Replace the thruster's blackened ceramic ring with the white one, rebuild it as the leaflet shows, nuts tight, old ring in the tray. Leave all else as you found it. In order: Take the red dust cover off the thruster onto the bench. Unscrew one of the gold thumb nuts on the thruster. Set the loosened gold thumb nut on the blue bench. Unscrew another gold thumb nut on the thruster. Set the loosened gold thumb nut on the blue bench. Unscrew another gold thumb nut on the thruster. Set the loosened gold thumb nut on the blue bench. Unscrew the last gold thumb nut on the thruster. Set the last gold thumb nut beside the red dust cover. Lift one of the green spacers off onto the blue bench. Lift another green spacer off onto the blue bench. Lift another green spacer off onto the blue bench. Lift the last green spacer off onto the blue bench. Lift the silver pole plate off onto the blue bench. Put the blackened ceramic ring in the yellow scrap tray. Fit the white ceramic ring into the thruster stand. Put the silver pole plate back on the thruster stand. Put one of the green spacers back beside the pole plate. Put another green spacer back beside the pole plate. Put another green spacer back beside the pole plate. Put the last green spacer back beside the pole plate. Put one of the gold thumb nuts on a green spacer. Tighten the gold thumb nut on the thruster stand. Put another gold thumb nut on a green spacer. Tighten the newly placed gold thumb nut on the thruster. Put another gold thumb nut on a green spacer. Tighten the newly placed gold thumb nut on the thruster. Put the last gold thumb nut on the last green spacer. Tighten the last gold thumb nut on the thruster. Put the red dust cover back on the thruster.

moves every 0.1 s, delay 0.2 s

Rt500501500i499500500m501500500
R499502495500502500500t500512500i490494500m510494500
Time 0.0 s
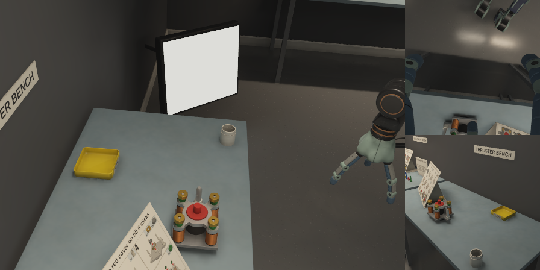C536 R617679455500600500459500409142t500418647i571541647m429541647e688613404

R499505487500505500500
R498510476500509500500t500511499i491495499m509495499
R497514465500513500500t500507499i491495499m509495499
R496517458500516500500t500506500i490495500m510495500
R496519455499517500500t500505500i490494500m510494500
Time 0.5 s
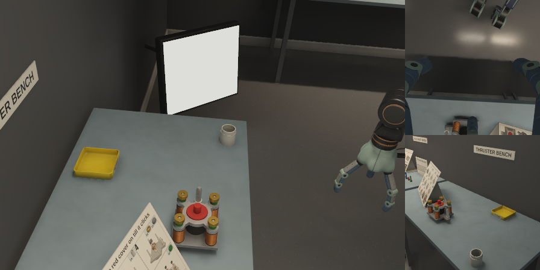C536 R616682447500600500449500414122t500431647i560534647m440534647e691613404

R495519453499518500500t500506500i489494500m511494500
R495519453499518500500t500507500i490494500m510494500
R496519453499518500500t500508500i490494500m510494500
R496520453499518500500t500508500i490494500m510494500
R495519454499517501500t500509500i490494500m510494500
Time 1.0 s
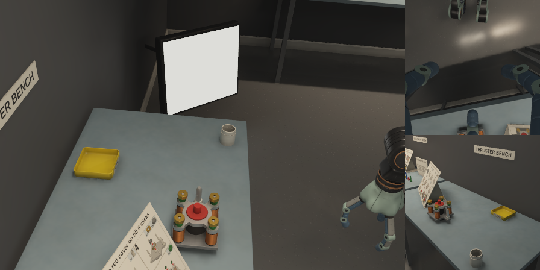C536 R614693421500600501424501435092t500441646i544526647m456526647e698613406

R495518456499516501500t500509500i490494500m510494500
R496515463499514500500t500510500i490494500m510494500
R498511474499510500500t500512500i489494500m510494500
R499506486499506500500t500512500i490494500m510494500
R500502495t500512500i495497500m504497500
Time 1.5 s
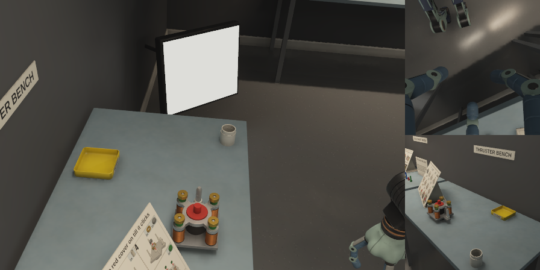C536 R612702399500600501408501461060t500455647i530517647m470517647e694613412

Rt500512500i496498500m504498500
Rt500501499i498499499m503499499
Rt500511496i483490492m518490492
Rt500503500i498499500m502499500
Rt500515496i485491493m514491493 B502499501
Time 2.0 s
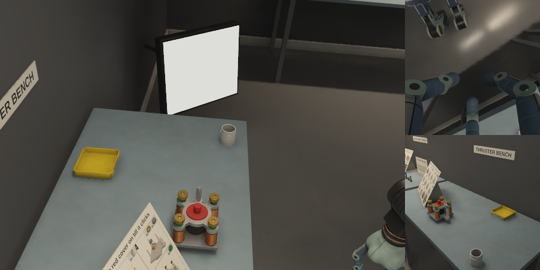C536 R612703396500600500407500464038t500469646i522513646m478513646e693613412

Rt500500502i508505503m492505503 B507497503
Ri507504503m493504503 B515494505
B523490508
B530487510
B536485512
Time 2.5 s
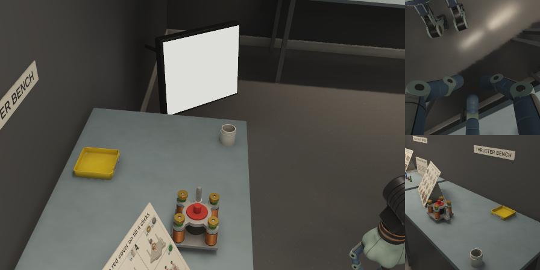C536 R609703399500600500407500463029t500476646i519511646m481511646e691613415

B541483515
B547480517
B552478518
B557477520
B560475522
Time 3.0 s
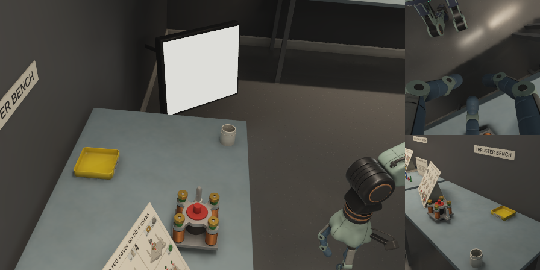C536 R593703412500600500409500458033t500475646i521512647m479512647e675613431

B562474522
B564474523
B564474523
B565473523
B563474522
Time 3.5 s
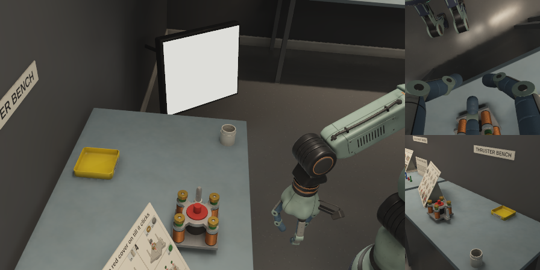C536 R568703431500600500413500450033t500475646i521512647m479512647e648613456

B561475521
R500500499 B559476521
B555477520
B550479518
B547480516
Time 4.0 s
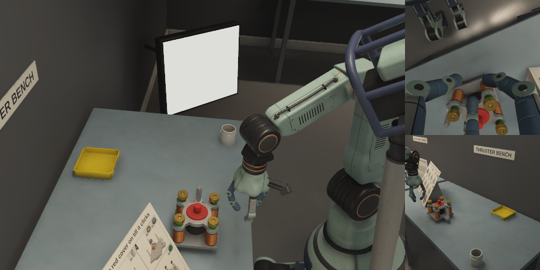C536 R540703447500600500418500443033t500475646i521512647m479512647e618613479

B541483514
B535485513
B528488510
B521491508
B514494505
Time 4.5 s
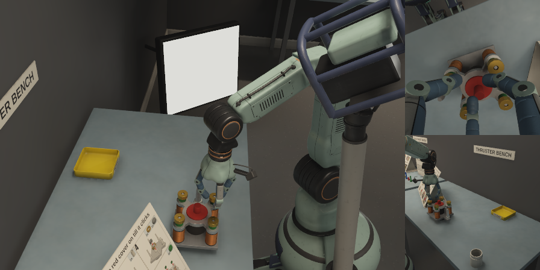C536 R521703457500600500421501438033t500475646i521512647m479512647e595613494

B506497502
hold
hold
hold
hold
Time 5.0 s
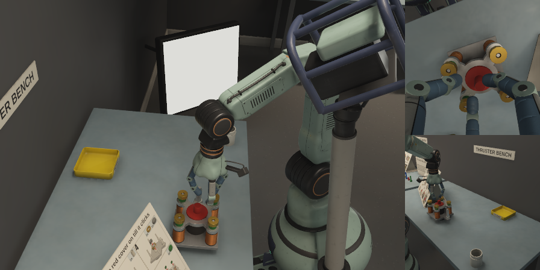C536 R517703459500600500422500437033t500475646i521512647m479512647e589613498

hold
hold
R495504499
R490508498
R486511498
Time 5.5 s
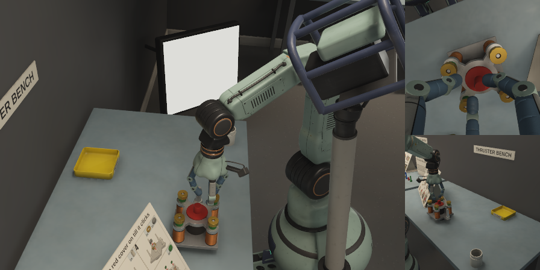C536 R517703459500600500422500437033t500475646i521512647m479512647e589613498

R485513498
R490515498
R497517499
R500516500
R500513500t500505500i495497500m505497500
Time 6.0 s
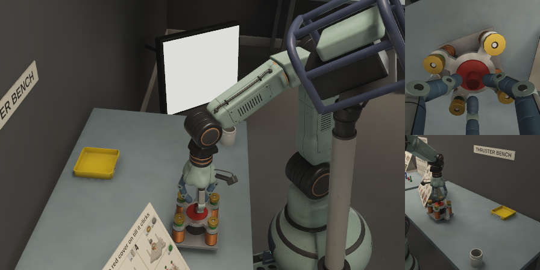C536 R510710458501600500422501437033t500475646i521512647m479512647e582614494

R500507500
R500502500499498500500
Rt500505500i495497500m505497500
R500500500500498501500i495497500m505497500
Rt500505500i495497500m505497500
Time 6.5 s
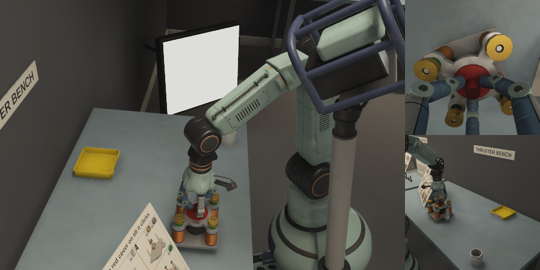C536 R510715457501600500423500436023t500480646i517510647m483510647e580614493

R500500500500498500500t500505498i492496496m507496496
Rt500516491i478487485m521488485
R500500501500498500500t500526484i467481473m532482473
R500497501t500521487i473484479m527485480
R500494500t500522487i472483478m528484479
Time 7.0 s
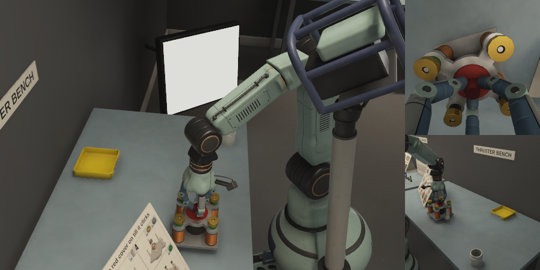C536 R510715457500600500425500434016t500484646i514508647m487508646e580614493

R500493500t500521488i473484480m526485481
R500494500t500520489
R500494500
R500494500
hold
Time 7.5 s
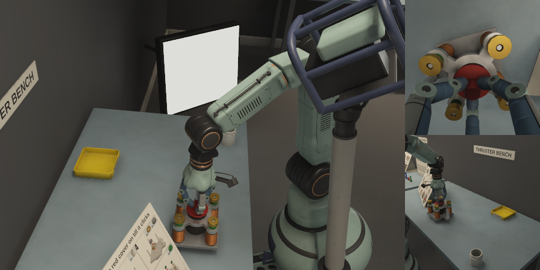C536 R510712458500600500426500433015t500484646i513508646m487507646e581614494

R500499500
hold
hold
R500494500t500517491i477485484m523487485
R501487502500502500500t500515492i480487486m520489487
R504480510500511500500t500514493i482488488m518490489
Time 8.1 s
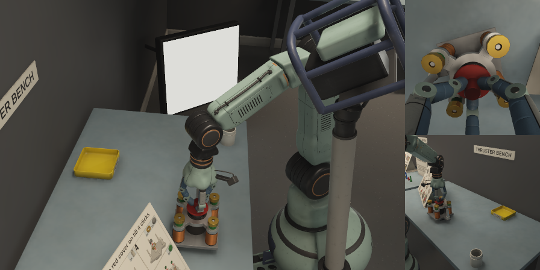C536 R510711458500600500426500433015t500484646i513508646m487507646e582614494

R508477522500520500500t500513494i483489489m517491490
R514484537500525500500t500512494i483489490m516492491
R518495547501525499500t500513494
R520499552501525499500t500514493i481488488m518491490
R520500553501526500500t500516492i480488486m519490488
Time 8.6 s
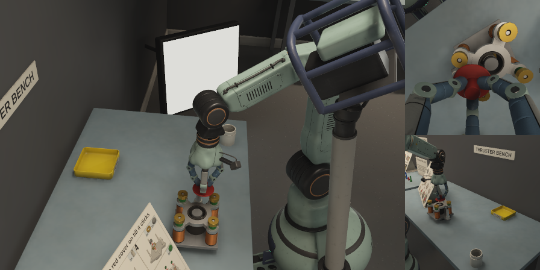C536 R515701470500600499409499459016t500483646i514508647m487508646e592613497

R521500553501526500500i479487486m520489488
R521500553501526499500m519489488
R520500553501526499500i480488487
R519503550501525500500
R517515543502527500500
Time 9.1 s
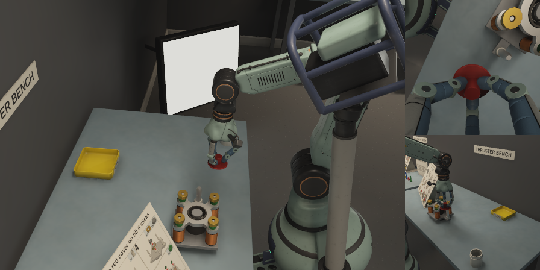C536 R525701499500600499400500506016t500483646i514508646m487507646e607613489

R513528533502529499500
R506542518501528499500
R502552506501526499500
R501555501501524500500
R501551500501522500500
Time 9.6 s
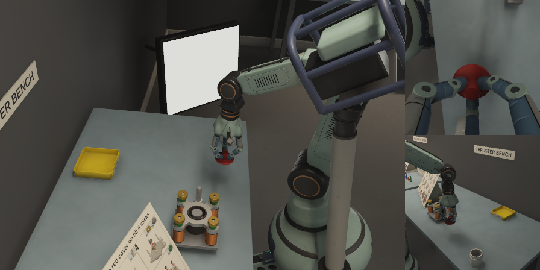C536 R532716516500600499416501555016t500483646i514508646m487507646e602613481

R500537500501514500500
R500523500
R501514499
R500509499t500513494i484489490m516492491
R500505500500499500500t500511495i487491492m513493493
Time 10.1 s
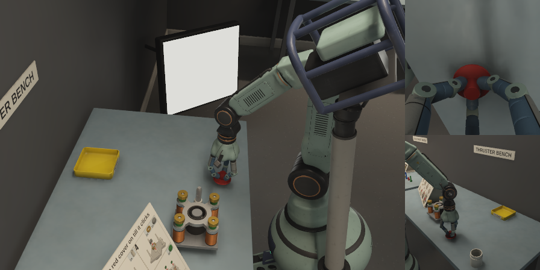C536 R532736517501600500433501575016t500483646i514508646m487507646e587613488

Rt500508496i490493494m510495495
Rt500503499i496498499m503498499
Rt500499500i500501500m499500500
R500500500500501500500t500497500i502502500m497501500
Rt500495500i504502500m496502500
Rt500492500i507504500m493504500
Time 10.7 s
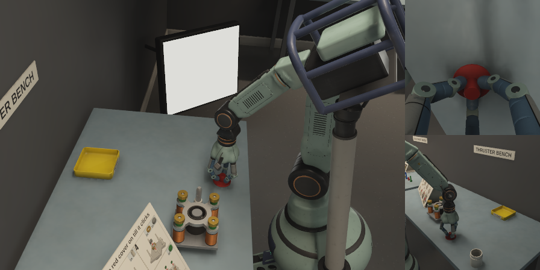C536 R532738517500600500433500574018t500482646i515508647m486508647e586613489

Rt500495500
Rt500498500i504502500
R500499500
R500490500
R500478500500502500500t500497500i502502500m498502500
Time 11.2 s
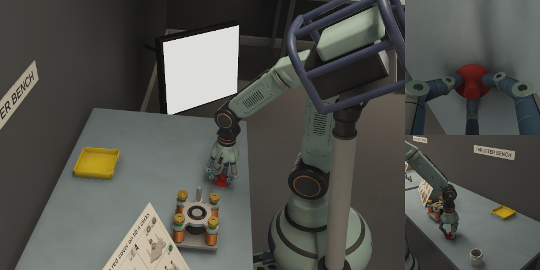C536 R532738517500600500433500575034t500475646i522512647m479512647e586613489

R498465497500514500500
R495456494500528500500
R490454487500537500500
R484459479500540500500m499500500
R478468470500542500500
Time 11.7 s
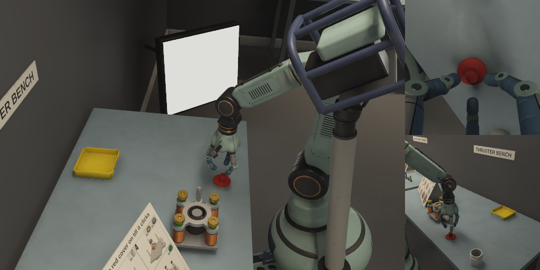C536 R531723515500600500451500587039t500472646i524514647m477514647e596613484

R473478463500541500500
R470487459499538500500
R470495458499534500500
R469499457499533500500
R469501456499532500500
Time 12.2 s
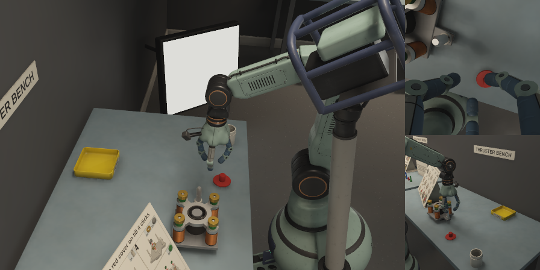C536 R519707498500600501524499597040t500472646i524514647m476514647e599613490

R470502458499531500500
R472503460499529501500
R478504469499524501500
R485504479499517501500
R493502490499509500500
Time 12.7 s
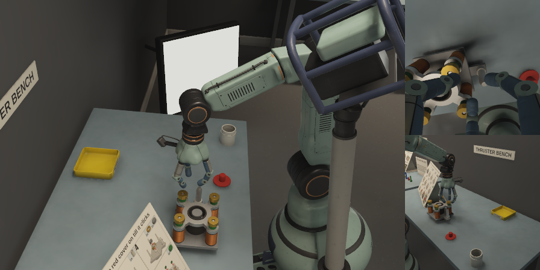C536 R503707475500600501574499567040t500472646i524514647m476514647e582614493

R498501496
hold
hold
R500506501
R500512501500499501500
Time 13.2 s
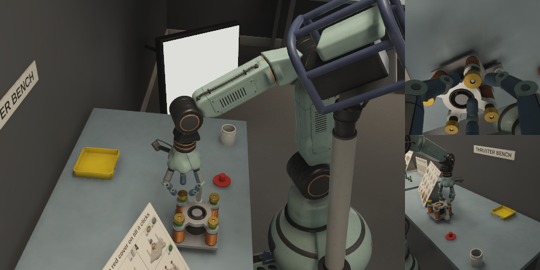C536 R499708469501600500584500554040t500472646i524514647m476514647e577615492

R500514500
R501513500t500504500i495497500m505498500
R500508500500501500500
R500503500500502500500t500504500i495497500m505497500
R500500500500502500500t500504501i495497500m505497500
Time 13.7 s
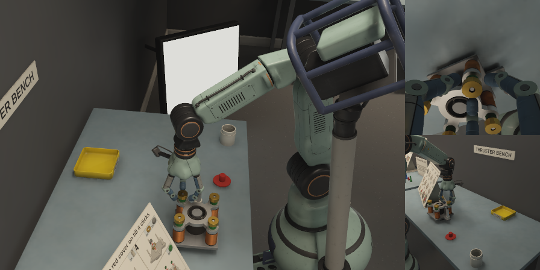C536 R500714470500600500584500555036t500474646i522513647m477513647e576615492

R500500500500502500500t500504501i495497500m505497500
R500500500500502500500t500505500i495497500m501499500
R500500500500498500500t500503499i496497498m504498498
R500500500500476500500t500507497i491495495m509494495
R500501499500453500500t500510495i487492492m514492493
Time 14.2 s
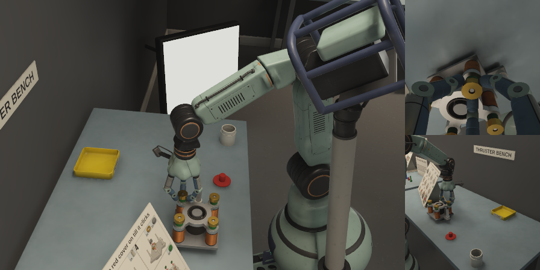C536 R499714470500600500585500552027t500478648i518510648m481511648e575615492

R500500499500444500500t500508496i489493494m512494494
R500499500500442500500t500509496i489491494m513494494
R500500500500441500500t500510496i487491493m515493493
R500500500500442500500i487490493
R501499500500442500500t500510495
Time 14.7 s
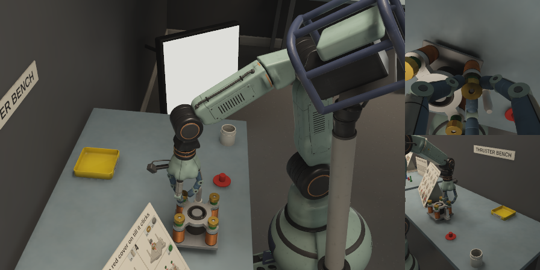C536 R499715470500600500511500599024t500479646i516510647m482510646e575615492

R501499500500442499500
R500500500500442499500i486491492
R500500500500442500500
R501499500499441500500
R501499500500442499500
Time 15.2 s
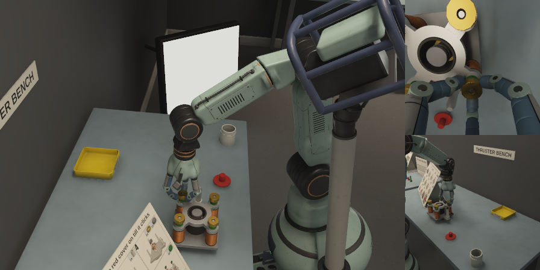C536 R499715470500600500415500553024t500479646i516510647m483510646e575615492

R500499501500441500500
R500499501500442500500
R500499501500441500500
R500499501500441500500
R500499501500442500500
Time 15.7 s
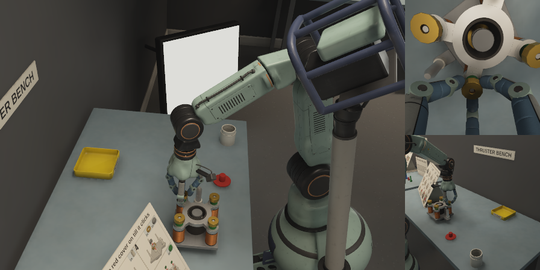C536 R499715469499600500415499447024t500479646i517510647m483510646e575615492

R500499501501442500500
R500499501501442500500
R500499501500441500500
R499499501500441500500
R499499501500441500500
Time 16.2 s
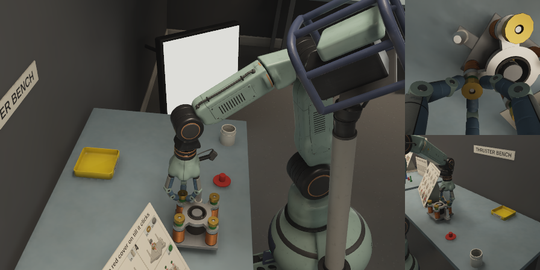C536 R500714469500600500510500400024t500479646i516510647m483510646e575615492

R499499500500442500500
R499499500500441500500
R499499500500441500500t500510496i486490492m515494493
R499499500500446500500
R500499500500465501500
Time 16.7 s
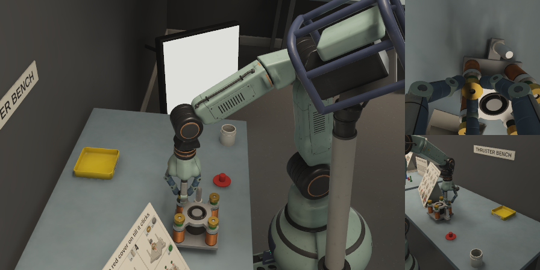C536 R500714470500600500594500465024t500480646i516510647m483510646e575615492

R500500500500486501500t500507497i490492495m511495495
Rt500503499i496498499m504498499
R499499500500499500500t500499500i501501500m499500500
Rt500497500i503502500m497502500
R500500500t500495500i504502500m496502500
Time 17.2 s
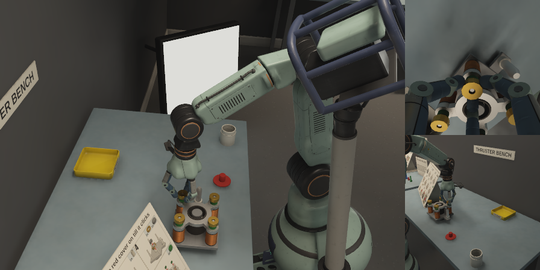C536 R500714470500600500600500508025t500479646i517511647m482511647e575615492

hold
Rt500498500i504502500m497501500
R500500500500504500500
R500500500500524500500t500499500
R500500500500546500500
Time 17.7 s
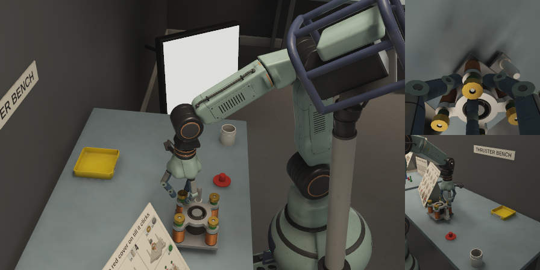C536 R499714470500600500600500508035t500474646i522513647m478513647e575615492

R500500500500557500500
R500500500500559500500
R500500500500559500500
R500501500500558500500
R500501500500558500500i500499500
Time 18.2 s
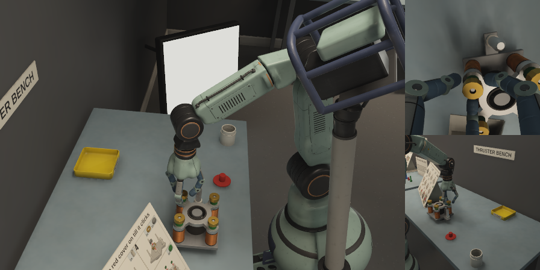C536 R499714470499600500566500425037t500473646i523514647m477513647e576615492

R500500500500559500500
R500500500500559500500
R500500500500558500500
R500500500500558500500
R500500500500559500500
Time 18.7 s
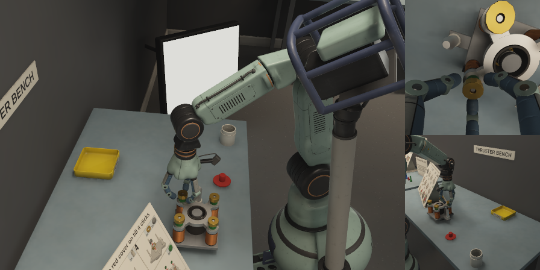C536 R499714470499600500463500407037t500473646i523513647m477513647e575615492

R500500500500559500500
R500500500500559500500
R500500500499559500500
R500500500500558500500
R500500500500559500500
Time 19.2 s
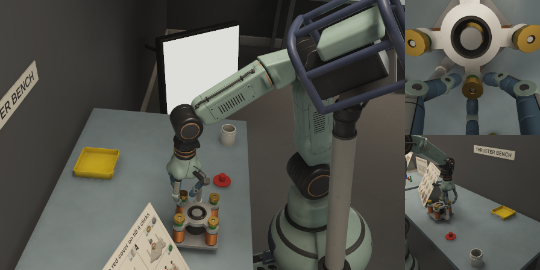C536 R499714470500600500400500493037t500473646i523513647m477513647e575615492

R500500500500558501500
R500499500500559501500
R500500500500559500500
R500500500500558500500
R500500500500558500500
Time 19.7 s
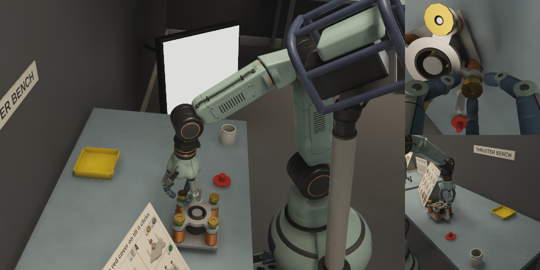C536 R499714470499600500451500587037t500473646i523513647m477513647e575615492

R500500500500558500500
R500500500500559500500
R500500500500559500500
R500500500500554500500t500504501i494497500m505497500
R500500500501533500500
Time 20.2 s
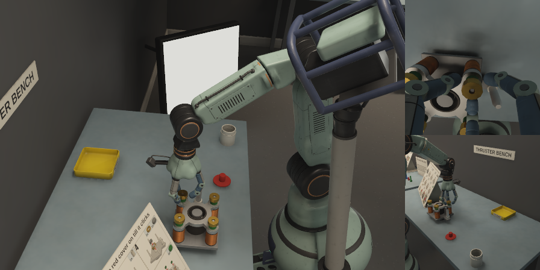C536 R499714470500600500557500582037t500473646i523513647m477513647e575615492

R500500500501512500500t500505500
R500500500500504500500t500506500i494497500m505497500
R500500500500498500500t500506499i494497499m501500499
R500500500500476500500t500503499i496498498m504498498
R500500500500453500500t500506496i491495495m509495495
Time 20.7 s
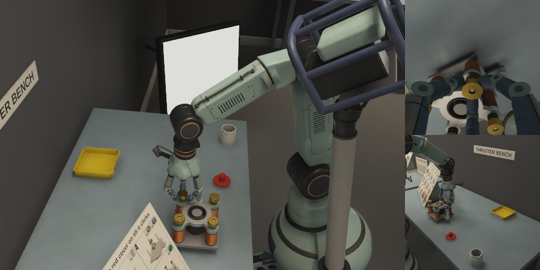C536 R499714470500600500586500552027t500479647i518510648m481511648e575615492

R501500500500444500500t500509495i488491493m514492493
R501500500500441500500t500511494i487490492m516492492
R500499500499441500500t500511495m515493493
R500499500499441499500
R500499500500442500500i487492493
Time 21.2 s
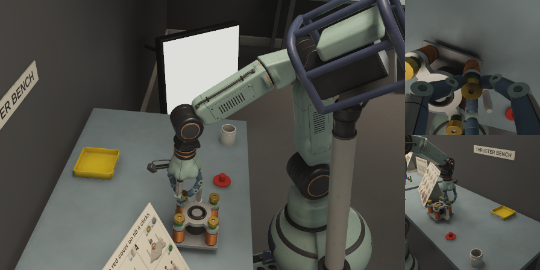C536 R499714470500600500511500599024t500479646i517510647m482510646e575615492

R501499500500442500500
R501499500500441500500
R500499500500442500500
R500499500500441500500
R500499500500441500500
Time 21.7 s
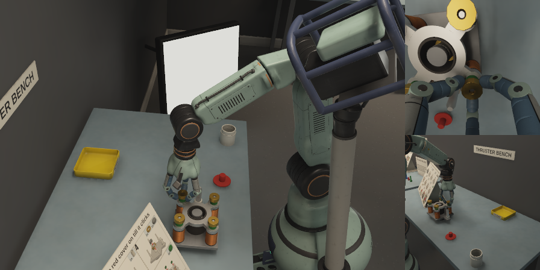C536 R499714470500600500416500554024t500479646i517510647m483510646e575615492

R500499501500441499500
R500499501500441499500
R500499501500441500500
R500499501500442500500
R500499501500442500500
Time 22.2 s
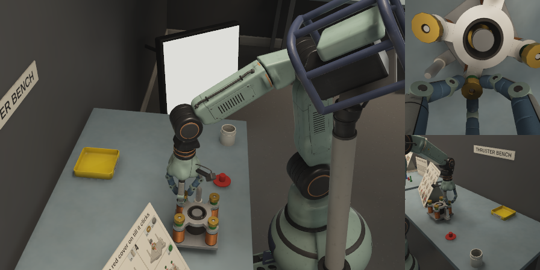C536 R499714469500600500415500447024t500479646i517510647m483510646e575615492

R500499501500441500500i486491492m513492494
R500499501500442500500
R500499501500441500500
R499499501500441500500
R499499500500442500500
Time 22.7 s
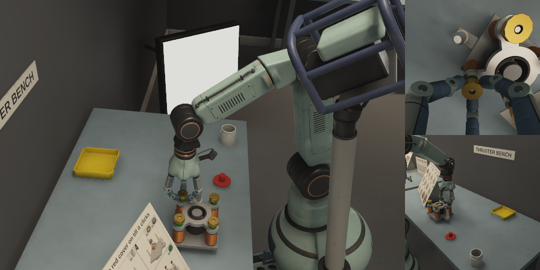C536 R500714469500600500510500401024t500480646i517510647m482510646e575615492

R499499500500441500500
R499499500500442501500
R499499500500442501500
R499499500500446500500
R499499500500466500500
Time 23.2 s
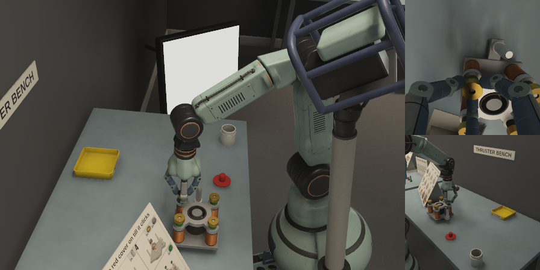C536 R500714470500600500594500466024t500480646i516510646m482510646e575615492

R500499500500487500500t500508497i490492495m511495495
R500499500500496500500t500503499i497497498m504498498
Rt500499500i501501500m499500500
Rt500497500i503502500m497501500
Rt500495500i504502500m496502500
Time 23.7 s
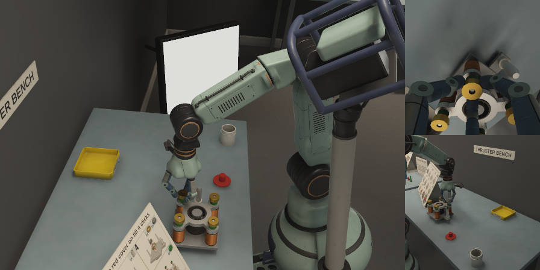C536 R500714470500600500600500508025t500479646i517510647m482510647e575615492

hold
Rt500498500i504502500m497502500
R500501500500504500500t500499500
R500501500500524500500
R500500500500546500500i501500500
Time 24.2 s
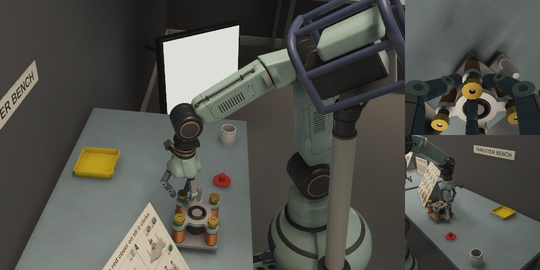C536 R499714470500600500600500507035t500474646i522513647m477513647e575615492

R500500500500557500500
R500500500500558500500
R500500500501558500500
R500500500501559500500
R500500500500559500500
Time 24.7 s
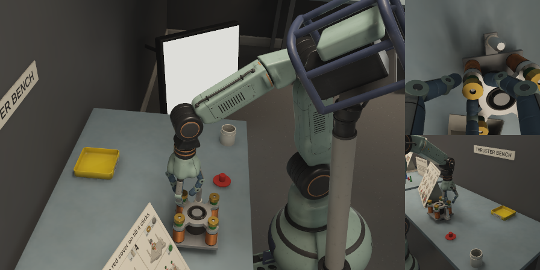C536 R499714470500600500567500426037t500474646i523513647m477513647e575615492

R500500500500559500500
R500500500500558500500
R500500499500558500500
R500500500500558500500
R500500500500558500500
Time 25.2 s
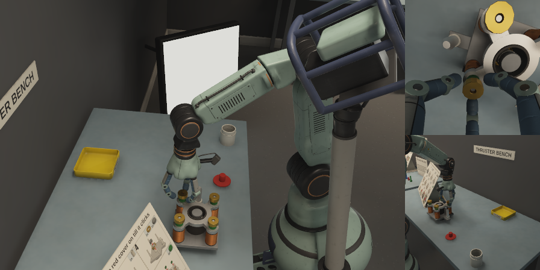C536 R499714470500600500462500408037t500474646i523513647m477513647e575615492

R500500500500558500500
R500500500500558500500
R500500500500559500500
R500500500500559500500
R500500500500558501500
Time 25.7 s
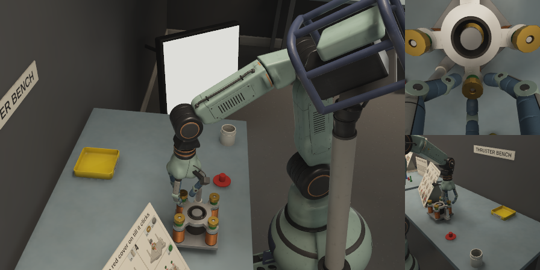C536 R499714470500600500400500493037t500474646i523513647m477513647e575615492

R500500500500558501500
R500500500500559500500
R500500500500558500500
R500500500500559500500
R500500500500559500500
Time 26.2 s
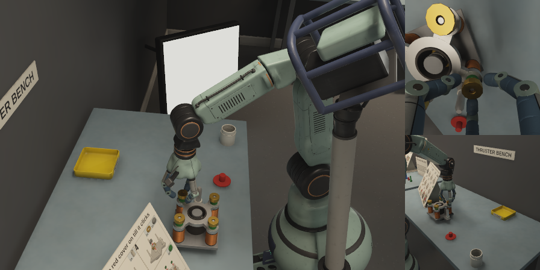C536 R499714470500600500450500586037t500474646i523513647m477513647e575615492

R500500500500558500500
R500500500500558500500
R500500500500558500500
R500500500501555500500t500505500i495497500m505498500
R500500500501534500500
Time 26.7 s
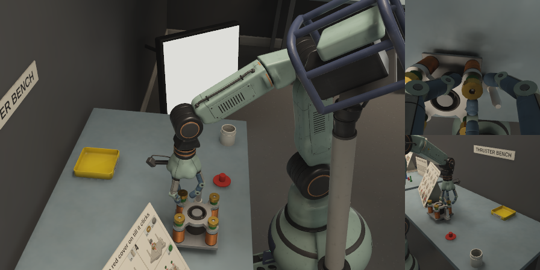C536 R499714470500600500556500583037t500474646i523513647m477513647e575615492

R500500500500513500500m505497500
R500500500500503500500t500505500i495497500m505497500
R500500500500497500500t500500501i495497500m502498500
R500500500500476500500t500501500i498499499m502499499
R500500500500454500500t500505497i494496496m507496496
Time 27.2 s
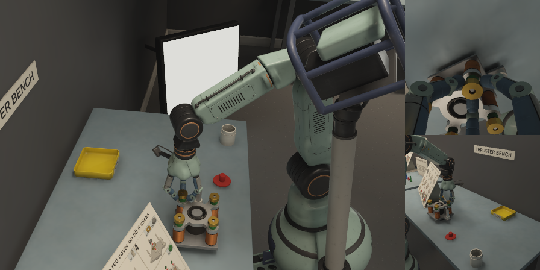C536 R499714470500600500585500552027t500479647i518510647m481511647e575615492

R500500500500444500500t500509496i490493494m512494494
R500500500500442500500t500512494i487491492m515492492
R500499500500442500500t500511495i487491493m515493493
R500499500499441500500
R500499500499440500500
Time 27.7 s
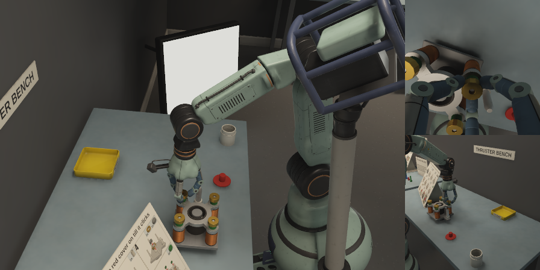C536 R499714470500600500512500599024t500480646i516510646m482509646e575615492

R500499500500441500500
R500499500501442500500
R500499500500442500500
R500499500500441499500
R500499500500441499500
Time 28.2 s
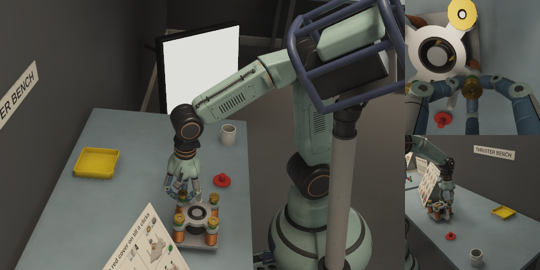C536 R499714469499600500416499554024t500480646i517510646m483510646e575615492

R500499500500442500500
R500499501500442500500i488490493
R500499501500442500500
R500499500500442500500
R500499500500441500500
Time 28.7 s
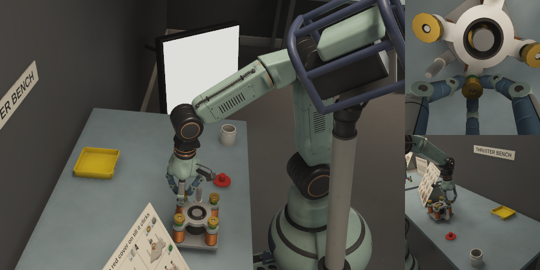C536 R499714470500600500415500447024t500480646i517510646m483510646e575615492

R500499501500441500500
R500499501500441500500
R500499500500441500500
R500499500500442500500m512492494
R500499501500441500500
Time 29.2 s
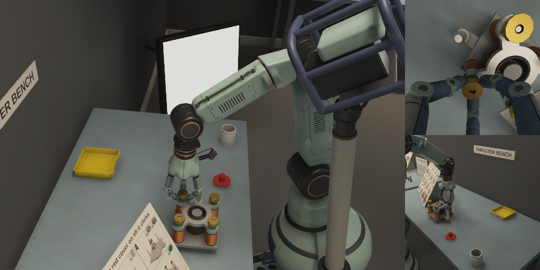C536 R499714469500600500510500401024t500480646i518509646m483510646e576615492

R500499501501441500500
R500499500501442500500
R500499500500441500500
R500499501499445500500
R500499501500465500500
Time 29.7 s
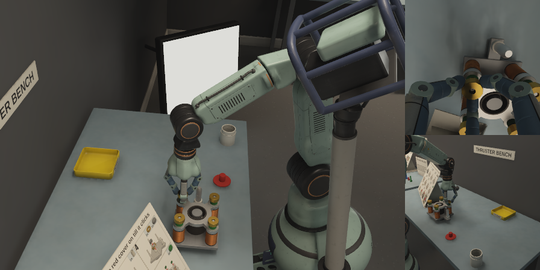C536 R500714469500600500594500465024t500480646i517510646m483510646e575615492

R500499500500486500500t500508496i490493495m510495495
R500499500500497500500t500503499i497498499m504498499
R499499500500499500500t500499500i501501500m499501500
Rt500497500i503502500m497502500
R500500500t500495500i504502500m496502500
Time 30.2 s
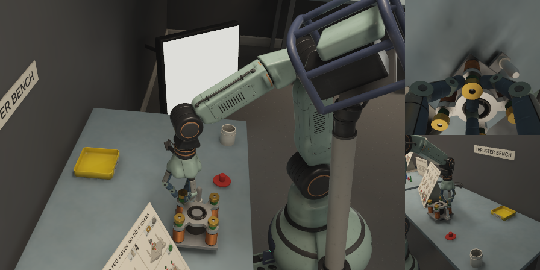C536 R500714470500600500600500508025t500479646i518510647m482510647e575615492

hold
Ri503501500m497501500
R500500500500504500500i502501500m498501500
R500500500500524500500
R500500500500547500500t500499500
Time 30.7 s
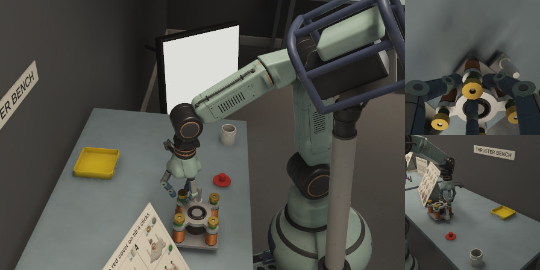C536 R499714470500600500600500508035t500474646i522513647m478513647e575615492

R500500500500556500500
R500500500500558500500
R500500500501558500500
R500500500501559500500
R500500500500558500500
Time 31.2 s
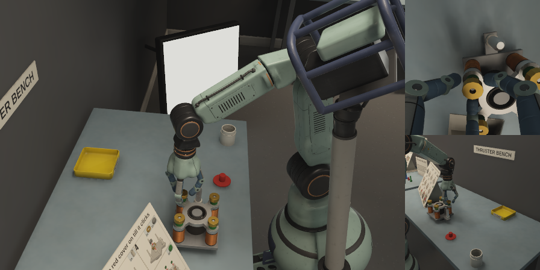C536 R499714470500600500566500425037t500473646i523513647m477513647e576615492

R500500500500558500500
R500500500500559500500
R500500500500558500500
R500500500500557500500
R500500500500558500500
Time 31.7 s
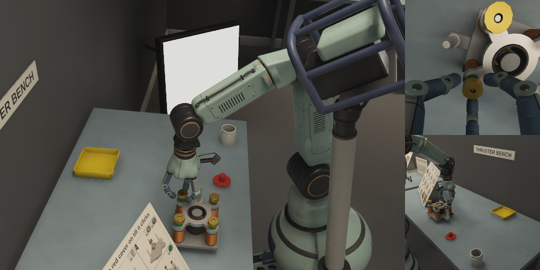C536 R499714470500600500462500408037t500473646i523513647m477513647e575615492

R500500500500558500500
R500500500500559500500
R500500500500559500500
R500500500500558501500
R500500500500559501500
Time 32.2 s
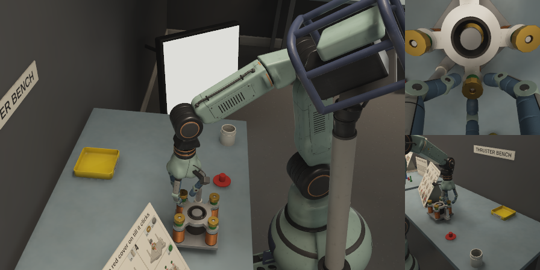C536 R499714470500600500400500493037t500473646i523513647m477513647e575615492

R500500500500559500500
R500500500500559500500
R500500500500558500500
R500500500500558500500
R500500500500559500500
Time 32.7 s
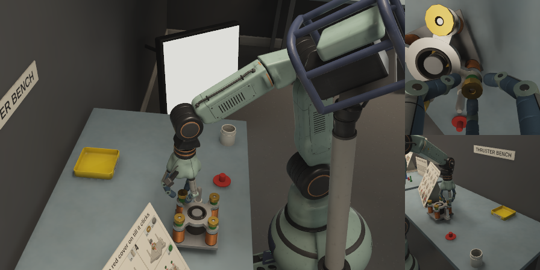C536 R499714470500600500450500587037t500473646i523513647m477513647e576615492

R500500500500558500500
R500500500500557500500
R500500500500558500500
R500500500501555500500t500505500i495497500m505497500
R500500500501534500500
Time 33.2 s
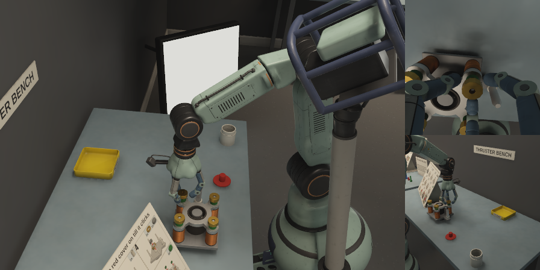C536 R499714470500600500556500583037t500473646i523513647m477513647e575615492

R500500500500513500500m505497500
Rt500505500i495497500m505497500
R500500500500497500500i495497499m501500499
R500500500500476500500t500501500i498499499m503499499
R500500500500454500500t500504498i494496497m508496496
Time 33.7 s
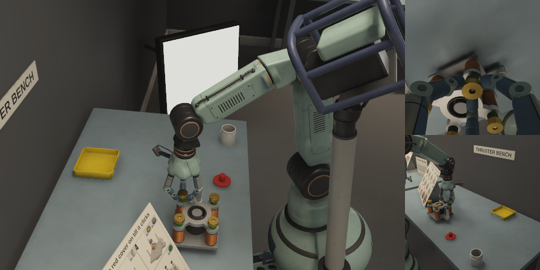C536 R499714470500600500585500552026t500479647i518510647m481511648e575615492

R500500500500444500500t500507496i490493494m513493494
R500500500500442500500t500511495i486491492m516491492
R500500500500441500500
R500499500500441500500m515493493
R500499500499441500500
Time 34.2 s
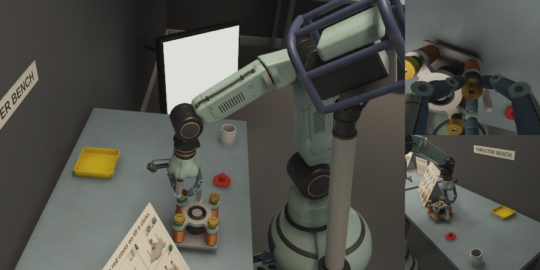C536 R499714470500600500512500599024t500480646i517510646m482509647e575615492

R500500500499442500500
R500500500500441500500
R500499500501442500500
R500499500500442500500
R500499500500441499500
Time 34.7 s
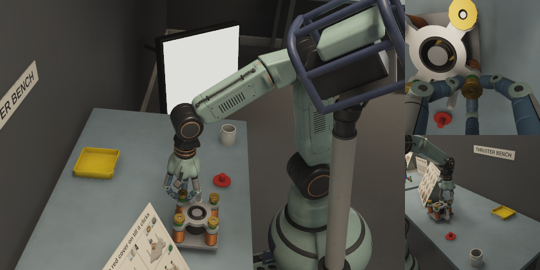C536 R499714470499600500416500553024t500480646i517510646m483510647e576615492

R500500501500441500500
R500500501500441500500
R500499501500442500500
R500499500500441500500
R500499500500441500500
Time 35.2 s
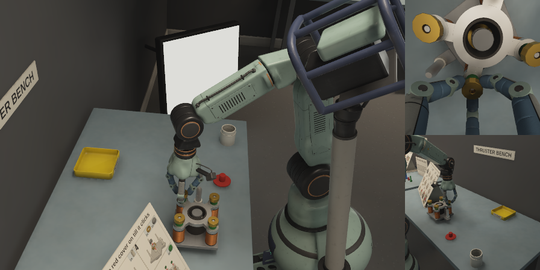C536 R499714469499600500415500448024t500480646i517510646m483510646e576615492

R500500501500441500500
R500500501500441500500
R500499500501442500500
R500499500501441500500
R500499501500442500500
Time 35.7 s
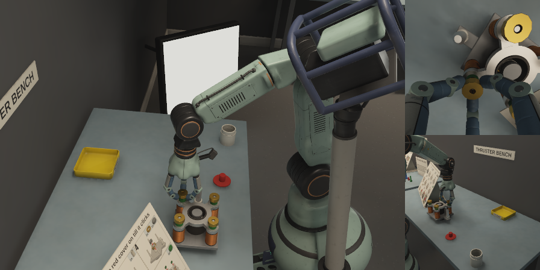C536 R500714470500600500510500400024t500480646i517510646m483510647e576615492

R500499501500442500500
R500500500500441500500
R500500500500441500500
R500499500500445500500
R500499500500466500500
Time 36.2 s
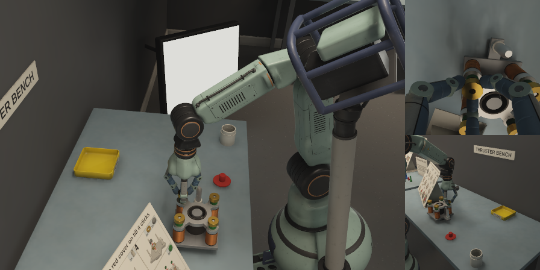C536 R500714470500600500594500465024t500480646i517510646m483510647e576615492

R500500500500487500500t500507497i490493495m511494495
R500500500500496500500t500503499i497498499m504498499
Rt500499500i501501500m499501500
Rt500497500i503502500m497502500
Rt500495500i504502500m496503500
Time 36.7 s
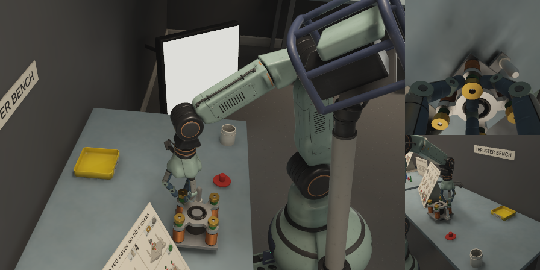C536 R500714470500600500600500508025t500479646i518510647m482510647e576615492

R500500500t500494500i505503500m495503500
Rt500497500i503502500
R500500500500504500500i502501500m498501500
R500500500500524500500
R500500500500546500500
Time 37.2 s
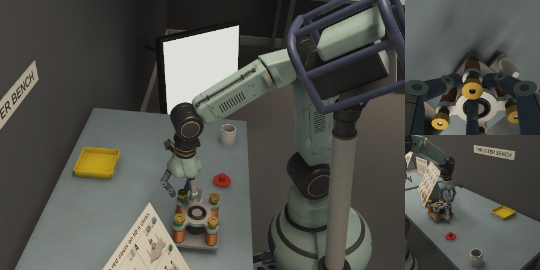C536 R500713470500600500600500507037t500473646i523513647m477514647e576615492

R500500500500556500500
R500500500500559500500
R500500500500558500500
R500500500500559500500
R500500500500558500500
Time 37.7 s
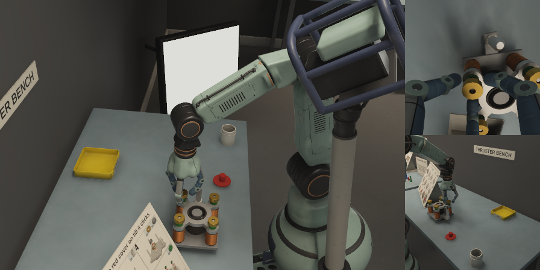C536 R500713470499600500566500425038t500473646i523513647m477514647e576615492

R500500500500559500500
R500500500500558500500
R500500500500559500500
R500500500500559500500
R500500500500558500500
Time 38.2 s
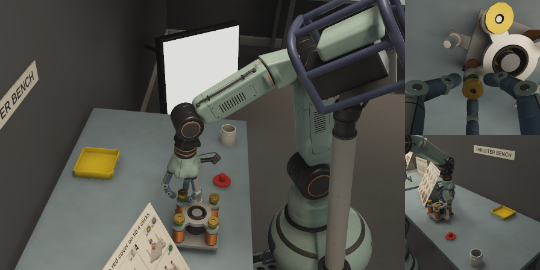C536 R500713470499600500462500407038t500473646i523513647m477514647e576615492

R500500500500559500500
R500500500499558500500
R500500500499559500500
R500500500500555500500t500504500i496498500m505497499
R500500500500535500500
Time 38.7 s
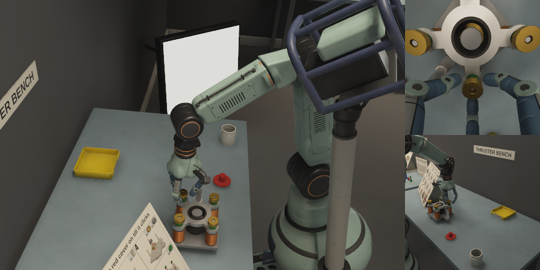C536 R500713470500600500400500493038t500473646i523513647m477514647e576615492

R500500500500513500500t500504500i496498500m505497500
R500500500500504500500t500504500i496497500m504497500
R500500500500497500500t500504500i496497500m504498500
R500500500500476500500t500502500i499500500m501500500
R500500500500453500500t500503498i495497497m506497497
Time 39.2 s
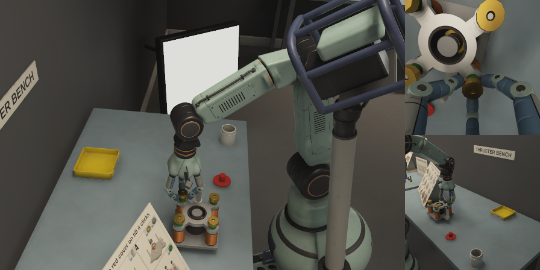C536 R500713470500600500407500536027t500478647i519511647m482511647e576615492

R500500500500443500500t500507496i490494494m511494494
R500500500500443500500t500511495i486491492m515492492
R500500500500442500500t500510496i487491493
R500499500500441500500
R500499500500442500500
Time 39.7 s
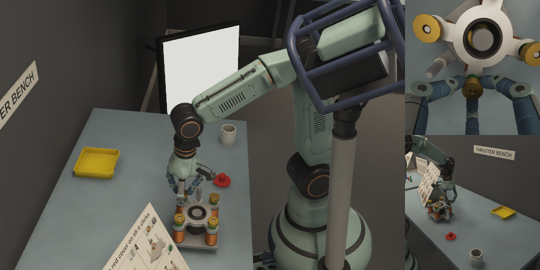C536 R499714470500600500415500447024t500480646i517510646m483510646e576615492

R500500500500442500500
R500499500500442500500
R500499500500441500500
R500500500500442500500
R500500501500441500500
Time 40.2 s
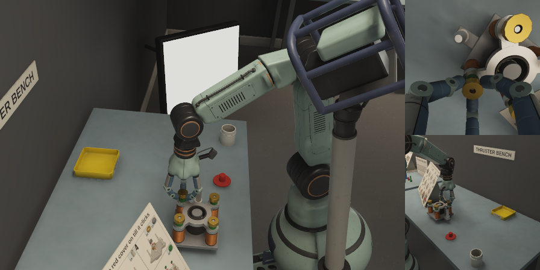C536 R499713469500600500509500400024t500480646i517510646m483510646e576615492

R500499501500441500500
R500499500500442500500
R500499500500441500500
R500499500500445500500
R500497500500466500500
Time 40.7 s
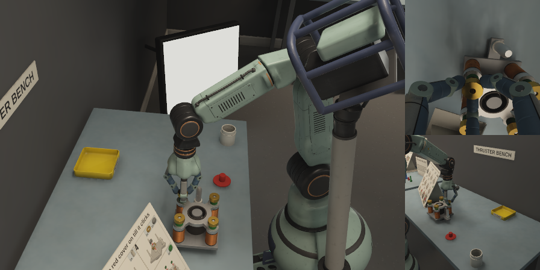C536 R499713470500600500594500466024t500480646i518510646m483510646e576615492

R500496500500487501500
R500495500500496501500
R500495500500498500500
hold
Ri486494494m512492494
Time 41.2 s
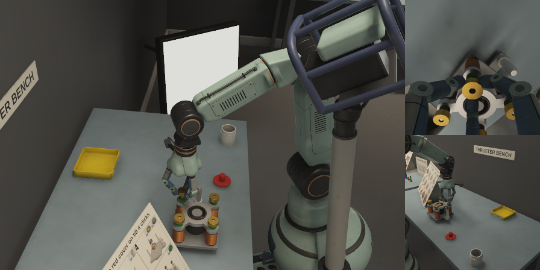C536 R500711470499600500600501509024t500480646i518509646m483510646e576615492

hold
hold
R500496501
R499492501500503500500
R492489505500518500500
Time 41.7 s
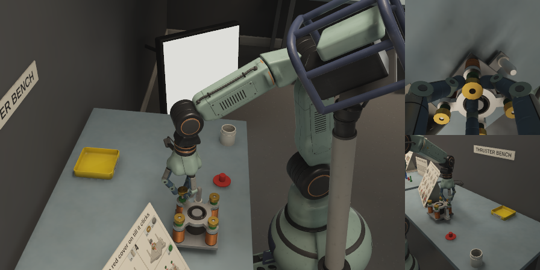C536 R499711470500600500600500509024t500480646i517510646m483510646e577615492

R484488511500534500500
R476491516500544500500
R470495520500547500500
R468498522500548500500
R468500522501548500500
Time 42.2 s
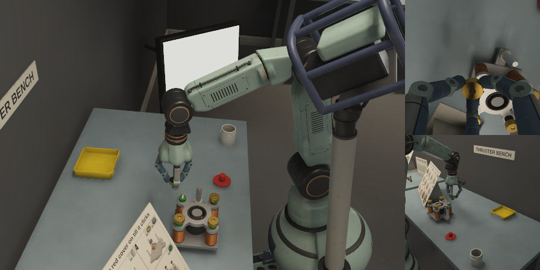C536 R491706475500600500590500457024t500480646i517510646m483510646e574615492

R470505520501549500500i488492494m513493494
R474510517501549501500
R478515514501549501500
R482519512500548501500
R486524510500548500500
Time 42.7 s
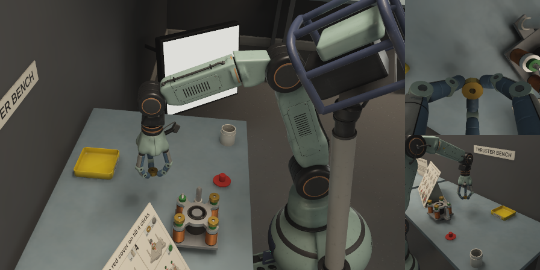C536 R475708486500600500519500402024t500480646i518510646m483510646e559620491

R490528508500548500500
R493532505500547501500
R495534503501548501500
R497536502501548500500
R499536501500543500500
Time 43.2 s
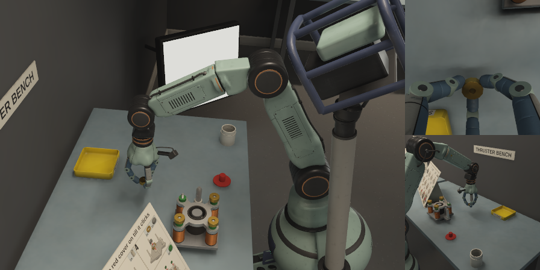C536 R469724490500600500434500425024t500480646i518509646m483510646e549625492

R500529500500527501500i486494494
R501520500
R501513500
R500508500
R500504500500499500500
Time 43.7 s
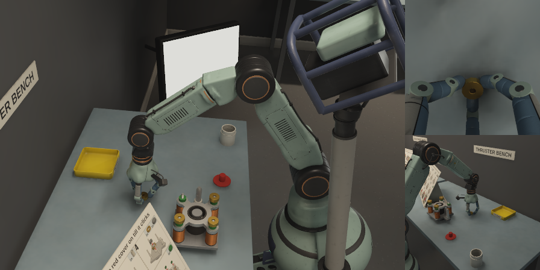C536 R468740490500600500405500468024t500480646i518510646m483510646e542630492

Rt500508497i490495496m509494496
Rt500503499i497498499m503498499
Rt500499500i501501500m499501500
Rt500497500i503502500m497502500
Rt500495500i505503500m496503500
Rt500493500i506504500m493504500
Rt500492501i507504501m493504501
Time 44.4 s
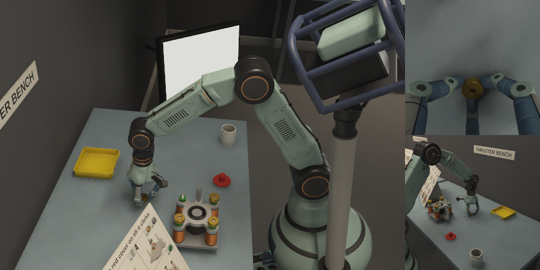C536 R468741490499600500406500467028t500478646i519511646m481511646e541630492

R500500500t500493501i506504501m493504501
R500491500t500494501i505503501m494503501
R500479500500503500500t500497501i503502501m497502501
R502464498500518500500t500505499i494497499m506496499
R505453496500534500500t500504500i498499500m503499500
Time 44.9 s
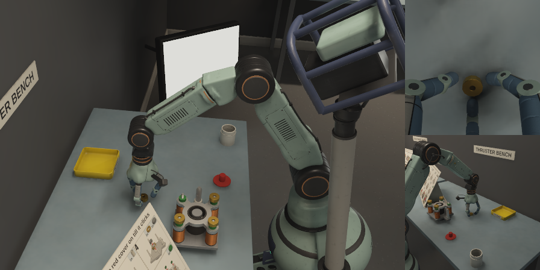C536 R468738490500600500405500468046t500469647i526515646m473515647e542630492

R510451491500544500500t500505498i495497498m506497498
R517454485500549500500t500500501i501500500m499501500
R524463478500551500500t500499500
R532472473499551500500t500499501
R537483468499548499500
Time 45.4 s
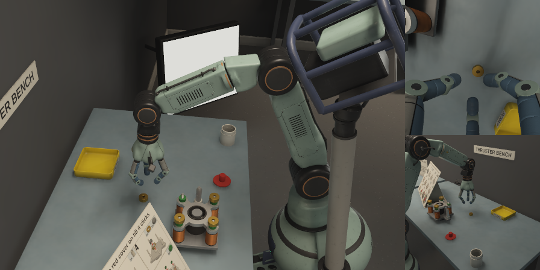C536 R474714485499600501408499539037t500473646i523513646m478513646e554622491

R540491465500545499500
R541497465500542499500
R542500464499541500500
R542501463499541500500
R542501464499541499500
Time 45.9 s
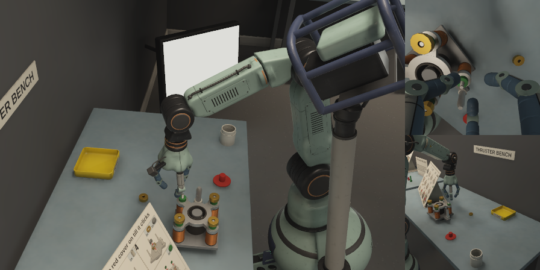C536 R496707467499600501471499596040t500472647i524514646m476514646e573616491

R540501465499539499500
R538502467499537499500
R530503474499530499500
R520504482499522499500
R509503491499512499500
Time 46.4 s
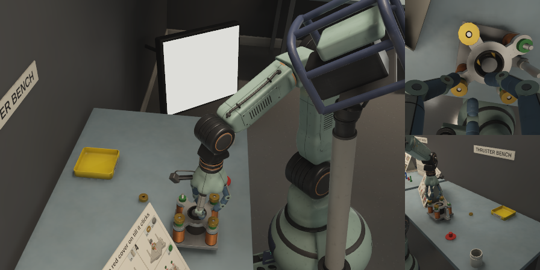C536 R518708449499600500542500591040t500472647i524514646m476514646e584614496

hold
R500500500
hold
R500501500
R500506500
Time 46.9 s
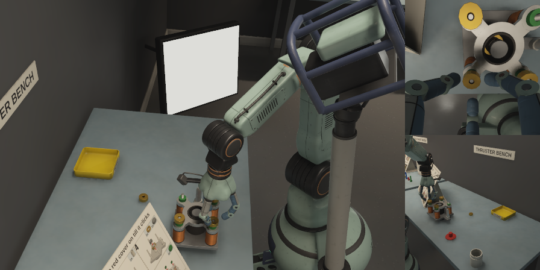C536 R521708446500600500555500584040t500472647i524514646m476514646e584614497

R500511499
R500513499501500500500
R500513500t500505500i497498501m504498501
R500508500500501500500
Rt500505500i496498500m504497500
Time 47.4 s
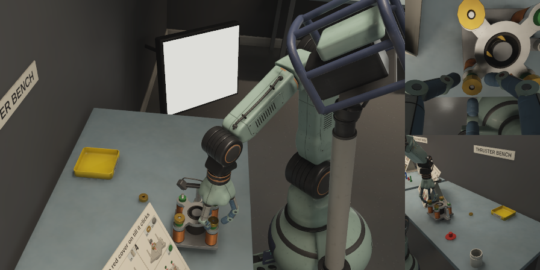C536 R521713445500600500555500584040t500472647i524514646m476514646e582614496

R500500500500501500500t500505500i495497500m505497500
R500500500500502500500t500505500i495497500m505497500
R500500500500502500500t500500499i495498500m505497500
R500500500500498500500t500502499i498499499m502498499
R500500500500476500500t500507497i493497496m507495496
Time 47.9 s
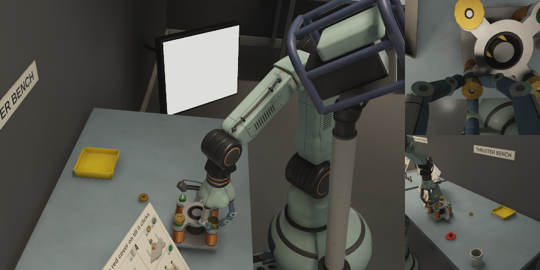C536 R521715445500600500557500582027t500478647i519511647m481511648e582614495

R500500500500454500500t500512496i489494494m512493494
R500500500500444500500t500513495i486491493m516493492
R500500500499442500500i488490493
R500499500499442500500
R500499500500441500500i488489493
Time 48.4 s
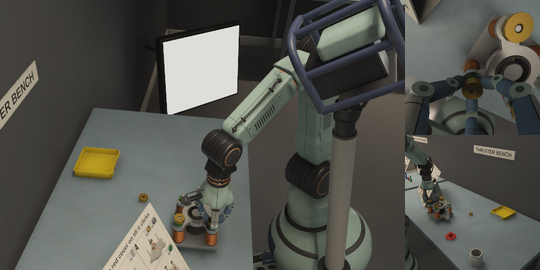C536 R521715445500600500492500600024t500480647i517511646m482509647e582614495

R500500500500441500500
R500500500500441499500
R500499500500441499500
R500499500500442500500
R500500500500442500500
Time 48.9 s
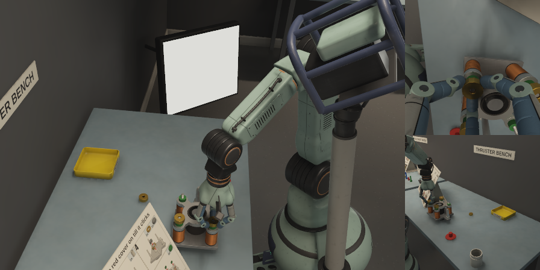C536 R521715445500600500407500536024t500480647i517511646m483510647e582614495

R500500500500442500500
R500499500500441500500
R500499500500441500500
R500500500500442499500
R500499500500442499500
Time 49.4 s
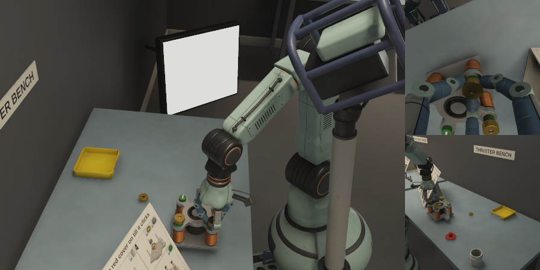C536 R521714445499600500427500432024t500480647i517511646m483510647e582614495

R500499500500442500500i488489493m515494492
R501500500500442500500
R501499500500442500500
R500499500500442500500
R500499500500441500500
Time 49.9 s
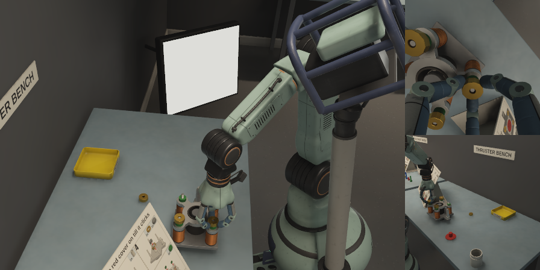C536 R521714445500600500528500404024t500480647i517510646m483510646e582614495

R500499501500442500500
R500500501500441500500
R500499501500441500500
R500499501500441500500
R500500501500445500500
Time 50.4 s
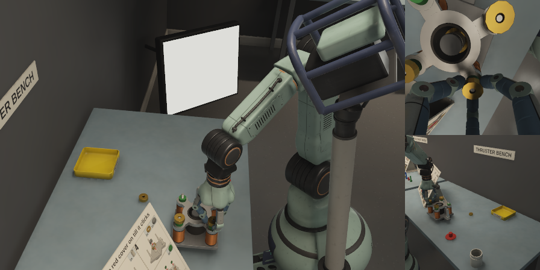C536 R521714445500600500599500484024t500480647i518510646m483510646e582614495

R500499501500466500500
R500499501500487500500t500508496i491492495m511496495
Rt500503499i497497499m504499499
R500500501500499500500t500499500i501501500m499501500
Rt500497500i503502500m497502500
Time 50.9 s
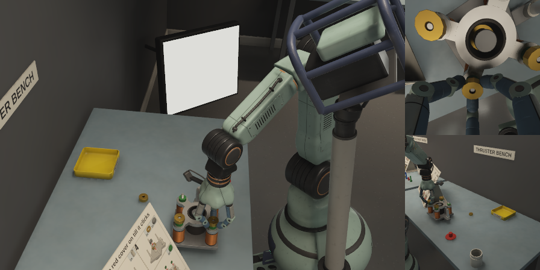C536 R521714445500600500588500548024t500480646i518510646m483510646e582614495

R500500500t500495500i505502500m496503500
Rt500495500i505502500m496503500
Ri503502500m497502500
R500500500500504500500i501501500
R500500500500525500500
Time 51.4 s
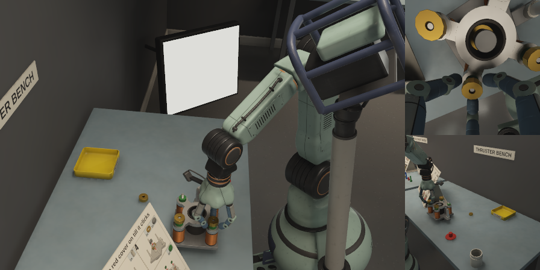C536 R521714445500600500588500548036t500474647i522513647m478513647e582614495

R500500500500547500500
R500500500500556500500
R500500500500557500500
R500500500500558500500
R500500500500559500500
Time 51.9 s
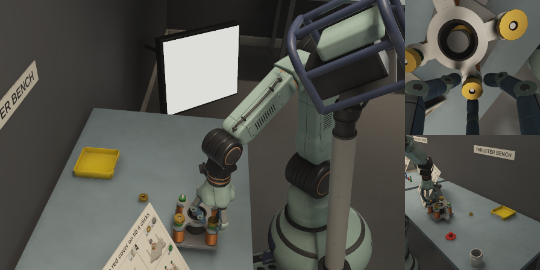C536 R521714445500600500598500480038t500473647i523513647m477514647e582614495

R500500500500558500500
R500500500500558500500
R500500500500559500500
R500500500500559500500
R500500500500558500500
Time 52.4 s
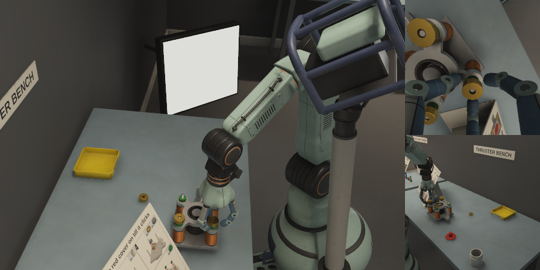C536 R521714445500600500525500403038t500473647i523513647m477514647e582614495

R500500500500558500500
R500500500500559500500
R500500500500558500500
R500500500500559500500
R500500500500559500500
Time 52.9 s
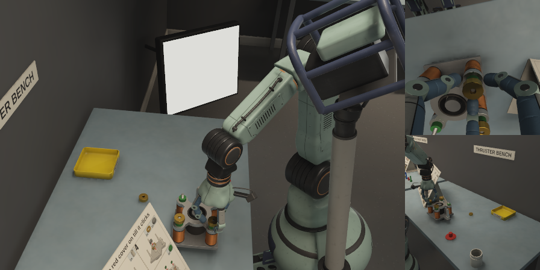C536 R522714445500600500424500435038t500473647i523513647m477514647e582614495

R500500500500559500500
R500500500500558500500
R500500500500559500500
R500500500500558500500
R500500500500558500500
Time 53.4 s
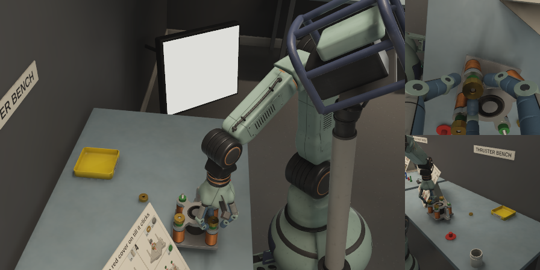C536 R522714445500600500408500540038t500473647i523513647m477514647e582614495

R500500500501558501500
R500500500501559501500
R500500500500559500500
R500500500500558500500
R500500500500555500500t500506500i496498500m504497500
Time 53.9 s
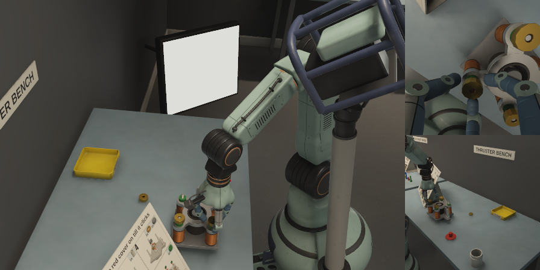C536 R521714445500600500495500600038t500473647i523513647m477514647e582614495

R500500500500535501500
R500500500500513501500t500506500i496497500m504497500
R500500500500503500500t500506500i496497500m505497500
R500500500500497500500t500501499i496497500
R500500500500476500500t500502499i499500500m501499500
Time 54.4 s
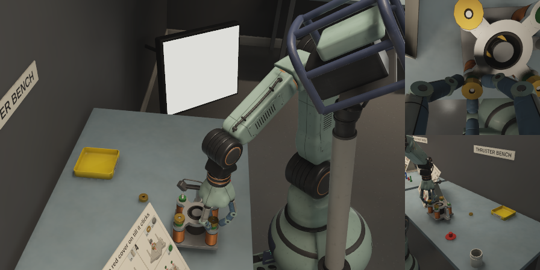C536 R521714445500600500558500582028t500478647i519511647m481511647e582614495

R500500500500454500500t500506497i494497497m506496497
R500500500500444499500t500511496i490494494m511494494
R500500500500441499500t500513495i487491493m515493492
R500499500500442500500
R500499500500441500500
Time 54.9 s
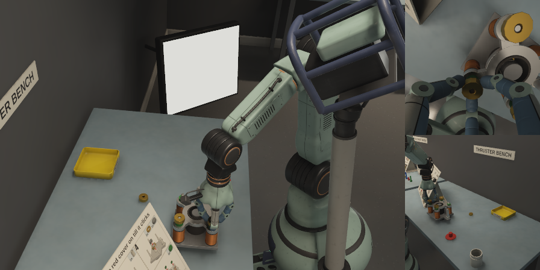C536 R521714445500600500492500600024t500480647i517511646m482509647e582614495

R500499501500441500500i488491493
R500499501500442500500
R500499500500442500500
R500499500500442499500
R500499500500441499500
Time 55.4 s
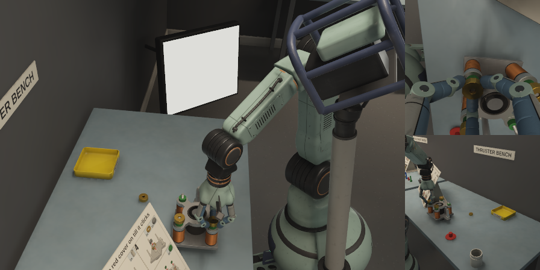C536 R521714445499600500407499536024t500480647i517511646m483510646e582614495

R500499500500442500500
R500499500500442500500
R500499500500442499500
R500499500500441499500
R500499500500441500500
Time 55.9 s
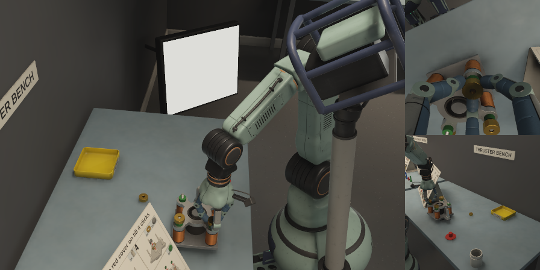C536 R521714445500600500426500433024t500480647i517511646m483510646e582614495

R500499500500442500500
R500499500500441500500
R500499500500442500500i488490493
R500499500500441500500
R500499500500441499500
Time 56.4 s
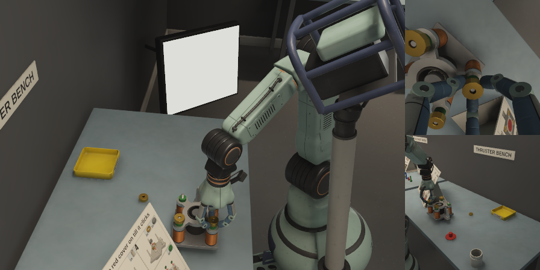C536 R521714445500600500528500404024t500480647i517511646m483510646e582614495

R500499500500442499500
R500499500500441500500
R501499500500442500500
R500499500500442500500
R500499501500445499500
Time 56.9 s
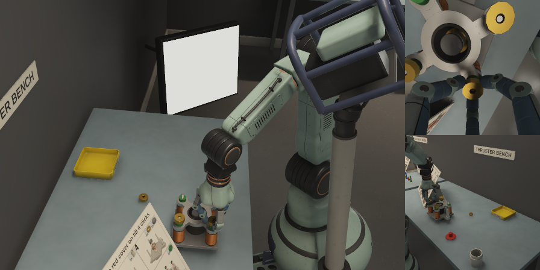C536 R521714445500600500599500484024t500480647i517510646m483510646e582614495

R500499501500465500500
R500500500500487500500t500509496i491493495m511495495
R500499501500497500500t500503499i497497499m504498499
R500499501500499500500t500499500i501501500m499501500
R500500500500499500500t500497500i503502500m497502500
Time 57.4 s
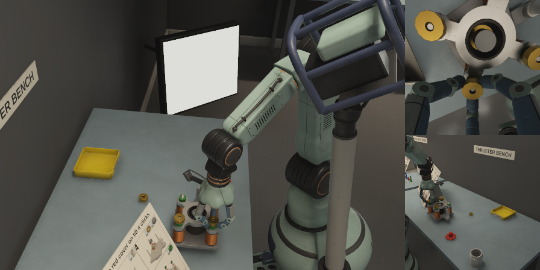C536 R521714445500600501588500547024t500480647i518510646m483510646e582614495

R500500500t500495500i504502500m496503500
Rt500494500i505503500m495503500
Rt500496500i503501500m497502500
Ri502501500
R500500500500504500500
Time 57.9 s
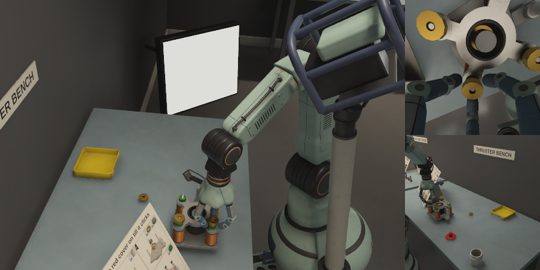C536 R521714445500600500588500548036t500474647i522513647m478513647e582614495

R500500500500525500500
R500500500500547500500
R500500500500557500500
R500500500500558500500
R500500500500558500500
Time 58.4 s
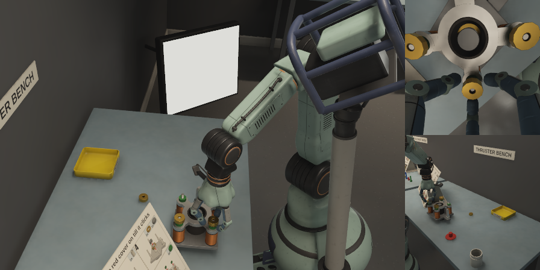C536 R521714445500600500600500502038t500473647i523513647m477514647e582614495

R500500500500558500500
R500500500500558500500
R500500500500559500500
R500500500501558500500
R500500500501558500500
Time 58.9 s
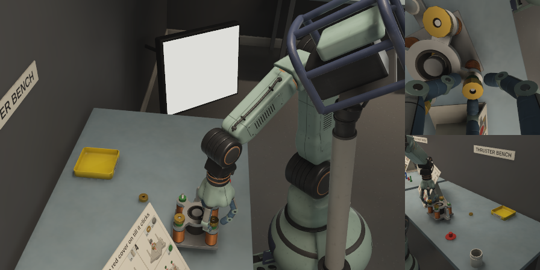C536 R521714445500600500545500411038t500473647i523513647m477514647e582614495

R500500500500558501500
R500500500500559501500
R500500500500558500500
R500500500500559500500
R500500500500558500500
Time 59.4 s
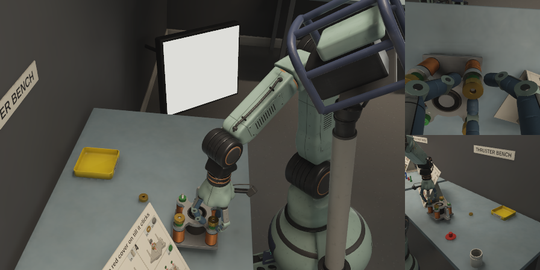C536 R521714445500600500440500420038t500473647i523513647m477514647e582614495

R500500500500559500500
R500500500500558500500
R500500500500558501500
R500500500500558501500
R500500500500558500500
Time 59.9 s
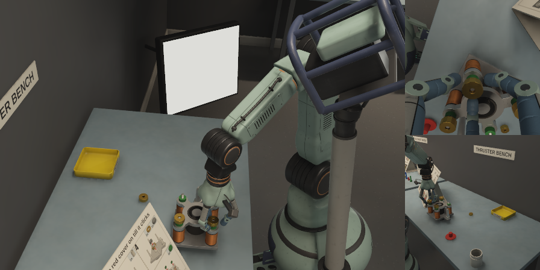C536 R521714445500600500402500519038t500473647i523513647m477514647e582614495

R500500500500559500500
R500500500500558500500
R501500500500559501500
R500500500500558501500
R500500500500558500500
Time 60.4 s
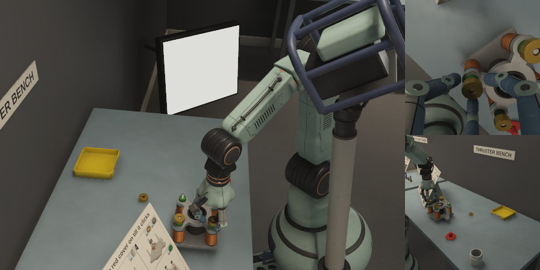C536 R521714445500600500474500597038t500473647i523513647m477514647e582614495

R500500500500555500500t500506500i496498500m504497500
R500500500500535500500
R500500500500513500500t500506500i496498500m505497500
R500500500500503500500t500506500i496497500m505497500
R500500500500498500500t500501499i496497500m505497500
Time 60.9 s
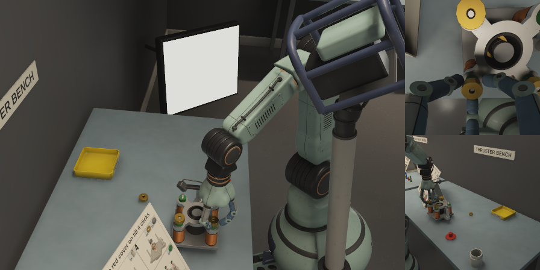C536 R521714445500600500556500583030t500478647i520512647m480511647e582614496

R500500500500476500500t500500499i496497500m501500500
R500500500500453500500t500505498i497498499m505497498
R500500500500444500500t500511497i492495496m510495495
R500500500500441500500t500514495i488492493m515492492
R500500500500441500500t500514494i487491492m516492492
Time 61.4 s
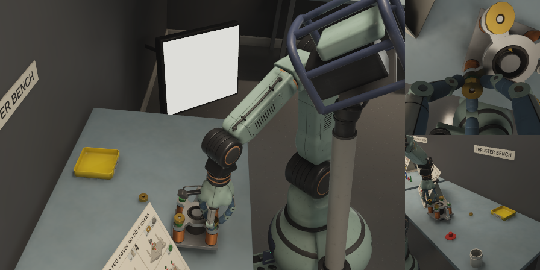C536 R521714445500600500514500599026t500479647i518511647m482510647e582614495

R500500500500441500500m515492492
R500500501500441500500
R500499501500442499500t500512495
R500499500500441499500
R499500500500441500500
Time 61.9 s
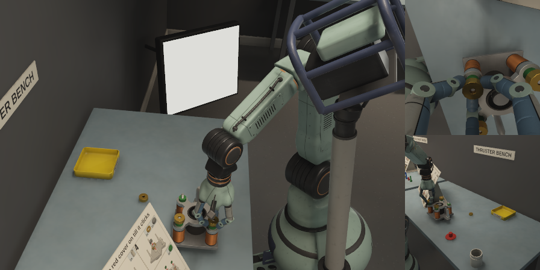C536 R522714445500600500417500556024t500481647i517511646m483510647e582614496

R500499500500441500500
R500499500500442500500
R500500500500441500500
R500499500500441500500
R500499500500442499500
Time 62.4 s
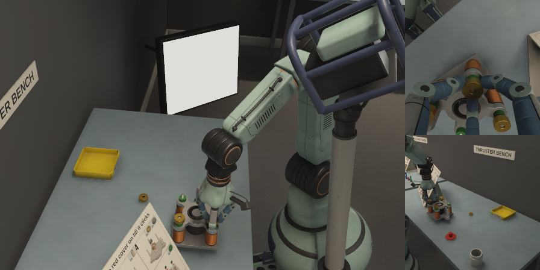C536 R521714445500600500413500450024t500481647i517511646m483510647e582614495

R500500500500441499500i488490493
R500499500500440500500
R500499500500442500500
R500500500500441500500
R500499500500441500500
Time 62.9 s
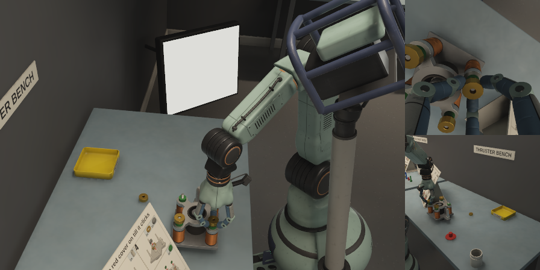C536 R521714445500600500507500400024t500481647i517511646m483510647e582614495

R501499500500442499500
R501500500500441499500
R500499500500441500500
R500499500500441500500
R500500501500442500500
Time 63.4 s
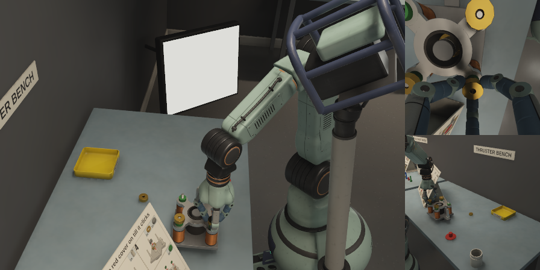C536 R521714445500600500593500463024t500481647i517510646m483510647e582614495

R500500501500445499500
R500499501500466499500
R500499501500487500500t500509496i491492495m511494495
Rt500503499i497497499m504498499
R500500500500499500500t500499500i501501500m499500500
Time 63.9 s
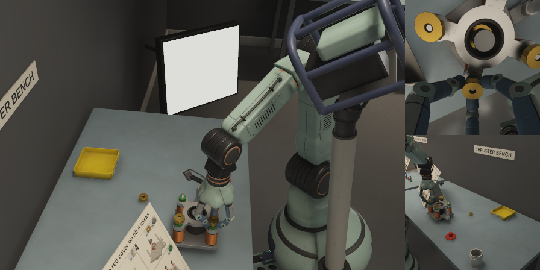C536 R521714445500600500589500546024t500481647i517510646m483510647e582614495

R500500500t500497500i503502500m497502500
Rt500495500i504502500m496503500
R500500501500500500500t500493499i506503499m495503499
Rt500496499i503501500
R500500500m498501500
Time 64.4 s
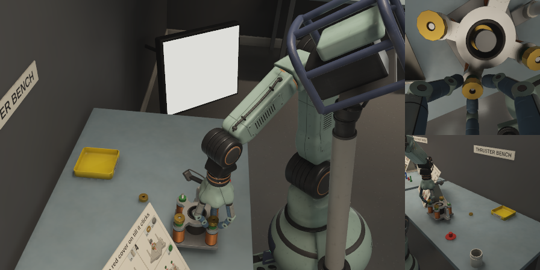C536 R521714445500600500588500548032t500476647i521512647m479512647e582614495

R500500499500504500500
R500500500500525500500
R500500500500547500500
R500500500500556500500
R500500500500558500500
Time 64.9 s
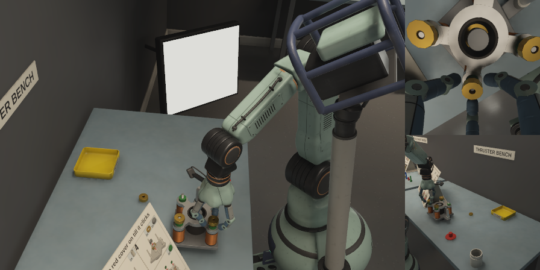C536 R521714445500600500597500524038t500473646i523513646m476514647e582614495

R500500500500559500500
R500500500500559500500
R500500500501558500500
R500500500501559500500
R500500499500558501500
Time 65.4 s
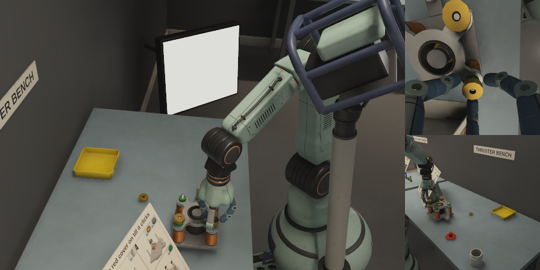C536 R521714446500600500564500423038t500473646i523513646m476514647e582614496

R500500500500558501500
R500500500500559500500
R500500500500559500500
R500500500500559500500
R500500500500558500500
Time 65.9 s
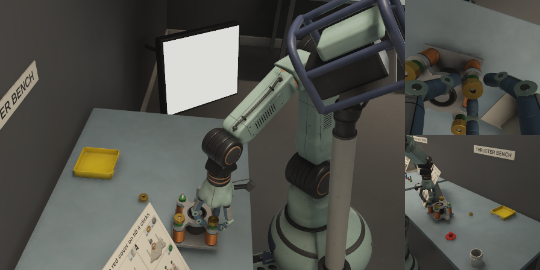C536 R521714445500600500459500409038t500473646i523513646m476514647e582614496

R500500500500558500500
R500500500500558500500
R500500500500559500500
R500500500500559501500
R500500500500558501500
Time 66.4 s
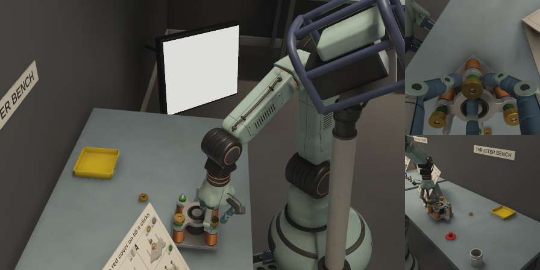C536 R521714445500600500400500497038t500473646i523513646m476514647e582614495

R500500500500558500500
R500500500500558500500
R500500500500558500500
R501500500500559500500
R500500500500558501500
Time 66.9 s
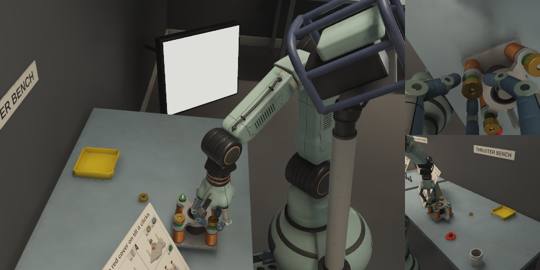C536 R521714445500600500453500588038t500473646i523513646m476514647e582614495

R500500500501558501500
R500500500500555500500t500504500i496498500m505497500
R500500500500535500500
R500500500500513500500t500504500i496498500
R500500500500503500500t500504500i496498500m505497499
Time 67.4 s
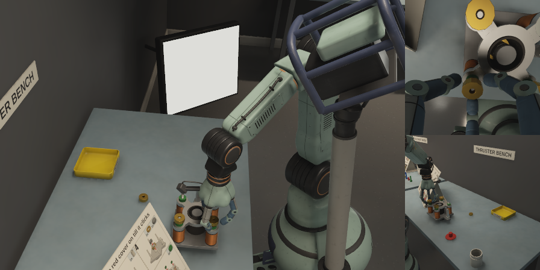C536 R521714445500600500553500585034t500475646i521512647m478512647e582614496

R500500500500498500500t500504500i496498500m505497499
R500500500500476500500t500504500i496497500m501500500
R500500500500453500500t500502499i497498498m504498498
R500500500500443500500t500506497i492494495m510495495
R500500500500442500500t500510495i487492492m515492492
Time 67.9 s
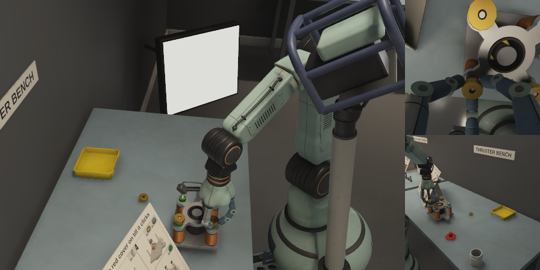C536 R521714445500600500535500594026t500479647i518511647m481510647e582614496

R500500500500441500500i487491493
R500499500500441499500m514493493
R500499500500442499500
R500499500500441500500
R500499500500441500500i488492494
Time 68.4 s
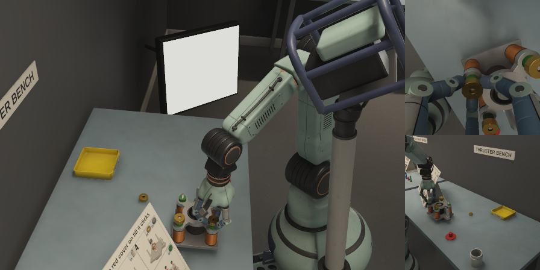C536 R521714445500600500432500573024t500480646i517510646m483509646e582614495

R500499500500442499500
R500499500500442499500
R500499500499442500500
R501499500499441500500
R500499500500441500500
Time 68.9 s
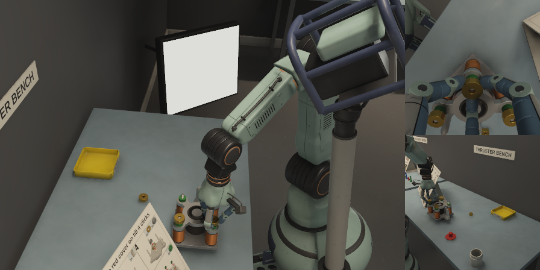C536 R521714445500600500404500471024t500480646i517510646m483509646e582614495

R500499500501441500500
R500499500500442500500
R500499501500442499500
R500499501500442500500
R500499500500441500500
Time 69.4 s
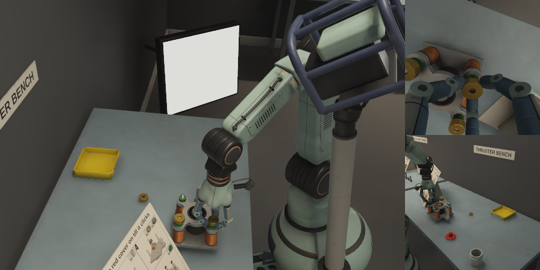C536 R521714445500600500484500401024t500480646i517510646m483510646e582614496

R500499500500442500500
R500499500500441500500
R500499501500440500500
R500499501500441500500
R500499500500442500500
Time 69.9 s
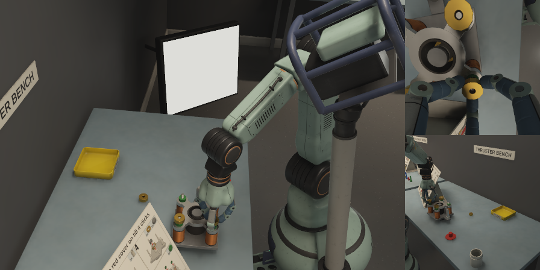C536 R521714445500600500582500443024t500480646i517510646m483510646e582614496

R500499500500441500500
R500499500500445500500i488491494m514494494
R500499500500466500500
R500500500500487500500t500507497i491493495m511496495
Rt500502499i496498498m503498498
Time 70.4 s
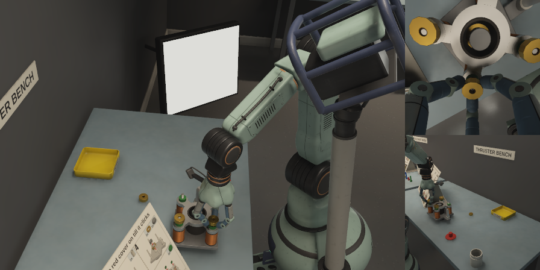C536 R521714445500600500591500542024t500480646i517510646m483510646e582614496

R500499501500499500500t500499500i501501500m499500500
R500499501500499500500t500497500i502502500m497501500
R500500500t500496500i504502500m496502500
Ri503502500
Ri503502500
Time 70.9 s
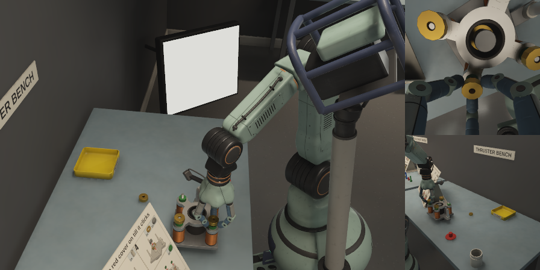C536 R521713445500600500587500548029t500477646i519511646m481511646e582614496

R500500500500504500500t500499500i502501500m498501500
R500500500500525500500t500499500m499501500
R500500500500547500500m499501500
R500500500500557500500
R500500500500558500500
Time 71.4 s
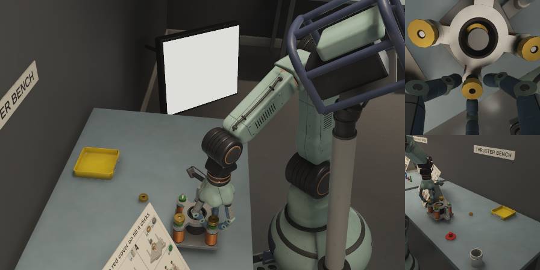C536 R521713445500600500597500524036t500474646i522513646m477513646e582614496

R500500500500559500500
R500500500500559500500
R500500500501558500500
R500500500501558500500
R500500500500559500500
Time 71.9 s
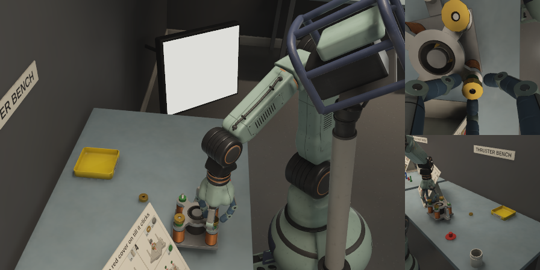C536 R521713445500600500565500424036t500474646i523513646m477513646e582614496

R500500500500558500500
R500500500500558500500
R500500500500558500500
R500500500500559500500
R500500500500559501500
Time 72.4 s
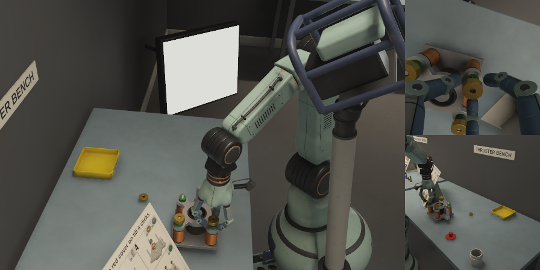C536 R521713445500600500460500408036t500474646i523513646m477513646e582614496

R500500500501559501500
R500500500500555500500t500504500i496498500m504498500
R500500500500535500500
R500500500500513500500i496498500m504498500
R500500500500503500500t500504500i496497500m504498500
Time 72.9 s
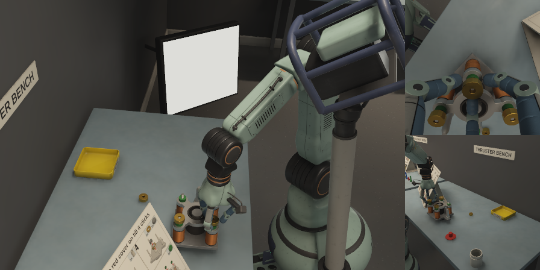C536 R521713445500600500401500489033t500476646i521513646m478512646e582614496

R500500500500497500500i496497500m504498500
R500500500500476500500t500501500i500499500m504497500
R500500500500454500500t500502499i496498498m504498498
R500500500500443499500t500506497i491494495m509495495
R500500500500441499500t500510495i486491492m514493492
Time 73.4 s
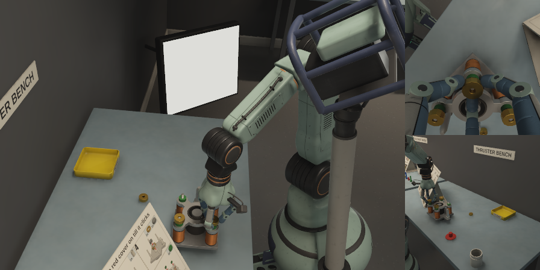C536 R521713445500600500404500471027t500478647i519511647m482510647e582614496

R500500500500441500500t500510496
R500500500500441500500
R500499500500441500500i487492494m513494494
R500499500500441499500
R500500500500441499500
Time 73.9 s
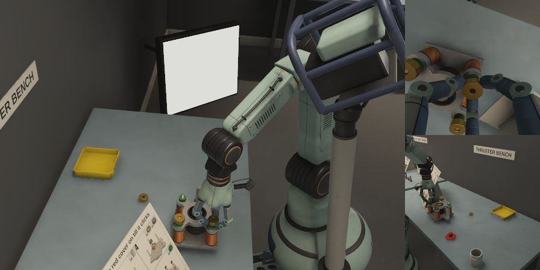C536 R521713445500600500484500401024t500480646i517510646m483510646e582614495

R500500500500442500500
R500499501500441500500
R500500501500441500500
R500500500500441500500
R500499500500441499500
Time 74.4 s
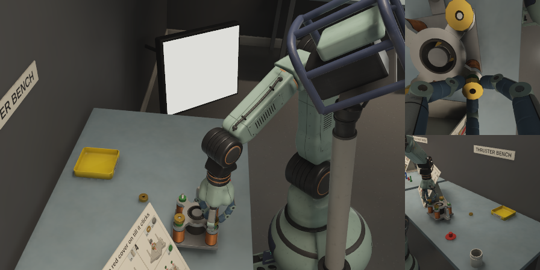C536 R521713445500600500582500443024t500480646i517511646m483510646e582614496

R500499500500442499500
R500499500499446500500
R501497500499466500500
R500496500500487500500
R500495500500496500500
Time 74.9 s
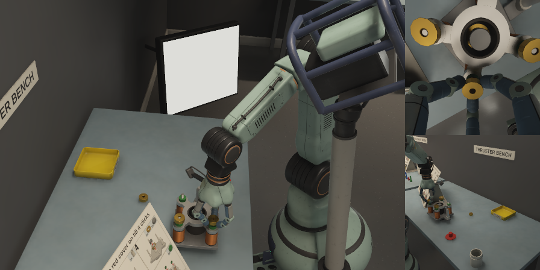C536 R521713445500600500591500542024t500480646i518510646m483510646e582614496

R500495500500498500500
hold
hold
hold
R500496500
R499492502500502500500
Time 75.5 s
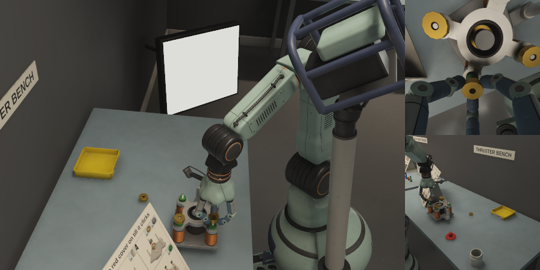C536 R521711445500600500587500549024t500480646i518510646m483510646e583614496

R495490511500516500500
R491489523500531500500
R486490535500541500500
R483494544501547500500
R481497547501549500500
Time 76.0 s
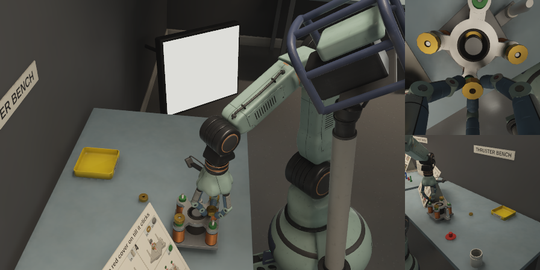C536 R519707450500600500597500526024t500480646i518510646m483510646e586614498

R480499549501549500500
R481501548501549500500
R481504547502550501500
R483509542502549501500
R485515538501549500500m512492494
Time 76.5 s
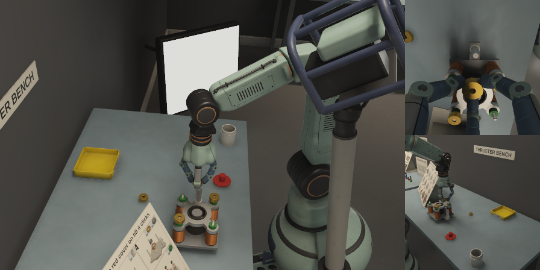C536 R509705476501600499579499438024t500480646i518510646m483510646e588613494

R487521532501550500500
R490527525501549500500
R493535520501550500500
R494540515501549500500
R496543508501547500500
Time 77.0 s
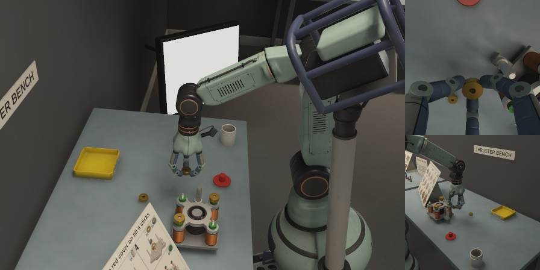C536 R501715495500600499496499400024t500480646i518510646m483510646e579614492

R499543504501542501500
R500533501501526501500
R501521500
R501513500500501500500
R500508500
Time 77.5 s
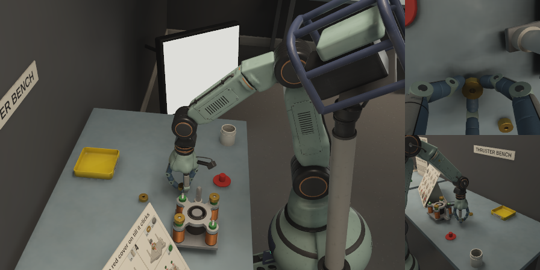C536 R499737500500600500427500431024t500480646i518510646m483510646e565618494

hold
R500501500500499500500t500507497i490494495m509495496
R500501500t500503499i497498499m503498499
R500501500500501500500t500499500i501501500m499501500
Rt500497500i503502500m497502500
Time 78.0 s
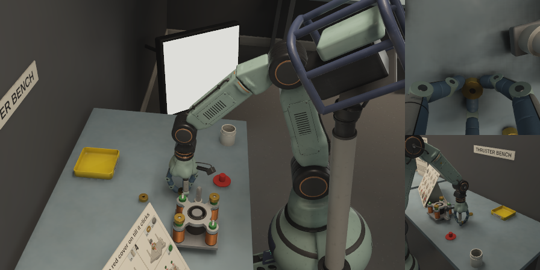C536 R499741500500600500427500432024t500480646i518510646m483510646e562619494

Rt500495500i504503500m496503500
Rt500493500i506504500m494504500
Rt500493501i506504501m493504501
R500499500t500494501i506504501m493504501
R500490500i505503501
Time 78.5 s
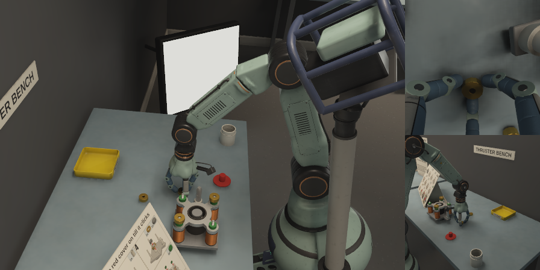C536 R499741500500600500426500432033t500475646i521512646m480512646e562619494

R500479499500501500500t500501500i501501500m498501500
R500465497500510500500i499499500m501499500
R500457494500520500500m502499500
R499455486500527500500i498499500m502499500
R499458477500530500500i499499500
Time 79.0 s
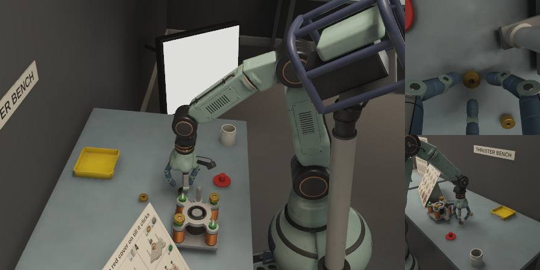C536 R499732499500600500422500437044t500471647i526515647m474515647e568617493

R499465467500531500500
R499473460500531499500
R498483454500529499500
R498492450499527500500
R499498449499525500500
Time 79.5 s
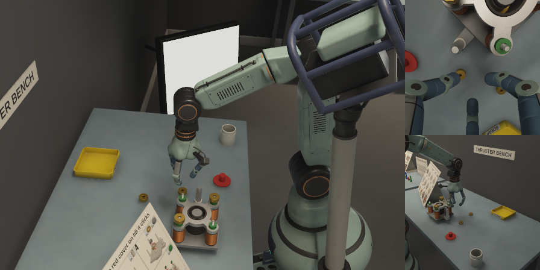C536 R499711485500600501401500488041t500471647i524514647m475514647e579614492

R499500449499524500500
R499501451499523500500
R499501455499520500500
R499501465499515500500
R499501476499511500500
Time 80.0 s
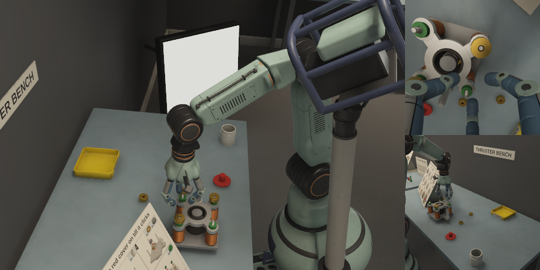C536 R499708458500600501406499535041t500471647i524514647m475514647e573616490

R500501488
R500501497499501500500
R500501500
hold
R500501500
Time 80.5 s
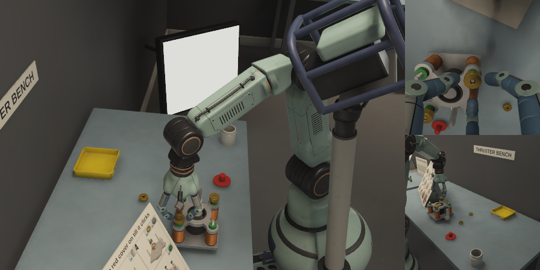C536 R499708446500600501414500550041t500471647i524514647m475514647e569617488

R500506500
R500511500
R500513500
R500513500500501500500t500505500i496498500m504498500
R500508500
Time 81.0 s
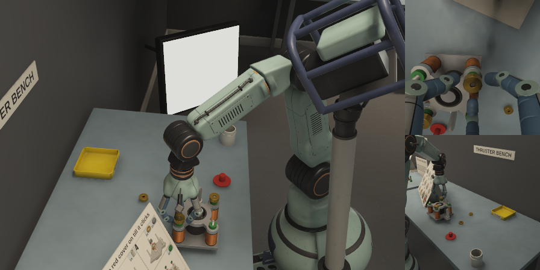C536 R499712446500600500414500550041t500471647i524514647m475514647e568617487

R500502500500501500500t500505500i496498500m504498500
R500500500500502500500t500505500i496498500m504497500
R499500500500502500500t500505500i496498500m504497500
R499500500500502500500t500505500i496497500m504497500
R500500500500498500500t500500499i498499500m501500500
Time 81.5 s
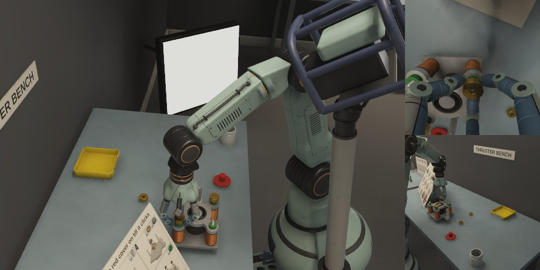C536 R499715446500600500415500553029t500478647i520511647m480511647e567617487

R500500500500476500500t500505497i495497497m506497497
R500500500499454500500t500509496i490494495m511494495
R500500500499444500500t500512495i486492492m514492492
R500499500500441500500i488491493m514493493
R500499500500441500500
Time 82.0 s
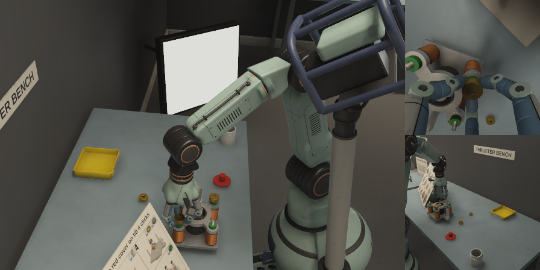C536 R498715446500600500400500510025t500480646i517511646m482509646e567617487

R500499500500441500500i489491494m514494494
R500499500500441500500
R500499500500442500500
R500499500500442500500
R500499500500441500500
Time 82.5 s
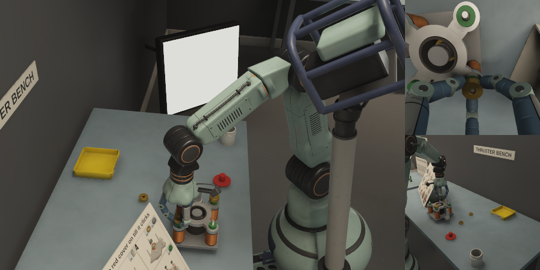C536 R499715446500600500448500415024t500480646i517510646m482510646e567617487

R500499500500441500500
R500499500500442500500
R500499500500442500500
R500499500500441499500
R500499500500441499500
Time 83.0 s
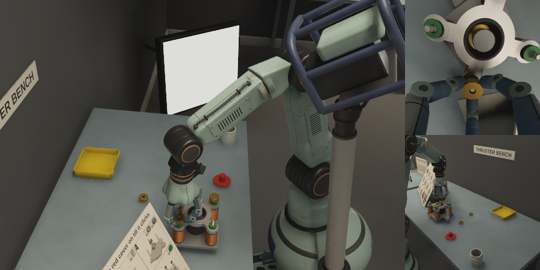C536 R498714447500600500553500415024t500480646i517510646m482510646e568617487

R500499500500441500500
R500499500499441500500
R500499500500446500500
R500500500500466500500
R500500500500487500500t500508497i491493495m510495495
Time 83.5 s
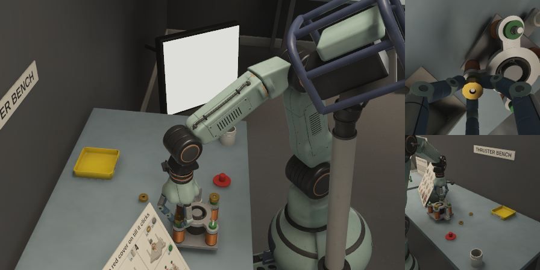C536 R498714446500600500599500511024t500480646i517510646m482510646e567617487

R500499500500496500500t500503499i497498499m503498499
R500499500500498500500t500499500i501501500m499501500
Rt500497500i503502500m497502500
Rt500495500i504502500m496502500
hold
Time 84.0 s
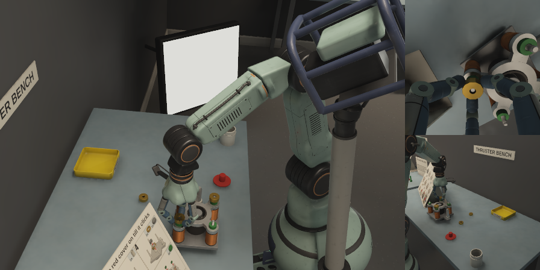C536 R498714446500600500594500533027t500479646i518511647m481511647e567617487

Rm498502500
R500500500500504500500t500498500i502500500m499501500
R500500500500525500500i501500500m499501500
R500500500500547500500
R500500500500557500500
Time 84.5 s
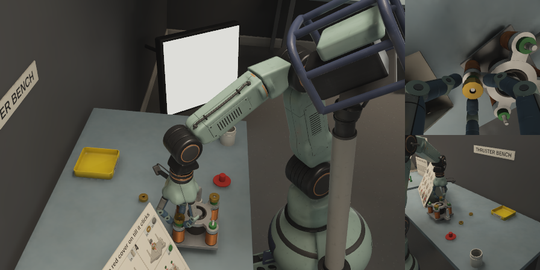C536 R498714446500600500597500526036t500474646i522513647m478513647e567617487

R500501500500559500500
R500501500500558500500
R500500500500557500500
R500499500500558500500
R500500500501559500500
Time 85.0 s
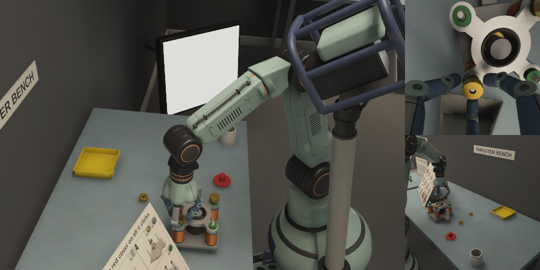C536 R498714446500600500569500427037t500474646i523513647m477513647e567617487

R500500500501559500500
R500500500500558500500
R500500500500559500500
R500500500500559500500
R500500500500559500500
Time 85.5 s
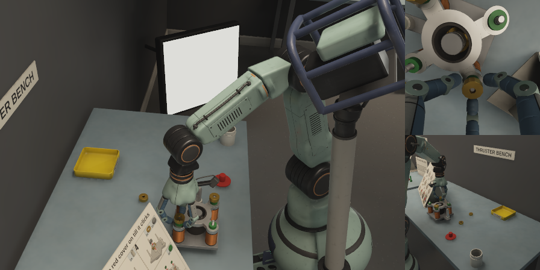C536 R498714447500600500465500406037t500474646i523513647m477513647e567617487

R500500500500558500500
R500500500500559500500
R500500500500559500500
R500500500500558501500
R500500500500555501500t500505500i496498500m505497500
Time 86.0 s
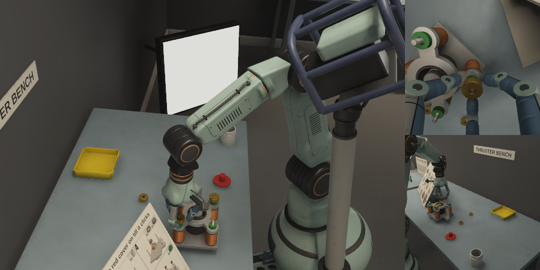C536 R498714446500600500400500491037t500474646i523513647m477513647e567617487

R500500500500535500500
R500500500500513500500i496498500
R500500500500503500500t500505500i496497500m505497500
R500500500500498500500t500499500i496497500m501500500
R500500500500476500500t500501499i498499499m502499499
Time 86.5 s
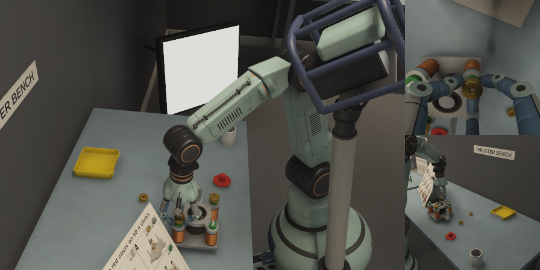C536 R498714446500600500415500553028t500478647i519511647m481511647e567617487

R500500500500453500500t500505498i494496497m507496497
R500500500500443500500t500510496i489493494m513493494
R500500500500442500500t500512495i487491492m515492492
R500500500500442500500i487491493
R500500500500441499500m514493493
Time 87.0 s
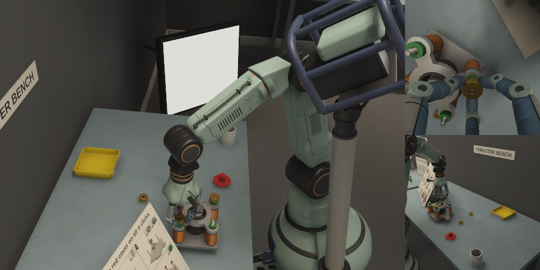C536 R498714446500600500401500487025t500479646i517511646m482510647e568617487

R500499500500441499500t500510496
R500499500500441500500
R500499500500442500500
R500500500500442500500
R500500500500441500500
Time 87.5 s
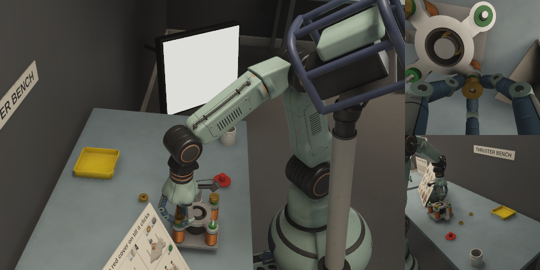C536 R498714446500600500468500405024t500479646i517510646m483510646e567617487

R500499500500441500500
R500499500500442500500
R500500500500442500500
R500500500500442500500
R500499500500442500500
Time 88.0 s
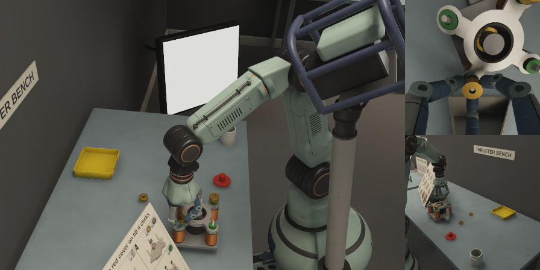C536 R498714446500600500571500430024t500479646i518510646m483510646e567617487

R500499500500441500500
R500500500500445500500
R500500500500466500500
R499499500500487500500t500508497i490494495m510494495
R499499500500496500500t500503499i497498499m503498499
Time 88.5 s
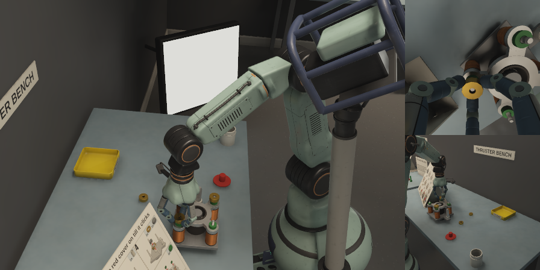C536 R499714446500600500596500526024t500479646i518510646m483510646e568617487

Rt500499500i501500500m499500500
R500500500t500496500i503501500m498501500
Rt500495500i504502500m497502500
hold
Rm497502500
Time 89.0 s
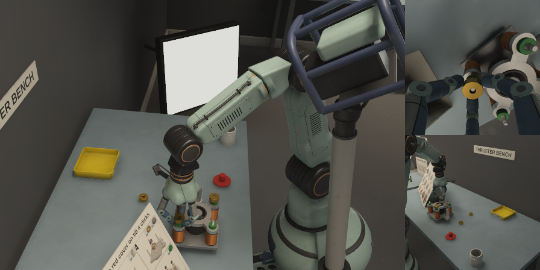C536 R498714446500600500595500532029t500477646i520512647m481511647e568617487

R500500500500504500500
R500500500500524500500i501500500m498501500
R500500500500546500500
R500500500500556500500t500499500
R500500500500558500500
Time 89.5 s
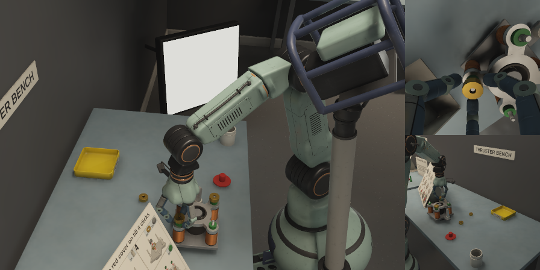C536 R498714446500600500600500507036t500474646i522513647m477513647e568617487

R500500500500558500500
R500500500500558500500
R500500500500559500500
R500500500500558500500
R500500500500558500500
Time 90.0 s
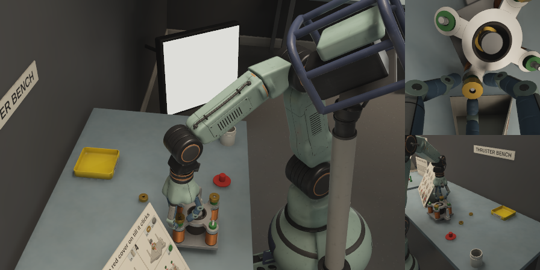C536 R498714446500600500551500414037t500473646i523513647m477513647e568617487

R500500500500559500500
R500500500500559500500
R500500500500557500500
R500500500500559500500
R500500500500559500500
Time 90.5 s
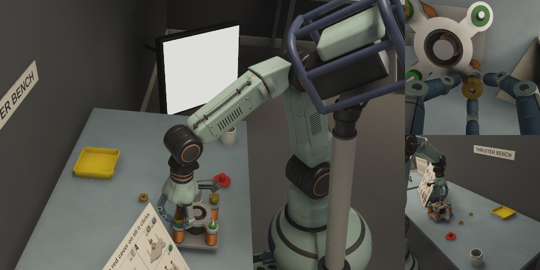C536 R498714446500600500445500416037t500473646i523513647m477513647e568617487

R500500500500559500500
R500500500500559500500
R500500500500558500500
R500500500500555500500t500504501i495497500m505497500
R500500500500534500500
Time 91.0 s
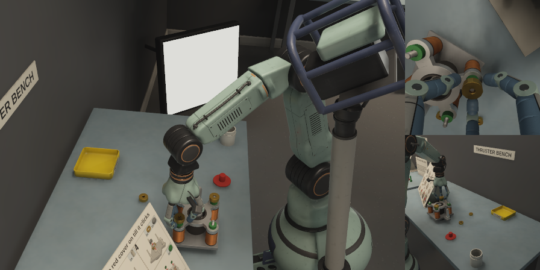C536 R498714446500600500401500514037t500473646i523513647m477513647e567617487

R500500500500513500500t500505500m505497500
Rt500506500i495497500m505497500
R500500500500497500500t500506500i499500500m501499500
R500500500500476500500t500502499i497499498m504498498
R500500500500454500500t500506496i491495495m509495495
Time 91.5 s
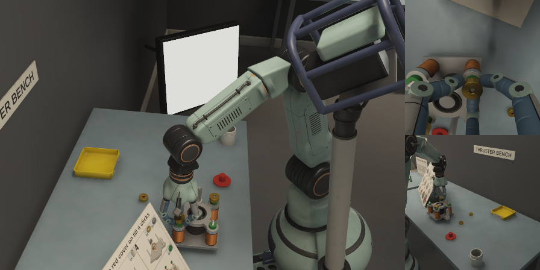C536 R498714446500600500415500553027t500479647i519510647m481511648e567617487

R500500500500444500500t500509495i487492493m515493493
R500500500500442500500t500511495i486491493m516493492
R500499500500441500500
R500499500500442500500
R500499500500442500500i487491493
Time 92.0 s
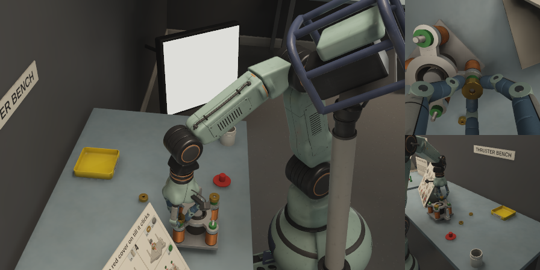C536 R498714446500600500406500465024t500480646i517510646m482509646e567617487

R500499500500441499500m515494493
R500499500500442499500
R500499500500441500500
R500499500500442500500
R500499500500442500500
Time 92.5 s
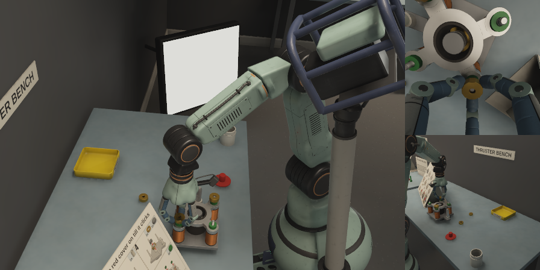C536 R498714446500600500491500400024t500480646i517510646m483510646e567617487

R500499500500442500500
R500499500500442500500
R500499500500442500500
R500499500500441500500
R500499500500442500500
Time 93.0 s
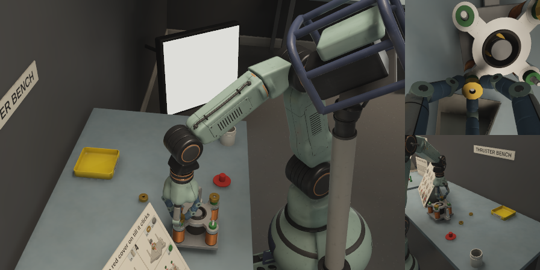C536 R498714446500600500585500448024t500480646i517510646m483510646e568617487

R500499500500445500500
R500499500500465500500
R500499500500486500500t500508497i490493495m511496495
Rt500503499i497498499m504498499
R500499500500499500500t500499500i501501500m499500500
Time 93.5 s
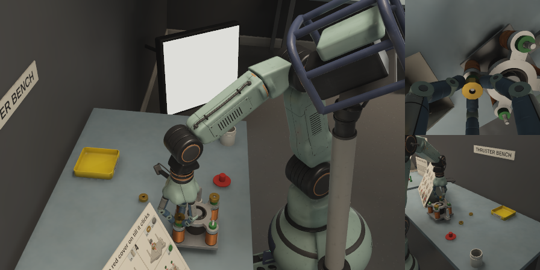C536 R498714446500600500595500531024t500480646i517510646m483510646e568617487

Rt500497500i503502500m497502500
R500500500t500495500i504502500m496503500
hold
Rm497502500
R500500500500504500500i502501500
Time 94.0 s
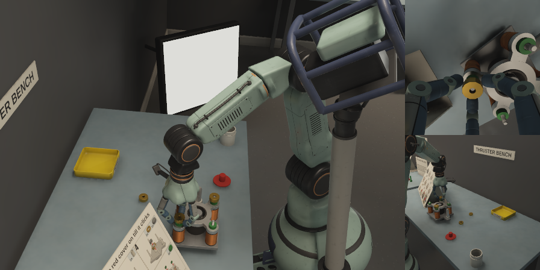C536 R498714446500600500595500533032t500476647i521512647m479512647e568617487

R500500500500524500500t500499500
R500500500500547500500
R500500500500556500500
R500500500500559500500
R500500500500559500500
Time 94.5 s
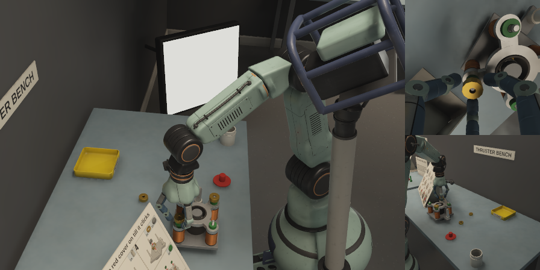C536 R498714446500600500599500486037t500474647i523513647m477513647e568617487

R500500500500558500500
R500500500500559500500
R500500500500559500500
R500500500500558500500
R500500500500559500500
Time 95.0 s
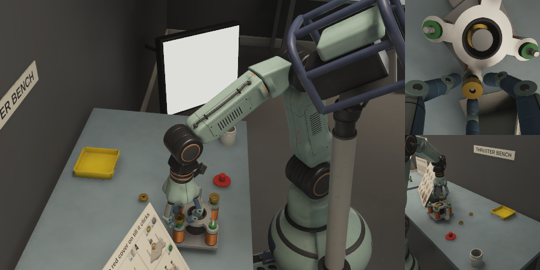C536 R498714446500600500530500405037t500473647i523513647m477513647e568617487

R500500500500558500500
R500500500500558500500
R500500500500558500500
R500500500500558500500
R500500500500559500500
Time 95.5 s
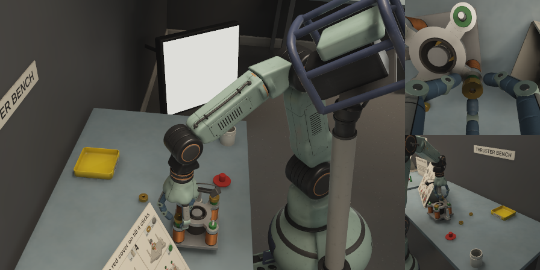C536 R498714446500600500427500431037t500473647i523513647m477513647e568617487

R500500500500559500500
R500500500500559500500
R500500500500555500500t500505500i495498500m505497500
R500500500500535500500
R500500500500513500500t500505500i495498500
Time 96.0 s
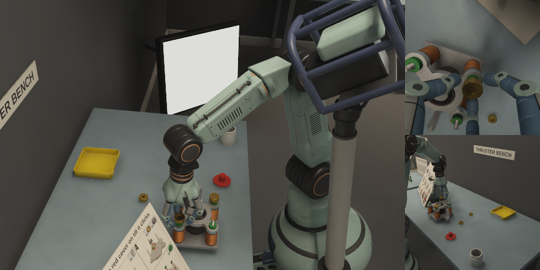C536 R498714446500600500406500534037t500473647i523513647m477513647e568617487

R500500500500503500500t500505500i495497500m505497500
R500500500500497500500t500505500i495497500m501500500
R500500500500476500500t500503499i496498498m504497498
R500500500500454500500t500506497i491495495m510494495
R500500500500443500500t500510495i488492493m515492493
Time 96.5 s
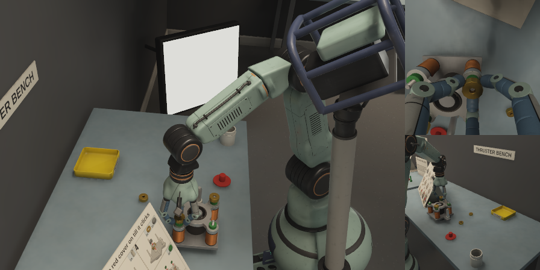C536 R498714446500600500412500548027t500479648i518511648m481511648e567617487

R500500500500441500500t500511494i487491492m515492492
R500500500500442500500i488491493
R500500500500441500500t500510495m514493493
R500499500500441500500
R500499500500441499500
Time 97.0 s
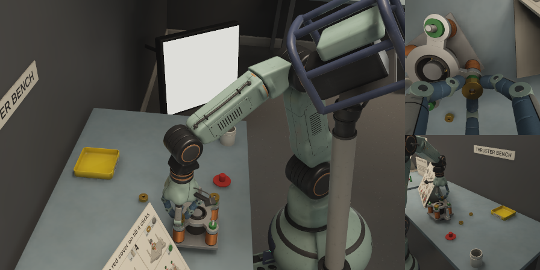C536 R498714446500600500416500446024t500480646i517510646m482510646e568617487

R500500500500442499500
R500499500500441500500
R500499500500441500500
R500500500500441500500
R500499500500442500500
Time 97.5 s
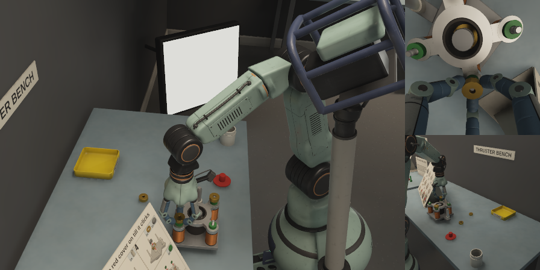C536 R498714446500600500512500401024t500480646i517510646m483510646e568617487

R500499500500441500500
R500499500500441500500
R500499500500441500500i486493494
R500499500500442500500
R500499500500446500500
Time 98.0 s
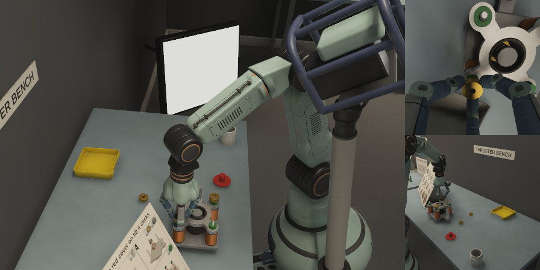C536 R498714446500600500595500468024t500480646i518510646m483510646e568617487

R500500500500466500500
R500500500500487500500t500508497i490494495m510494495
R500499500500496500500t500503499i496498498m503498498
Rt500499500i501501500m499501500
R500500500t500497500i503502500m498502500
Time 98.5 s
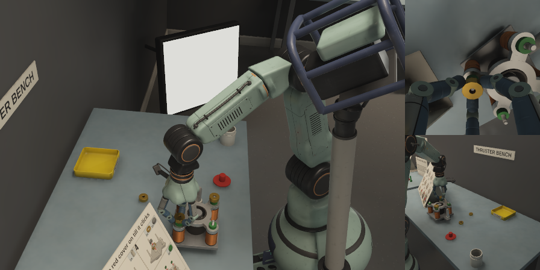C536 R498714446500600500595500532025t500480646i517510647m483510646e568617487

Rt500495500i504502500m496502500
R500500500m497502500
Rt500498500i503501500
R500500500500504500500t500499500i502501500m498501500
R500500500500524500500
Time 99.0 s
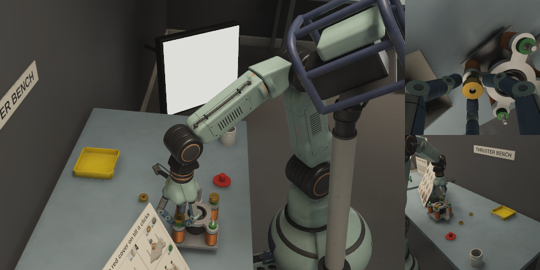C536 R498714446500600500595500533034t500474646i521513647m478513647e568617487

R500500500500546500500
R500500500500557500500
R500500500500559500500
R500500500500559500500
R500500500500559500500
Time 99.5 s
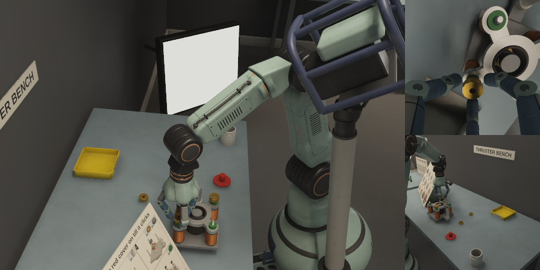C536 R498714446500600500593500464037t500474646i523513647m477513647e568617487

R500500500500559500500
R500500500500557500500
R500500500500559500500
R500500500500559500500t500499500
R500500500500559500500
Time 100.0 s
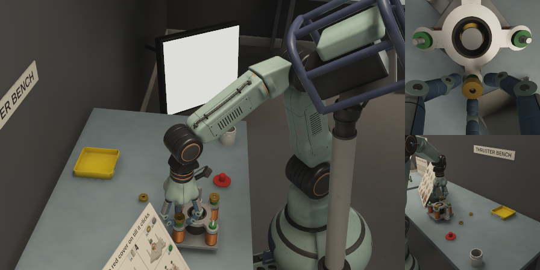C536 R498714446500600500509500400037t500474646i523513647m477513647e568617487

R500500500500559500500
R500500500500559500500
R500500500500558500500
R500500500500558500500
R500500500500558500500
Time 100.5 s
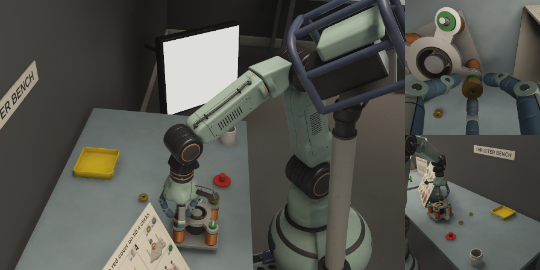C536 R498714446500600500414500449038t500473646i523513647m477513647e568617487

R500500500500559500500
R500500500500555500500t500504500i495497500m504498500
R500500500500534500500
R500500500500513500500t500504500m504498500
R500500500500503500500t500504500i495497500m504497500
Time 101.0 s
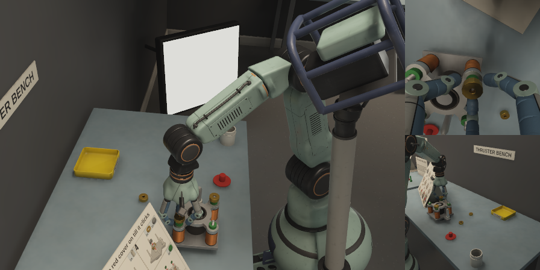C536 R498714446500600500413500548034t500475646i521512647m478513647e568617487

R500500500500497500500t500504500i495497500m504497500
R500500500500476500500t500502500i499500499m500499500
R500500500500454500500t500503498i494496496m506497497
R500500500500443500500t500507497i489493494m511495495
R500500500500442500500t500510495i486490492m515493492
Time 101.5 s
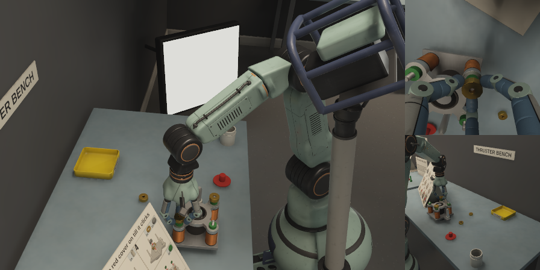C536 R498714446500600500405500530027t500478647i518511647m481510647e568617487

R500500500500441500500i487491493m514494493
R500499500500442500500
R500499500500442500500
R500499500500441499500
R500499500500442499500
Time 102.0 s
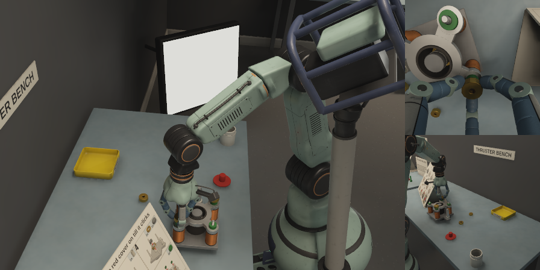C536 R498714446499600500431500428024t500479646i517510646m482509646e568617487

R500499500500441500500
R500499500500441500500
R500499500500441500500
R500499500500441500500
R500499500500441500500
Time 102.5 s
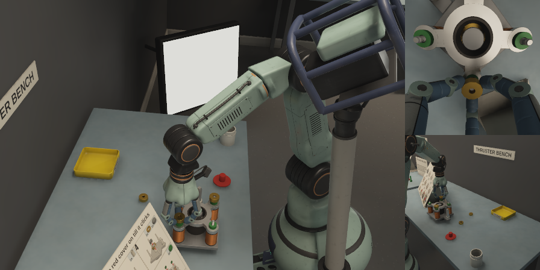C536 R498714446500600500534500406024t500479646i517510646m483509646e568617487

R500499500500442500500
R499499500500442500500
R499499500500442500500i488490493m513495494
R500499500499446500500
R500499500499466500500
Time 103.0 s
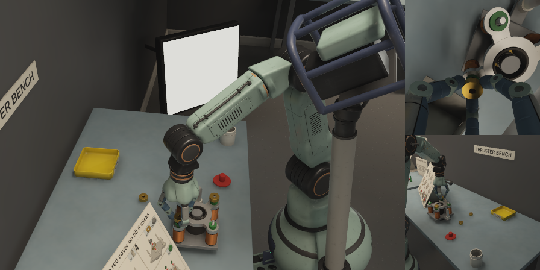C536 R498714446500600500599500490024t500480646i517510646m483510646e568617487

R500499500500487500500t500507497i490493495m510496495
R499499500500496500500t500502499i496498499m503498499
R499499500500498500500t500499500i501501500m499500500
Rt500497500i503501500m497501500
R500500500t500496500i504501500m497502500
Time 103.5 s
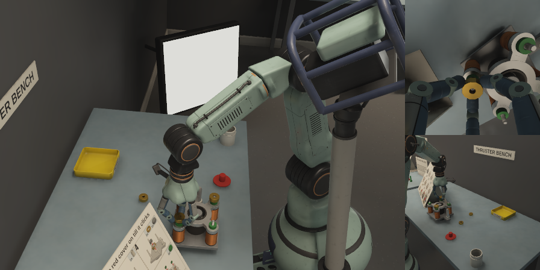C536 R498714446500600500595500533025t500479646i518510647m482511646e568617487

hold
Ri503502500m498501500
R500500500500504500500m498501500
R500500500500525500500t500499501
R500500500500547500500
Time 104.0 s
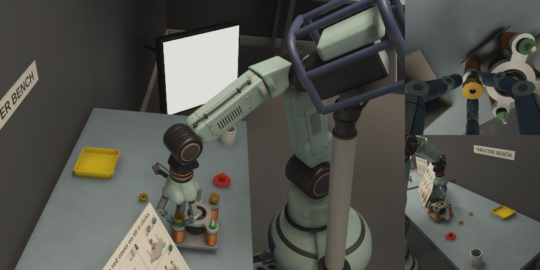C536 R498713446500600500595500532034t500475646i522512647m479512646e568617487

R500500500500556500500t500499501
R500500500500558500500t500499500m499500500
R500500500500558500500
R500500500500559500500
R500500500500558500500
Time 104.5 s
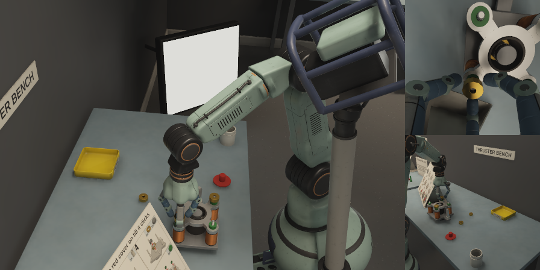C536 R498713446500600500583500444037t500474647i523513647m477513646e568617487

R500500500500558500500
R500500500500559500500
R500500500500558499500
R500500500500559499500
R500500500500558500500
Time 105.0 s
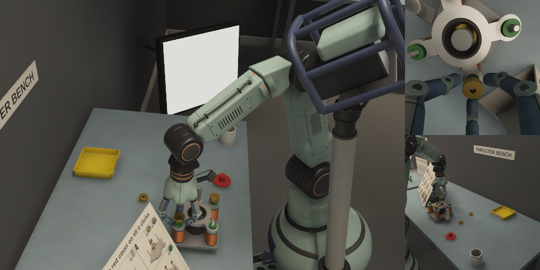C536 R498713446499600500486500401037t500473646i523513647m477513646e568617487

R500500500500558500500
R500500500500559500500
R500500500500558500500
R500500500500558500500
R500500500500557500500
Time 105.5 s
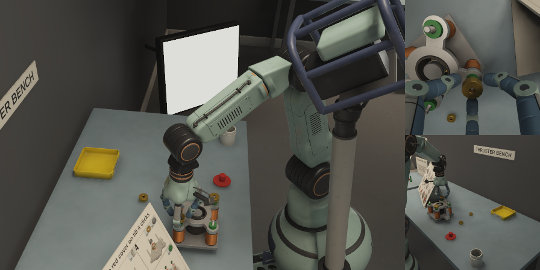C536 R498713446500600500405500470037t500473646i523513647m477513646e568617487

R500500500500554500500t500505500i495497500m504498500
R500500500500534500500
R500500500500514500500t500505500m504498500
R500500500500504500500t500505500i495497500m504498500
R500500500500498500500t500499500i495497500m504498500
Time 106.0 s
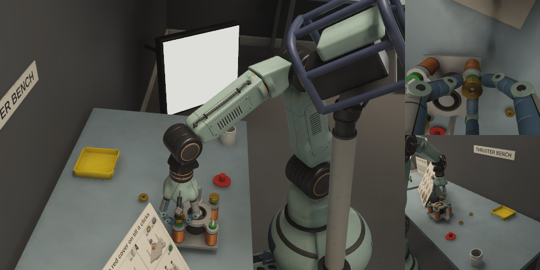C536 R498713446500600500415500552030t500477647i519511647m480511647e568617487

R500500500500476500500t500501499i498499499m501499499
R500500500500453500500t500506497i493496496m506496497
R501501500500443500500t500511496i489492493m511494494
R501500500500442500500t500512495i487491492m514494493
R500500500500442500500i488490493m513494494
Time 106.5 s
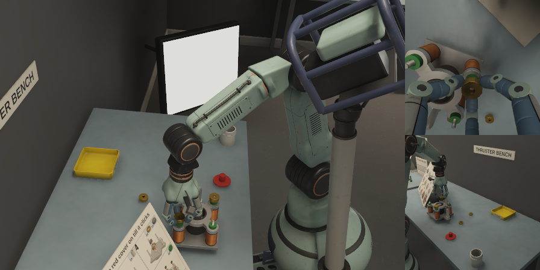C536 R498713446500600500400500509025t500479646i517511647m481510646e568617487

R500500500500442500500t500510496
R500499500500442500500
R500500500500442500500
R500500500500441500500
R500499500500441500500
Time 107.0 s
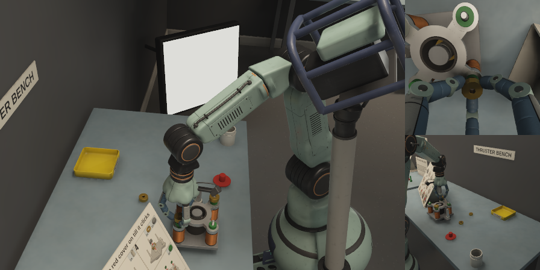C536 R498713446500600500448500415024t500480646i516510646m482510646e568617487

R500500500500442500500
R499500500500442500500
R499500500500441500500
R500500500500442500500
R500500500500442500500
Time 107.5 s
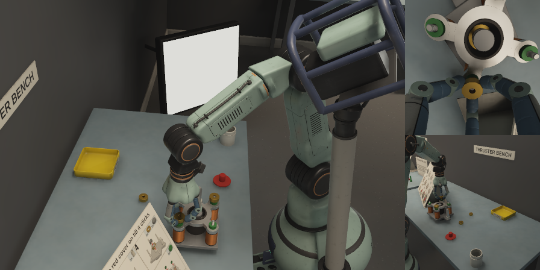C536 R498713446500600500554500416024t500480646i517510646m483510646e568617487

R500500500500441500500
R500499500500441500500i488489493
R500500500500445500500
R499500500500465500500
R499500500500487500500t500508497i491492495m509496496
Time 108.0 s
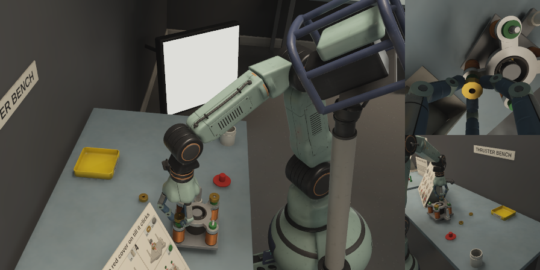C536 R499713447500600500599500511024t500480646i517510646m483510646e568617487

Rt500503499i497497499m503498499
R500500500500499500500t500499500i501501500m499500500
R500500500500499500500t500496500i503501500m497501500
Rt500495500i504502500m496502500
hold
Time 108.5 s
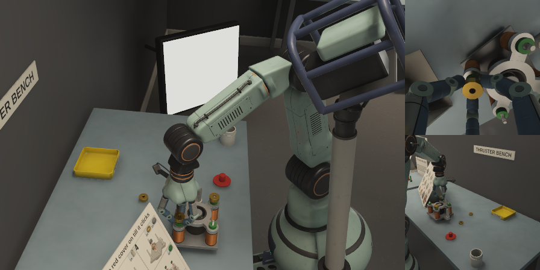C536 R498713446500600500595500533027t500479646i518511647m481511646e568617487

Ri503502500m498501500
R500500500500504500500t500499500m499501500
R500500500500525500500m499501500
R500500500500547500500t500499500
R500500500500557500500
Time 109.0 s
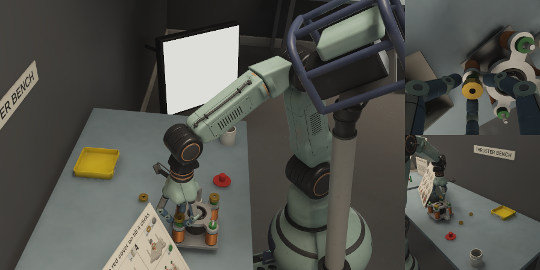C536 R498713446500600500597500526035t500474646i522513647m478513646e568617487

R500500500500558500500
R500500500500559500500
R500500500500559500500
R500500500500559500500
R500500500500558500500
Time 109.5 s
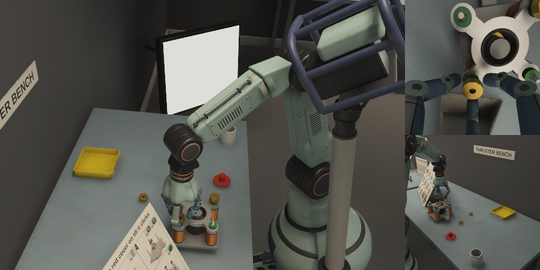C536 R498713447500600500568500427037t500473646i523513647m477513646e568617487

R500500500500558500500
R500500500500558500500
R500500500500558500500
R500500500500554500500t500504500i496497500m503498500
R500500500500535500500
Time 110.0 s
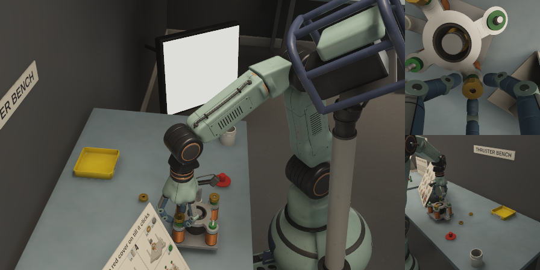C536 R498713447500600500465500406037t500473646i523513647m477513646e568617487

R500500500500514500500t500504500i496497500m503498500
Rt500504501i495497500m503498501
R500500500500497500500t500504501i495498500m503498501
R500500500500476500500t500505500i499500499m504498500
R500500500500453500500t500502499i497498499m502499499
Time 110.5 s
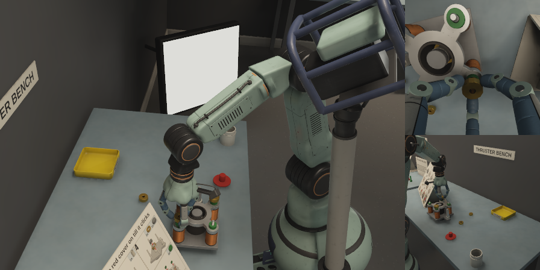C536 R498713446500600500429500430027t500478647i519510647m481511647e568617487

R500500500500443500500t500506497i492494496m507497496
R499500500500441500500t500510495i487491493m512494493
R499500500500442500500t500512494i485489492m515492492
R500499500500441500500m514493493
R500499500500442500500t500511495
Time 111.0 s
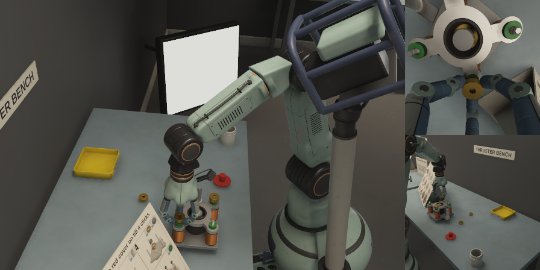C536 R498713447500600500513500401024t500480647i517510647m482510646e568617487

R500499499500442500500
R500499499500441500500
R500499500500441500500
R500499500500441500500
R500498500500445500500
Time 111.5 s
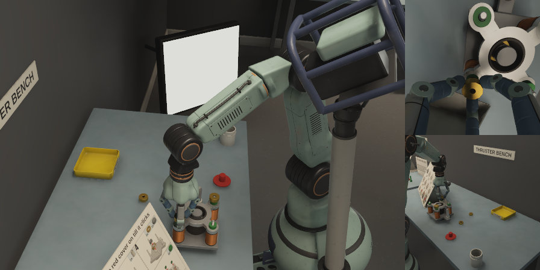C536 R498713447500600500594500467024t500480646i517510647m482510646e568617487

R500497500500466500500
R500496500500487500500
R500495500500496500500t500510496i488491494m511495495
R500496500500498500500t500508497i490493495m509496496
R500497500i489492495m510495496
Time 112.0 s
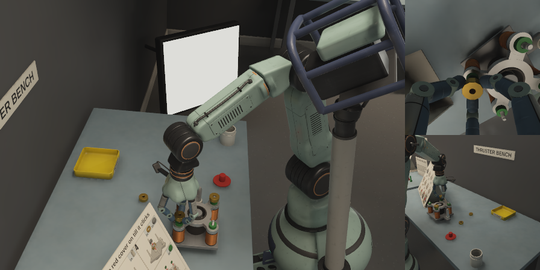C536 R498712446500600500595500532024t500480646i517510647m483510646e568617487

Rt500510496i487492493m511494495
Rt500511495i486491492m512493494
Ri485490492m513493494
hold
R500497500
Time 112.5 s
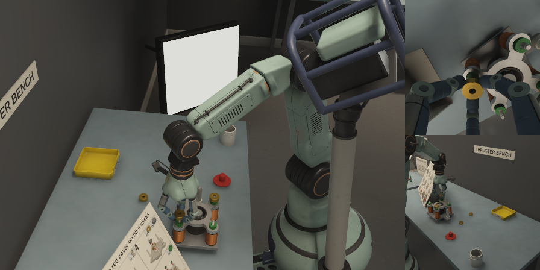C536 R498711446500600500594500533024t500480647i517509647m483510646e569617487

R498493501500502500500i486491492
R489489507500514500500
R477487514500527500500
R465490521500536500500
R456495527500542500500
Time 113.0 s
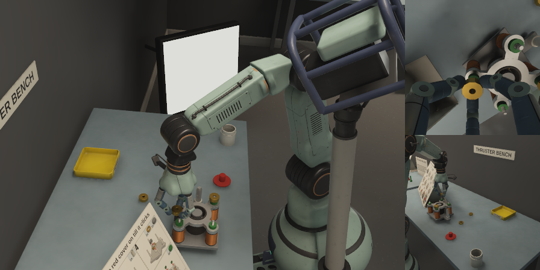C536 R495707449500600500598500519024t500480646i517509647m483510646e568617487

R453501529500544500500
R454506529501545500500
R459516526501547501500
R464527522501550501500
R473538516501550501500
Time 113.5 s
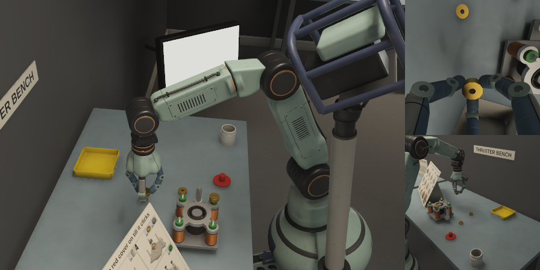C536 R471707463501600500581499441024t500480646i517509647m483510646e554623486

R481548512501550501500
R490551507501546501500
R496549502500539501500
R500536500500522501500
R501523500
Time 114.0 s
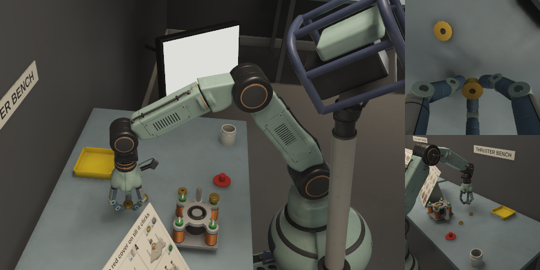C536 R460731470500600500503500400024t500480646i517509647m483510646e538633485

R501513500500501500500
R500508500
R500504500500499500500
Rt500509497i489493495m509494496
Rt500503499i496498499m503498499
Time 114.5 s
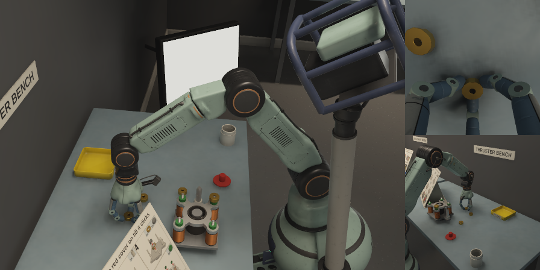C536 R460741470500600500490500400024t500480646i517509646m483510646e534636485

R500501500500500500500t500499500i501500500m499501500
Rt500497500i503501500m498502500
Rt500495500i505502500m496503500
R500502500500500500500t500492500i507504500m494504500
Rt500492500i507505500m493504500
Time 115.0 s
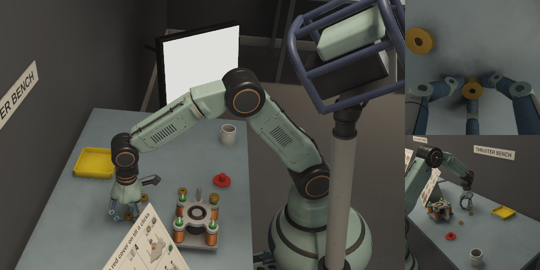C536 R459740470500600500490500400028t500478647i519510646m481511646e534636485

Rt500493500i507505500m493504500
R501499500t500495500m494503500
R501490499m497501500
R500479499500503500500t500505499i494496499m506496499
R501470500500521500500t500511497i488493496m512493496
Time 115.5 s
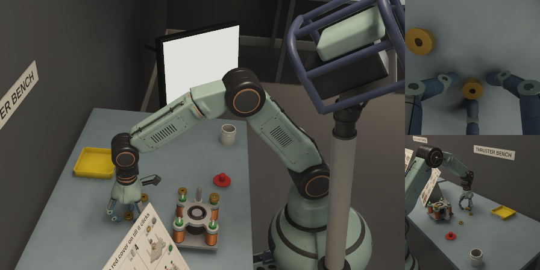C536 R460740470500600500490500400046t500469646i527516646m473516646e534636485

R502465500500539500500t500500501i499500500m500500501
R504466500500546500500t500503499i496498499m503498499
R507469500500548500500t500496502i505503503m496503503
R511471499500549500500t500499501
R514475499500548500500
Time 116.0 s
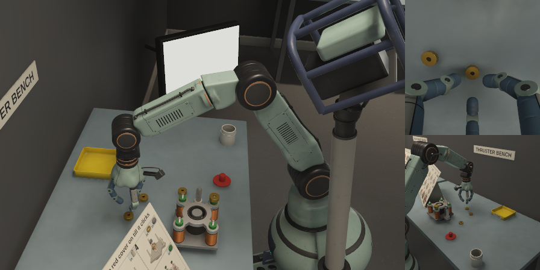C536 R461723470499600500437500422034t500474645i521512645m478512645e541631485

R517479499500548499500
R520482499500548499500m499500500
R524485499500548500500
R527487499500548500500
R531491499500548500500
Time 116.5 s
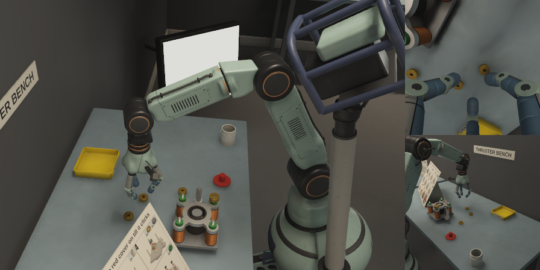C536 R470711469500600500400500504040t500472647i524514647m476514647e551624487

R534495499500548500500
R536497499500549499500
R538499499500549499500
R539500498500548500500
R539500498500548500500
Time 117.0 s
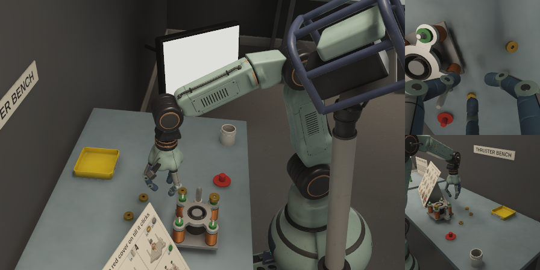C536 R489707469500600500443500582040t500472647i524514647m476514647e567617490

R539500498499548499500
R539500499499549499500
R539500499500549499500
R537501498500547499500
R529502498500540500500
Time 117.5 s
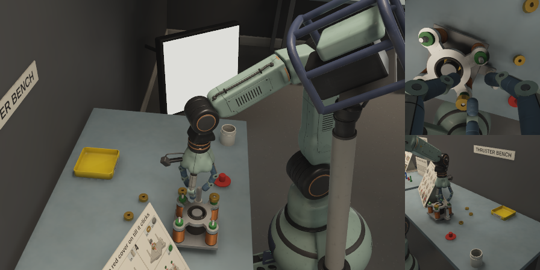C536 R511707469499600500532500595040t500472647i524514647m476514647e586613495

R521503499500530499500
R511502500500517499500
hold
hold
hold
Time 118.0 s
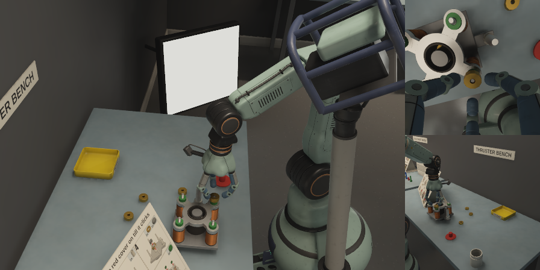C536 R523708468499600500577501564040t500472647i524514647m476514647e597613500

R500506500
R500512500
R500514500
R500513500t500505500i495497500m505497500
R500508500500501500500
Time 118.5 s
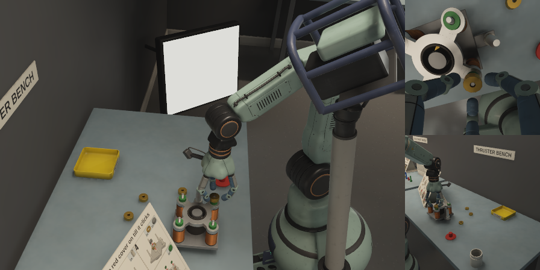C536 R522712468500600500577500564040t500472647i524514647m476514647e596613499

Rt500505500i495497500m505497500
R500500501500502500500t500505500i495497500m505497500
Rt500505500i495497500m505497500
R500500500500502500500t500505500i495497500m503499500
R500500500500498500500t500503499i496497498m505497498
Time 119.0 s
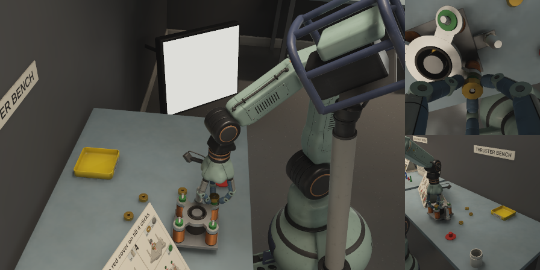C536 R522715468500600500578500562027t500479647i518511647m481511647e594613498

R500500500500476500500t500507496i490494494m510494494
R500500500500453500500t500510495i487492492m514492492
R500500500500443500500t500508496i490493494m511495494
R500500500500442500500t500509496i489493494m512494494
R500500500500442500500t500510496i488492494m514494494
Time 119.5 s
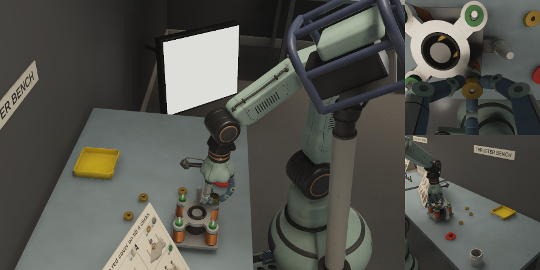C536 R522715468500600500542500591024t500480647i517510647m482509647e594613498

R500499500500442500500t500511495i487491493m515493493
R500499500500442499500
R500500500500441499500
R500500500499441500500
R500499500499442500500
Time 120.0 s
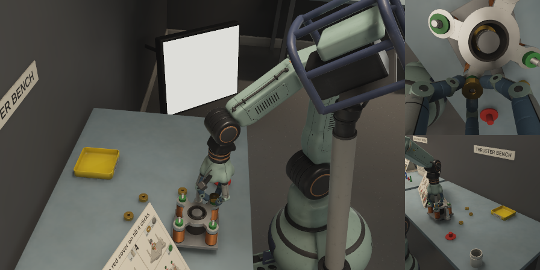C536 R522715468500600501437500578024t500480646i517510647m482509647e594613498

R500499500500442500500
R500500500500441500500
R500499500500442500500
R500499500500442499500
R500500500500442499500
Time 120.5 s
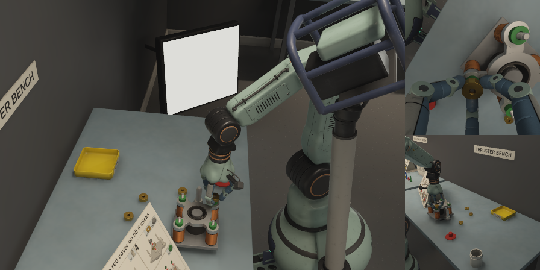C536 R522715468500600500403500478024t500480646i517510647m482510647e594613498

R499499500500442500500
R500499500500442500500
R500500500500441500500
R500499500500441500500
R500499500500442500500
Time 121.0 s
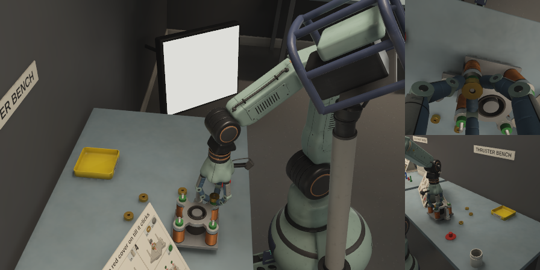C536 R522715468500600500477500403024t500480646i517510647m483509646e594613498

R499500500500442499500
R499499500500441499500
R500499500499441500500
R500500500499442500500
R500500500500442500500
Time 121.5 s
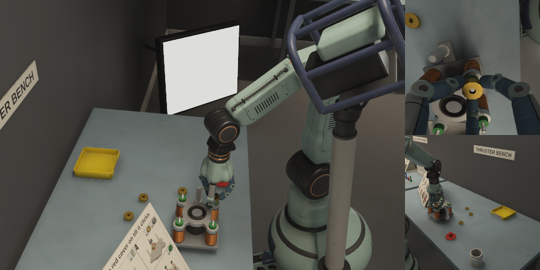C536 R522714468500600500578500437024t500480646i517510647m483510646e594613498

R500499500500446500500
R500499500500465500500
R500500500500486500500t500508497i490493495m511495495
R500500500500496500500t500503499i496498499m504498499
Rt500499500i501501500m499500500
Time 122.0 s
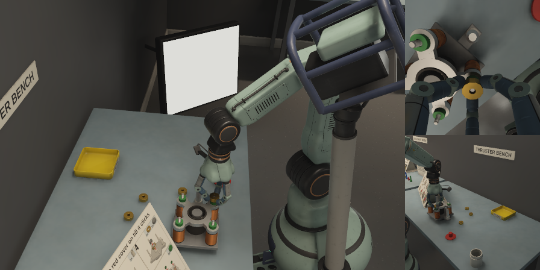C536 R522714468500600500598500518024t500480646i517510647m483510646e594613498

Rt500497500i503502500m497502500
Rt500495500i504502500m496503500
R500500500t500494500i506503500m495503500
Rt500496500i504502500m497502500
R500500500500504500500
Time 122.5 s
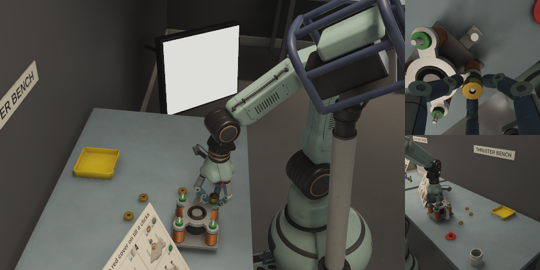C536 R522714468500600500598500520032t500476647i520512647m479512647e594613498

R500500500500524500500
R500500500500546500500
R500500500500557500500
R500500500500559500500
R500500500501559500500
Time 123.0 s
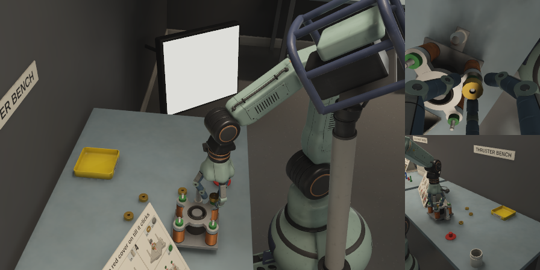C536 R522714468500600500596500473038t500473647i524514647m477513647e594613498

R500500500501559500500
R500500500500558500500
R500500500500558500500
R500500500501558500500
R500500500501559500500
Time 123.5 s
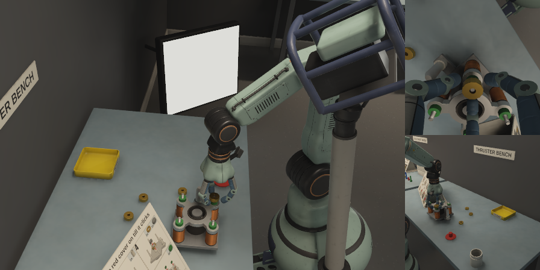C536 R522714468500600500518500402038t500473647i524514647m477513647e594613498

R500500500500558500500
R500500500500558500500
R500500500500558500500
R500500500500559501500
R500500500501559501500
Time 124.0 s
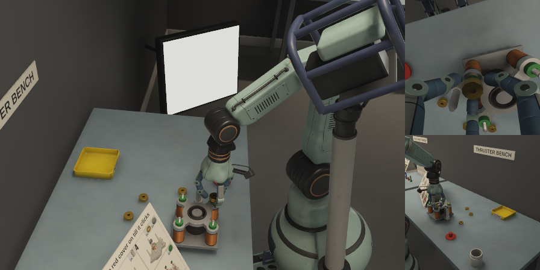C536 R522714468501600500419500441038t500473647i524514647m477513647e594613498

R500500500500559500500
R500500500500558500500
R500500500500558500500
R500500500500558500500
R500500500500559500500
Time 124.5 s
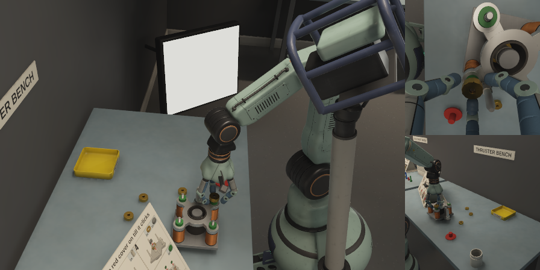C536 R522714468500600500412500547038t500473647i524514647m477513647e594613498

R500500500500559500500
R500500500501558500500
R500500500501559500500
R500500500500558501500
R500500500500558501500
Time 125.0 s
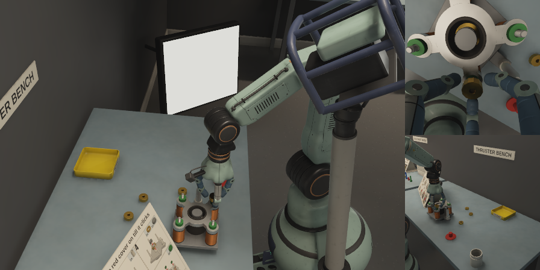C536 R522714468501600500504500600038t500473647i524514647m477513647e594613498

R500500500500555500500t500505500i495497500m505497500
R500500500501534500500
R500500500501513500500t500505500i495497500m505497500
R500500500500504500500t500505500i495497500m505497500
R500500500500498500500t500505500i495497499m501499499
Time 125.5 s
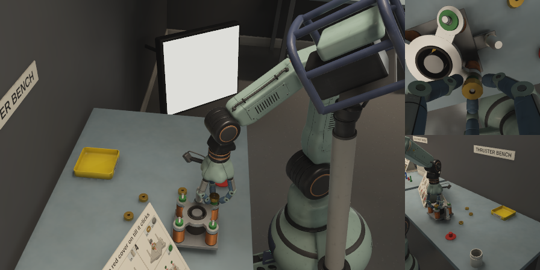C536 R522714468500600500578500562030t500477647i520512647m481511647e594613498

R500500500500476500500t500501500i498498499m503498499
R500500500500453500500t500505497i493496496m508495496
R500500500499442500500t500508496i489493494m513493494
R500500500499442499500t500511495i486491492m516492492
R500499500500442500500i487491493m516493492
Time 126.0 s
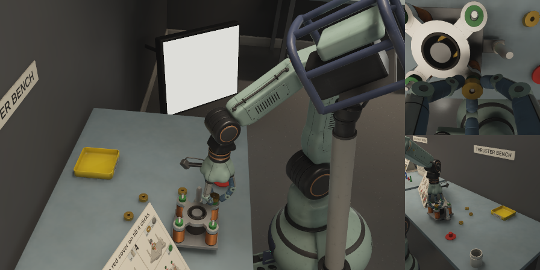C536 R522714468500600500542500591025t500479647i517511647m482510647e594613498

R500499500500441500500
R500499500500442500500
R500499500500441500500
R500499500499441500500
R500499500500442499500
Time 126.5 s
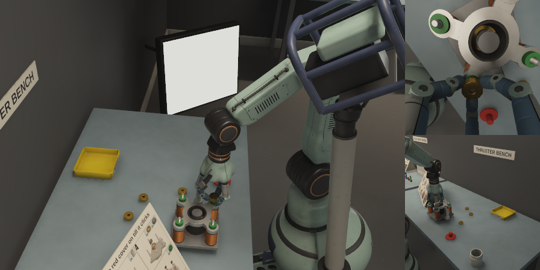C536 R522714468500600500437500578024t500480646i517510646m482509646e594613498

R500499500500441500500
R500499500500441500500
R500499500500442500500
R500499500500441499500
R500499500500442499500
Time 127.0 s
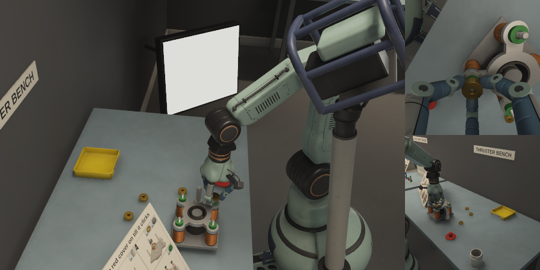C536 R522714468500600500402500478024t500480646i517510646m483509646e594613499

R500499500500441500500
R500499500499442500500
R500499500500441500500
R500499500500441500500
R500499500500441500500i487491493m515494493
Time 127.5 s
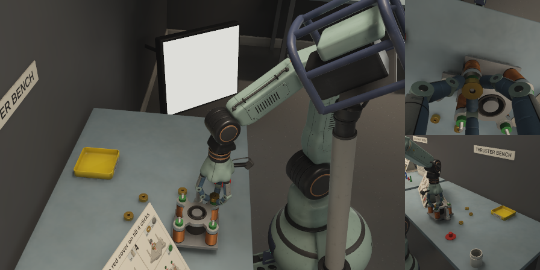C536 R522714468500600500477500403024t500480646i517510646m483509646e594613498

R500499500500442500500
R500499500500442500500
R499499500500441500500
R499499500500442500500
R500499500500441500500
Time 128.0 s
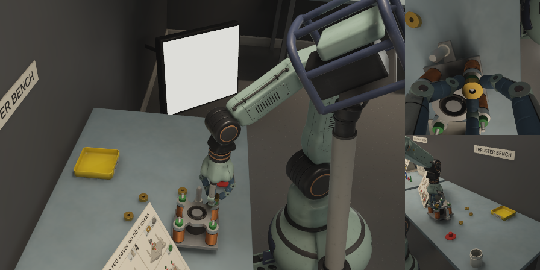C536 R522714468500600500577500437024t500480646i517510646m483510646e594613499

R500499500500446500500
R500499500500466500500
R500500500500487500500t500508496i490493495m511495495
R500500500500496500500t500503499i496498499m504498499
Rt500499500i501501500m499501500
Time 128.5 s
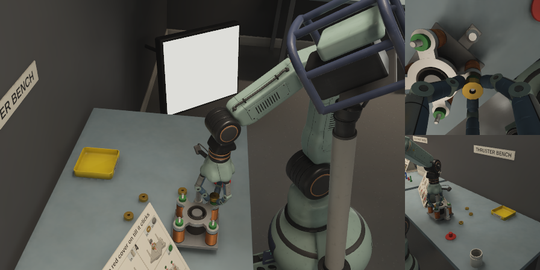C536 R522714468500600500598500518024t500480646i517510646m483510646e594613499

R500499500500499500500t500497500i503501500m497502500
Rt500495500i504502500m496503500
R500500500t500494500i505502500m495503500
Rt500496500i503502500
R500500500500504500500m498501500
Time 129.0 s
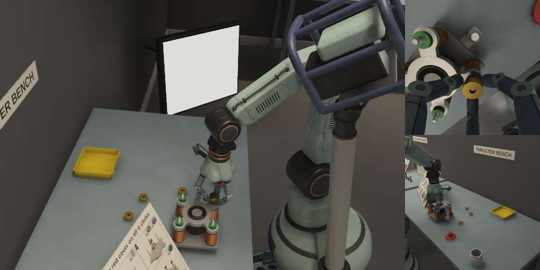C536 R522714468500600500598500521032t500476646i521512647m480512647e595613499

R500500500500525500500
R500500500500547500500
R500500500500557500500
R500500500500558500500
R500500500500558500500
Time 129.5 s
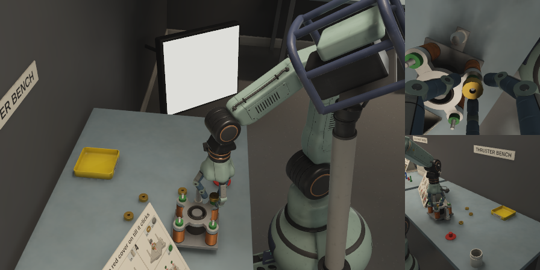C536 R522714468500600500596500472038t500473646i523513647m477514647e594613499

R500500500500558500500
R500500500500559500500
R500500500500558500500
R500500500501558500500
R500500500501558500500
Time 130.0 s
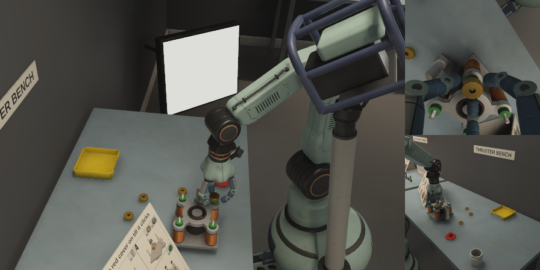C536 R522714468500600500517500401038t500473646i523513647m477514647e595613499

R499500500500558500500
R500500500500559500500
R500500500500558500500
R500500500500558500500
R500500500500559500500
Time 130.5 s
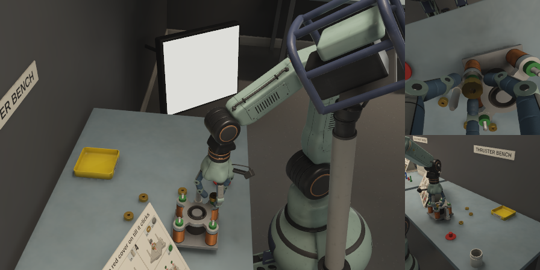C536 R522714468500600500419500441038t500473646i523513647m477514647e594613498

R500500500500558501500
R500500500500558501500
R500500500500558500500
R500500500500559500500
R500500500500558500500
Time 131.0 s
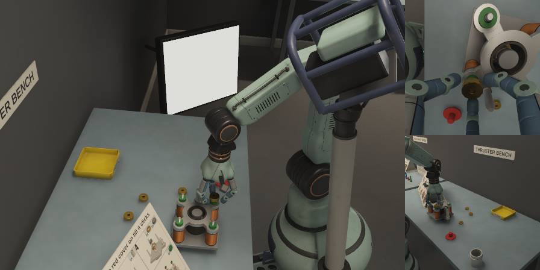C536 R522714468500600500412500547038t500473646i523513647m477514647e595613499

R500500500500559500500
R500500500501558500500
R500500500501559500500
R500500500500559500500
R500500500500557500500
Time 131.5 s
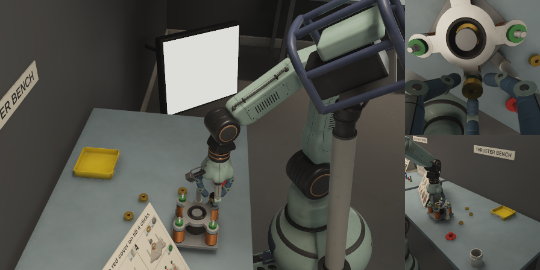C536 R522714468500600500504500600038t500473646i523513647m477514647e594613498

R500500500501554500500t500505500i495497500m505497500
R500500500501534501500
R500500500500513501500i495497500m505497500
R500500500500503500500t500505500i495497499m505497499
R500500500500497500500i499499499m505497499
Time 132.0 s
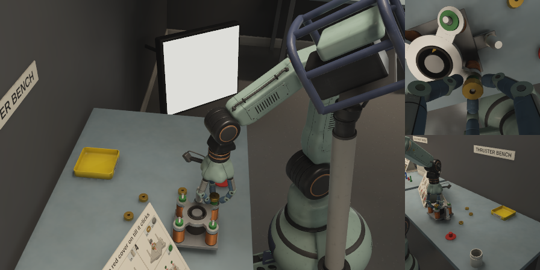C536 R522714468500600500578500562029t500477646i519511647m480512647e594613498

R500500500500476500500t500502500m501499499
R500500500500454500500t500503498i493496497m506496497
R500500500500443499500t500507496i488493494m512494494
R500500500500442499500t500510495i485491492m516493492
R500500500499441500500i486491493
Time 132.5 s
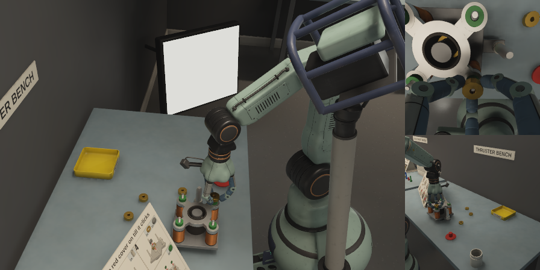C536 R522714468500600500543500590026t500480646i518511646m481510647e594613499

R500499500499441500500
R500499500500441500500
R500500500500441500500m515494493
R500499500499442500500
R500499500500441499500
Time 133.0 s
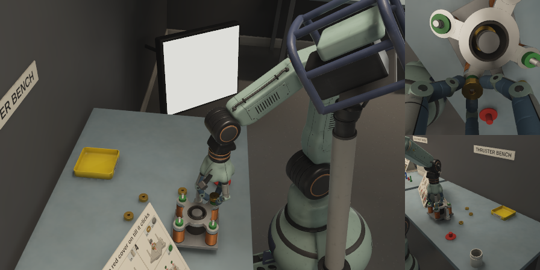C536 R522714468500600500437500578024t500480646i517510646m482509646e594613498

R500500500500441499500
R500499500500442500500
R500499500499441500500m516495493
R500500500500442499500
R499499500500441500500
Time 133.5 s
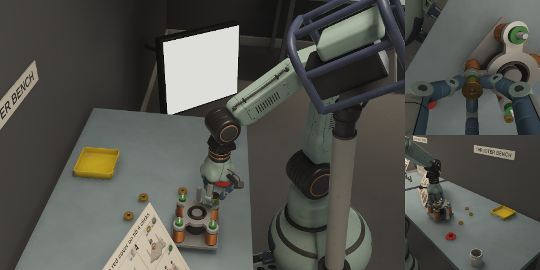C536 R522714468500600500402500478024t500480646i517510646m482509646e595613499

R500499500500441500500
R500500500500441500500
R500500500500441500500
R500499500500442500500
R500499500500442500500
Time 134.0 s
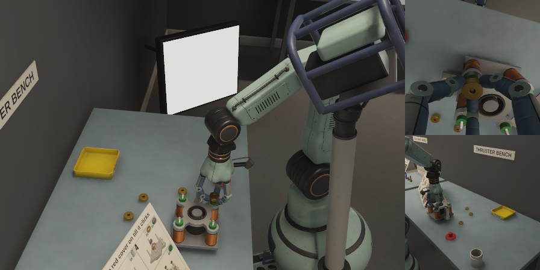C536 R522714468500600500478500403024t500480646i518509646m483510646e594613498

R500500500500442499500
R500499500500442500500
R500499500500442500500
R500500500500442500500
R500500500500441500500
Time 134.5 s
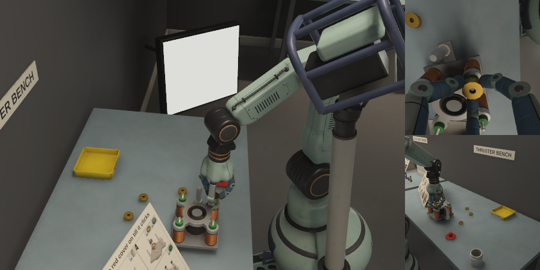C536 R522714468500600500577500437024t500480646i518509646m483510646e594613498

R500499500499446500500
R500499500499466500500
R500500500500487500500t500507497i489494495m511496495
R500500500500496500500t500502499i496498499m504499499
R500500500500498500500t500499500i501501500m499501500
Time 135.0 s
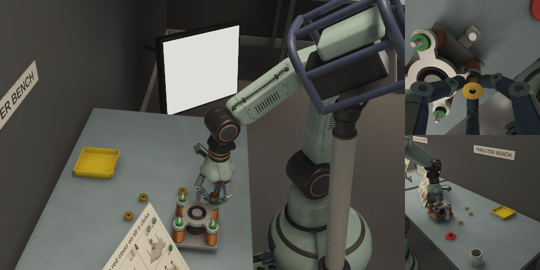C536 R522714468500600500598500518024t500480646i518509646m483510646e594613498

Rt500497500i503501500m497502500
R500500500t500495500i504502500m496502500
hold
Rt500498500i503502500m497502500
R500500500500504500500t500499500m498501500
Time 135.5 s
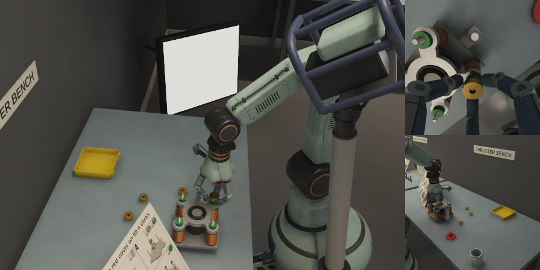C536 R522714468500600500598500520032t500476646i521511647m480512647e594613498

R500500500500525500500
R500500500500547500500i500501500
R500500500500557500500t500499501
R500500500501558500500
R500500500501559500500
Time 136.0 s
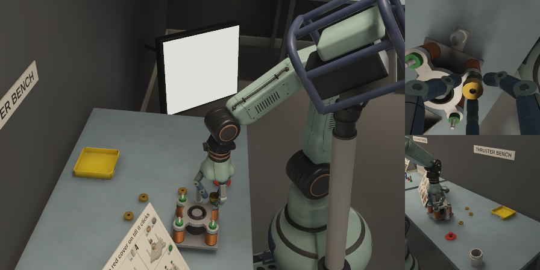C536 R522714468500600500596500473036t500474646i523513647m477513647e595613498

R500500500500559500500
R500500500500559500500
R500500500501559500500
R500500500501558500500
R499500500500559500500
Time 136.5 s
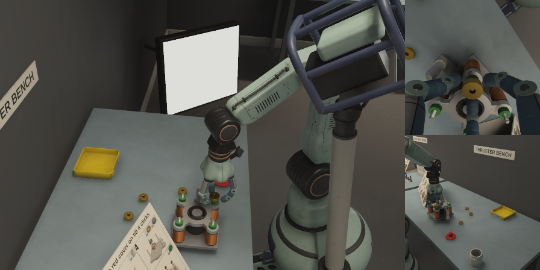C536 R523714468500600500517500402037t500473647i523513647m477513647e595613498

R500500500500558500500
R500500500500559500500
R500500500500558501500
R500500500500558500500
R500500500500558500500
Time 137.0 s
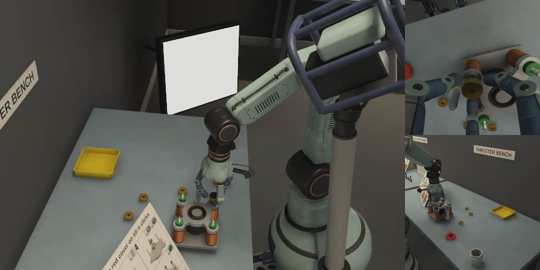C536 R522714468500600500419500441037t500473647i523513647m477513647e594613498

R500500500501559500500
R500500500501559500500
R500500500500559500500
R500500500500558501500
R500500500500559501500
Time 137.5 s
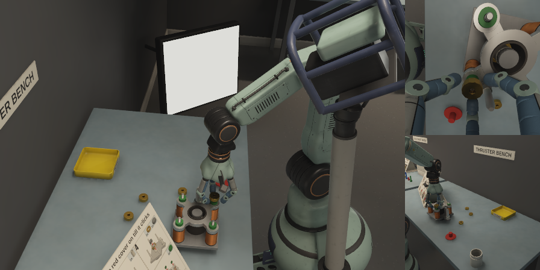C536 R522714468500600500412500547037t500473647i523513647m477513647e594613498

R500500500500559500500
R500500500500558500500
R500500500501558500500
R500500500501558500500
R500500500500558500500
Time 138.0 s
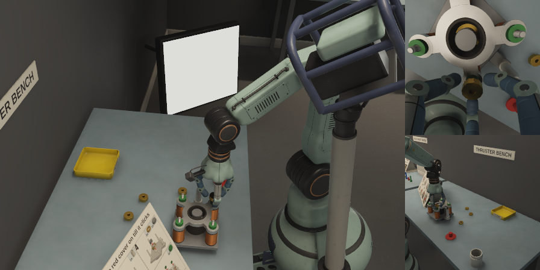C536 R522714468500600500503500600037t500473647i523513647m477513647e594613498

R500500500500554501500t500506500i495498500m504497500
R500500500500534500500
R500500500500513500500t500506500i495497500m504497500
R500500500500504500500t500506500i495497500m505498500
R500500500500498500500t500501500i495497500m501500500
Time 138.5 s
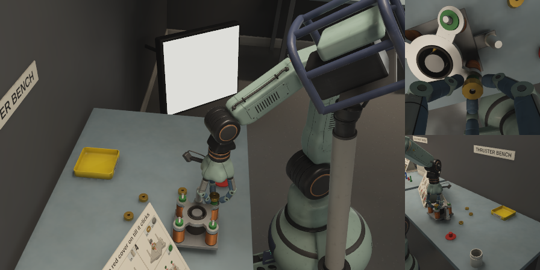C536 R522714468500600500578500562029t500478647i519512647m480511647e594613498

R500500500500476500500t500504498i496497498m504498498
R500500500500453500500t500508496i491494495m509494495
R500500500500443500500t500512494i487491492m515492492
R500500500500441500500
R500499500500442500500
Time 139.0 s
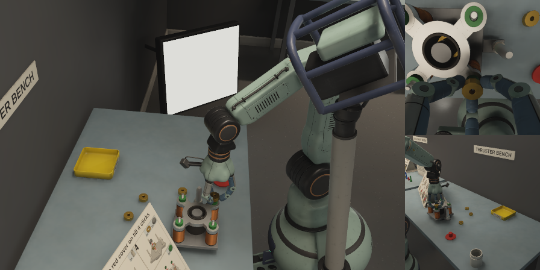C536 R522714468500600500543500590025t500480647i517511647m481510646e594613498

R500499500500442500500
R500499500499442500500
R500499500499442499500
R500499500500442500500
R500499500500441500500
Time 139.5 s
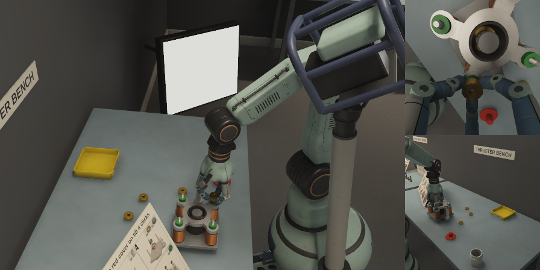C536 R522714468500600500438500578024t500480646i516510646m482510646e595613499

R500499501500441500500
R500499501500441500500
R500499500500442500500
R500499500500441499500
R499499500500442499500
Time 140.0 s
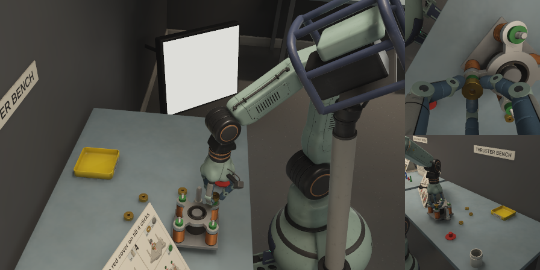C536 R523714468500600500403500478024t500480646i517510646m482509646e595613499

R499499500500441500500
R499499500500442500500i488491493m513494494
R499499500500441500500
R499499500499441500500
R500499500499441500500
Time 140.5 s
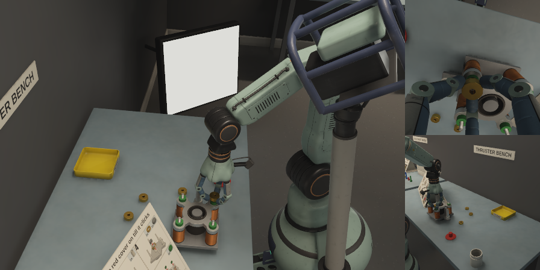C536 R523714468500600500477500403024t500480646i517510646m482510646e594613498

R500499500500442500500
R500499500500442500500
R500499500500442500500
R500499500500441500500
R500499500500442500500
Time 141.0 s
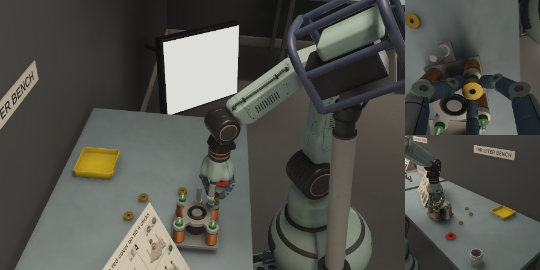C536 R522714468500600500577500437024t500480646i517510646m483510646e595613499

R500499500500446500500
R500499500500466500500
R500499500499486500500t500508497i490494495m509494496
R500499500499496500500t500503499i497498499m503498499
Rt500499500i501500500m499501500
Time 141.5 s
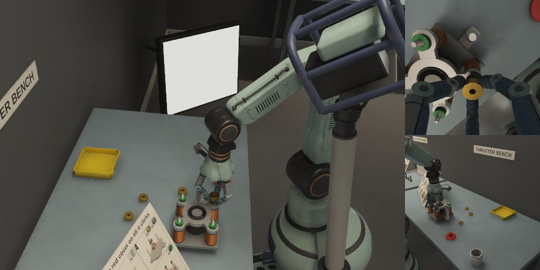C536 R522714468500600500598500518024t500480646i517510646m483510646e595613499

Rt500497500i503501500m498502500
Rt500495500i504502500m496503500
Rt500494500i505503500m495503500
Rt500496500i504502500m497502500
R500500500500504500500i502501500
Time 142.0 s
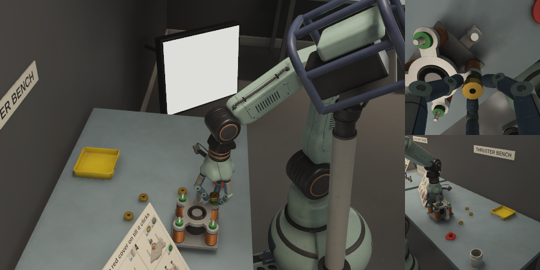C536 R522713468500600500598500520032t500476647i520512647m479512646e595613499

R500500500501524500500
R500500500501546500500
R500501500500556500500
R500501500500559500500
R500500500500559500500
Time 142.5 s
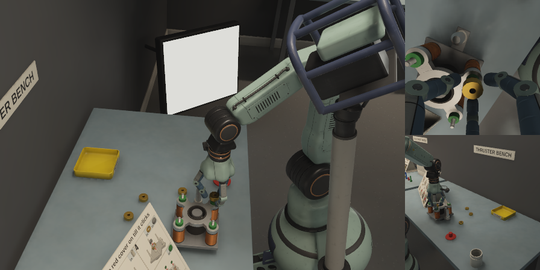C536 R522713468500600500596500473038t500473647i523513647m477514646e595613499

R500499500500558500500
R500500500500558500500
R500500500501559500500
R500500500501559500500
R500500500500558500500
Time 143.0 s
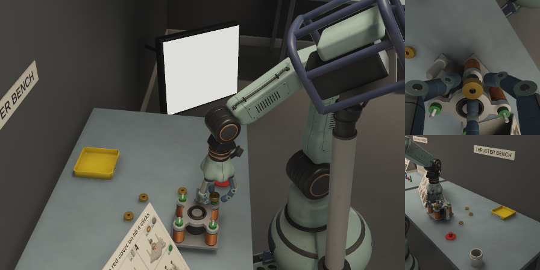C536 R522713468500600500517500401038t500473647i523513647m477514646e595613499

R500500500500559500500
R500500500500558500500
R499500500500558500500
R500500500500559500500
R500500500500559500500
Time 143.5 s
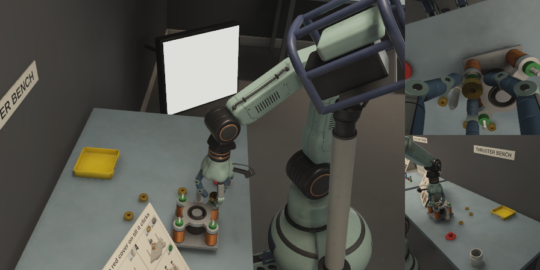C536 R522713468500600500420500441038t500473647i523513647m477514646e595613499

R500500500500554500500t500505500i495497500m504497500
R500500500500534500500
R500500500500513500500t500505500i495497500
R500500500500504500500t500505500i495497500m504498500
R500500500500497500500t500505500i495497500m504498500
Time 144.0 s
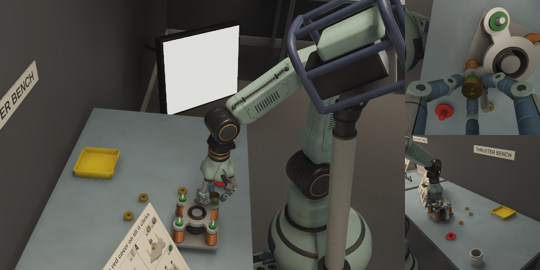C536 R522713468500600500403500523030t500477647i519511647m480511647e595613498

R500500500500476500500t500500499i499500500m504498500
R500500500500453500500t500504498i495497497m504498498
R500500500500443500500t500508496i490493494m509495495
R500500500500441500500t500513495i485490492m514493493
R500500500500442500500m514493493
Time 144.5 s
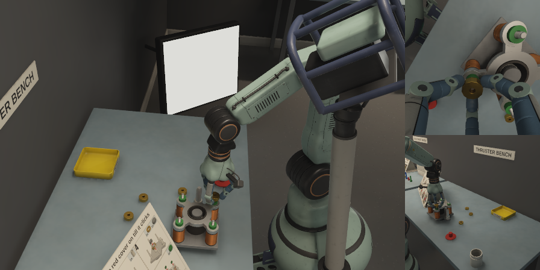C536 R522713468500600500403500477026t500479647i518511647m482510647e595613498

R500500500500441500500
R500500500500442500500
R499500500499441500500
R499500500499442499500
R500500500500442500500
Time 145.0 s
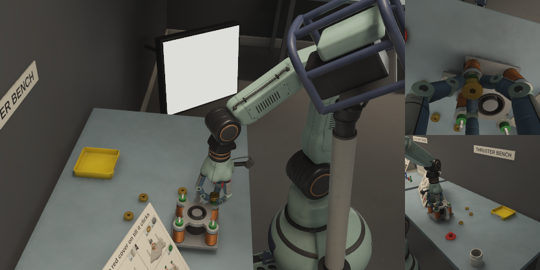C536 R522713468500600500477500403024t500480646i517510647m482510646e595613499

R500500500500442500500
R500500500500442500500
R500500500500442500500
R500500500500442500500
R500499500500442500500
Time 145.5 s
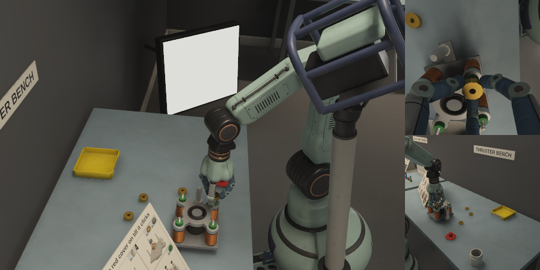C536 R522713468500600500578500437024t500480646i517510647m483510646e595613499

R500499500499446500500
R500497500499466500500
R500495500500486500500
R500495500500496500500t500509496i488491493m511494494
R500496500500498500500t500507497i490492495m509495496
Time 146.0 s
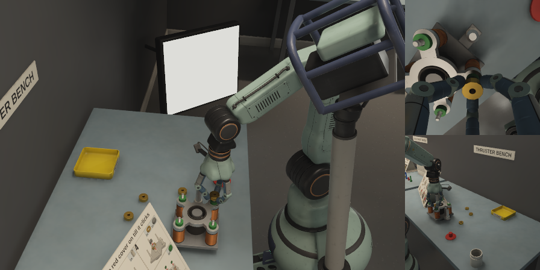C536 R522712468500600500598500518024t500480646i517510647m483510646e595613499

R500497500t500508497
Rt500510496i487492494m511494495
Rt500511495i486492492m512493494
Ri485491492
hold
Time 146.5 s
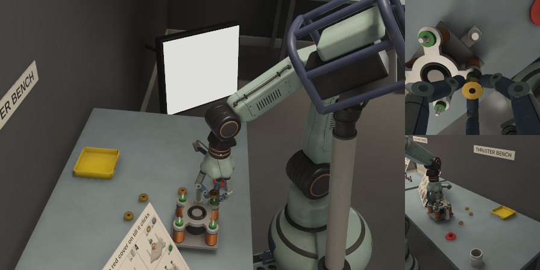C536 R522711468500600500598500521024t500480647i518509647m483510646e596613499

R500497500
R500493502500503500500
R498491509500519500500
R496492517500536500500
R495494524500544500500
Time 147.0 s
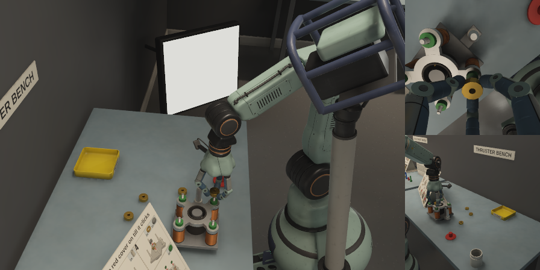C536 R522709469500600500599500515024t500480646i518509647m483510646e597613499

R494497528501547500500
R494499529501547500500
R494499530501547500500
R494500530501547500500
R495502528501547500500
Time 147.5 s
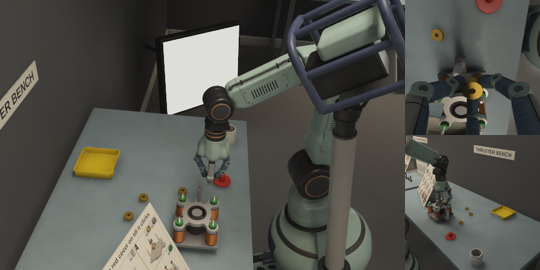C536 R519707483500600499576500435024t500480646i518509647m483510646e599613495

R495506525501547500500
R495508522501546500500
R496511519501546500500
R497514517501547500500
R497517515501547500500i485492493m512492494
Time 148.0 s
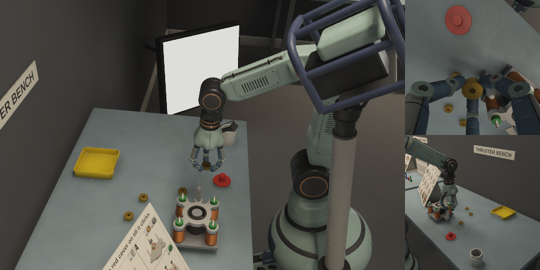C536 R516710498500600500496500400024t500480646i518509647m483510646e596613491

R498519512500547500500
R498521510500547500500
R498523508501547500500
R499525506501548500500
R500527504501547500500
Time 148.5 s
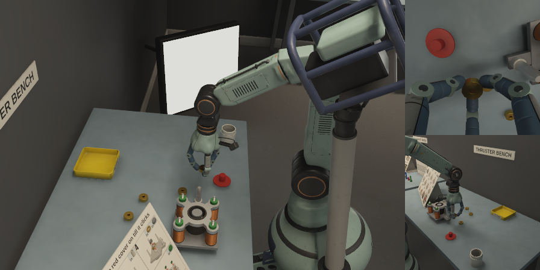C536 R514720505500600500419500441024t500480646i517510647m483510646e588613490

R500528502501547501500
R500529501500544501500
R500525500500527500500
R501519500
R500512500500501501500
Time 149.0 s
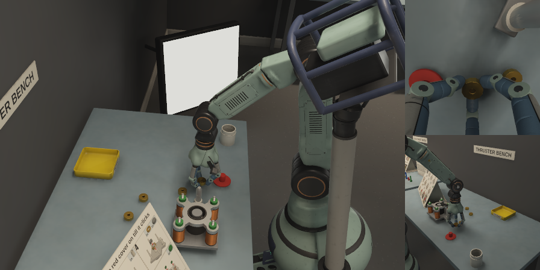C536 R514736506500600500402500522024t500480646i517510647m483510646e578614492

R500508500500500501500i486490492
R501504500500499500500
Rt500508497i489493495m509494496
Rt500503499i496498499m503498499
R500501500500501500500t500499500i501501500m499501500
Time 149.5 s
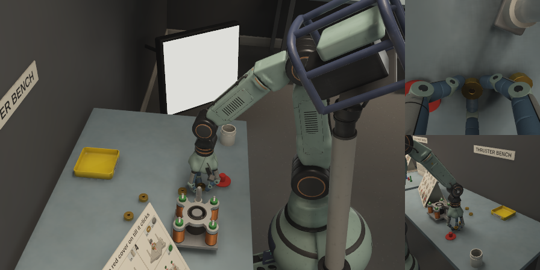C536 R514741506500600500403500524024t500480646i517510646m483509646e573616493

Rt500497500i503502501m498502500
Rt500495499i505503500m496503499
Rt500493500i508505500m494504500
Rt500494500i509505500m494504500
R500499500i508505501m497502501
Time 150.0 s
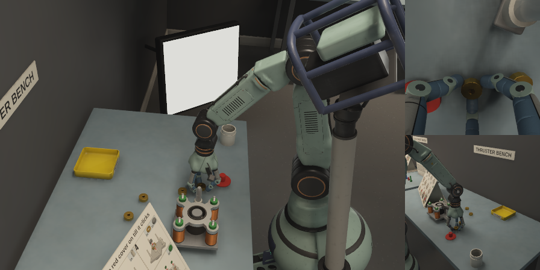C536 R514741506500600500403500525031t500476646i519511646m479512646e573616493

R500490500t500497501i506503501m498502501
R500479500500499500500t500504500i499499500m503498500
R500465499500496500500i496498500m504498500
R499455497500492500500t500505500
R496452491500489499500i496498500m502499500
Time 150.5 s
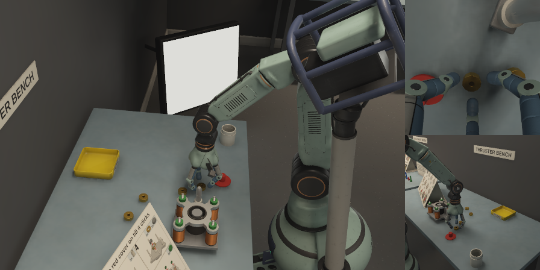C536 R514734506500600500403500523041t500473647i527515647m476514647e577615493

R493452485500488499500t500502499i497498499m503498499
R489458475500487500500t500506498i493496497m508495497
R485467465500487500500t500500501i498499500m500500501
R481482458500488499500t500498501i500500501m498501501
R480493453499489499500t500497501
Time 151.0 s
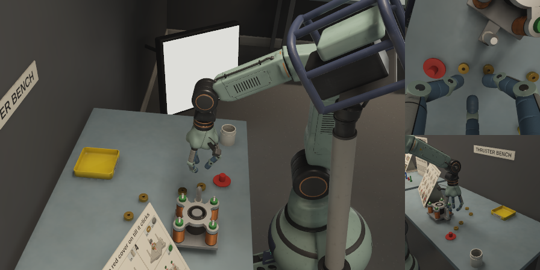C536 R511709497499600500400499502026t500479645i519511645m483510645e591613491

R480501452499489500500
R482505456499490500500
R486509467499492500500
R491511480499494500500
R496508490
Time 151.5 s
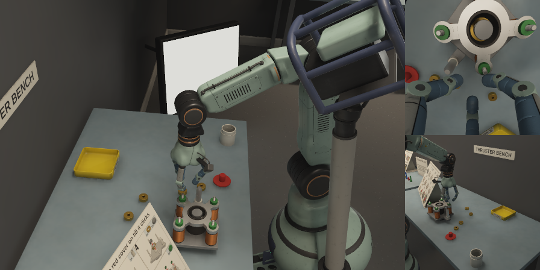C536 R501707473500600501402500483032t500476647i521512647m479512647e581614493

hold
hold
hold
R500507501
R500514501500501500500
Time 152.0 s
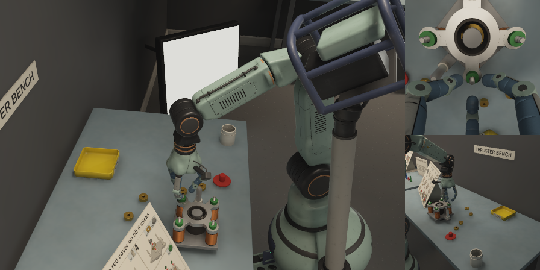C536 R499710469500600500402500479032t500476647i521512647m479512647e577615492

R500517500
R500515500t500505500i496497500m505497500
R501508500500499500500
R501503500t500505500i496497500
R500500500500498501500t500505500i495498500m505497500
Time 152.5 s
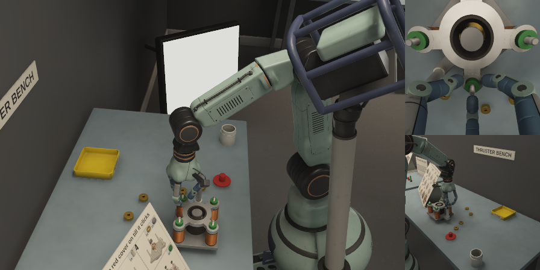C536 R499717470500600500402500480028t500478647i519511647m481511647e574615491

Rt500505500i495498500m505497500
R500500500500499500500t500505500i495497500m505497500
Rt500502499i497498498m504498498
Rt500504497i492495495m508496495
Rt500508496i488493493m512493493
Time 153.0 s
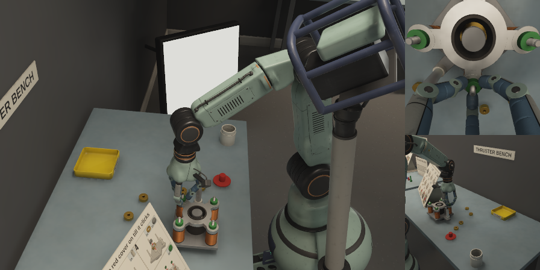C536 R499717470500600500403500477018t500484647i516509648m485508648e574615491

Rt500505497i491495495m509495495
hold
R500497500t500506497
R500492500
R500487500
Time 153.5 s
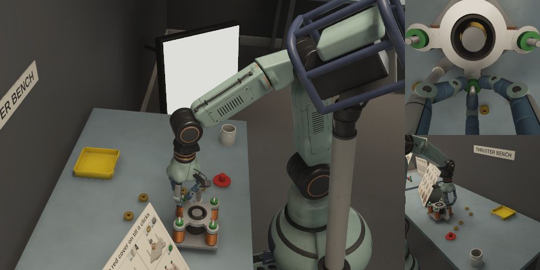C536 R499717470500600500403500477018t500484646i515509647m485508647e574615491

R500483500
R497480504500503500500
R492478511500509500500
R485482521500515500500
R476491532500518500500
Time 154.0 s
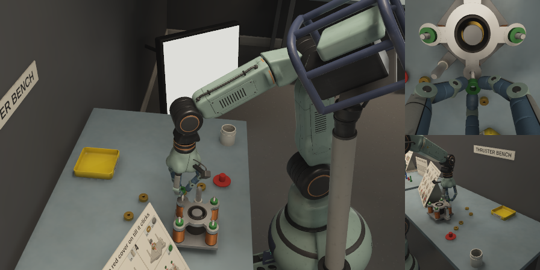C536 R499708471500600500402500481017t500484646i515509646m486508646e577615492

R474508536500520499500t500506497i492495496
R478527531500522500500t500507497i491494495m510495495
R485540521501522500500t500508497i489494495m511494495
R492547512501521500500
R496550506501519501500m510494495
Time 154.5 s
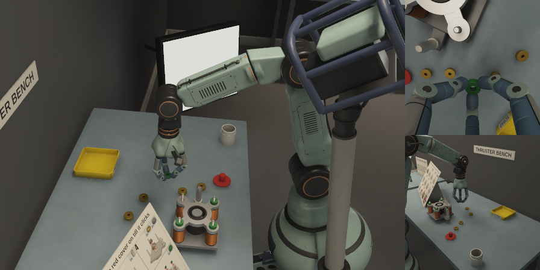C536 R487712487500600499402501518016t500484646i515508646m486508646e569617492

R498549502500517501500t500508496
R500540500500512501500
R501529500
R501517500
R500510500t500506497i491494495m508495495
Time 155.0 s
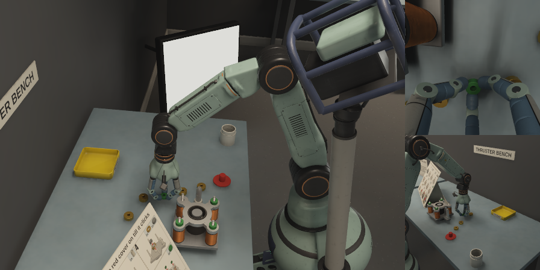C536 R485737489501600500411501546016t500485646i515509647m486507646e555622492

R500506500t500505498i492495496m507496496
hold
Rt500503499i496498499m504498499
Rt500501499i500500501m500500501
Rt500498499i502501500m498501500
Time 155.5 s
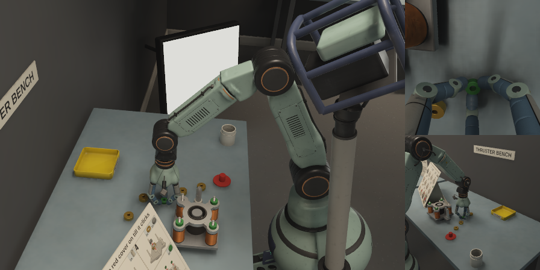C536 R485741489500600500411500546016t500484646i515508646m486507646e553623492

Rt500496500i504502500m496502500
Rt500494500i506504500m493504500
R500501500500501500500t500494500i507504500m493505500
Rt500495501i507504501m493505501
Ri505504501
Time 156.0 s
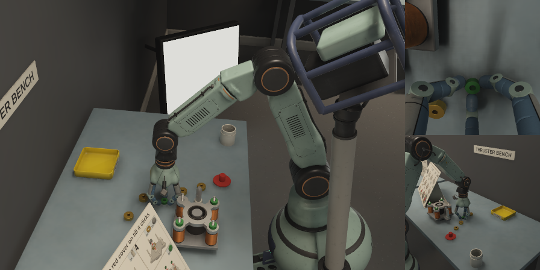C536 R485741489500600500411500546025t500479646i518510646m482509646e553623492

R500495500t500498501i504503501m496503501
R500485500
R501471499500501500500t500504498i495497498m505497498
R502458498500504500500t500508497i490494496m510494496
R505451493500506499500t500502499i498499499m502499499
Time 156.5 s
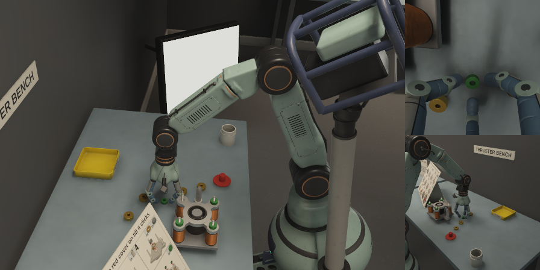C536 R485736489500600500412500547037t500475647i524514647m476514647e554622492

R511452486500507499500t500502500i497498499m503498499
R517456478500508500500t500495502i503502502m496502502
R524466470500508500500i502501502
R530476463500508499500
R533487459500507499500
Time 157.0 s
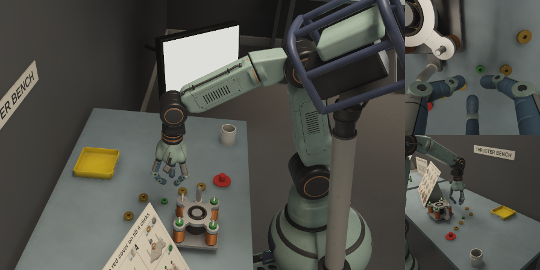C536 R491711481499600500418499558028t500478646i519511645m481511645e570616492

R534494458500507499500
R534499458499507499500
R534503458499506499500
R533505458499506499500
R528507465499506499500
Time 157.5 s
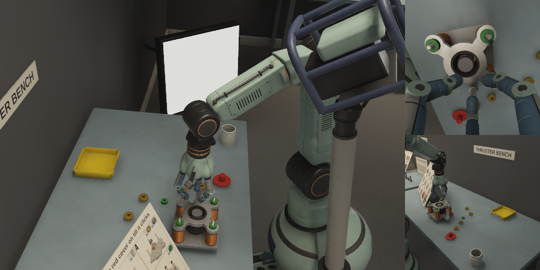C536 R510706459499600501427499568032t500476647i520512647m479512646e583614495

R519510476499504500500
R511510486499502500500
R505505494499501499500
hold
hold
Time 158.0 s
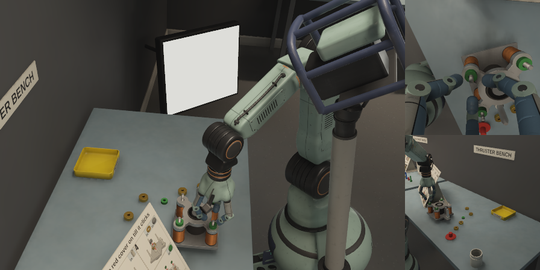C536 R521710446499600501432499574032t500476647i520512647m479512646e584614497

R499508500500501500500
R499515499500502500500
R499517499
R500515500t500505500i496497500m503498500
R501509501
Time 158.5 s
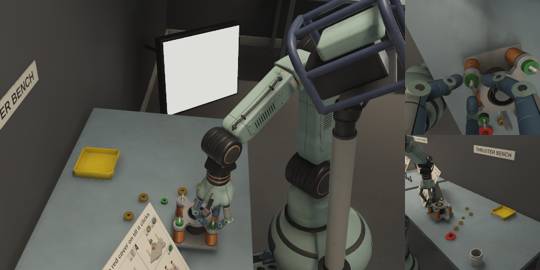C536 R521714445500600500434500575032t500476647i520512647m479512646e582614495

R500503500499499500500t500505500i496497500m504498500
R500500500499498500500t500505500i495497500m504498500
R500500500500498500500t500505500i495498500
Rt500505500i495498500m504498500
Rt500502499i498499499m501499499
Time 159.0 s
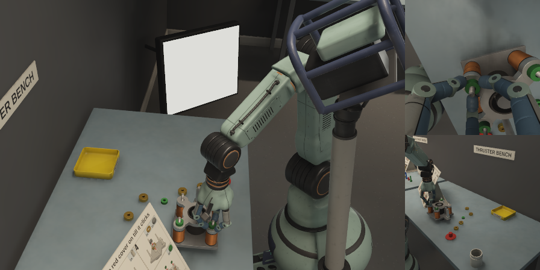C536 R521717445500600499432501574020t500482647i515509647m484509646e581614494

Rt500505497i494496496m506497497
Rt500508496i490494494m510495495
R500499500t500509495i488493493m512494494
R500495500t500509496m511494495
R500489500
R500484501
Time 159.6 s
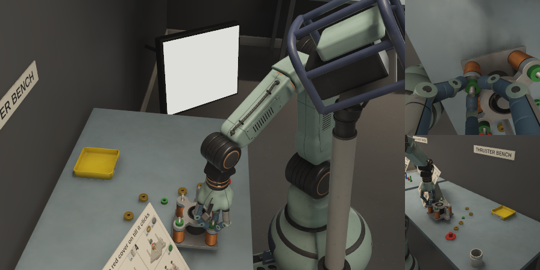C536 R521717445500600500432500573019t500483647i515508647m484508646e581614494

R498481502500499500500
R490479507500497500500
R480479514500496500500
R468485523500495500500
R459493529501494500500
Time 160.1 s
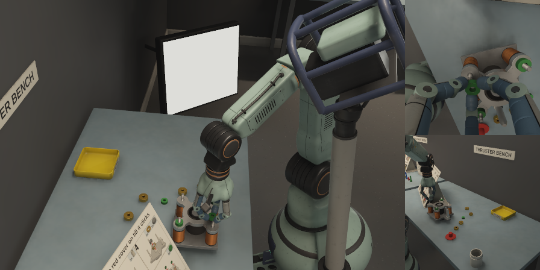C536 R520708447500600499430500572016t500484646i514507646m485507646e584614496

R455498532501494500500
R454500532500494500500i490494495
R454502533500494501500
R455506533501493501500
R459517530501493501500
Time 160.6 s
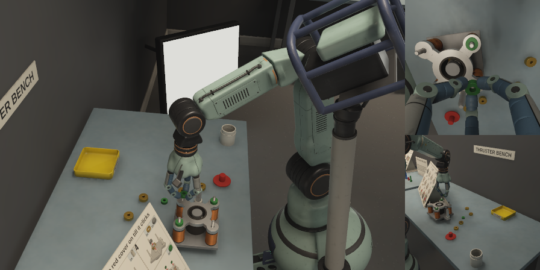C536 R498704462501600499423502564016t500484646i514508646m485507646e575615491

R466530524501493501500
R477543516501492501500
R489551508501493501500
R497553503500494501500
R500549501500495501500
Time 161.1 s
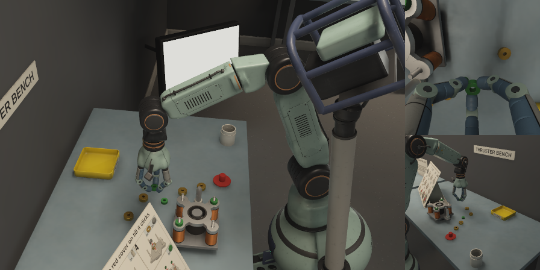C536 R478716476501600499415501553016t500484646i514507646m485507646e557621489

R500537500
R500523499
R501514499
R500508500500499500500
R500504500
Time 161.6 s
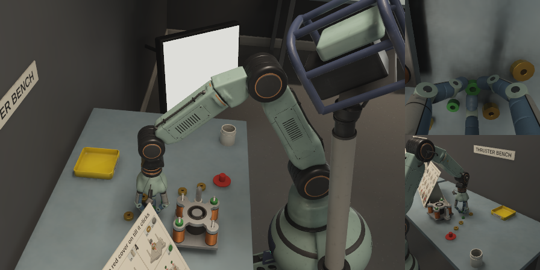C536 R477739476501600500412501547016t500484646i514507646m485507646e547627488

R500502500500499500500t500506497i493496496m507496496
Rt500502499i498499499m502499499
R500502500500501500500t500499500i501501500m499501500
Rt500497500i503502500m497502500
Rt500495500i505503500m496502500
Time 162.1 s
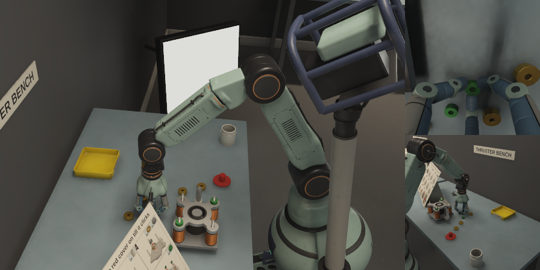C536 R477741476500600500411500546017t500484646i514508646m485508646e546627488

Rt500492500i507504500m494504500
Rt500491501i507504501m494505501
R501499500t500492501i506504501m494505501
R501491500i505503502m495504502
R500479499t500501500i499500500m501500500
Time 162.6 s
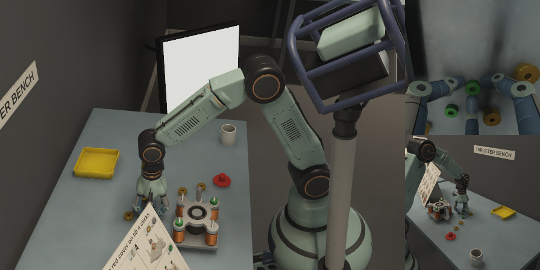C536 R477741476500600500411500547029t500478646i519511645m480511645e546627488

R501466498500498500500t500507499i493496498m507496498
R502457497500497500500t500503500i498499500m503498500
R505453494500496500500t500502499i496498499m503498499
R508455488500495500500t500498501i502501501m498501501
R514461479500495500500
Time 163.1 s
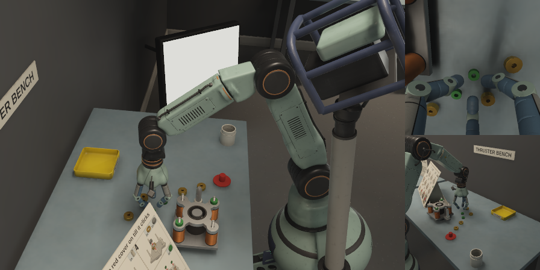C536 R477727476500600500410500544028t500478646i519511645m481511645e553623489

R519469472500496499500
R524481465500496499500
R526493462500496499500
R526500462500496499500
R524503465499496500500
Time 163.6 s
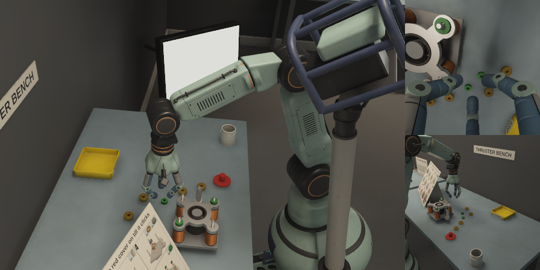C536 R486708463500600500407500537032t500476647i520512646m479512646e565618489

R518505473499497500500
R512507483
R506505492499499499500
hold
hold
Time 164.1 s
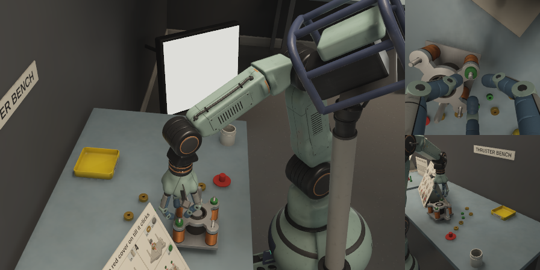C536 R498709447500600500405500531032t500476647i520512646m479512646e569617488

R499500500500500500500
R499502500
R500508500500501500500
R500514500
R500516500500501500500
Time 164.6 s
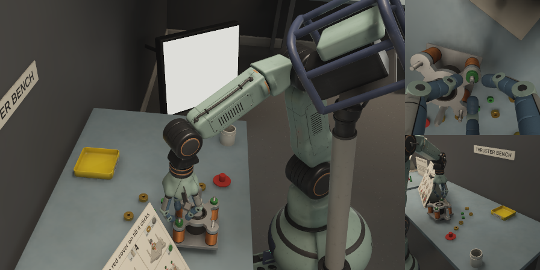C536 R498710447500600500405500530032t500476647i520512646m479512646e569617487

R500515500t500506500i496498500m504498500
R500509500
R501503500500498500500t500506500i496498500m504497500
Rt500506500i496498500m504497500
R500500500500498500500t500505500i496498500m504497500
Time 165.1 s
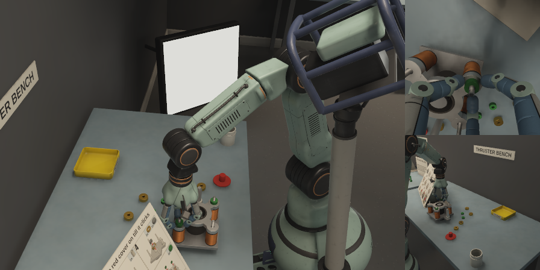C536 R498717446500600500405500532026t500480647i518511647m482511646e566618486

Rt500506500i496497500m504498500
Rt500503499i498499499m503499499
Rt500506496i494496496m507496496
Rt500509495i490494494m511494494
R500500500i489493494m512493493
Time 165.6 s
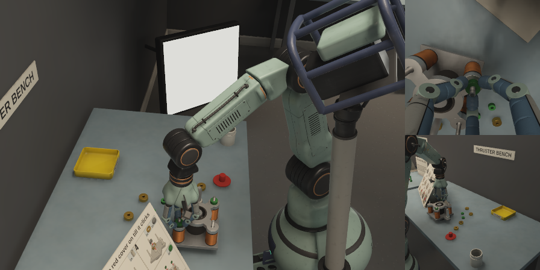C536 R498717446500600500404500529019t500484648i515509647m484509647e566618486

R500495500
R500489500
R500484500m511494494
R498481501
R491479505500499500500
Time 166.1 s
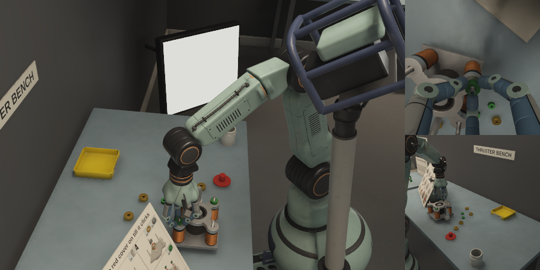C536 R498715446500600500404500529016t500485647i515508646m486508646e567617487

R482479511500497500500
R471486518500497500500
R461493524501497500500
R456497526501496500500
R458502523500496500500
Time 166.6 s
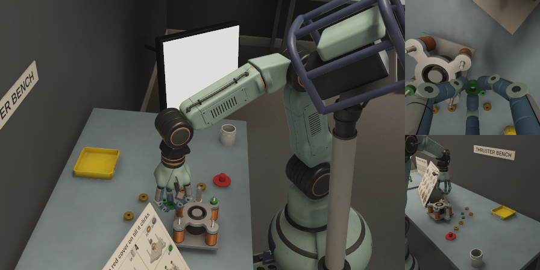C536 R491705451500600499403500526016t500485647i515508646m486508646e566618487

R470519514500496501500
R484537504501496501500
R495547499501496501500
R499549498500497501500
R500549499500497500500
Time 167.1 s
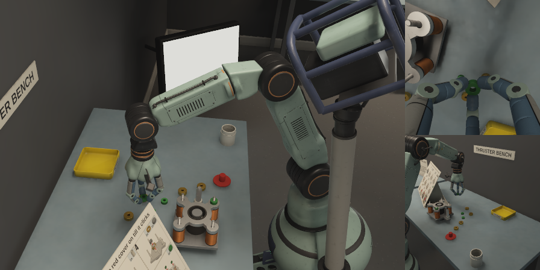C536 R472712460501600500402501519016t500485647i515508646m486509646e552624485

R500545500500497500500
R501535500t500509496m509494496
R501522500
R500513500
R500509500
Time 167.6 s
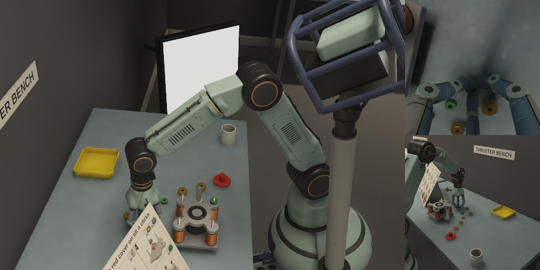C536 R472737460501600500401501514016t500485647i515508646m486509646e543630482

R500504500500499501500
Rt500507497i493495496m507495496
Rt500502499i497498499m503498499
Rt500499500i501500500m499501500
R500502500500501500500t500496500i503501500m497502500
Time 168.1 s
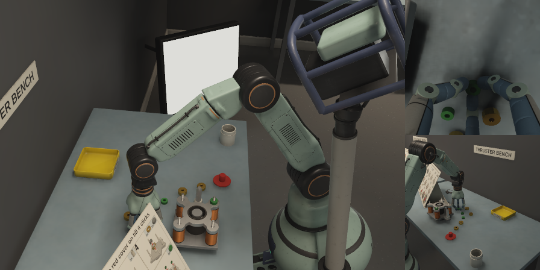C536 R472741460500600500401500513016t500486646i514508646m485509646e542631482

Rt500494500i504502500m495503500
Rt500490500i507504500m493504500
Rt500490501i508505501m493504501
Rt500491501i508505501m493504501
R500499500t500493501i506504501
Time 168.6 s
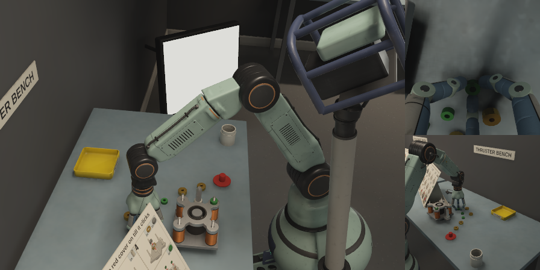C536 R472741460500600500401500514024t500481646i517510646m482511646e542631482

R500491500t500496501i503502501
R500479500500499500500t500504499i495497499m505497499
R502465500500493500500t500510498i489494497m510494497
R504456501500487500500t500503500i497498500m503498500
R510452502500483499500t500501500i498499500m502499500
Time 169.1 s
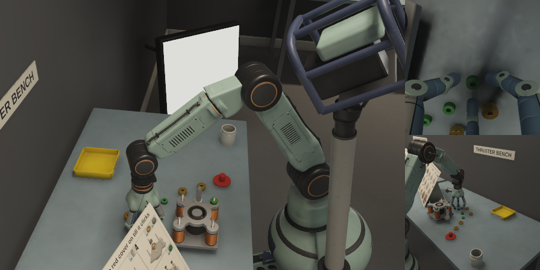C536 R472736460500600500401500513039t500473647i524514647m476514646e544629483

R518454503500481499500t500497501i504502502m497502502
R528460504500480500500m498501501
R538469505500480499500
R545479506500480499500
R549489508500481499500
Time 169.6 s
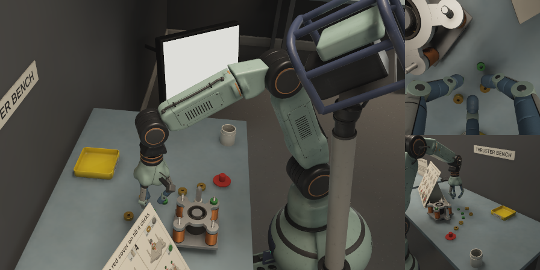C536 R480712461499600500402499481031t500476646i520512647m480512646e559620487

R551496508500483499500
R550500507500485499500
R548503507500485499500
R545506507500485499500
R535509506500487499500
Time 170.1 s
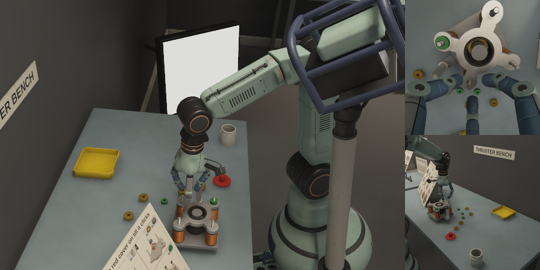C536 R507706466499600500414499449032t500476646i521512647m480512647e584614494

R522510503500491499500
R510507501501495499500
hold
hold
hold
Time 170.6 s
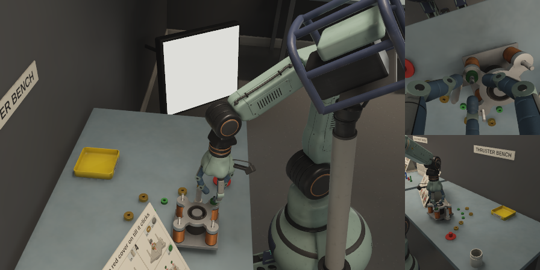C536 R522710468500600500426500433032t500476646i521512647m480512647e596613499

R500507501500501500500
R500514501499502500500
R500516500
R500515500t500504500i495497500m504497500
R500509500
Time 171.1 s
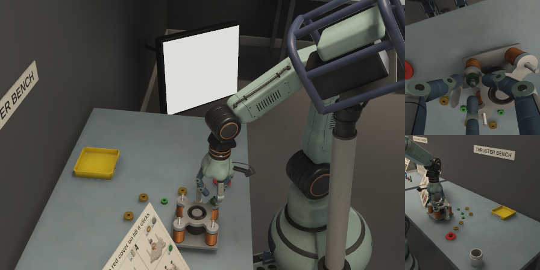C536 R522713469500600500425500434032t500476646i521512647m480512647e595613499

R500503500500499500500t500505500i495497500m505497500
R500500500500498500500t500505500i495497500m505498500
R500500500500498500500t500504500i495497500m505498500
Rt500505500i499499499m505497500
R500500500t500501499i496498498m503498498
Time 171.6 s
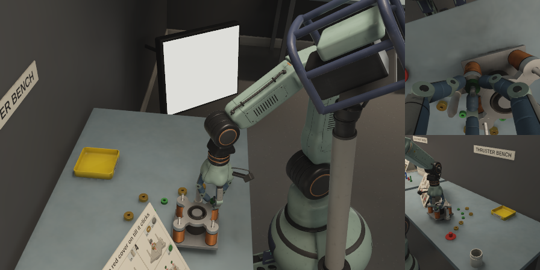C536 R522717469500600499426500433021t500481646i516509647m484509647e593613498

Rt500504498i492495496m507496496
Rt500506497i487493494m511494494
R500499500t500505497i490495495m509495495
R500495500
R500489500t500505498
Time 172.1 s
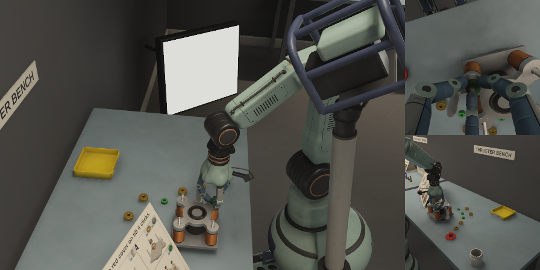C536 R522717468500600499427500432018t500483646i516508647m485508647e593613498

R500484500t500506498i490495495m509496496
R501482502
R502479510t500505498i492496496m508497496
R503479521
R506486536i491495496
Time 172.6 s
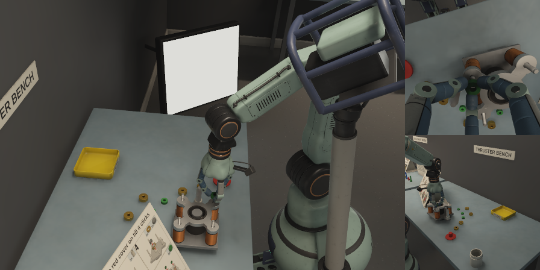C536 R523711469500600499427500432016t500484646i514508647m486507646e596613499

R508496547t500506497i490494495m509495495
R508514545t500507497i489494495m510495495
R507532537i488494494m511494495
R505544525501501500500m511495495
R503551515
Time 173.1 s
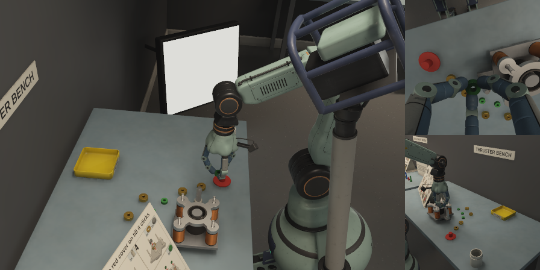C536 R526707488500600498427499432016t500484646i515508647m486507646e606613493

R502551507i489493494
R501549503
R501536501501500500500
R501523500
R501514499
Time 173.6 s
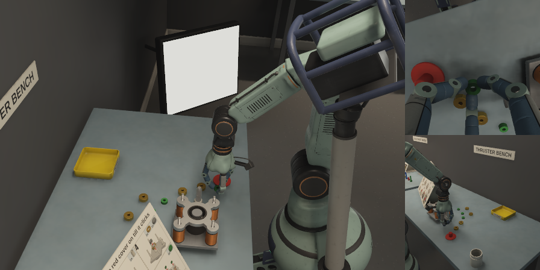C536 R527733496500600499426499433016t500484646i515507647m486507646e591613491

R501509500
R500504500
R500501500500499500500t500506497i491495496m508496496
Rt500502499i497499499m503499499
R500501500500501500500t500499500i501501500m499501500
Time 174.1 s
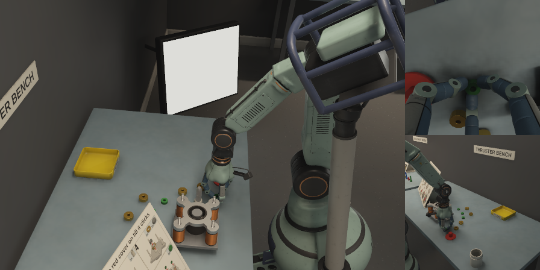C536 R527741496500600500426500433016t500484646i515507646m486507646e585613492

Rt500497500i503502500m497502500
Rt500495500i505503500m496503500
Rt500493500i507504500m494504500
Rt500495500i507505500m493505500
R500499500i506505501m494505501
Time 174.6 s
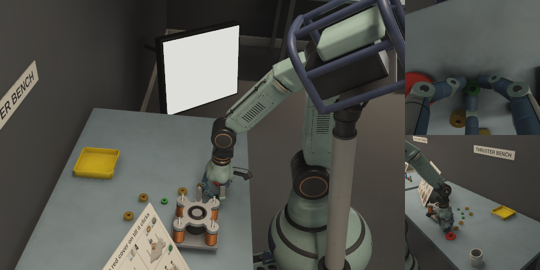C536 R527741496500600500426500433021t500481646i516508646m484508646e585613492

R500490500t500498501m495504501
R500478500t500492501i506504501m493505501
R499463499500498500500t500481500i514508500m485509500
R499453497500496500500t500471500i524514500m476513500
R497448492500494500500t500465500i530517500m470517500
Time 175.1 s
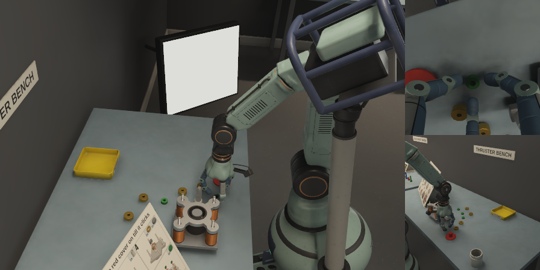C536 R527736496500600500426500433039t500474647i524514647m476514647e589613491

R495449486500493500500t500463500i533519500m467519500
R492455474500493499500t500472499i526515499m474515499
R488465464500493499500t500484499
R485479455500493499500
R484493449499494500500t500498500
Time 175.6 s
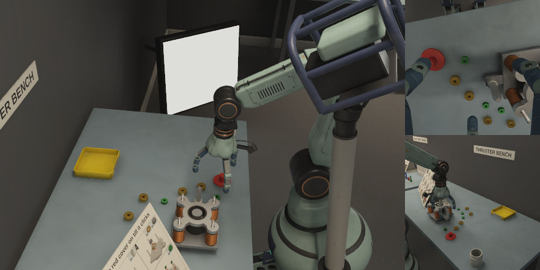C536 R525710489500600500433500425134t500424647i564537648m435537648e605613493

R484502447499494500500
R485508451499494500500
R489514464499495500500
R494516479499496500500t500501500
R498511491
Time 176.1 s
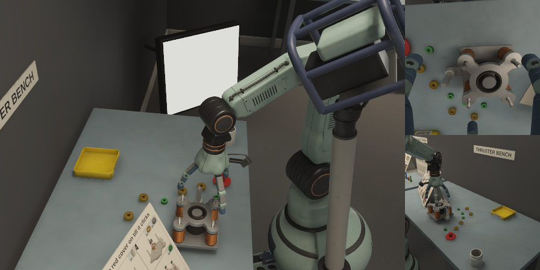C536 R517705463500600501443501418142t500418647i571541647m430541647e591613498

hold
hold
hold
R500506499
R500513498499501500500
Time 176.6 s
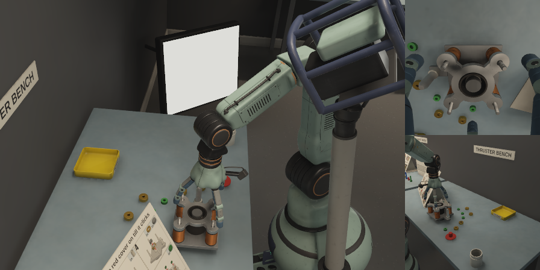C536 R516710458500600500445500416142t500419647i571541647m430541647e586613496

R499516499
R500516500
R500516500
R500514500t500505500i496498500m504498500
R500508500
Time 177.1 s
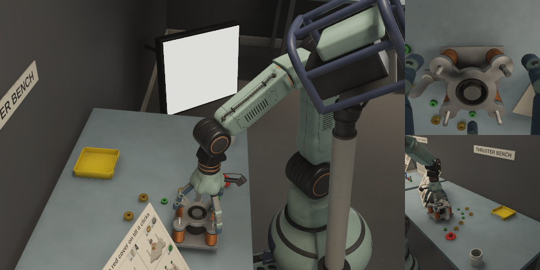C536 R516716457500600499445500417142t500419647i571541647m430541647e583614495

Rt500505500i496498500m504498500
Rt500501500i497498500m504498500
R500500500500499500500t500498500i496498500m504498500
Rm503498500
Ri501500500m503498500
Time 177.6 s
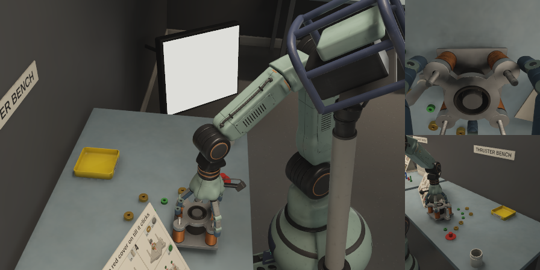C536 R516720457500600499445499417135t500423647i565538647m436537647e582614494

Rm503498500
R500500500500499500500m503498500
Rm500500499
Rt500508502i493496502m506497502
Rt500513502i485492503m513492502
Rt500517503i480489503m519489502
R500499500i481489503m519489502
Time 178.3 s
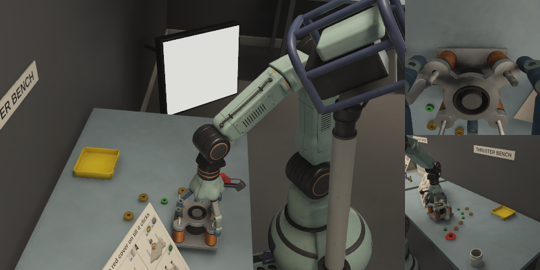C536 R516720457500600499446500416130t500424647i564537647m440535647e581614494

R500495500
R500491500
R500485500
R500480500
R500477500
R499478502
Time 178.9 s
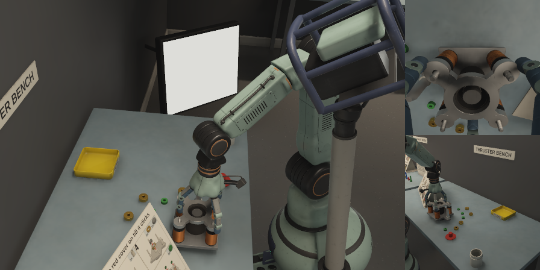C536 R516716457500600499446500416128t500425647i563536648m441534647e583614495

R493485515
R487492529
R481496540
R478498546
R477499550
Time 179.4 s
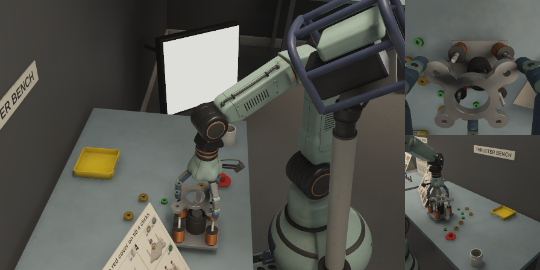C536 R513707464500600499446499416128t500425647i563536648m441534647e587613496

R477499550
R477500550
R477500549
R476500550
R476500550
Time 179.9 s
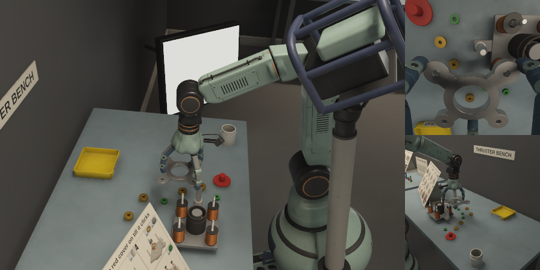C536 R500707490501600498446499416128t500425647i563536648m441534647e581614492

R477502550
R477506549
R478514546
R480523543
R484534535
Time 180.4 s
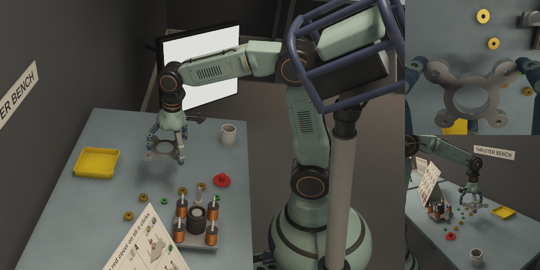C536 R487708517501600499446499416128t500425647i563536648m441534647e566618496

R488543526
R492549516
R496548508
R499536502
R501522500
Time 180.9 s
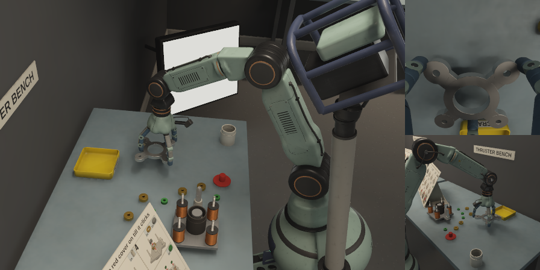C536 R478728534501600499446500416128t500425647i563536648m441534647e550626504

R500513499
R500508499
R500504499
Rt500511502i486491502m513492501
R500502500t500504501i495497501m504497501
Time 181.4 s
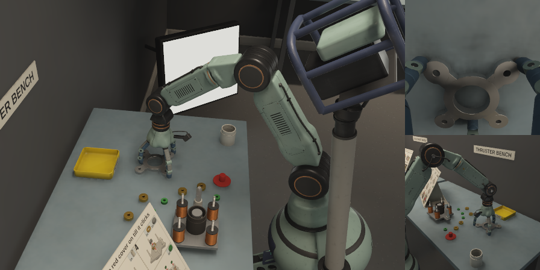C536 R478741534500600500446500416128t500425647i563536648m442534647e545630507

Rt500499500i501501500m499501500
Rt500497500i503502500m497502500
R500502500500501499500t500495500i504502501m496502501
Rt500494500i506503500m490506500
Rm488506499
Rt500499500i504502499m490505498
Ri503501499m494503498
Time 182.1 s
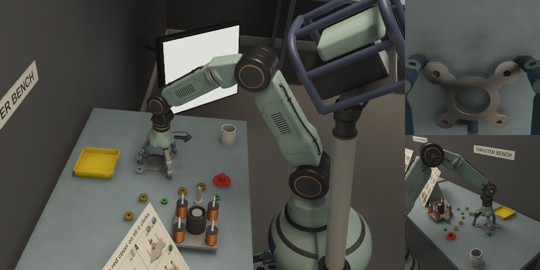C536 R478741534500600500446500416140t500419647i568540648m436538648e545630506

R500499499m497501499
R500490500t500501499m500499500
R500478500t500506500i495497500m508495501
R501464497t500512500i489494500m514492501
R503454493t500512500
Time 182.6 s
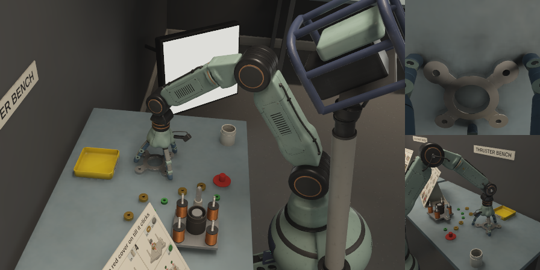C536 R478739534500600500446500416142t500418647i572541647m425543646e545629506

R506452484t500509500i491495500m509495500
R510456475t500506500i491495500m510495500
R514464465t500505500i490494500m510495500
R517476457t500505500i491495500m510495500
R519487452t500506500i491495500m509494500
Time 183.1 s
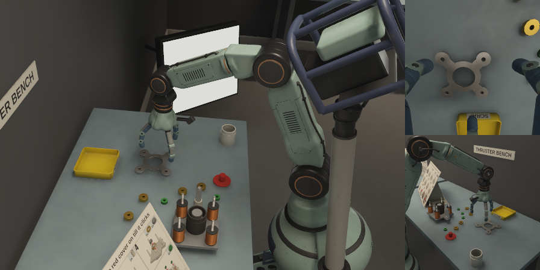C536 R481716528500600500446500416118t500433647i558533647m442533647e557622500

R520494450t500507500i490495500m510494500
R520498450t500508500i490495500m510494500
R520500450t500508500i490494500m510494500
R520500449t500508500i496497500m504498500
R520500449t500508500i496497500m504498500
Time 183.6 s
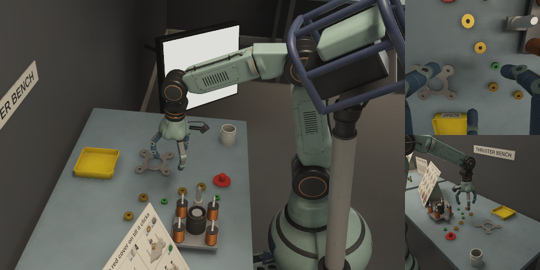C536 R492709502500600501446500416089t500443647i544526647m457525647e573616493

R520501449t500508500i497498500m503498500
R520501449t500501499i496498499m504498499
R520501450t500507499i488493498m512493498
R519502454t500502500i498499500m502499500
R514503464t500508499i493496498m507496498
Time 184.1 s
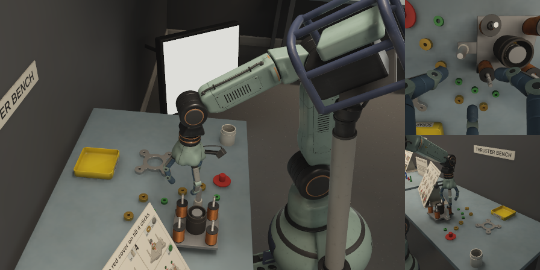C536 R503708474500600501445500416071t500454647i537521647m464521647e582614493

R509504475t500502501i505503501m495503501
R504503487t500502500
R501501496i505503501
hold
hold
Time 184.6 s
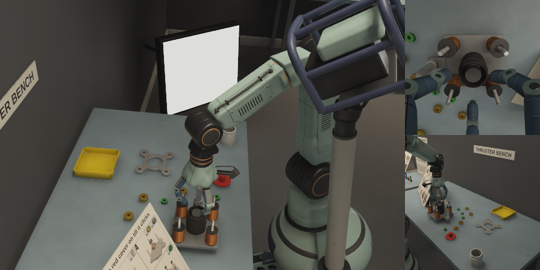C536 R510710457500600500445500416062t500459647i533519646m467519646e582614494

R500507500
R500514501500501500500
R500517501
R500517500
R500516500
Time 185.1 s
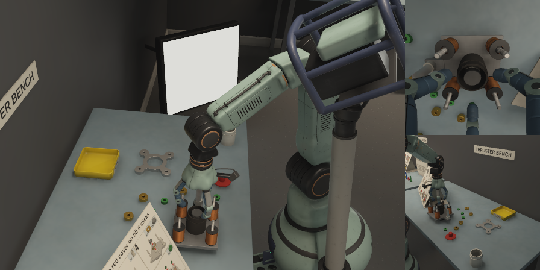C536 R510713457500600500445500417065t500459646i535520647m465520647e581614494

R500514500t500505500i496498500m505497500
R500509500500499500500
R500503500500498500500t500505500i496498500
R500500500500498500500t500505500i496497500m505497500
Rt500505500i496497500m505497500
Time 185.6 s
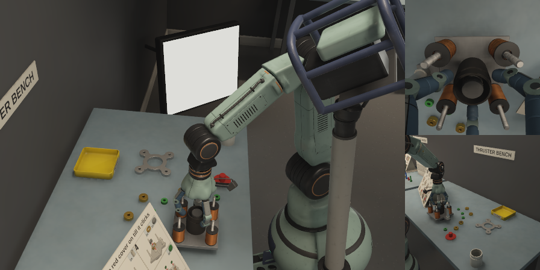C536 R510721457500600500445500416059t500463646i533519647m468519647e577615492

R500500500500499500500t500505500i496497500m505497500
Rt500499500i496498500m500500499
Rt500503499i496498499m505497498
Rt500509497i489494496m512493495
R500499500t500515495i484491493m518490493
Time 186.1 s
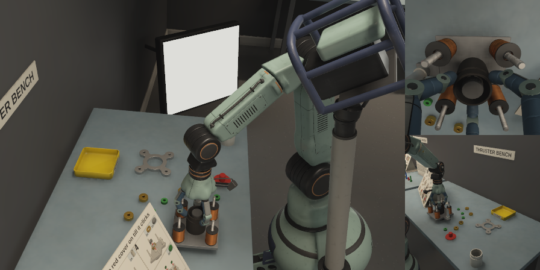C536 R510721457500600500447500415051t500466647i529517647m471517647e577615492

R500494500i484491493m518490493
R500488500i484491494
R500480500
R500473500
R500468500
R498465502
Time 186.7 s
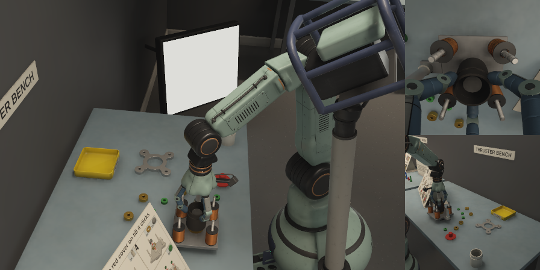C536 R510715457500600500447500415048t500468646i528516646m473516646e580614493

R489465509
R479467519
R469477527
R463487533
R460494535
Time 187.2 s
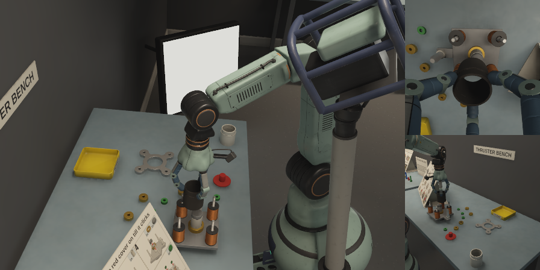C536 R506697462500600500447500415048t500468646i528516646m473516646e583614495

R460498536m517489494
R459500537
R459501536
R460501536
R459501536
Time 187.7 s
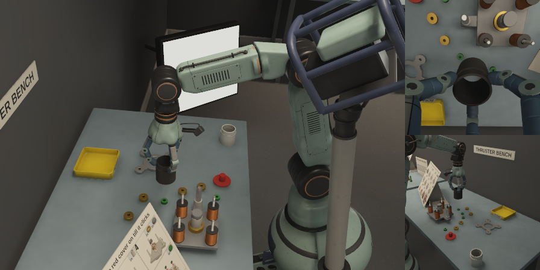C536 R484693480501600499447500415048t500468646i528516646m472516646e569617491

R460501536
R459501536
R459501536
R459502536
R460504535
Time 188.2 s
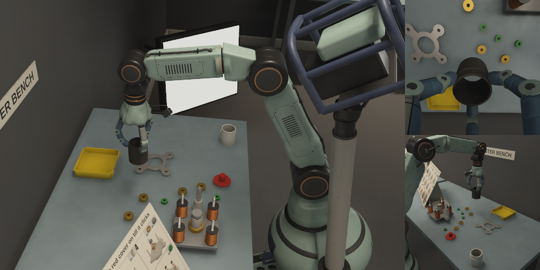C536 R462693500501600499447500415048t500468646i528516646m472516647e547626495

R460508535
R462516534500500501500
R465526531
R473536523
R481543516
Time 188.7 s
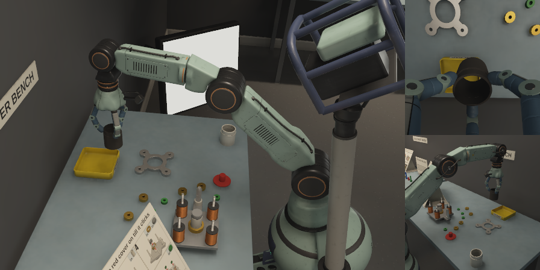C536 R440696519501600499448500415048t500468646i528516646m472516647e523649504

R489539509
R495530504
R499517501
hold
hold
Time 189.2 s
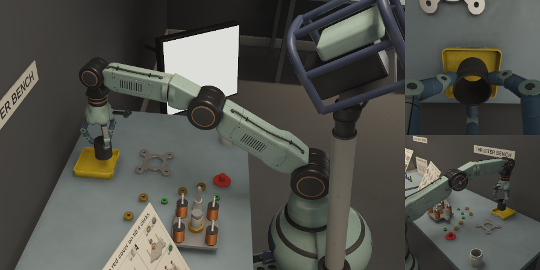C536 R430717527501600499448500415048t500468646i528516646m472516647e514665509

hold
R500504500
R500509500
R500517500
R500523500
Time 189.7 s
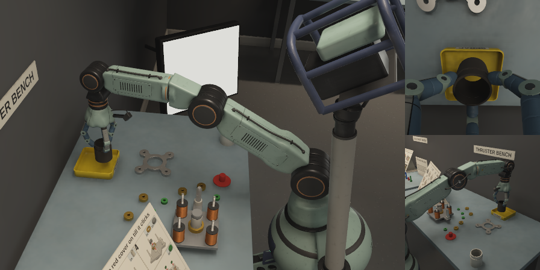C536 R430718527500600499447500415048t500468646i528516646m472516647e515663509

R500520500i485490495m516488493
R500513500
hold
R500502499t500510497i489493496m513492495
Rt500504499i496498499m504497499
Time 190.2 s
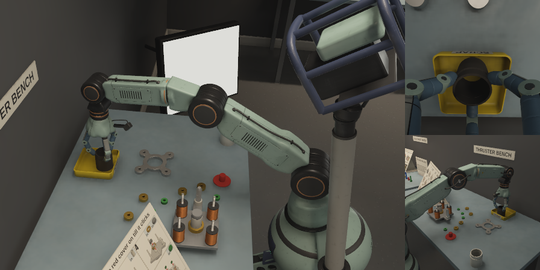C536 R430728527500600500448500415048t500468646i528515646m472515646e515663509

Rt500499500i501501500m499501500
R500502500500501500500t500497500i503502500m497502500
Rt500495500i504503500m496503500
Rt500492500i507505500m492505500
Ri505504500m494504500
R500500500t500497500i503502500m497502500
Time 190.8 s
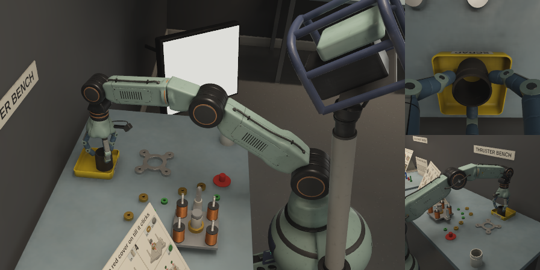C536 R430728527500600500447500415055t500464646i530517646m469517647e515663508

R500499500
R500490500
R503482501
R518481507
R534483514
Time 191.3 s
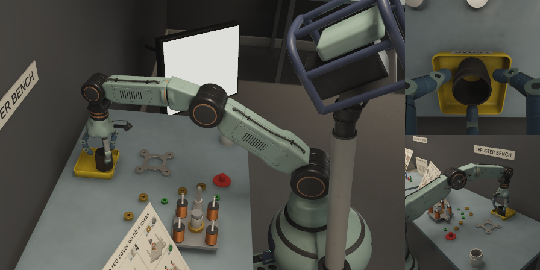C536 R430727527500600500447500415066t500459646i535520646m464520647e515663508

R545488518
R548494519
R549497519
R550499520
R549499520
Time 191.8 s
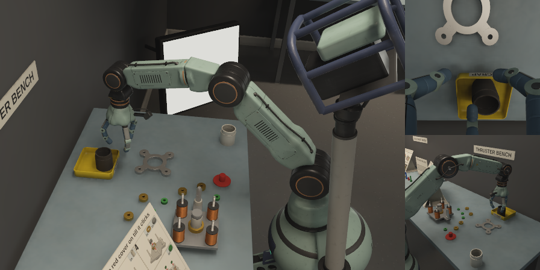C536 R448720534499600500447499415066t500459646i535520646m464520647e530642509

R549499520
R549500520
R549500520
R549500520
R549500519
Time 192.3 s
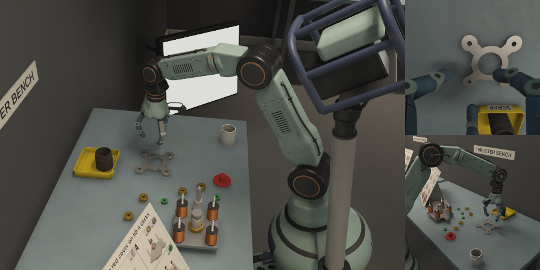C536 R475719546499600499447499415066t500459646i535520646m464520647e548628508

R548499519
R549499520
R549500520
R549500520
R548500520
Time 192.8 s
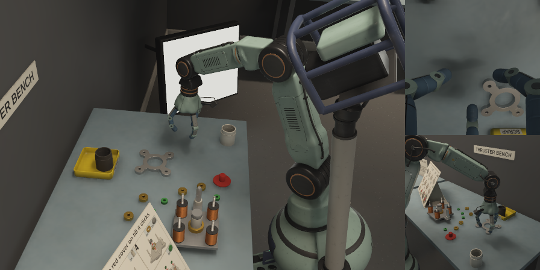C536 R502719557499600500447499415066t500459646i535520646m464520647e562620506

R548500520
R548501519
R545501518
R533502514
R522503510
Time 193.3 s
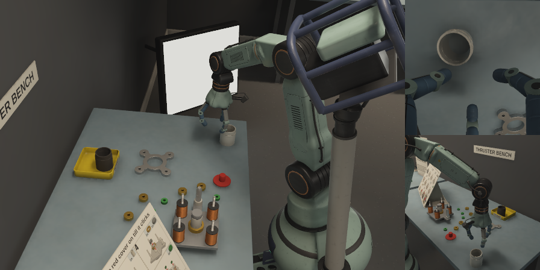C536 R529719569499600499447499415066t500459646i535520646m464520647e570617503

R511503505
R503501502
hold
hold
R498504501
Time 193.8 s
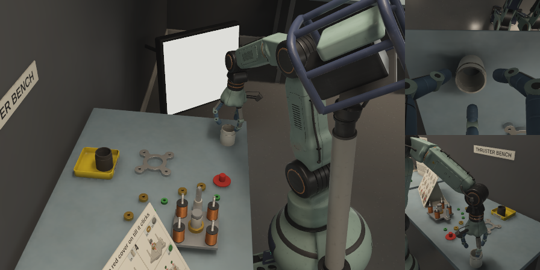C536 R540721574500600500447500415066t500459646i535520646m464520647e572617504

R497508502500501500500
R497512502
R499514501
R500514500
R500512500t500504500i496497500m504498500
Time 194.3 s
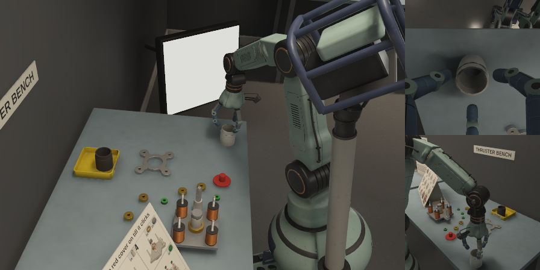C536 R538724574500600500446500416066t500459646i535520646m464520647e571618506

R500508500
R500503500501499500500t500504500m504498500
R500500500501498500500t500504500i496498500m504498500
R500499500500498500500t500504500i496498500m504498500
Rt500504500i496498500m504498500
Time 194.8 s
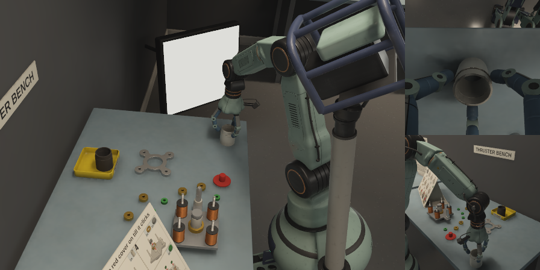C536 R538729574500600500447500415058t500462646i532518646m468519647e569619508

R500500500t500504500i496498500m504498500
Rt500499500i500501500m504498500
Rt500504499i494497498m506497498
Rt500509497i488493495m512493495
R500497500t500514496i482489493m516491493
R500492500
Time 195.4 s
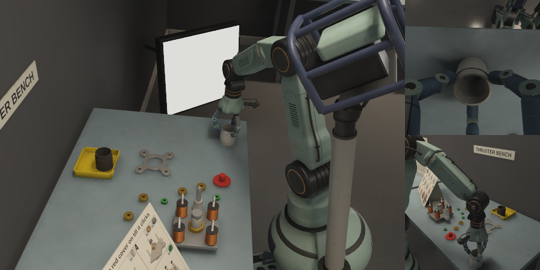C536 R538729574500600500448500415050t500466646i529517646m472516647e569618508

R500487500
R500482500i484491494
R500470500
R500456500
R500449500
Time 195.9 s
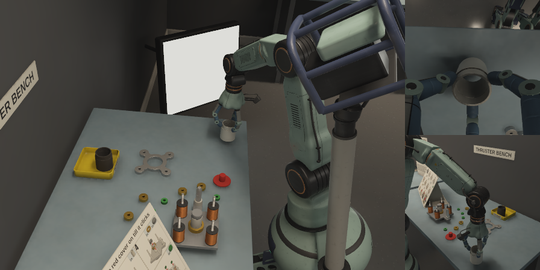C536 R538722574500600500448500414048t500467646i528516646m473515646e571618506

R499449497
R495462481
R491477464
R487489453
R486497448
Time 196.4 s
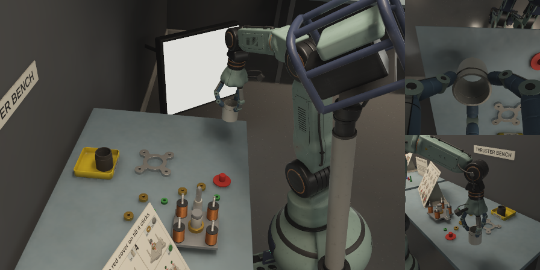C536 R537698568500600501448501415048t500467646i528516646m473515646e576615495

R486500446499501500500
R486500446
R486500447t500513496i485490494
R486501447
R486501446
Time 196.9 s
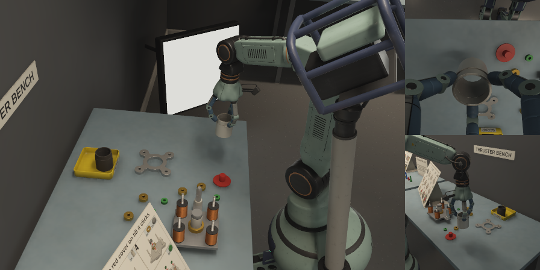C536 R530696540500600501447501415048t500467646i528516646m473515646e589613481

R486501445
R486500446
R486500447
R486501446
R486501446499501500500
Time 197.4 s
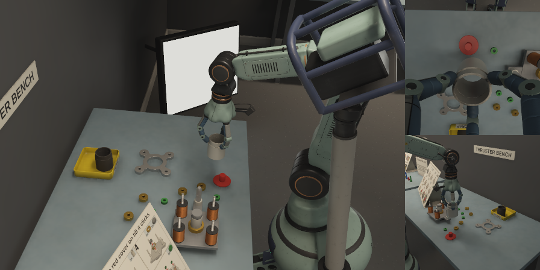C536 R523696510500600501447501415048t500467646i528516646m473516646e603613483

R485501446
R485501445
R485501445
R485501445i485490494m514491495
R486503447
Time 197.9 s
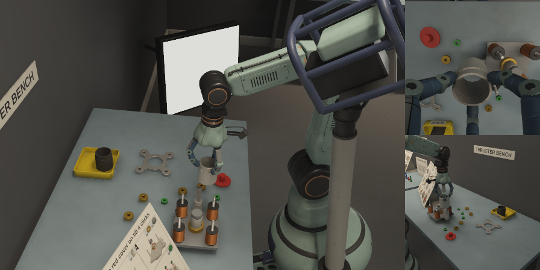C536 R516696481500600502446502416048t500467646i528516646m473516646e600613495

R487507452
R492514470
R497518486
R499513496
hold
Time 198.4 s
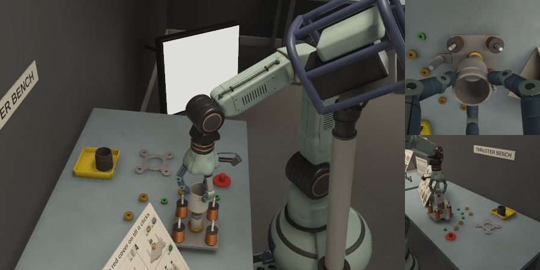C536 R511700458500600501446501416048t500467646i528516646m473515646e585613496

hold
hold
R499507499
R498515499500500499500
R499522499
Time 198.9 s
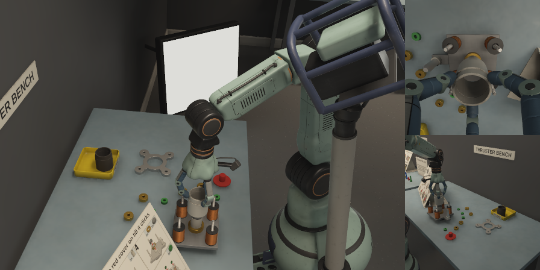C536 R510703457500600500446500416048t500467646i528516646m473515646e584614495

R500525500
R500522500
R500517500
R500509500
hold
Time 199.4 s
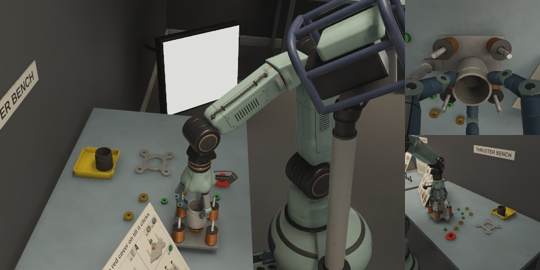C536 R510715457501600500446501416048t500467646i528516646m473515646e579614493

hold
hold
R500501501
R501502501
R501504500
R500506500
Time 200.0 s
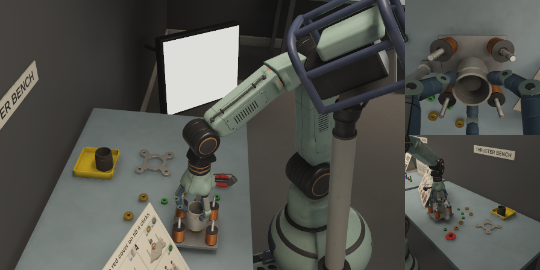C536 R510716457501600500446501416048t500467646i528516646m473515646e578614493

hold
hold
Ri485489495
R500500500
hold
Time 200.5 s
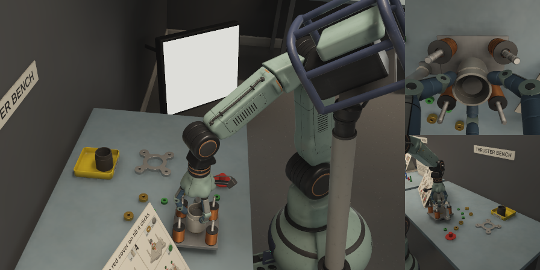C536 R510718457501600500446501416048t500467646i528516646m473515646e577615492

R500502500
R500504501501501500500
R500505501
R500505500500500500500t500514495i484489493m513490495
R500503500500499500500
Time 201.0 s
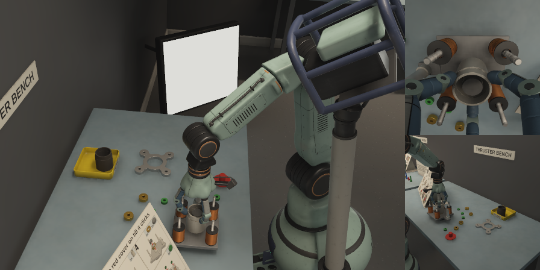C536 R510719458501600501446501416048t500467646i528515647m474515646e577615492

R500501500500499500500t500510497i488492496m510493497
Rt500504499i496497499m504498499
R500500500500501500500t500499500i501501500m500501500
R500500500500502500500t500497500i503502500m498502500
Rt500495500i505502500m496503500
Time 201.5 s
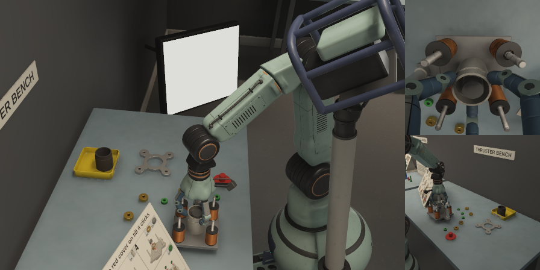C536 R510721458501600501447501416049t500466646i528515646m473515646e576615492

Rt500493500i507505500m492505500
Rt500495500i505504500m493504500
Rt500498500m496502500
Ri501501500
Rt500505500i496498500m504498500
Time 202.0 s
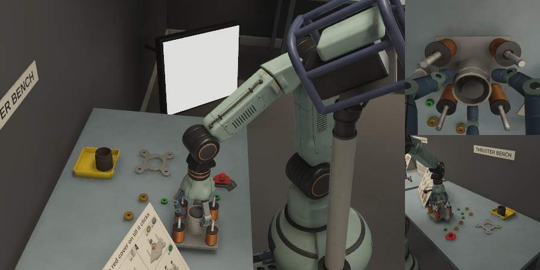C536 R510721458501600501445501416064t500459646i535520647m466520646e576615492

hold
Rt500505500m504498500
Rt500505500i496497500m504497500
Rt500505500i496497500m504497500
R500500500500499500500t500505500i496497500m504498500
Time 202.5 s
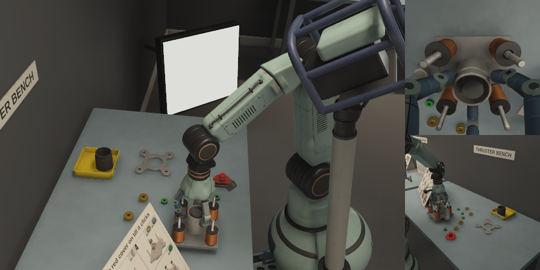C536 R510721458501600501445501416057t500464646i532519647m469518646e576615492

Rt500499500i496498500m504498500
Rt500502499m502499499
Rt500508498i491495497m508495497
R500500499t500514496i485491494m514492495
R500499499t500514496i483490493m516491494
R500499499
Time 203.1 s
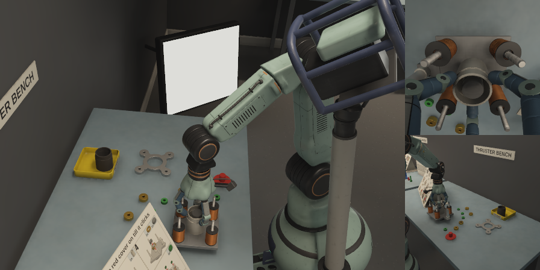C536 R510721457501600501446501416049t500467646i529516647m472516646e576615492

R500500499
hold
Rt500510497i488492496m512493496
R500500500t500503499i496497499m504498499
Rt500499500i501501500m499501500
Rt500497500i503502500m497502500
Rt500495500i504503500m496502500
Rt500492500i507504500m493504500
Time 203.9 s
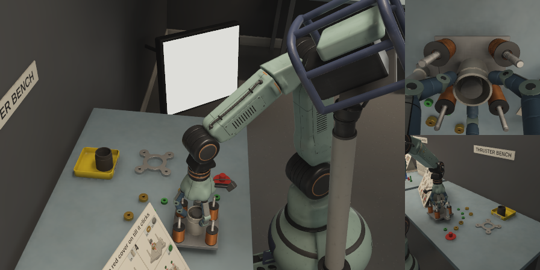C536 R510721457501600501446501416051t500466647i529517647m471516646e576615492

Rt500494500i505503500
Rt500497500i503501500m496502500
hold
Rt500505500i496497500m504498500
hold
Rt500505500i496498500
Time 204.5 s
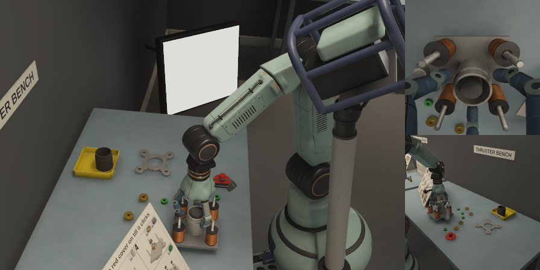C536 R510721457501600501446501416066t500459646i535520647m465520646e576615492

Rt500505500i495498500m504498500
Rt500505500i495498500m504498500
R500500500500499500500t500505500i496497500m504498500
Rt500499500i500499500m504498500
Rt500501499i498498499m501499500
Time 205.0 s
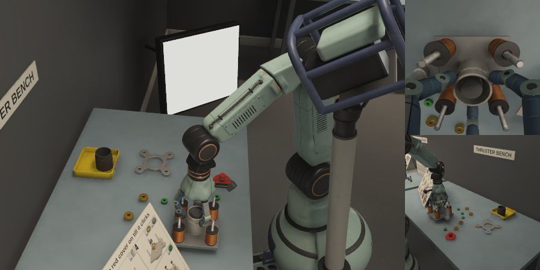C536 R510721457501600501446501416052t500466647i530517647m470517646e576615492

Rt500507498i492495497m507496498
R501500501t500513497i485492495m512493496
R501499501t500515495i482490493m516491493
hold
R500500500m516490494
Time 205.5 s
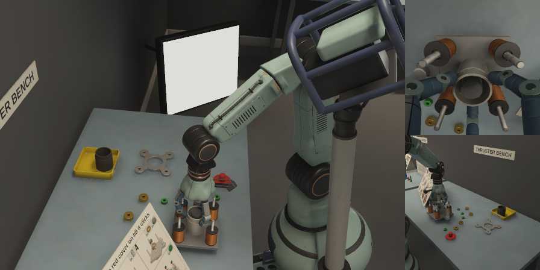C536 R510721457501600501447501415049t500468646i528517646m472516646e576615492

Rt500513496i483489493
Rt500510497i487491495m511493496
R500500500t500503499i496497499m504498499
Rt500499500i501501500m499501500
Rt500497500i503502500m497502500
Rt500495500i504503500m496502500
Rt500492500i507503500m493504500
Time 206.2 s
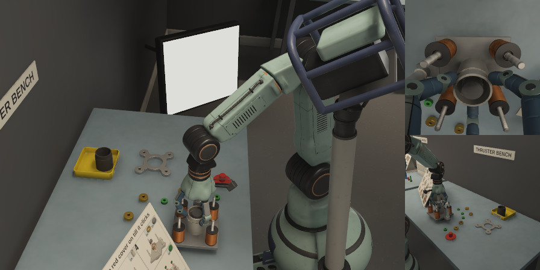C536 R510721457501600501447501416050t500467646i529517646m472517646e576615492

Ri505502500m495503500
hold
Rt500499500
R500499500
R500494500500501501500
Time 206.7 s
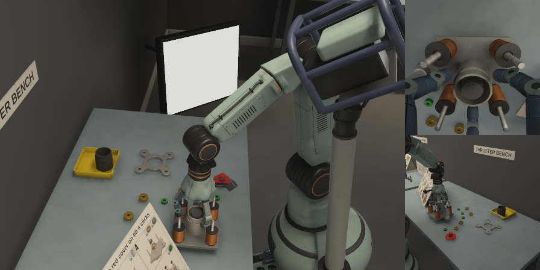C536 R510721457501600501447501416066t500459646i535521646m465521646e576615492

R500486500499501501500
R500477500
R499474504t500494500i506503500m494503500
R493483520t500482500i516509500m484509500
R485494537t500471500i526514500m474514500
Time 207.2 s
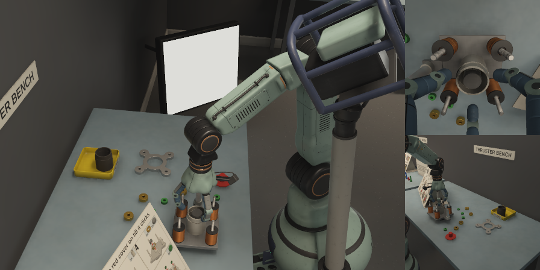C536 R510713458500600500446500416066t500459646i535521646m465521646e580614493

R481499546t500468501i530517500m470517500
R481500548t500478500
R482501549t500488499
R481501549t500495499
R481500549
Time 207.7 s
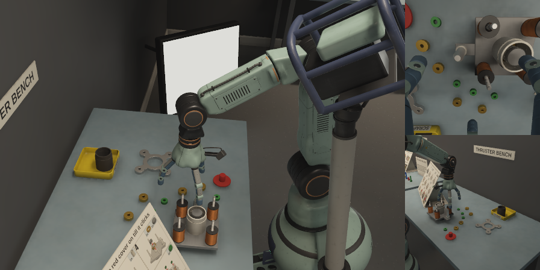C536 R501710479501600499446500416142t500421647i569540647m431540647e581614493

R481500549t500499500
R480500550
R480501549501500501500
R481504548
R482508548
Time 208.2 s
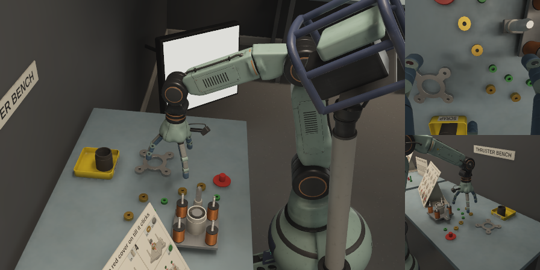C536 R490710506501600499446499416142t500418647i571541647m430541646e572616493

R482516545
R483525542
R487535534
R491542524
R495539513
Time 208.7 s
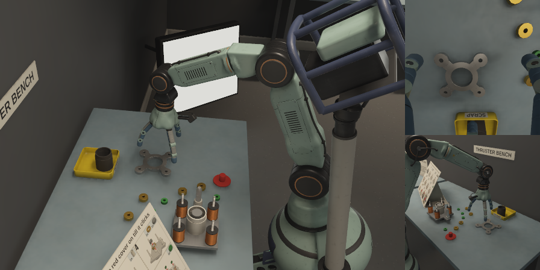C536 R481718530500600499446499416142t500418647i571541647m430541646e557622500

R498530505
R500517501
hold
hold
hold
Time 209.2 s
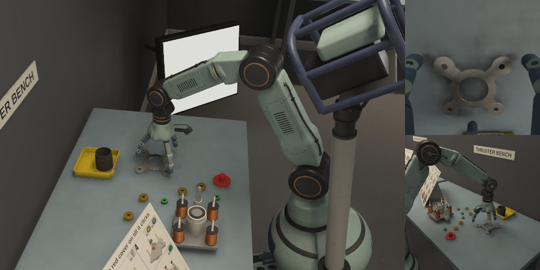C536 R479734535500600500446500416142t500418647i571541647m430541646e548628505

R499507500500501500500
R499513499500502500500
R499515499
R500514500t500505500i496498500m505497500
R500509500
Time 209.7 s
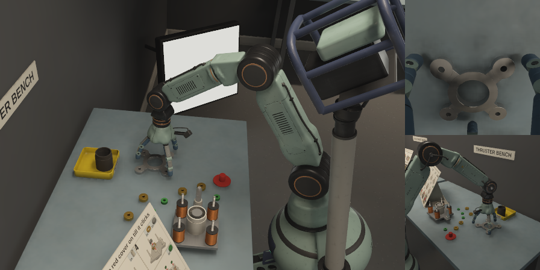C536 R478737535500600500444500417142t500418647i571541647m430541646e547628506

R500503500t500505500i496498500
Rt500504500i497498500m504498500
R500500500500499500500i496498500m504498500
Rt500503500m504498500
Rt500498500i501500500m504498500
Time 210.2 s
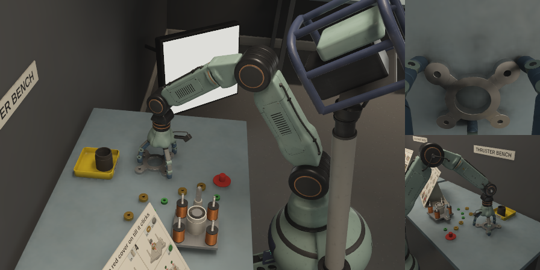C536 R478741535500600500445500417133t500425647i565538647m436537647e545630506

Rt500499500i499499500m501499500
R500500500500499500500t500506502i492495502m507496502
Rt500513502i483490503m515491502
Rt500516502i479488503m520489502
Rt500515502
hold
R500499500
R500496500
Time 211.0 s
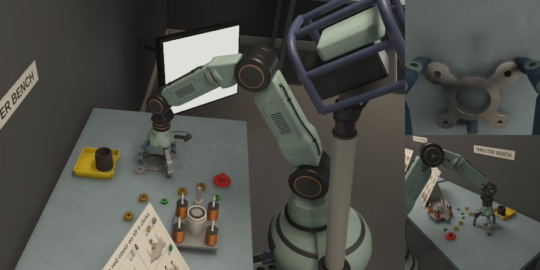C536 R478741535500600500446500416128t500427647i563537647m440534647e545630507

R500492500
R500487500
R500482500
R501470498
R502458495
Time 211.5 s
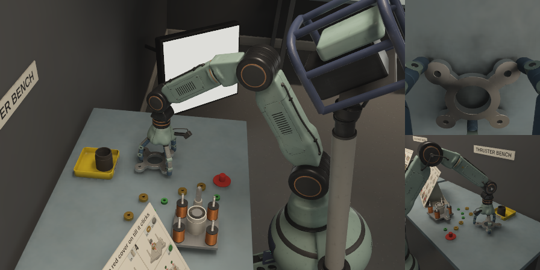C536 R478737535500600500446500416128t500427647i563537647m440534647e546629506

R505453489
R508455482
R512463473
R516469464
R519480459
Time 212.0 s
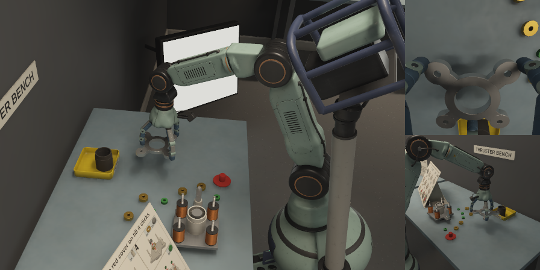C536 R481714528500600500446500416128t500427647i563537647m440534647e556622501

R521489455i480487503m520491502
R521495454
R521498453
R521500454
R521500454
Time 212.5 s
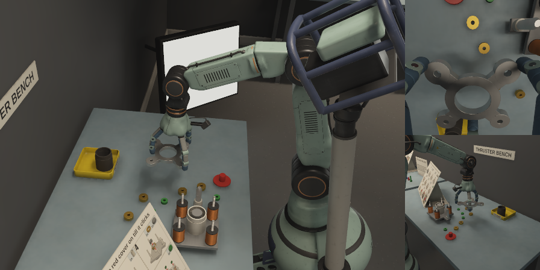C536 R493707505500600501446500416128t500427647i563537647m441535647e573616493

R521500454
R521500454
R521501453
R522501453
R521502455
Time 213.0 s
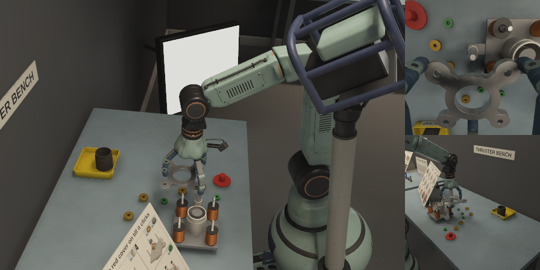C536 R505707480500600501446500416128t500427647i564536647m441535647e584613493

R519503457
R515505468i479489503m518489502
R510506479
R504504490
hold
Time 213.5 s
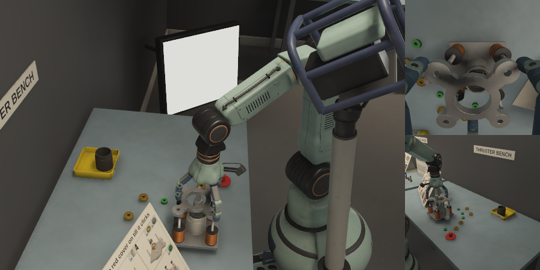C536 R515709459500600501446500416128t500427647i563537647m441535647e587613496

R500500499500500500500
hold
hold
R501501501
R501502501499500501500
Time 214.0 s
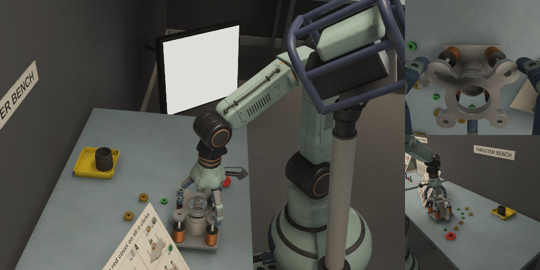C536 R516709457500600500446500416128t500427647i563537647m440534647e586613496

R500503501i480488503m519491502
R500503500
R500504499
R500504500
hold
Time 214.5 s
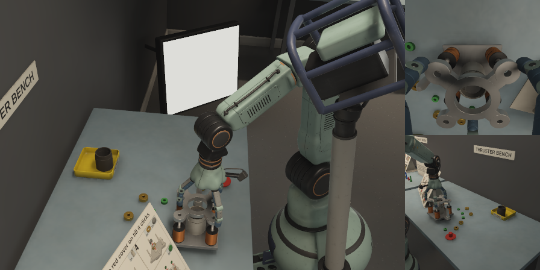C536 R516711457499600500446499416128t500427647i563537647m440535647e586613496

hold
hold
R500503500
R501508499
R500508499
R500506500
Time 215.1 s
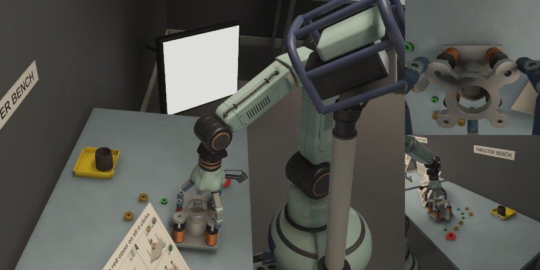C536 R516713457499600500446499416128t500427647i563537647m440535647e585614496

R500505500
R500503500
R500503500
R500503500
hold
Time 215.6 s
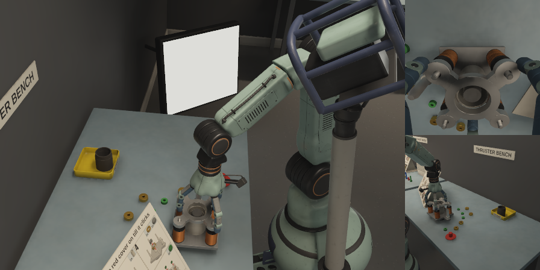C536 R516717457499600500445499416128t500427647i563537647m440535647e583614495

hold
hold
R500502500
R500504500
R500505500
R500504500
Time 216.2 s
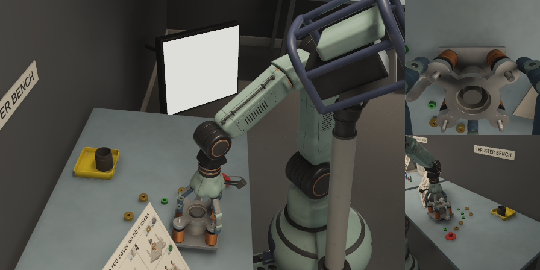C536 R516718457499600500446499416128t500427647i563537647m440535647e583614495

R500503500
Rt500510502i484491503m514493502
Rt500503501i495497502m505498501
Rt500499500i501501500m499501500
Rt500497500i503502500m497502500
R501501500500499500500t500495500i504502500m496502500
Rt500492500i506503500m490505500
R500500500t500495500i504502500m492504500
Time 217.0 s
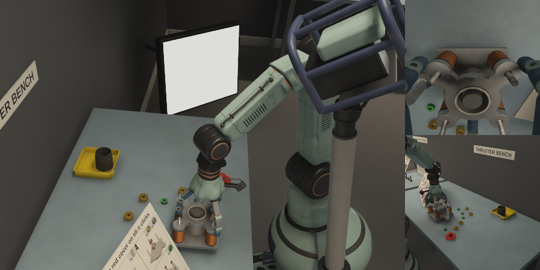C536 R516720457499600500446499416132t500424647i565538647m439536647e582614494

hold
Rt500501500
R500499500
R500494500
R500487500500500499500
R500479500
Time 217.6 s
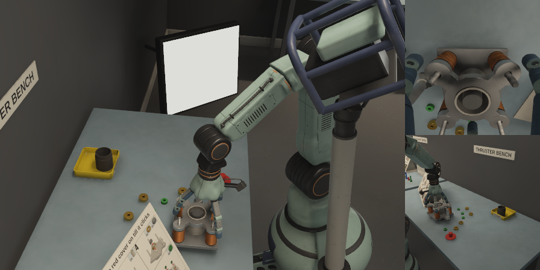C536 R516720457499600500446499416142t500419647i571541647m429541647e582614494

R498473502t500505500i495497500m505497500
R489471511500496500500t500512500i490494500m510494500
R479473521500491500500i490494500
R470484530501490500500t500509499i491494499m509495499
R465495536501490500500t500506499i491494499m509495499
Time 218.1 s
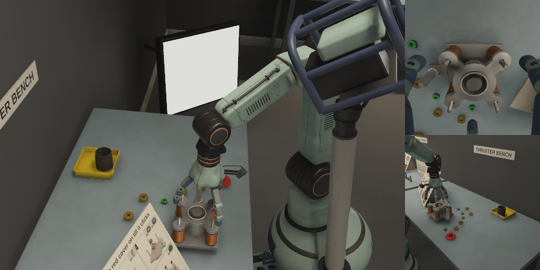C536 R514708459500600499448499414136t500424647i566538647m434538647e586613496

R464500538500491500500t500505500i490494500m509495500
R463502539501491500500t500505500i489494500m510494500
R465507537501490501500t500507500i489494500m511494500
R467515534501490501500t500508500i489494500m510494500
R478531523501490501500t500508500i489494500m510494500
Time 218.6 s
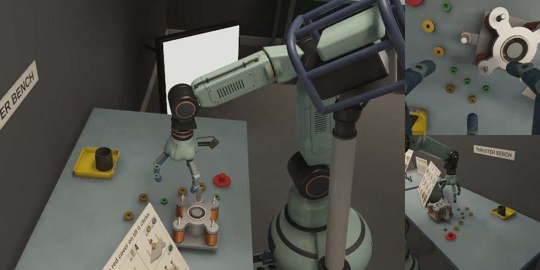C536 R495704478501600499465500406105t500436647i551529646m448530647e576615492

R489545511501490501500t500508500i489494500m510494500
R497550504501491501500t500508500i490494500m510494500
R500548501500492501500t500509500i490494500m511494500
R500537500500493500500t500511500i490494500m511494500
R500525500500496500500t500512500i490494500m511494500
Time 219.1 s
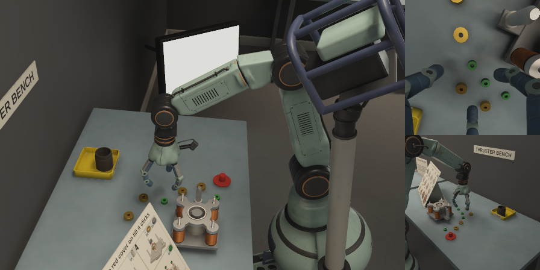C536 R485722489500600500484500401073t500448647i535520646m463521647e562619492

R501513499500498501500t500512500i495497500m510494500
Rt500512500i496498500m505497500
R500500500t500512500i497498500m503498500
Rt500501499m503498499
Rt500504498i491495497m508495497
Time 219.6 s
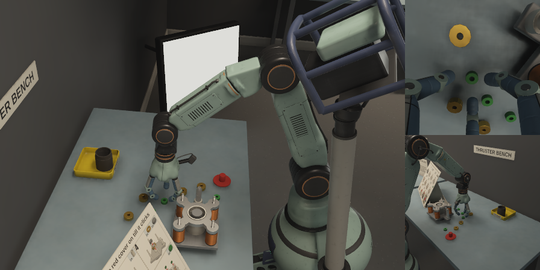C536 R485734488500600500491500400042t500466647i524514647m478513647e556622492

R501501500t500502499i498499499m503499499
R501507501501501500500t500508499i494497498m506497498
R500513501t500510498i492496496m508495496
R500515501500501500500t500502501i503502501m496502501
R500514501t500498501i501501501m499500501
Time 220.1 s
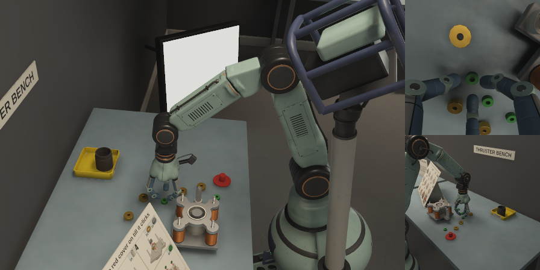C536 R485735489500600500490500400028t500474645i518510645m483510645e556622492

R500509500500500500500t500500501i498499500m502499500
R500503500500499500500t500502501i499499502m501500502
R501500500500498500500m501500502
R501500500500498500500t500503501i500499502m501500502
Rt500504501i497498501m503498501
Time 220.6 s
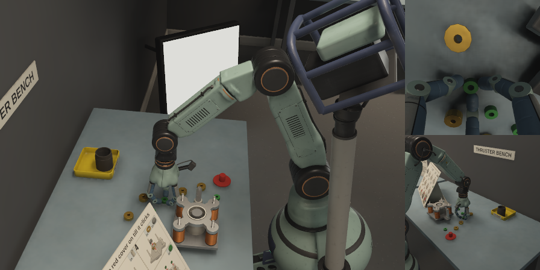C536 R485741489500600500490500400021t500478646i514509645m486508645e552623492

Rt500505500i496498500m504498500
Rt500501499i499499499m501499499
R500502500t500504498i495497497m505497497
Rt500507496i491495494m509495494
R500498500t500509496i489494494m511493494
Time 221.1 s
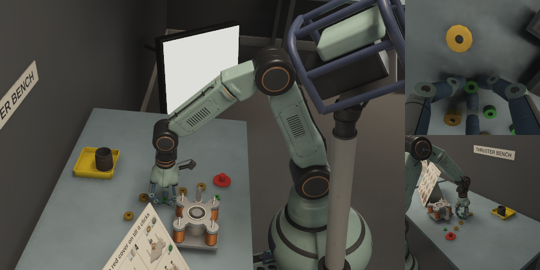C536 R485740489500600500492500400018t500481647i514508647m486508647e553623492

R500493500
R500488500m510494495
R500483500500498500500m509494495
R500470499500492500500
R500456498500485500500
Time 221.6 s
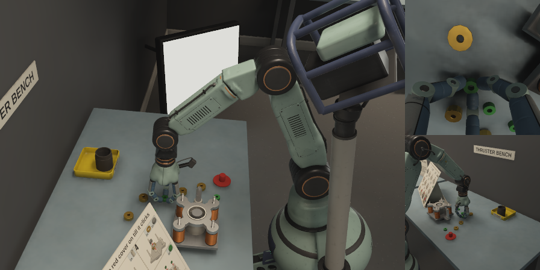C536 R485738489500600500492500400016t500481646i513507646m488507646e554622492

R502448496500479499500
R505448492500477499500
R511453483500475500500
R518461474500473500500
R525481466500474499500
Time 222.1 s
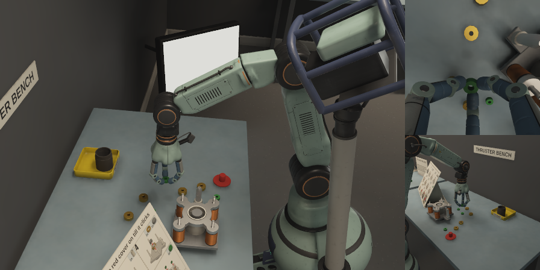C536 R486714487500600500522500402016t500481646i513507646m488507646e566618492

R527500463499477499500
R519512472499481499500
R510517485499487499500
R504512494499493499500
hold
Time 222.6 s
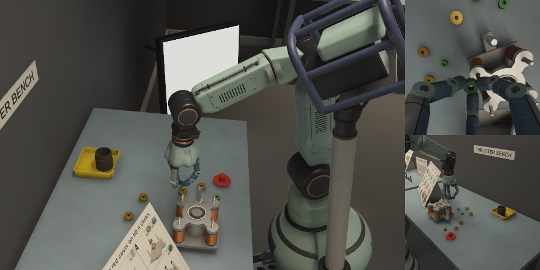C536 R498706471500600501563501422016t500481646i513507646m488507646e577615492

hold
R500500500
R500501500
R501503499
R501505497t500509496m508493495
R501507498
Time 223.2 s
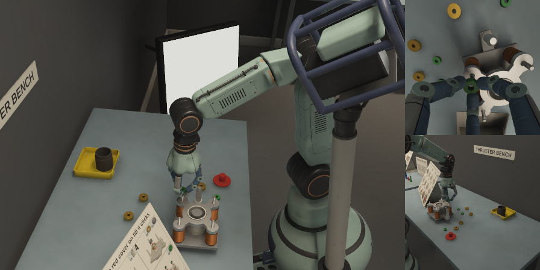C536 R499710469500600500567500426016t500481646i513507646m488507646e577615492

R500507500
R500505500
hold
hold
hold
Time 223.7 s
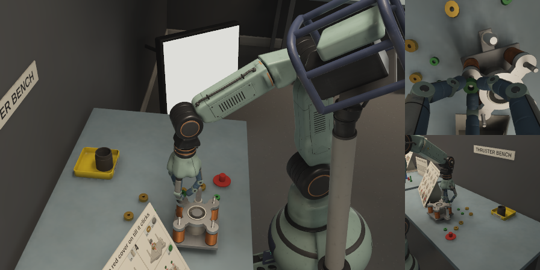C536 R500713469501600500567500426016t500481646i513507646m488507646e576615492

R500504500
R500509500
R500512500
R500511500
R500506500500499501500
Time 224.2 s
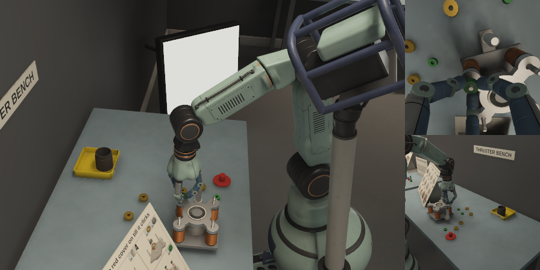C536 R500715469501600500567500426016t500481646i513507646m488507646e575615492

Rt500507498i493496497m506495497
R500501500500498500500t500502499i498499499m502498499
Rt500499500i501500500m499501500
Rt500497500i503502500m497502500
Rt500495500i504502500m496503500
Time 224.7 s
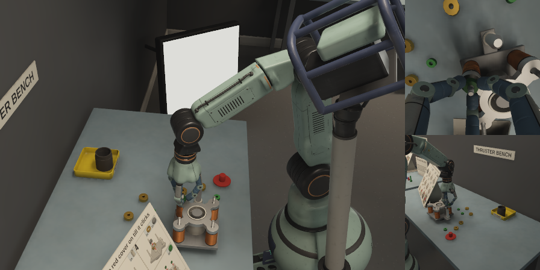C536 R500717469500600500569500427017t500481646i513508646m487507646e574615491

hold
Rt500499500m496502501
R500499500i502501500
R500489500i502501500m495502501
R498478500500499500500m496502501
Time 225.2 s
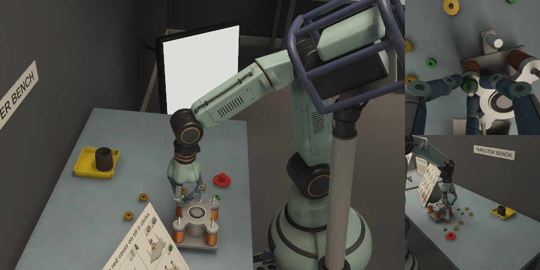C536 R500717469500600500569500428025t500476646i517510646m485509645e574615491

R490473503500494500500i502501501
R478474507500489500500t500499500i502501501
R466485512500487500500i502501501
R458496515500487500500m499501500
R458509514500487500500i501501500
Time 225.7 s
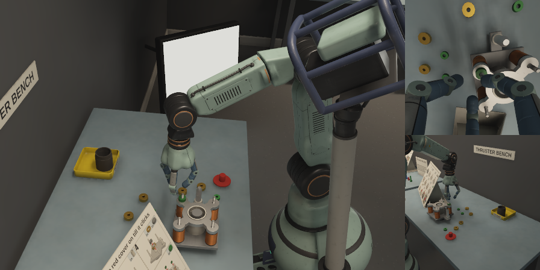C536 R493706471500600500577500436030t500477646i520511646m480511646e574615492

R465519512501487500500
R481532507501487501500
R494543502500488501500
R500545500500489501500
R501542500500490501500
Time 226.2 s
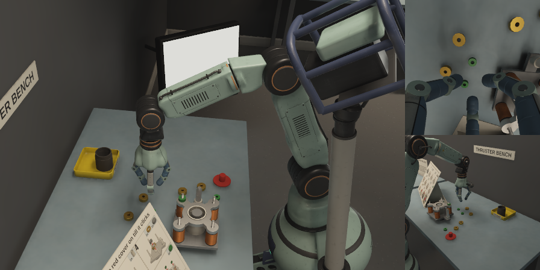C536 R476716477500600500590500457032t500476646i521512646m479512646e557621489

R501533500500492500500
R501521500500495500500
R500510500
R500503500500499501500
hold
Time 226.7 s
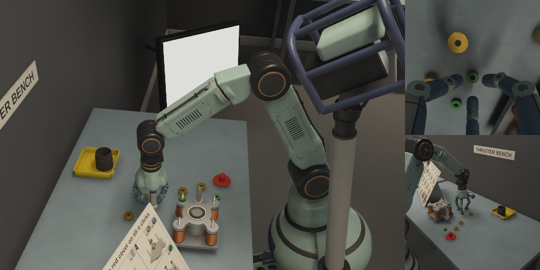C536 R476734476501600500595500470032t500476646i521512646m479512646e549625488

hold
R500507501500501500500
R500514501500502500500
R500516501
R501514501t500505500i496498500m504498500
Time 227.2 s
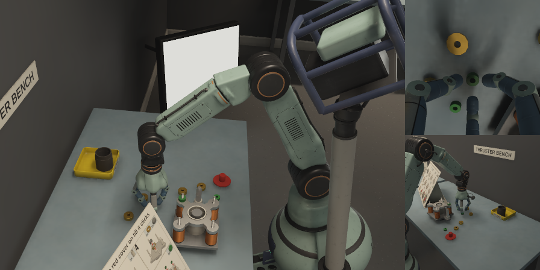C536 R476736477500600500595500470032t500476646i521512646m479512646e549626488

R500508500500499500500
R500503500500498500500t500505500i496498500m504498500
R500501500500498500500t500505500i496498500m504498500
Ri496498500m503498500
R500501500500499500500t500505500i496497500m504498500
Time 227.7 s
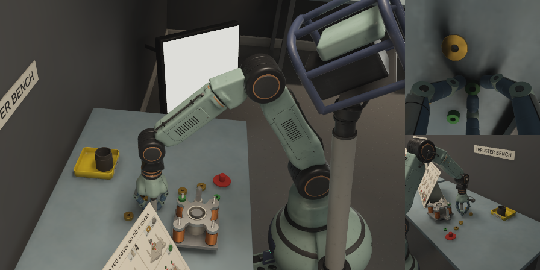C536 R476741477500600500596500471023t500481646i517510646m483510646e546627488

Rt500500501i500499500m504497500
Rt500502498i497498498m503498498
Rt500506497i492495496m507496496
Rt500509495i488494494m510494494
R500498500t500507497i490495495m508495496
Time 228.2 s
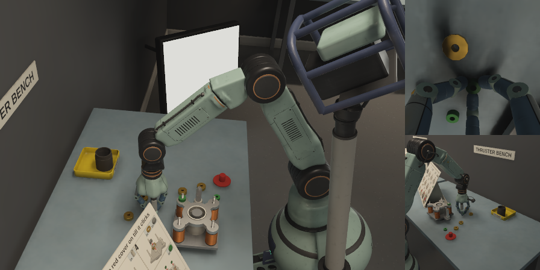C536 R476741477500600500596500472018t500484646i515509646m485509646e546627488

R500493499t500507497i490494495m509495496
R500488499
R501483500
R501470499500496500500
R503457497500493500500
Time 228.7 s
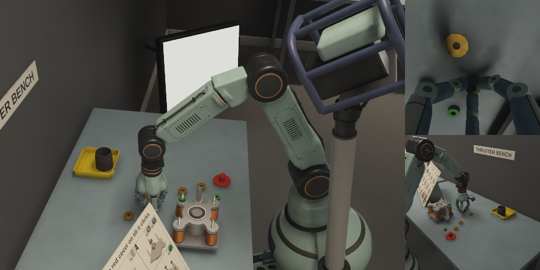C536 R476737477500600500596500472016t500485646i514509646m486508646e547626488

R509452493500491499500
R516452488500489499500
R525460482500488500500
R533469476500488500500
R539480472500489499500
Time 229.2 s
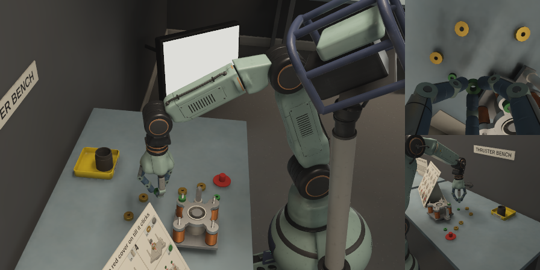C536 R482713473499600500599501488016t500485646i515508646m486508646e560620489

R542489469500490499500
R544496468499491499500
R544501468499491499500
R544504468500491499500
R540506471500491499500m510496495
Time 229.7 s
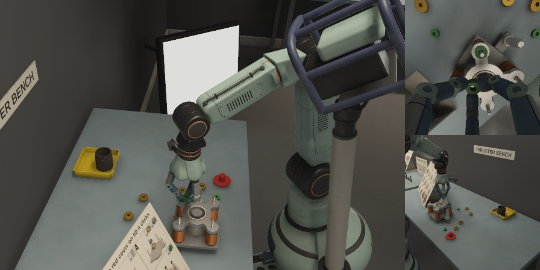C536 R504706457499600500600501507016t500485646i515508646m486508646e578615492

R531509478499492499500
R520510486499495499500
R509507493
R502503497499499499500
R500501500
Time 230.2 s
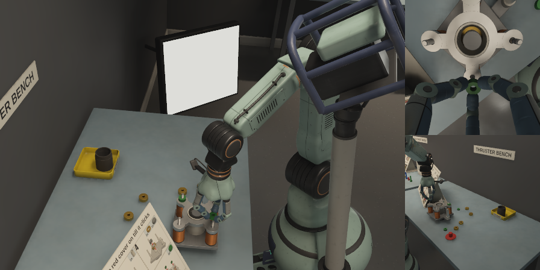C536 R521709446499600501598501520016t500485646i515508646m486508646e584614497

hold
hold
R500503499
R500506499
R500507499
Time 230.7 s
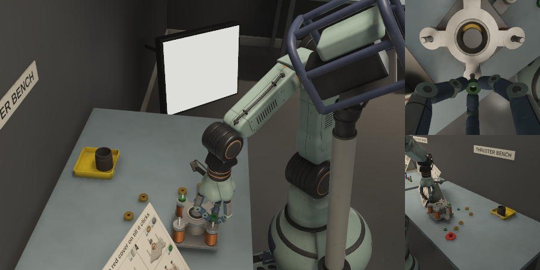C536 R521710445500600500598500521016t500485646i515508646m486508646e584614497

R500507500
R500504500
hold
hold
R500505500
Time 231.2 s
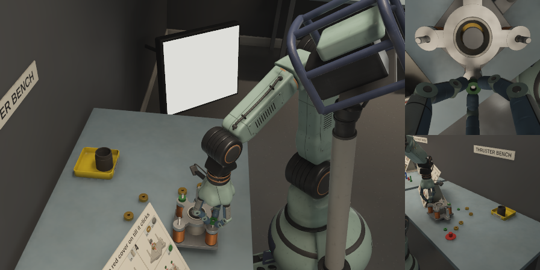C536 R521713445500600500598500521016t500485646i515508646m486508646e582614496

R500509500
R500511500
R500510500
R500506500500499500500
Rt500505498i492496496m507497497
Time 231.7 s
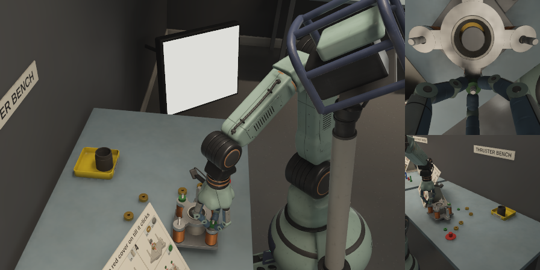C536 R521716445500600500598500521016t500485646i515508646m486508646e581614495

R500502500500498500500t500502499i497499499m502499499
Rt500499500i501501500m499501500
R500502500500499500500t500497500i503501500m497502500
Rt500495500i505502500m496503500
R501501500t500493500i507503501m494504501
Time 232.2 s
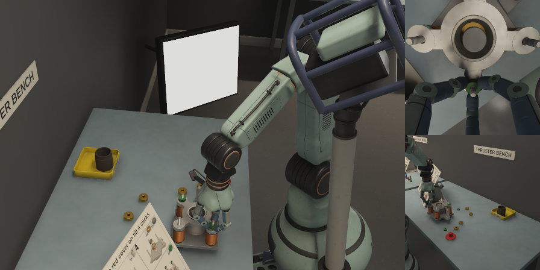C536 R521717445500600500597500523018t500483646i515509646m485508646e581614494

Ri507504501m493504501
R500499500i505503501m494503501
R500489500i501501501m498501501
R498478500i499500500
R487473504500502500500m501499500
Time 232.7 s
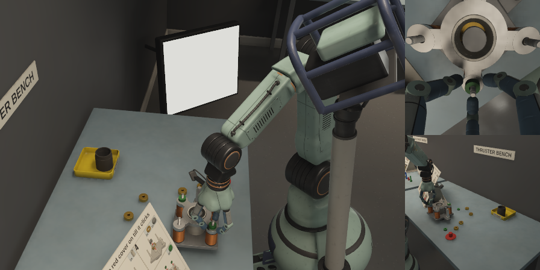C536 R521717445500600500597500524034t500476646i522512646m478513646e581614494

R473474508500504500500
R461484512500505499500
R455495514501505500500
R453500515501505500500
R452500515500505500500
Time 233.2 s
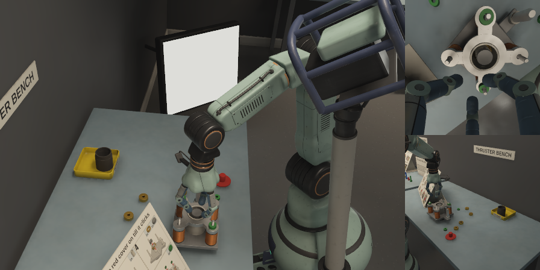C536 R508705449501600499598499518033t500476646i521512646m479512646e579614493

R453501515500505501500
R453502515501504501500
R453508514501505501500
R458517513500506501500
R472531509500505501500
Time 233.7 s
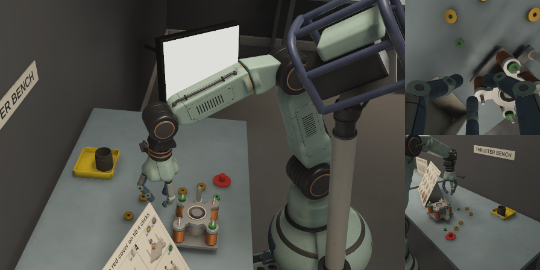C536 R482706457501600500600499509033t500476646i521512646m479512646e562619486

R487543504501505501500
R497547501501505501500
R500545500500504501500
R500534500500503501500
R501523500500502501500
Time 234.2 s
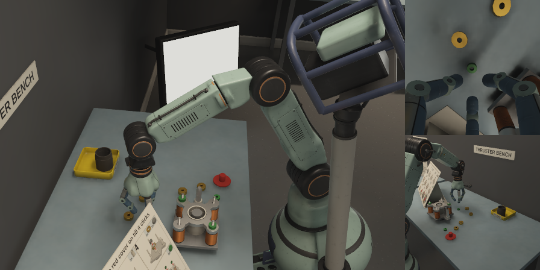C536 R472726460501600500600499499033t500476646i521512646m479512646e547626483

R501511500
hold
hold
R499507500500501500500
R499513501500502500500
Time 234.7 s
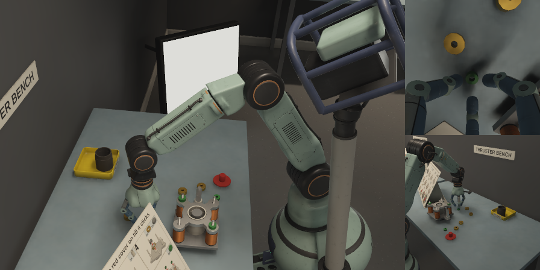C536 R472734460500600500600500497033t500476646i521512646m479512646e544629483

R499515501
R500514500t500504500i496498500m504498500
R501509500500499500500
R500503500500498500500t500504500m504498500
R500501500t500504500i496498500m504498500
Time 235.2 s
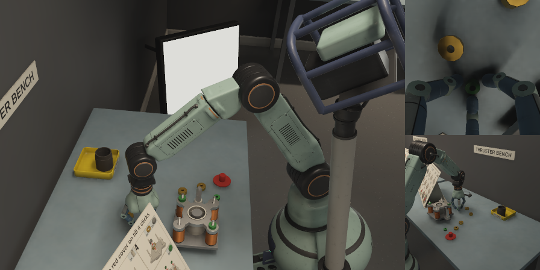C536 R472741460500600500600500495029t500478646i520512646m480511646e541631482

R500501500500498500500t500504500i496498500m504498500
Rt500504500i496498500m504498500
Rt500504500i496498500m504498500
Rt500501499i498499499m502499499
Rt500504498i494496497m506497497
R500501500t500507496i490494494m510494494
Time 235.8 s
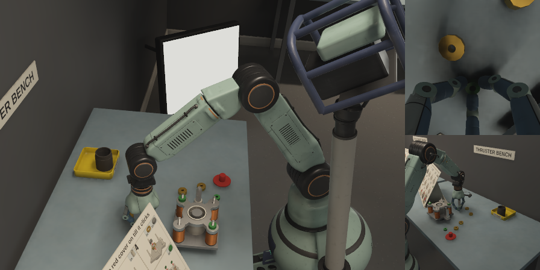C536 R472740460500600500600500498018t500483647i515509647m485509647e541631482

R500497500t500508496m510494494
R500493500m510494495
R500488500t500507497
R500483500500502500500
R500472500500511500500
R501461499500521500500
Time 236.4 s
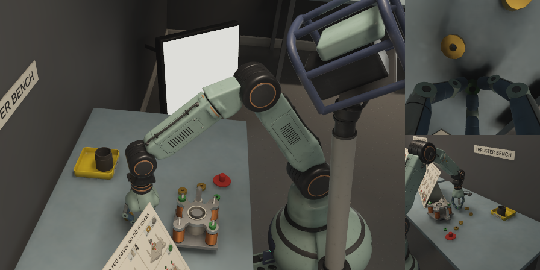C536 R472738460500600500600500498016t500484646i514508646m486508646e542630482

R503454498500527500500
R506452496500531500500
R514455492500534499500
R522460488500536499500
R531472484500536500500
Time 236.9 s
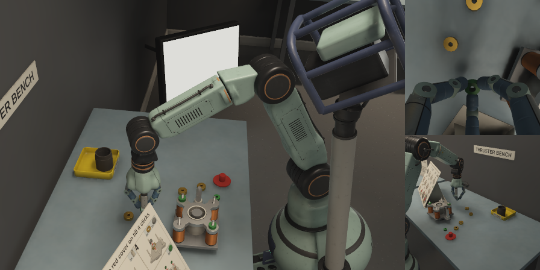C536 R473716459499600500591501459016t500484646i514508646m486508646e551624484

R538486480500534499500
R540499479500532499500
R537508481500530499500
R526513487500524499500
R514515493500517499500
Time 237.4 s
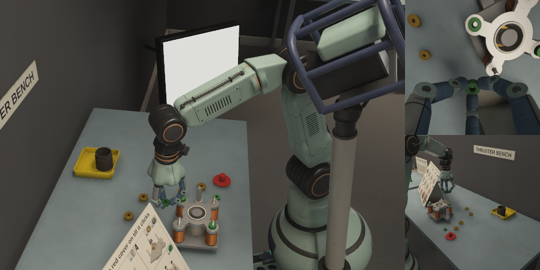C536 R491704450499600500547500412016t500484646i514508646m486508646e566618487

R504510497500509499500
R501504499
hold
Ri491496496
R500501500
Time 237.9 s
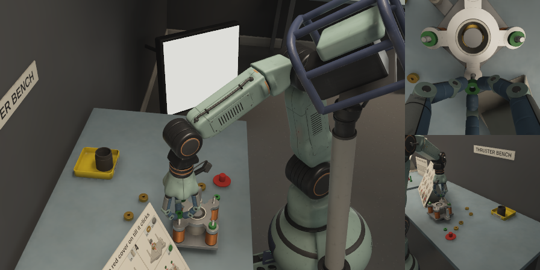C536 R498709446500600500521500402016t500484646i514508646m486508646e569617487

R500503500
R500506500
R500507500
R500506500
R500504500
hold
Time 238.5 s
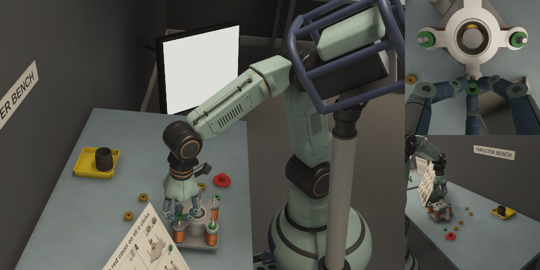C536 R498712446501600500521500402016t500484646i514508646m486508646e568617487

hold
hold
R500504500
R500509500
R500511500
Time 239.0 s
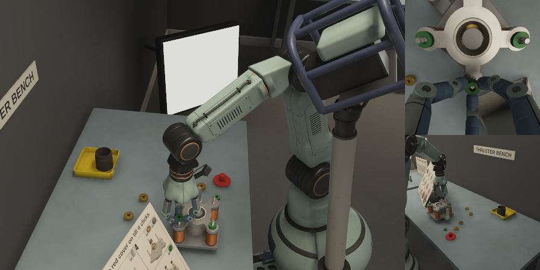C536 R498713446500600500521500402016t500484646i514508646m486508646e568617487

R500510500
R500507500
R500503500500499501500t500505498i493497497m508496496
R500501500500498500500t500502499i498499499m502499499
R500501500500498500500t500499500i501501500m499501500
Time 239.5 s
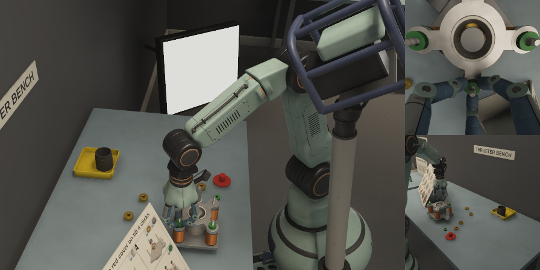C536 R498717446500600500521500402016t500484646i514508646m486508646e566618486

Rt500497500i503502500m497502500
Rt500495500i504503500m495503500
Ri504502500
hold
R500498500i502501501m498501501
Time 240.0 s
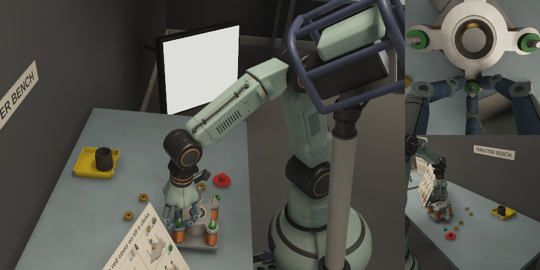C536 R498717446500600500524500403024t500480646i517510645m483510645e566618486

R500488500t500498501i502501501m499501501
R501478502500499500500m499501501
R507473512500497500500
R515474524500495500500t500499500
R522484536500494500500
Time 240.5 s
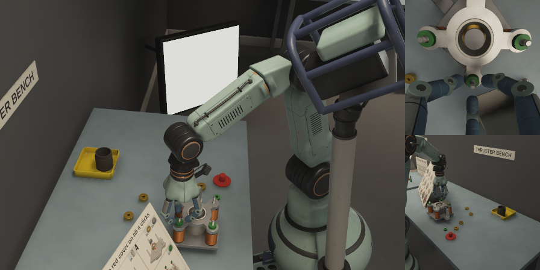C536 R499711447500600500525500403030t500477647i520512646m480512647e568617487

R526495544500494499500
R528500546500494499500
R529500546500494500500
R528500546501495500500
R528500548501494499500
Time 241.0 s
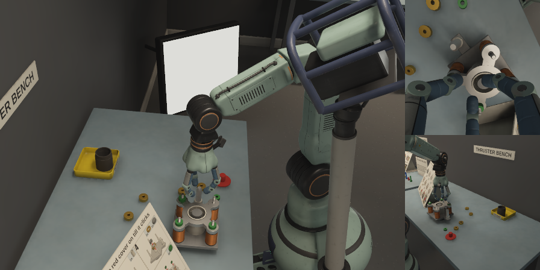C536 R512705469500600499535499406031t500476647i520512646m480512647e587613496

R528502547501494499500
R527507544501494500500
R518525529501494500500
R508544513502494499500
R502552505502494499500
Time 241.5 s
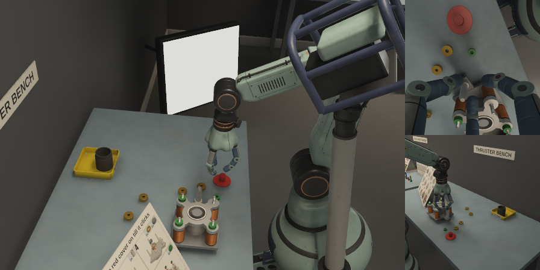C536 R526708494499600498545499411031t500476647i520512646m480512647e607613491

R500549502501495500500
R501538500500496501500
R501525500500497501500
R500512500
R500504500
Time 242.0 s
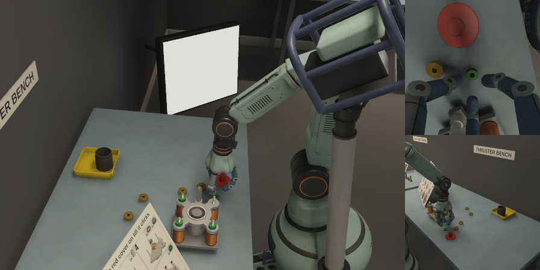C536 R527732496500600499554499416031t500476647i520512646m480512647e594613491

hold
hold
R499506500501501500500
R499513500
R500515501
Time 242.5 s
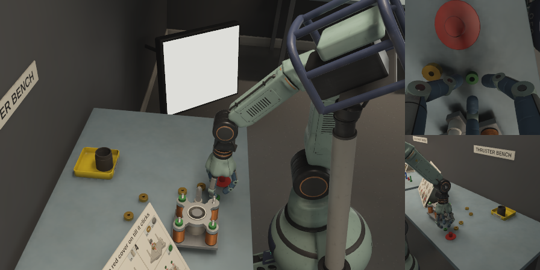C536 R527734496499600500554500416031t500476647i520512646m480512647e591613491

R500514501t500505500i496498500m504497500
R500508500
R500502500500499500500t500505500i496497500m505497500
R501501500500498500500t500505500i496497500m504498500
Rt500505500i496497500m504498500
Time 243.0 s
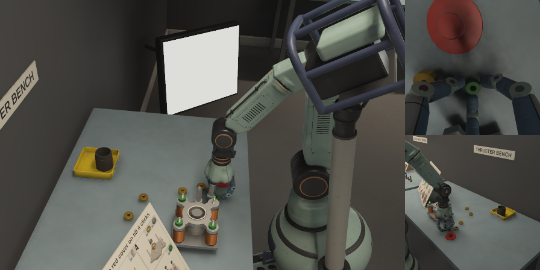C536 R527741496500600500554500416024t500480647i517510647m483510647e585613492

R500501500500499500500t500505500i496498500m504498500
Rt500502499i497498499m503498499
Rt500505497i493496496m508496496
Rt500508495i489494493m512494493
R500501500
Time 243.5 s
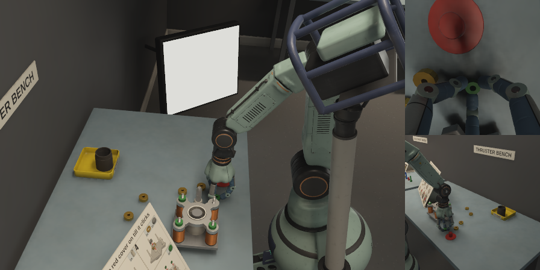C536 R527740496500600500556500417018t500484647i515509647m485508647e585613492

R500497500m510494494
R500493500
R500488500i490495496
R500483500500499500500m511494495
R500473500500494499500
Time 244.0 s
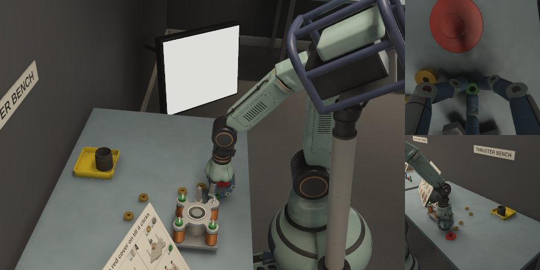C536 R527739496500600500556500417016t500484646i514508646m486508646e586613492

R500462499500490499500
R499456497500487500500
R498454493500484500500
R497455486500482499500
R496459479500482499500
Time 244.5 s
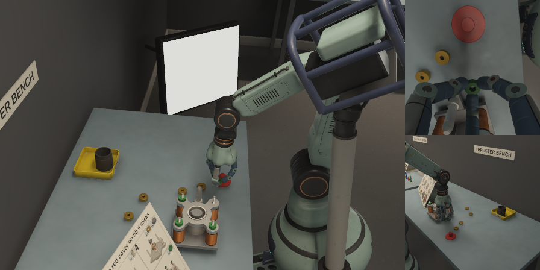C536 R527720495499600500569501427016t500484646i514508646m486508646e600613491

R493472468499482499500
R492485459499482500500
R491499457499484500500
R492508459499485499500
R495514471499488499500
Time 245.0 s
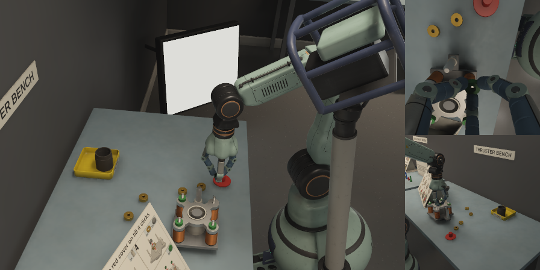C536 R524704479499600501589501454016t500484646i514508646m486508646e606613497

R498516485499491500500
R500511494
Rt500507497i489496494m511494494
hold
hold
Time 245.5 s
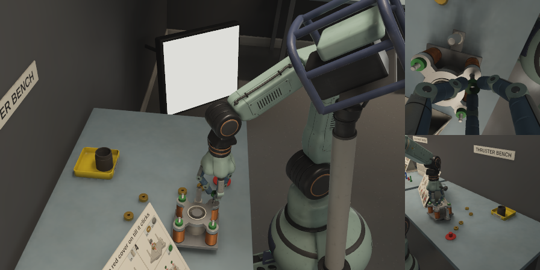C536 R522710468500600500595500469016t500484646i514508646m486508646e596613499

R500503500
R500505500
R500507500
R500506500i491495495
R500504500
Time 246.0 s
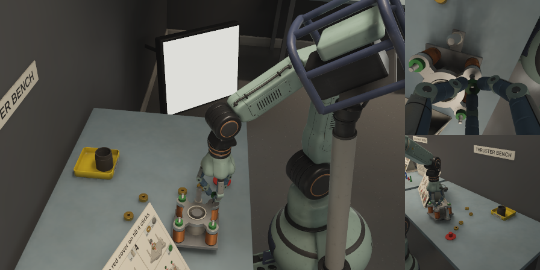C536 R522711468500600500595500469016t500484646i513508646m485508646e596613499

hold
hold
hold
R500505500
R500509500
R500511500
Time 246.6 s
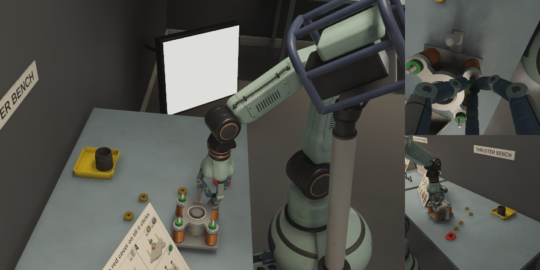C536 R522712468500600500595500469016t500484646i514508646m485508646e595613499

R500510500
R500506500500499500500
R500502500500498500500t500505498i493497497m509495496
R500501500500498500500t500502499i497499499m503498499
Rt500499500i501501500m499501500
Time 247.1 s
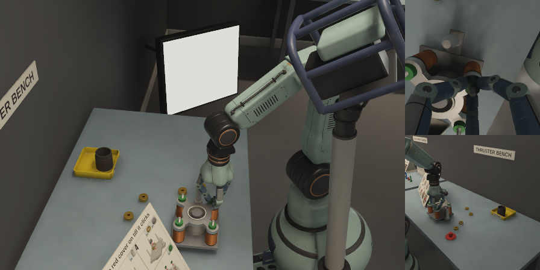C536 R522717468500600500595500470016t500484646i514508646m486508646e593613498

R500501500500499500500t500497500i503502500m497502500
Rt500495500i504503500m495503500
Rt500493500i506504500m494504500
Rt500495500m495504501
R500498500m498502500
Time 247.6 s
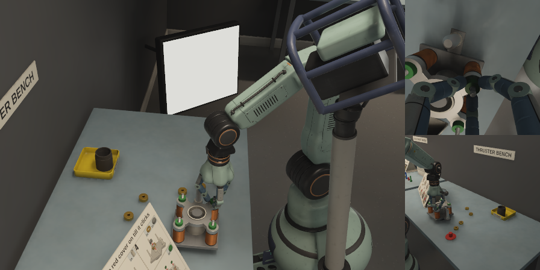C536 R522717468500600500596500472022t500481646i516509646m483509646e593613498

R500488500
R497478501t500496500i503502500m497502500
R482478508500501500500
R465484514500503500500i503501501
R454491518500504500500
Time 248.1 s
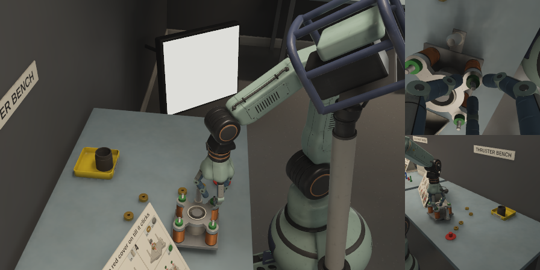C536 R522712468500600500596500472033t500475646i522513646m479512646e595613499

R452496520500503500500
R451499521500503500500
R451501520501503501500
R452505520501503501500
R453510520501504501500
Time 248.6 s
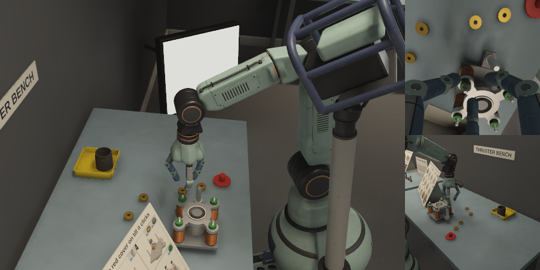C536 R499707478501600499594499467040t500472646i525514647m476514646e578614492

R456520519501504501500
R461530516500504501500
R470539512500504501500
R481543507501504501500
R490539503501503501500
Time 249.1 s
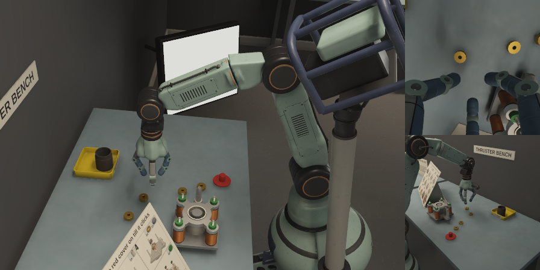C536 R474716488501600500592499460040t500472646i525514647m476514646e555622492

R496532501500502501500
R499518501
hold
hold
hold
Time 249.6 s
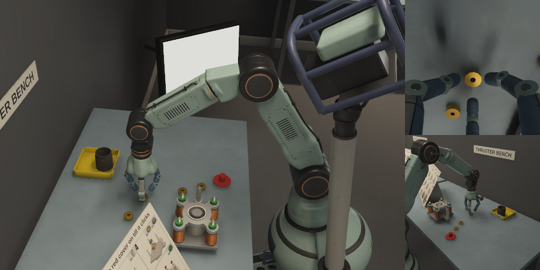C536 R468734490501600500590499456040t500472646i525514647m476514646e544629492

R500507499500501500500
R501513499500502500500
R501516500
R500514500t500504500i495498500m504498500
R500508500
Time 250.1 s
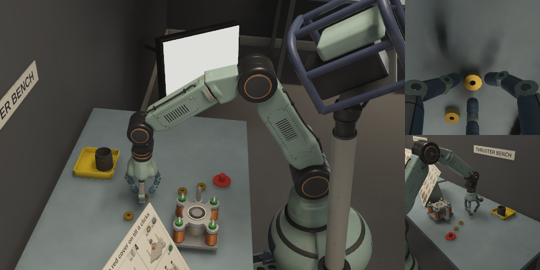C536 R468737490500600500589500455040t500472646i525514647m476514646e543629492

R500503500500499501500t500504500i495497499m504498500
R500501500500498501500t500504500i495497499m504498500
R500500500500498500500t500504500i496497500m504498500
Rt500504500i496498500m504497500
Rt500501500i499500500m500499500
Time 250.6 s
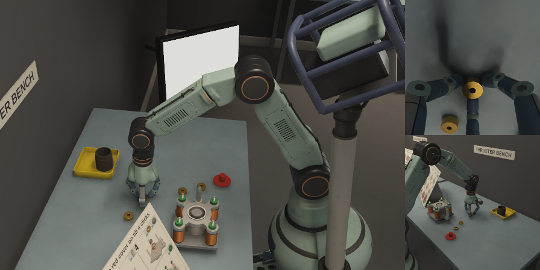C536 R468741490499600500590500456030t500477646i519511646m480512646e541630492

Rt500504498i494497497m505497497
Rt500508496i489494494m510494494
R500500500t500511495i486491493m514492493
R500496500t500509497i489493495m511494495
R500492500t500506497i492494496m509496496
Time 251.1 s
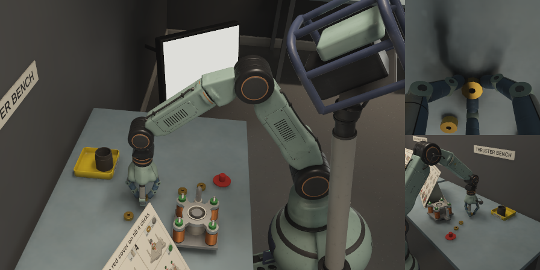C536 R468741490500600500590500457025t500479646i517511646m482510646e541630492

R500488500
R500483500500499500500t500507497
R501470500500496500500
R501457499500492500500t500509497i490493495m510495496
R505450496500489500500t500510496i488493494m512494495
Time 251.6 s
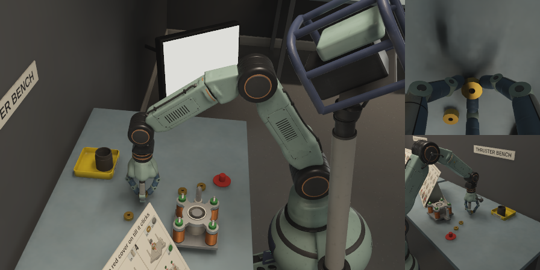C536 R468735490500600500590500457025t500479646i517510646m483510646e544629492

R510449493500488499500i488492493m512493494
R519454487500487499500
R528462480500486500500
R537477475500487500500i488492494
R541490472500488499500
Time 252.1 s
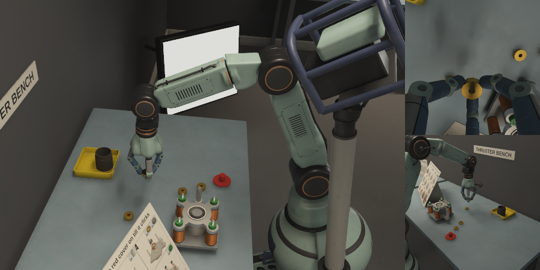C536 R473710487500600500597500476024t500479646i517510646m483510646e557621491

R542501471500488499500
R540508472500489499500
R530513480499491499500
R517516489499493499500
R506511495
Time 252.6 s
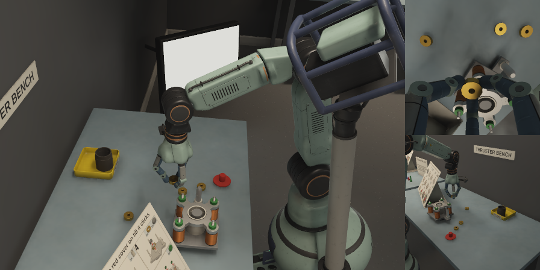C536 R495705472499600501600501499024t500479646i517510646m483510646e576615492

hold
R500500500
hold
R500501500
R501503501
R501505501
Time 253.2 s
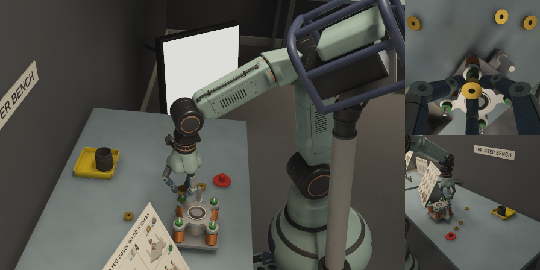C536 R500709469500600500600500505024t500479646i517510646m483510646e577615492

R500506501
R500507500
hold
R500501500
hold
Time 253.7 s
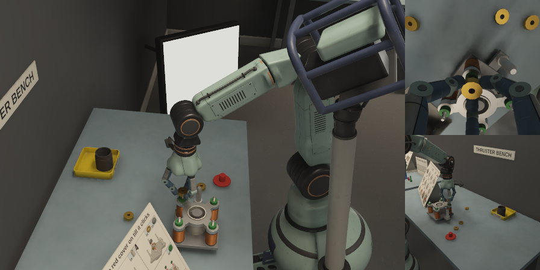C536 R500712470500600500600500505024t500479646i517510646m483510646e576615492

Rt500510496i489492494m513495494
R500500500
R500503500
R500505500500504500500
R500503500500524500500
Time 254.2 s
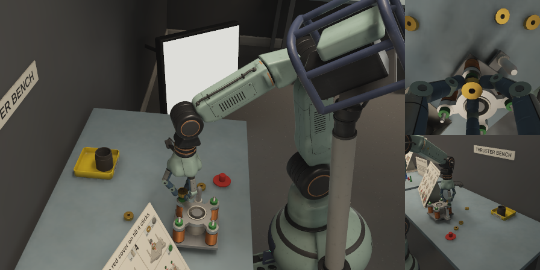C536 R500713470500600500600500505024t500479646i517510646m483510646e576615492

R501501500500546500500
R500501500500557500500i487492494m511492494
R500501500500560500500
R500501500500559500500
R500502500500558500500
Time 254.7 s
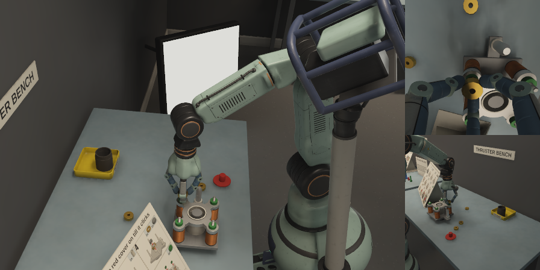C536 R500714469500600500580500440024t500479646i518509646m484511646e576615492

R500502500500558499500
R500501500500559499500
R500501500500558500500
R500501500500558500500
R500501500500559500500
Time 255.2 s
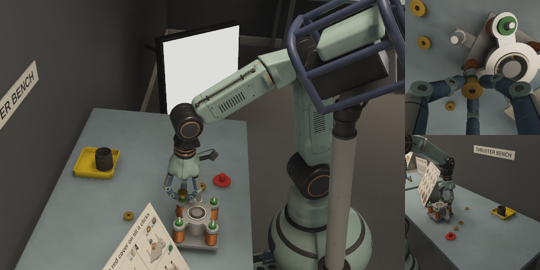C536 R499714469500600500481500402024t500479646i518509646m483510646e576615492

R500501500500559500500
R500501500500559500500
R500501500500558500500
R500501500500559500500
R500501500500558500500i487493494
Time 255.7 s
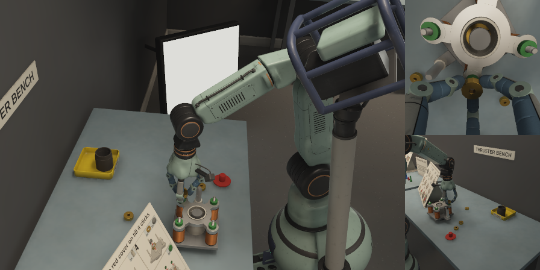C536 R499714469500600500403500474024t500479646i518509646m483510646e575615492

R500501500500559500500
R500501500500559500500
R500501500500558500500
R500501500500559500500
R500501500500558501500
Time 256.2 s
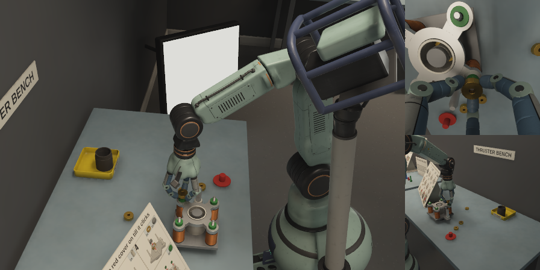C536 R499714470500600500435500576024t500479646i517510646m483510646e575615492

R500501500500559501500
R500501500500559500500
R500501500500558500500
R500501500500559500500
R500501500500554500500
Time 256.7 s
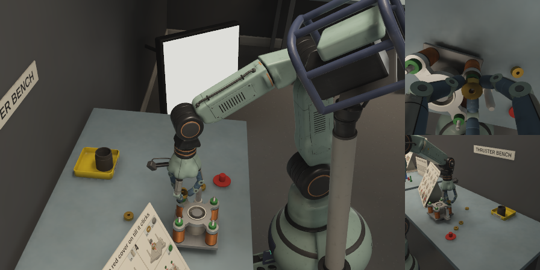C536 R500714470500600500539500592024t500479646i517510646m483510646e576615492

R500501500500534500500
R500502500500513500500t500508497i490495496m508494496
Rt500503499i497498499m503498499
R500501500501501499500t500499500i501500500m499501500
Rt500497500i503501500m498502500
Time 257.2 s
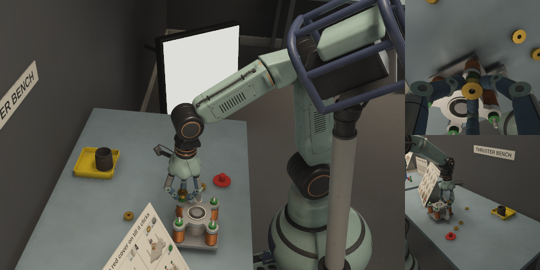C536 R500714470499600500587501549024t500479646i517510646m483510646e576615492

R500502500500500500500t500496500i503502500m497502500
hold
Ri503502500m498501500
R500499500500496500500t500499500m498501500
R500498500500475500500t500499500m498501500
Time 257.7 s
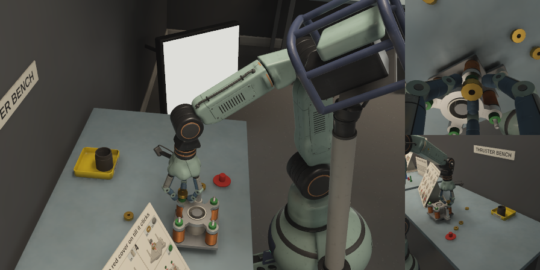C536 R500714470500600500588500548033t500475646i521512646m480513646e575615492

R500498499500453500500
R500499499500444500500
R500500500500441500500
R500500500500441500500
R500500500500441499500
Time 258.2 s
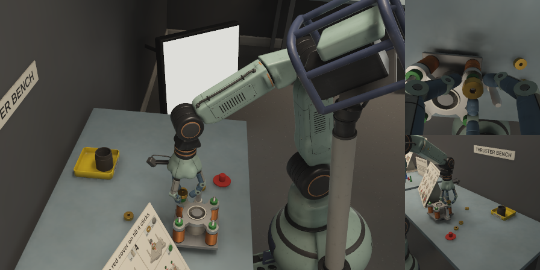C536 R500714469500600500536500593036t500474646i522513646m478514646e576615492

R500500500500441499500
R500500500499442500500
R500500500499441500500
R500500501500441500500
R499500500500441500500
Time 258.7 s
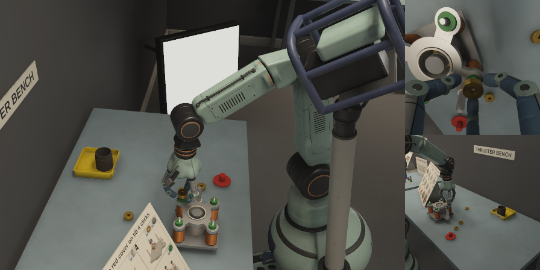C536 R500714469500600500432500573036t500474646i522513646m478514646e576615492

R500500500500442500500
R500500500500441500500
R500500500500442500500
R500500500500442500500
R500500500500441500500
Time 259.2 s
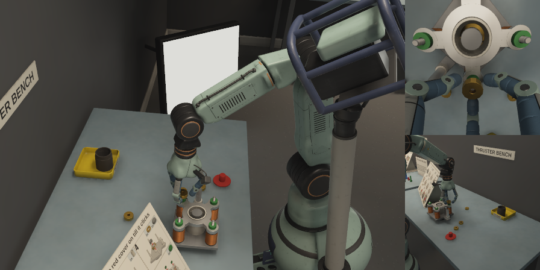C536 R500714469500600500404499471036t500474646i522513646m478514646e576615492

R500500500500441500500
R500500500500441500500
R500500500501442500500
R500500500501442500500
R500500500500442500500
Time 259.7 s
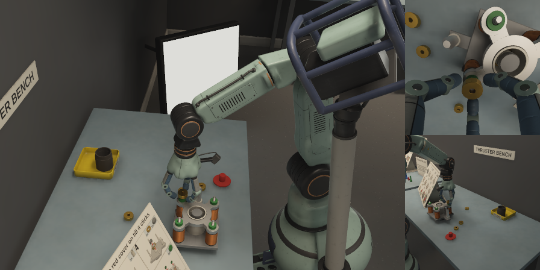C536 R500714470500600500485500401036t500474646i522513646m478514646e576615492

R500500500500442500500
R500500500500441500500
R500500500500441500500
R500500500500442500500
R500500500500445500500t500504500i496498500m503498500
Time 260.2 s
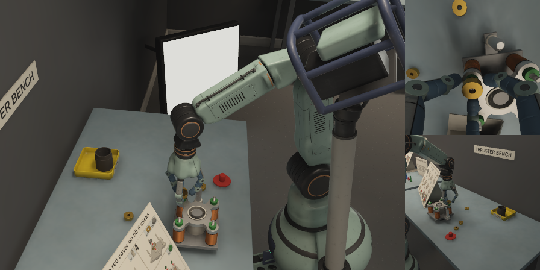C536 R500714469500600500582500443036t500474646i522513646m478514646e576615492

R500500500500465500500
R500500500500487500500t500504500
R500500500500497500500t500504500i496498500m503498500
R500500500500503500500t500504500i496498500m503498500
R500500500500524500500t500499500i501500500
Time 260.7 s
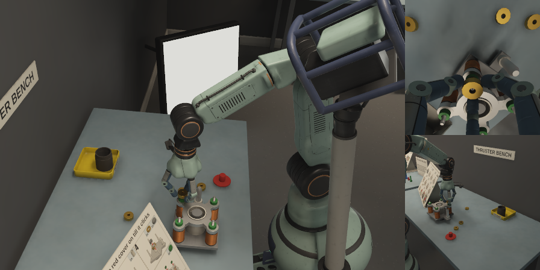C536 R500714469500600500600500505029t500478646i519511646m480512646e576615492

R500500500500546500500t500501500i499499500m500499500
R500500500500557500500t500505498i493497497m504496498
R500500500500559500500t500510496i487494494m509493495
R500500500500558500500t500512495i485493493m513492494
R500500500500558500500
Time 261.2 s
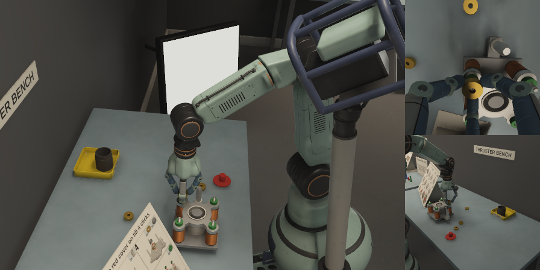C536 R500714470500600500580500440026t500479647i518510647m482511646e576615492

R500500500500559500500m512493494
R500500500500558500500
R500500500500558500500t500510496
R500500500500558500500
R500500500500559500500
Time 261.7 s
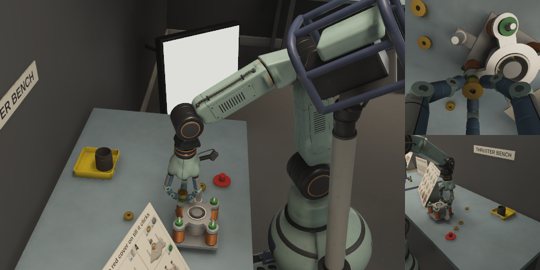C536 R500714470500600500482500402024t500480646i517510646m483511646e576615492

R500500500500558500500
R500500500500559500500
R500500500500560500500
R500500500500559500500
R500500500500559500500
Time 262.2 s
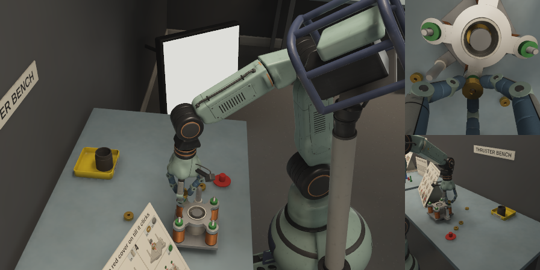C536 R500714470500600500404500474024t500480646i517510646m483511646e576615492

R500500500500558500500
R500500500500559500500
R500500500500559500500
R500500500500558501500
R500500500500559501500
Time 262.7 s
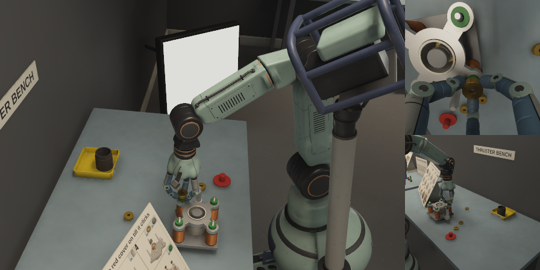C536 R500714469500600500434500575024t500480646i517510646m483511646e575615492

R500500500500558500500
R500500500500559500500
R500500500500559500500
R500500500500558500500
R500500500500554500500
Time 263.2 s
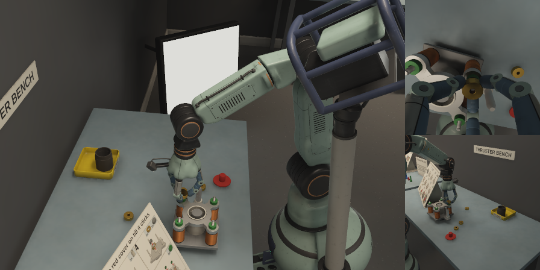C536 R499714469500600500539500592024t500480646i517510646m483511646e576615492

R501500500500535500500
R501500500500513500500t500507497i489495496m509494496
R500500500501503500500t500503499i496499499m503498499
R500500500501502500500t500499500i501501500m499501500
Rt500497500i503502500m497502500
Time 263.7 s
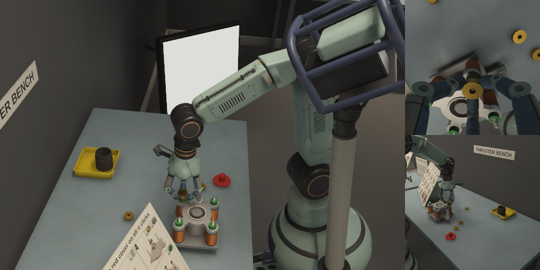C536 R499714470499600500587501549024t500480646i518510646m483511646e576615492

Rt500495500i504502500m496502500
hold
Ri502502500
R500500500499496500500i501501500m498500500
R500500500499475500500t500499500i501501500
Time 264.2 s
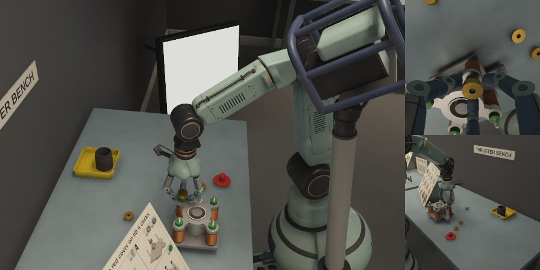C536 R500714470499600500588500548034t500475647i522512647m479513646e576615492

R500500500500453500500m499500500
R500500500501444500500t500499500
R500500500500441500500
R500500500500442499500
R500500500500442500500
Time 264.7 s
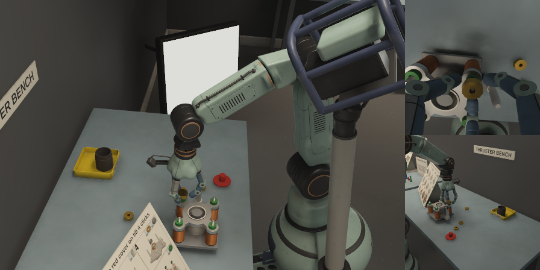C536 R500714469500600500535500594036t500474647i523513647m477513646e576615492

R500500500500441500500
R500500500500442500500
R500500500500442500500
R500500500500442499500
R500500500500441499500
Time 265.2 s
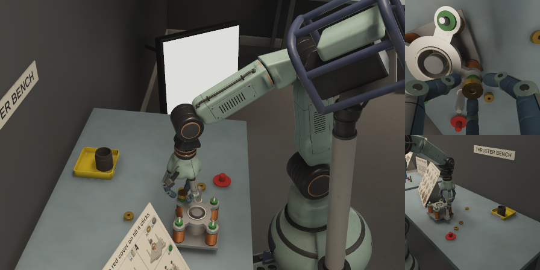C536 R500714469499600500432499573037t500473647i523513647m477513646e576615492

R500500500500441500500
R500500500500441500500
R500500500500442500500
R500500500500442499500
R500500500500442499500
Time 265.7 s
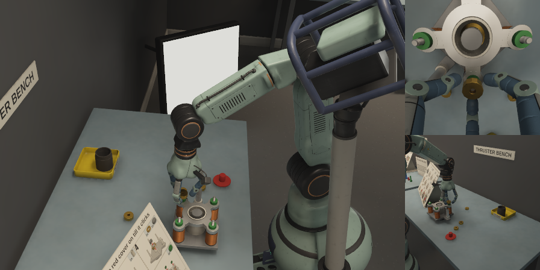C536 R500714469499600500405500470037t500473647i523513647m477513646e576615492

R500500500500442500500
R500500500500441500500
R500500500500442500500
R500500500500442500500
R500500500500442500500
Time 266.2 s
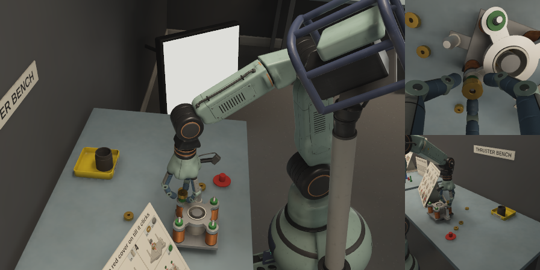C536 R500714469500600500485500401037t500473647i523513647m477513646e576615492

R500500500500442500500
R500500500500442500500
R500500500500442500500
R500500500500441500500
R500500500500446500500t500505500i495497500m504498500
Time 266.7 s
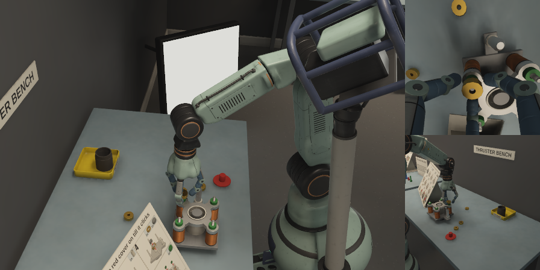C536 R500714469500600500582500443037t500473647i523513647m477513646e576615492

R500500500500465500500
R500500500500486500500t500505500
Rt500505500i495497500m504498500
R500500500500503500500t500503500i499500500m504498500
R500500500500524500500t500499500m501499501
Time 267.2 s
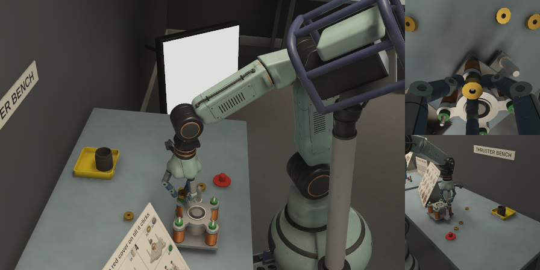C536 R500714469500600500600500505028t500478647i519511647m481511646e575615492

R500500500500546500500t500504498i493496497m504497498
R500500500500556500500t500509496i488493494m508494495
R500500500500558500500t500513495i484491492m513491493
R500500500500559500500i485492492m512492493
R500500500500559500500
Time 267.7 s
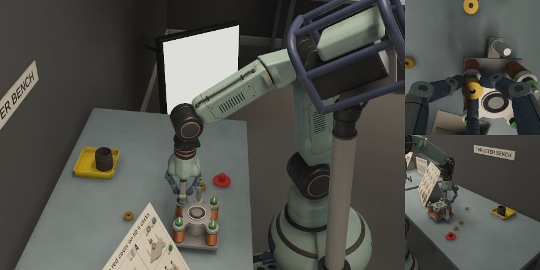C536 R500714469500600500580500440025t500479647i518510647m483511646e575615492

R500500500500559500500t500511495m512492493
R500499500500559500500i486492493
R500499500500559500500
R500500500500559500500
R500500500500559500500
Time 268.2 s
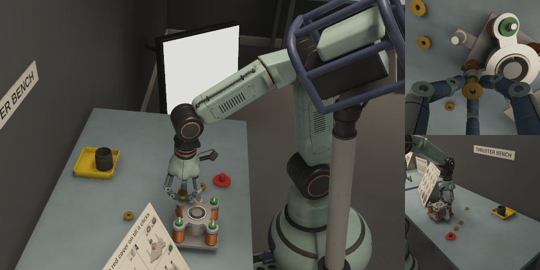C536 R500714470500600500481500402024t500480646i517510647m483511646e576615492

R500499500500558500500
R500499500500558500500
R500500500500558500500
R500500500500559500500
R500499500500559500500
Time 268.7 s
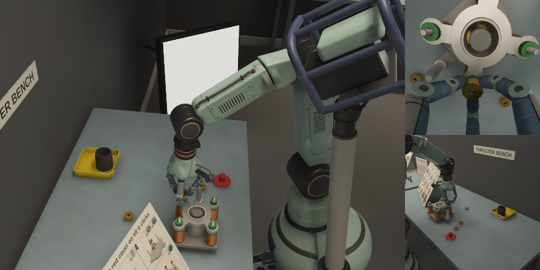C536 R500714469500600500404500474024t500480646i517510647m483511646e575615492

R500499500500558500500
R500500500500558500500
R500500500500559500500
R500499500500559500500
R501499500501559500500
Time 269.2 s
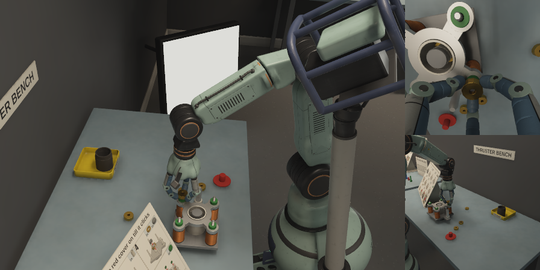C536 R499714469500600500434500575024t500480646i517510647m483511646e575615492

R501500500501558500500
R500500500500559501500
R500499500500558501500
R501499500500559500500
R500500500500554500500m512491493
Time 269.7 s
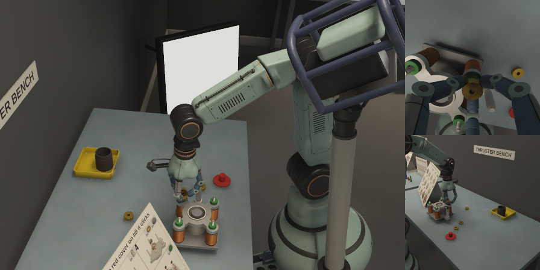C536 R499714469499600500539500592024t500480646i517510647m483511646e575615492

R500499500500535500500
R501499500500513500500t500508497i489494495m509493495
R500500500500504500500t500503499i496498499m503498499
Rt500499500i501500500m499501500
R500499500500501500500t500497500i503501500m498502500
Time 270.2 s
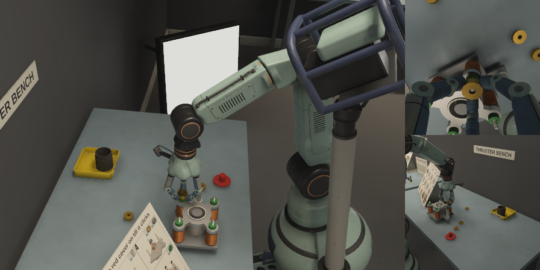C536 R500714470499600500587501549024t500480647i517510647m482510646e576615492

Rt500495500i504502500m496503500
Rt500495500i505503500m495503500
Rm497501500
R500500500500495499500i502501500
R500500500500475499500
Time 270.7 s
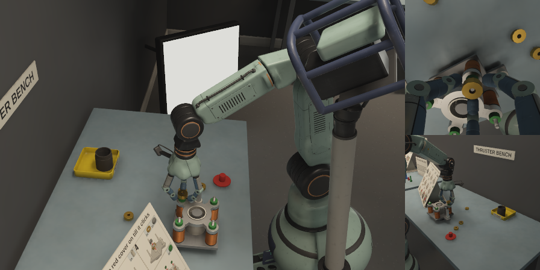C536 R499714470499600500588501548036t500474647i522513647m478514646e576615492

R500501500500454500500
R500500500500444500500
R500500500500442500500
R500500500500441500500
R501500500500442500500
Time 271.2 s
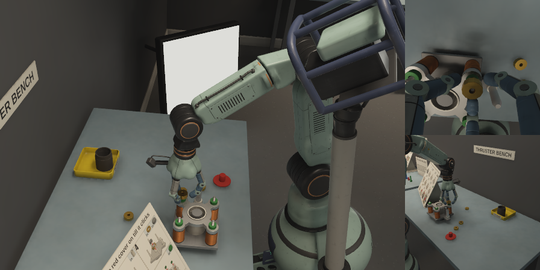C536 R499714470500600500535500594038t500473647i523513647m477513646e575615492

R501500500499442500500
R500500500499442500500
R499500500500443500500
R500500500500442500500
R500500500500442500500
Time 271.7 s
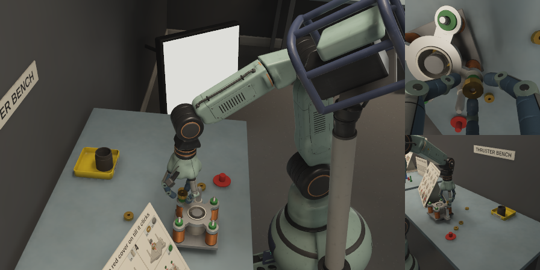C536 R500714470500600500431500572038t500473647i523513647m477513646e576615492

R500500500500441500500
R500500500500442500500
R500500500500441500500
R500500500500442500500
R500500500500442500500
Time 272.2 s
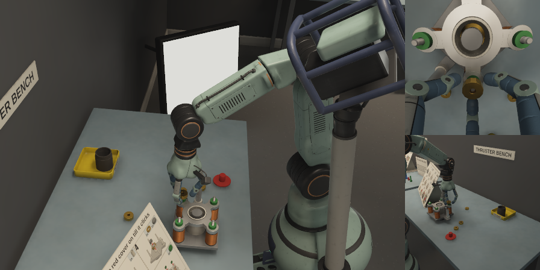C536 R500714470499600500405499470038t500473647i523513647m477513646e576615492

R500500500500442500500
R500500500501442500500
R500500500501441500500
R500500500500442500500
R500500500500442500500
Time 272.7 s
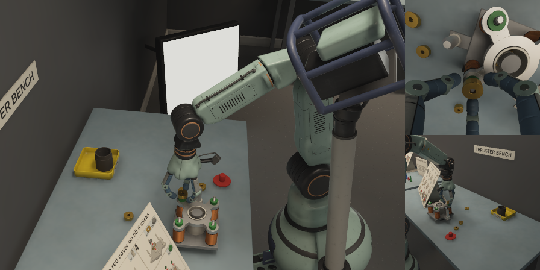C536 R500714470499600500485500401038t500473647i523513647m477513646e576615492

R500500500500442500500
R500500500500442500500
R500500500500442500500
R500500500500441500500
R500500500500445500500t500506500i495497500m504498501
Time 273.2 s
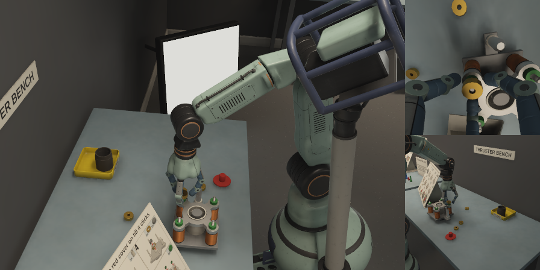C536 R500714470500600500582500443038t500473647i523513647m477513646e576615492

R500500500500466500500
R500500500500487500500t500506500i495497500m504498500
Rt500506500i494497500m505497500
R500500500500503500500t500501499i494497499m505497499
R500500500500524500500t500500499i499500499m503498499
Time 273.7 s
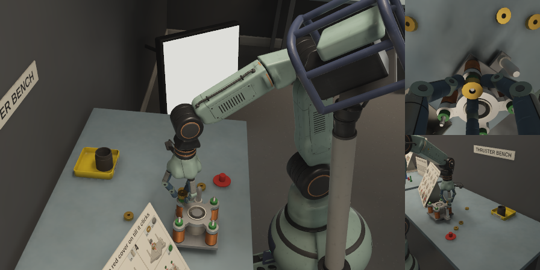C536 R500714470500600500600500505028t500478647i519511647m481511647e575615492

R500500500500547500500t500506497i493496496m506496497
R500500500500556500500t500511496i488494494m510493495
R500500500500558500500t500514495i484492492m514491492
R500500500500559500500
R500500499500559500500t500512495
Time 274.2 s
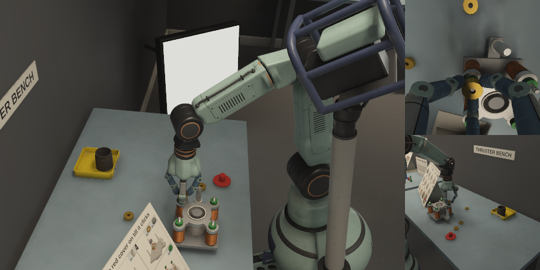C536 R500714470500600500580500440025t500480647i518509647m483511647e576615492

R500500499500558500500
R500500500500558500500m513491493
R500500500500559500500
R500500500500558500500
R500500500500559500500
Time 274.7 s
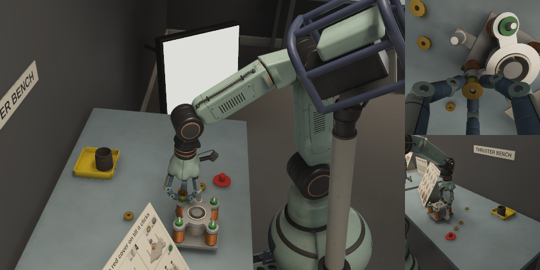C536 R500714470499600500481500402024t500480647i518510647m483511646e576615492

R500500500500557500500
R500500500500558500500
R500500500500559500500
R500500500500559500500
R500500500500559500500
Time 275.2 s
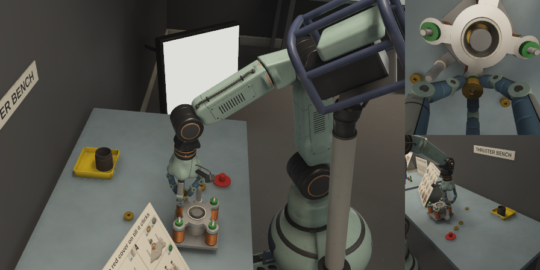C536 R500714469500600500404500474024t500480647i517510647m483511647e575615492

R500500500500558500500
R500500500500558501500
R500500500500559501500
R500500500500559500500m513490493
R500500500500558500500
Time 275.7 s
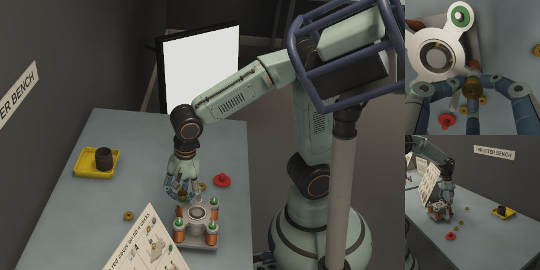C536 R500714469500600500434500575024t500480647i517510647m483511647e575615492

R500500500500558500500
R501500500500559500500
R500500500501558500500
R500500500501559500500
R501500500500555500500
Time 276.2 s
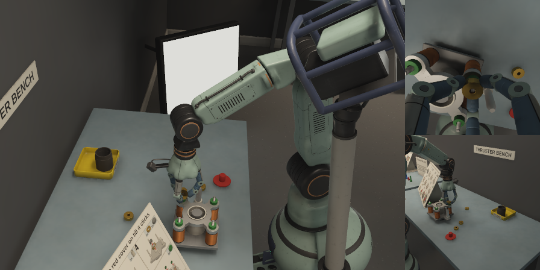C536 R499714469500600500539500592024t500480647i517510647m483510647e575615492

R501500500500535500500
R500500500500513500500t500509497i488494495m510492495
Rt500503499i496498499m503497499
R501500500500501500500t500499500i501501500m499501500
Rt500497500i503502500m497502500
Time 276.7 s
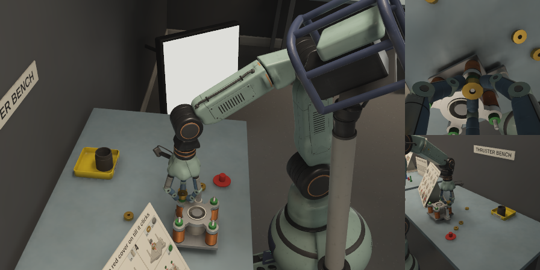C536 R499714470500600500587500549024t500480647i517510647m483510647e575615492

R500500500t500495500i504503500m496503500
Rt500494499i505504499m495503499
Ri503502500m497502500
Rt500499500
R500500500500496500500m499500500
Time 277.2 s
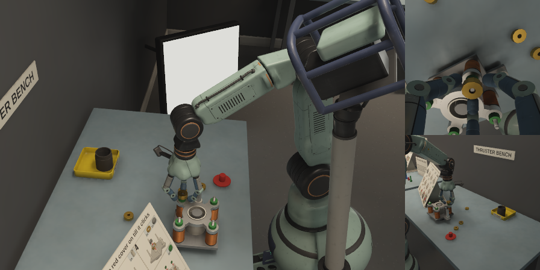C536 R500714470500600500587500549036t500474647i522513647m478513646e575615492

R500500500500476500500
R500500500500454500500
R500500500500444500500
R500500500500443500500
R500500500500442500500
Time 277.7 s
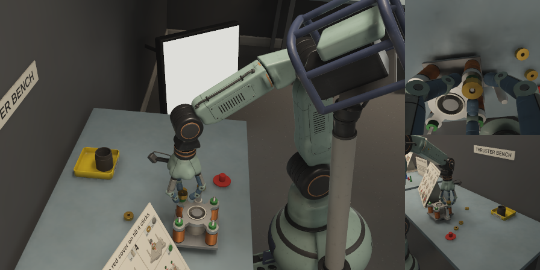C536 R500714470500600500556500583038t500474647i523513647m477514646e575615492

R500500500500442500500
R500500500500441500500
R500500500500442500500
R500500500500442499500
R500500500500443499500
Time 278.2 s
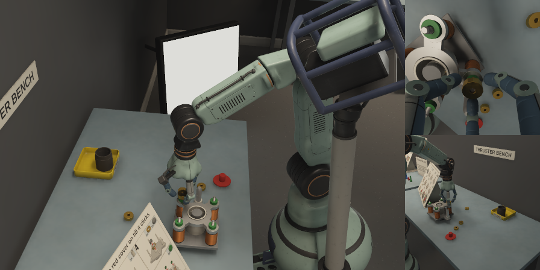C536 R500714470499600500450499587038t500474647i523513647m477514646e575615492

R500500500499443500500
R500500500499442500500
R500500500500442500500
R500500500500443500500
R500500500500442500500
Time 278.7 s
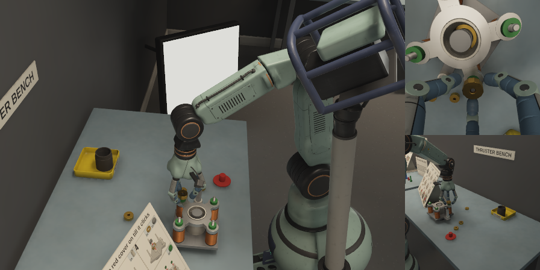C536 R500714470500600500400500494038t500474647i523513647m477514646e575615492

R500500500500442500500
R500500500500441500500
R500500500500442500500
R500500500500442500500
R500500500500442500500
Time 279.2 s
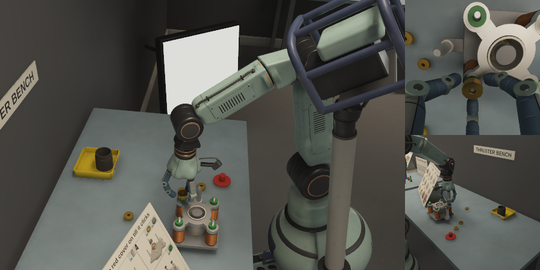C536 R500714470500600499460499408038t500474647i523513647m477514646e575615492

R500500500500442500500
R500500500500446500500t500506500i495497500m504498500
R500500500500465500500
R500500500500487500500t500506499i495497499m504498500
Rt500506499i494497499m504497500
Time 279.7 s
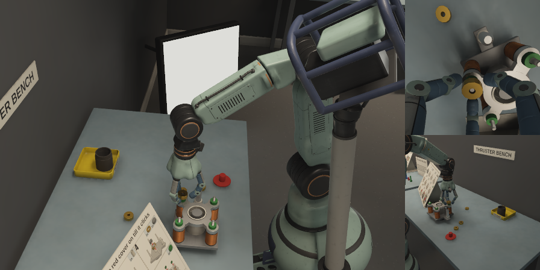C536 R500714470500600500559500419033t500476647i521512647m478513646e575615492

R500500500500499500500t500501499m504497500
R500500499500498500500i499500500m501499500
R500500499500502500500t500507497i492495496m508496496
R500500500501523500500t500514494i484491491m515492492
R500500500501545500500t500519491i478487487m521489488
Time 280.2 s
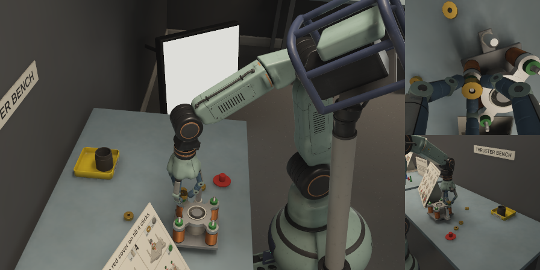C536 R500714469500600500564500423027t500478647i518510647m481510647e575615492

R500499500500555501500m519488488
R500499500500556501500
R500499500500556500500i479489487m518487489
R500499500500556500500t500517492
R500499500500556500500
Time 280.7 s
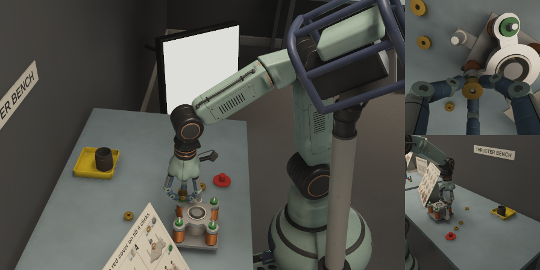C536 R500715469500600500482500402023t500480646i517509646m483511646e575615492

R500499500500556500500
R500499500500556500500
R500499500500557500500
R500499500500556500500
R500499500500556501500
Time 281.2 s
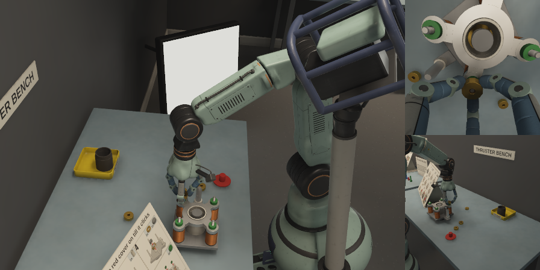C536 R500715469500600500405500469023t500480646i517509646m483510646e575615492

R500499500500555501500
R501499500500556500500
R500499500500556500500
R500499500500557500500
R501499500500555500500
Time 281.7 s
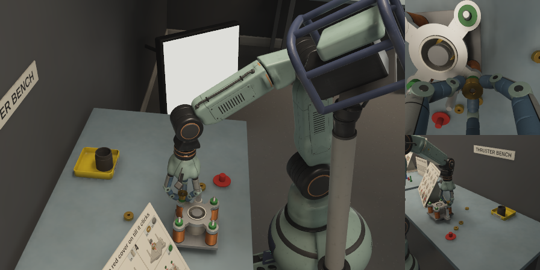C536 R499715469500600500427500569023t500481646i517509646m483511646e575615492

R500499500500554500500t500512495i484493492m511489493
R500499500500547500500i483494492
R500499500500537500500t500514494i480494491m511486492
R500499500501521500500t500516493i477494489m513484491
Rt500517491i475494487m514481489
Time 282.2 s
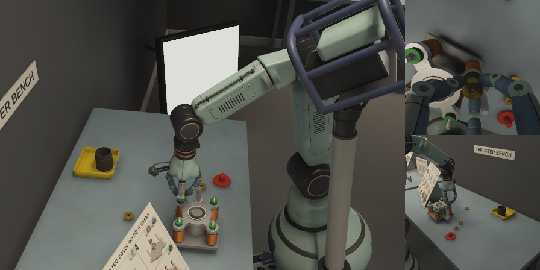C536 R500715469500600500515500599024t500480646i519507646m485513646e575615492

R501499500500501500500
R501499500i476496488m514479489
R501499500500503500500i476497488m513479488
R501499500500515500500
R501499500500525500500t501517492i475498488m513477488
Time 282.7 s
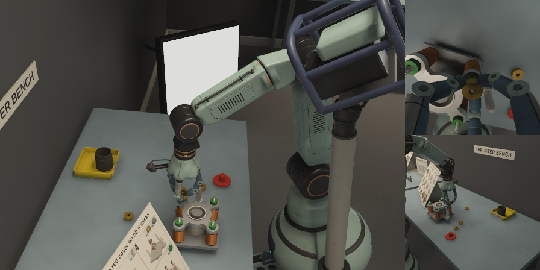C536 R499715470500600500527500596023t500481646i518506646m485514646e575615492

R501499500500519500500
Rt501517492i475500488m512475487
hold
R502499499500501500500t501517492i475501488m512474487
hold
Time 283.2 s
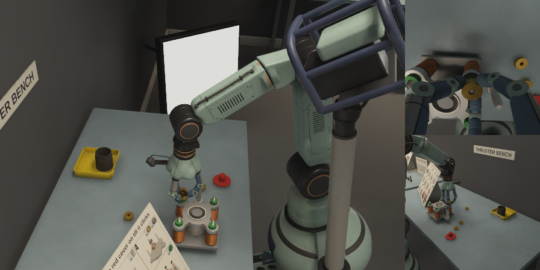C536 R499715470500600500550500587023t500481646i517505646m485514646e575615492

Rt501513494i481498491m512481490
R502499499500500500500t500504498i493500498m504494498
Rt500499500i501501500m499500500
R501499499500500500500t500497500i502502500m497501500
Rt500495500i503503500m494502500
Rt500493500i505507500m491501500
Rt500495500i505508500m493499500
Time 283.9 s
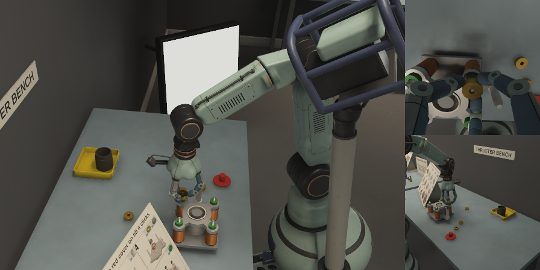C536 R499714469500600500550500587027t500479646i521505646m484516646e575615492

Ri503507500
R500499500i500503500m499498500
R500493500
R500486501500496500500
R500482505500478500500
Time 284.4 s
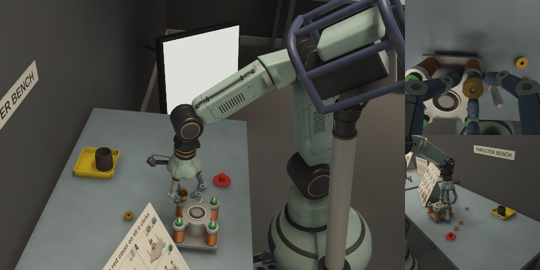C536 R499714469500600500550500587040t500472646i525514646m476515646e575615492

R500482511500460500500
R500486517500451500500
R500491522500449500500
R500495525500450500500
R500498527501450500500
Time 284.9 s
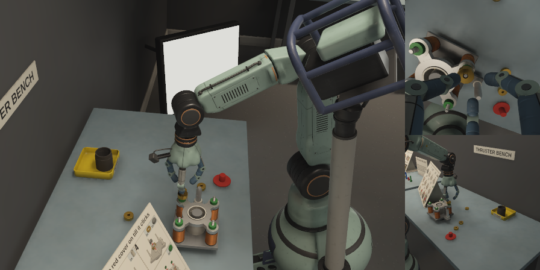C536 R500706474499600500501500600039t500472646i524513646m476514646e580614493

R500501528501449500500
R499503527501449499500
R499507523501450499500
R500512520500449500500
R500515516500449500500i500501500
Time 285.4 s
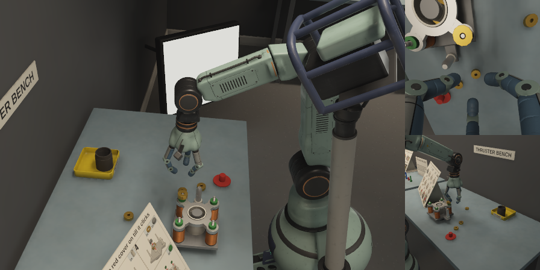C536 R499705489500600500418500558039t500472646i524513646m476514646e581614493

R500517513500449500500
R500520511500449500500
R500522509501449500500
R500524506501449501500
R500525504500450501500
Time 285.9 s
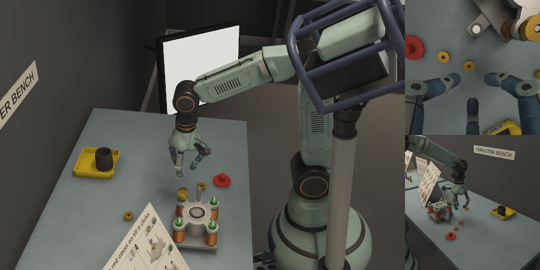C536 R499714497500600499406500466040t500472646i524514646m476514646e577615492

R501528503500450500500
R500528502500451500500
R500524501500457500500
R500520500500466500500
R500511500500481500500
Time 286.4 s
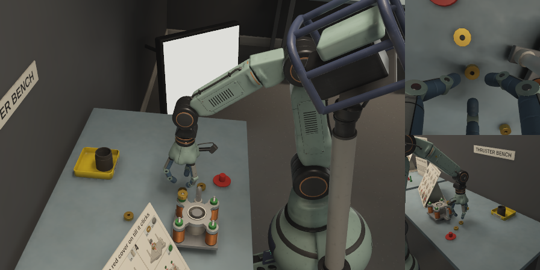C536 R499728500500600500474500403040t500472646i524514646m476514646e570616493

hold
R500500500501499501500
hold
hold
R501506500500501500500
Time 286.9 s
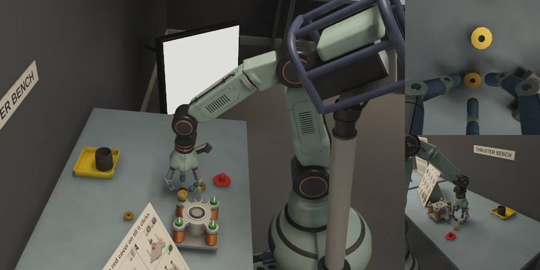C536 R499734500500600500507500400040t500472646i524514646m476514646e567617494

R501513500499502500500
R501515500
R500514500t500504500i497498500m503498500
R500509500
R500502500500499500500t500504500i497498500
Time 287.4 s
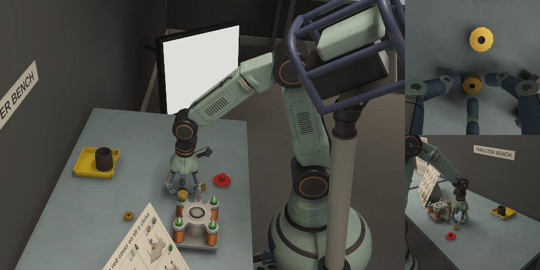C536 R499738500500600499505499400040t500472646i524514646m476514646e564618494

R500500500500498500500t500504500i497498500m503498500
R500500500500498500500t500504500i497498500m503498500
Rt500504500i497498500
Rt500504500i496498500m503498500
Rt500499500i496498500m499500500
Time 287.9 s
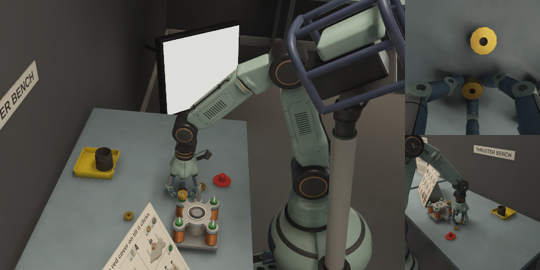C536 R499741500500600499507499400029t500478646i520512646m480512646e563619494

Rt500501499i499499499m501499499
R500499500t500506498i494496497m507496497
R500496500t500509497i492495496m510494496
R500493500i492495496
R500488500t500507497
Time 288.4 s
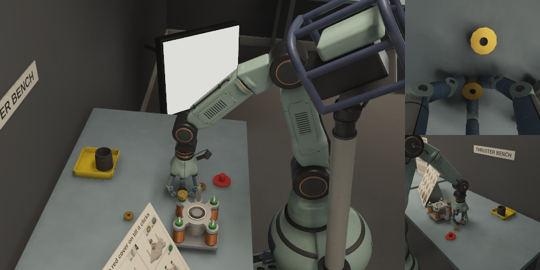C536 R499740500500600499508499400025t500480646i518510646m481511646e563619494

R499483500500498500500i492495496
R500470500500487500500t500508496i491494495m510494495
R500458500500475500500t500509496i489494495m511493495
R500450500500468500500t500510496i488493494m513492494
R500449497500466499500
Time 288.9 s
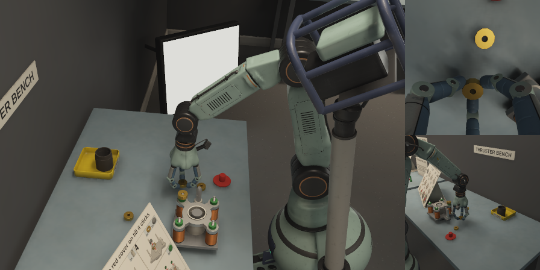C536 R499729500500600500521500402024t500481646i517510646m482511646e569617493

R505458485500464499500
R511472471500462500500
R516486460500463500500
R519496453500464499500
R520500450499465499500
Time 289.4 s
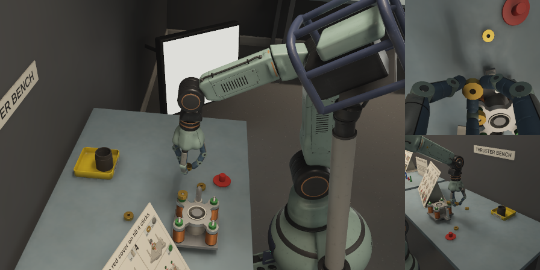C536 R502707491499600500578501437024t500481646i517510646m482511646e583614492

R520500449499466500500
R520500450499467500500
R520501449499466499500
R519501451499467499500
R518502455499469499500
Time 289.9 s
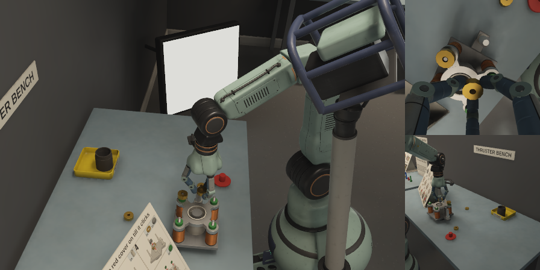C536 R514706464499600501600501499024t500481646i517510646m482511646e589613496

R513506467499475499500
R507509480498482499500
R503506491498491500500
R501502497499497500500
hold
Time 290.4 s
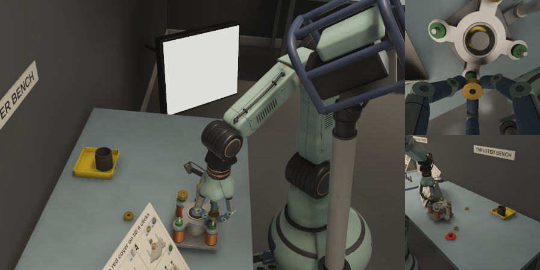C536 R521709446500600500589500545024t500481646i517510646m482511646e584614497

hold
R499503500
R499506500
R499508500
R500507500
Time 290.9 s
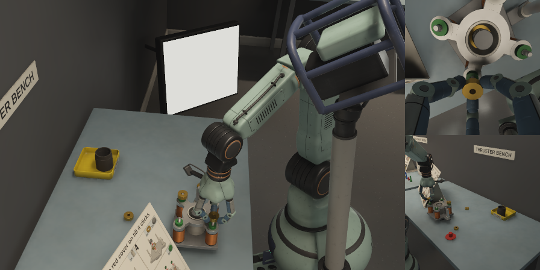C536 R521710445500600500589500546024t500481646i517510646m482511646e583614496

hold
R500501500
R500500500
hold
R500500500
R500502500
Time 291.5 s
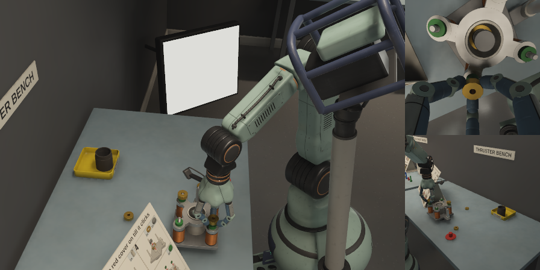C536 R521712445500600500589500546024t500481646i517510646m482511646e582614496

R500504500500504500500
R500504500500525500500
R500502500500547500500
R500501501500556500500
R500501501501560500500
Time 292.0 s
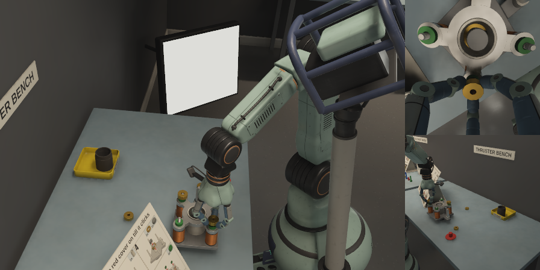C536 R521713445500600500598500522024t500481646i517510646m482511646e582614495

R500502500501560500500
R500502500500559500500
R500501501500559500500m511491494
R500501501500559500500
R500502500500559500500
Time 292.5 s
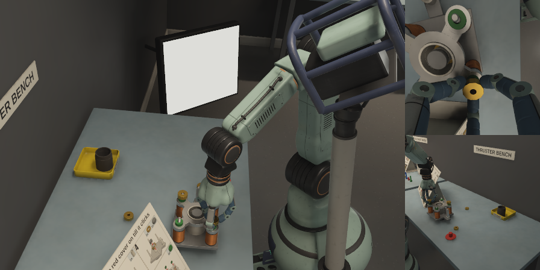C536 R521713446500600500562500422024t500481646i518510646m483511646e582614496

R501501500500559500500
R501501500500559500500
R500502500500559500500
R500501500500559499500
R500501500500558499500
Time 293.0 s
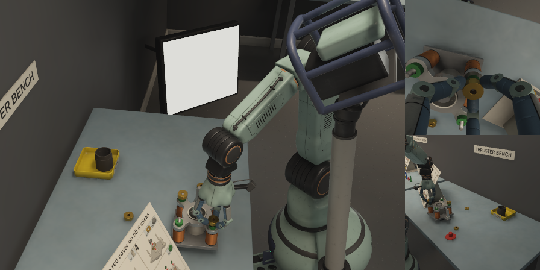C536 R522714446499600500457500410024t500481646i518510646m483511646e583614496

R500502500500559500500
R500501500500559500500
R500501500500560500500
R500502499500558500500
R500501499500558500500
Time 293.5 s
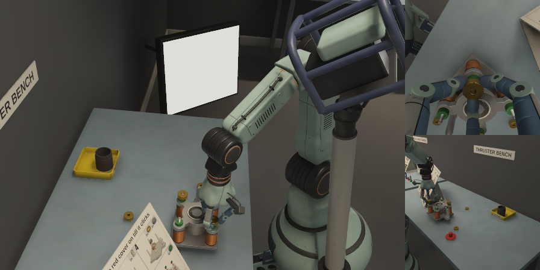C536 R522714445500600500400500500024t500481646i518510646m483511646e582614496

R500501500501558500500
R500502500501559500500
R499501500500558500500t500510495i488495495m510490494
R499501500500559500500
R499502500500558500500
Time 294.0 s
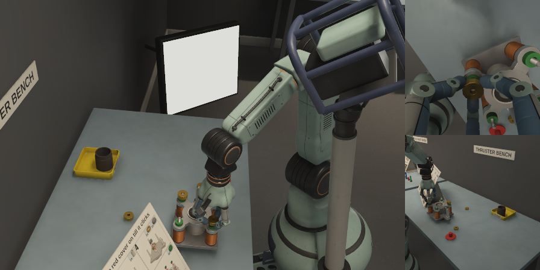C536 R521714445500600500456500590024t500481646i518510646m483511646e582614495

R500501500501558500500
R500501500501555500500
R500501500500535501500
R500501500500513501500t500508497i492495496m509494496
R500501500500504500500t500503499i497498499m503498499
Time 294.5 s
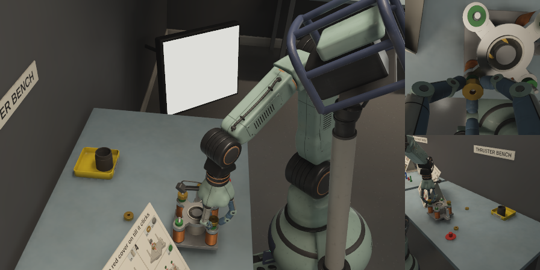C536 R521714445500600500555500584024t500481646i517511646m482510646e582614495

Rt500499500i501501500m499500500
R500501500500501500500t500497500i503502500m497501500
Rt500496500i504502500m496502500
Ri503502500
R500500500500499500500t500497500m499501500
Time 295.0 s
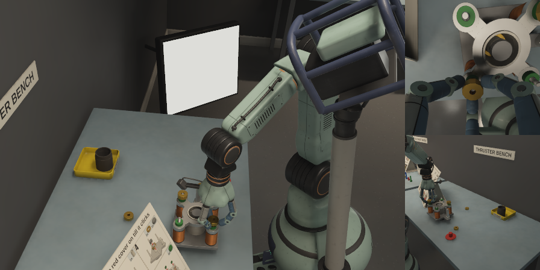C536 R521714445500600500561500579029t500479646i519511646m480511646e582614495

Rt500497500i501501500m499501500
Ri501500500
R500500500500496500500
R500500500500475500500i501500501
R501499500500453500500
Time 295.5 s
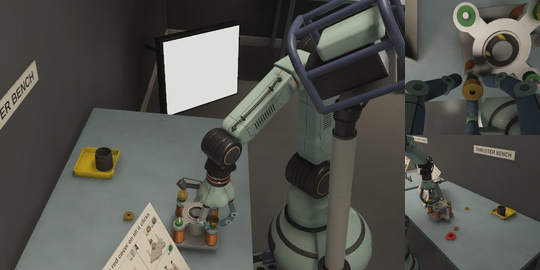C536 R521714445500600500560500580036t500474646i522513646m477513646e582614495

R501499500500444500500
R500499501500443500500
R500500501500441500500
R500500500500442499500
R500500500500442499500
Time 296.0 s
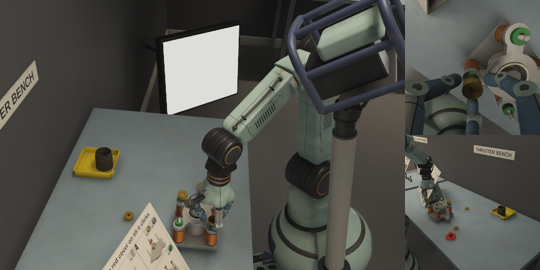C536 R521714445500600500473500596037t500474646i523513647m477513646e582614496

R499500500499441500500
R500500500499442500500
R500500500500441500500
R500500500500441500500
R500500500500441500500
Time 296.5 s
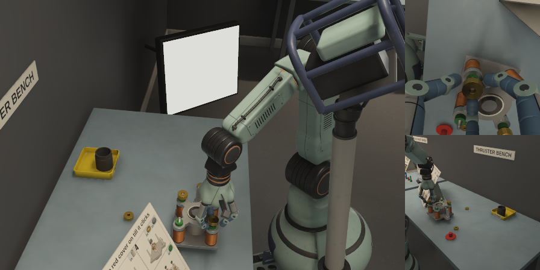C536 R521714445500600500402500519037t500474646i523513647m477513646e582614496

R500500500500441500500
R500500499500441500500
R500500500500442499500
R500500500500442499500
R500500500500442500500
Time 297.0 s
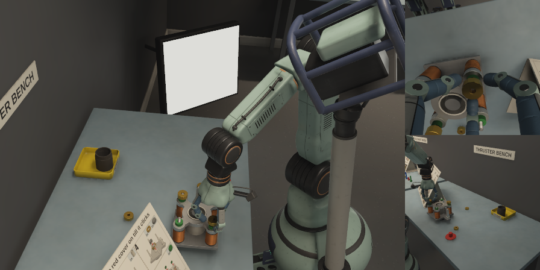C536 R521714445500600500441500419037t500474646i523513647m477513646e582614496

R500500500500441500500
R500500500500442500500
R500500500500442500500
R500500500499441500500
R500500500499441500500
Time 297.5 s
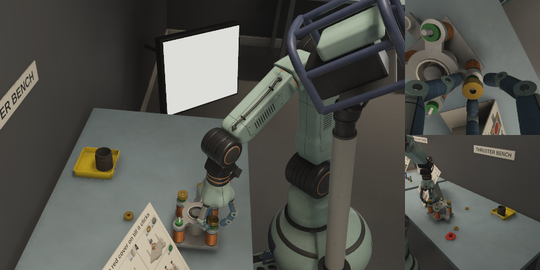C536 R521714445500600500546500411037t500474646i523513647m477513646e582614495

R500500500500441500500
R500500500500441500500
R500500500500442500500
R500500500500446500500t500504501i495497500m503498501
R500500500500466500500
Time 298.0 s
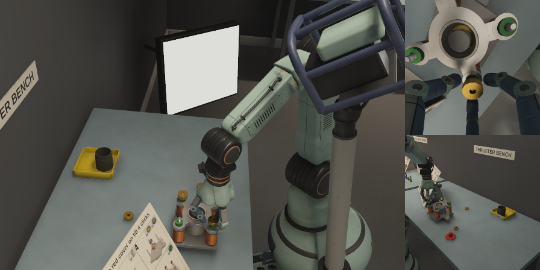C536 R521714445500600500600500503037t500474646i523513647m477513646e582614495

R500500500500488500500t500504500m504498500
R500500500500497500500t500506500i495497500m505497500
R500500500500502500500t500506500i495497500m505497500
R500500500500524500500t500501500i499500500m502499500
R500500500500547500500t500504497i493496496m506497497
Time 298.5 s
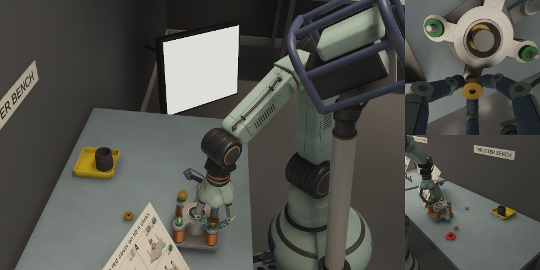C536 R521714445500600500590500544027t500479647i518511648m481511647e582614495

R500501500500557500500t500508495i488493493m510493494
R500501500500558500500t500512494i484492491m514491492
R500500500500558500500t500511495m513491493
R500500500500558500500m512491493
R500500500501558500500i485493493
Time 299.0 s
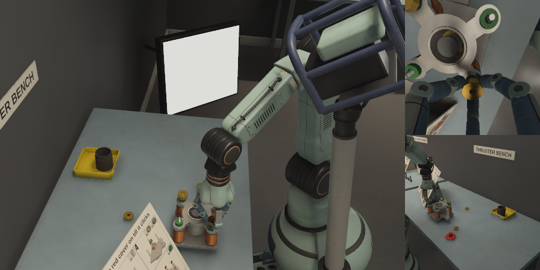C536 R521714445500600500590499456024t500480646i517509647m483511646e582614495

R500499500501559500500
R500499500500558500500
R500500500500559500500
R500500500500559500500
R500499500501558500500
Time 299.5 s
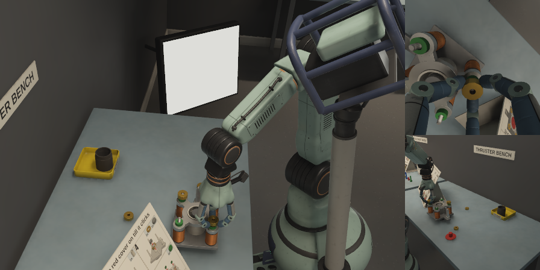C536 R521714445500600500499500400024t500480646i517509647m483510646e582614495

R500499500501558500500
R500500500500559500500
R500500501500559500500
R500499501500558500500
R500500500500559500500
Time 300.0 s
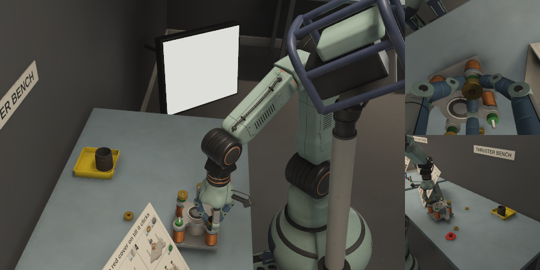C536 R521714445500600500410500456024t500480646i517509647m483510646e582614495

R500500500500559500500
R500499500501560500500
R500500500501559500500
R500500500500558500500
R500499501500559500500
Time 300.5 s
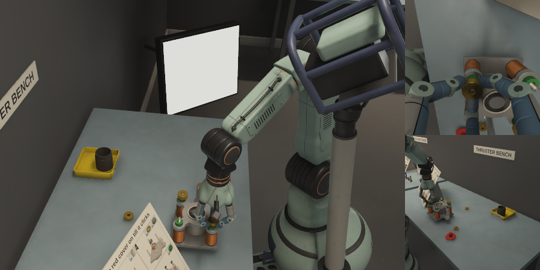C536 R521714445500600500421500562024t500480646i517509647m483510646e582614495

R500500500501558500500
R500500500501558500500
R500499500500559501500
R500500500500555501500
R500500500500535500500
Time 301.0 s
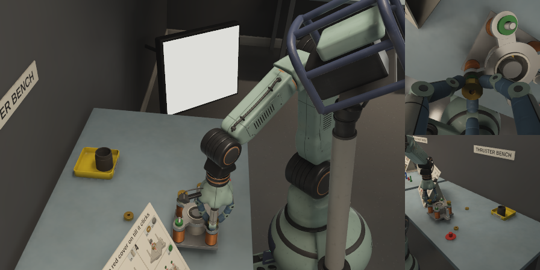C536 R521714445500600500521500598024t500480646i517509647m482510646e582614495

R500499500500513500500t500508497i488495495m509493495
R500499500500504500500t500503499i496498499m503498499
Rt500499500i501500500m499501500
Rt500497500i503501500m497502500
Rt500495500i504502500m496502500
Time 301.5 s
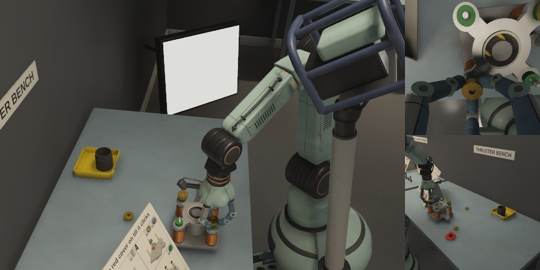C536 R521714445500600500561500580025t500480646i518510647m482511647e582614495

Rt500494500i506504500m496502500
Rt500497500i504503500
R500500500500496500500
R500500500500476500500
R500500500500454500500
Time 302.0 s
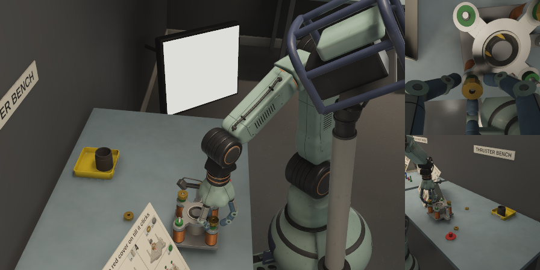C536 R521714445500600500560500580037t500473647i523513647m477513647e582614495

R500501500500443500500
R500501500500442500500
R500500500500441500500
R500500500500441500500
R500500500500441499500
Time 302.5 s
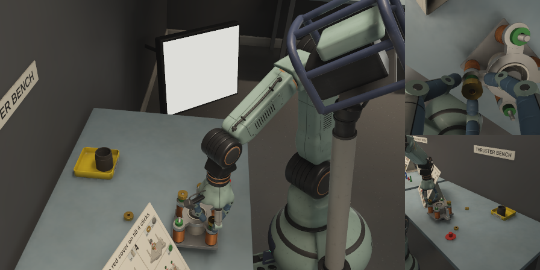C536 R521714445500600500474500596038t500474647i524513647m477513647e582614495

R500500500500441499500
R500500500499441500500
R500500500499442500500
R500500500500441500500
R500500500500442500500
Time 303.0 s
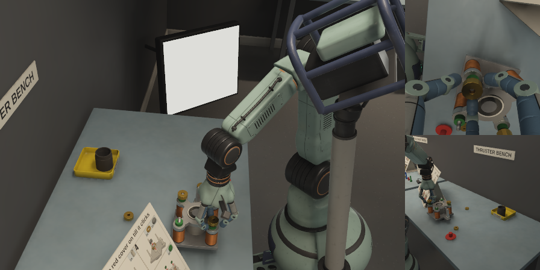C536 R521714445500600500402500518038t500474647i524514647m477513647e582614495

R500500500500441500500
R500500500500441500500
R500500500500441500500
R500500500500442500500
R500500500500442500500
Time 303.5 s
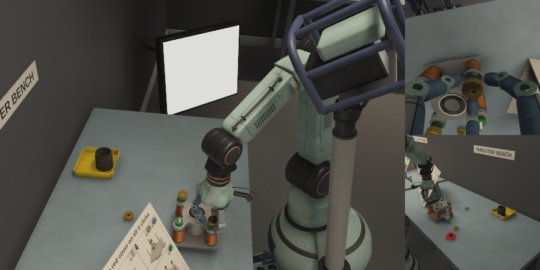C536 R521714445500600500441500419038t500474647i524514647m477513647e582614495

R500500500500441500500
R500500500500441500500
R500500500500442500500
R500500500500441500500
R500500500500442500500
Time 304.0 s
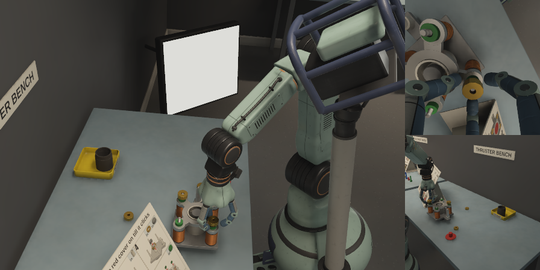C536 R521714445500600500547500412038t500474647i524514647m477513647e582614495

R500500500500442500500
R500500500500441500500
R500500500500441500500
R500500500500445500500t500505500i495497500m504497500
R500500500500466500500
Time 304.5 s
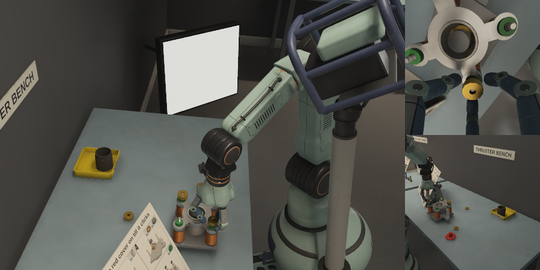C536 R521714445500600500600500503038t500474647i524514647m477513647e582614495

R500500500500487500500t500505500i495497500m505498500
Rt500505500i494497499m505498500
R500500500500503500500t500505500i495497500m505498500
R500500500500524500500t500502499i497498499m503499499
R500500500500546500500t500505497i492495496m507495496
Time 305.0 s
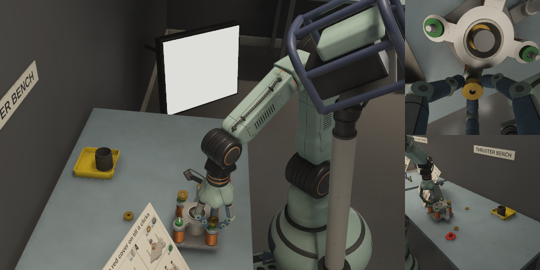C536 R521714445500600500590500544026t500479647i518511647m481511647e582614495

R500500500500557500500t500509495i486493492m512492493
R500500500500558500500t500511495i484493492m513491493
R500500500500559500500
R500499500500559500500i485494493
R500499500501559500500
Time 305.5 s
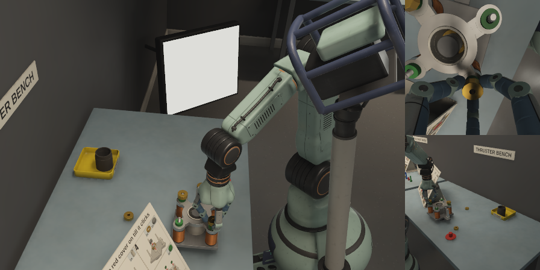C536 R521714445500600500590500456024t500480646i518509647m483511646e582614495

R500500500501558500500m512491493
R500500500500558500500
R500499500500558500500
R500499500500559500500
R500500500500559500500
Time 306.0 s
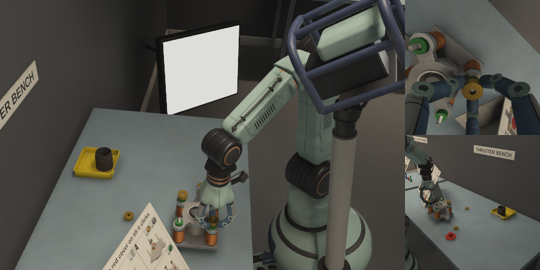C536 R521714445500600500500500400024t500480646i517510647m483510646e582614495

R500499500500559500500
R499499500501558500500
R499500500501559500500
R500500500500559500500
R500499501500559500500
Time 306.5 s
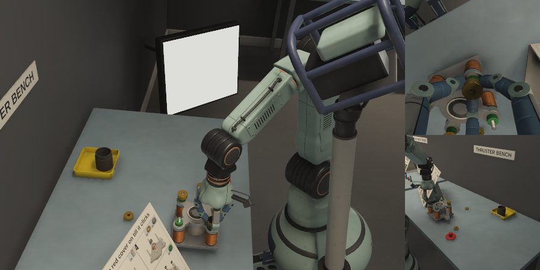C536 R521714445500600500410500456024t500480646i517509647m483510646e582614495

R500499501500558500500
R500500500500558501500
R500499500501559501500
R500499500500559500500
R500500501500558500500
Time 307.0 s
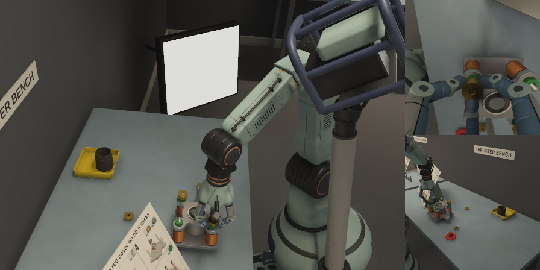C536 R521714445500600500421500562024t500480646i517509647m482510646e582614495

R500499501500559500500
R500499500500558500500
R500500500500559500500
R500499500501555500500
R500499500501534500500
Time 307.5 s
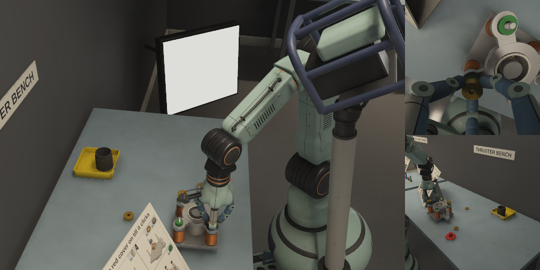C536 R521714445500600499522501598024t500480646i517510647m482510646e582614495

R500500500500514500500t500508497i489495495m509493496
Rt500503499i496498499m503498499
R500499500500501500500t500499500i501500500m499500500
Rt500497500i503502500m498502500
Rt500495500i504503500m496502500
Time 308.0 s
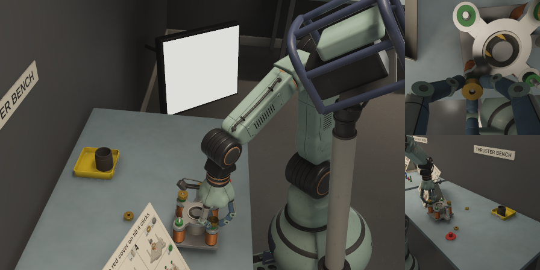C536 R521714445500600500560500580025t500480646i517510647m481510647e582614495

Rt500494500i506504500m495503500
Rt500496500i504502500m497502500
R500500500500496500500
R501500500500476500500
R501500500500453500500
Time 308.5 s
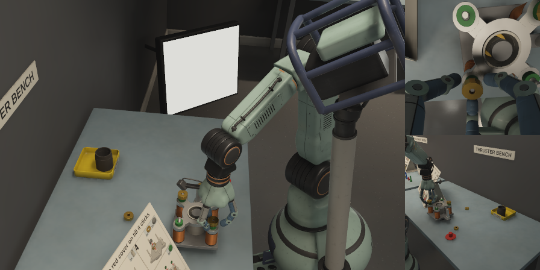C536 R521714445500600500560500580038t500473647i523513647m477513647e582614495

R500500500500443500500
R499500500500442500500
R500500500500442500500
R500500500500442499500
R500500500499441499500
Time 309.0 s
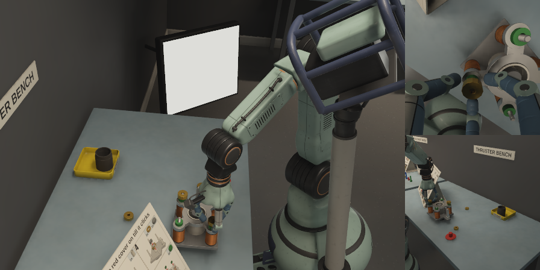C536 R521714445500600500474500596038t500473646i523513647m477513647e582614495

R500500500499441500500
R500500500500442500500
R500500500500441500500
R500500500500441500500
R500500500500442500500
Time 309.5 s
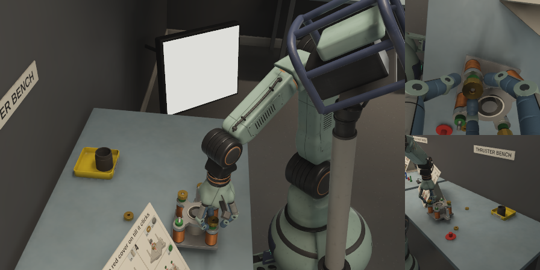C536 R521714445500600500402500518038t500473646i523513647m477513647e582614495

R500500500500442499500
R500500500500442499500
R500500500500441500500
R500500500500441500500
R500500500500441500500
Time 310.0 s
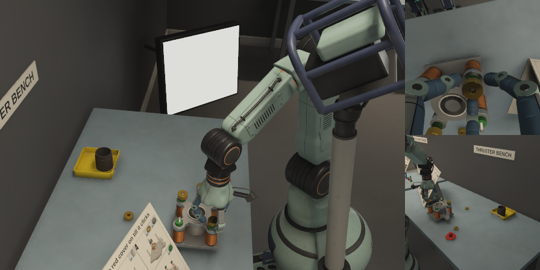C536 R521714445500600500440500420038t500473646i523513647m477513647e582614495

R500500500499441500500
R500500500499441500500
R500500500500441500500
R500500500500442500500
R500500500500442500500
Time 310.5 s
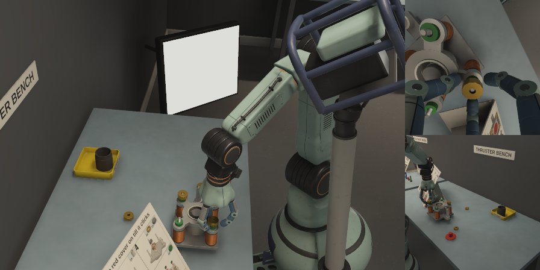C536 R521714445500600499547499412038t500473646i523513647m477513647e582614495

R500500500500442500500
R500500500500441500500
R500500500500442500500
R500500500500445500500t500505500i495497500m505497500
R500500500500466500500
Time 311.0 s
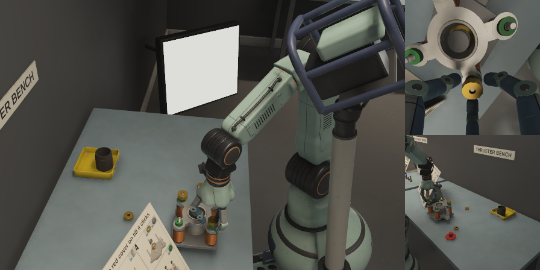C536 R521714445500600500600500503038t500473646i523513647m477513647e582614495

R500500500499487500500t500505500i495497500
R500500500499496500500t500505500i494497500m505497500
R500500500500503500500t500505500i494497500m505497500
R500500500501524500500t500501499i497498498m503499498
R500501500500546500500t500505497i492495495m508496496
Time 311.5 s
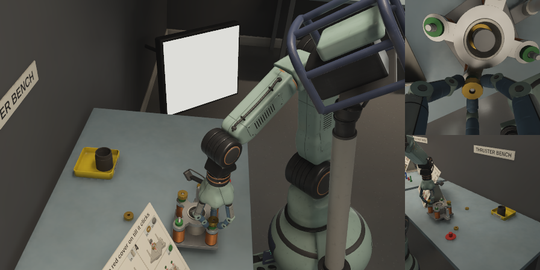C536 R521714445500600500590500544026t500479647i518510648m481511647e582614495

R500501500500557500500t500509495i486493492m512492493
R500500500500559500500t500511495i484493492m513491493
R500500500501558500500t500510496i485494493
R500500500501558500500m512491493
R500500500500559500500
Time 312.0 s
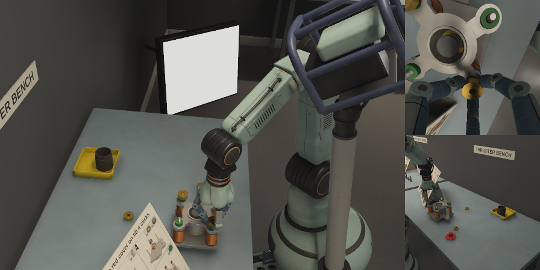C536 R521714445500600500590500456024t500480646i518509646m483511646e582614495

R500499500500559500500
R500499500500559500500
R500500500500559500500
R500500500500560500500
R500499500501559500500
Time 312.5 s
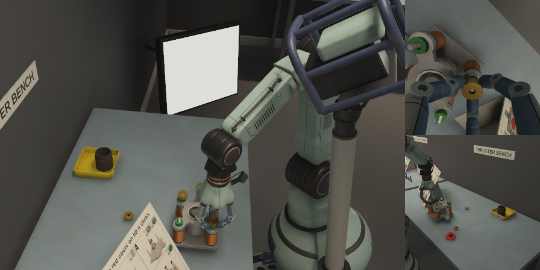C536 R521714445500600500501500400024t500480646i517509646m483510646e582614495

R500499500501558500500
R500500501500559500500
R500500501500559500500
R500499500500559500500
R500500500500559500500
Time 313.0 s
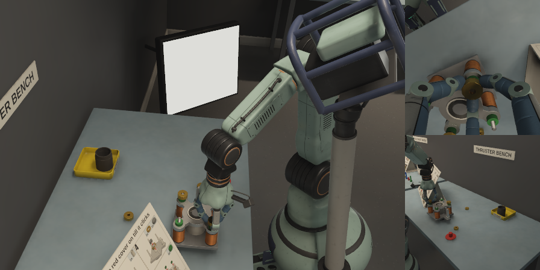C536 R521715445500600500410500456024t500480646i517509646m483510646e582614495

R500500500500558500500
R500499500500559500500
R500500500501558500500
R500500500501559500500
R500499500500558501500
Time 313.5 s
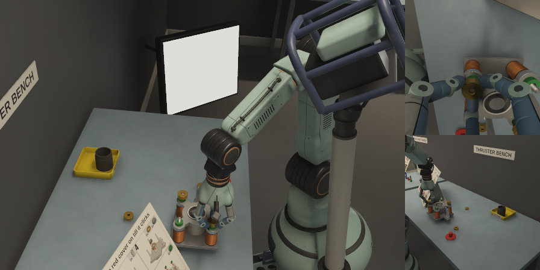C536 R521715445500600500421501562024t500480646i517509646m483510646e582614495

R500500500500558501500m512490494
R500500500500559500500
R500499500500558500500
R500499500501554500500
R500500500500535500500
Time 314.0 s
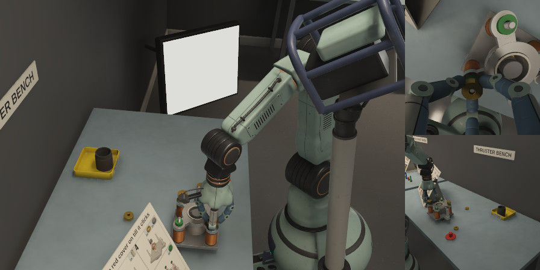C536 R521715445500600500521500598024t500480646i517509646m482510646e582614495

R500500500500514500500t500508497i489495495m510493495
Rt500502499i496498498m504498498
R500500499500501500500t500499500i501500500m499501500
R500500500500501500500t500497500i503502500m497501500
Rt500495500i504502500m496502500
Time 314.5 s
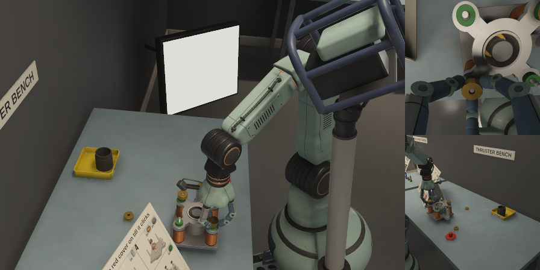C536 R521715445500600500560500580025t500479646i517510647m482510647e582614495

R500500500
Ri503502500m497502500
R500500500500496500500
R500500500500475500500i502501500
R500499500500453500500t500499500i501501500
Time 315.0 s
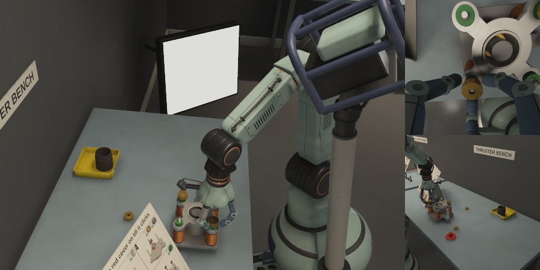C536 R521715445500600500560500580035t500474646i522512647m477513647e582614495

R500499500500444500500
R500500500500443500500
R500501500499443500500
R500500500499441500500
R500500500500442500500
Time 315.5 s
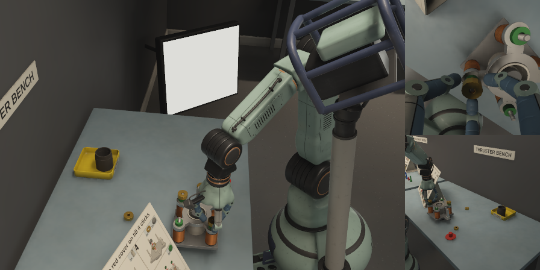C536 R521714445500600500474500596037t500473646i523513647m477513647e582614495

R500500500500442500500
R500500500500443499500
R500500500500442500500
R500500500500442500500
R500500500500443500500
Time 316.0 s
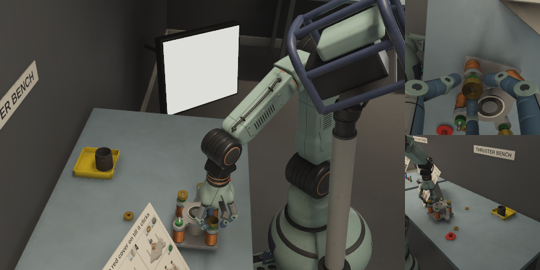C536 R521714445500600500402500519037t500473646i523513647m477513647e582614495

R500500500500443500500
R500500500500443500500
R500500500500442499500
R500500500500443499500
R500500500500442500500
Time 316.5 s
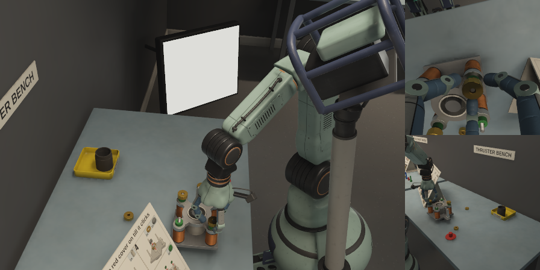C536 R521714445500600500439500421037t500473646i523513647m477513647e582614495

R500500500500441500500
R500500500500442500500
R500500500499443500500
R500500500499443500500
R500500500500446500500t500504500i496497500m505498500
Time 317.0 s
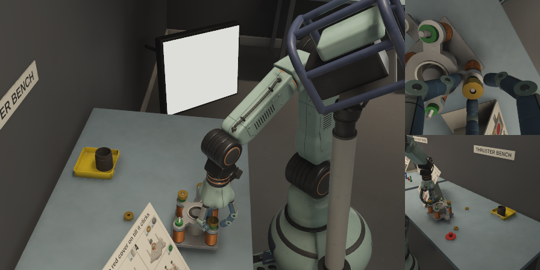C536 R521714445500600500544500410037t500473646i523513647m477513647e582614495

R500500500500466500500
R500500500500487500500t500504500i496497500m505498500
Rt500504500i495498500m505497500
R500500500500499500500t500504501i495498500m501499500
R500500500500498500500t500504500i499500499
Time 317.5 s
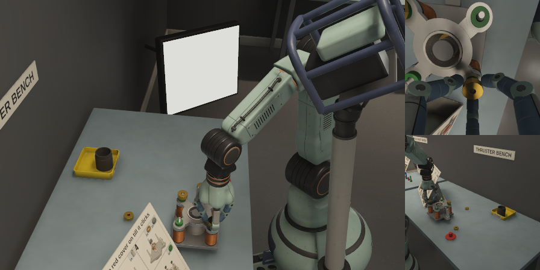C536 R521714445500600500589500454029t500477646i519511647m481511647e582614495

R500500500500502500500t500503498i494496497m507496497
R500500500500523500500t500509495i486491492m516491492
R500500500500545500500t500514493i480488489m521488488
R500500500501554500500t500514493i479490488m520488488
R500500500501556500500t500515492i477490487m521487487
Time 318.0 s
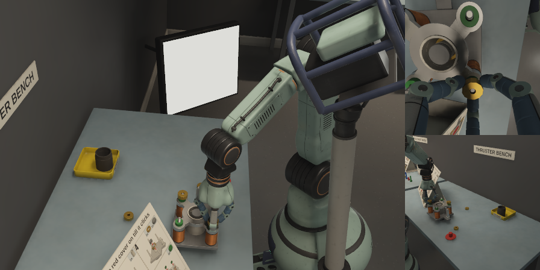C536 R521714445500600500577500436024t500480646i518509646m483511647e582614495

R500499500500557500500
R500499500500557500500t500515493m520486488
R500499500500557500500
R500499500500555500500
R500499500500556500500
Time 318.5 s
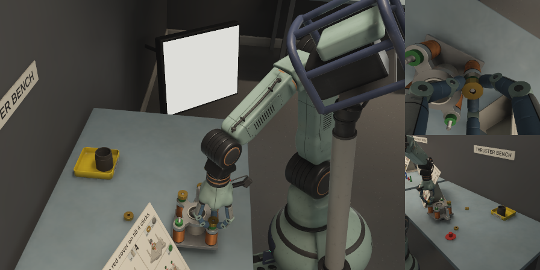C536 R521715445500600500480500402023t500480646i518509646m484511646e582614495

R500499500501555500500
R500499500501556500500
R500499500500556500500
R500499500500557500500
R500499500500557500500i477492488m519486488
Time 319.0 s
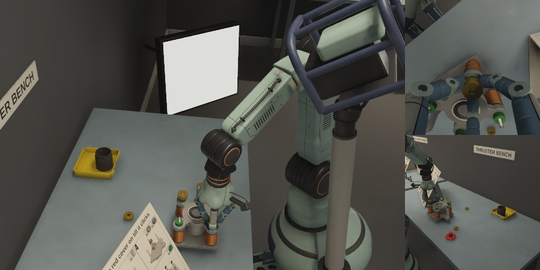C536 R521715445500600500405500470023t500480646i518508646m484511646e581614495

R500499500500557501500
R500499500500556501500
R500499500500557500500i475494488m517483488
R500499500500555500500
R499499500501547500500i474498487m514479488
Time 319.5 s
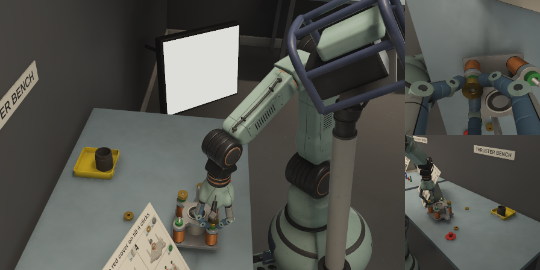C536 R522715445500600500428500570023t500480646i519506646m486513646e582614495

R501499501501537500500i475503489m513475488
R502499501500521500500t500516492i475506489m511472487
Ri475507489m511471487
R502499501500502500500t501516492i474508490m510470487
hold
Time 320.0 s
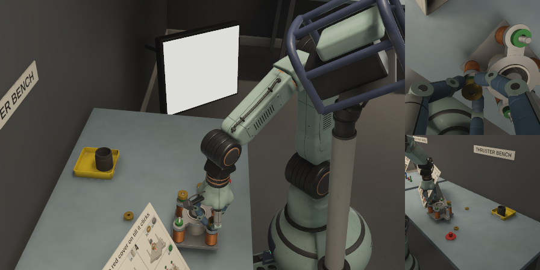C536 R521715445500600500485500599023t500480646i518501645m488517646e582614495

hold
Rt501512494i480504492m510478490
R502499501500499500500t500504498i494500498m504494498
Rt500499500i501500500m499501500
Rt500497500i502502500m497501500
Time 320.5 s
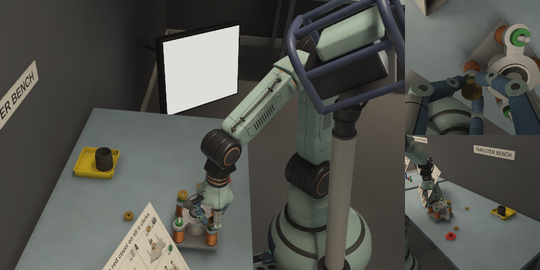C536 R521715445500600500485500599023t500480646i518502645m488517646e582614495

R501499500t500495500i503504500m495502500
Rt500493500i506508500m490501500
Rt500495501i507509501m491498501
Ri503510501m493496501
R500498500i500506501
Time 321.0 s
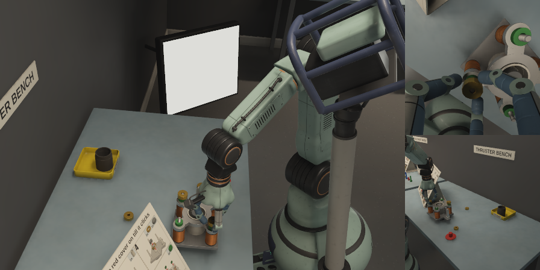C536 R521714445500600500484500599036t500473646i524506646m481519646e582614495

R500491500i498503500
R495484502500494500500m499499500
R484479507500479499500
R471480512500466499500
R460488516500462500500i499501500
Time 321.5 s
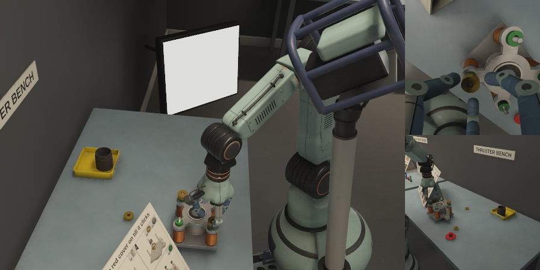C536 R520709446500600499476500597040t500472647i525513646m476515647e583614496

R454495519500463501500
R453499520500464501500
R452500520501464501500
R452500520501465500500
R452501519500465500500
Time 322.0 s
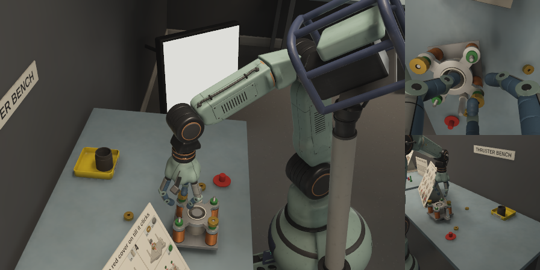C536 R497704455500600499419501559040t500472647i524514646m476514647e574615491

R452502520500464501500
R454504519500463501500
R457512518500459501500
R462523516500456501500
R473535511500456501500
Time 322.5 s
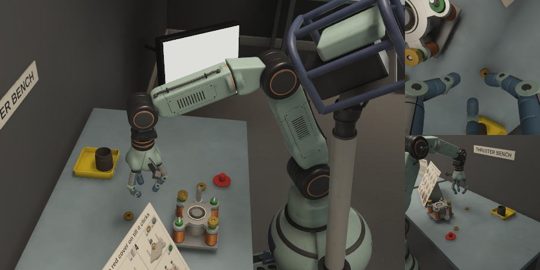C536 R470706466501600499400501493040t500472647i524514646m476514647e554623486

R483544507500457501500
R493546503500462501500
R499541500500470501500
R501532499500478501500
R500520500500487501500
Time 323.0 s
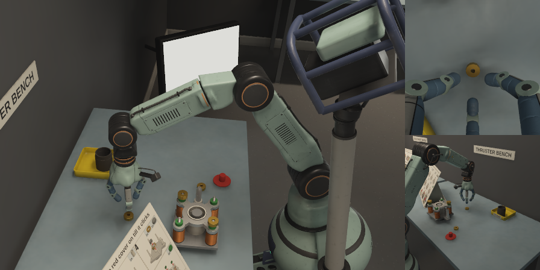C536 R459726470501600500433500426040t500472647i524514646m476514647e539632486

R500509500500494501500
hold
hold
hold
R500506500500501500500
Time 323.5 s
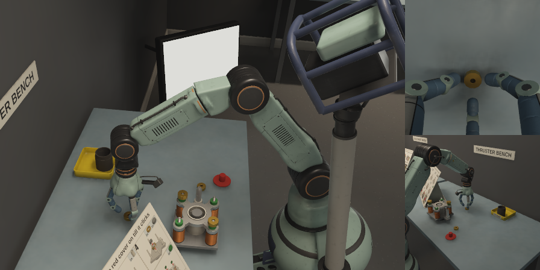C536 R460734470500600500447500415040t500472647i524514646m476514647e537634485

R500513500
R500515500500501500500
R500513500t500505500i496497500m505497500
R500508500500499500500
Rt500505500
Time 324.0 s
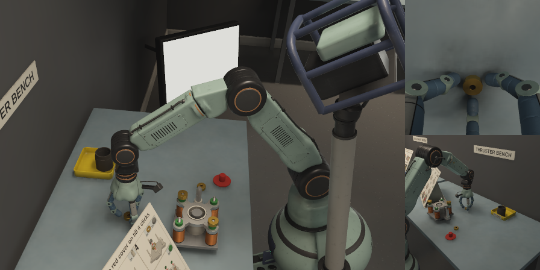C536 R459739470500600500446500416040t500472647i524514646m476514647e535635485

R500500500500498500500t500505500i496498500m505497500
Rt500505500i496498500m505497500
Rt500505500i496498500
Rt500502499i499499499m502498499
Rt500506497i494496497m507496496
Rt500509495i489493494m512493493
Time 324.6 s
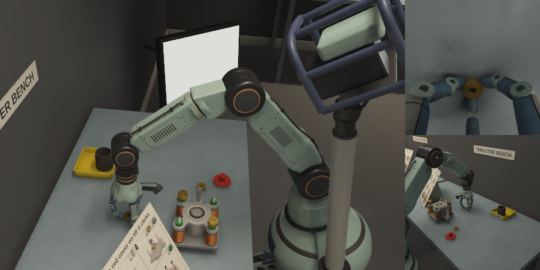C536 R459740470500600500448500414026t500479647i519511647m482511647e534636485

Rt500512495i486492493m515491492
R500496500t500511495m513491493
R500492500
R500488500
R500483500500496500500
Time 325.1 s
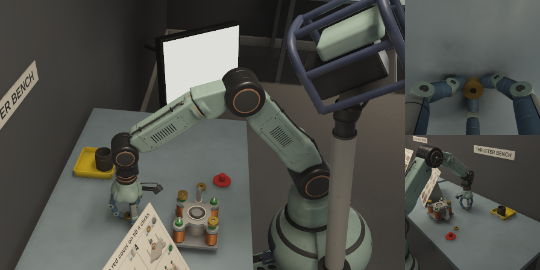C536 R459740470500600500448500415024t500481646i518510646m483510646e535636485

R501470499500481500500
R503460498500464500500
R507458495500454500500
R511460493500451500500
R516465490500450499500
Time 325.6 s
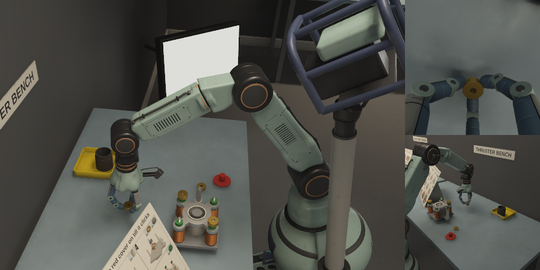C536 R460727469500600500475500403024t500481646i518510646m483510646e540632485

R521471486500450499500
R527479483500451500500
R533485479500451500500
R539492476500451499500
R542498474500451499500
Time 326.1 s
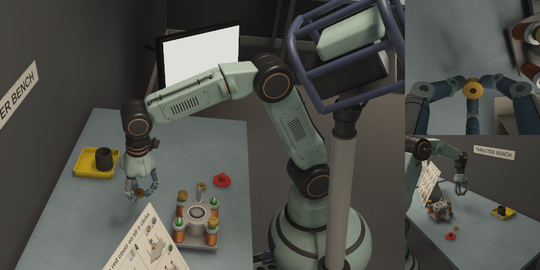C536 R471709463500600500564500423024t500481646i518510646m483510646e552624485

R543501473499451499500
R540502475499454499500
R531505481500462499500
R519506488500473499500
R509504494499486499500
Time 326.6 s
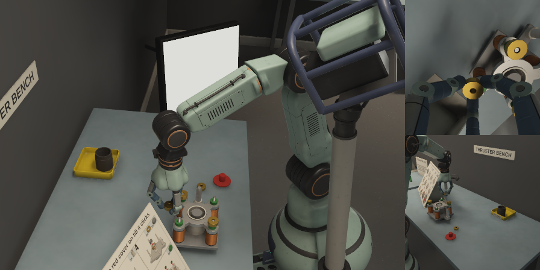C536 R493707450500600500600500505024t500481646i518510646m483510646e567617487

R503502499499496500500
R500500500
hold
hold
hold
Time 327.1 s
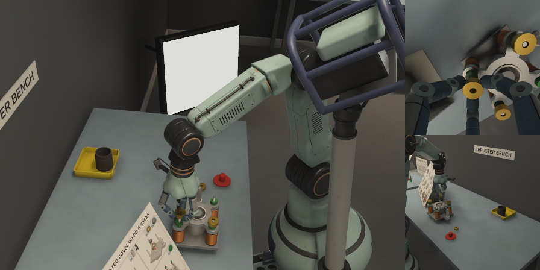C536 R499709446500600500595500530024t500481646i518510646m483510646e569617488

R499503500
R499506500
R500507500
R500506500
hold
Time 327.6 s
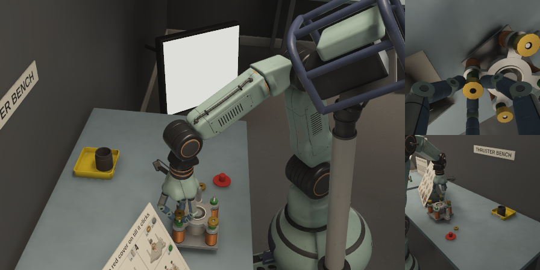C536 R498711446500600500595500530024t500481646i518510646m483510646e568617487

R500501500
hold
hold
R500502500
R500505500500504500500
R500504500500524500500
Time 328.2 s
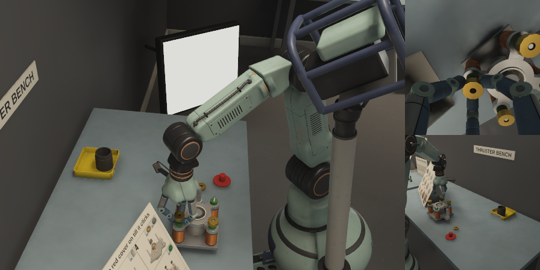C536 R498712446500600500596500530024t500481646i518510646m483510646e568617487

R500501501500546500500
R500501501500557500500
R500501501501559500500
R500501501501559500500i486494494
R500501501500559500500
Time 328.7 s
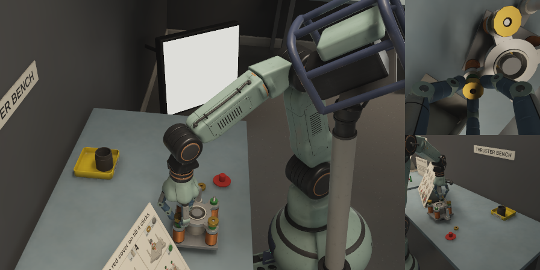C536 R498713446500600500596500472024t500481646i518510646m483510646e568617487

R500501501500559500500
R500501500500559500500
R500501500500559500500
R500501500500560500500
R500501500500559500500
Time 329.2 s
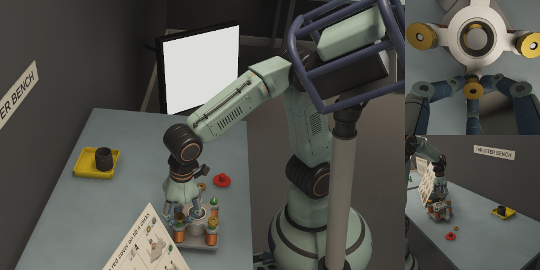C536 R498713447500600500518500402024t500481646i518511646m483510646e568617487

R501501500500559500500
R500501500500559500500
R500501500500559500500
R500501500500559500500
R500501500500560500500
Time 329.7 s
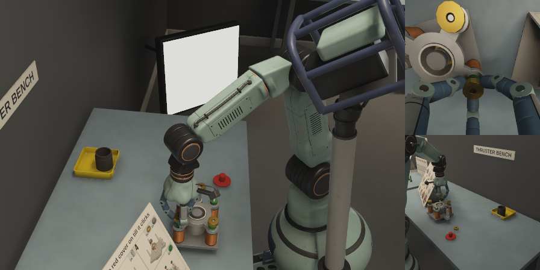C536 R498713447500600500419500441024t500481646i518511646m483510646e568617487

R500501500500560500500
R500501499500554500500
R500501500500535500500
R500501500500514500500t500508497i489495495m510493495
R500501500500504500500t500503499i496498499m503498499
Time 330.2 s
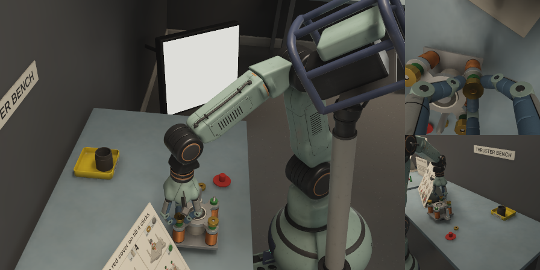C536 R499714446500600500411500545024t500481646i518511646m483510646e568617487

R500501500500502500500t500499500i501500500m499501500
Rt500497500i503502500m497502500
Rt500495500i504503500m496502500
hold
Rt500497500i502501500m497501500
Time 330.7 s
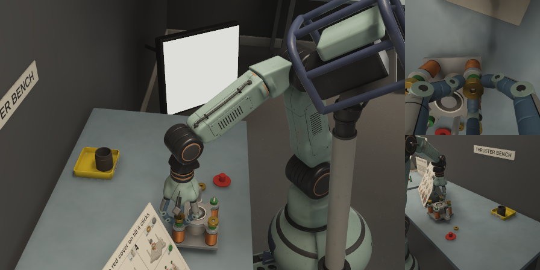C536 R499714446500600500417500556028t500479646i520511646m482512646e568617487

R500500500500496500500t500498500
R499499500500476500500
R499498500500454500500t500499500m499500500
R499499500500444499500t500499500
R500500500500442499500
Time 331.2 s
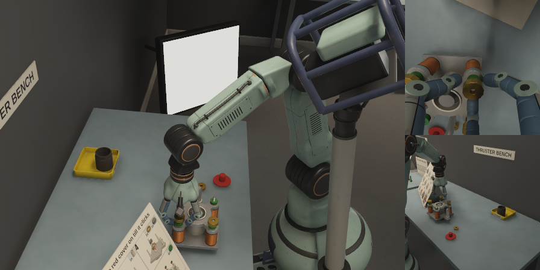C536 R499714446500600500409500542036t500474646i522513646m478513646e568617487

R500500500500442500500i501500500
R500500500500442500500
R500500500500442500500
R500500500499441500500
R500500500500441500500
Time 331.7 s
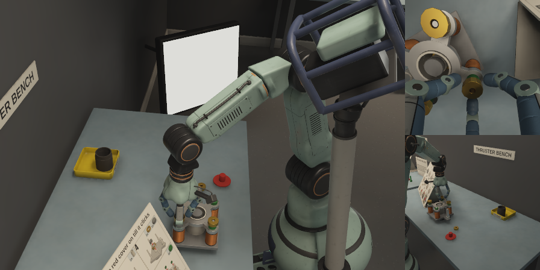C536 R498713447500600500421500439037t500473646i523513646m477513646e568617487

R500500500500442500500
R500500500500442499500
R500500500500441500500
R500500500500441500500
R501500500500441500500
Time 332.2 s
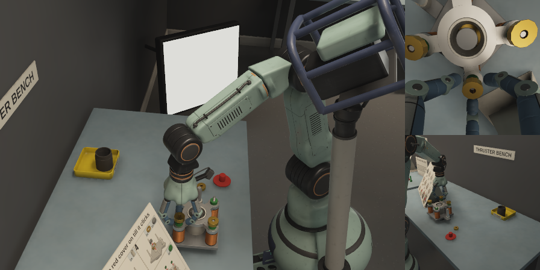C536 R498713447500600500520500402037t500473646i523513646m477513646e567617487

R500500500500442500500
R500500500500442500500
R500500500500442500500
R500500500499446500500t500505500i496498500m504498500
R500500500500466500500
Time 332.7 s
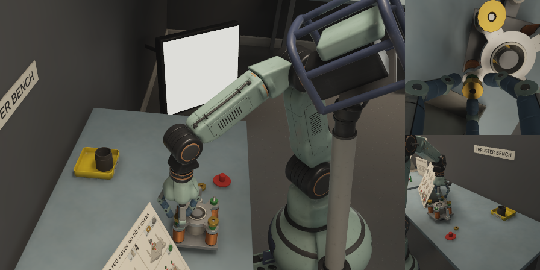C536 R498713446500600500597500476037t500473646i523513646m477513646e568617487

R500500500500487500500t500505500m504498500
R500500500500496500500t500505500i496498500m504498500
R500500500500503500500t500505500i496498500m504498500
R500500500500524500500t500499500m500499500
R500500500500547500500t500503498i497498498m504497498
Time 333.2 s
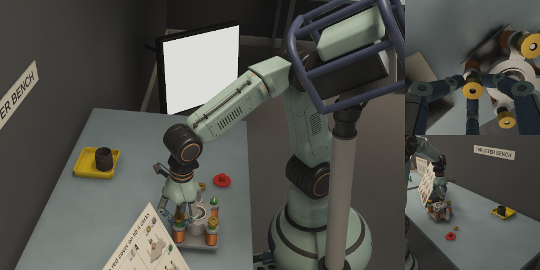C536 R498713446500600500596500530028t500479647i519511646m481511647e568617487

R500500500500557500500t500507497i492496496m508494496
R500500500500558500500t500512495i487494493m513491493
R500500500500558500500t500512495i486494494m513491493
R500500500500559500500
R500500500500559500500
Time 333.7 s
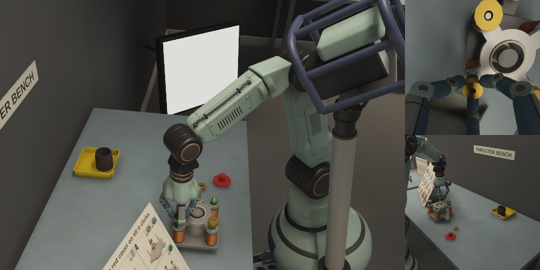C536 R498713446500600500587500452025t500480646i518510646m483511646e568617487

R500500500501559500500
R500500500501558500500
R500500500500559500500
R500500500500559500500
R500500500500558500500
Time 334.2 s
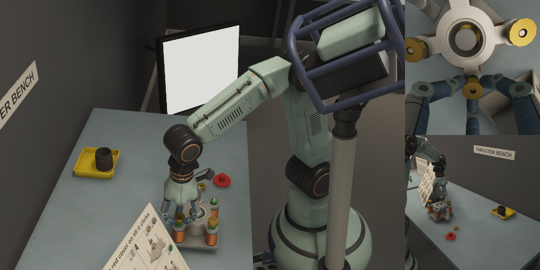C536 R498714447500600501495501400024t500480646i518510646m483510646e568617487

R500500500500559500500
R500500500500559500500
R500500500500559500500
R500500500500558500500
R500500500500558500500
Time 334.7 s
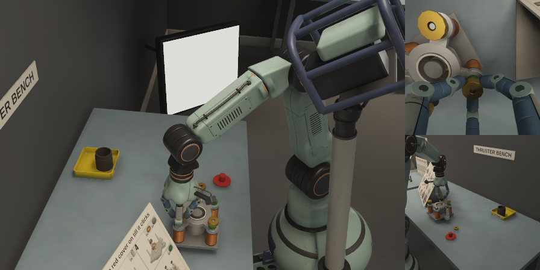C536 R499714447500600500408500462024t500480646i518510646m483510646e568617487

R500500500501554500500
R500500500501534500500
R500500500500513500500t500508496i491495495m510493495
R500500500500504500500t500503499i497498499m503498499
Rt500499500i501501500m499501500
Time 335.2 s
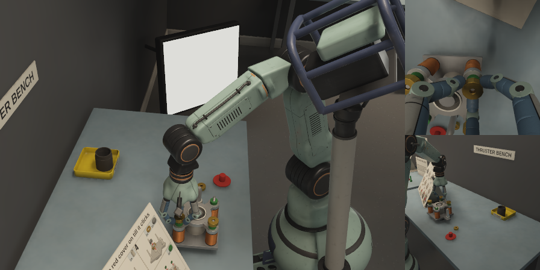C536 R498714446501600500415500553024t500480646i518510646m482510646e567617487

Rt500497500i503502500m497502500
Rt500495500i504503500m496502500
hold
Rt500497500
R500500500500496500500m498501500
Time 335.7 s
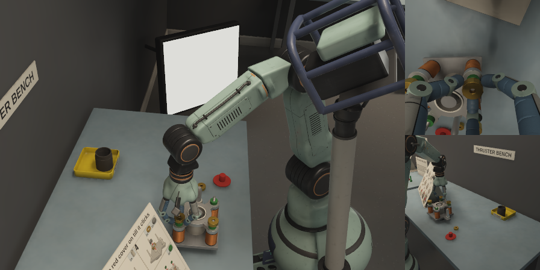C536 R498714446501600500417500556031t500477646i520512646m480512647e567617487

R500500500499476500500t500499500
R500500500499454500500
R500499501500444500500
R500499500500442500500i501500500
R500500500500441500500
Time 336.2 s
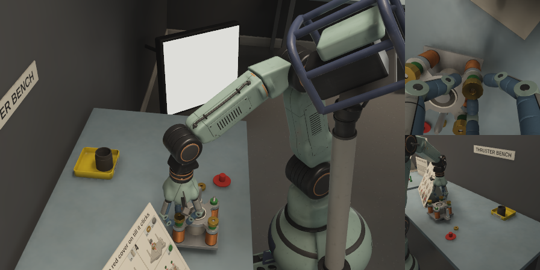C536 R498714446500600500403500523037t500474647i522513646m477513647e567617487

R500501500500441500500
R500500500500442500500
R500500500500442500500
R500500500500442499500
R499500500500441499500
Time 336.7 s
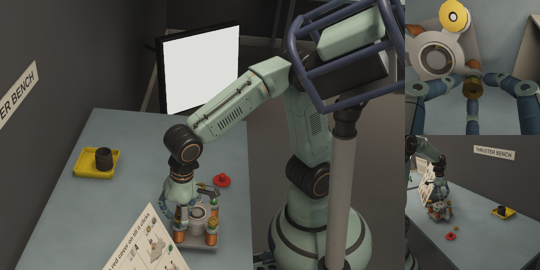C536 R498714447500600500437500422037t500474647i523513646m477514647e568617487

R499500500499441500500
R500500500499442500500
R501500500500442500500
R500500500500441500500
R500500500500442500500
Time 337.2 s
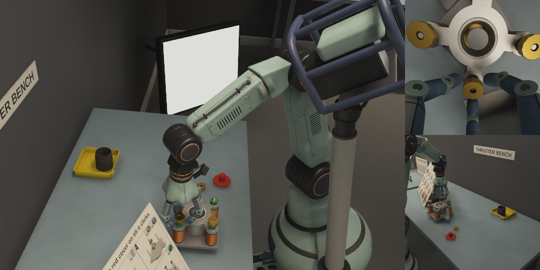C536 R498714447500600500541500409037t500474647i523513646m477514647e568617487

R500500500500442500500
R500500500500441500500
R500500500500445500500t500505500i496498500m504497500
R500500500500466500500
R500500500500487500500t500505500m504497500
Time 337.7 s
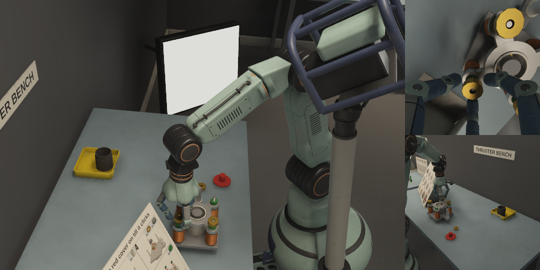C536 R498714447500600500600500498037t500474647i523513646m477514647e567617487

R500500500500497500500t500505500i496498500m505497500
R500500500500502500500t500505500i496498500m505498500
R500500500500524500500t500499500i496498500m501500500
R500500500500547500500t500503498i497498498m505497497
R500500500500556500500t500508497i491496496m509493495
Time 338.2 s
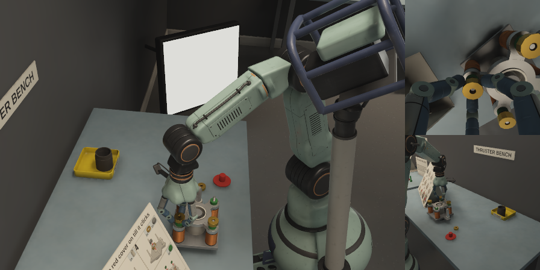C536 R498714446500600500596500528027t500479647i519511647m481511647e567617487

R500500500500558500500t500512495i487494493m514490492
R500500500500560500500i486494493
R500500500500559500500t500511495m513490493
R500500500501559500500
R500499500501559500500
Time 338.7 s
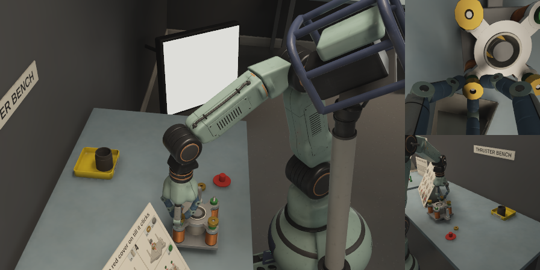C536 R498714447500600500575500433024t500481646i518510646m483511646e567617487

R500499500500558500500
R500500500500559500500
R500500500500558500500
R500499499500558500500
R500499500501559500500
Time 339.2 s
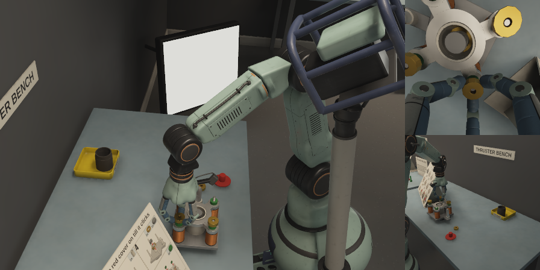C536 R498714447500600500472500404024t500481646i518510646m483511646e567617487

R500500500501559500500
R499500500500558501500i487495494m512490493
R499499500500559501500
R500499500500560500500
R500500500500555500500
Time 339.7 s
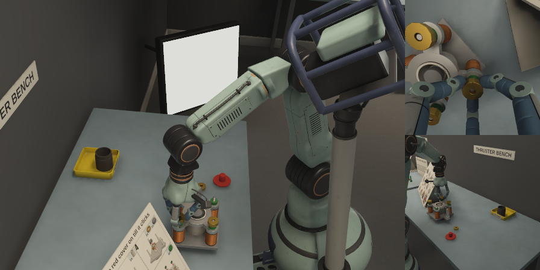C536 R498714446500600500402500482024t500480646i518510646m483510646e567617487

R500500500500535500500
R500499500500513500500t500508497i491496496m509492495
R500499501500503500500t500503499i497498499m503497499
R500500501500502500500t500499500i501500500m499501500
Rt500497500i503502500m497502500
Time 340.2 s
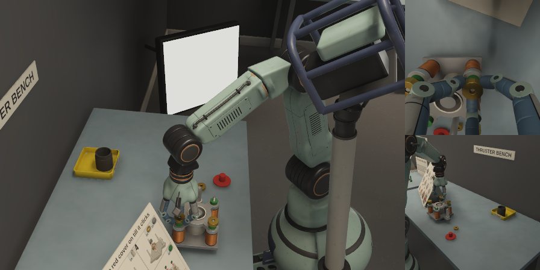C536 R498714446500600500417500555024t500480646i517510646m482510646e567617487

R500500500t500495500i504503500m496503500
Rt500494500i505504500m496502500
Rt500496500i503502500
R500500500500496500500
R500500500500475500500
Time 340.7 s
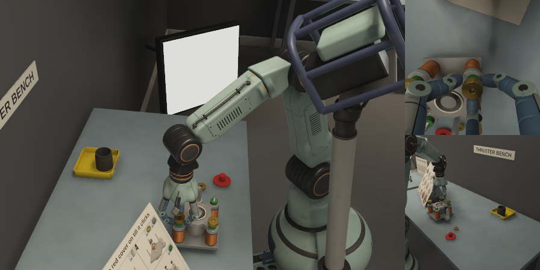C536 R498714447500600500418500557034t500475647i522512646m478512647e567617487

R500500500500453500500
R500500500500444500500
R500500500499441500500
R500500500499441500500
R500500500500442500500
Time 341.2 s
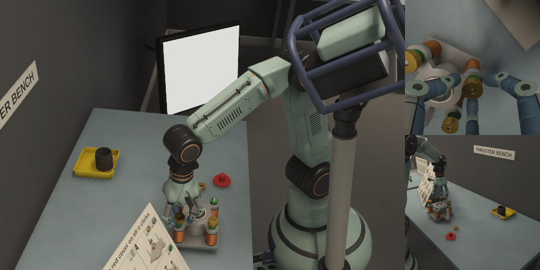C536 R498714446500600500400500501037t500473647i523513646m477513647e567617487

R500500500500442500500
R500500500500441500500
R500500500500442500500
R500500500500442500500
R500500500500442500500
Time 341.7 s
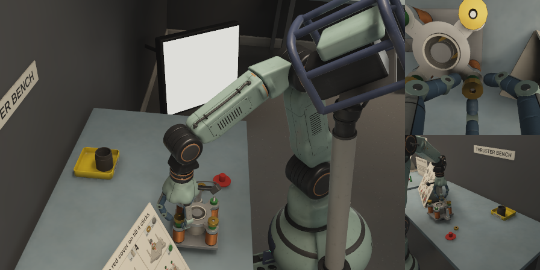C536 R498714447500600500456500410037t500473647i523513646m477513647e568617487

R500500500500442500500
R500500500500442500500
R500500500500442500500
R500500500500442500500
R500500500500441500500
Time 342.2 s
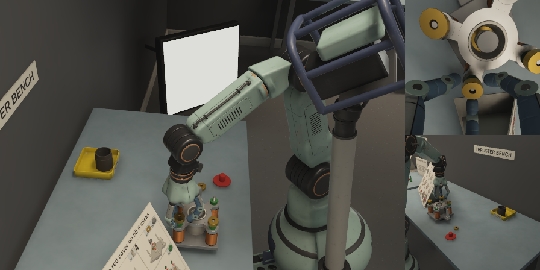C536 R498714447500600500561500421037t500473647i523513646m477513647e568617487

R500500500500441500500
R500500500500445500500t500506500i497498501m505498500
R500500500500466500500
R500500500500488500500t500506500i496498500m505498500
R500500500500497500500t500506500i495497500m505497500
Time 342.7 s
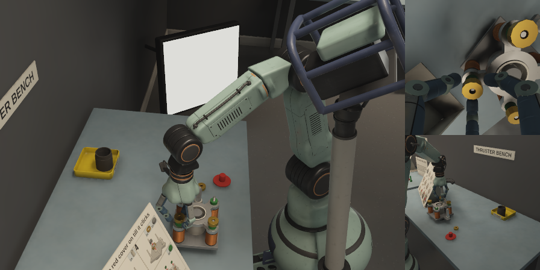C536 R498714447500600500598500518036t500474647i523513646m478513647e568617487

R500500500500502500500t500501500i495497500m501499500
R500500500500524500500i498499500
R500500500500547500500t500506497i495497497m507496497
R500500500500556500500t500510496i490496495m511493495
R500500500500558500500t500513494i486493492m515490492
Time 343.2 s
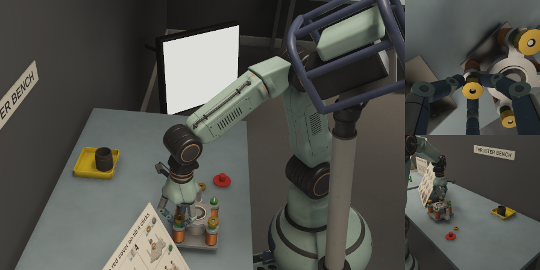C536 R498714446500600500599500514028t500478648i519510648m481511648e567617487

R500500500500559500500t500512495
R500500500500559500500i486494493
R500499500501558500500
R500499500501559500500m513490493
R500500500500558500500
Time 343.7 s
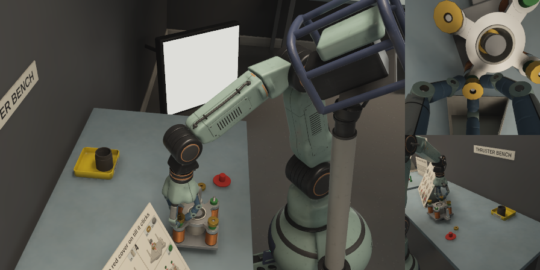C536 R498714447500600500558500418024t500481646i518509646m483511647e567617487

R500499500500558500500
R500499500500559500500
R500500500500559500500
R500500500500559500500
R500499500500558500500
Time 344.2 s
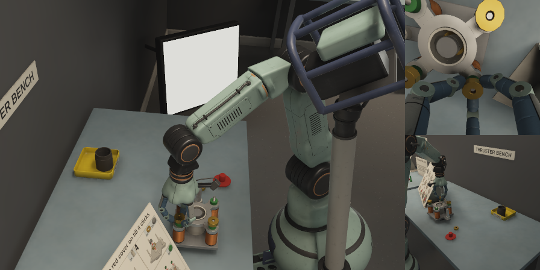C536 R498714447500600500452500412024t500481647i518510646m483510647e567617487

R500499500500559500500
R500500500500559500500
R500500500501558500500
R500499500501554500500
R500499500500535500500
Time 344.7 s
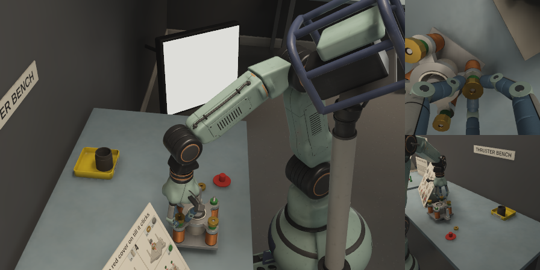C536 R499714446500600500400500505024t500481647i518510646m483510647e567617487

R500500500500514501500t500509497i489496496m510492495
Rt500503499i496499499m503497499
R500499500500501500500t500499500i501500500m499501500
Rt500497500i503501500m497502500
Rt500495499i504502499m496502499
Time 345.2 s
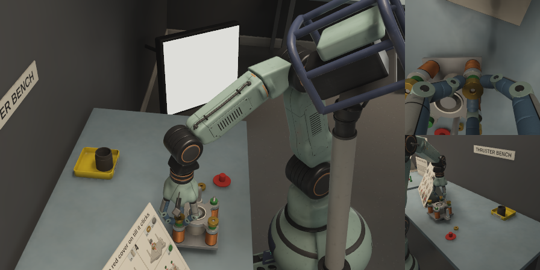C536 R499714446500600500417500556025t500480647i518510646m483511647e568617487

Rt500494499i505504499m495503499
Ri503502500m496502500
R500500500500496500500t500498500m498501500
R500500500500475500500
R500500500500453500500
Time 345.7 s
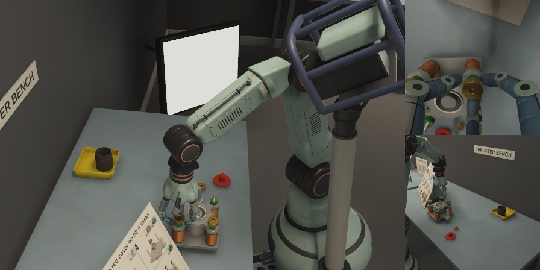C536 R498714446500600500418500557037t500473646i523513646m477514646e567617487

R500500500499444500500
R500500500499443499500
R500500500500441500500
R499501500500442500500
R500500500500442500500
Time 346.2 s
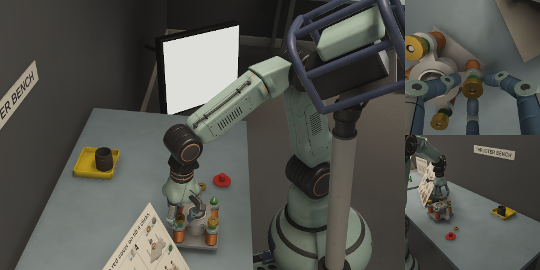C536 R499714446500600500402500479038t500473646i523513646m477514646e568617487

R500500500500441500500
R500500500500441500500
R500500500500442500500
R500500500500441500500
R500500500500441500500
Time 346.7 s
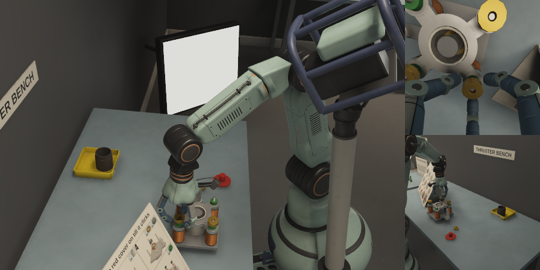C536 R498714446500600500476500403038t500473646i523513646m477514646e568617487

R500500500500442500500
R500500500500442500500
R500500500500441500500
R500500500500442500500
R500500500500441500500
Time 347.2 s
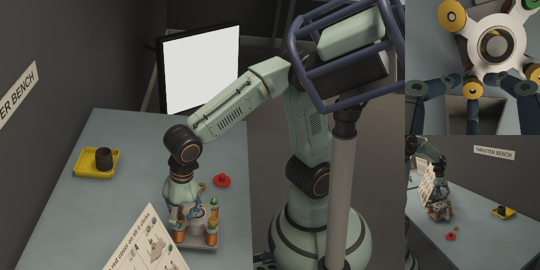C536 R498714446500600500577500436038t500473646i523513646m477514646e568617487

R500500500500445500500t500504500i496498500m504497500
R500500500500465500500
R500500500500487500500t500504500i496498500
R500500500500497500500t500504500i496498500m504498500
R500500500500503500500t500504500i496498500m504498500
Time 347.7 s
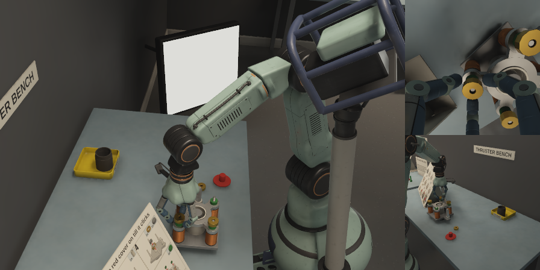C536 R498714446500600500596500526032t500476646i521512646m479512647e567617487

R500500500500524500500t500504500i498500500m502499500
R500500500500546500500t500502499i496498498m504498498
R500500500500557500500t500506497i490496495m509494495
R500500500500559500500t500510495i485493493m513491493
R500500500500558500500m513491493
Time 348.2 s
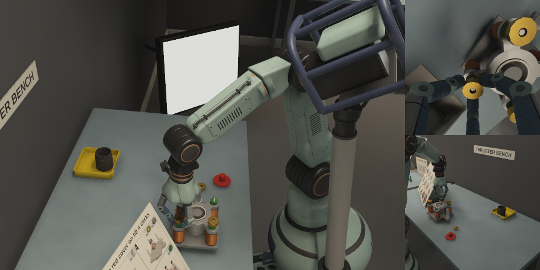C536 R498714446500600500600500494027t500479647i519510647m482511647e567617487

R500500500500558500500
R500500500500558500500
R500500500501558500500
R500500500501558500500
R500500500500558500500
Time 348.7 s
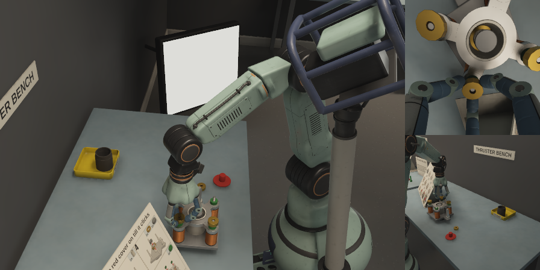C536 R498714446500600500538500407025t500480646i518510646m482510646e567617487

R500499500500559500500
R500500500500558500500
R500500500500558500500
R500499500500559500500
R500500500500558500500
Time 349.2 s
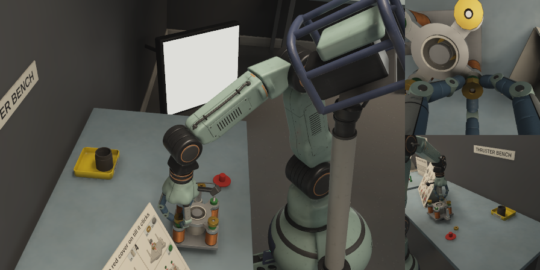C536 R498714446500600500434500425025t500480646i518510646m482510646e567617487

R500500500501558500500
R500500500501558500500
R500500500500554500500
R500499500500535501500
R500499500500513500500t500507497i490495496m510494496
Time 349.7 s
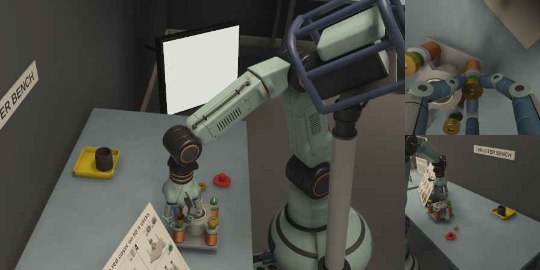C536 R498714446500600500404500526025t500480646i518510646m482510646e567617487

R500500500500504500500t500502499i497498499m503498499
Rt500499500i501500500m499501500
Rt500497500i503502500m497502500
R500500500500500500500t500496500i503502500m497502500
hold
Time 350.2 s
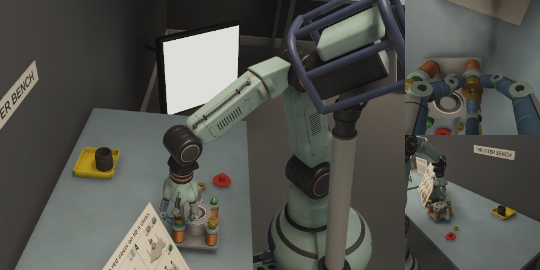C536 R498714446500600500418500557027t500479646i519510646m481510647e567617487

Ri502502500m498501500
R500500500500496500500t500499500i502501500
R500500500500475500500t500499500m499501500
R500500500500453500500i501501500m499501500
R500500500500444500500
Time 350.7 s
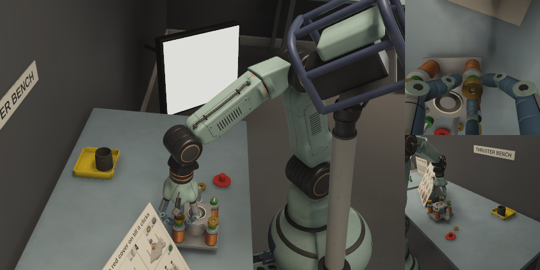C536 R498714446500600500416500555035t500475646i522512646m478512647e567617487

R500500500500442500500
R500500500500442499500
R500500500500441499500
R500500500499442500500
R500500500499441500500
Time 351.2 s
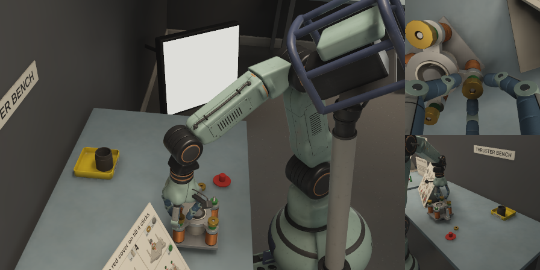C536 R498714446500600500409500458037t500474646i523513646m477513647e567617487

R500500500500442500500
R500500500500441500500
R500500500500441500500
R500500500500441500500
R500500500500442500500
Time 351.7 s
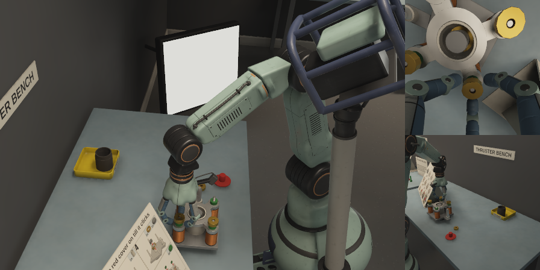C536 R498714446500600500498500400037t500474646i523513646m477513647e567617487

R500500500500442500500
R500500500500442500500
R500500500500441500500
R500500500500442500500
R500500500500446500500t500504500i496498500m504497500
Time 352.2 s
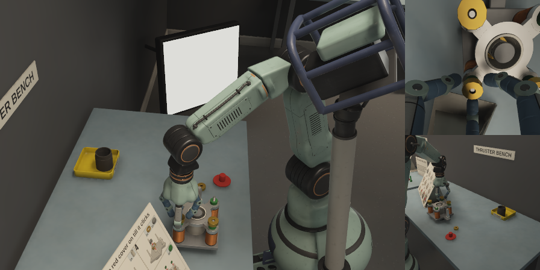C536 R498714446500600500589500455037t500474646i523513646m477513647e567617487

R500500500500466500500
R500500500500487500500t500504500i496498500m504497500
Rt500504500i496497500m505498500
R500500500500503500500t500504500i496497500m505498500
R500500500500524500500t500499500i499499499m502500499
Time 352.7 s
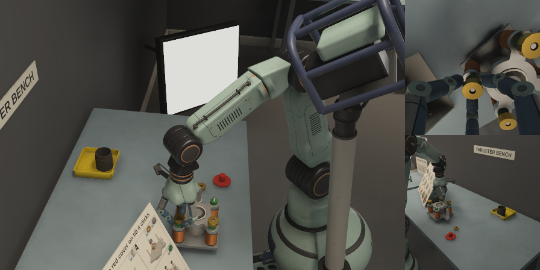C536 R498714446500600500596500529029t500478646i519512646m480511647e567617487

R500500500500547500500t500503498i494497497m506496497
R500500500500556500500t500508496i489495494m510492494
R500500500500558500500t500511495i486494493m513490492
R500500500500558500500t500510496m512490493
R500499500500559500500
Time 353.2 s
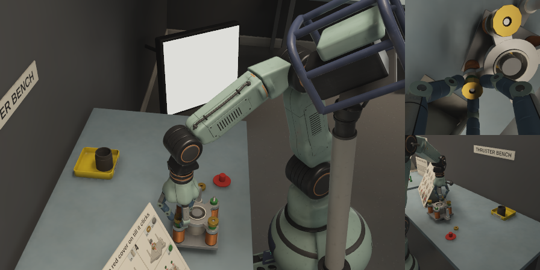C536 R499714446500600500596500472025t500479646i518510646m483511647e567617487

R500499500501559500500
R499499500501558500500
R500499500500558500500
R500499501500558500500
R500500501500559500500
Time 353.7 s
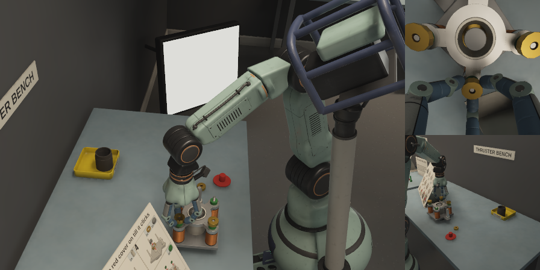C536 R498714446500600500517500401024t500479646i517510646m483510646e567617487

R500500500500559500500
R500499500501559500500
R500499500501559500500
R500500500500559500500
R500499501500559501500
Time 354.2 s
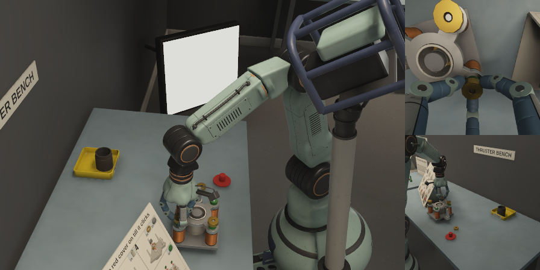C536 R498714446500600500419500442024t500480646i517510646m483510646e567617487

R500499501500559500500
R500500500500555500500i488495495m511490494
R500499500500535500500
R501499500500514500500t500507497i491496496m509492495
Rt500502499i497498499m503498498
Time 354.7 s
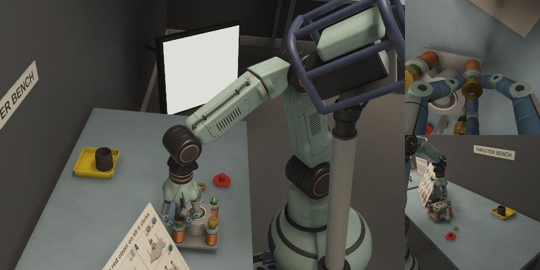C536 R498715446500600500411500545024t500479646i517510645m483510646e567617487

R500499500500501500500t500499500i501500500m500501500
Rt500497500i503501500m498502500
Rt500496500i503502500m497502500
hold
Ri502501500m497501500
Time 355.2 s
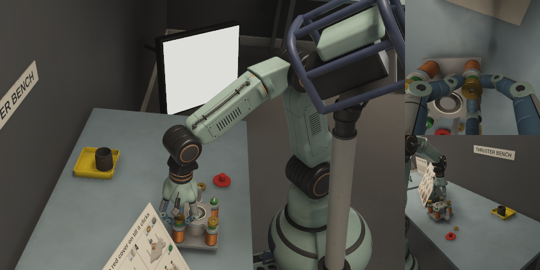C536 R498714446500600500418500557028t500478646i519511646m481511647e567617487

R500501500500496500500i502501500m498501500
R500500500500476500500t500499500i502501500
R500500500500454500500m499501500
R500500500500445500500
R500500500500442500500
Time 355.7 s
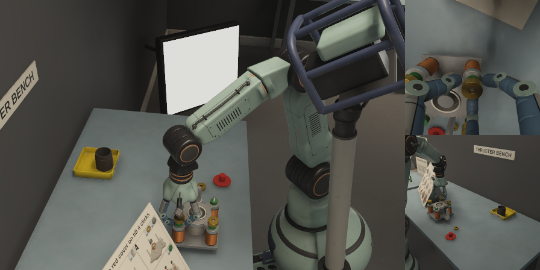C536 R498714446500600500409500542035t500474646i522512646m478513647e567617487

R500500500500443500500
R500500500500443500500
R500500500500442500500
R500500500500442499500
R500500500500442499500
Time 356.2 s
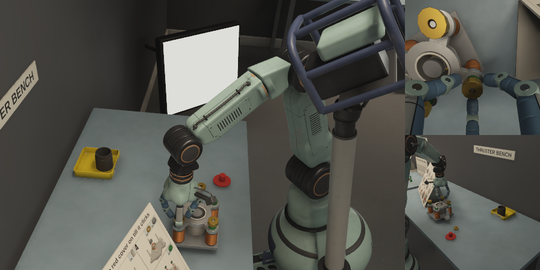C536 R498714446500600500420500440036t500474646i522513646m477513647e567617487

R500500500499442500500
R500500500499443500500
R500500500500443500500
R500500500500442500500
R500500500500442500500
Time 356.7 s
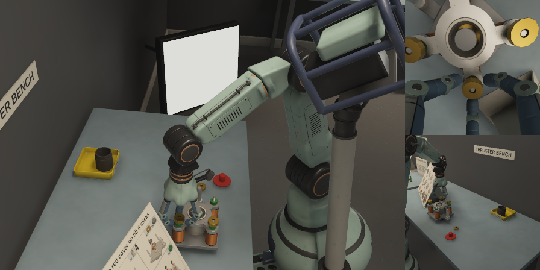C536 R498714446500600500518500402036t500474646i522513646m477513647e567617487

R500500500500442500500
R500500500500442500500
R500500500500443500500
R500500500500446500500t500504501i497498501m504497500
R500500500500466500500
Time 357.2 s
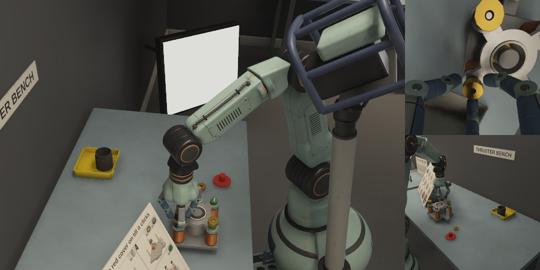C536 R498714446500600500596500472036t500474646i522513646m477513647e567617487

R500500500500488500500t500504500i496498500m504498500
R500500500500497500500t500506500i495497500m505498500
R500500500499498500500i495497500m505498500
R500500500499498500500t500501499i498499499m501499499
R501500500500503500500t500506497i490495495m509495495
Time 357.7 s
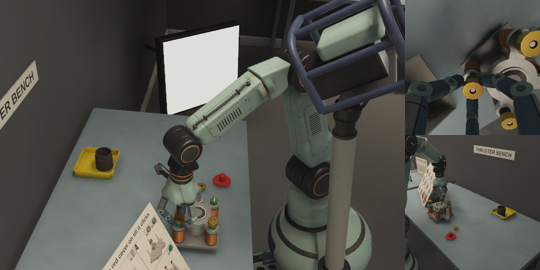C536 R498714446500600500597500525028t500478647i519511647m481511647e567617487

R500500500501524500500t500513493i483490490m517490490
R500500500500545500500t500518491i478488487m522488487
R500500500500555500500
R500499500500557500500t500516492m519487488
R500499500500557500500
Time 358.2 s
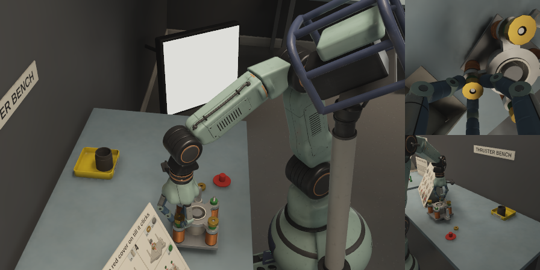C536 R498715446500600500600500492024t500480646i518509646m483511646e567617487

R500499500500557500500m519487489
R500499500501557500500
R500499500501558500500
R500499500500558500500
R500499500500557500500i477491488m518487489
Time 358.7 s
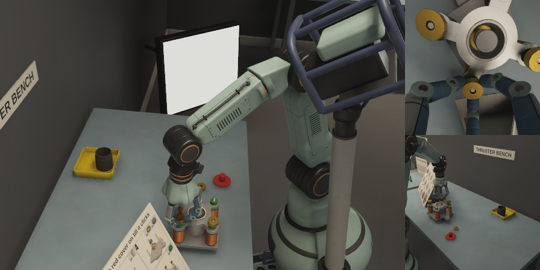C536 R498715446500600500539500408024t500480646i518509646m484510646e567617487

R500499500500557500500
R500499500500557500500
R500499500500557500500
R500499500501556500500
R500499500501548500500
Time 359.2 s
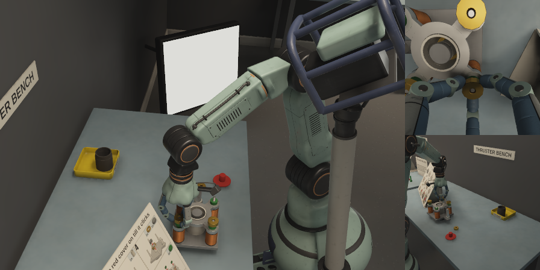C536 R498715447500600500436500423024t500480646i518509646m483510646e567617487

R500499500500536500500
R500499500500520500500m517485489
R500499500500507500500i476493488
hold
Ri476495488m516483489
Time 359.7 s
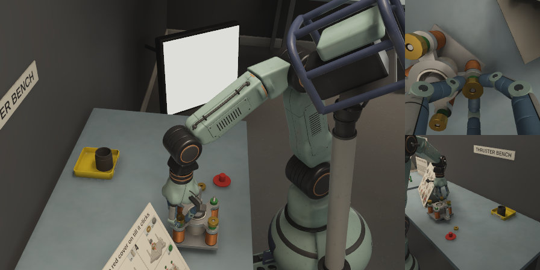C536 R498715447501600500401501489023t500481646i519507646m485512646e567617487

hold
Ri475495487m515482488
R500498500
hold
R500498500
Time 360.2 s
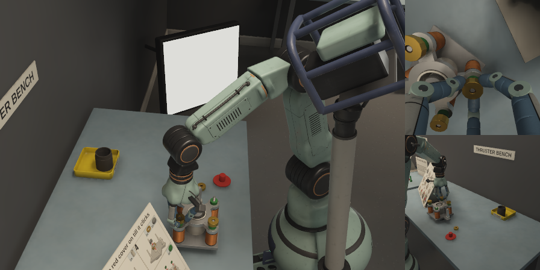C536 R498715447501600500400501490023t500481646i518508646m484511646e567617487

Ri475495487m516482488
hold
hold
R500498500500515500500
R500498500500527501500
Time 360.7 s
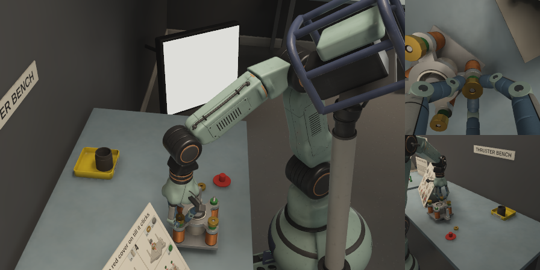C536 R498715446501600500400501490023t500480646i518509646m484511646e567617487

R500498500500520501500
R500498500500507500500i476495487m515482488
hold
hold
R500498500500515500500
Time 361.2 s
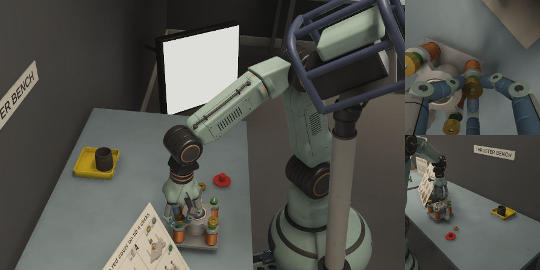C536 R498714446500600500401500516023t500480646i517509646m484510646e567617487

R500498500500528500500
R500498500500520500500
R500499500500508500500t501516492m515480488
hold
Rt501516492i475497487m514479488
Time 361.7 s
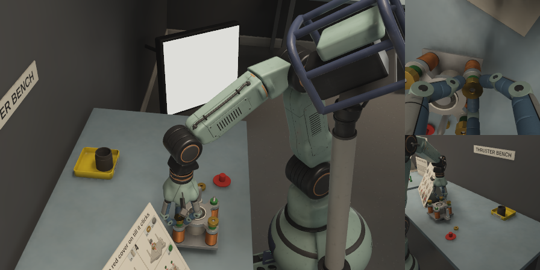C536 R498714446500600500408500540023t500480646i518508646m484511646e567617487

Rt501512495i483494492m514488492
R500499500500500500500t500504499i493499498m504494498
Rt500499500i501501500m499500500
R500499500500500500500t500497500i502502500m497501500
Rt500495499i504503499m495502499
Rt500494500i505505500m493502500
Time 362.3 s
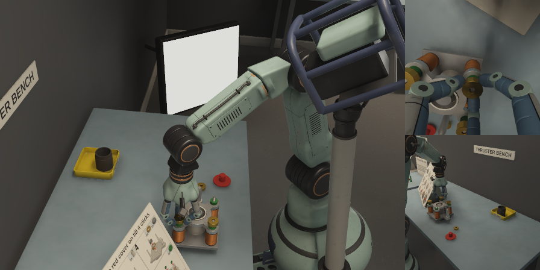C536 R498714447500600500408500540026t500479647i519508647m483512646e567617487

hold
Ri502503501
hold
hold
R500501500
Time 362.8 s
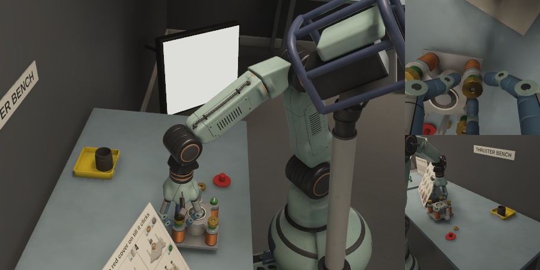C536 R498714447500600500408500540040t500472646i524514647m476514646e567617487

hold
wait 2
R500493500
R501485501500498500500
R503478510500488500500
R506476522500477500500
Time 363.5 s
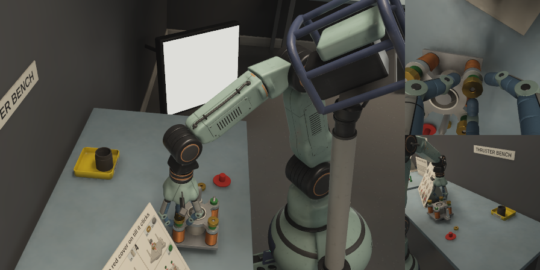C536 R498713446500600500408500540040t500472646i524514647m476514646e568617487

R510484535500472500500
R513495545500471500500
R514499549500471500500
R514500550501472500500
R514500551501471500500
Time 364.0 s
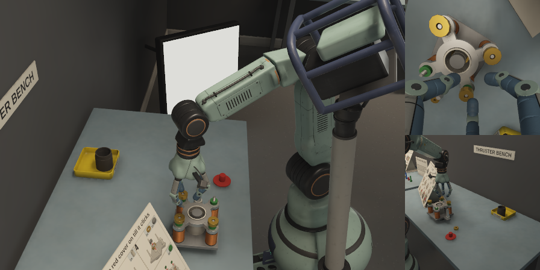C536 R502704461500600499400500501040t500472646i524514647m476514646e579614493

R514500549501472499500
R514500550501472499500
R514501550501471500500
R514507548501469500500
R512515542501468500500
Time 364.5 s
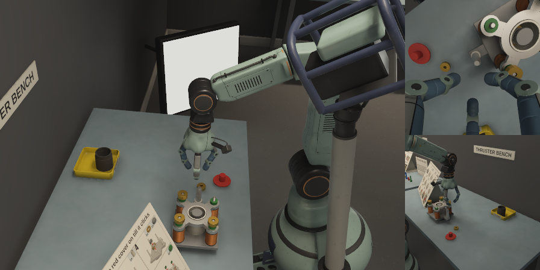C536 R510704489500600499414499449040t500472646i524514647m476514646e592613493

R507531526502469500500
R503545509502471500500
R500550502501472500500
R500546500501475500500
R501536500501480500500
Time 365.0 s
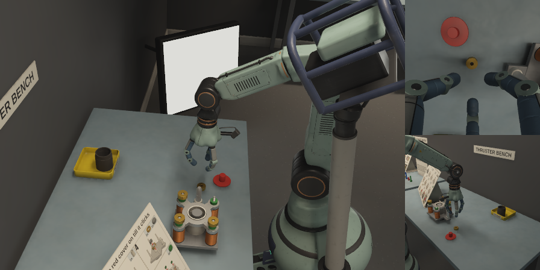C536 R514717506500600499457499410040t500472646i524514647m476514646e589613490

R501523500500487500500
R500512500500493500500
R500504500
hold
hold
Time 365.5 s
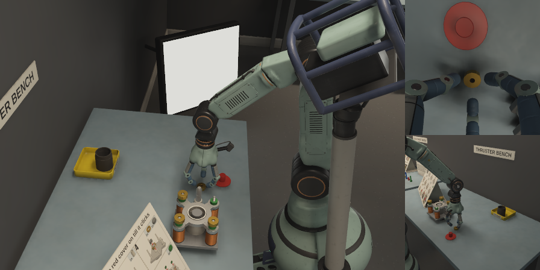C536 R514734506501600500488500401040t500472646i524514647m476514646e578614492

R500506500500501501500
R500513500500502501500
R500515501
R500513501t500505500i495498500m504498500
R500508500
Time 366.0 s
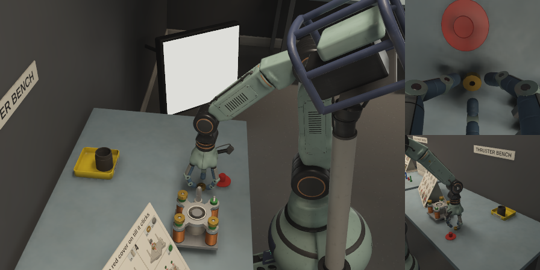C536 R514737506500600500487500401040t500472646i524514647m476514646e576615493

R500502500500499500500t500505500i495497500m504497500
R501500500500498500500t500505500i495497500m504497500
R500500500500498500500t500505500i495497500m504497500
Rt500505500i498498500m504498500
Rt500502499i496497498m503498499
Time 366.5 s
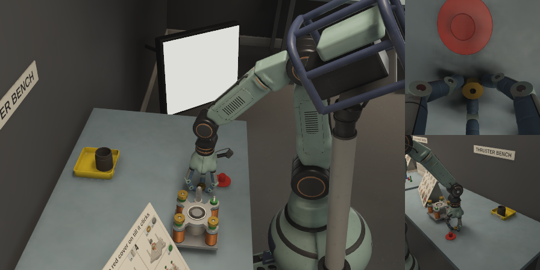C536 R514740507500600500488500401029t500478646i519511647m480512646e574615493

Rt500506497i490494495m508495496
Rt500510495i485492492m513492493
Rm514492493
R500497500t500510495
R500492500
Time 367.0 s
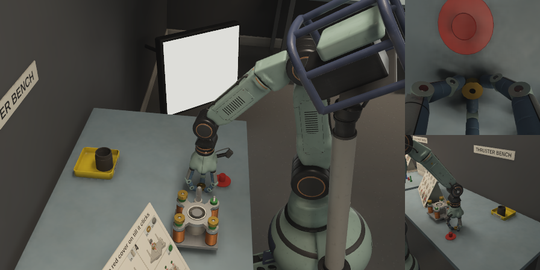C536 R514741506500600500489500401025t500480646i517510647m481510646e574615493

R500487500m513493494
R500483500500497500500
R500470499500485500500
R500456498500471500500
R501449493500460500500
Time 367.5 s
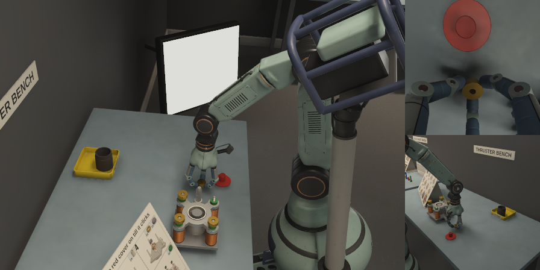C536 R514735506500600500491500400024t500480646i517510646m482511646e578615492

R502449487500455499500
R504454476500451499500
R507464465500450499500
R509477455499452500500
R510491449499456499500
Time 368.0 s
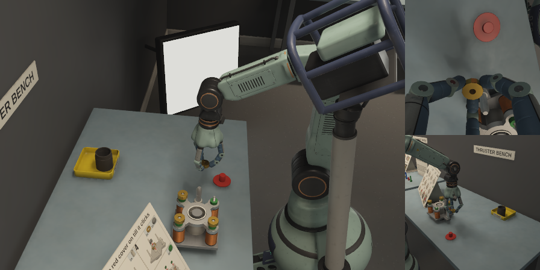C536 R516710500500600500560501420024t500481646i517510646m482511646e595613490

R510501447499457499500
R509508451499459499500
R507514464499466500500
R504516479499476500500
R502511491499487499500
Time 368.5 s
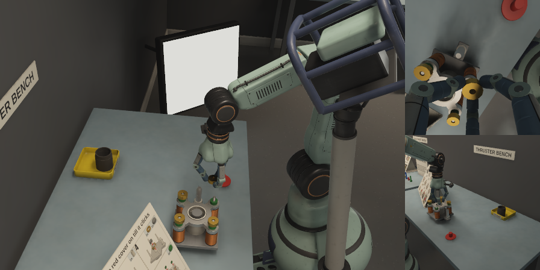C536 R521705474500600501600500494024t500481646i517510646m482511646e599613499

hold
R500501499499499500500
hold
R500500500
hold
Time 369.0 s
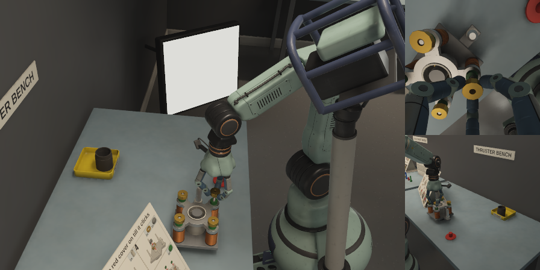C536 R523709468500600501599500517024t500481646i517510646m482511646e596613499

R500503501
R499505501t500509496i486494493m513492493
R499506501
R500506500
R500504500
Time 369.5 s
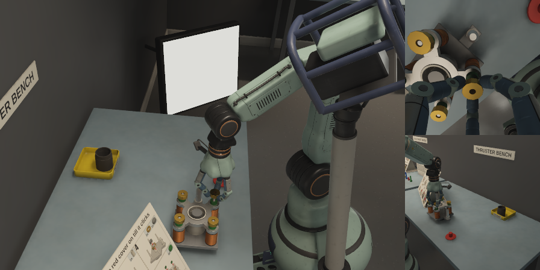C536 R522711469500600500599500517024t500481646i517510646m482511646e596613499

hold
hold
R500503500
R500505500500504500500
R500503500500525500500
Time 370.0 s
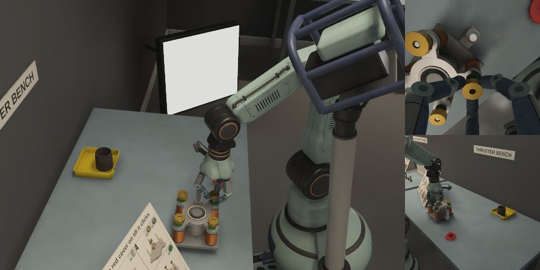C536 R522712469500600500599500517024t500480646i517510646m482510646e595613499

R500501500500547501500
R500501500500557501500
R500501500500559500500
R500501500500558500500
R500501500500559500500
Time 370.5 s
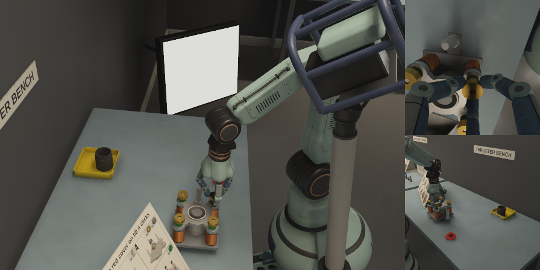C536 R522713469500600500586500450024t500481646i517510646m482511646e595613499

R500501500500559500500
R500501500500559500500
R500501500500559500500
R500501500500559500500m511491494
R500501500500558500500
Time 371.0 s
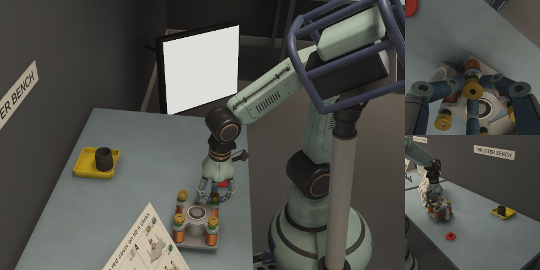C536 R523713469500600500492500400024t500481646i517510646m482511646e595613499

R500501500500558500500
R500501500500558500500
R500501500500559500500
R500501500500558500500
R499501500500559500500
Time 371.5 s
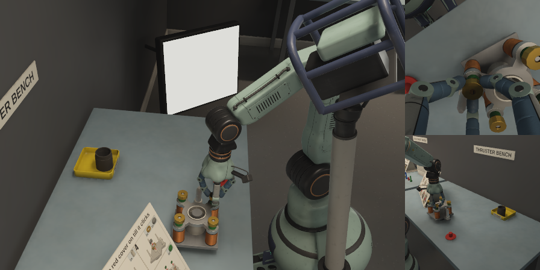C536 R523714468500600500407500463024t500480646i517510646m482511646e595613499

R499501500500559500500
R500501500500559500500
R500501500500560500500
R500501500500559500500
R500501500500558500500
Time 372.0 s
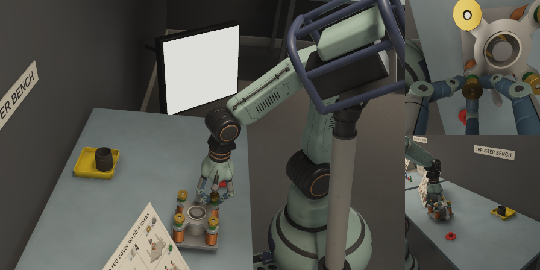C536 R522714468500600500426500568024t500480646i517510646m482510646e595613499

R500501500500559500500
R500501501500559500500
R500501501500559500500
R500501500501558500500
R500501500501554500500
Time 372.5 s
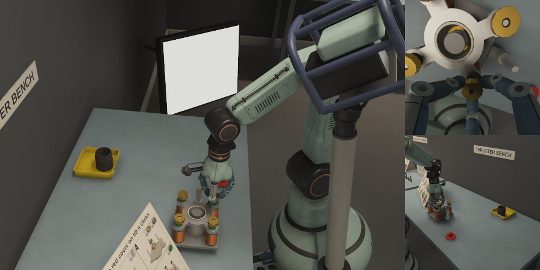C536 R522714468500600500529500596024t500480646i517510646m482510646e595613498

R500501500500535500500
R500501500500513500500t500507497i489495495m509494495
R500501500500503500500t500502499i496498499m503498499
R500501500500502500500t500499500i501500500m499500500
Rt500497500i503502500m497501500
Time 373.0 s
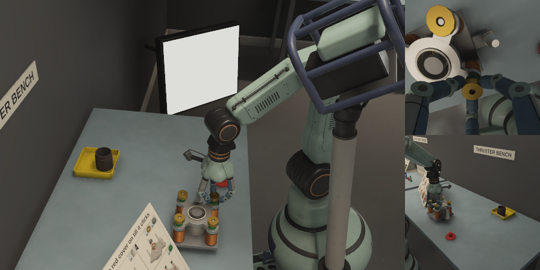C536 R522714469500600500581500559024t500480646i517510646m482510646e595613498

Rt500496500i503502500m497502500
hold
Ri503502500
R500499500500495500500t500498500m499501500
R500499500500475500500
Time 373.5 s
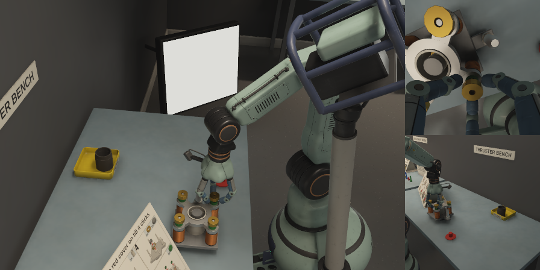C536 R522714469500600500582500558033t500476646i520512646m478512646e594613498

R500499500500453500500i501501500
R500499500500444500500t500499501m499500501
R500499500500442500500
R500500500499441500500
R500500500499441500500
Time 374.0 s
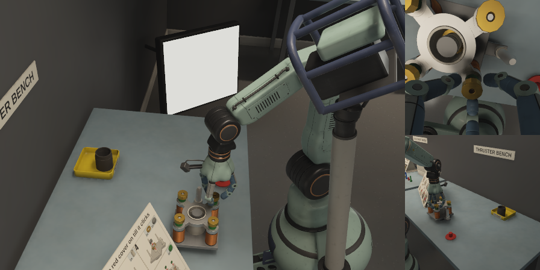C536 R522714469500600500525500597037t500474646i523513646m477513646e595613499

R500500500500442500500
R500500500500441500500
R500500500500441500500
R500500500500441500500
R500500500500441500500
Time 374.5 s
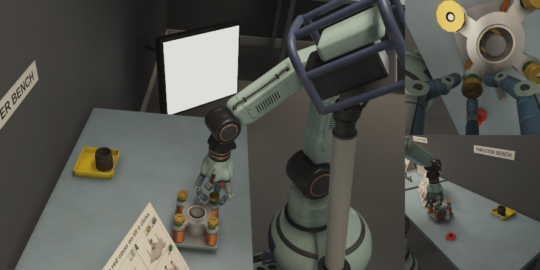C536 R522713469500600500424500565037t500473647i523513646m477513647e595613499

R500500500500442500500
R500500500500442500500
R500500500500441500500
R500500500500442500500
R500500500500442500500
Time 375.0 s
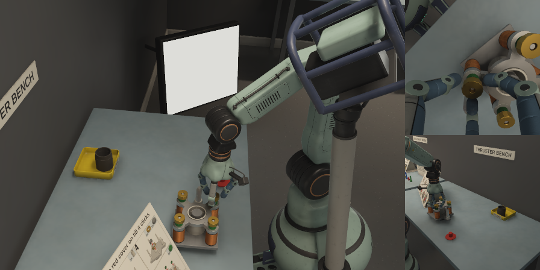C536 R522713468499600499409499459037t500473647i523513646m477513647e595613499

R500500500501441500500
R500500500501442500500
R500500500500441500500
R500500500500442500500
R500500500500441500500
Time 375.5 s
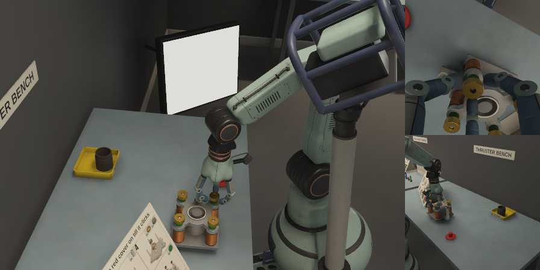C536 R522713469500600500496500400037t500473647i523513646m477513647e595613499

R500500500500442500500
R500500500500441500500
R500500500500441500500
R500500500500442500500
R500500500500446500500t500506500i496498501m505497500
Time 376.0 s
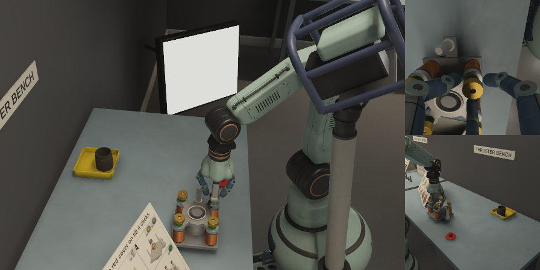C536 R522713469500600500589500453037t500473647i523513646m477513647e595613499

R500500500500466500500
R500500500500487500500t500506500i496497500m505497500
R500500500500497500500t500506500i495497500m505497500
R500500500500503500500t500501499i495497499m501500499
R500500500500524500500t500503498i497498498m504498498
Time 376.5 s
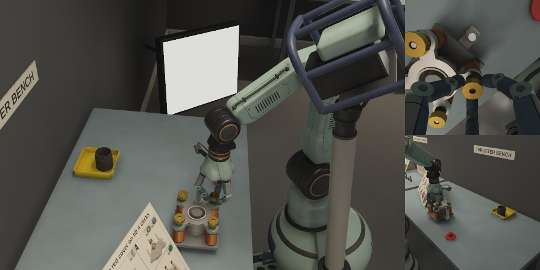C536 R522713468500600500599500516028t500479647i519511647m481511647e595613499

R500501500500546500500t500507496i492495495m510495495
R500501500500557500500t500511495i487494493m514491493
R500500500500559500500t500512495i485493493m514490492
R500500500500558500500i485494493m513490493
R500500500500559500500t500511496
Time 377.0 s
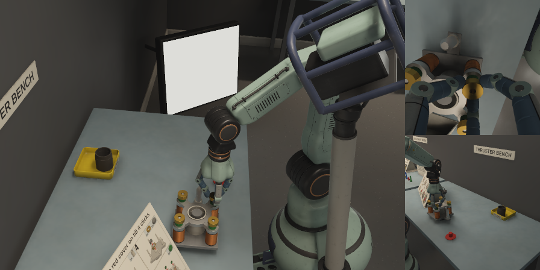C536 R522714468500600500586500449024t500480646i518509646m483511646e595613498

R500500500501559500500m513490493
R500500500501558500500
R500500500500559500500
R500500500500559500500
R500500500500559500500
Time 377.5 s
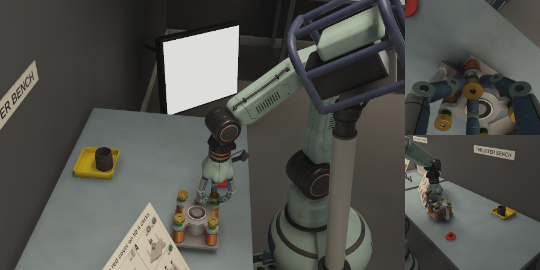C536 R522714469500600500493500400024t500481646i518509646m483511646e595613499

R499500500500558500500i485495493m512489493
R499500500500558500500
R499500500500559500500
R499500500500558501500
R500500501500559501500
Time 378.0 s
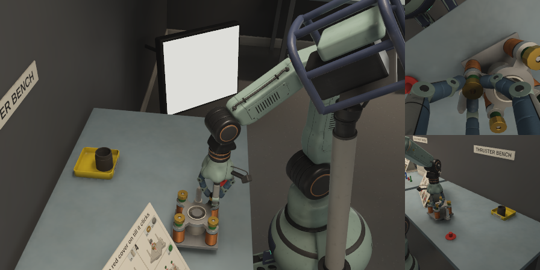C536 R523714468500600500407500463024t500481646i517510646m482510646e594613498

R500500501500558500500
R499500501500559500500
R500500501500559500500
R500500501500558501500
R500500501500558500500
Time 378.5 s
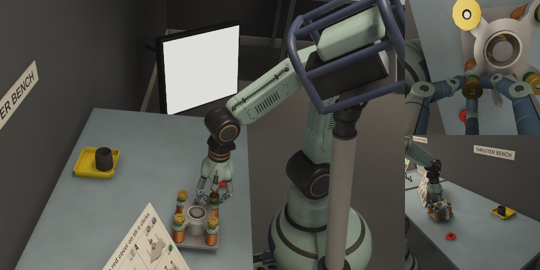C536 R522714468500600500427500568024t500480647i517510646m482509646e594613498

R500500501500559500500
R500500501501558500500
R500500500501559500500
R500500500500558500500
R501500500500555500500
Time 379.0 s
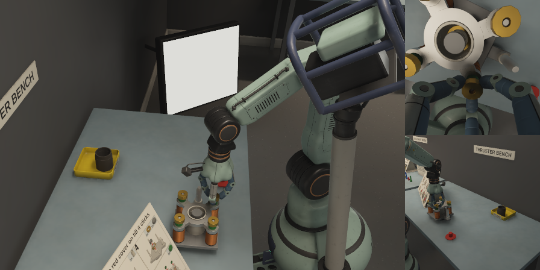C536 R522714468500600500528500596024t500480647i517510646m482509646e595613498

R501500500500535500500
R500500500501512500500t500509496i490496496m510493495
R500500500501504500500t500503499i497498499m504497499
Rt500499500i501501500m499500500
Rt500497500i502502500m497501500
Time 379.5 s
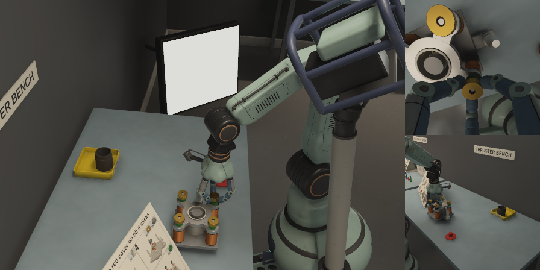C536 R522714468500600500581500559024t500481647i517510646m482510646e595613498

Rt500495500i504503500m496502500
R500500500t500494500i505503500m495503500
Ri504502500m497502500
R500500500500496500500t500498500
R500500500500476500500i501500500m500501500
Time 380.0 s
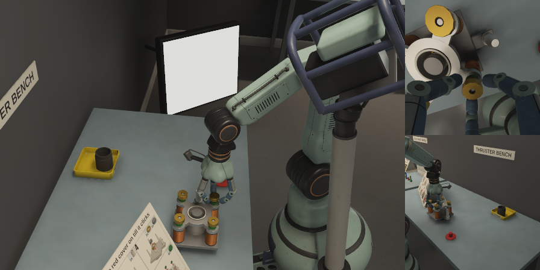C536 R522714468500600500581500558036t500474647i522513646m477512647e594613498

R500500500500454500500
R500500500499444500500
R500500500499442500500
R500500500500442500500
R500500500500441500500
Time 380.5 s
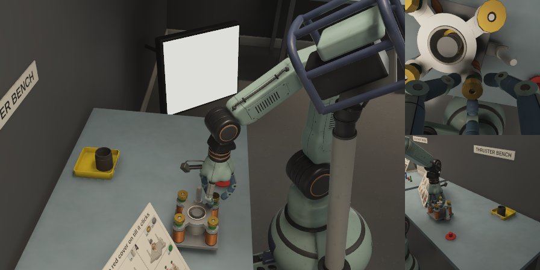C536 R522714468500600500525500597038t500473647i523513646m477513647e595613498

R500500500500442500500
R500500500500442500500
R500500500500442500500
R500500500500442500500
R500500500500441500500
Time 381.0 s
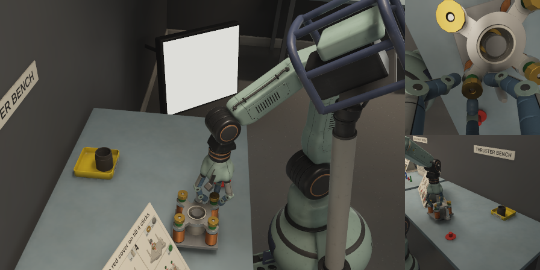C536 R522714468500600500424500565038t500473647i523513646m477513647e595613499

R500500500500441499500
R500500500500442499500
R500500500500441500500
R500500500500441500500
R500500500500442500500
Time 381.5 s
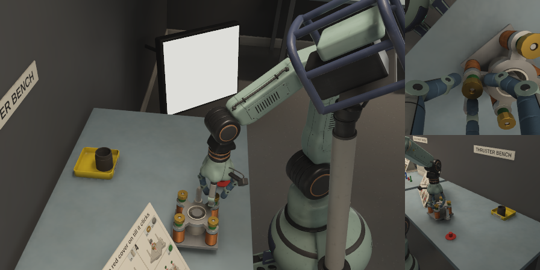C536 R522714468500600500409500459038t500473647i523513646m477514647e595613498

R500500500500442500500
R500500500500441500500
R500500500500441500500
R500500500500441500500
R500500500500443500500
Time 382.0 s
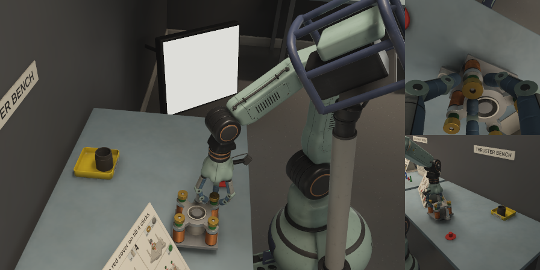C536 R522714468500600500497500400038t500473647i523513646m477514647e595613499

R500500500500442500500
R500500500500441500500
R500500500500441500500
R500500500500442500500
R500500500500446500500t500506500i496498500m505497500
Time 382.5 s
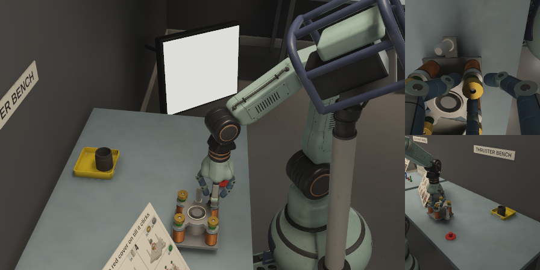C536 R522714468500600500588500453038t500473647i523513646m477514647e595613499

R500500500500466500500
R500500500500487500500t500506500i496498500m505497500
R500500501500497500500t500506500i496498500m505497500
R500500501500503500500t500501500i496498500m505497500
R500500500500524500500i496497500m501500499
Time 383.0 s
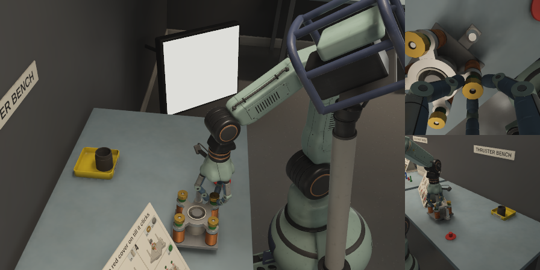C536 R522714468500600500599500516028t500479647i519511646m481511647e594613498

R500500500500546500500t500505498i497498499m505497498
R500500500500557500500t500510496i492496496m509493495
R500500500500559500500t500513494i487494493m514489492
R500500500500558500500t500513495i486494493m515489492
R500500500500558500500m514489492
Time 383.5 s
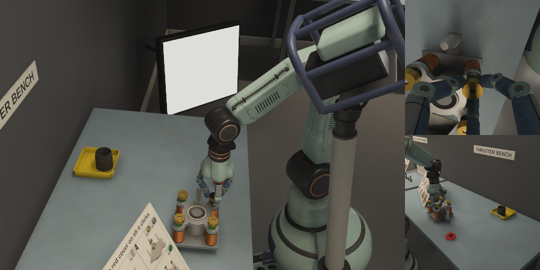C536 R522714469500600500586500449025t500480647i518510647m483511647e595613498

R500500500500559500500t500512495
R500500500501558500500
R500500500500559500500
R500500500500559500500
R500500500500558500500
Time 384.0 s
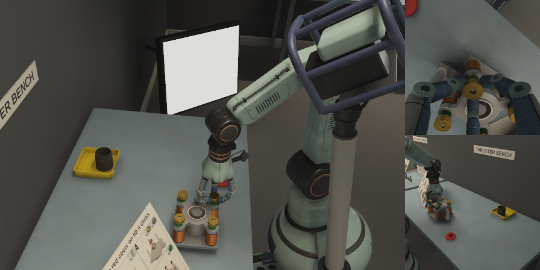C536 R523714469500600500492500400024t500481647i518510646m483511647e595613499

R499500500500559500500i486494493m513488493
R499500500500558500500
R499500500500558500500
R499500500500559500500
R499500501500558500500
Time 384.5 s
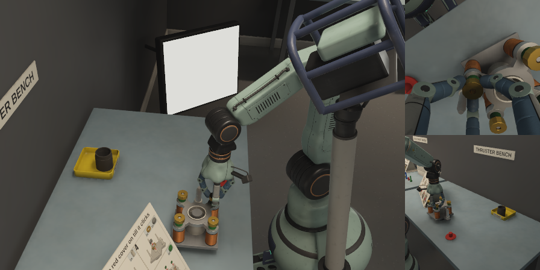C536 R523714468500600500407500463024t500481647i517510646m483510647e595613499

R500500501500559500500
R500500501500559500500
R500500501500559500500
R500500501500558501500
R500500501500559501500
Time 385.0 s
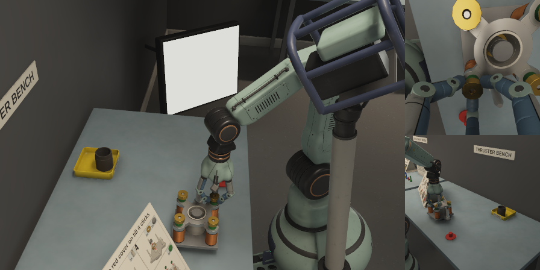C536 R522714468500600500426500568024t500480647i517510646m483510647e594613498

R500500501500559500500
R500500501500558499500
R500500500501559500500
R500500500501559500500
R500500501500554500500
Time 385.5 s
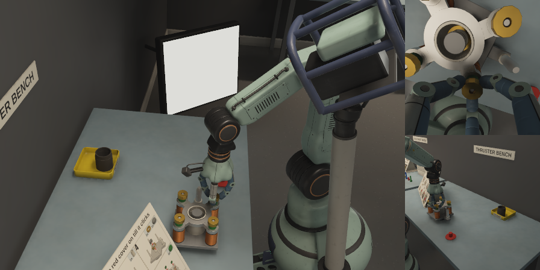C536 R522714468500600500529500596024t500480647i517510646m482510647e595613498

R500500500500535500500
R501500500500513500500t500509496i490496495m510491494
R500500500500503500500t500503499i497498499m504497499
R500500500500502500500t500499500i501500500m499501500
Rt500497500i503502500m497502500
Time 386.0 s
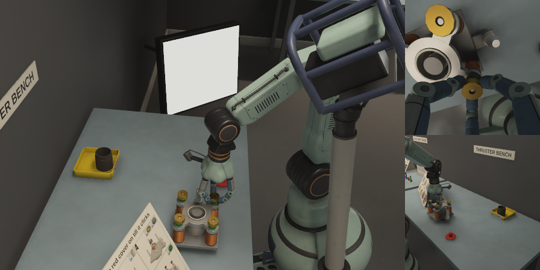C536 R522714469500600499581500559024t500480647i517510646m482510647e595613498

Rt500495500i504503500m496502500
Rt500493499i506504500m495503499
Rt500495499i504502500m497502499
Rt500498499
R500500500500496500500
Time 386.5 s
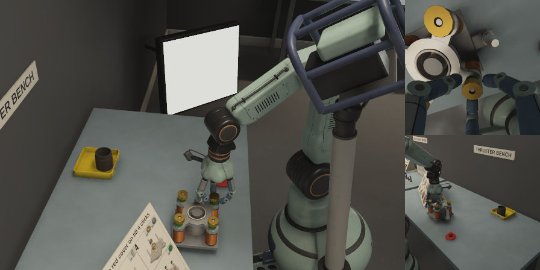C536 R522714469500600499582500558036t500474647i522513646m477513647e594613498

R500500500500475500500t500501500
R500500500500453500500
R500499500500443500500
R500499500500441500500
R500500500500441500500
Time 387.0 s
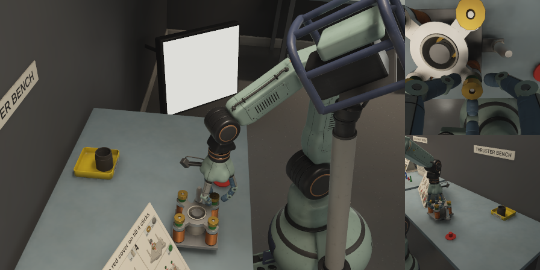C536 R522714468500600500546500589038t500473646i523514646m476514646e594613498

R500500500500441500500
R500500500499442500500
R500500500499442500500
R500500500500441500500
R500500500500442500500
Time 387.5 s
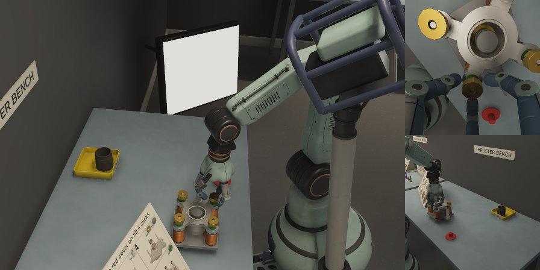C536 R522714468500600500440500580038t500473646i523514646m476514646e595613498

R500500500500442500500
R500500500500442500500
R500500500500442500500
R500501500500442500500
R500501500500442500500
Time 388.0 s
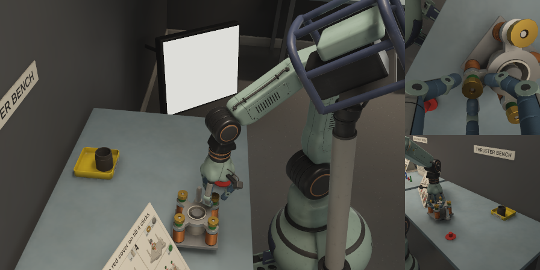C536 R522714468500600500402500480038t500473646i523514646m476514646e595613499

R500500500500441500500
R500500500500442500500
R500500500500442500500
R500500500500442500500
R500500500500442500500
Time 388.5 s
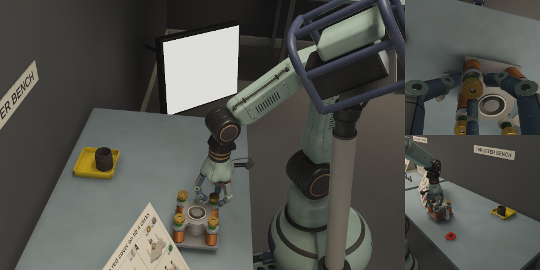C536 R522714468500600499474499403038t500473646i523514646m476514646e595613498

R500500500500442500500
R500500500500442500500
R500500500500441500500
R500500500500442500500
R500500500500442501500
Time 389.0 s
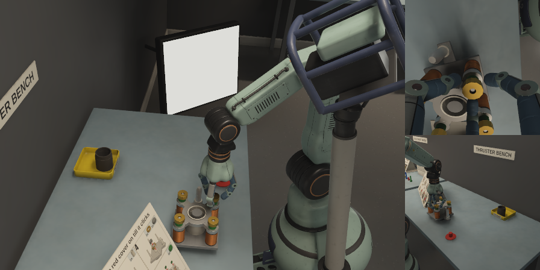C536 R522714468500600500576500435038t500473646i523514646m476514646e594613498

R500500500500446501500t500504500i496498500m504498500
R500499500500465500500
R500500500500487500500t500504500m504498500
R500500501500497500500t500504500i496498500m504498500
R500500501500503500500t500504500i496498500m504498500
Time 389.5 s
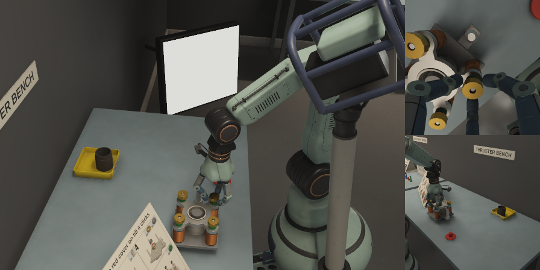C536 R522714468500600500599500515031t500477646i520512646m479512646e595613498

R500500500500524500500t500504500i496498500m504497500
R500500500500546500500t500500501i500499500m501499500
R500500500500556500500t500504498i495497497m505496497
R500501500500559500500t500508496i489494495m510492494
R500501500500559500500t500511494i485493493m514490492
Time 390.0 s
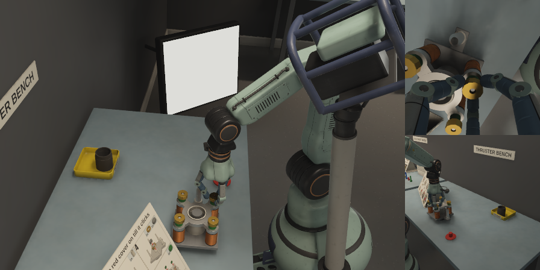C536 R522714469500600500595500470027t500479647i519510647m481512647e595613499

R500500500500558500500t500510495i486494493
R500500500500558500500
R500499500500559500500m512491493
R500499500500559500500
R499500500500559500500
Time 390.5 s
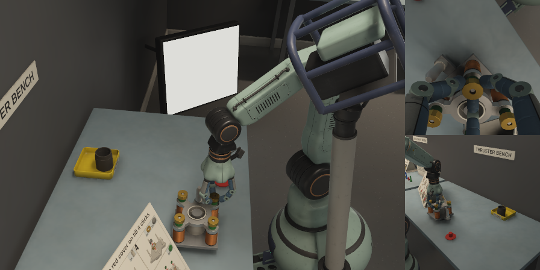C536 R523714469499600500515500401024t500480646i517509646m483511646e595613499

R499500500500559500500
R499499500500559500500
R500499500500558500500
R500500501500558500500
R500500501500559500500
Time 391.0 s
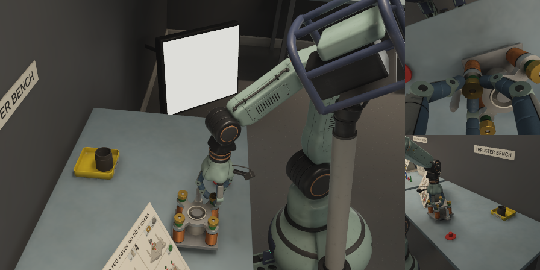C536 R523714468500600500418500443024t500480646i518509646m483510646e595613499

R500499500500558500500
R500499501500558500500i486495494m511491494
R500500501500558500500
R500499501500558500500
R500499501500559500500
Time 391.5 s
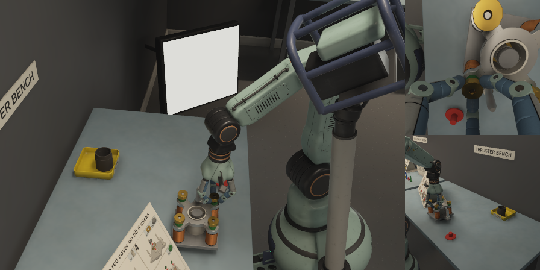C536 R522714468500600500413500549024t500480646i517509646m483510646e594613498

R500500500500558500500
R500500500500558500500
R500499500500558500500
R501499500501558500500
R501500500501559500500
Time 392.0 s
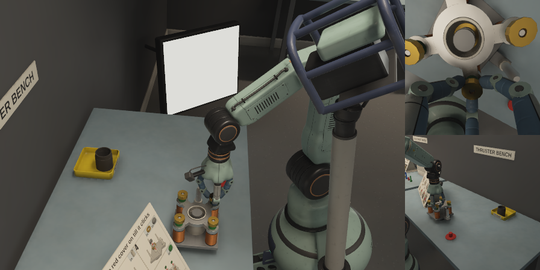C536 R522715468500600499506501600024t500480646i517510646m482510646e594613498

R500500500500554500500
R500499500500535500500
R500499500500514500500t500508497i490496496m510494496
R500499500500504500500t500503499i497499499m503498499
Rt500499500i501500500m499500500
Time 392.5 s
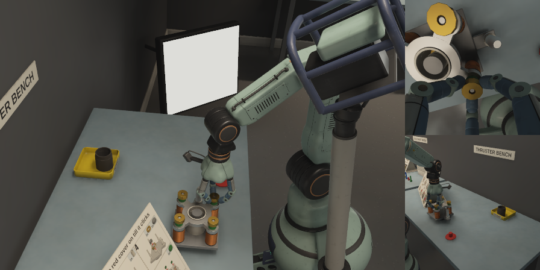C536 R522715469500600500580500560024t500480646i517510646m482510646e594613498

R500500500500501500500t500497500i503502500m497501500
Rt500496500i503502500m497502500
hold
Ri503502500m498501500
R500500500500495500500t500498500m499501500
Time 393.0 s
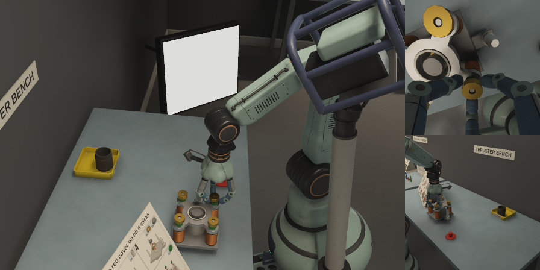C536 R522714469500600500582500558031t500476646i520511646m479512647e594613498

R500500500500475500500i502501500m499501500
R500500500500454500500
R500500500500444500500
R500500500500442500500
R500500500500441500500
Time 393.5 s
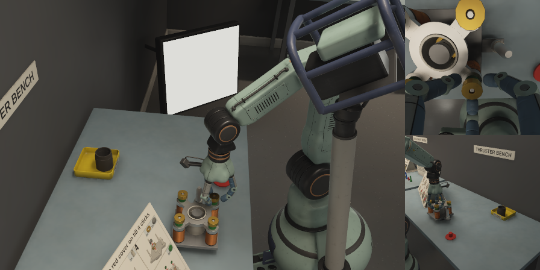C536 R522714469500600500546500589036t500474646i522513646m477513647e594613498

R500500500500442500500
R500499500499442500500
R500500500499443500500
R500500500500442500500
R500500500500442500500
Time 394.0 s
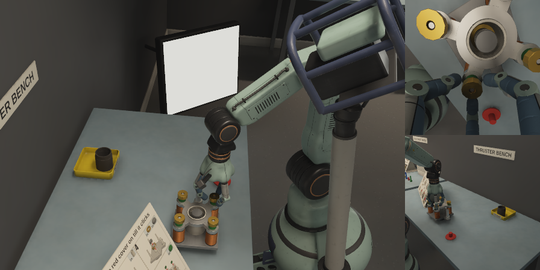C536 R522714468500600500441500581036t500474646i522513646m477513647e594613498

R500500500500442500500
R500500500500442500500
R500500500500442500500
R500500500500441500500
R500500500500443500500
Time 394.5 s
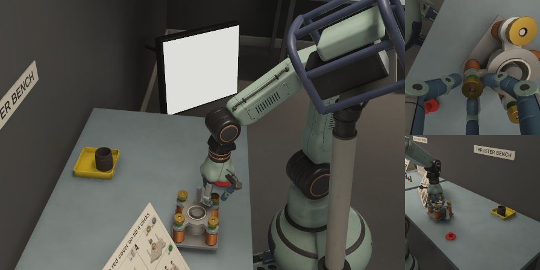C536 R522714468500600500401499483036t500474646i522513646m477513647e595613498

R500500500500442500500
R500500500500443500500
R500500500500442500500
R500500500500442500500
R500500500501442500500
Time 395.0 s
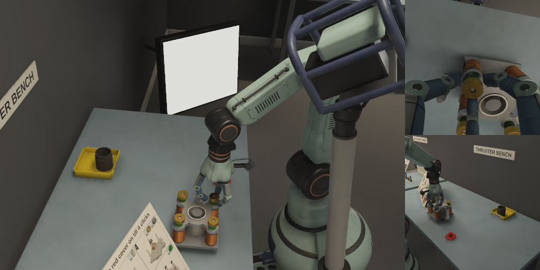C536 R522714468500600499471499404036t500474646i522513646m477513647e595613498

R500500500501442500500
R500500500500446500500t500504500i496498500m505497499
R500500500500466500500m505497499
R500500500500487500500t500504500m505497500
R500500500500496500500t500504500i496498500m504498500
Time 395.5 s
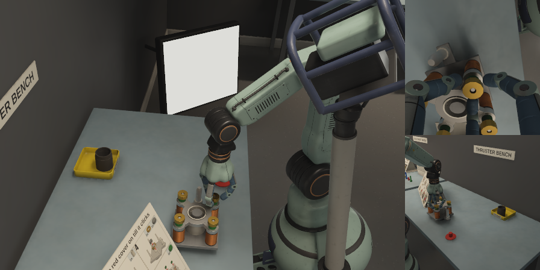C536 R522714468500600500567500426033t500476646i521512646m479512647e594613498

Rt500504500i496498500m499501500
R500500500500499500500t500504500i501500500m499501500
R500500500500502500500t500505497i493495496m509495496
R500500500500523500500t500510495i486491493m516491493
R500500500500545500500i486492493m515492493
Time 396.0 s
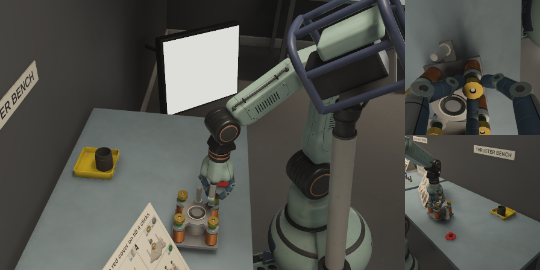C536 R522714469500600500572500431027t500480647i519511647m480511647e594613498

R501500500500554500500t500511495i484492492m514491492
R501500500500555500500t500512495i482492491m516490492
R500500500500556500500t500514493i480491489m518488490
R500500500500556500500t500516492i479490488m520488488
R500500500500557500500
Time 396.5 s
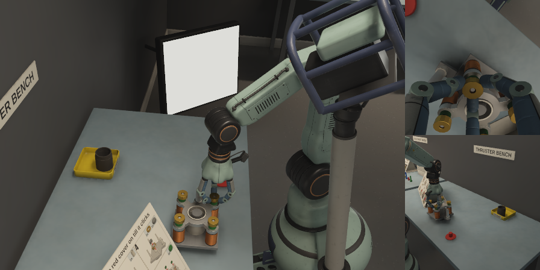C536 R522714468500600500494500400024t500480646i518509646m483510646e594613498

R500499500500556500500
R500499500500555500500
R500500500500556500500
R500499500500556500500
R500499500500556500500
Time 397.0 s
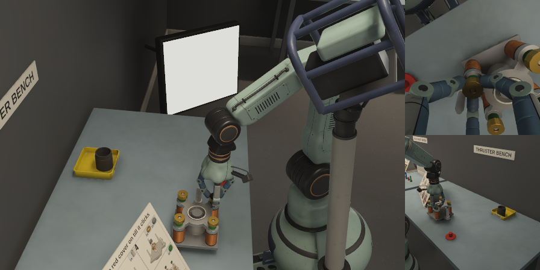C536 R522714469500600500409500458023t500481646i518509646m484510646e594613498

R500499500500556500500
R500499500500556500500m519487488
R500499500500556500500
R499499500500556500500
R499499500500556500500
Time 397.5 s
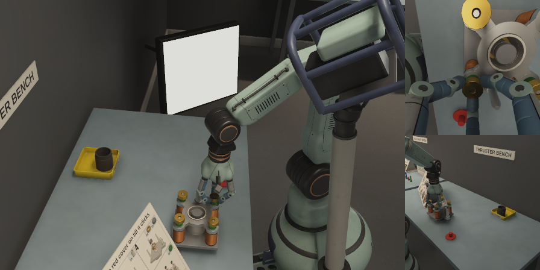C536 R523714468500600500420500560023t500481646i518509646m484510646e594613498

R500499500500555500500t500514493i480492490m516488490
R499499500500546501500t500516492i477493488m518485488
R499499500501536501500m516483489
R499499501500521500500i476496489m515482489
Ri476498489m514479489
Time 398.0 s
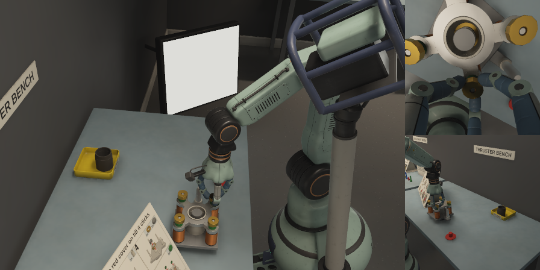C536 R523714468500600500503500600024t500480646i519506646m486513646e595613498

R501499500500502500500i477500490m514477488
hold
Rt501516492i476502489m514476487
Rt501512494i482498492m513483490
R501499500500499500500t500504498i494500498m504494498
Rt500499500i501501500m499500500
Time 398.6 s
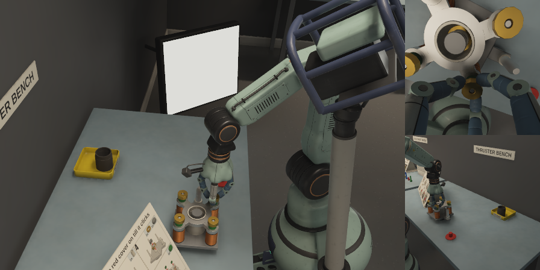C536 R522714468500600500515500599023t500481646i518504645m486514646e594613498

Rt500497500i502502500m497501500
Rt500495500i503503500m495502500
Rt500493500i505507500m491501500
Rt500495500i504509500m493499500
Rt500498501i502507501
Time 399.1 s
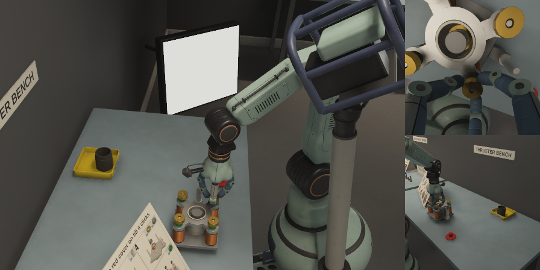C536 R522714468500600500514500599029t500477646i521505646m483516646e595613498

R500499500
R500493500m499499500
R500485502t500503500i497499500m502498500
R502476512t500505498i494497498m505496498
R505471524t500502500i497499500m502498500
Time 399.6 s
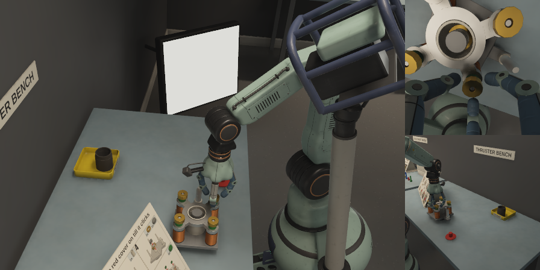C536 R523713468500600500515500599040t500473647i525514647m476515646e595613499

R508477536t500506498i493496497m507496497
R510487546t500499501i501501501m498501501
R511495551m498501501
R511500552
R511509551
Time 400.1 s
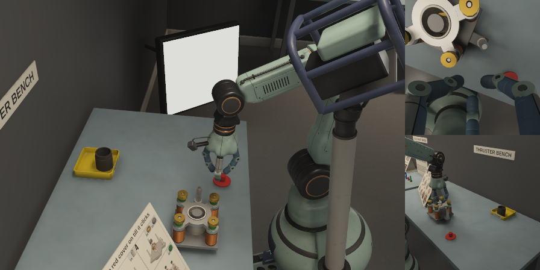C536 R525701484500600499515501599027t500478645i518511645m482511645e608614496

R510518548
R509530541
R507540531
R505546521
R503547512
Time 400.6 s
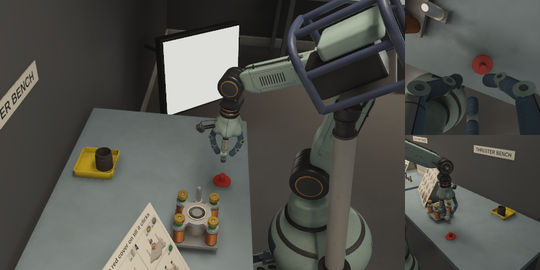C536 R531708510500600499515501599034t500475647i521513646m478513646e606614482

R502539505
R501527501
R501514500
R500505500
hold
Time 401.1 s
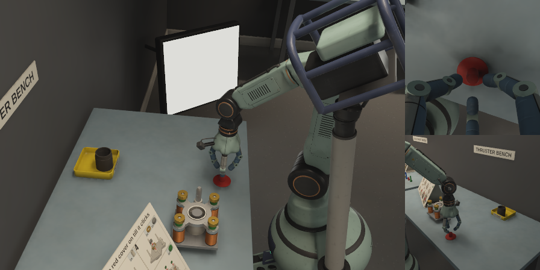C536 R532729516500600499515501599034t500475647i521513647m478513646e592613486

hold
R500507500
R500513500500501500500
R499515501
R499514501t500505500i496497500m504498500
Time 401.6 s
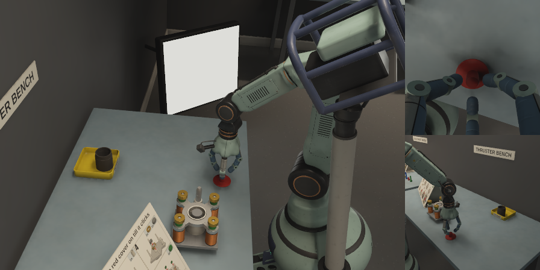C536 R532732516500600500514500599034t500475647i521513647m478513646e591613486

R500508500500499500500
Rt500505500i496497500m504498500
R501500500500498501500t500505500i496498500m504498500
Rt500505500i496498500m504498500
R500500500500499500500t500505500i496498500m504498500
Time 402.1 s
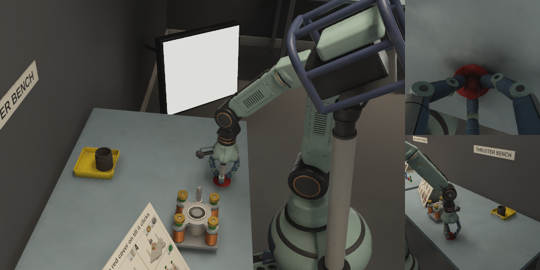C536 R532737516500600500514500599025t500480647i518510647m481511646e586613489

Ri495497500m504497500
Rt500504498i495497498m505497498
Rt500510495i488493493m512492493
Rt500515491i481489487m519489487
R500497500t500516491i480489487m520489487
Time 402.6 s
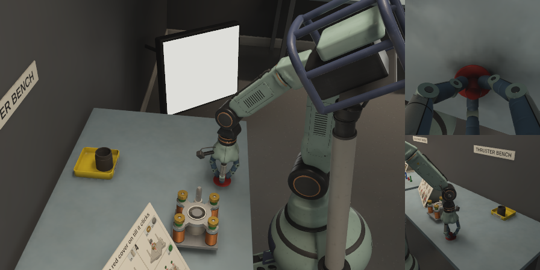C536 R532737517500600500512500599018t500484647i515509648m484509647e587613488

R500492500m519489488
R500488500
R500483500
R500470500
R500457500
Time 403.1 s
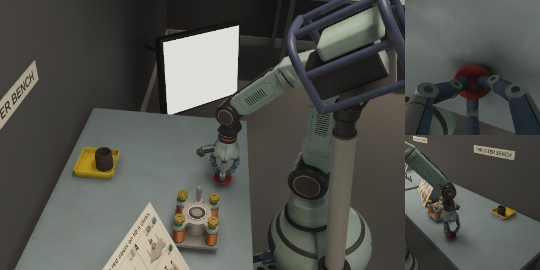C536 R532734516500600500512500599016t500486646i514508646m485509646e589613487

R500450500
R499449498
R495454489
R491463478
R486480464
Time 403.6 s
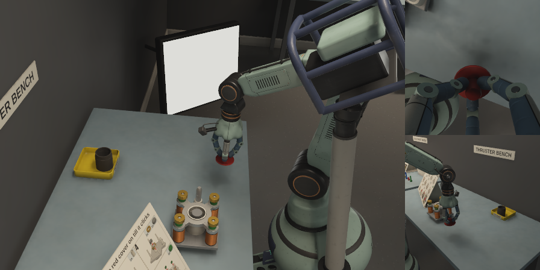C536 R532711516499600500512500599016t500486646i514508646m485509646e603613480

R481494454
R480500449
R480500448
R480501449
R479501447499500500500
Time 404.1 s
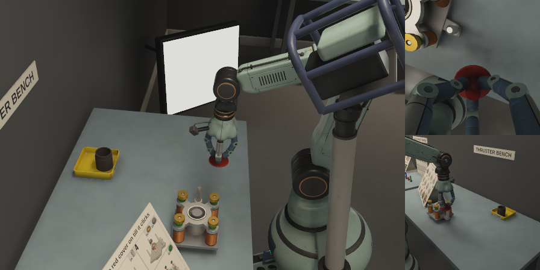C536 R524701496500600501513499599016t500486646i514508646m485509646e608613490

R480501447
R481502449
R483510455
R486519464
R492523480
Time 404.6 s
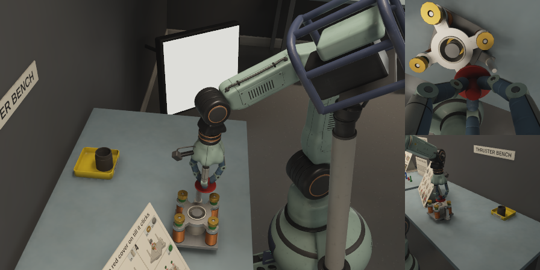C536 R514701468500600501513499599016t500486646i514508646m485509646e592613497

R497522493
R500514499
hold
hold
hold
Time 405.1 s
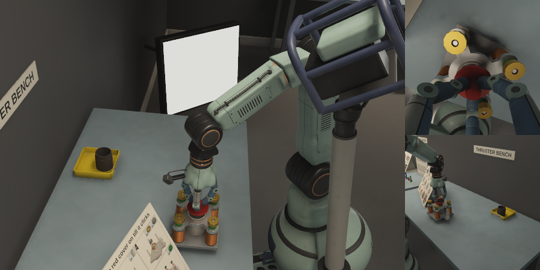C536 R510711458500600500513500599016t500486646i514508646m485509646e581614494

R500504500
R500508499
R499509499
R500508500
R500507500
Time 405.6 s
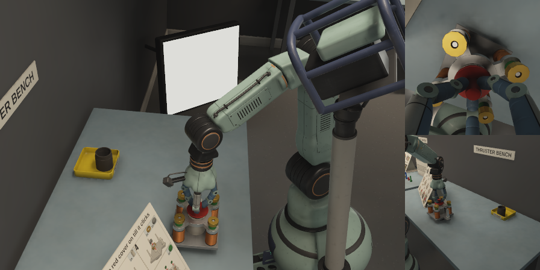C536 R510713457500600500513500599016t500486646i514508646m485509646e581614494

R500510500t500515493i480491488m518490490
R500512501
R501514501t500516492i481490489
hold
hold
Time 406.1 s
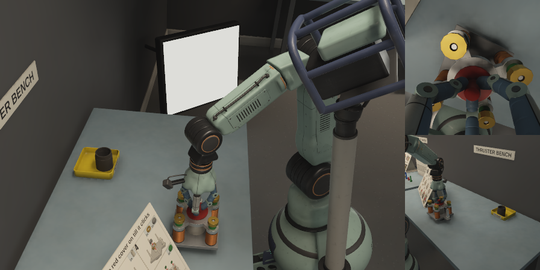C536 R510715457499600500513501599015t500485646i514507645m486508644e580614493

R501510501
R500507501
R500504500
R501502500
hold
hold
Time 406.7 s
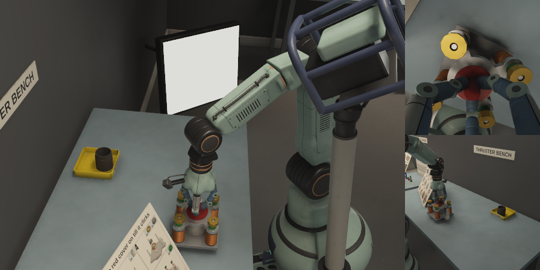C536 R510715457500600500513500599016t500485646i515507645m486508644e580614493

R500499501
R500497501
R500497500
Rt500515492m518489489
hold
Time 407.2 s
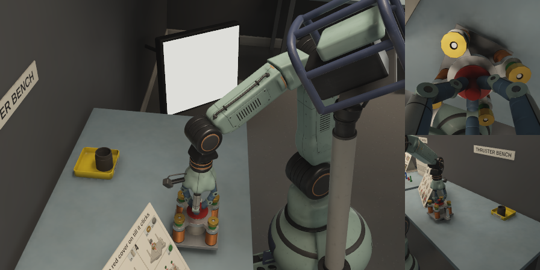C536 R510714457500600500513500599016t500485646i515507646m486508645e580614493

hold
R500497500t500522487i472485480m527484480
R500495500t500526483i467482473m532481474
R500499500t500527483
R500506500i467482473m532481474
R500509500
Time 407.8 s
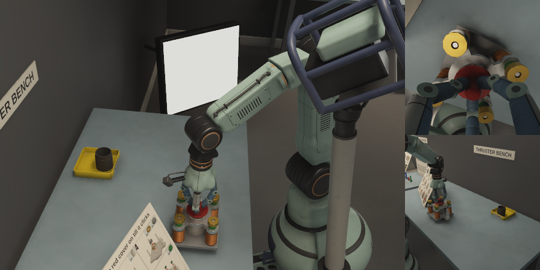C536 R510712457500600500513500599015t500486646i514507645m486508645e581614494

R500509500
R500508500
R500509500
R500512500
R500514501t500526483i467483474m531481475
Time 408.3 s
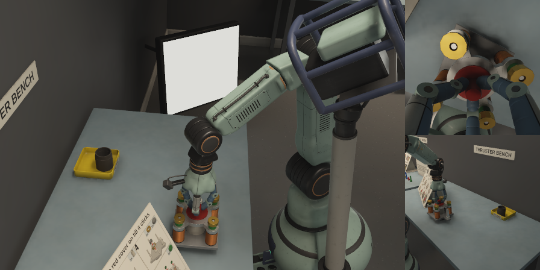C536 R510715457500600500513500599015t500486645i514506645m487508645e580614493

hold
R500513500
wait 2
R500510500t500523486i471485479m527483480
R500506500t500520489i473486483m525485484
R500503500t500519490i475487485m523486485
R500501500t500517491i477488486m521487487
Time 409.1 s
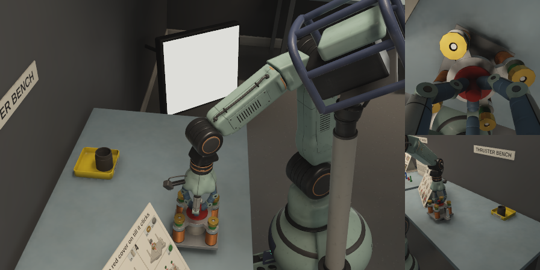C536 R510716457499600499513501599014t500486645i514507645m487509644e580614493

R500501500t500517491i478489486m520487487
Rt500516492i478489487m520488488
R500501500i479490488m519488488
hold
Rt500516492i480490488m518489489
R500499500
R500497500t500515492
R500497500i480490489
R500497500
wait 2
R500499500t500508496i489495495m510494495
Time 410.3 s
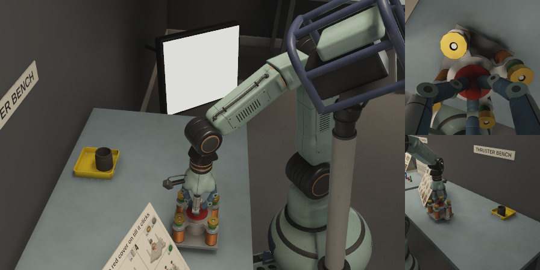C536 R510715457500600500513500599016t500485646i515507646m486509646e580614493

R500500500t500501500i499500500m501500500
R500500500500499500500t500498500i502501500m498501500
R500500500500498500500t500496500i504502500m497502500
Rt500490500i508505500m492504500
R500499500500498500500t500490500i507505500m491505500
R500490500i505504500m494503500
R501479500m498501500
R503470501i500501500
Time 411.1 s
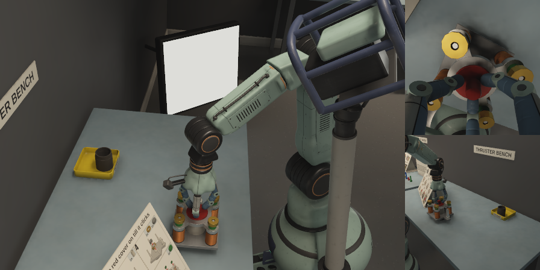C536 R510715457500600500510500600033t500476646i522511646m479513646e580614493

R507465503t500493500i506504500m494503500
R516461506t500487500i511507500m488506500
R523461508
R523468508
R516478506t500497500i503502500m497502500
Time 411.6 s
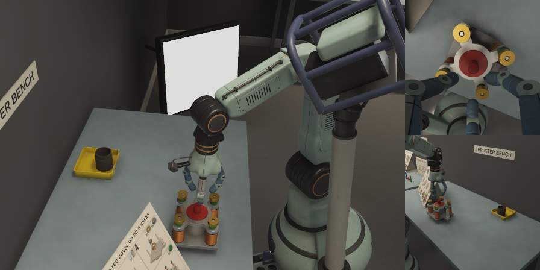C536 R514698459499600500509501600049t500467646i528516646m472516646e589613498

R508489503
R502497501
hold
hold
hold
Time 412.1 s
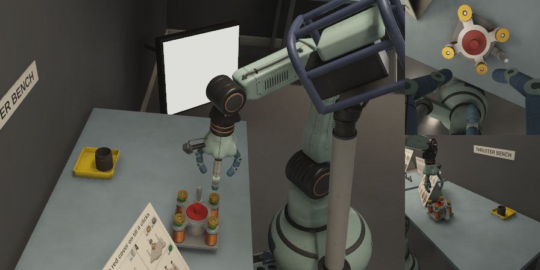C536 R522687461499600500509500600065t500460646i535520646m465520646e598614503

hold
hold
hold
hold
hold
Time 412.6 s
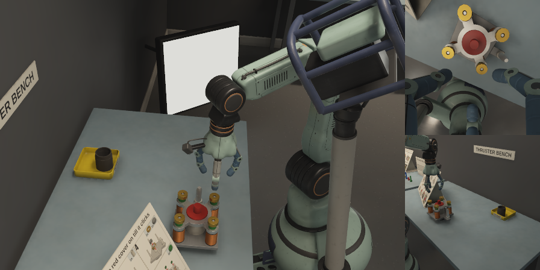C536 R521688461500600500509500600065t500460646i535520646m465520646e597614503

hold
hold
hold
hold
hold
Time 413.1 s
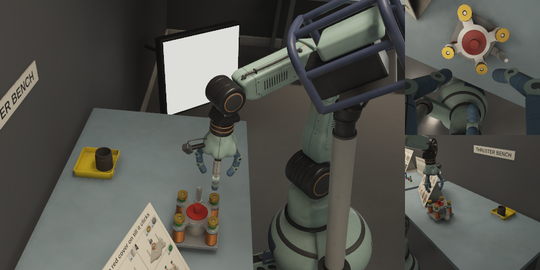C536 R521688461500600500509500600065t500460646i535520646m465520646e597614503

done
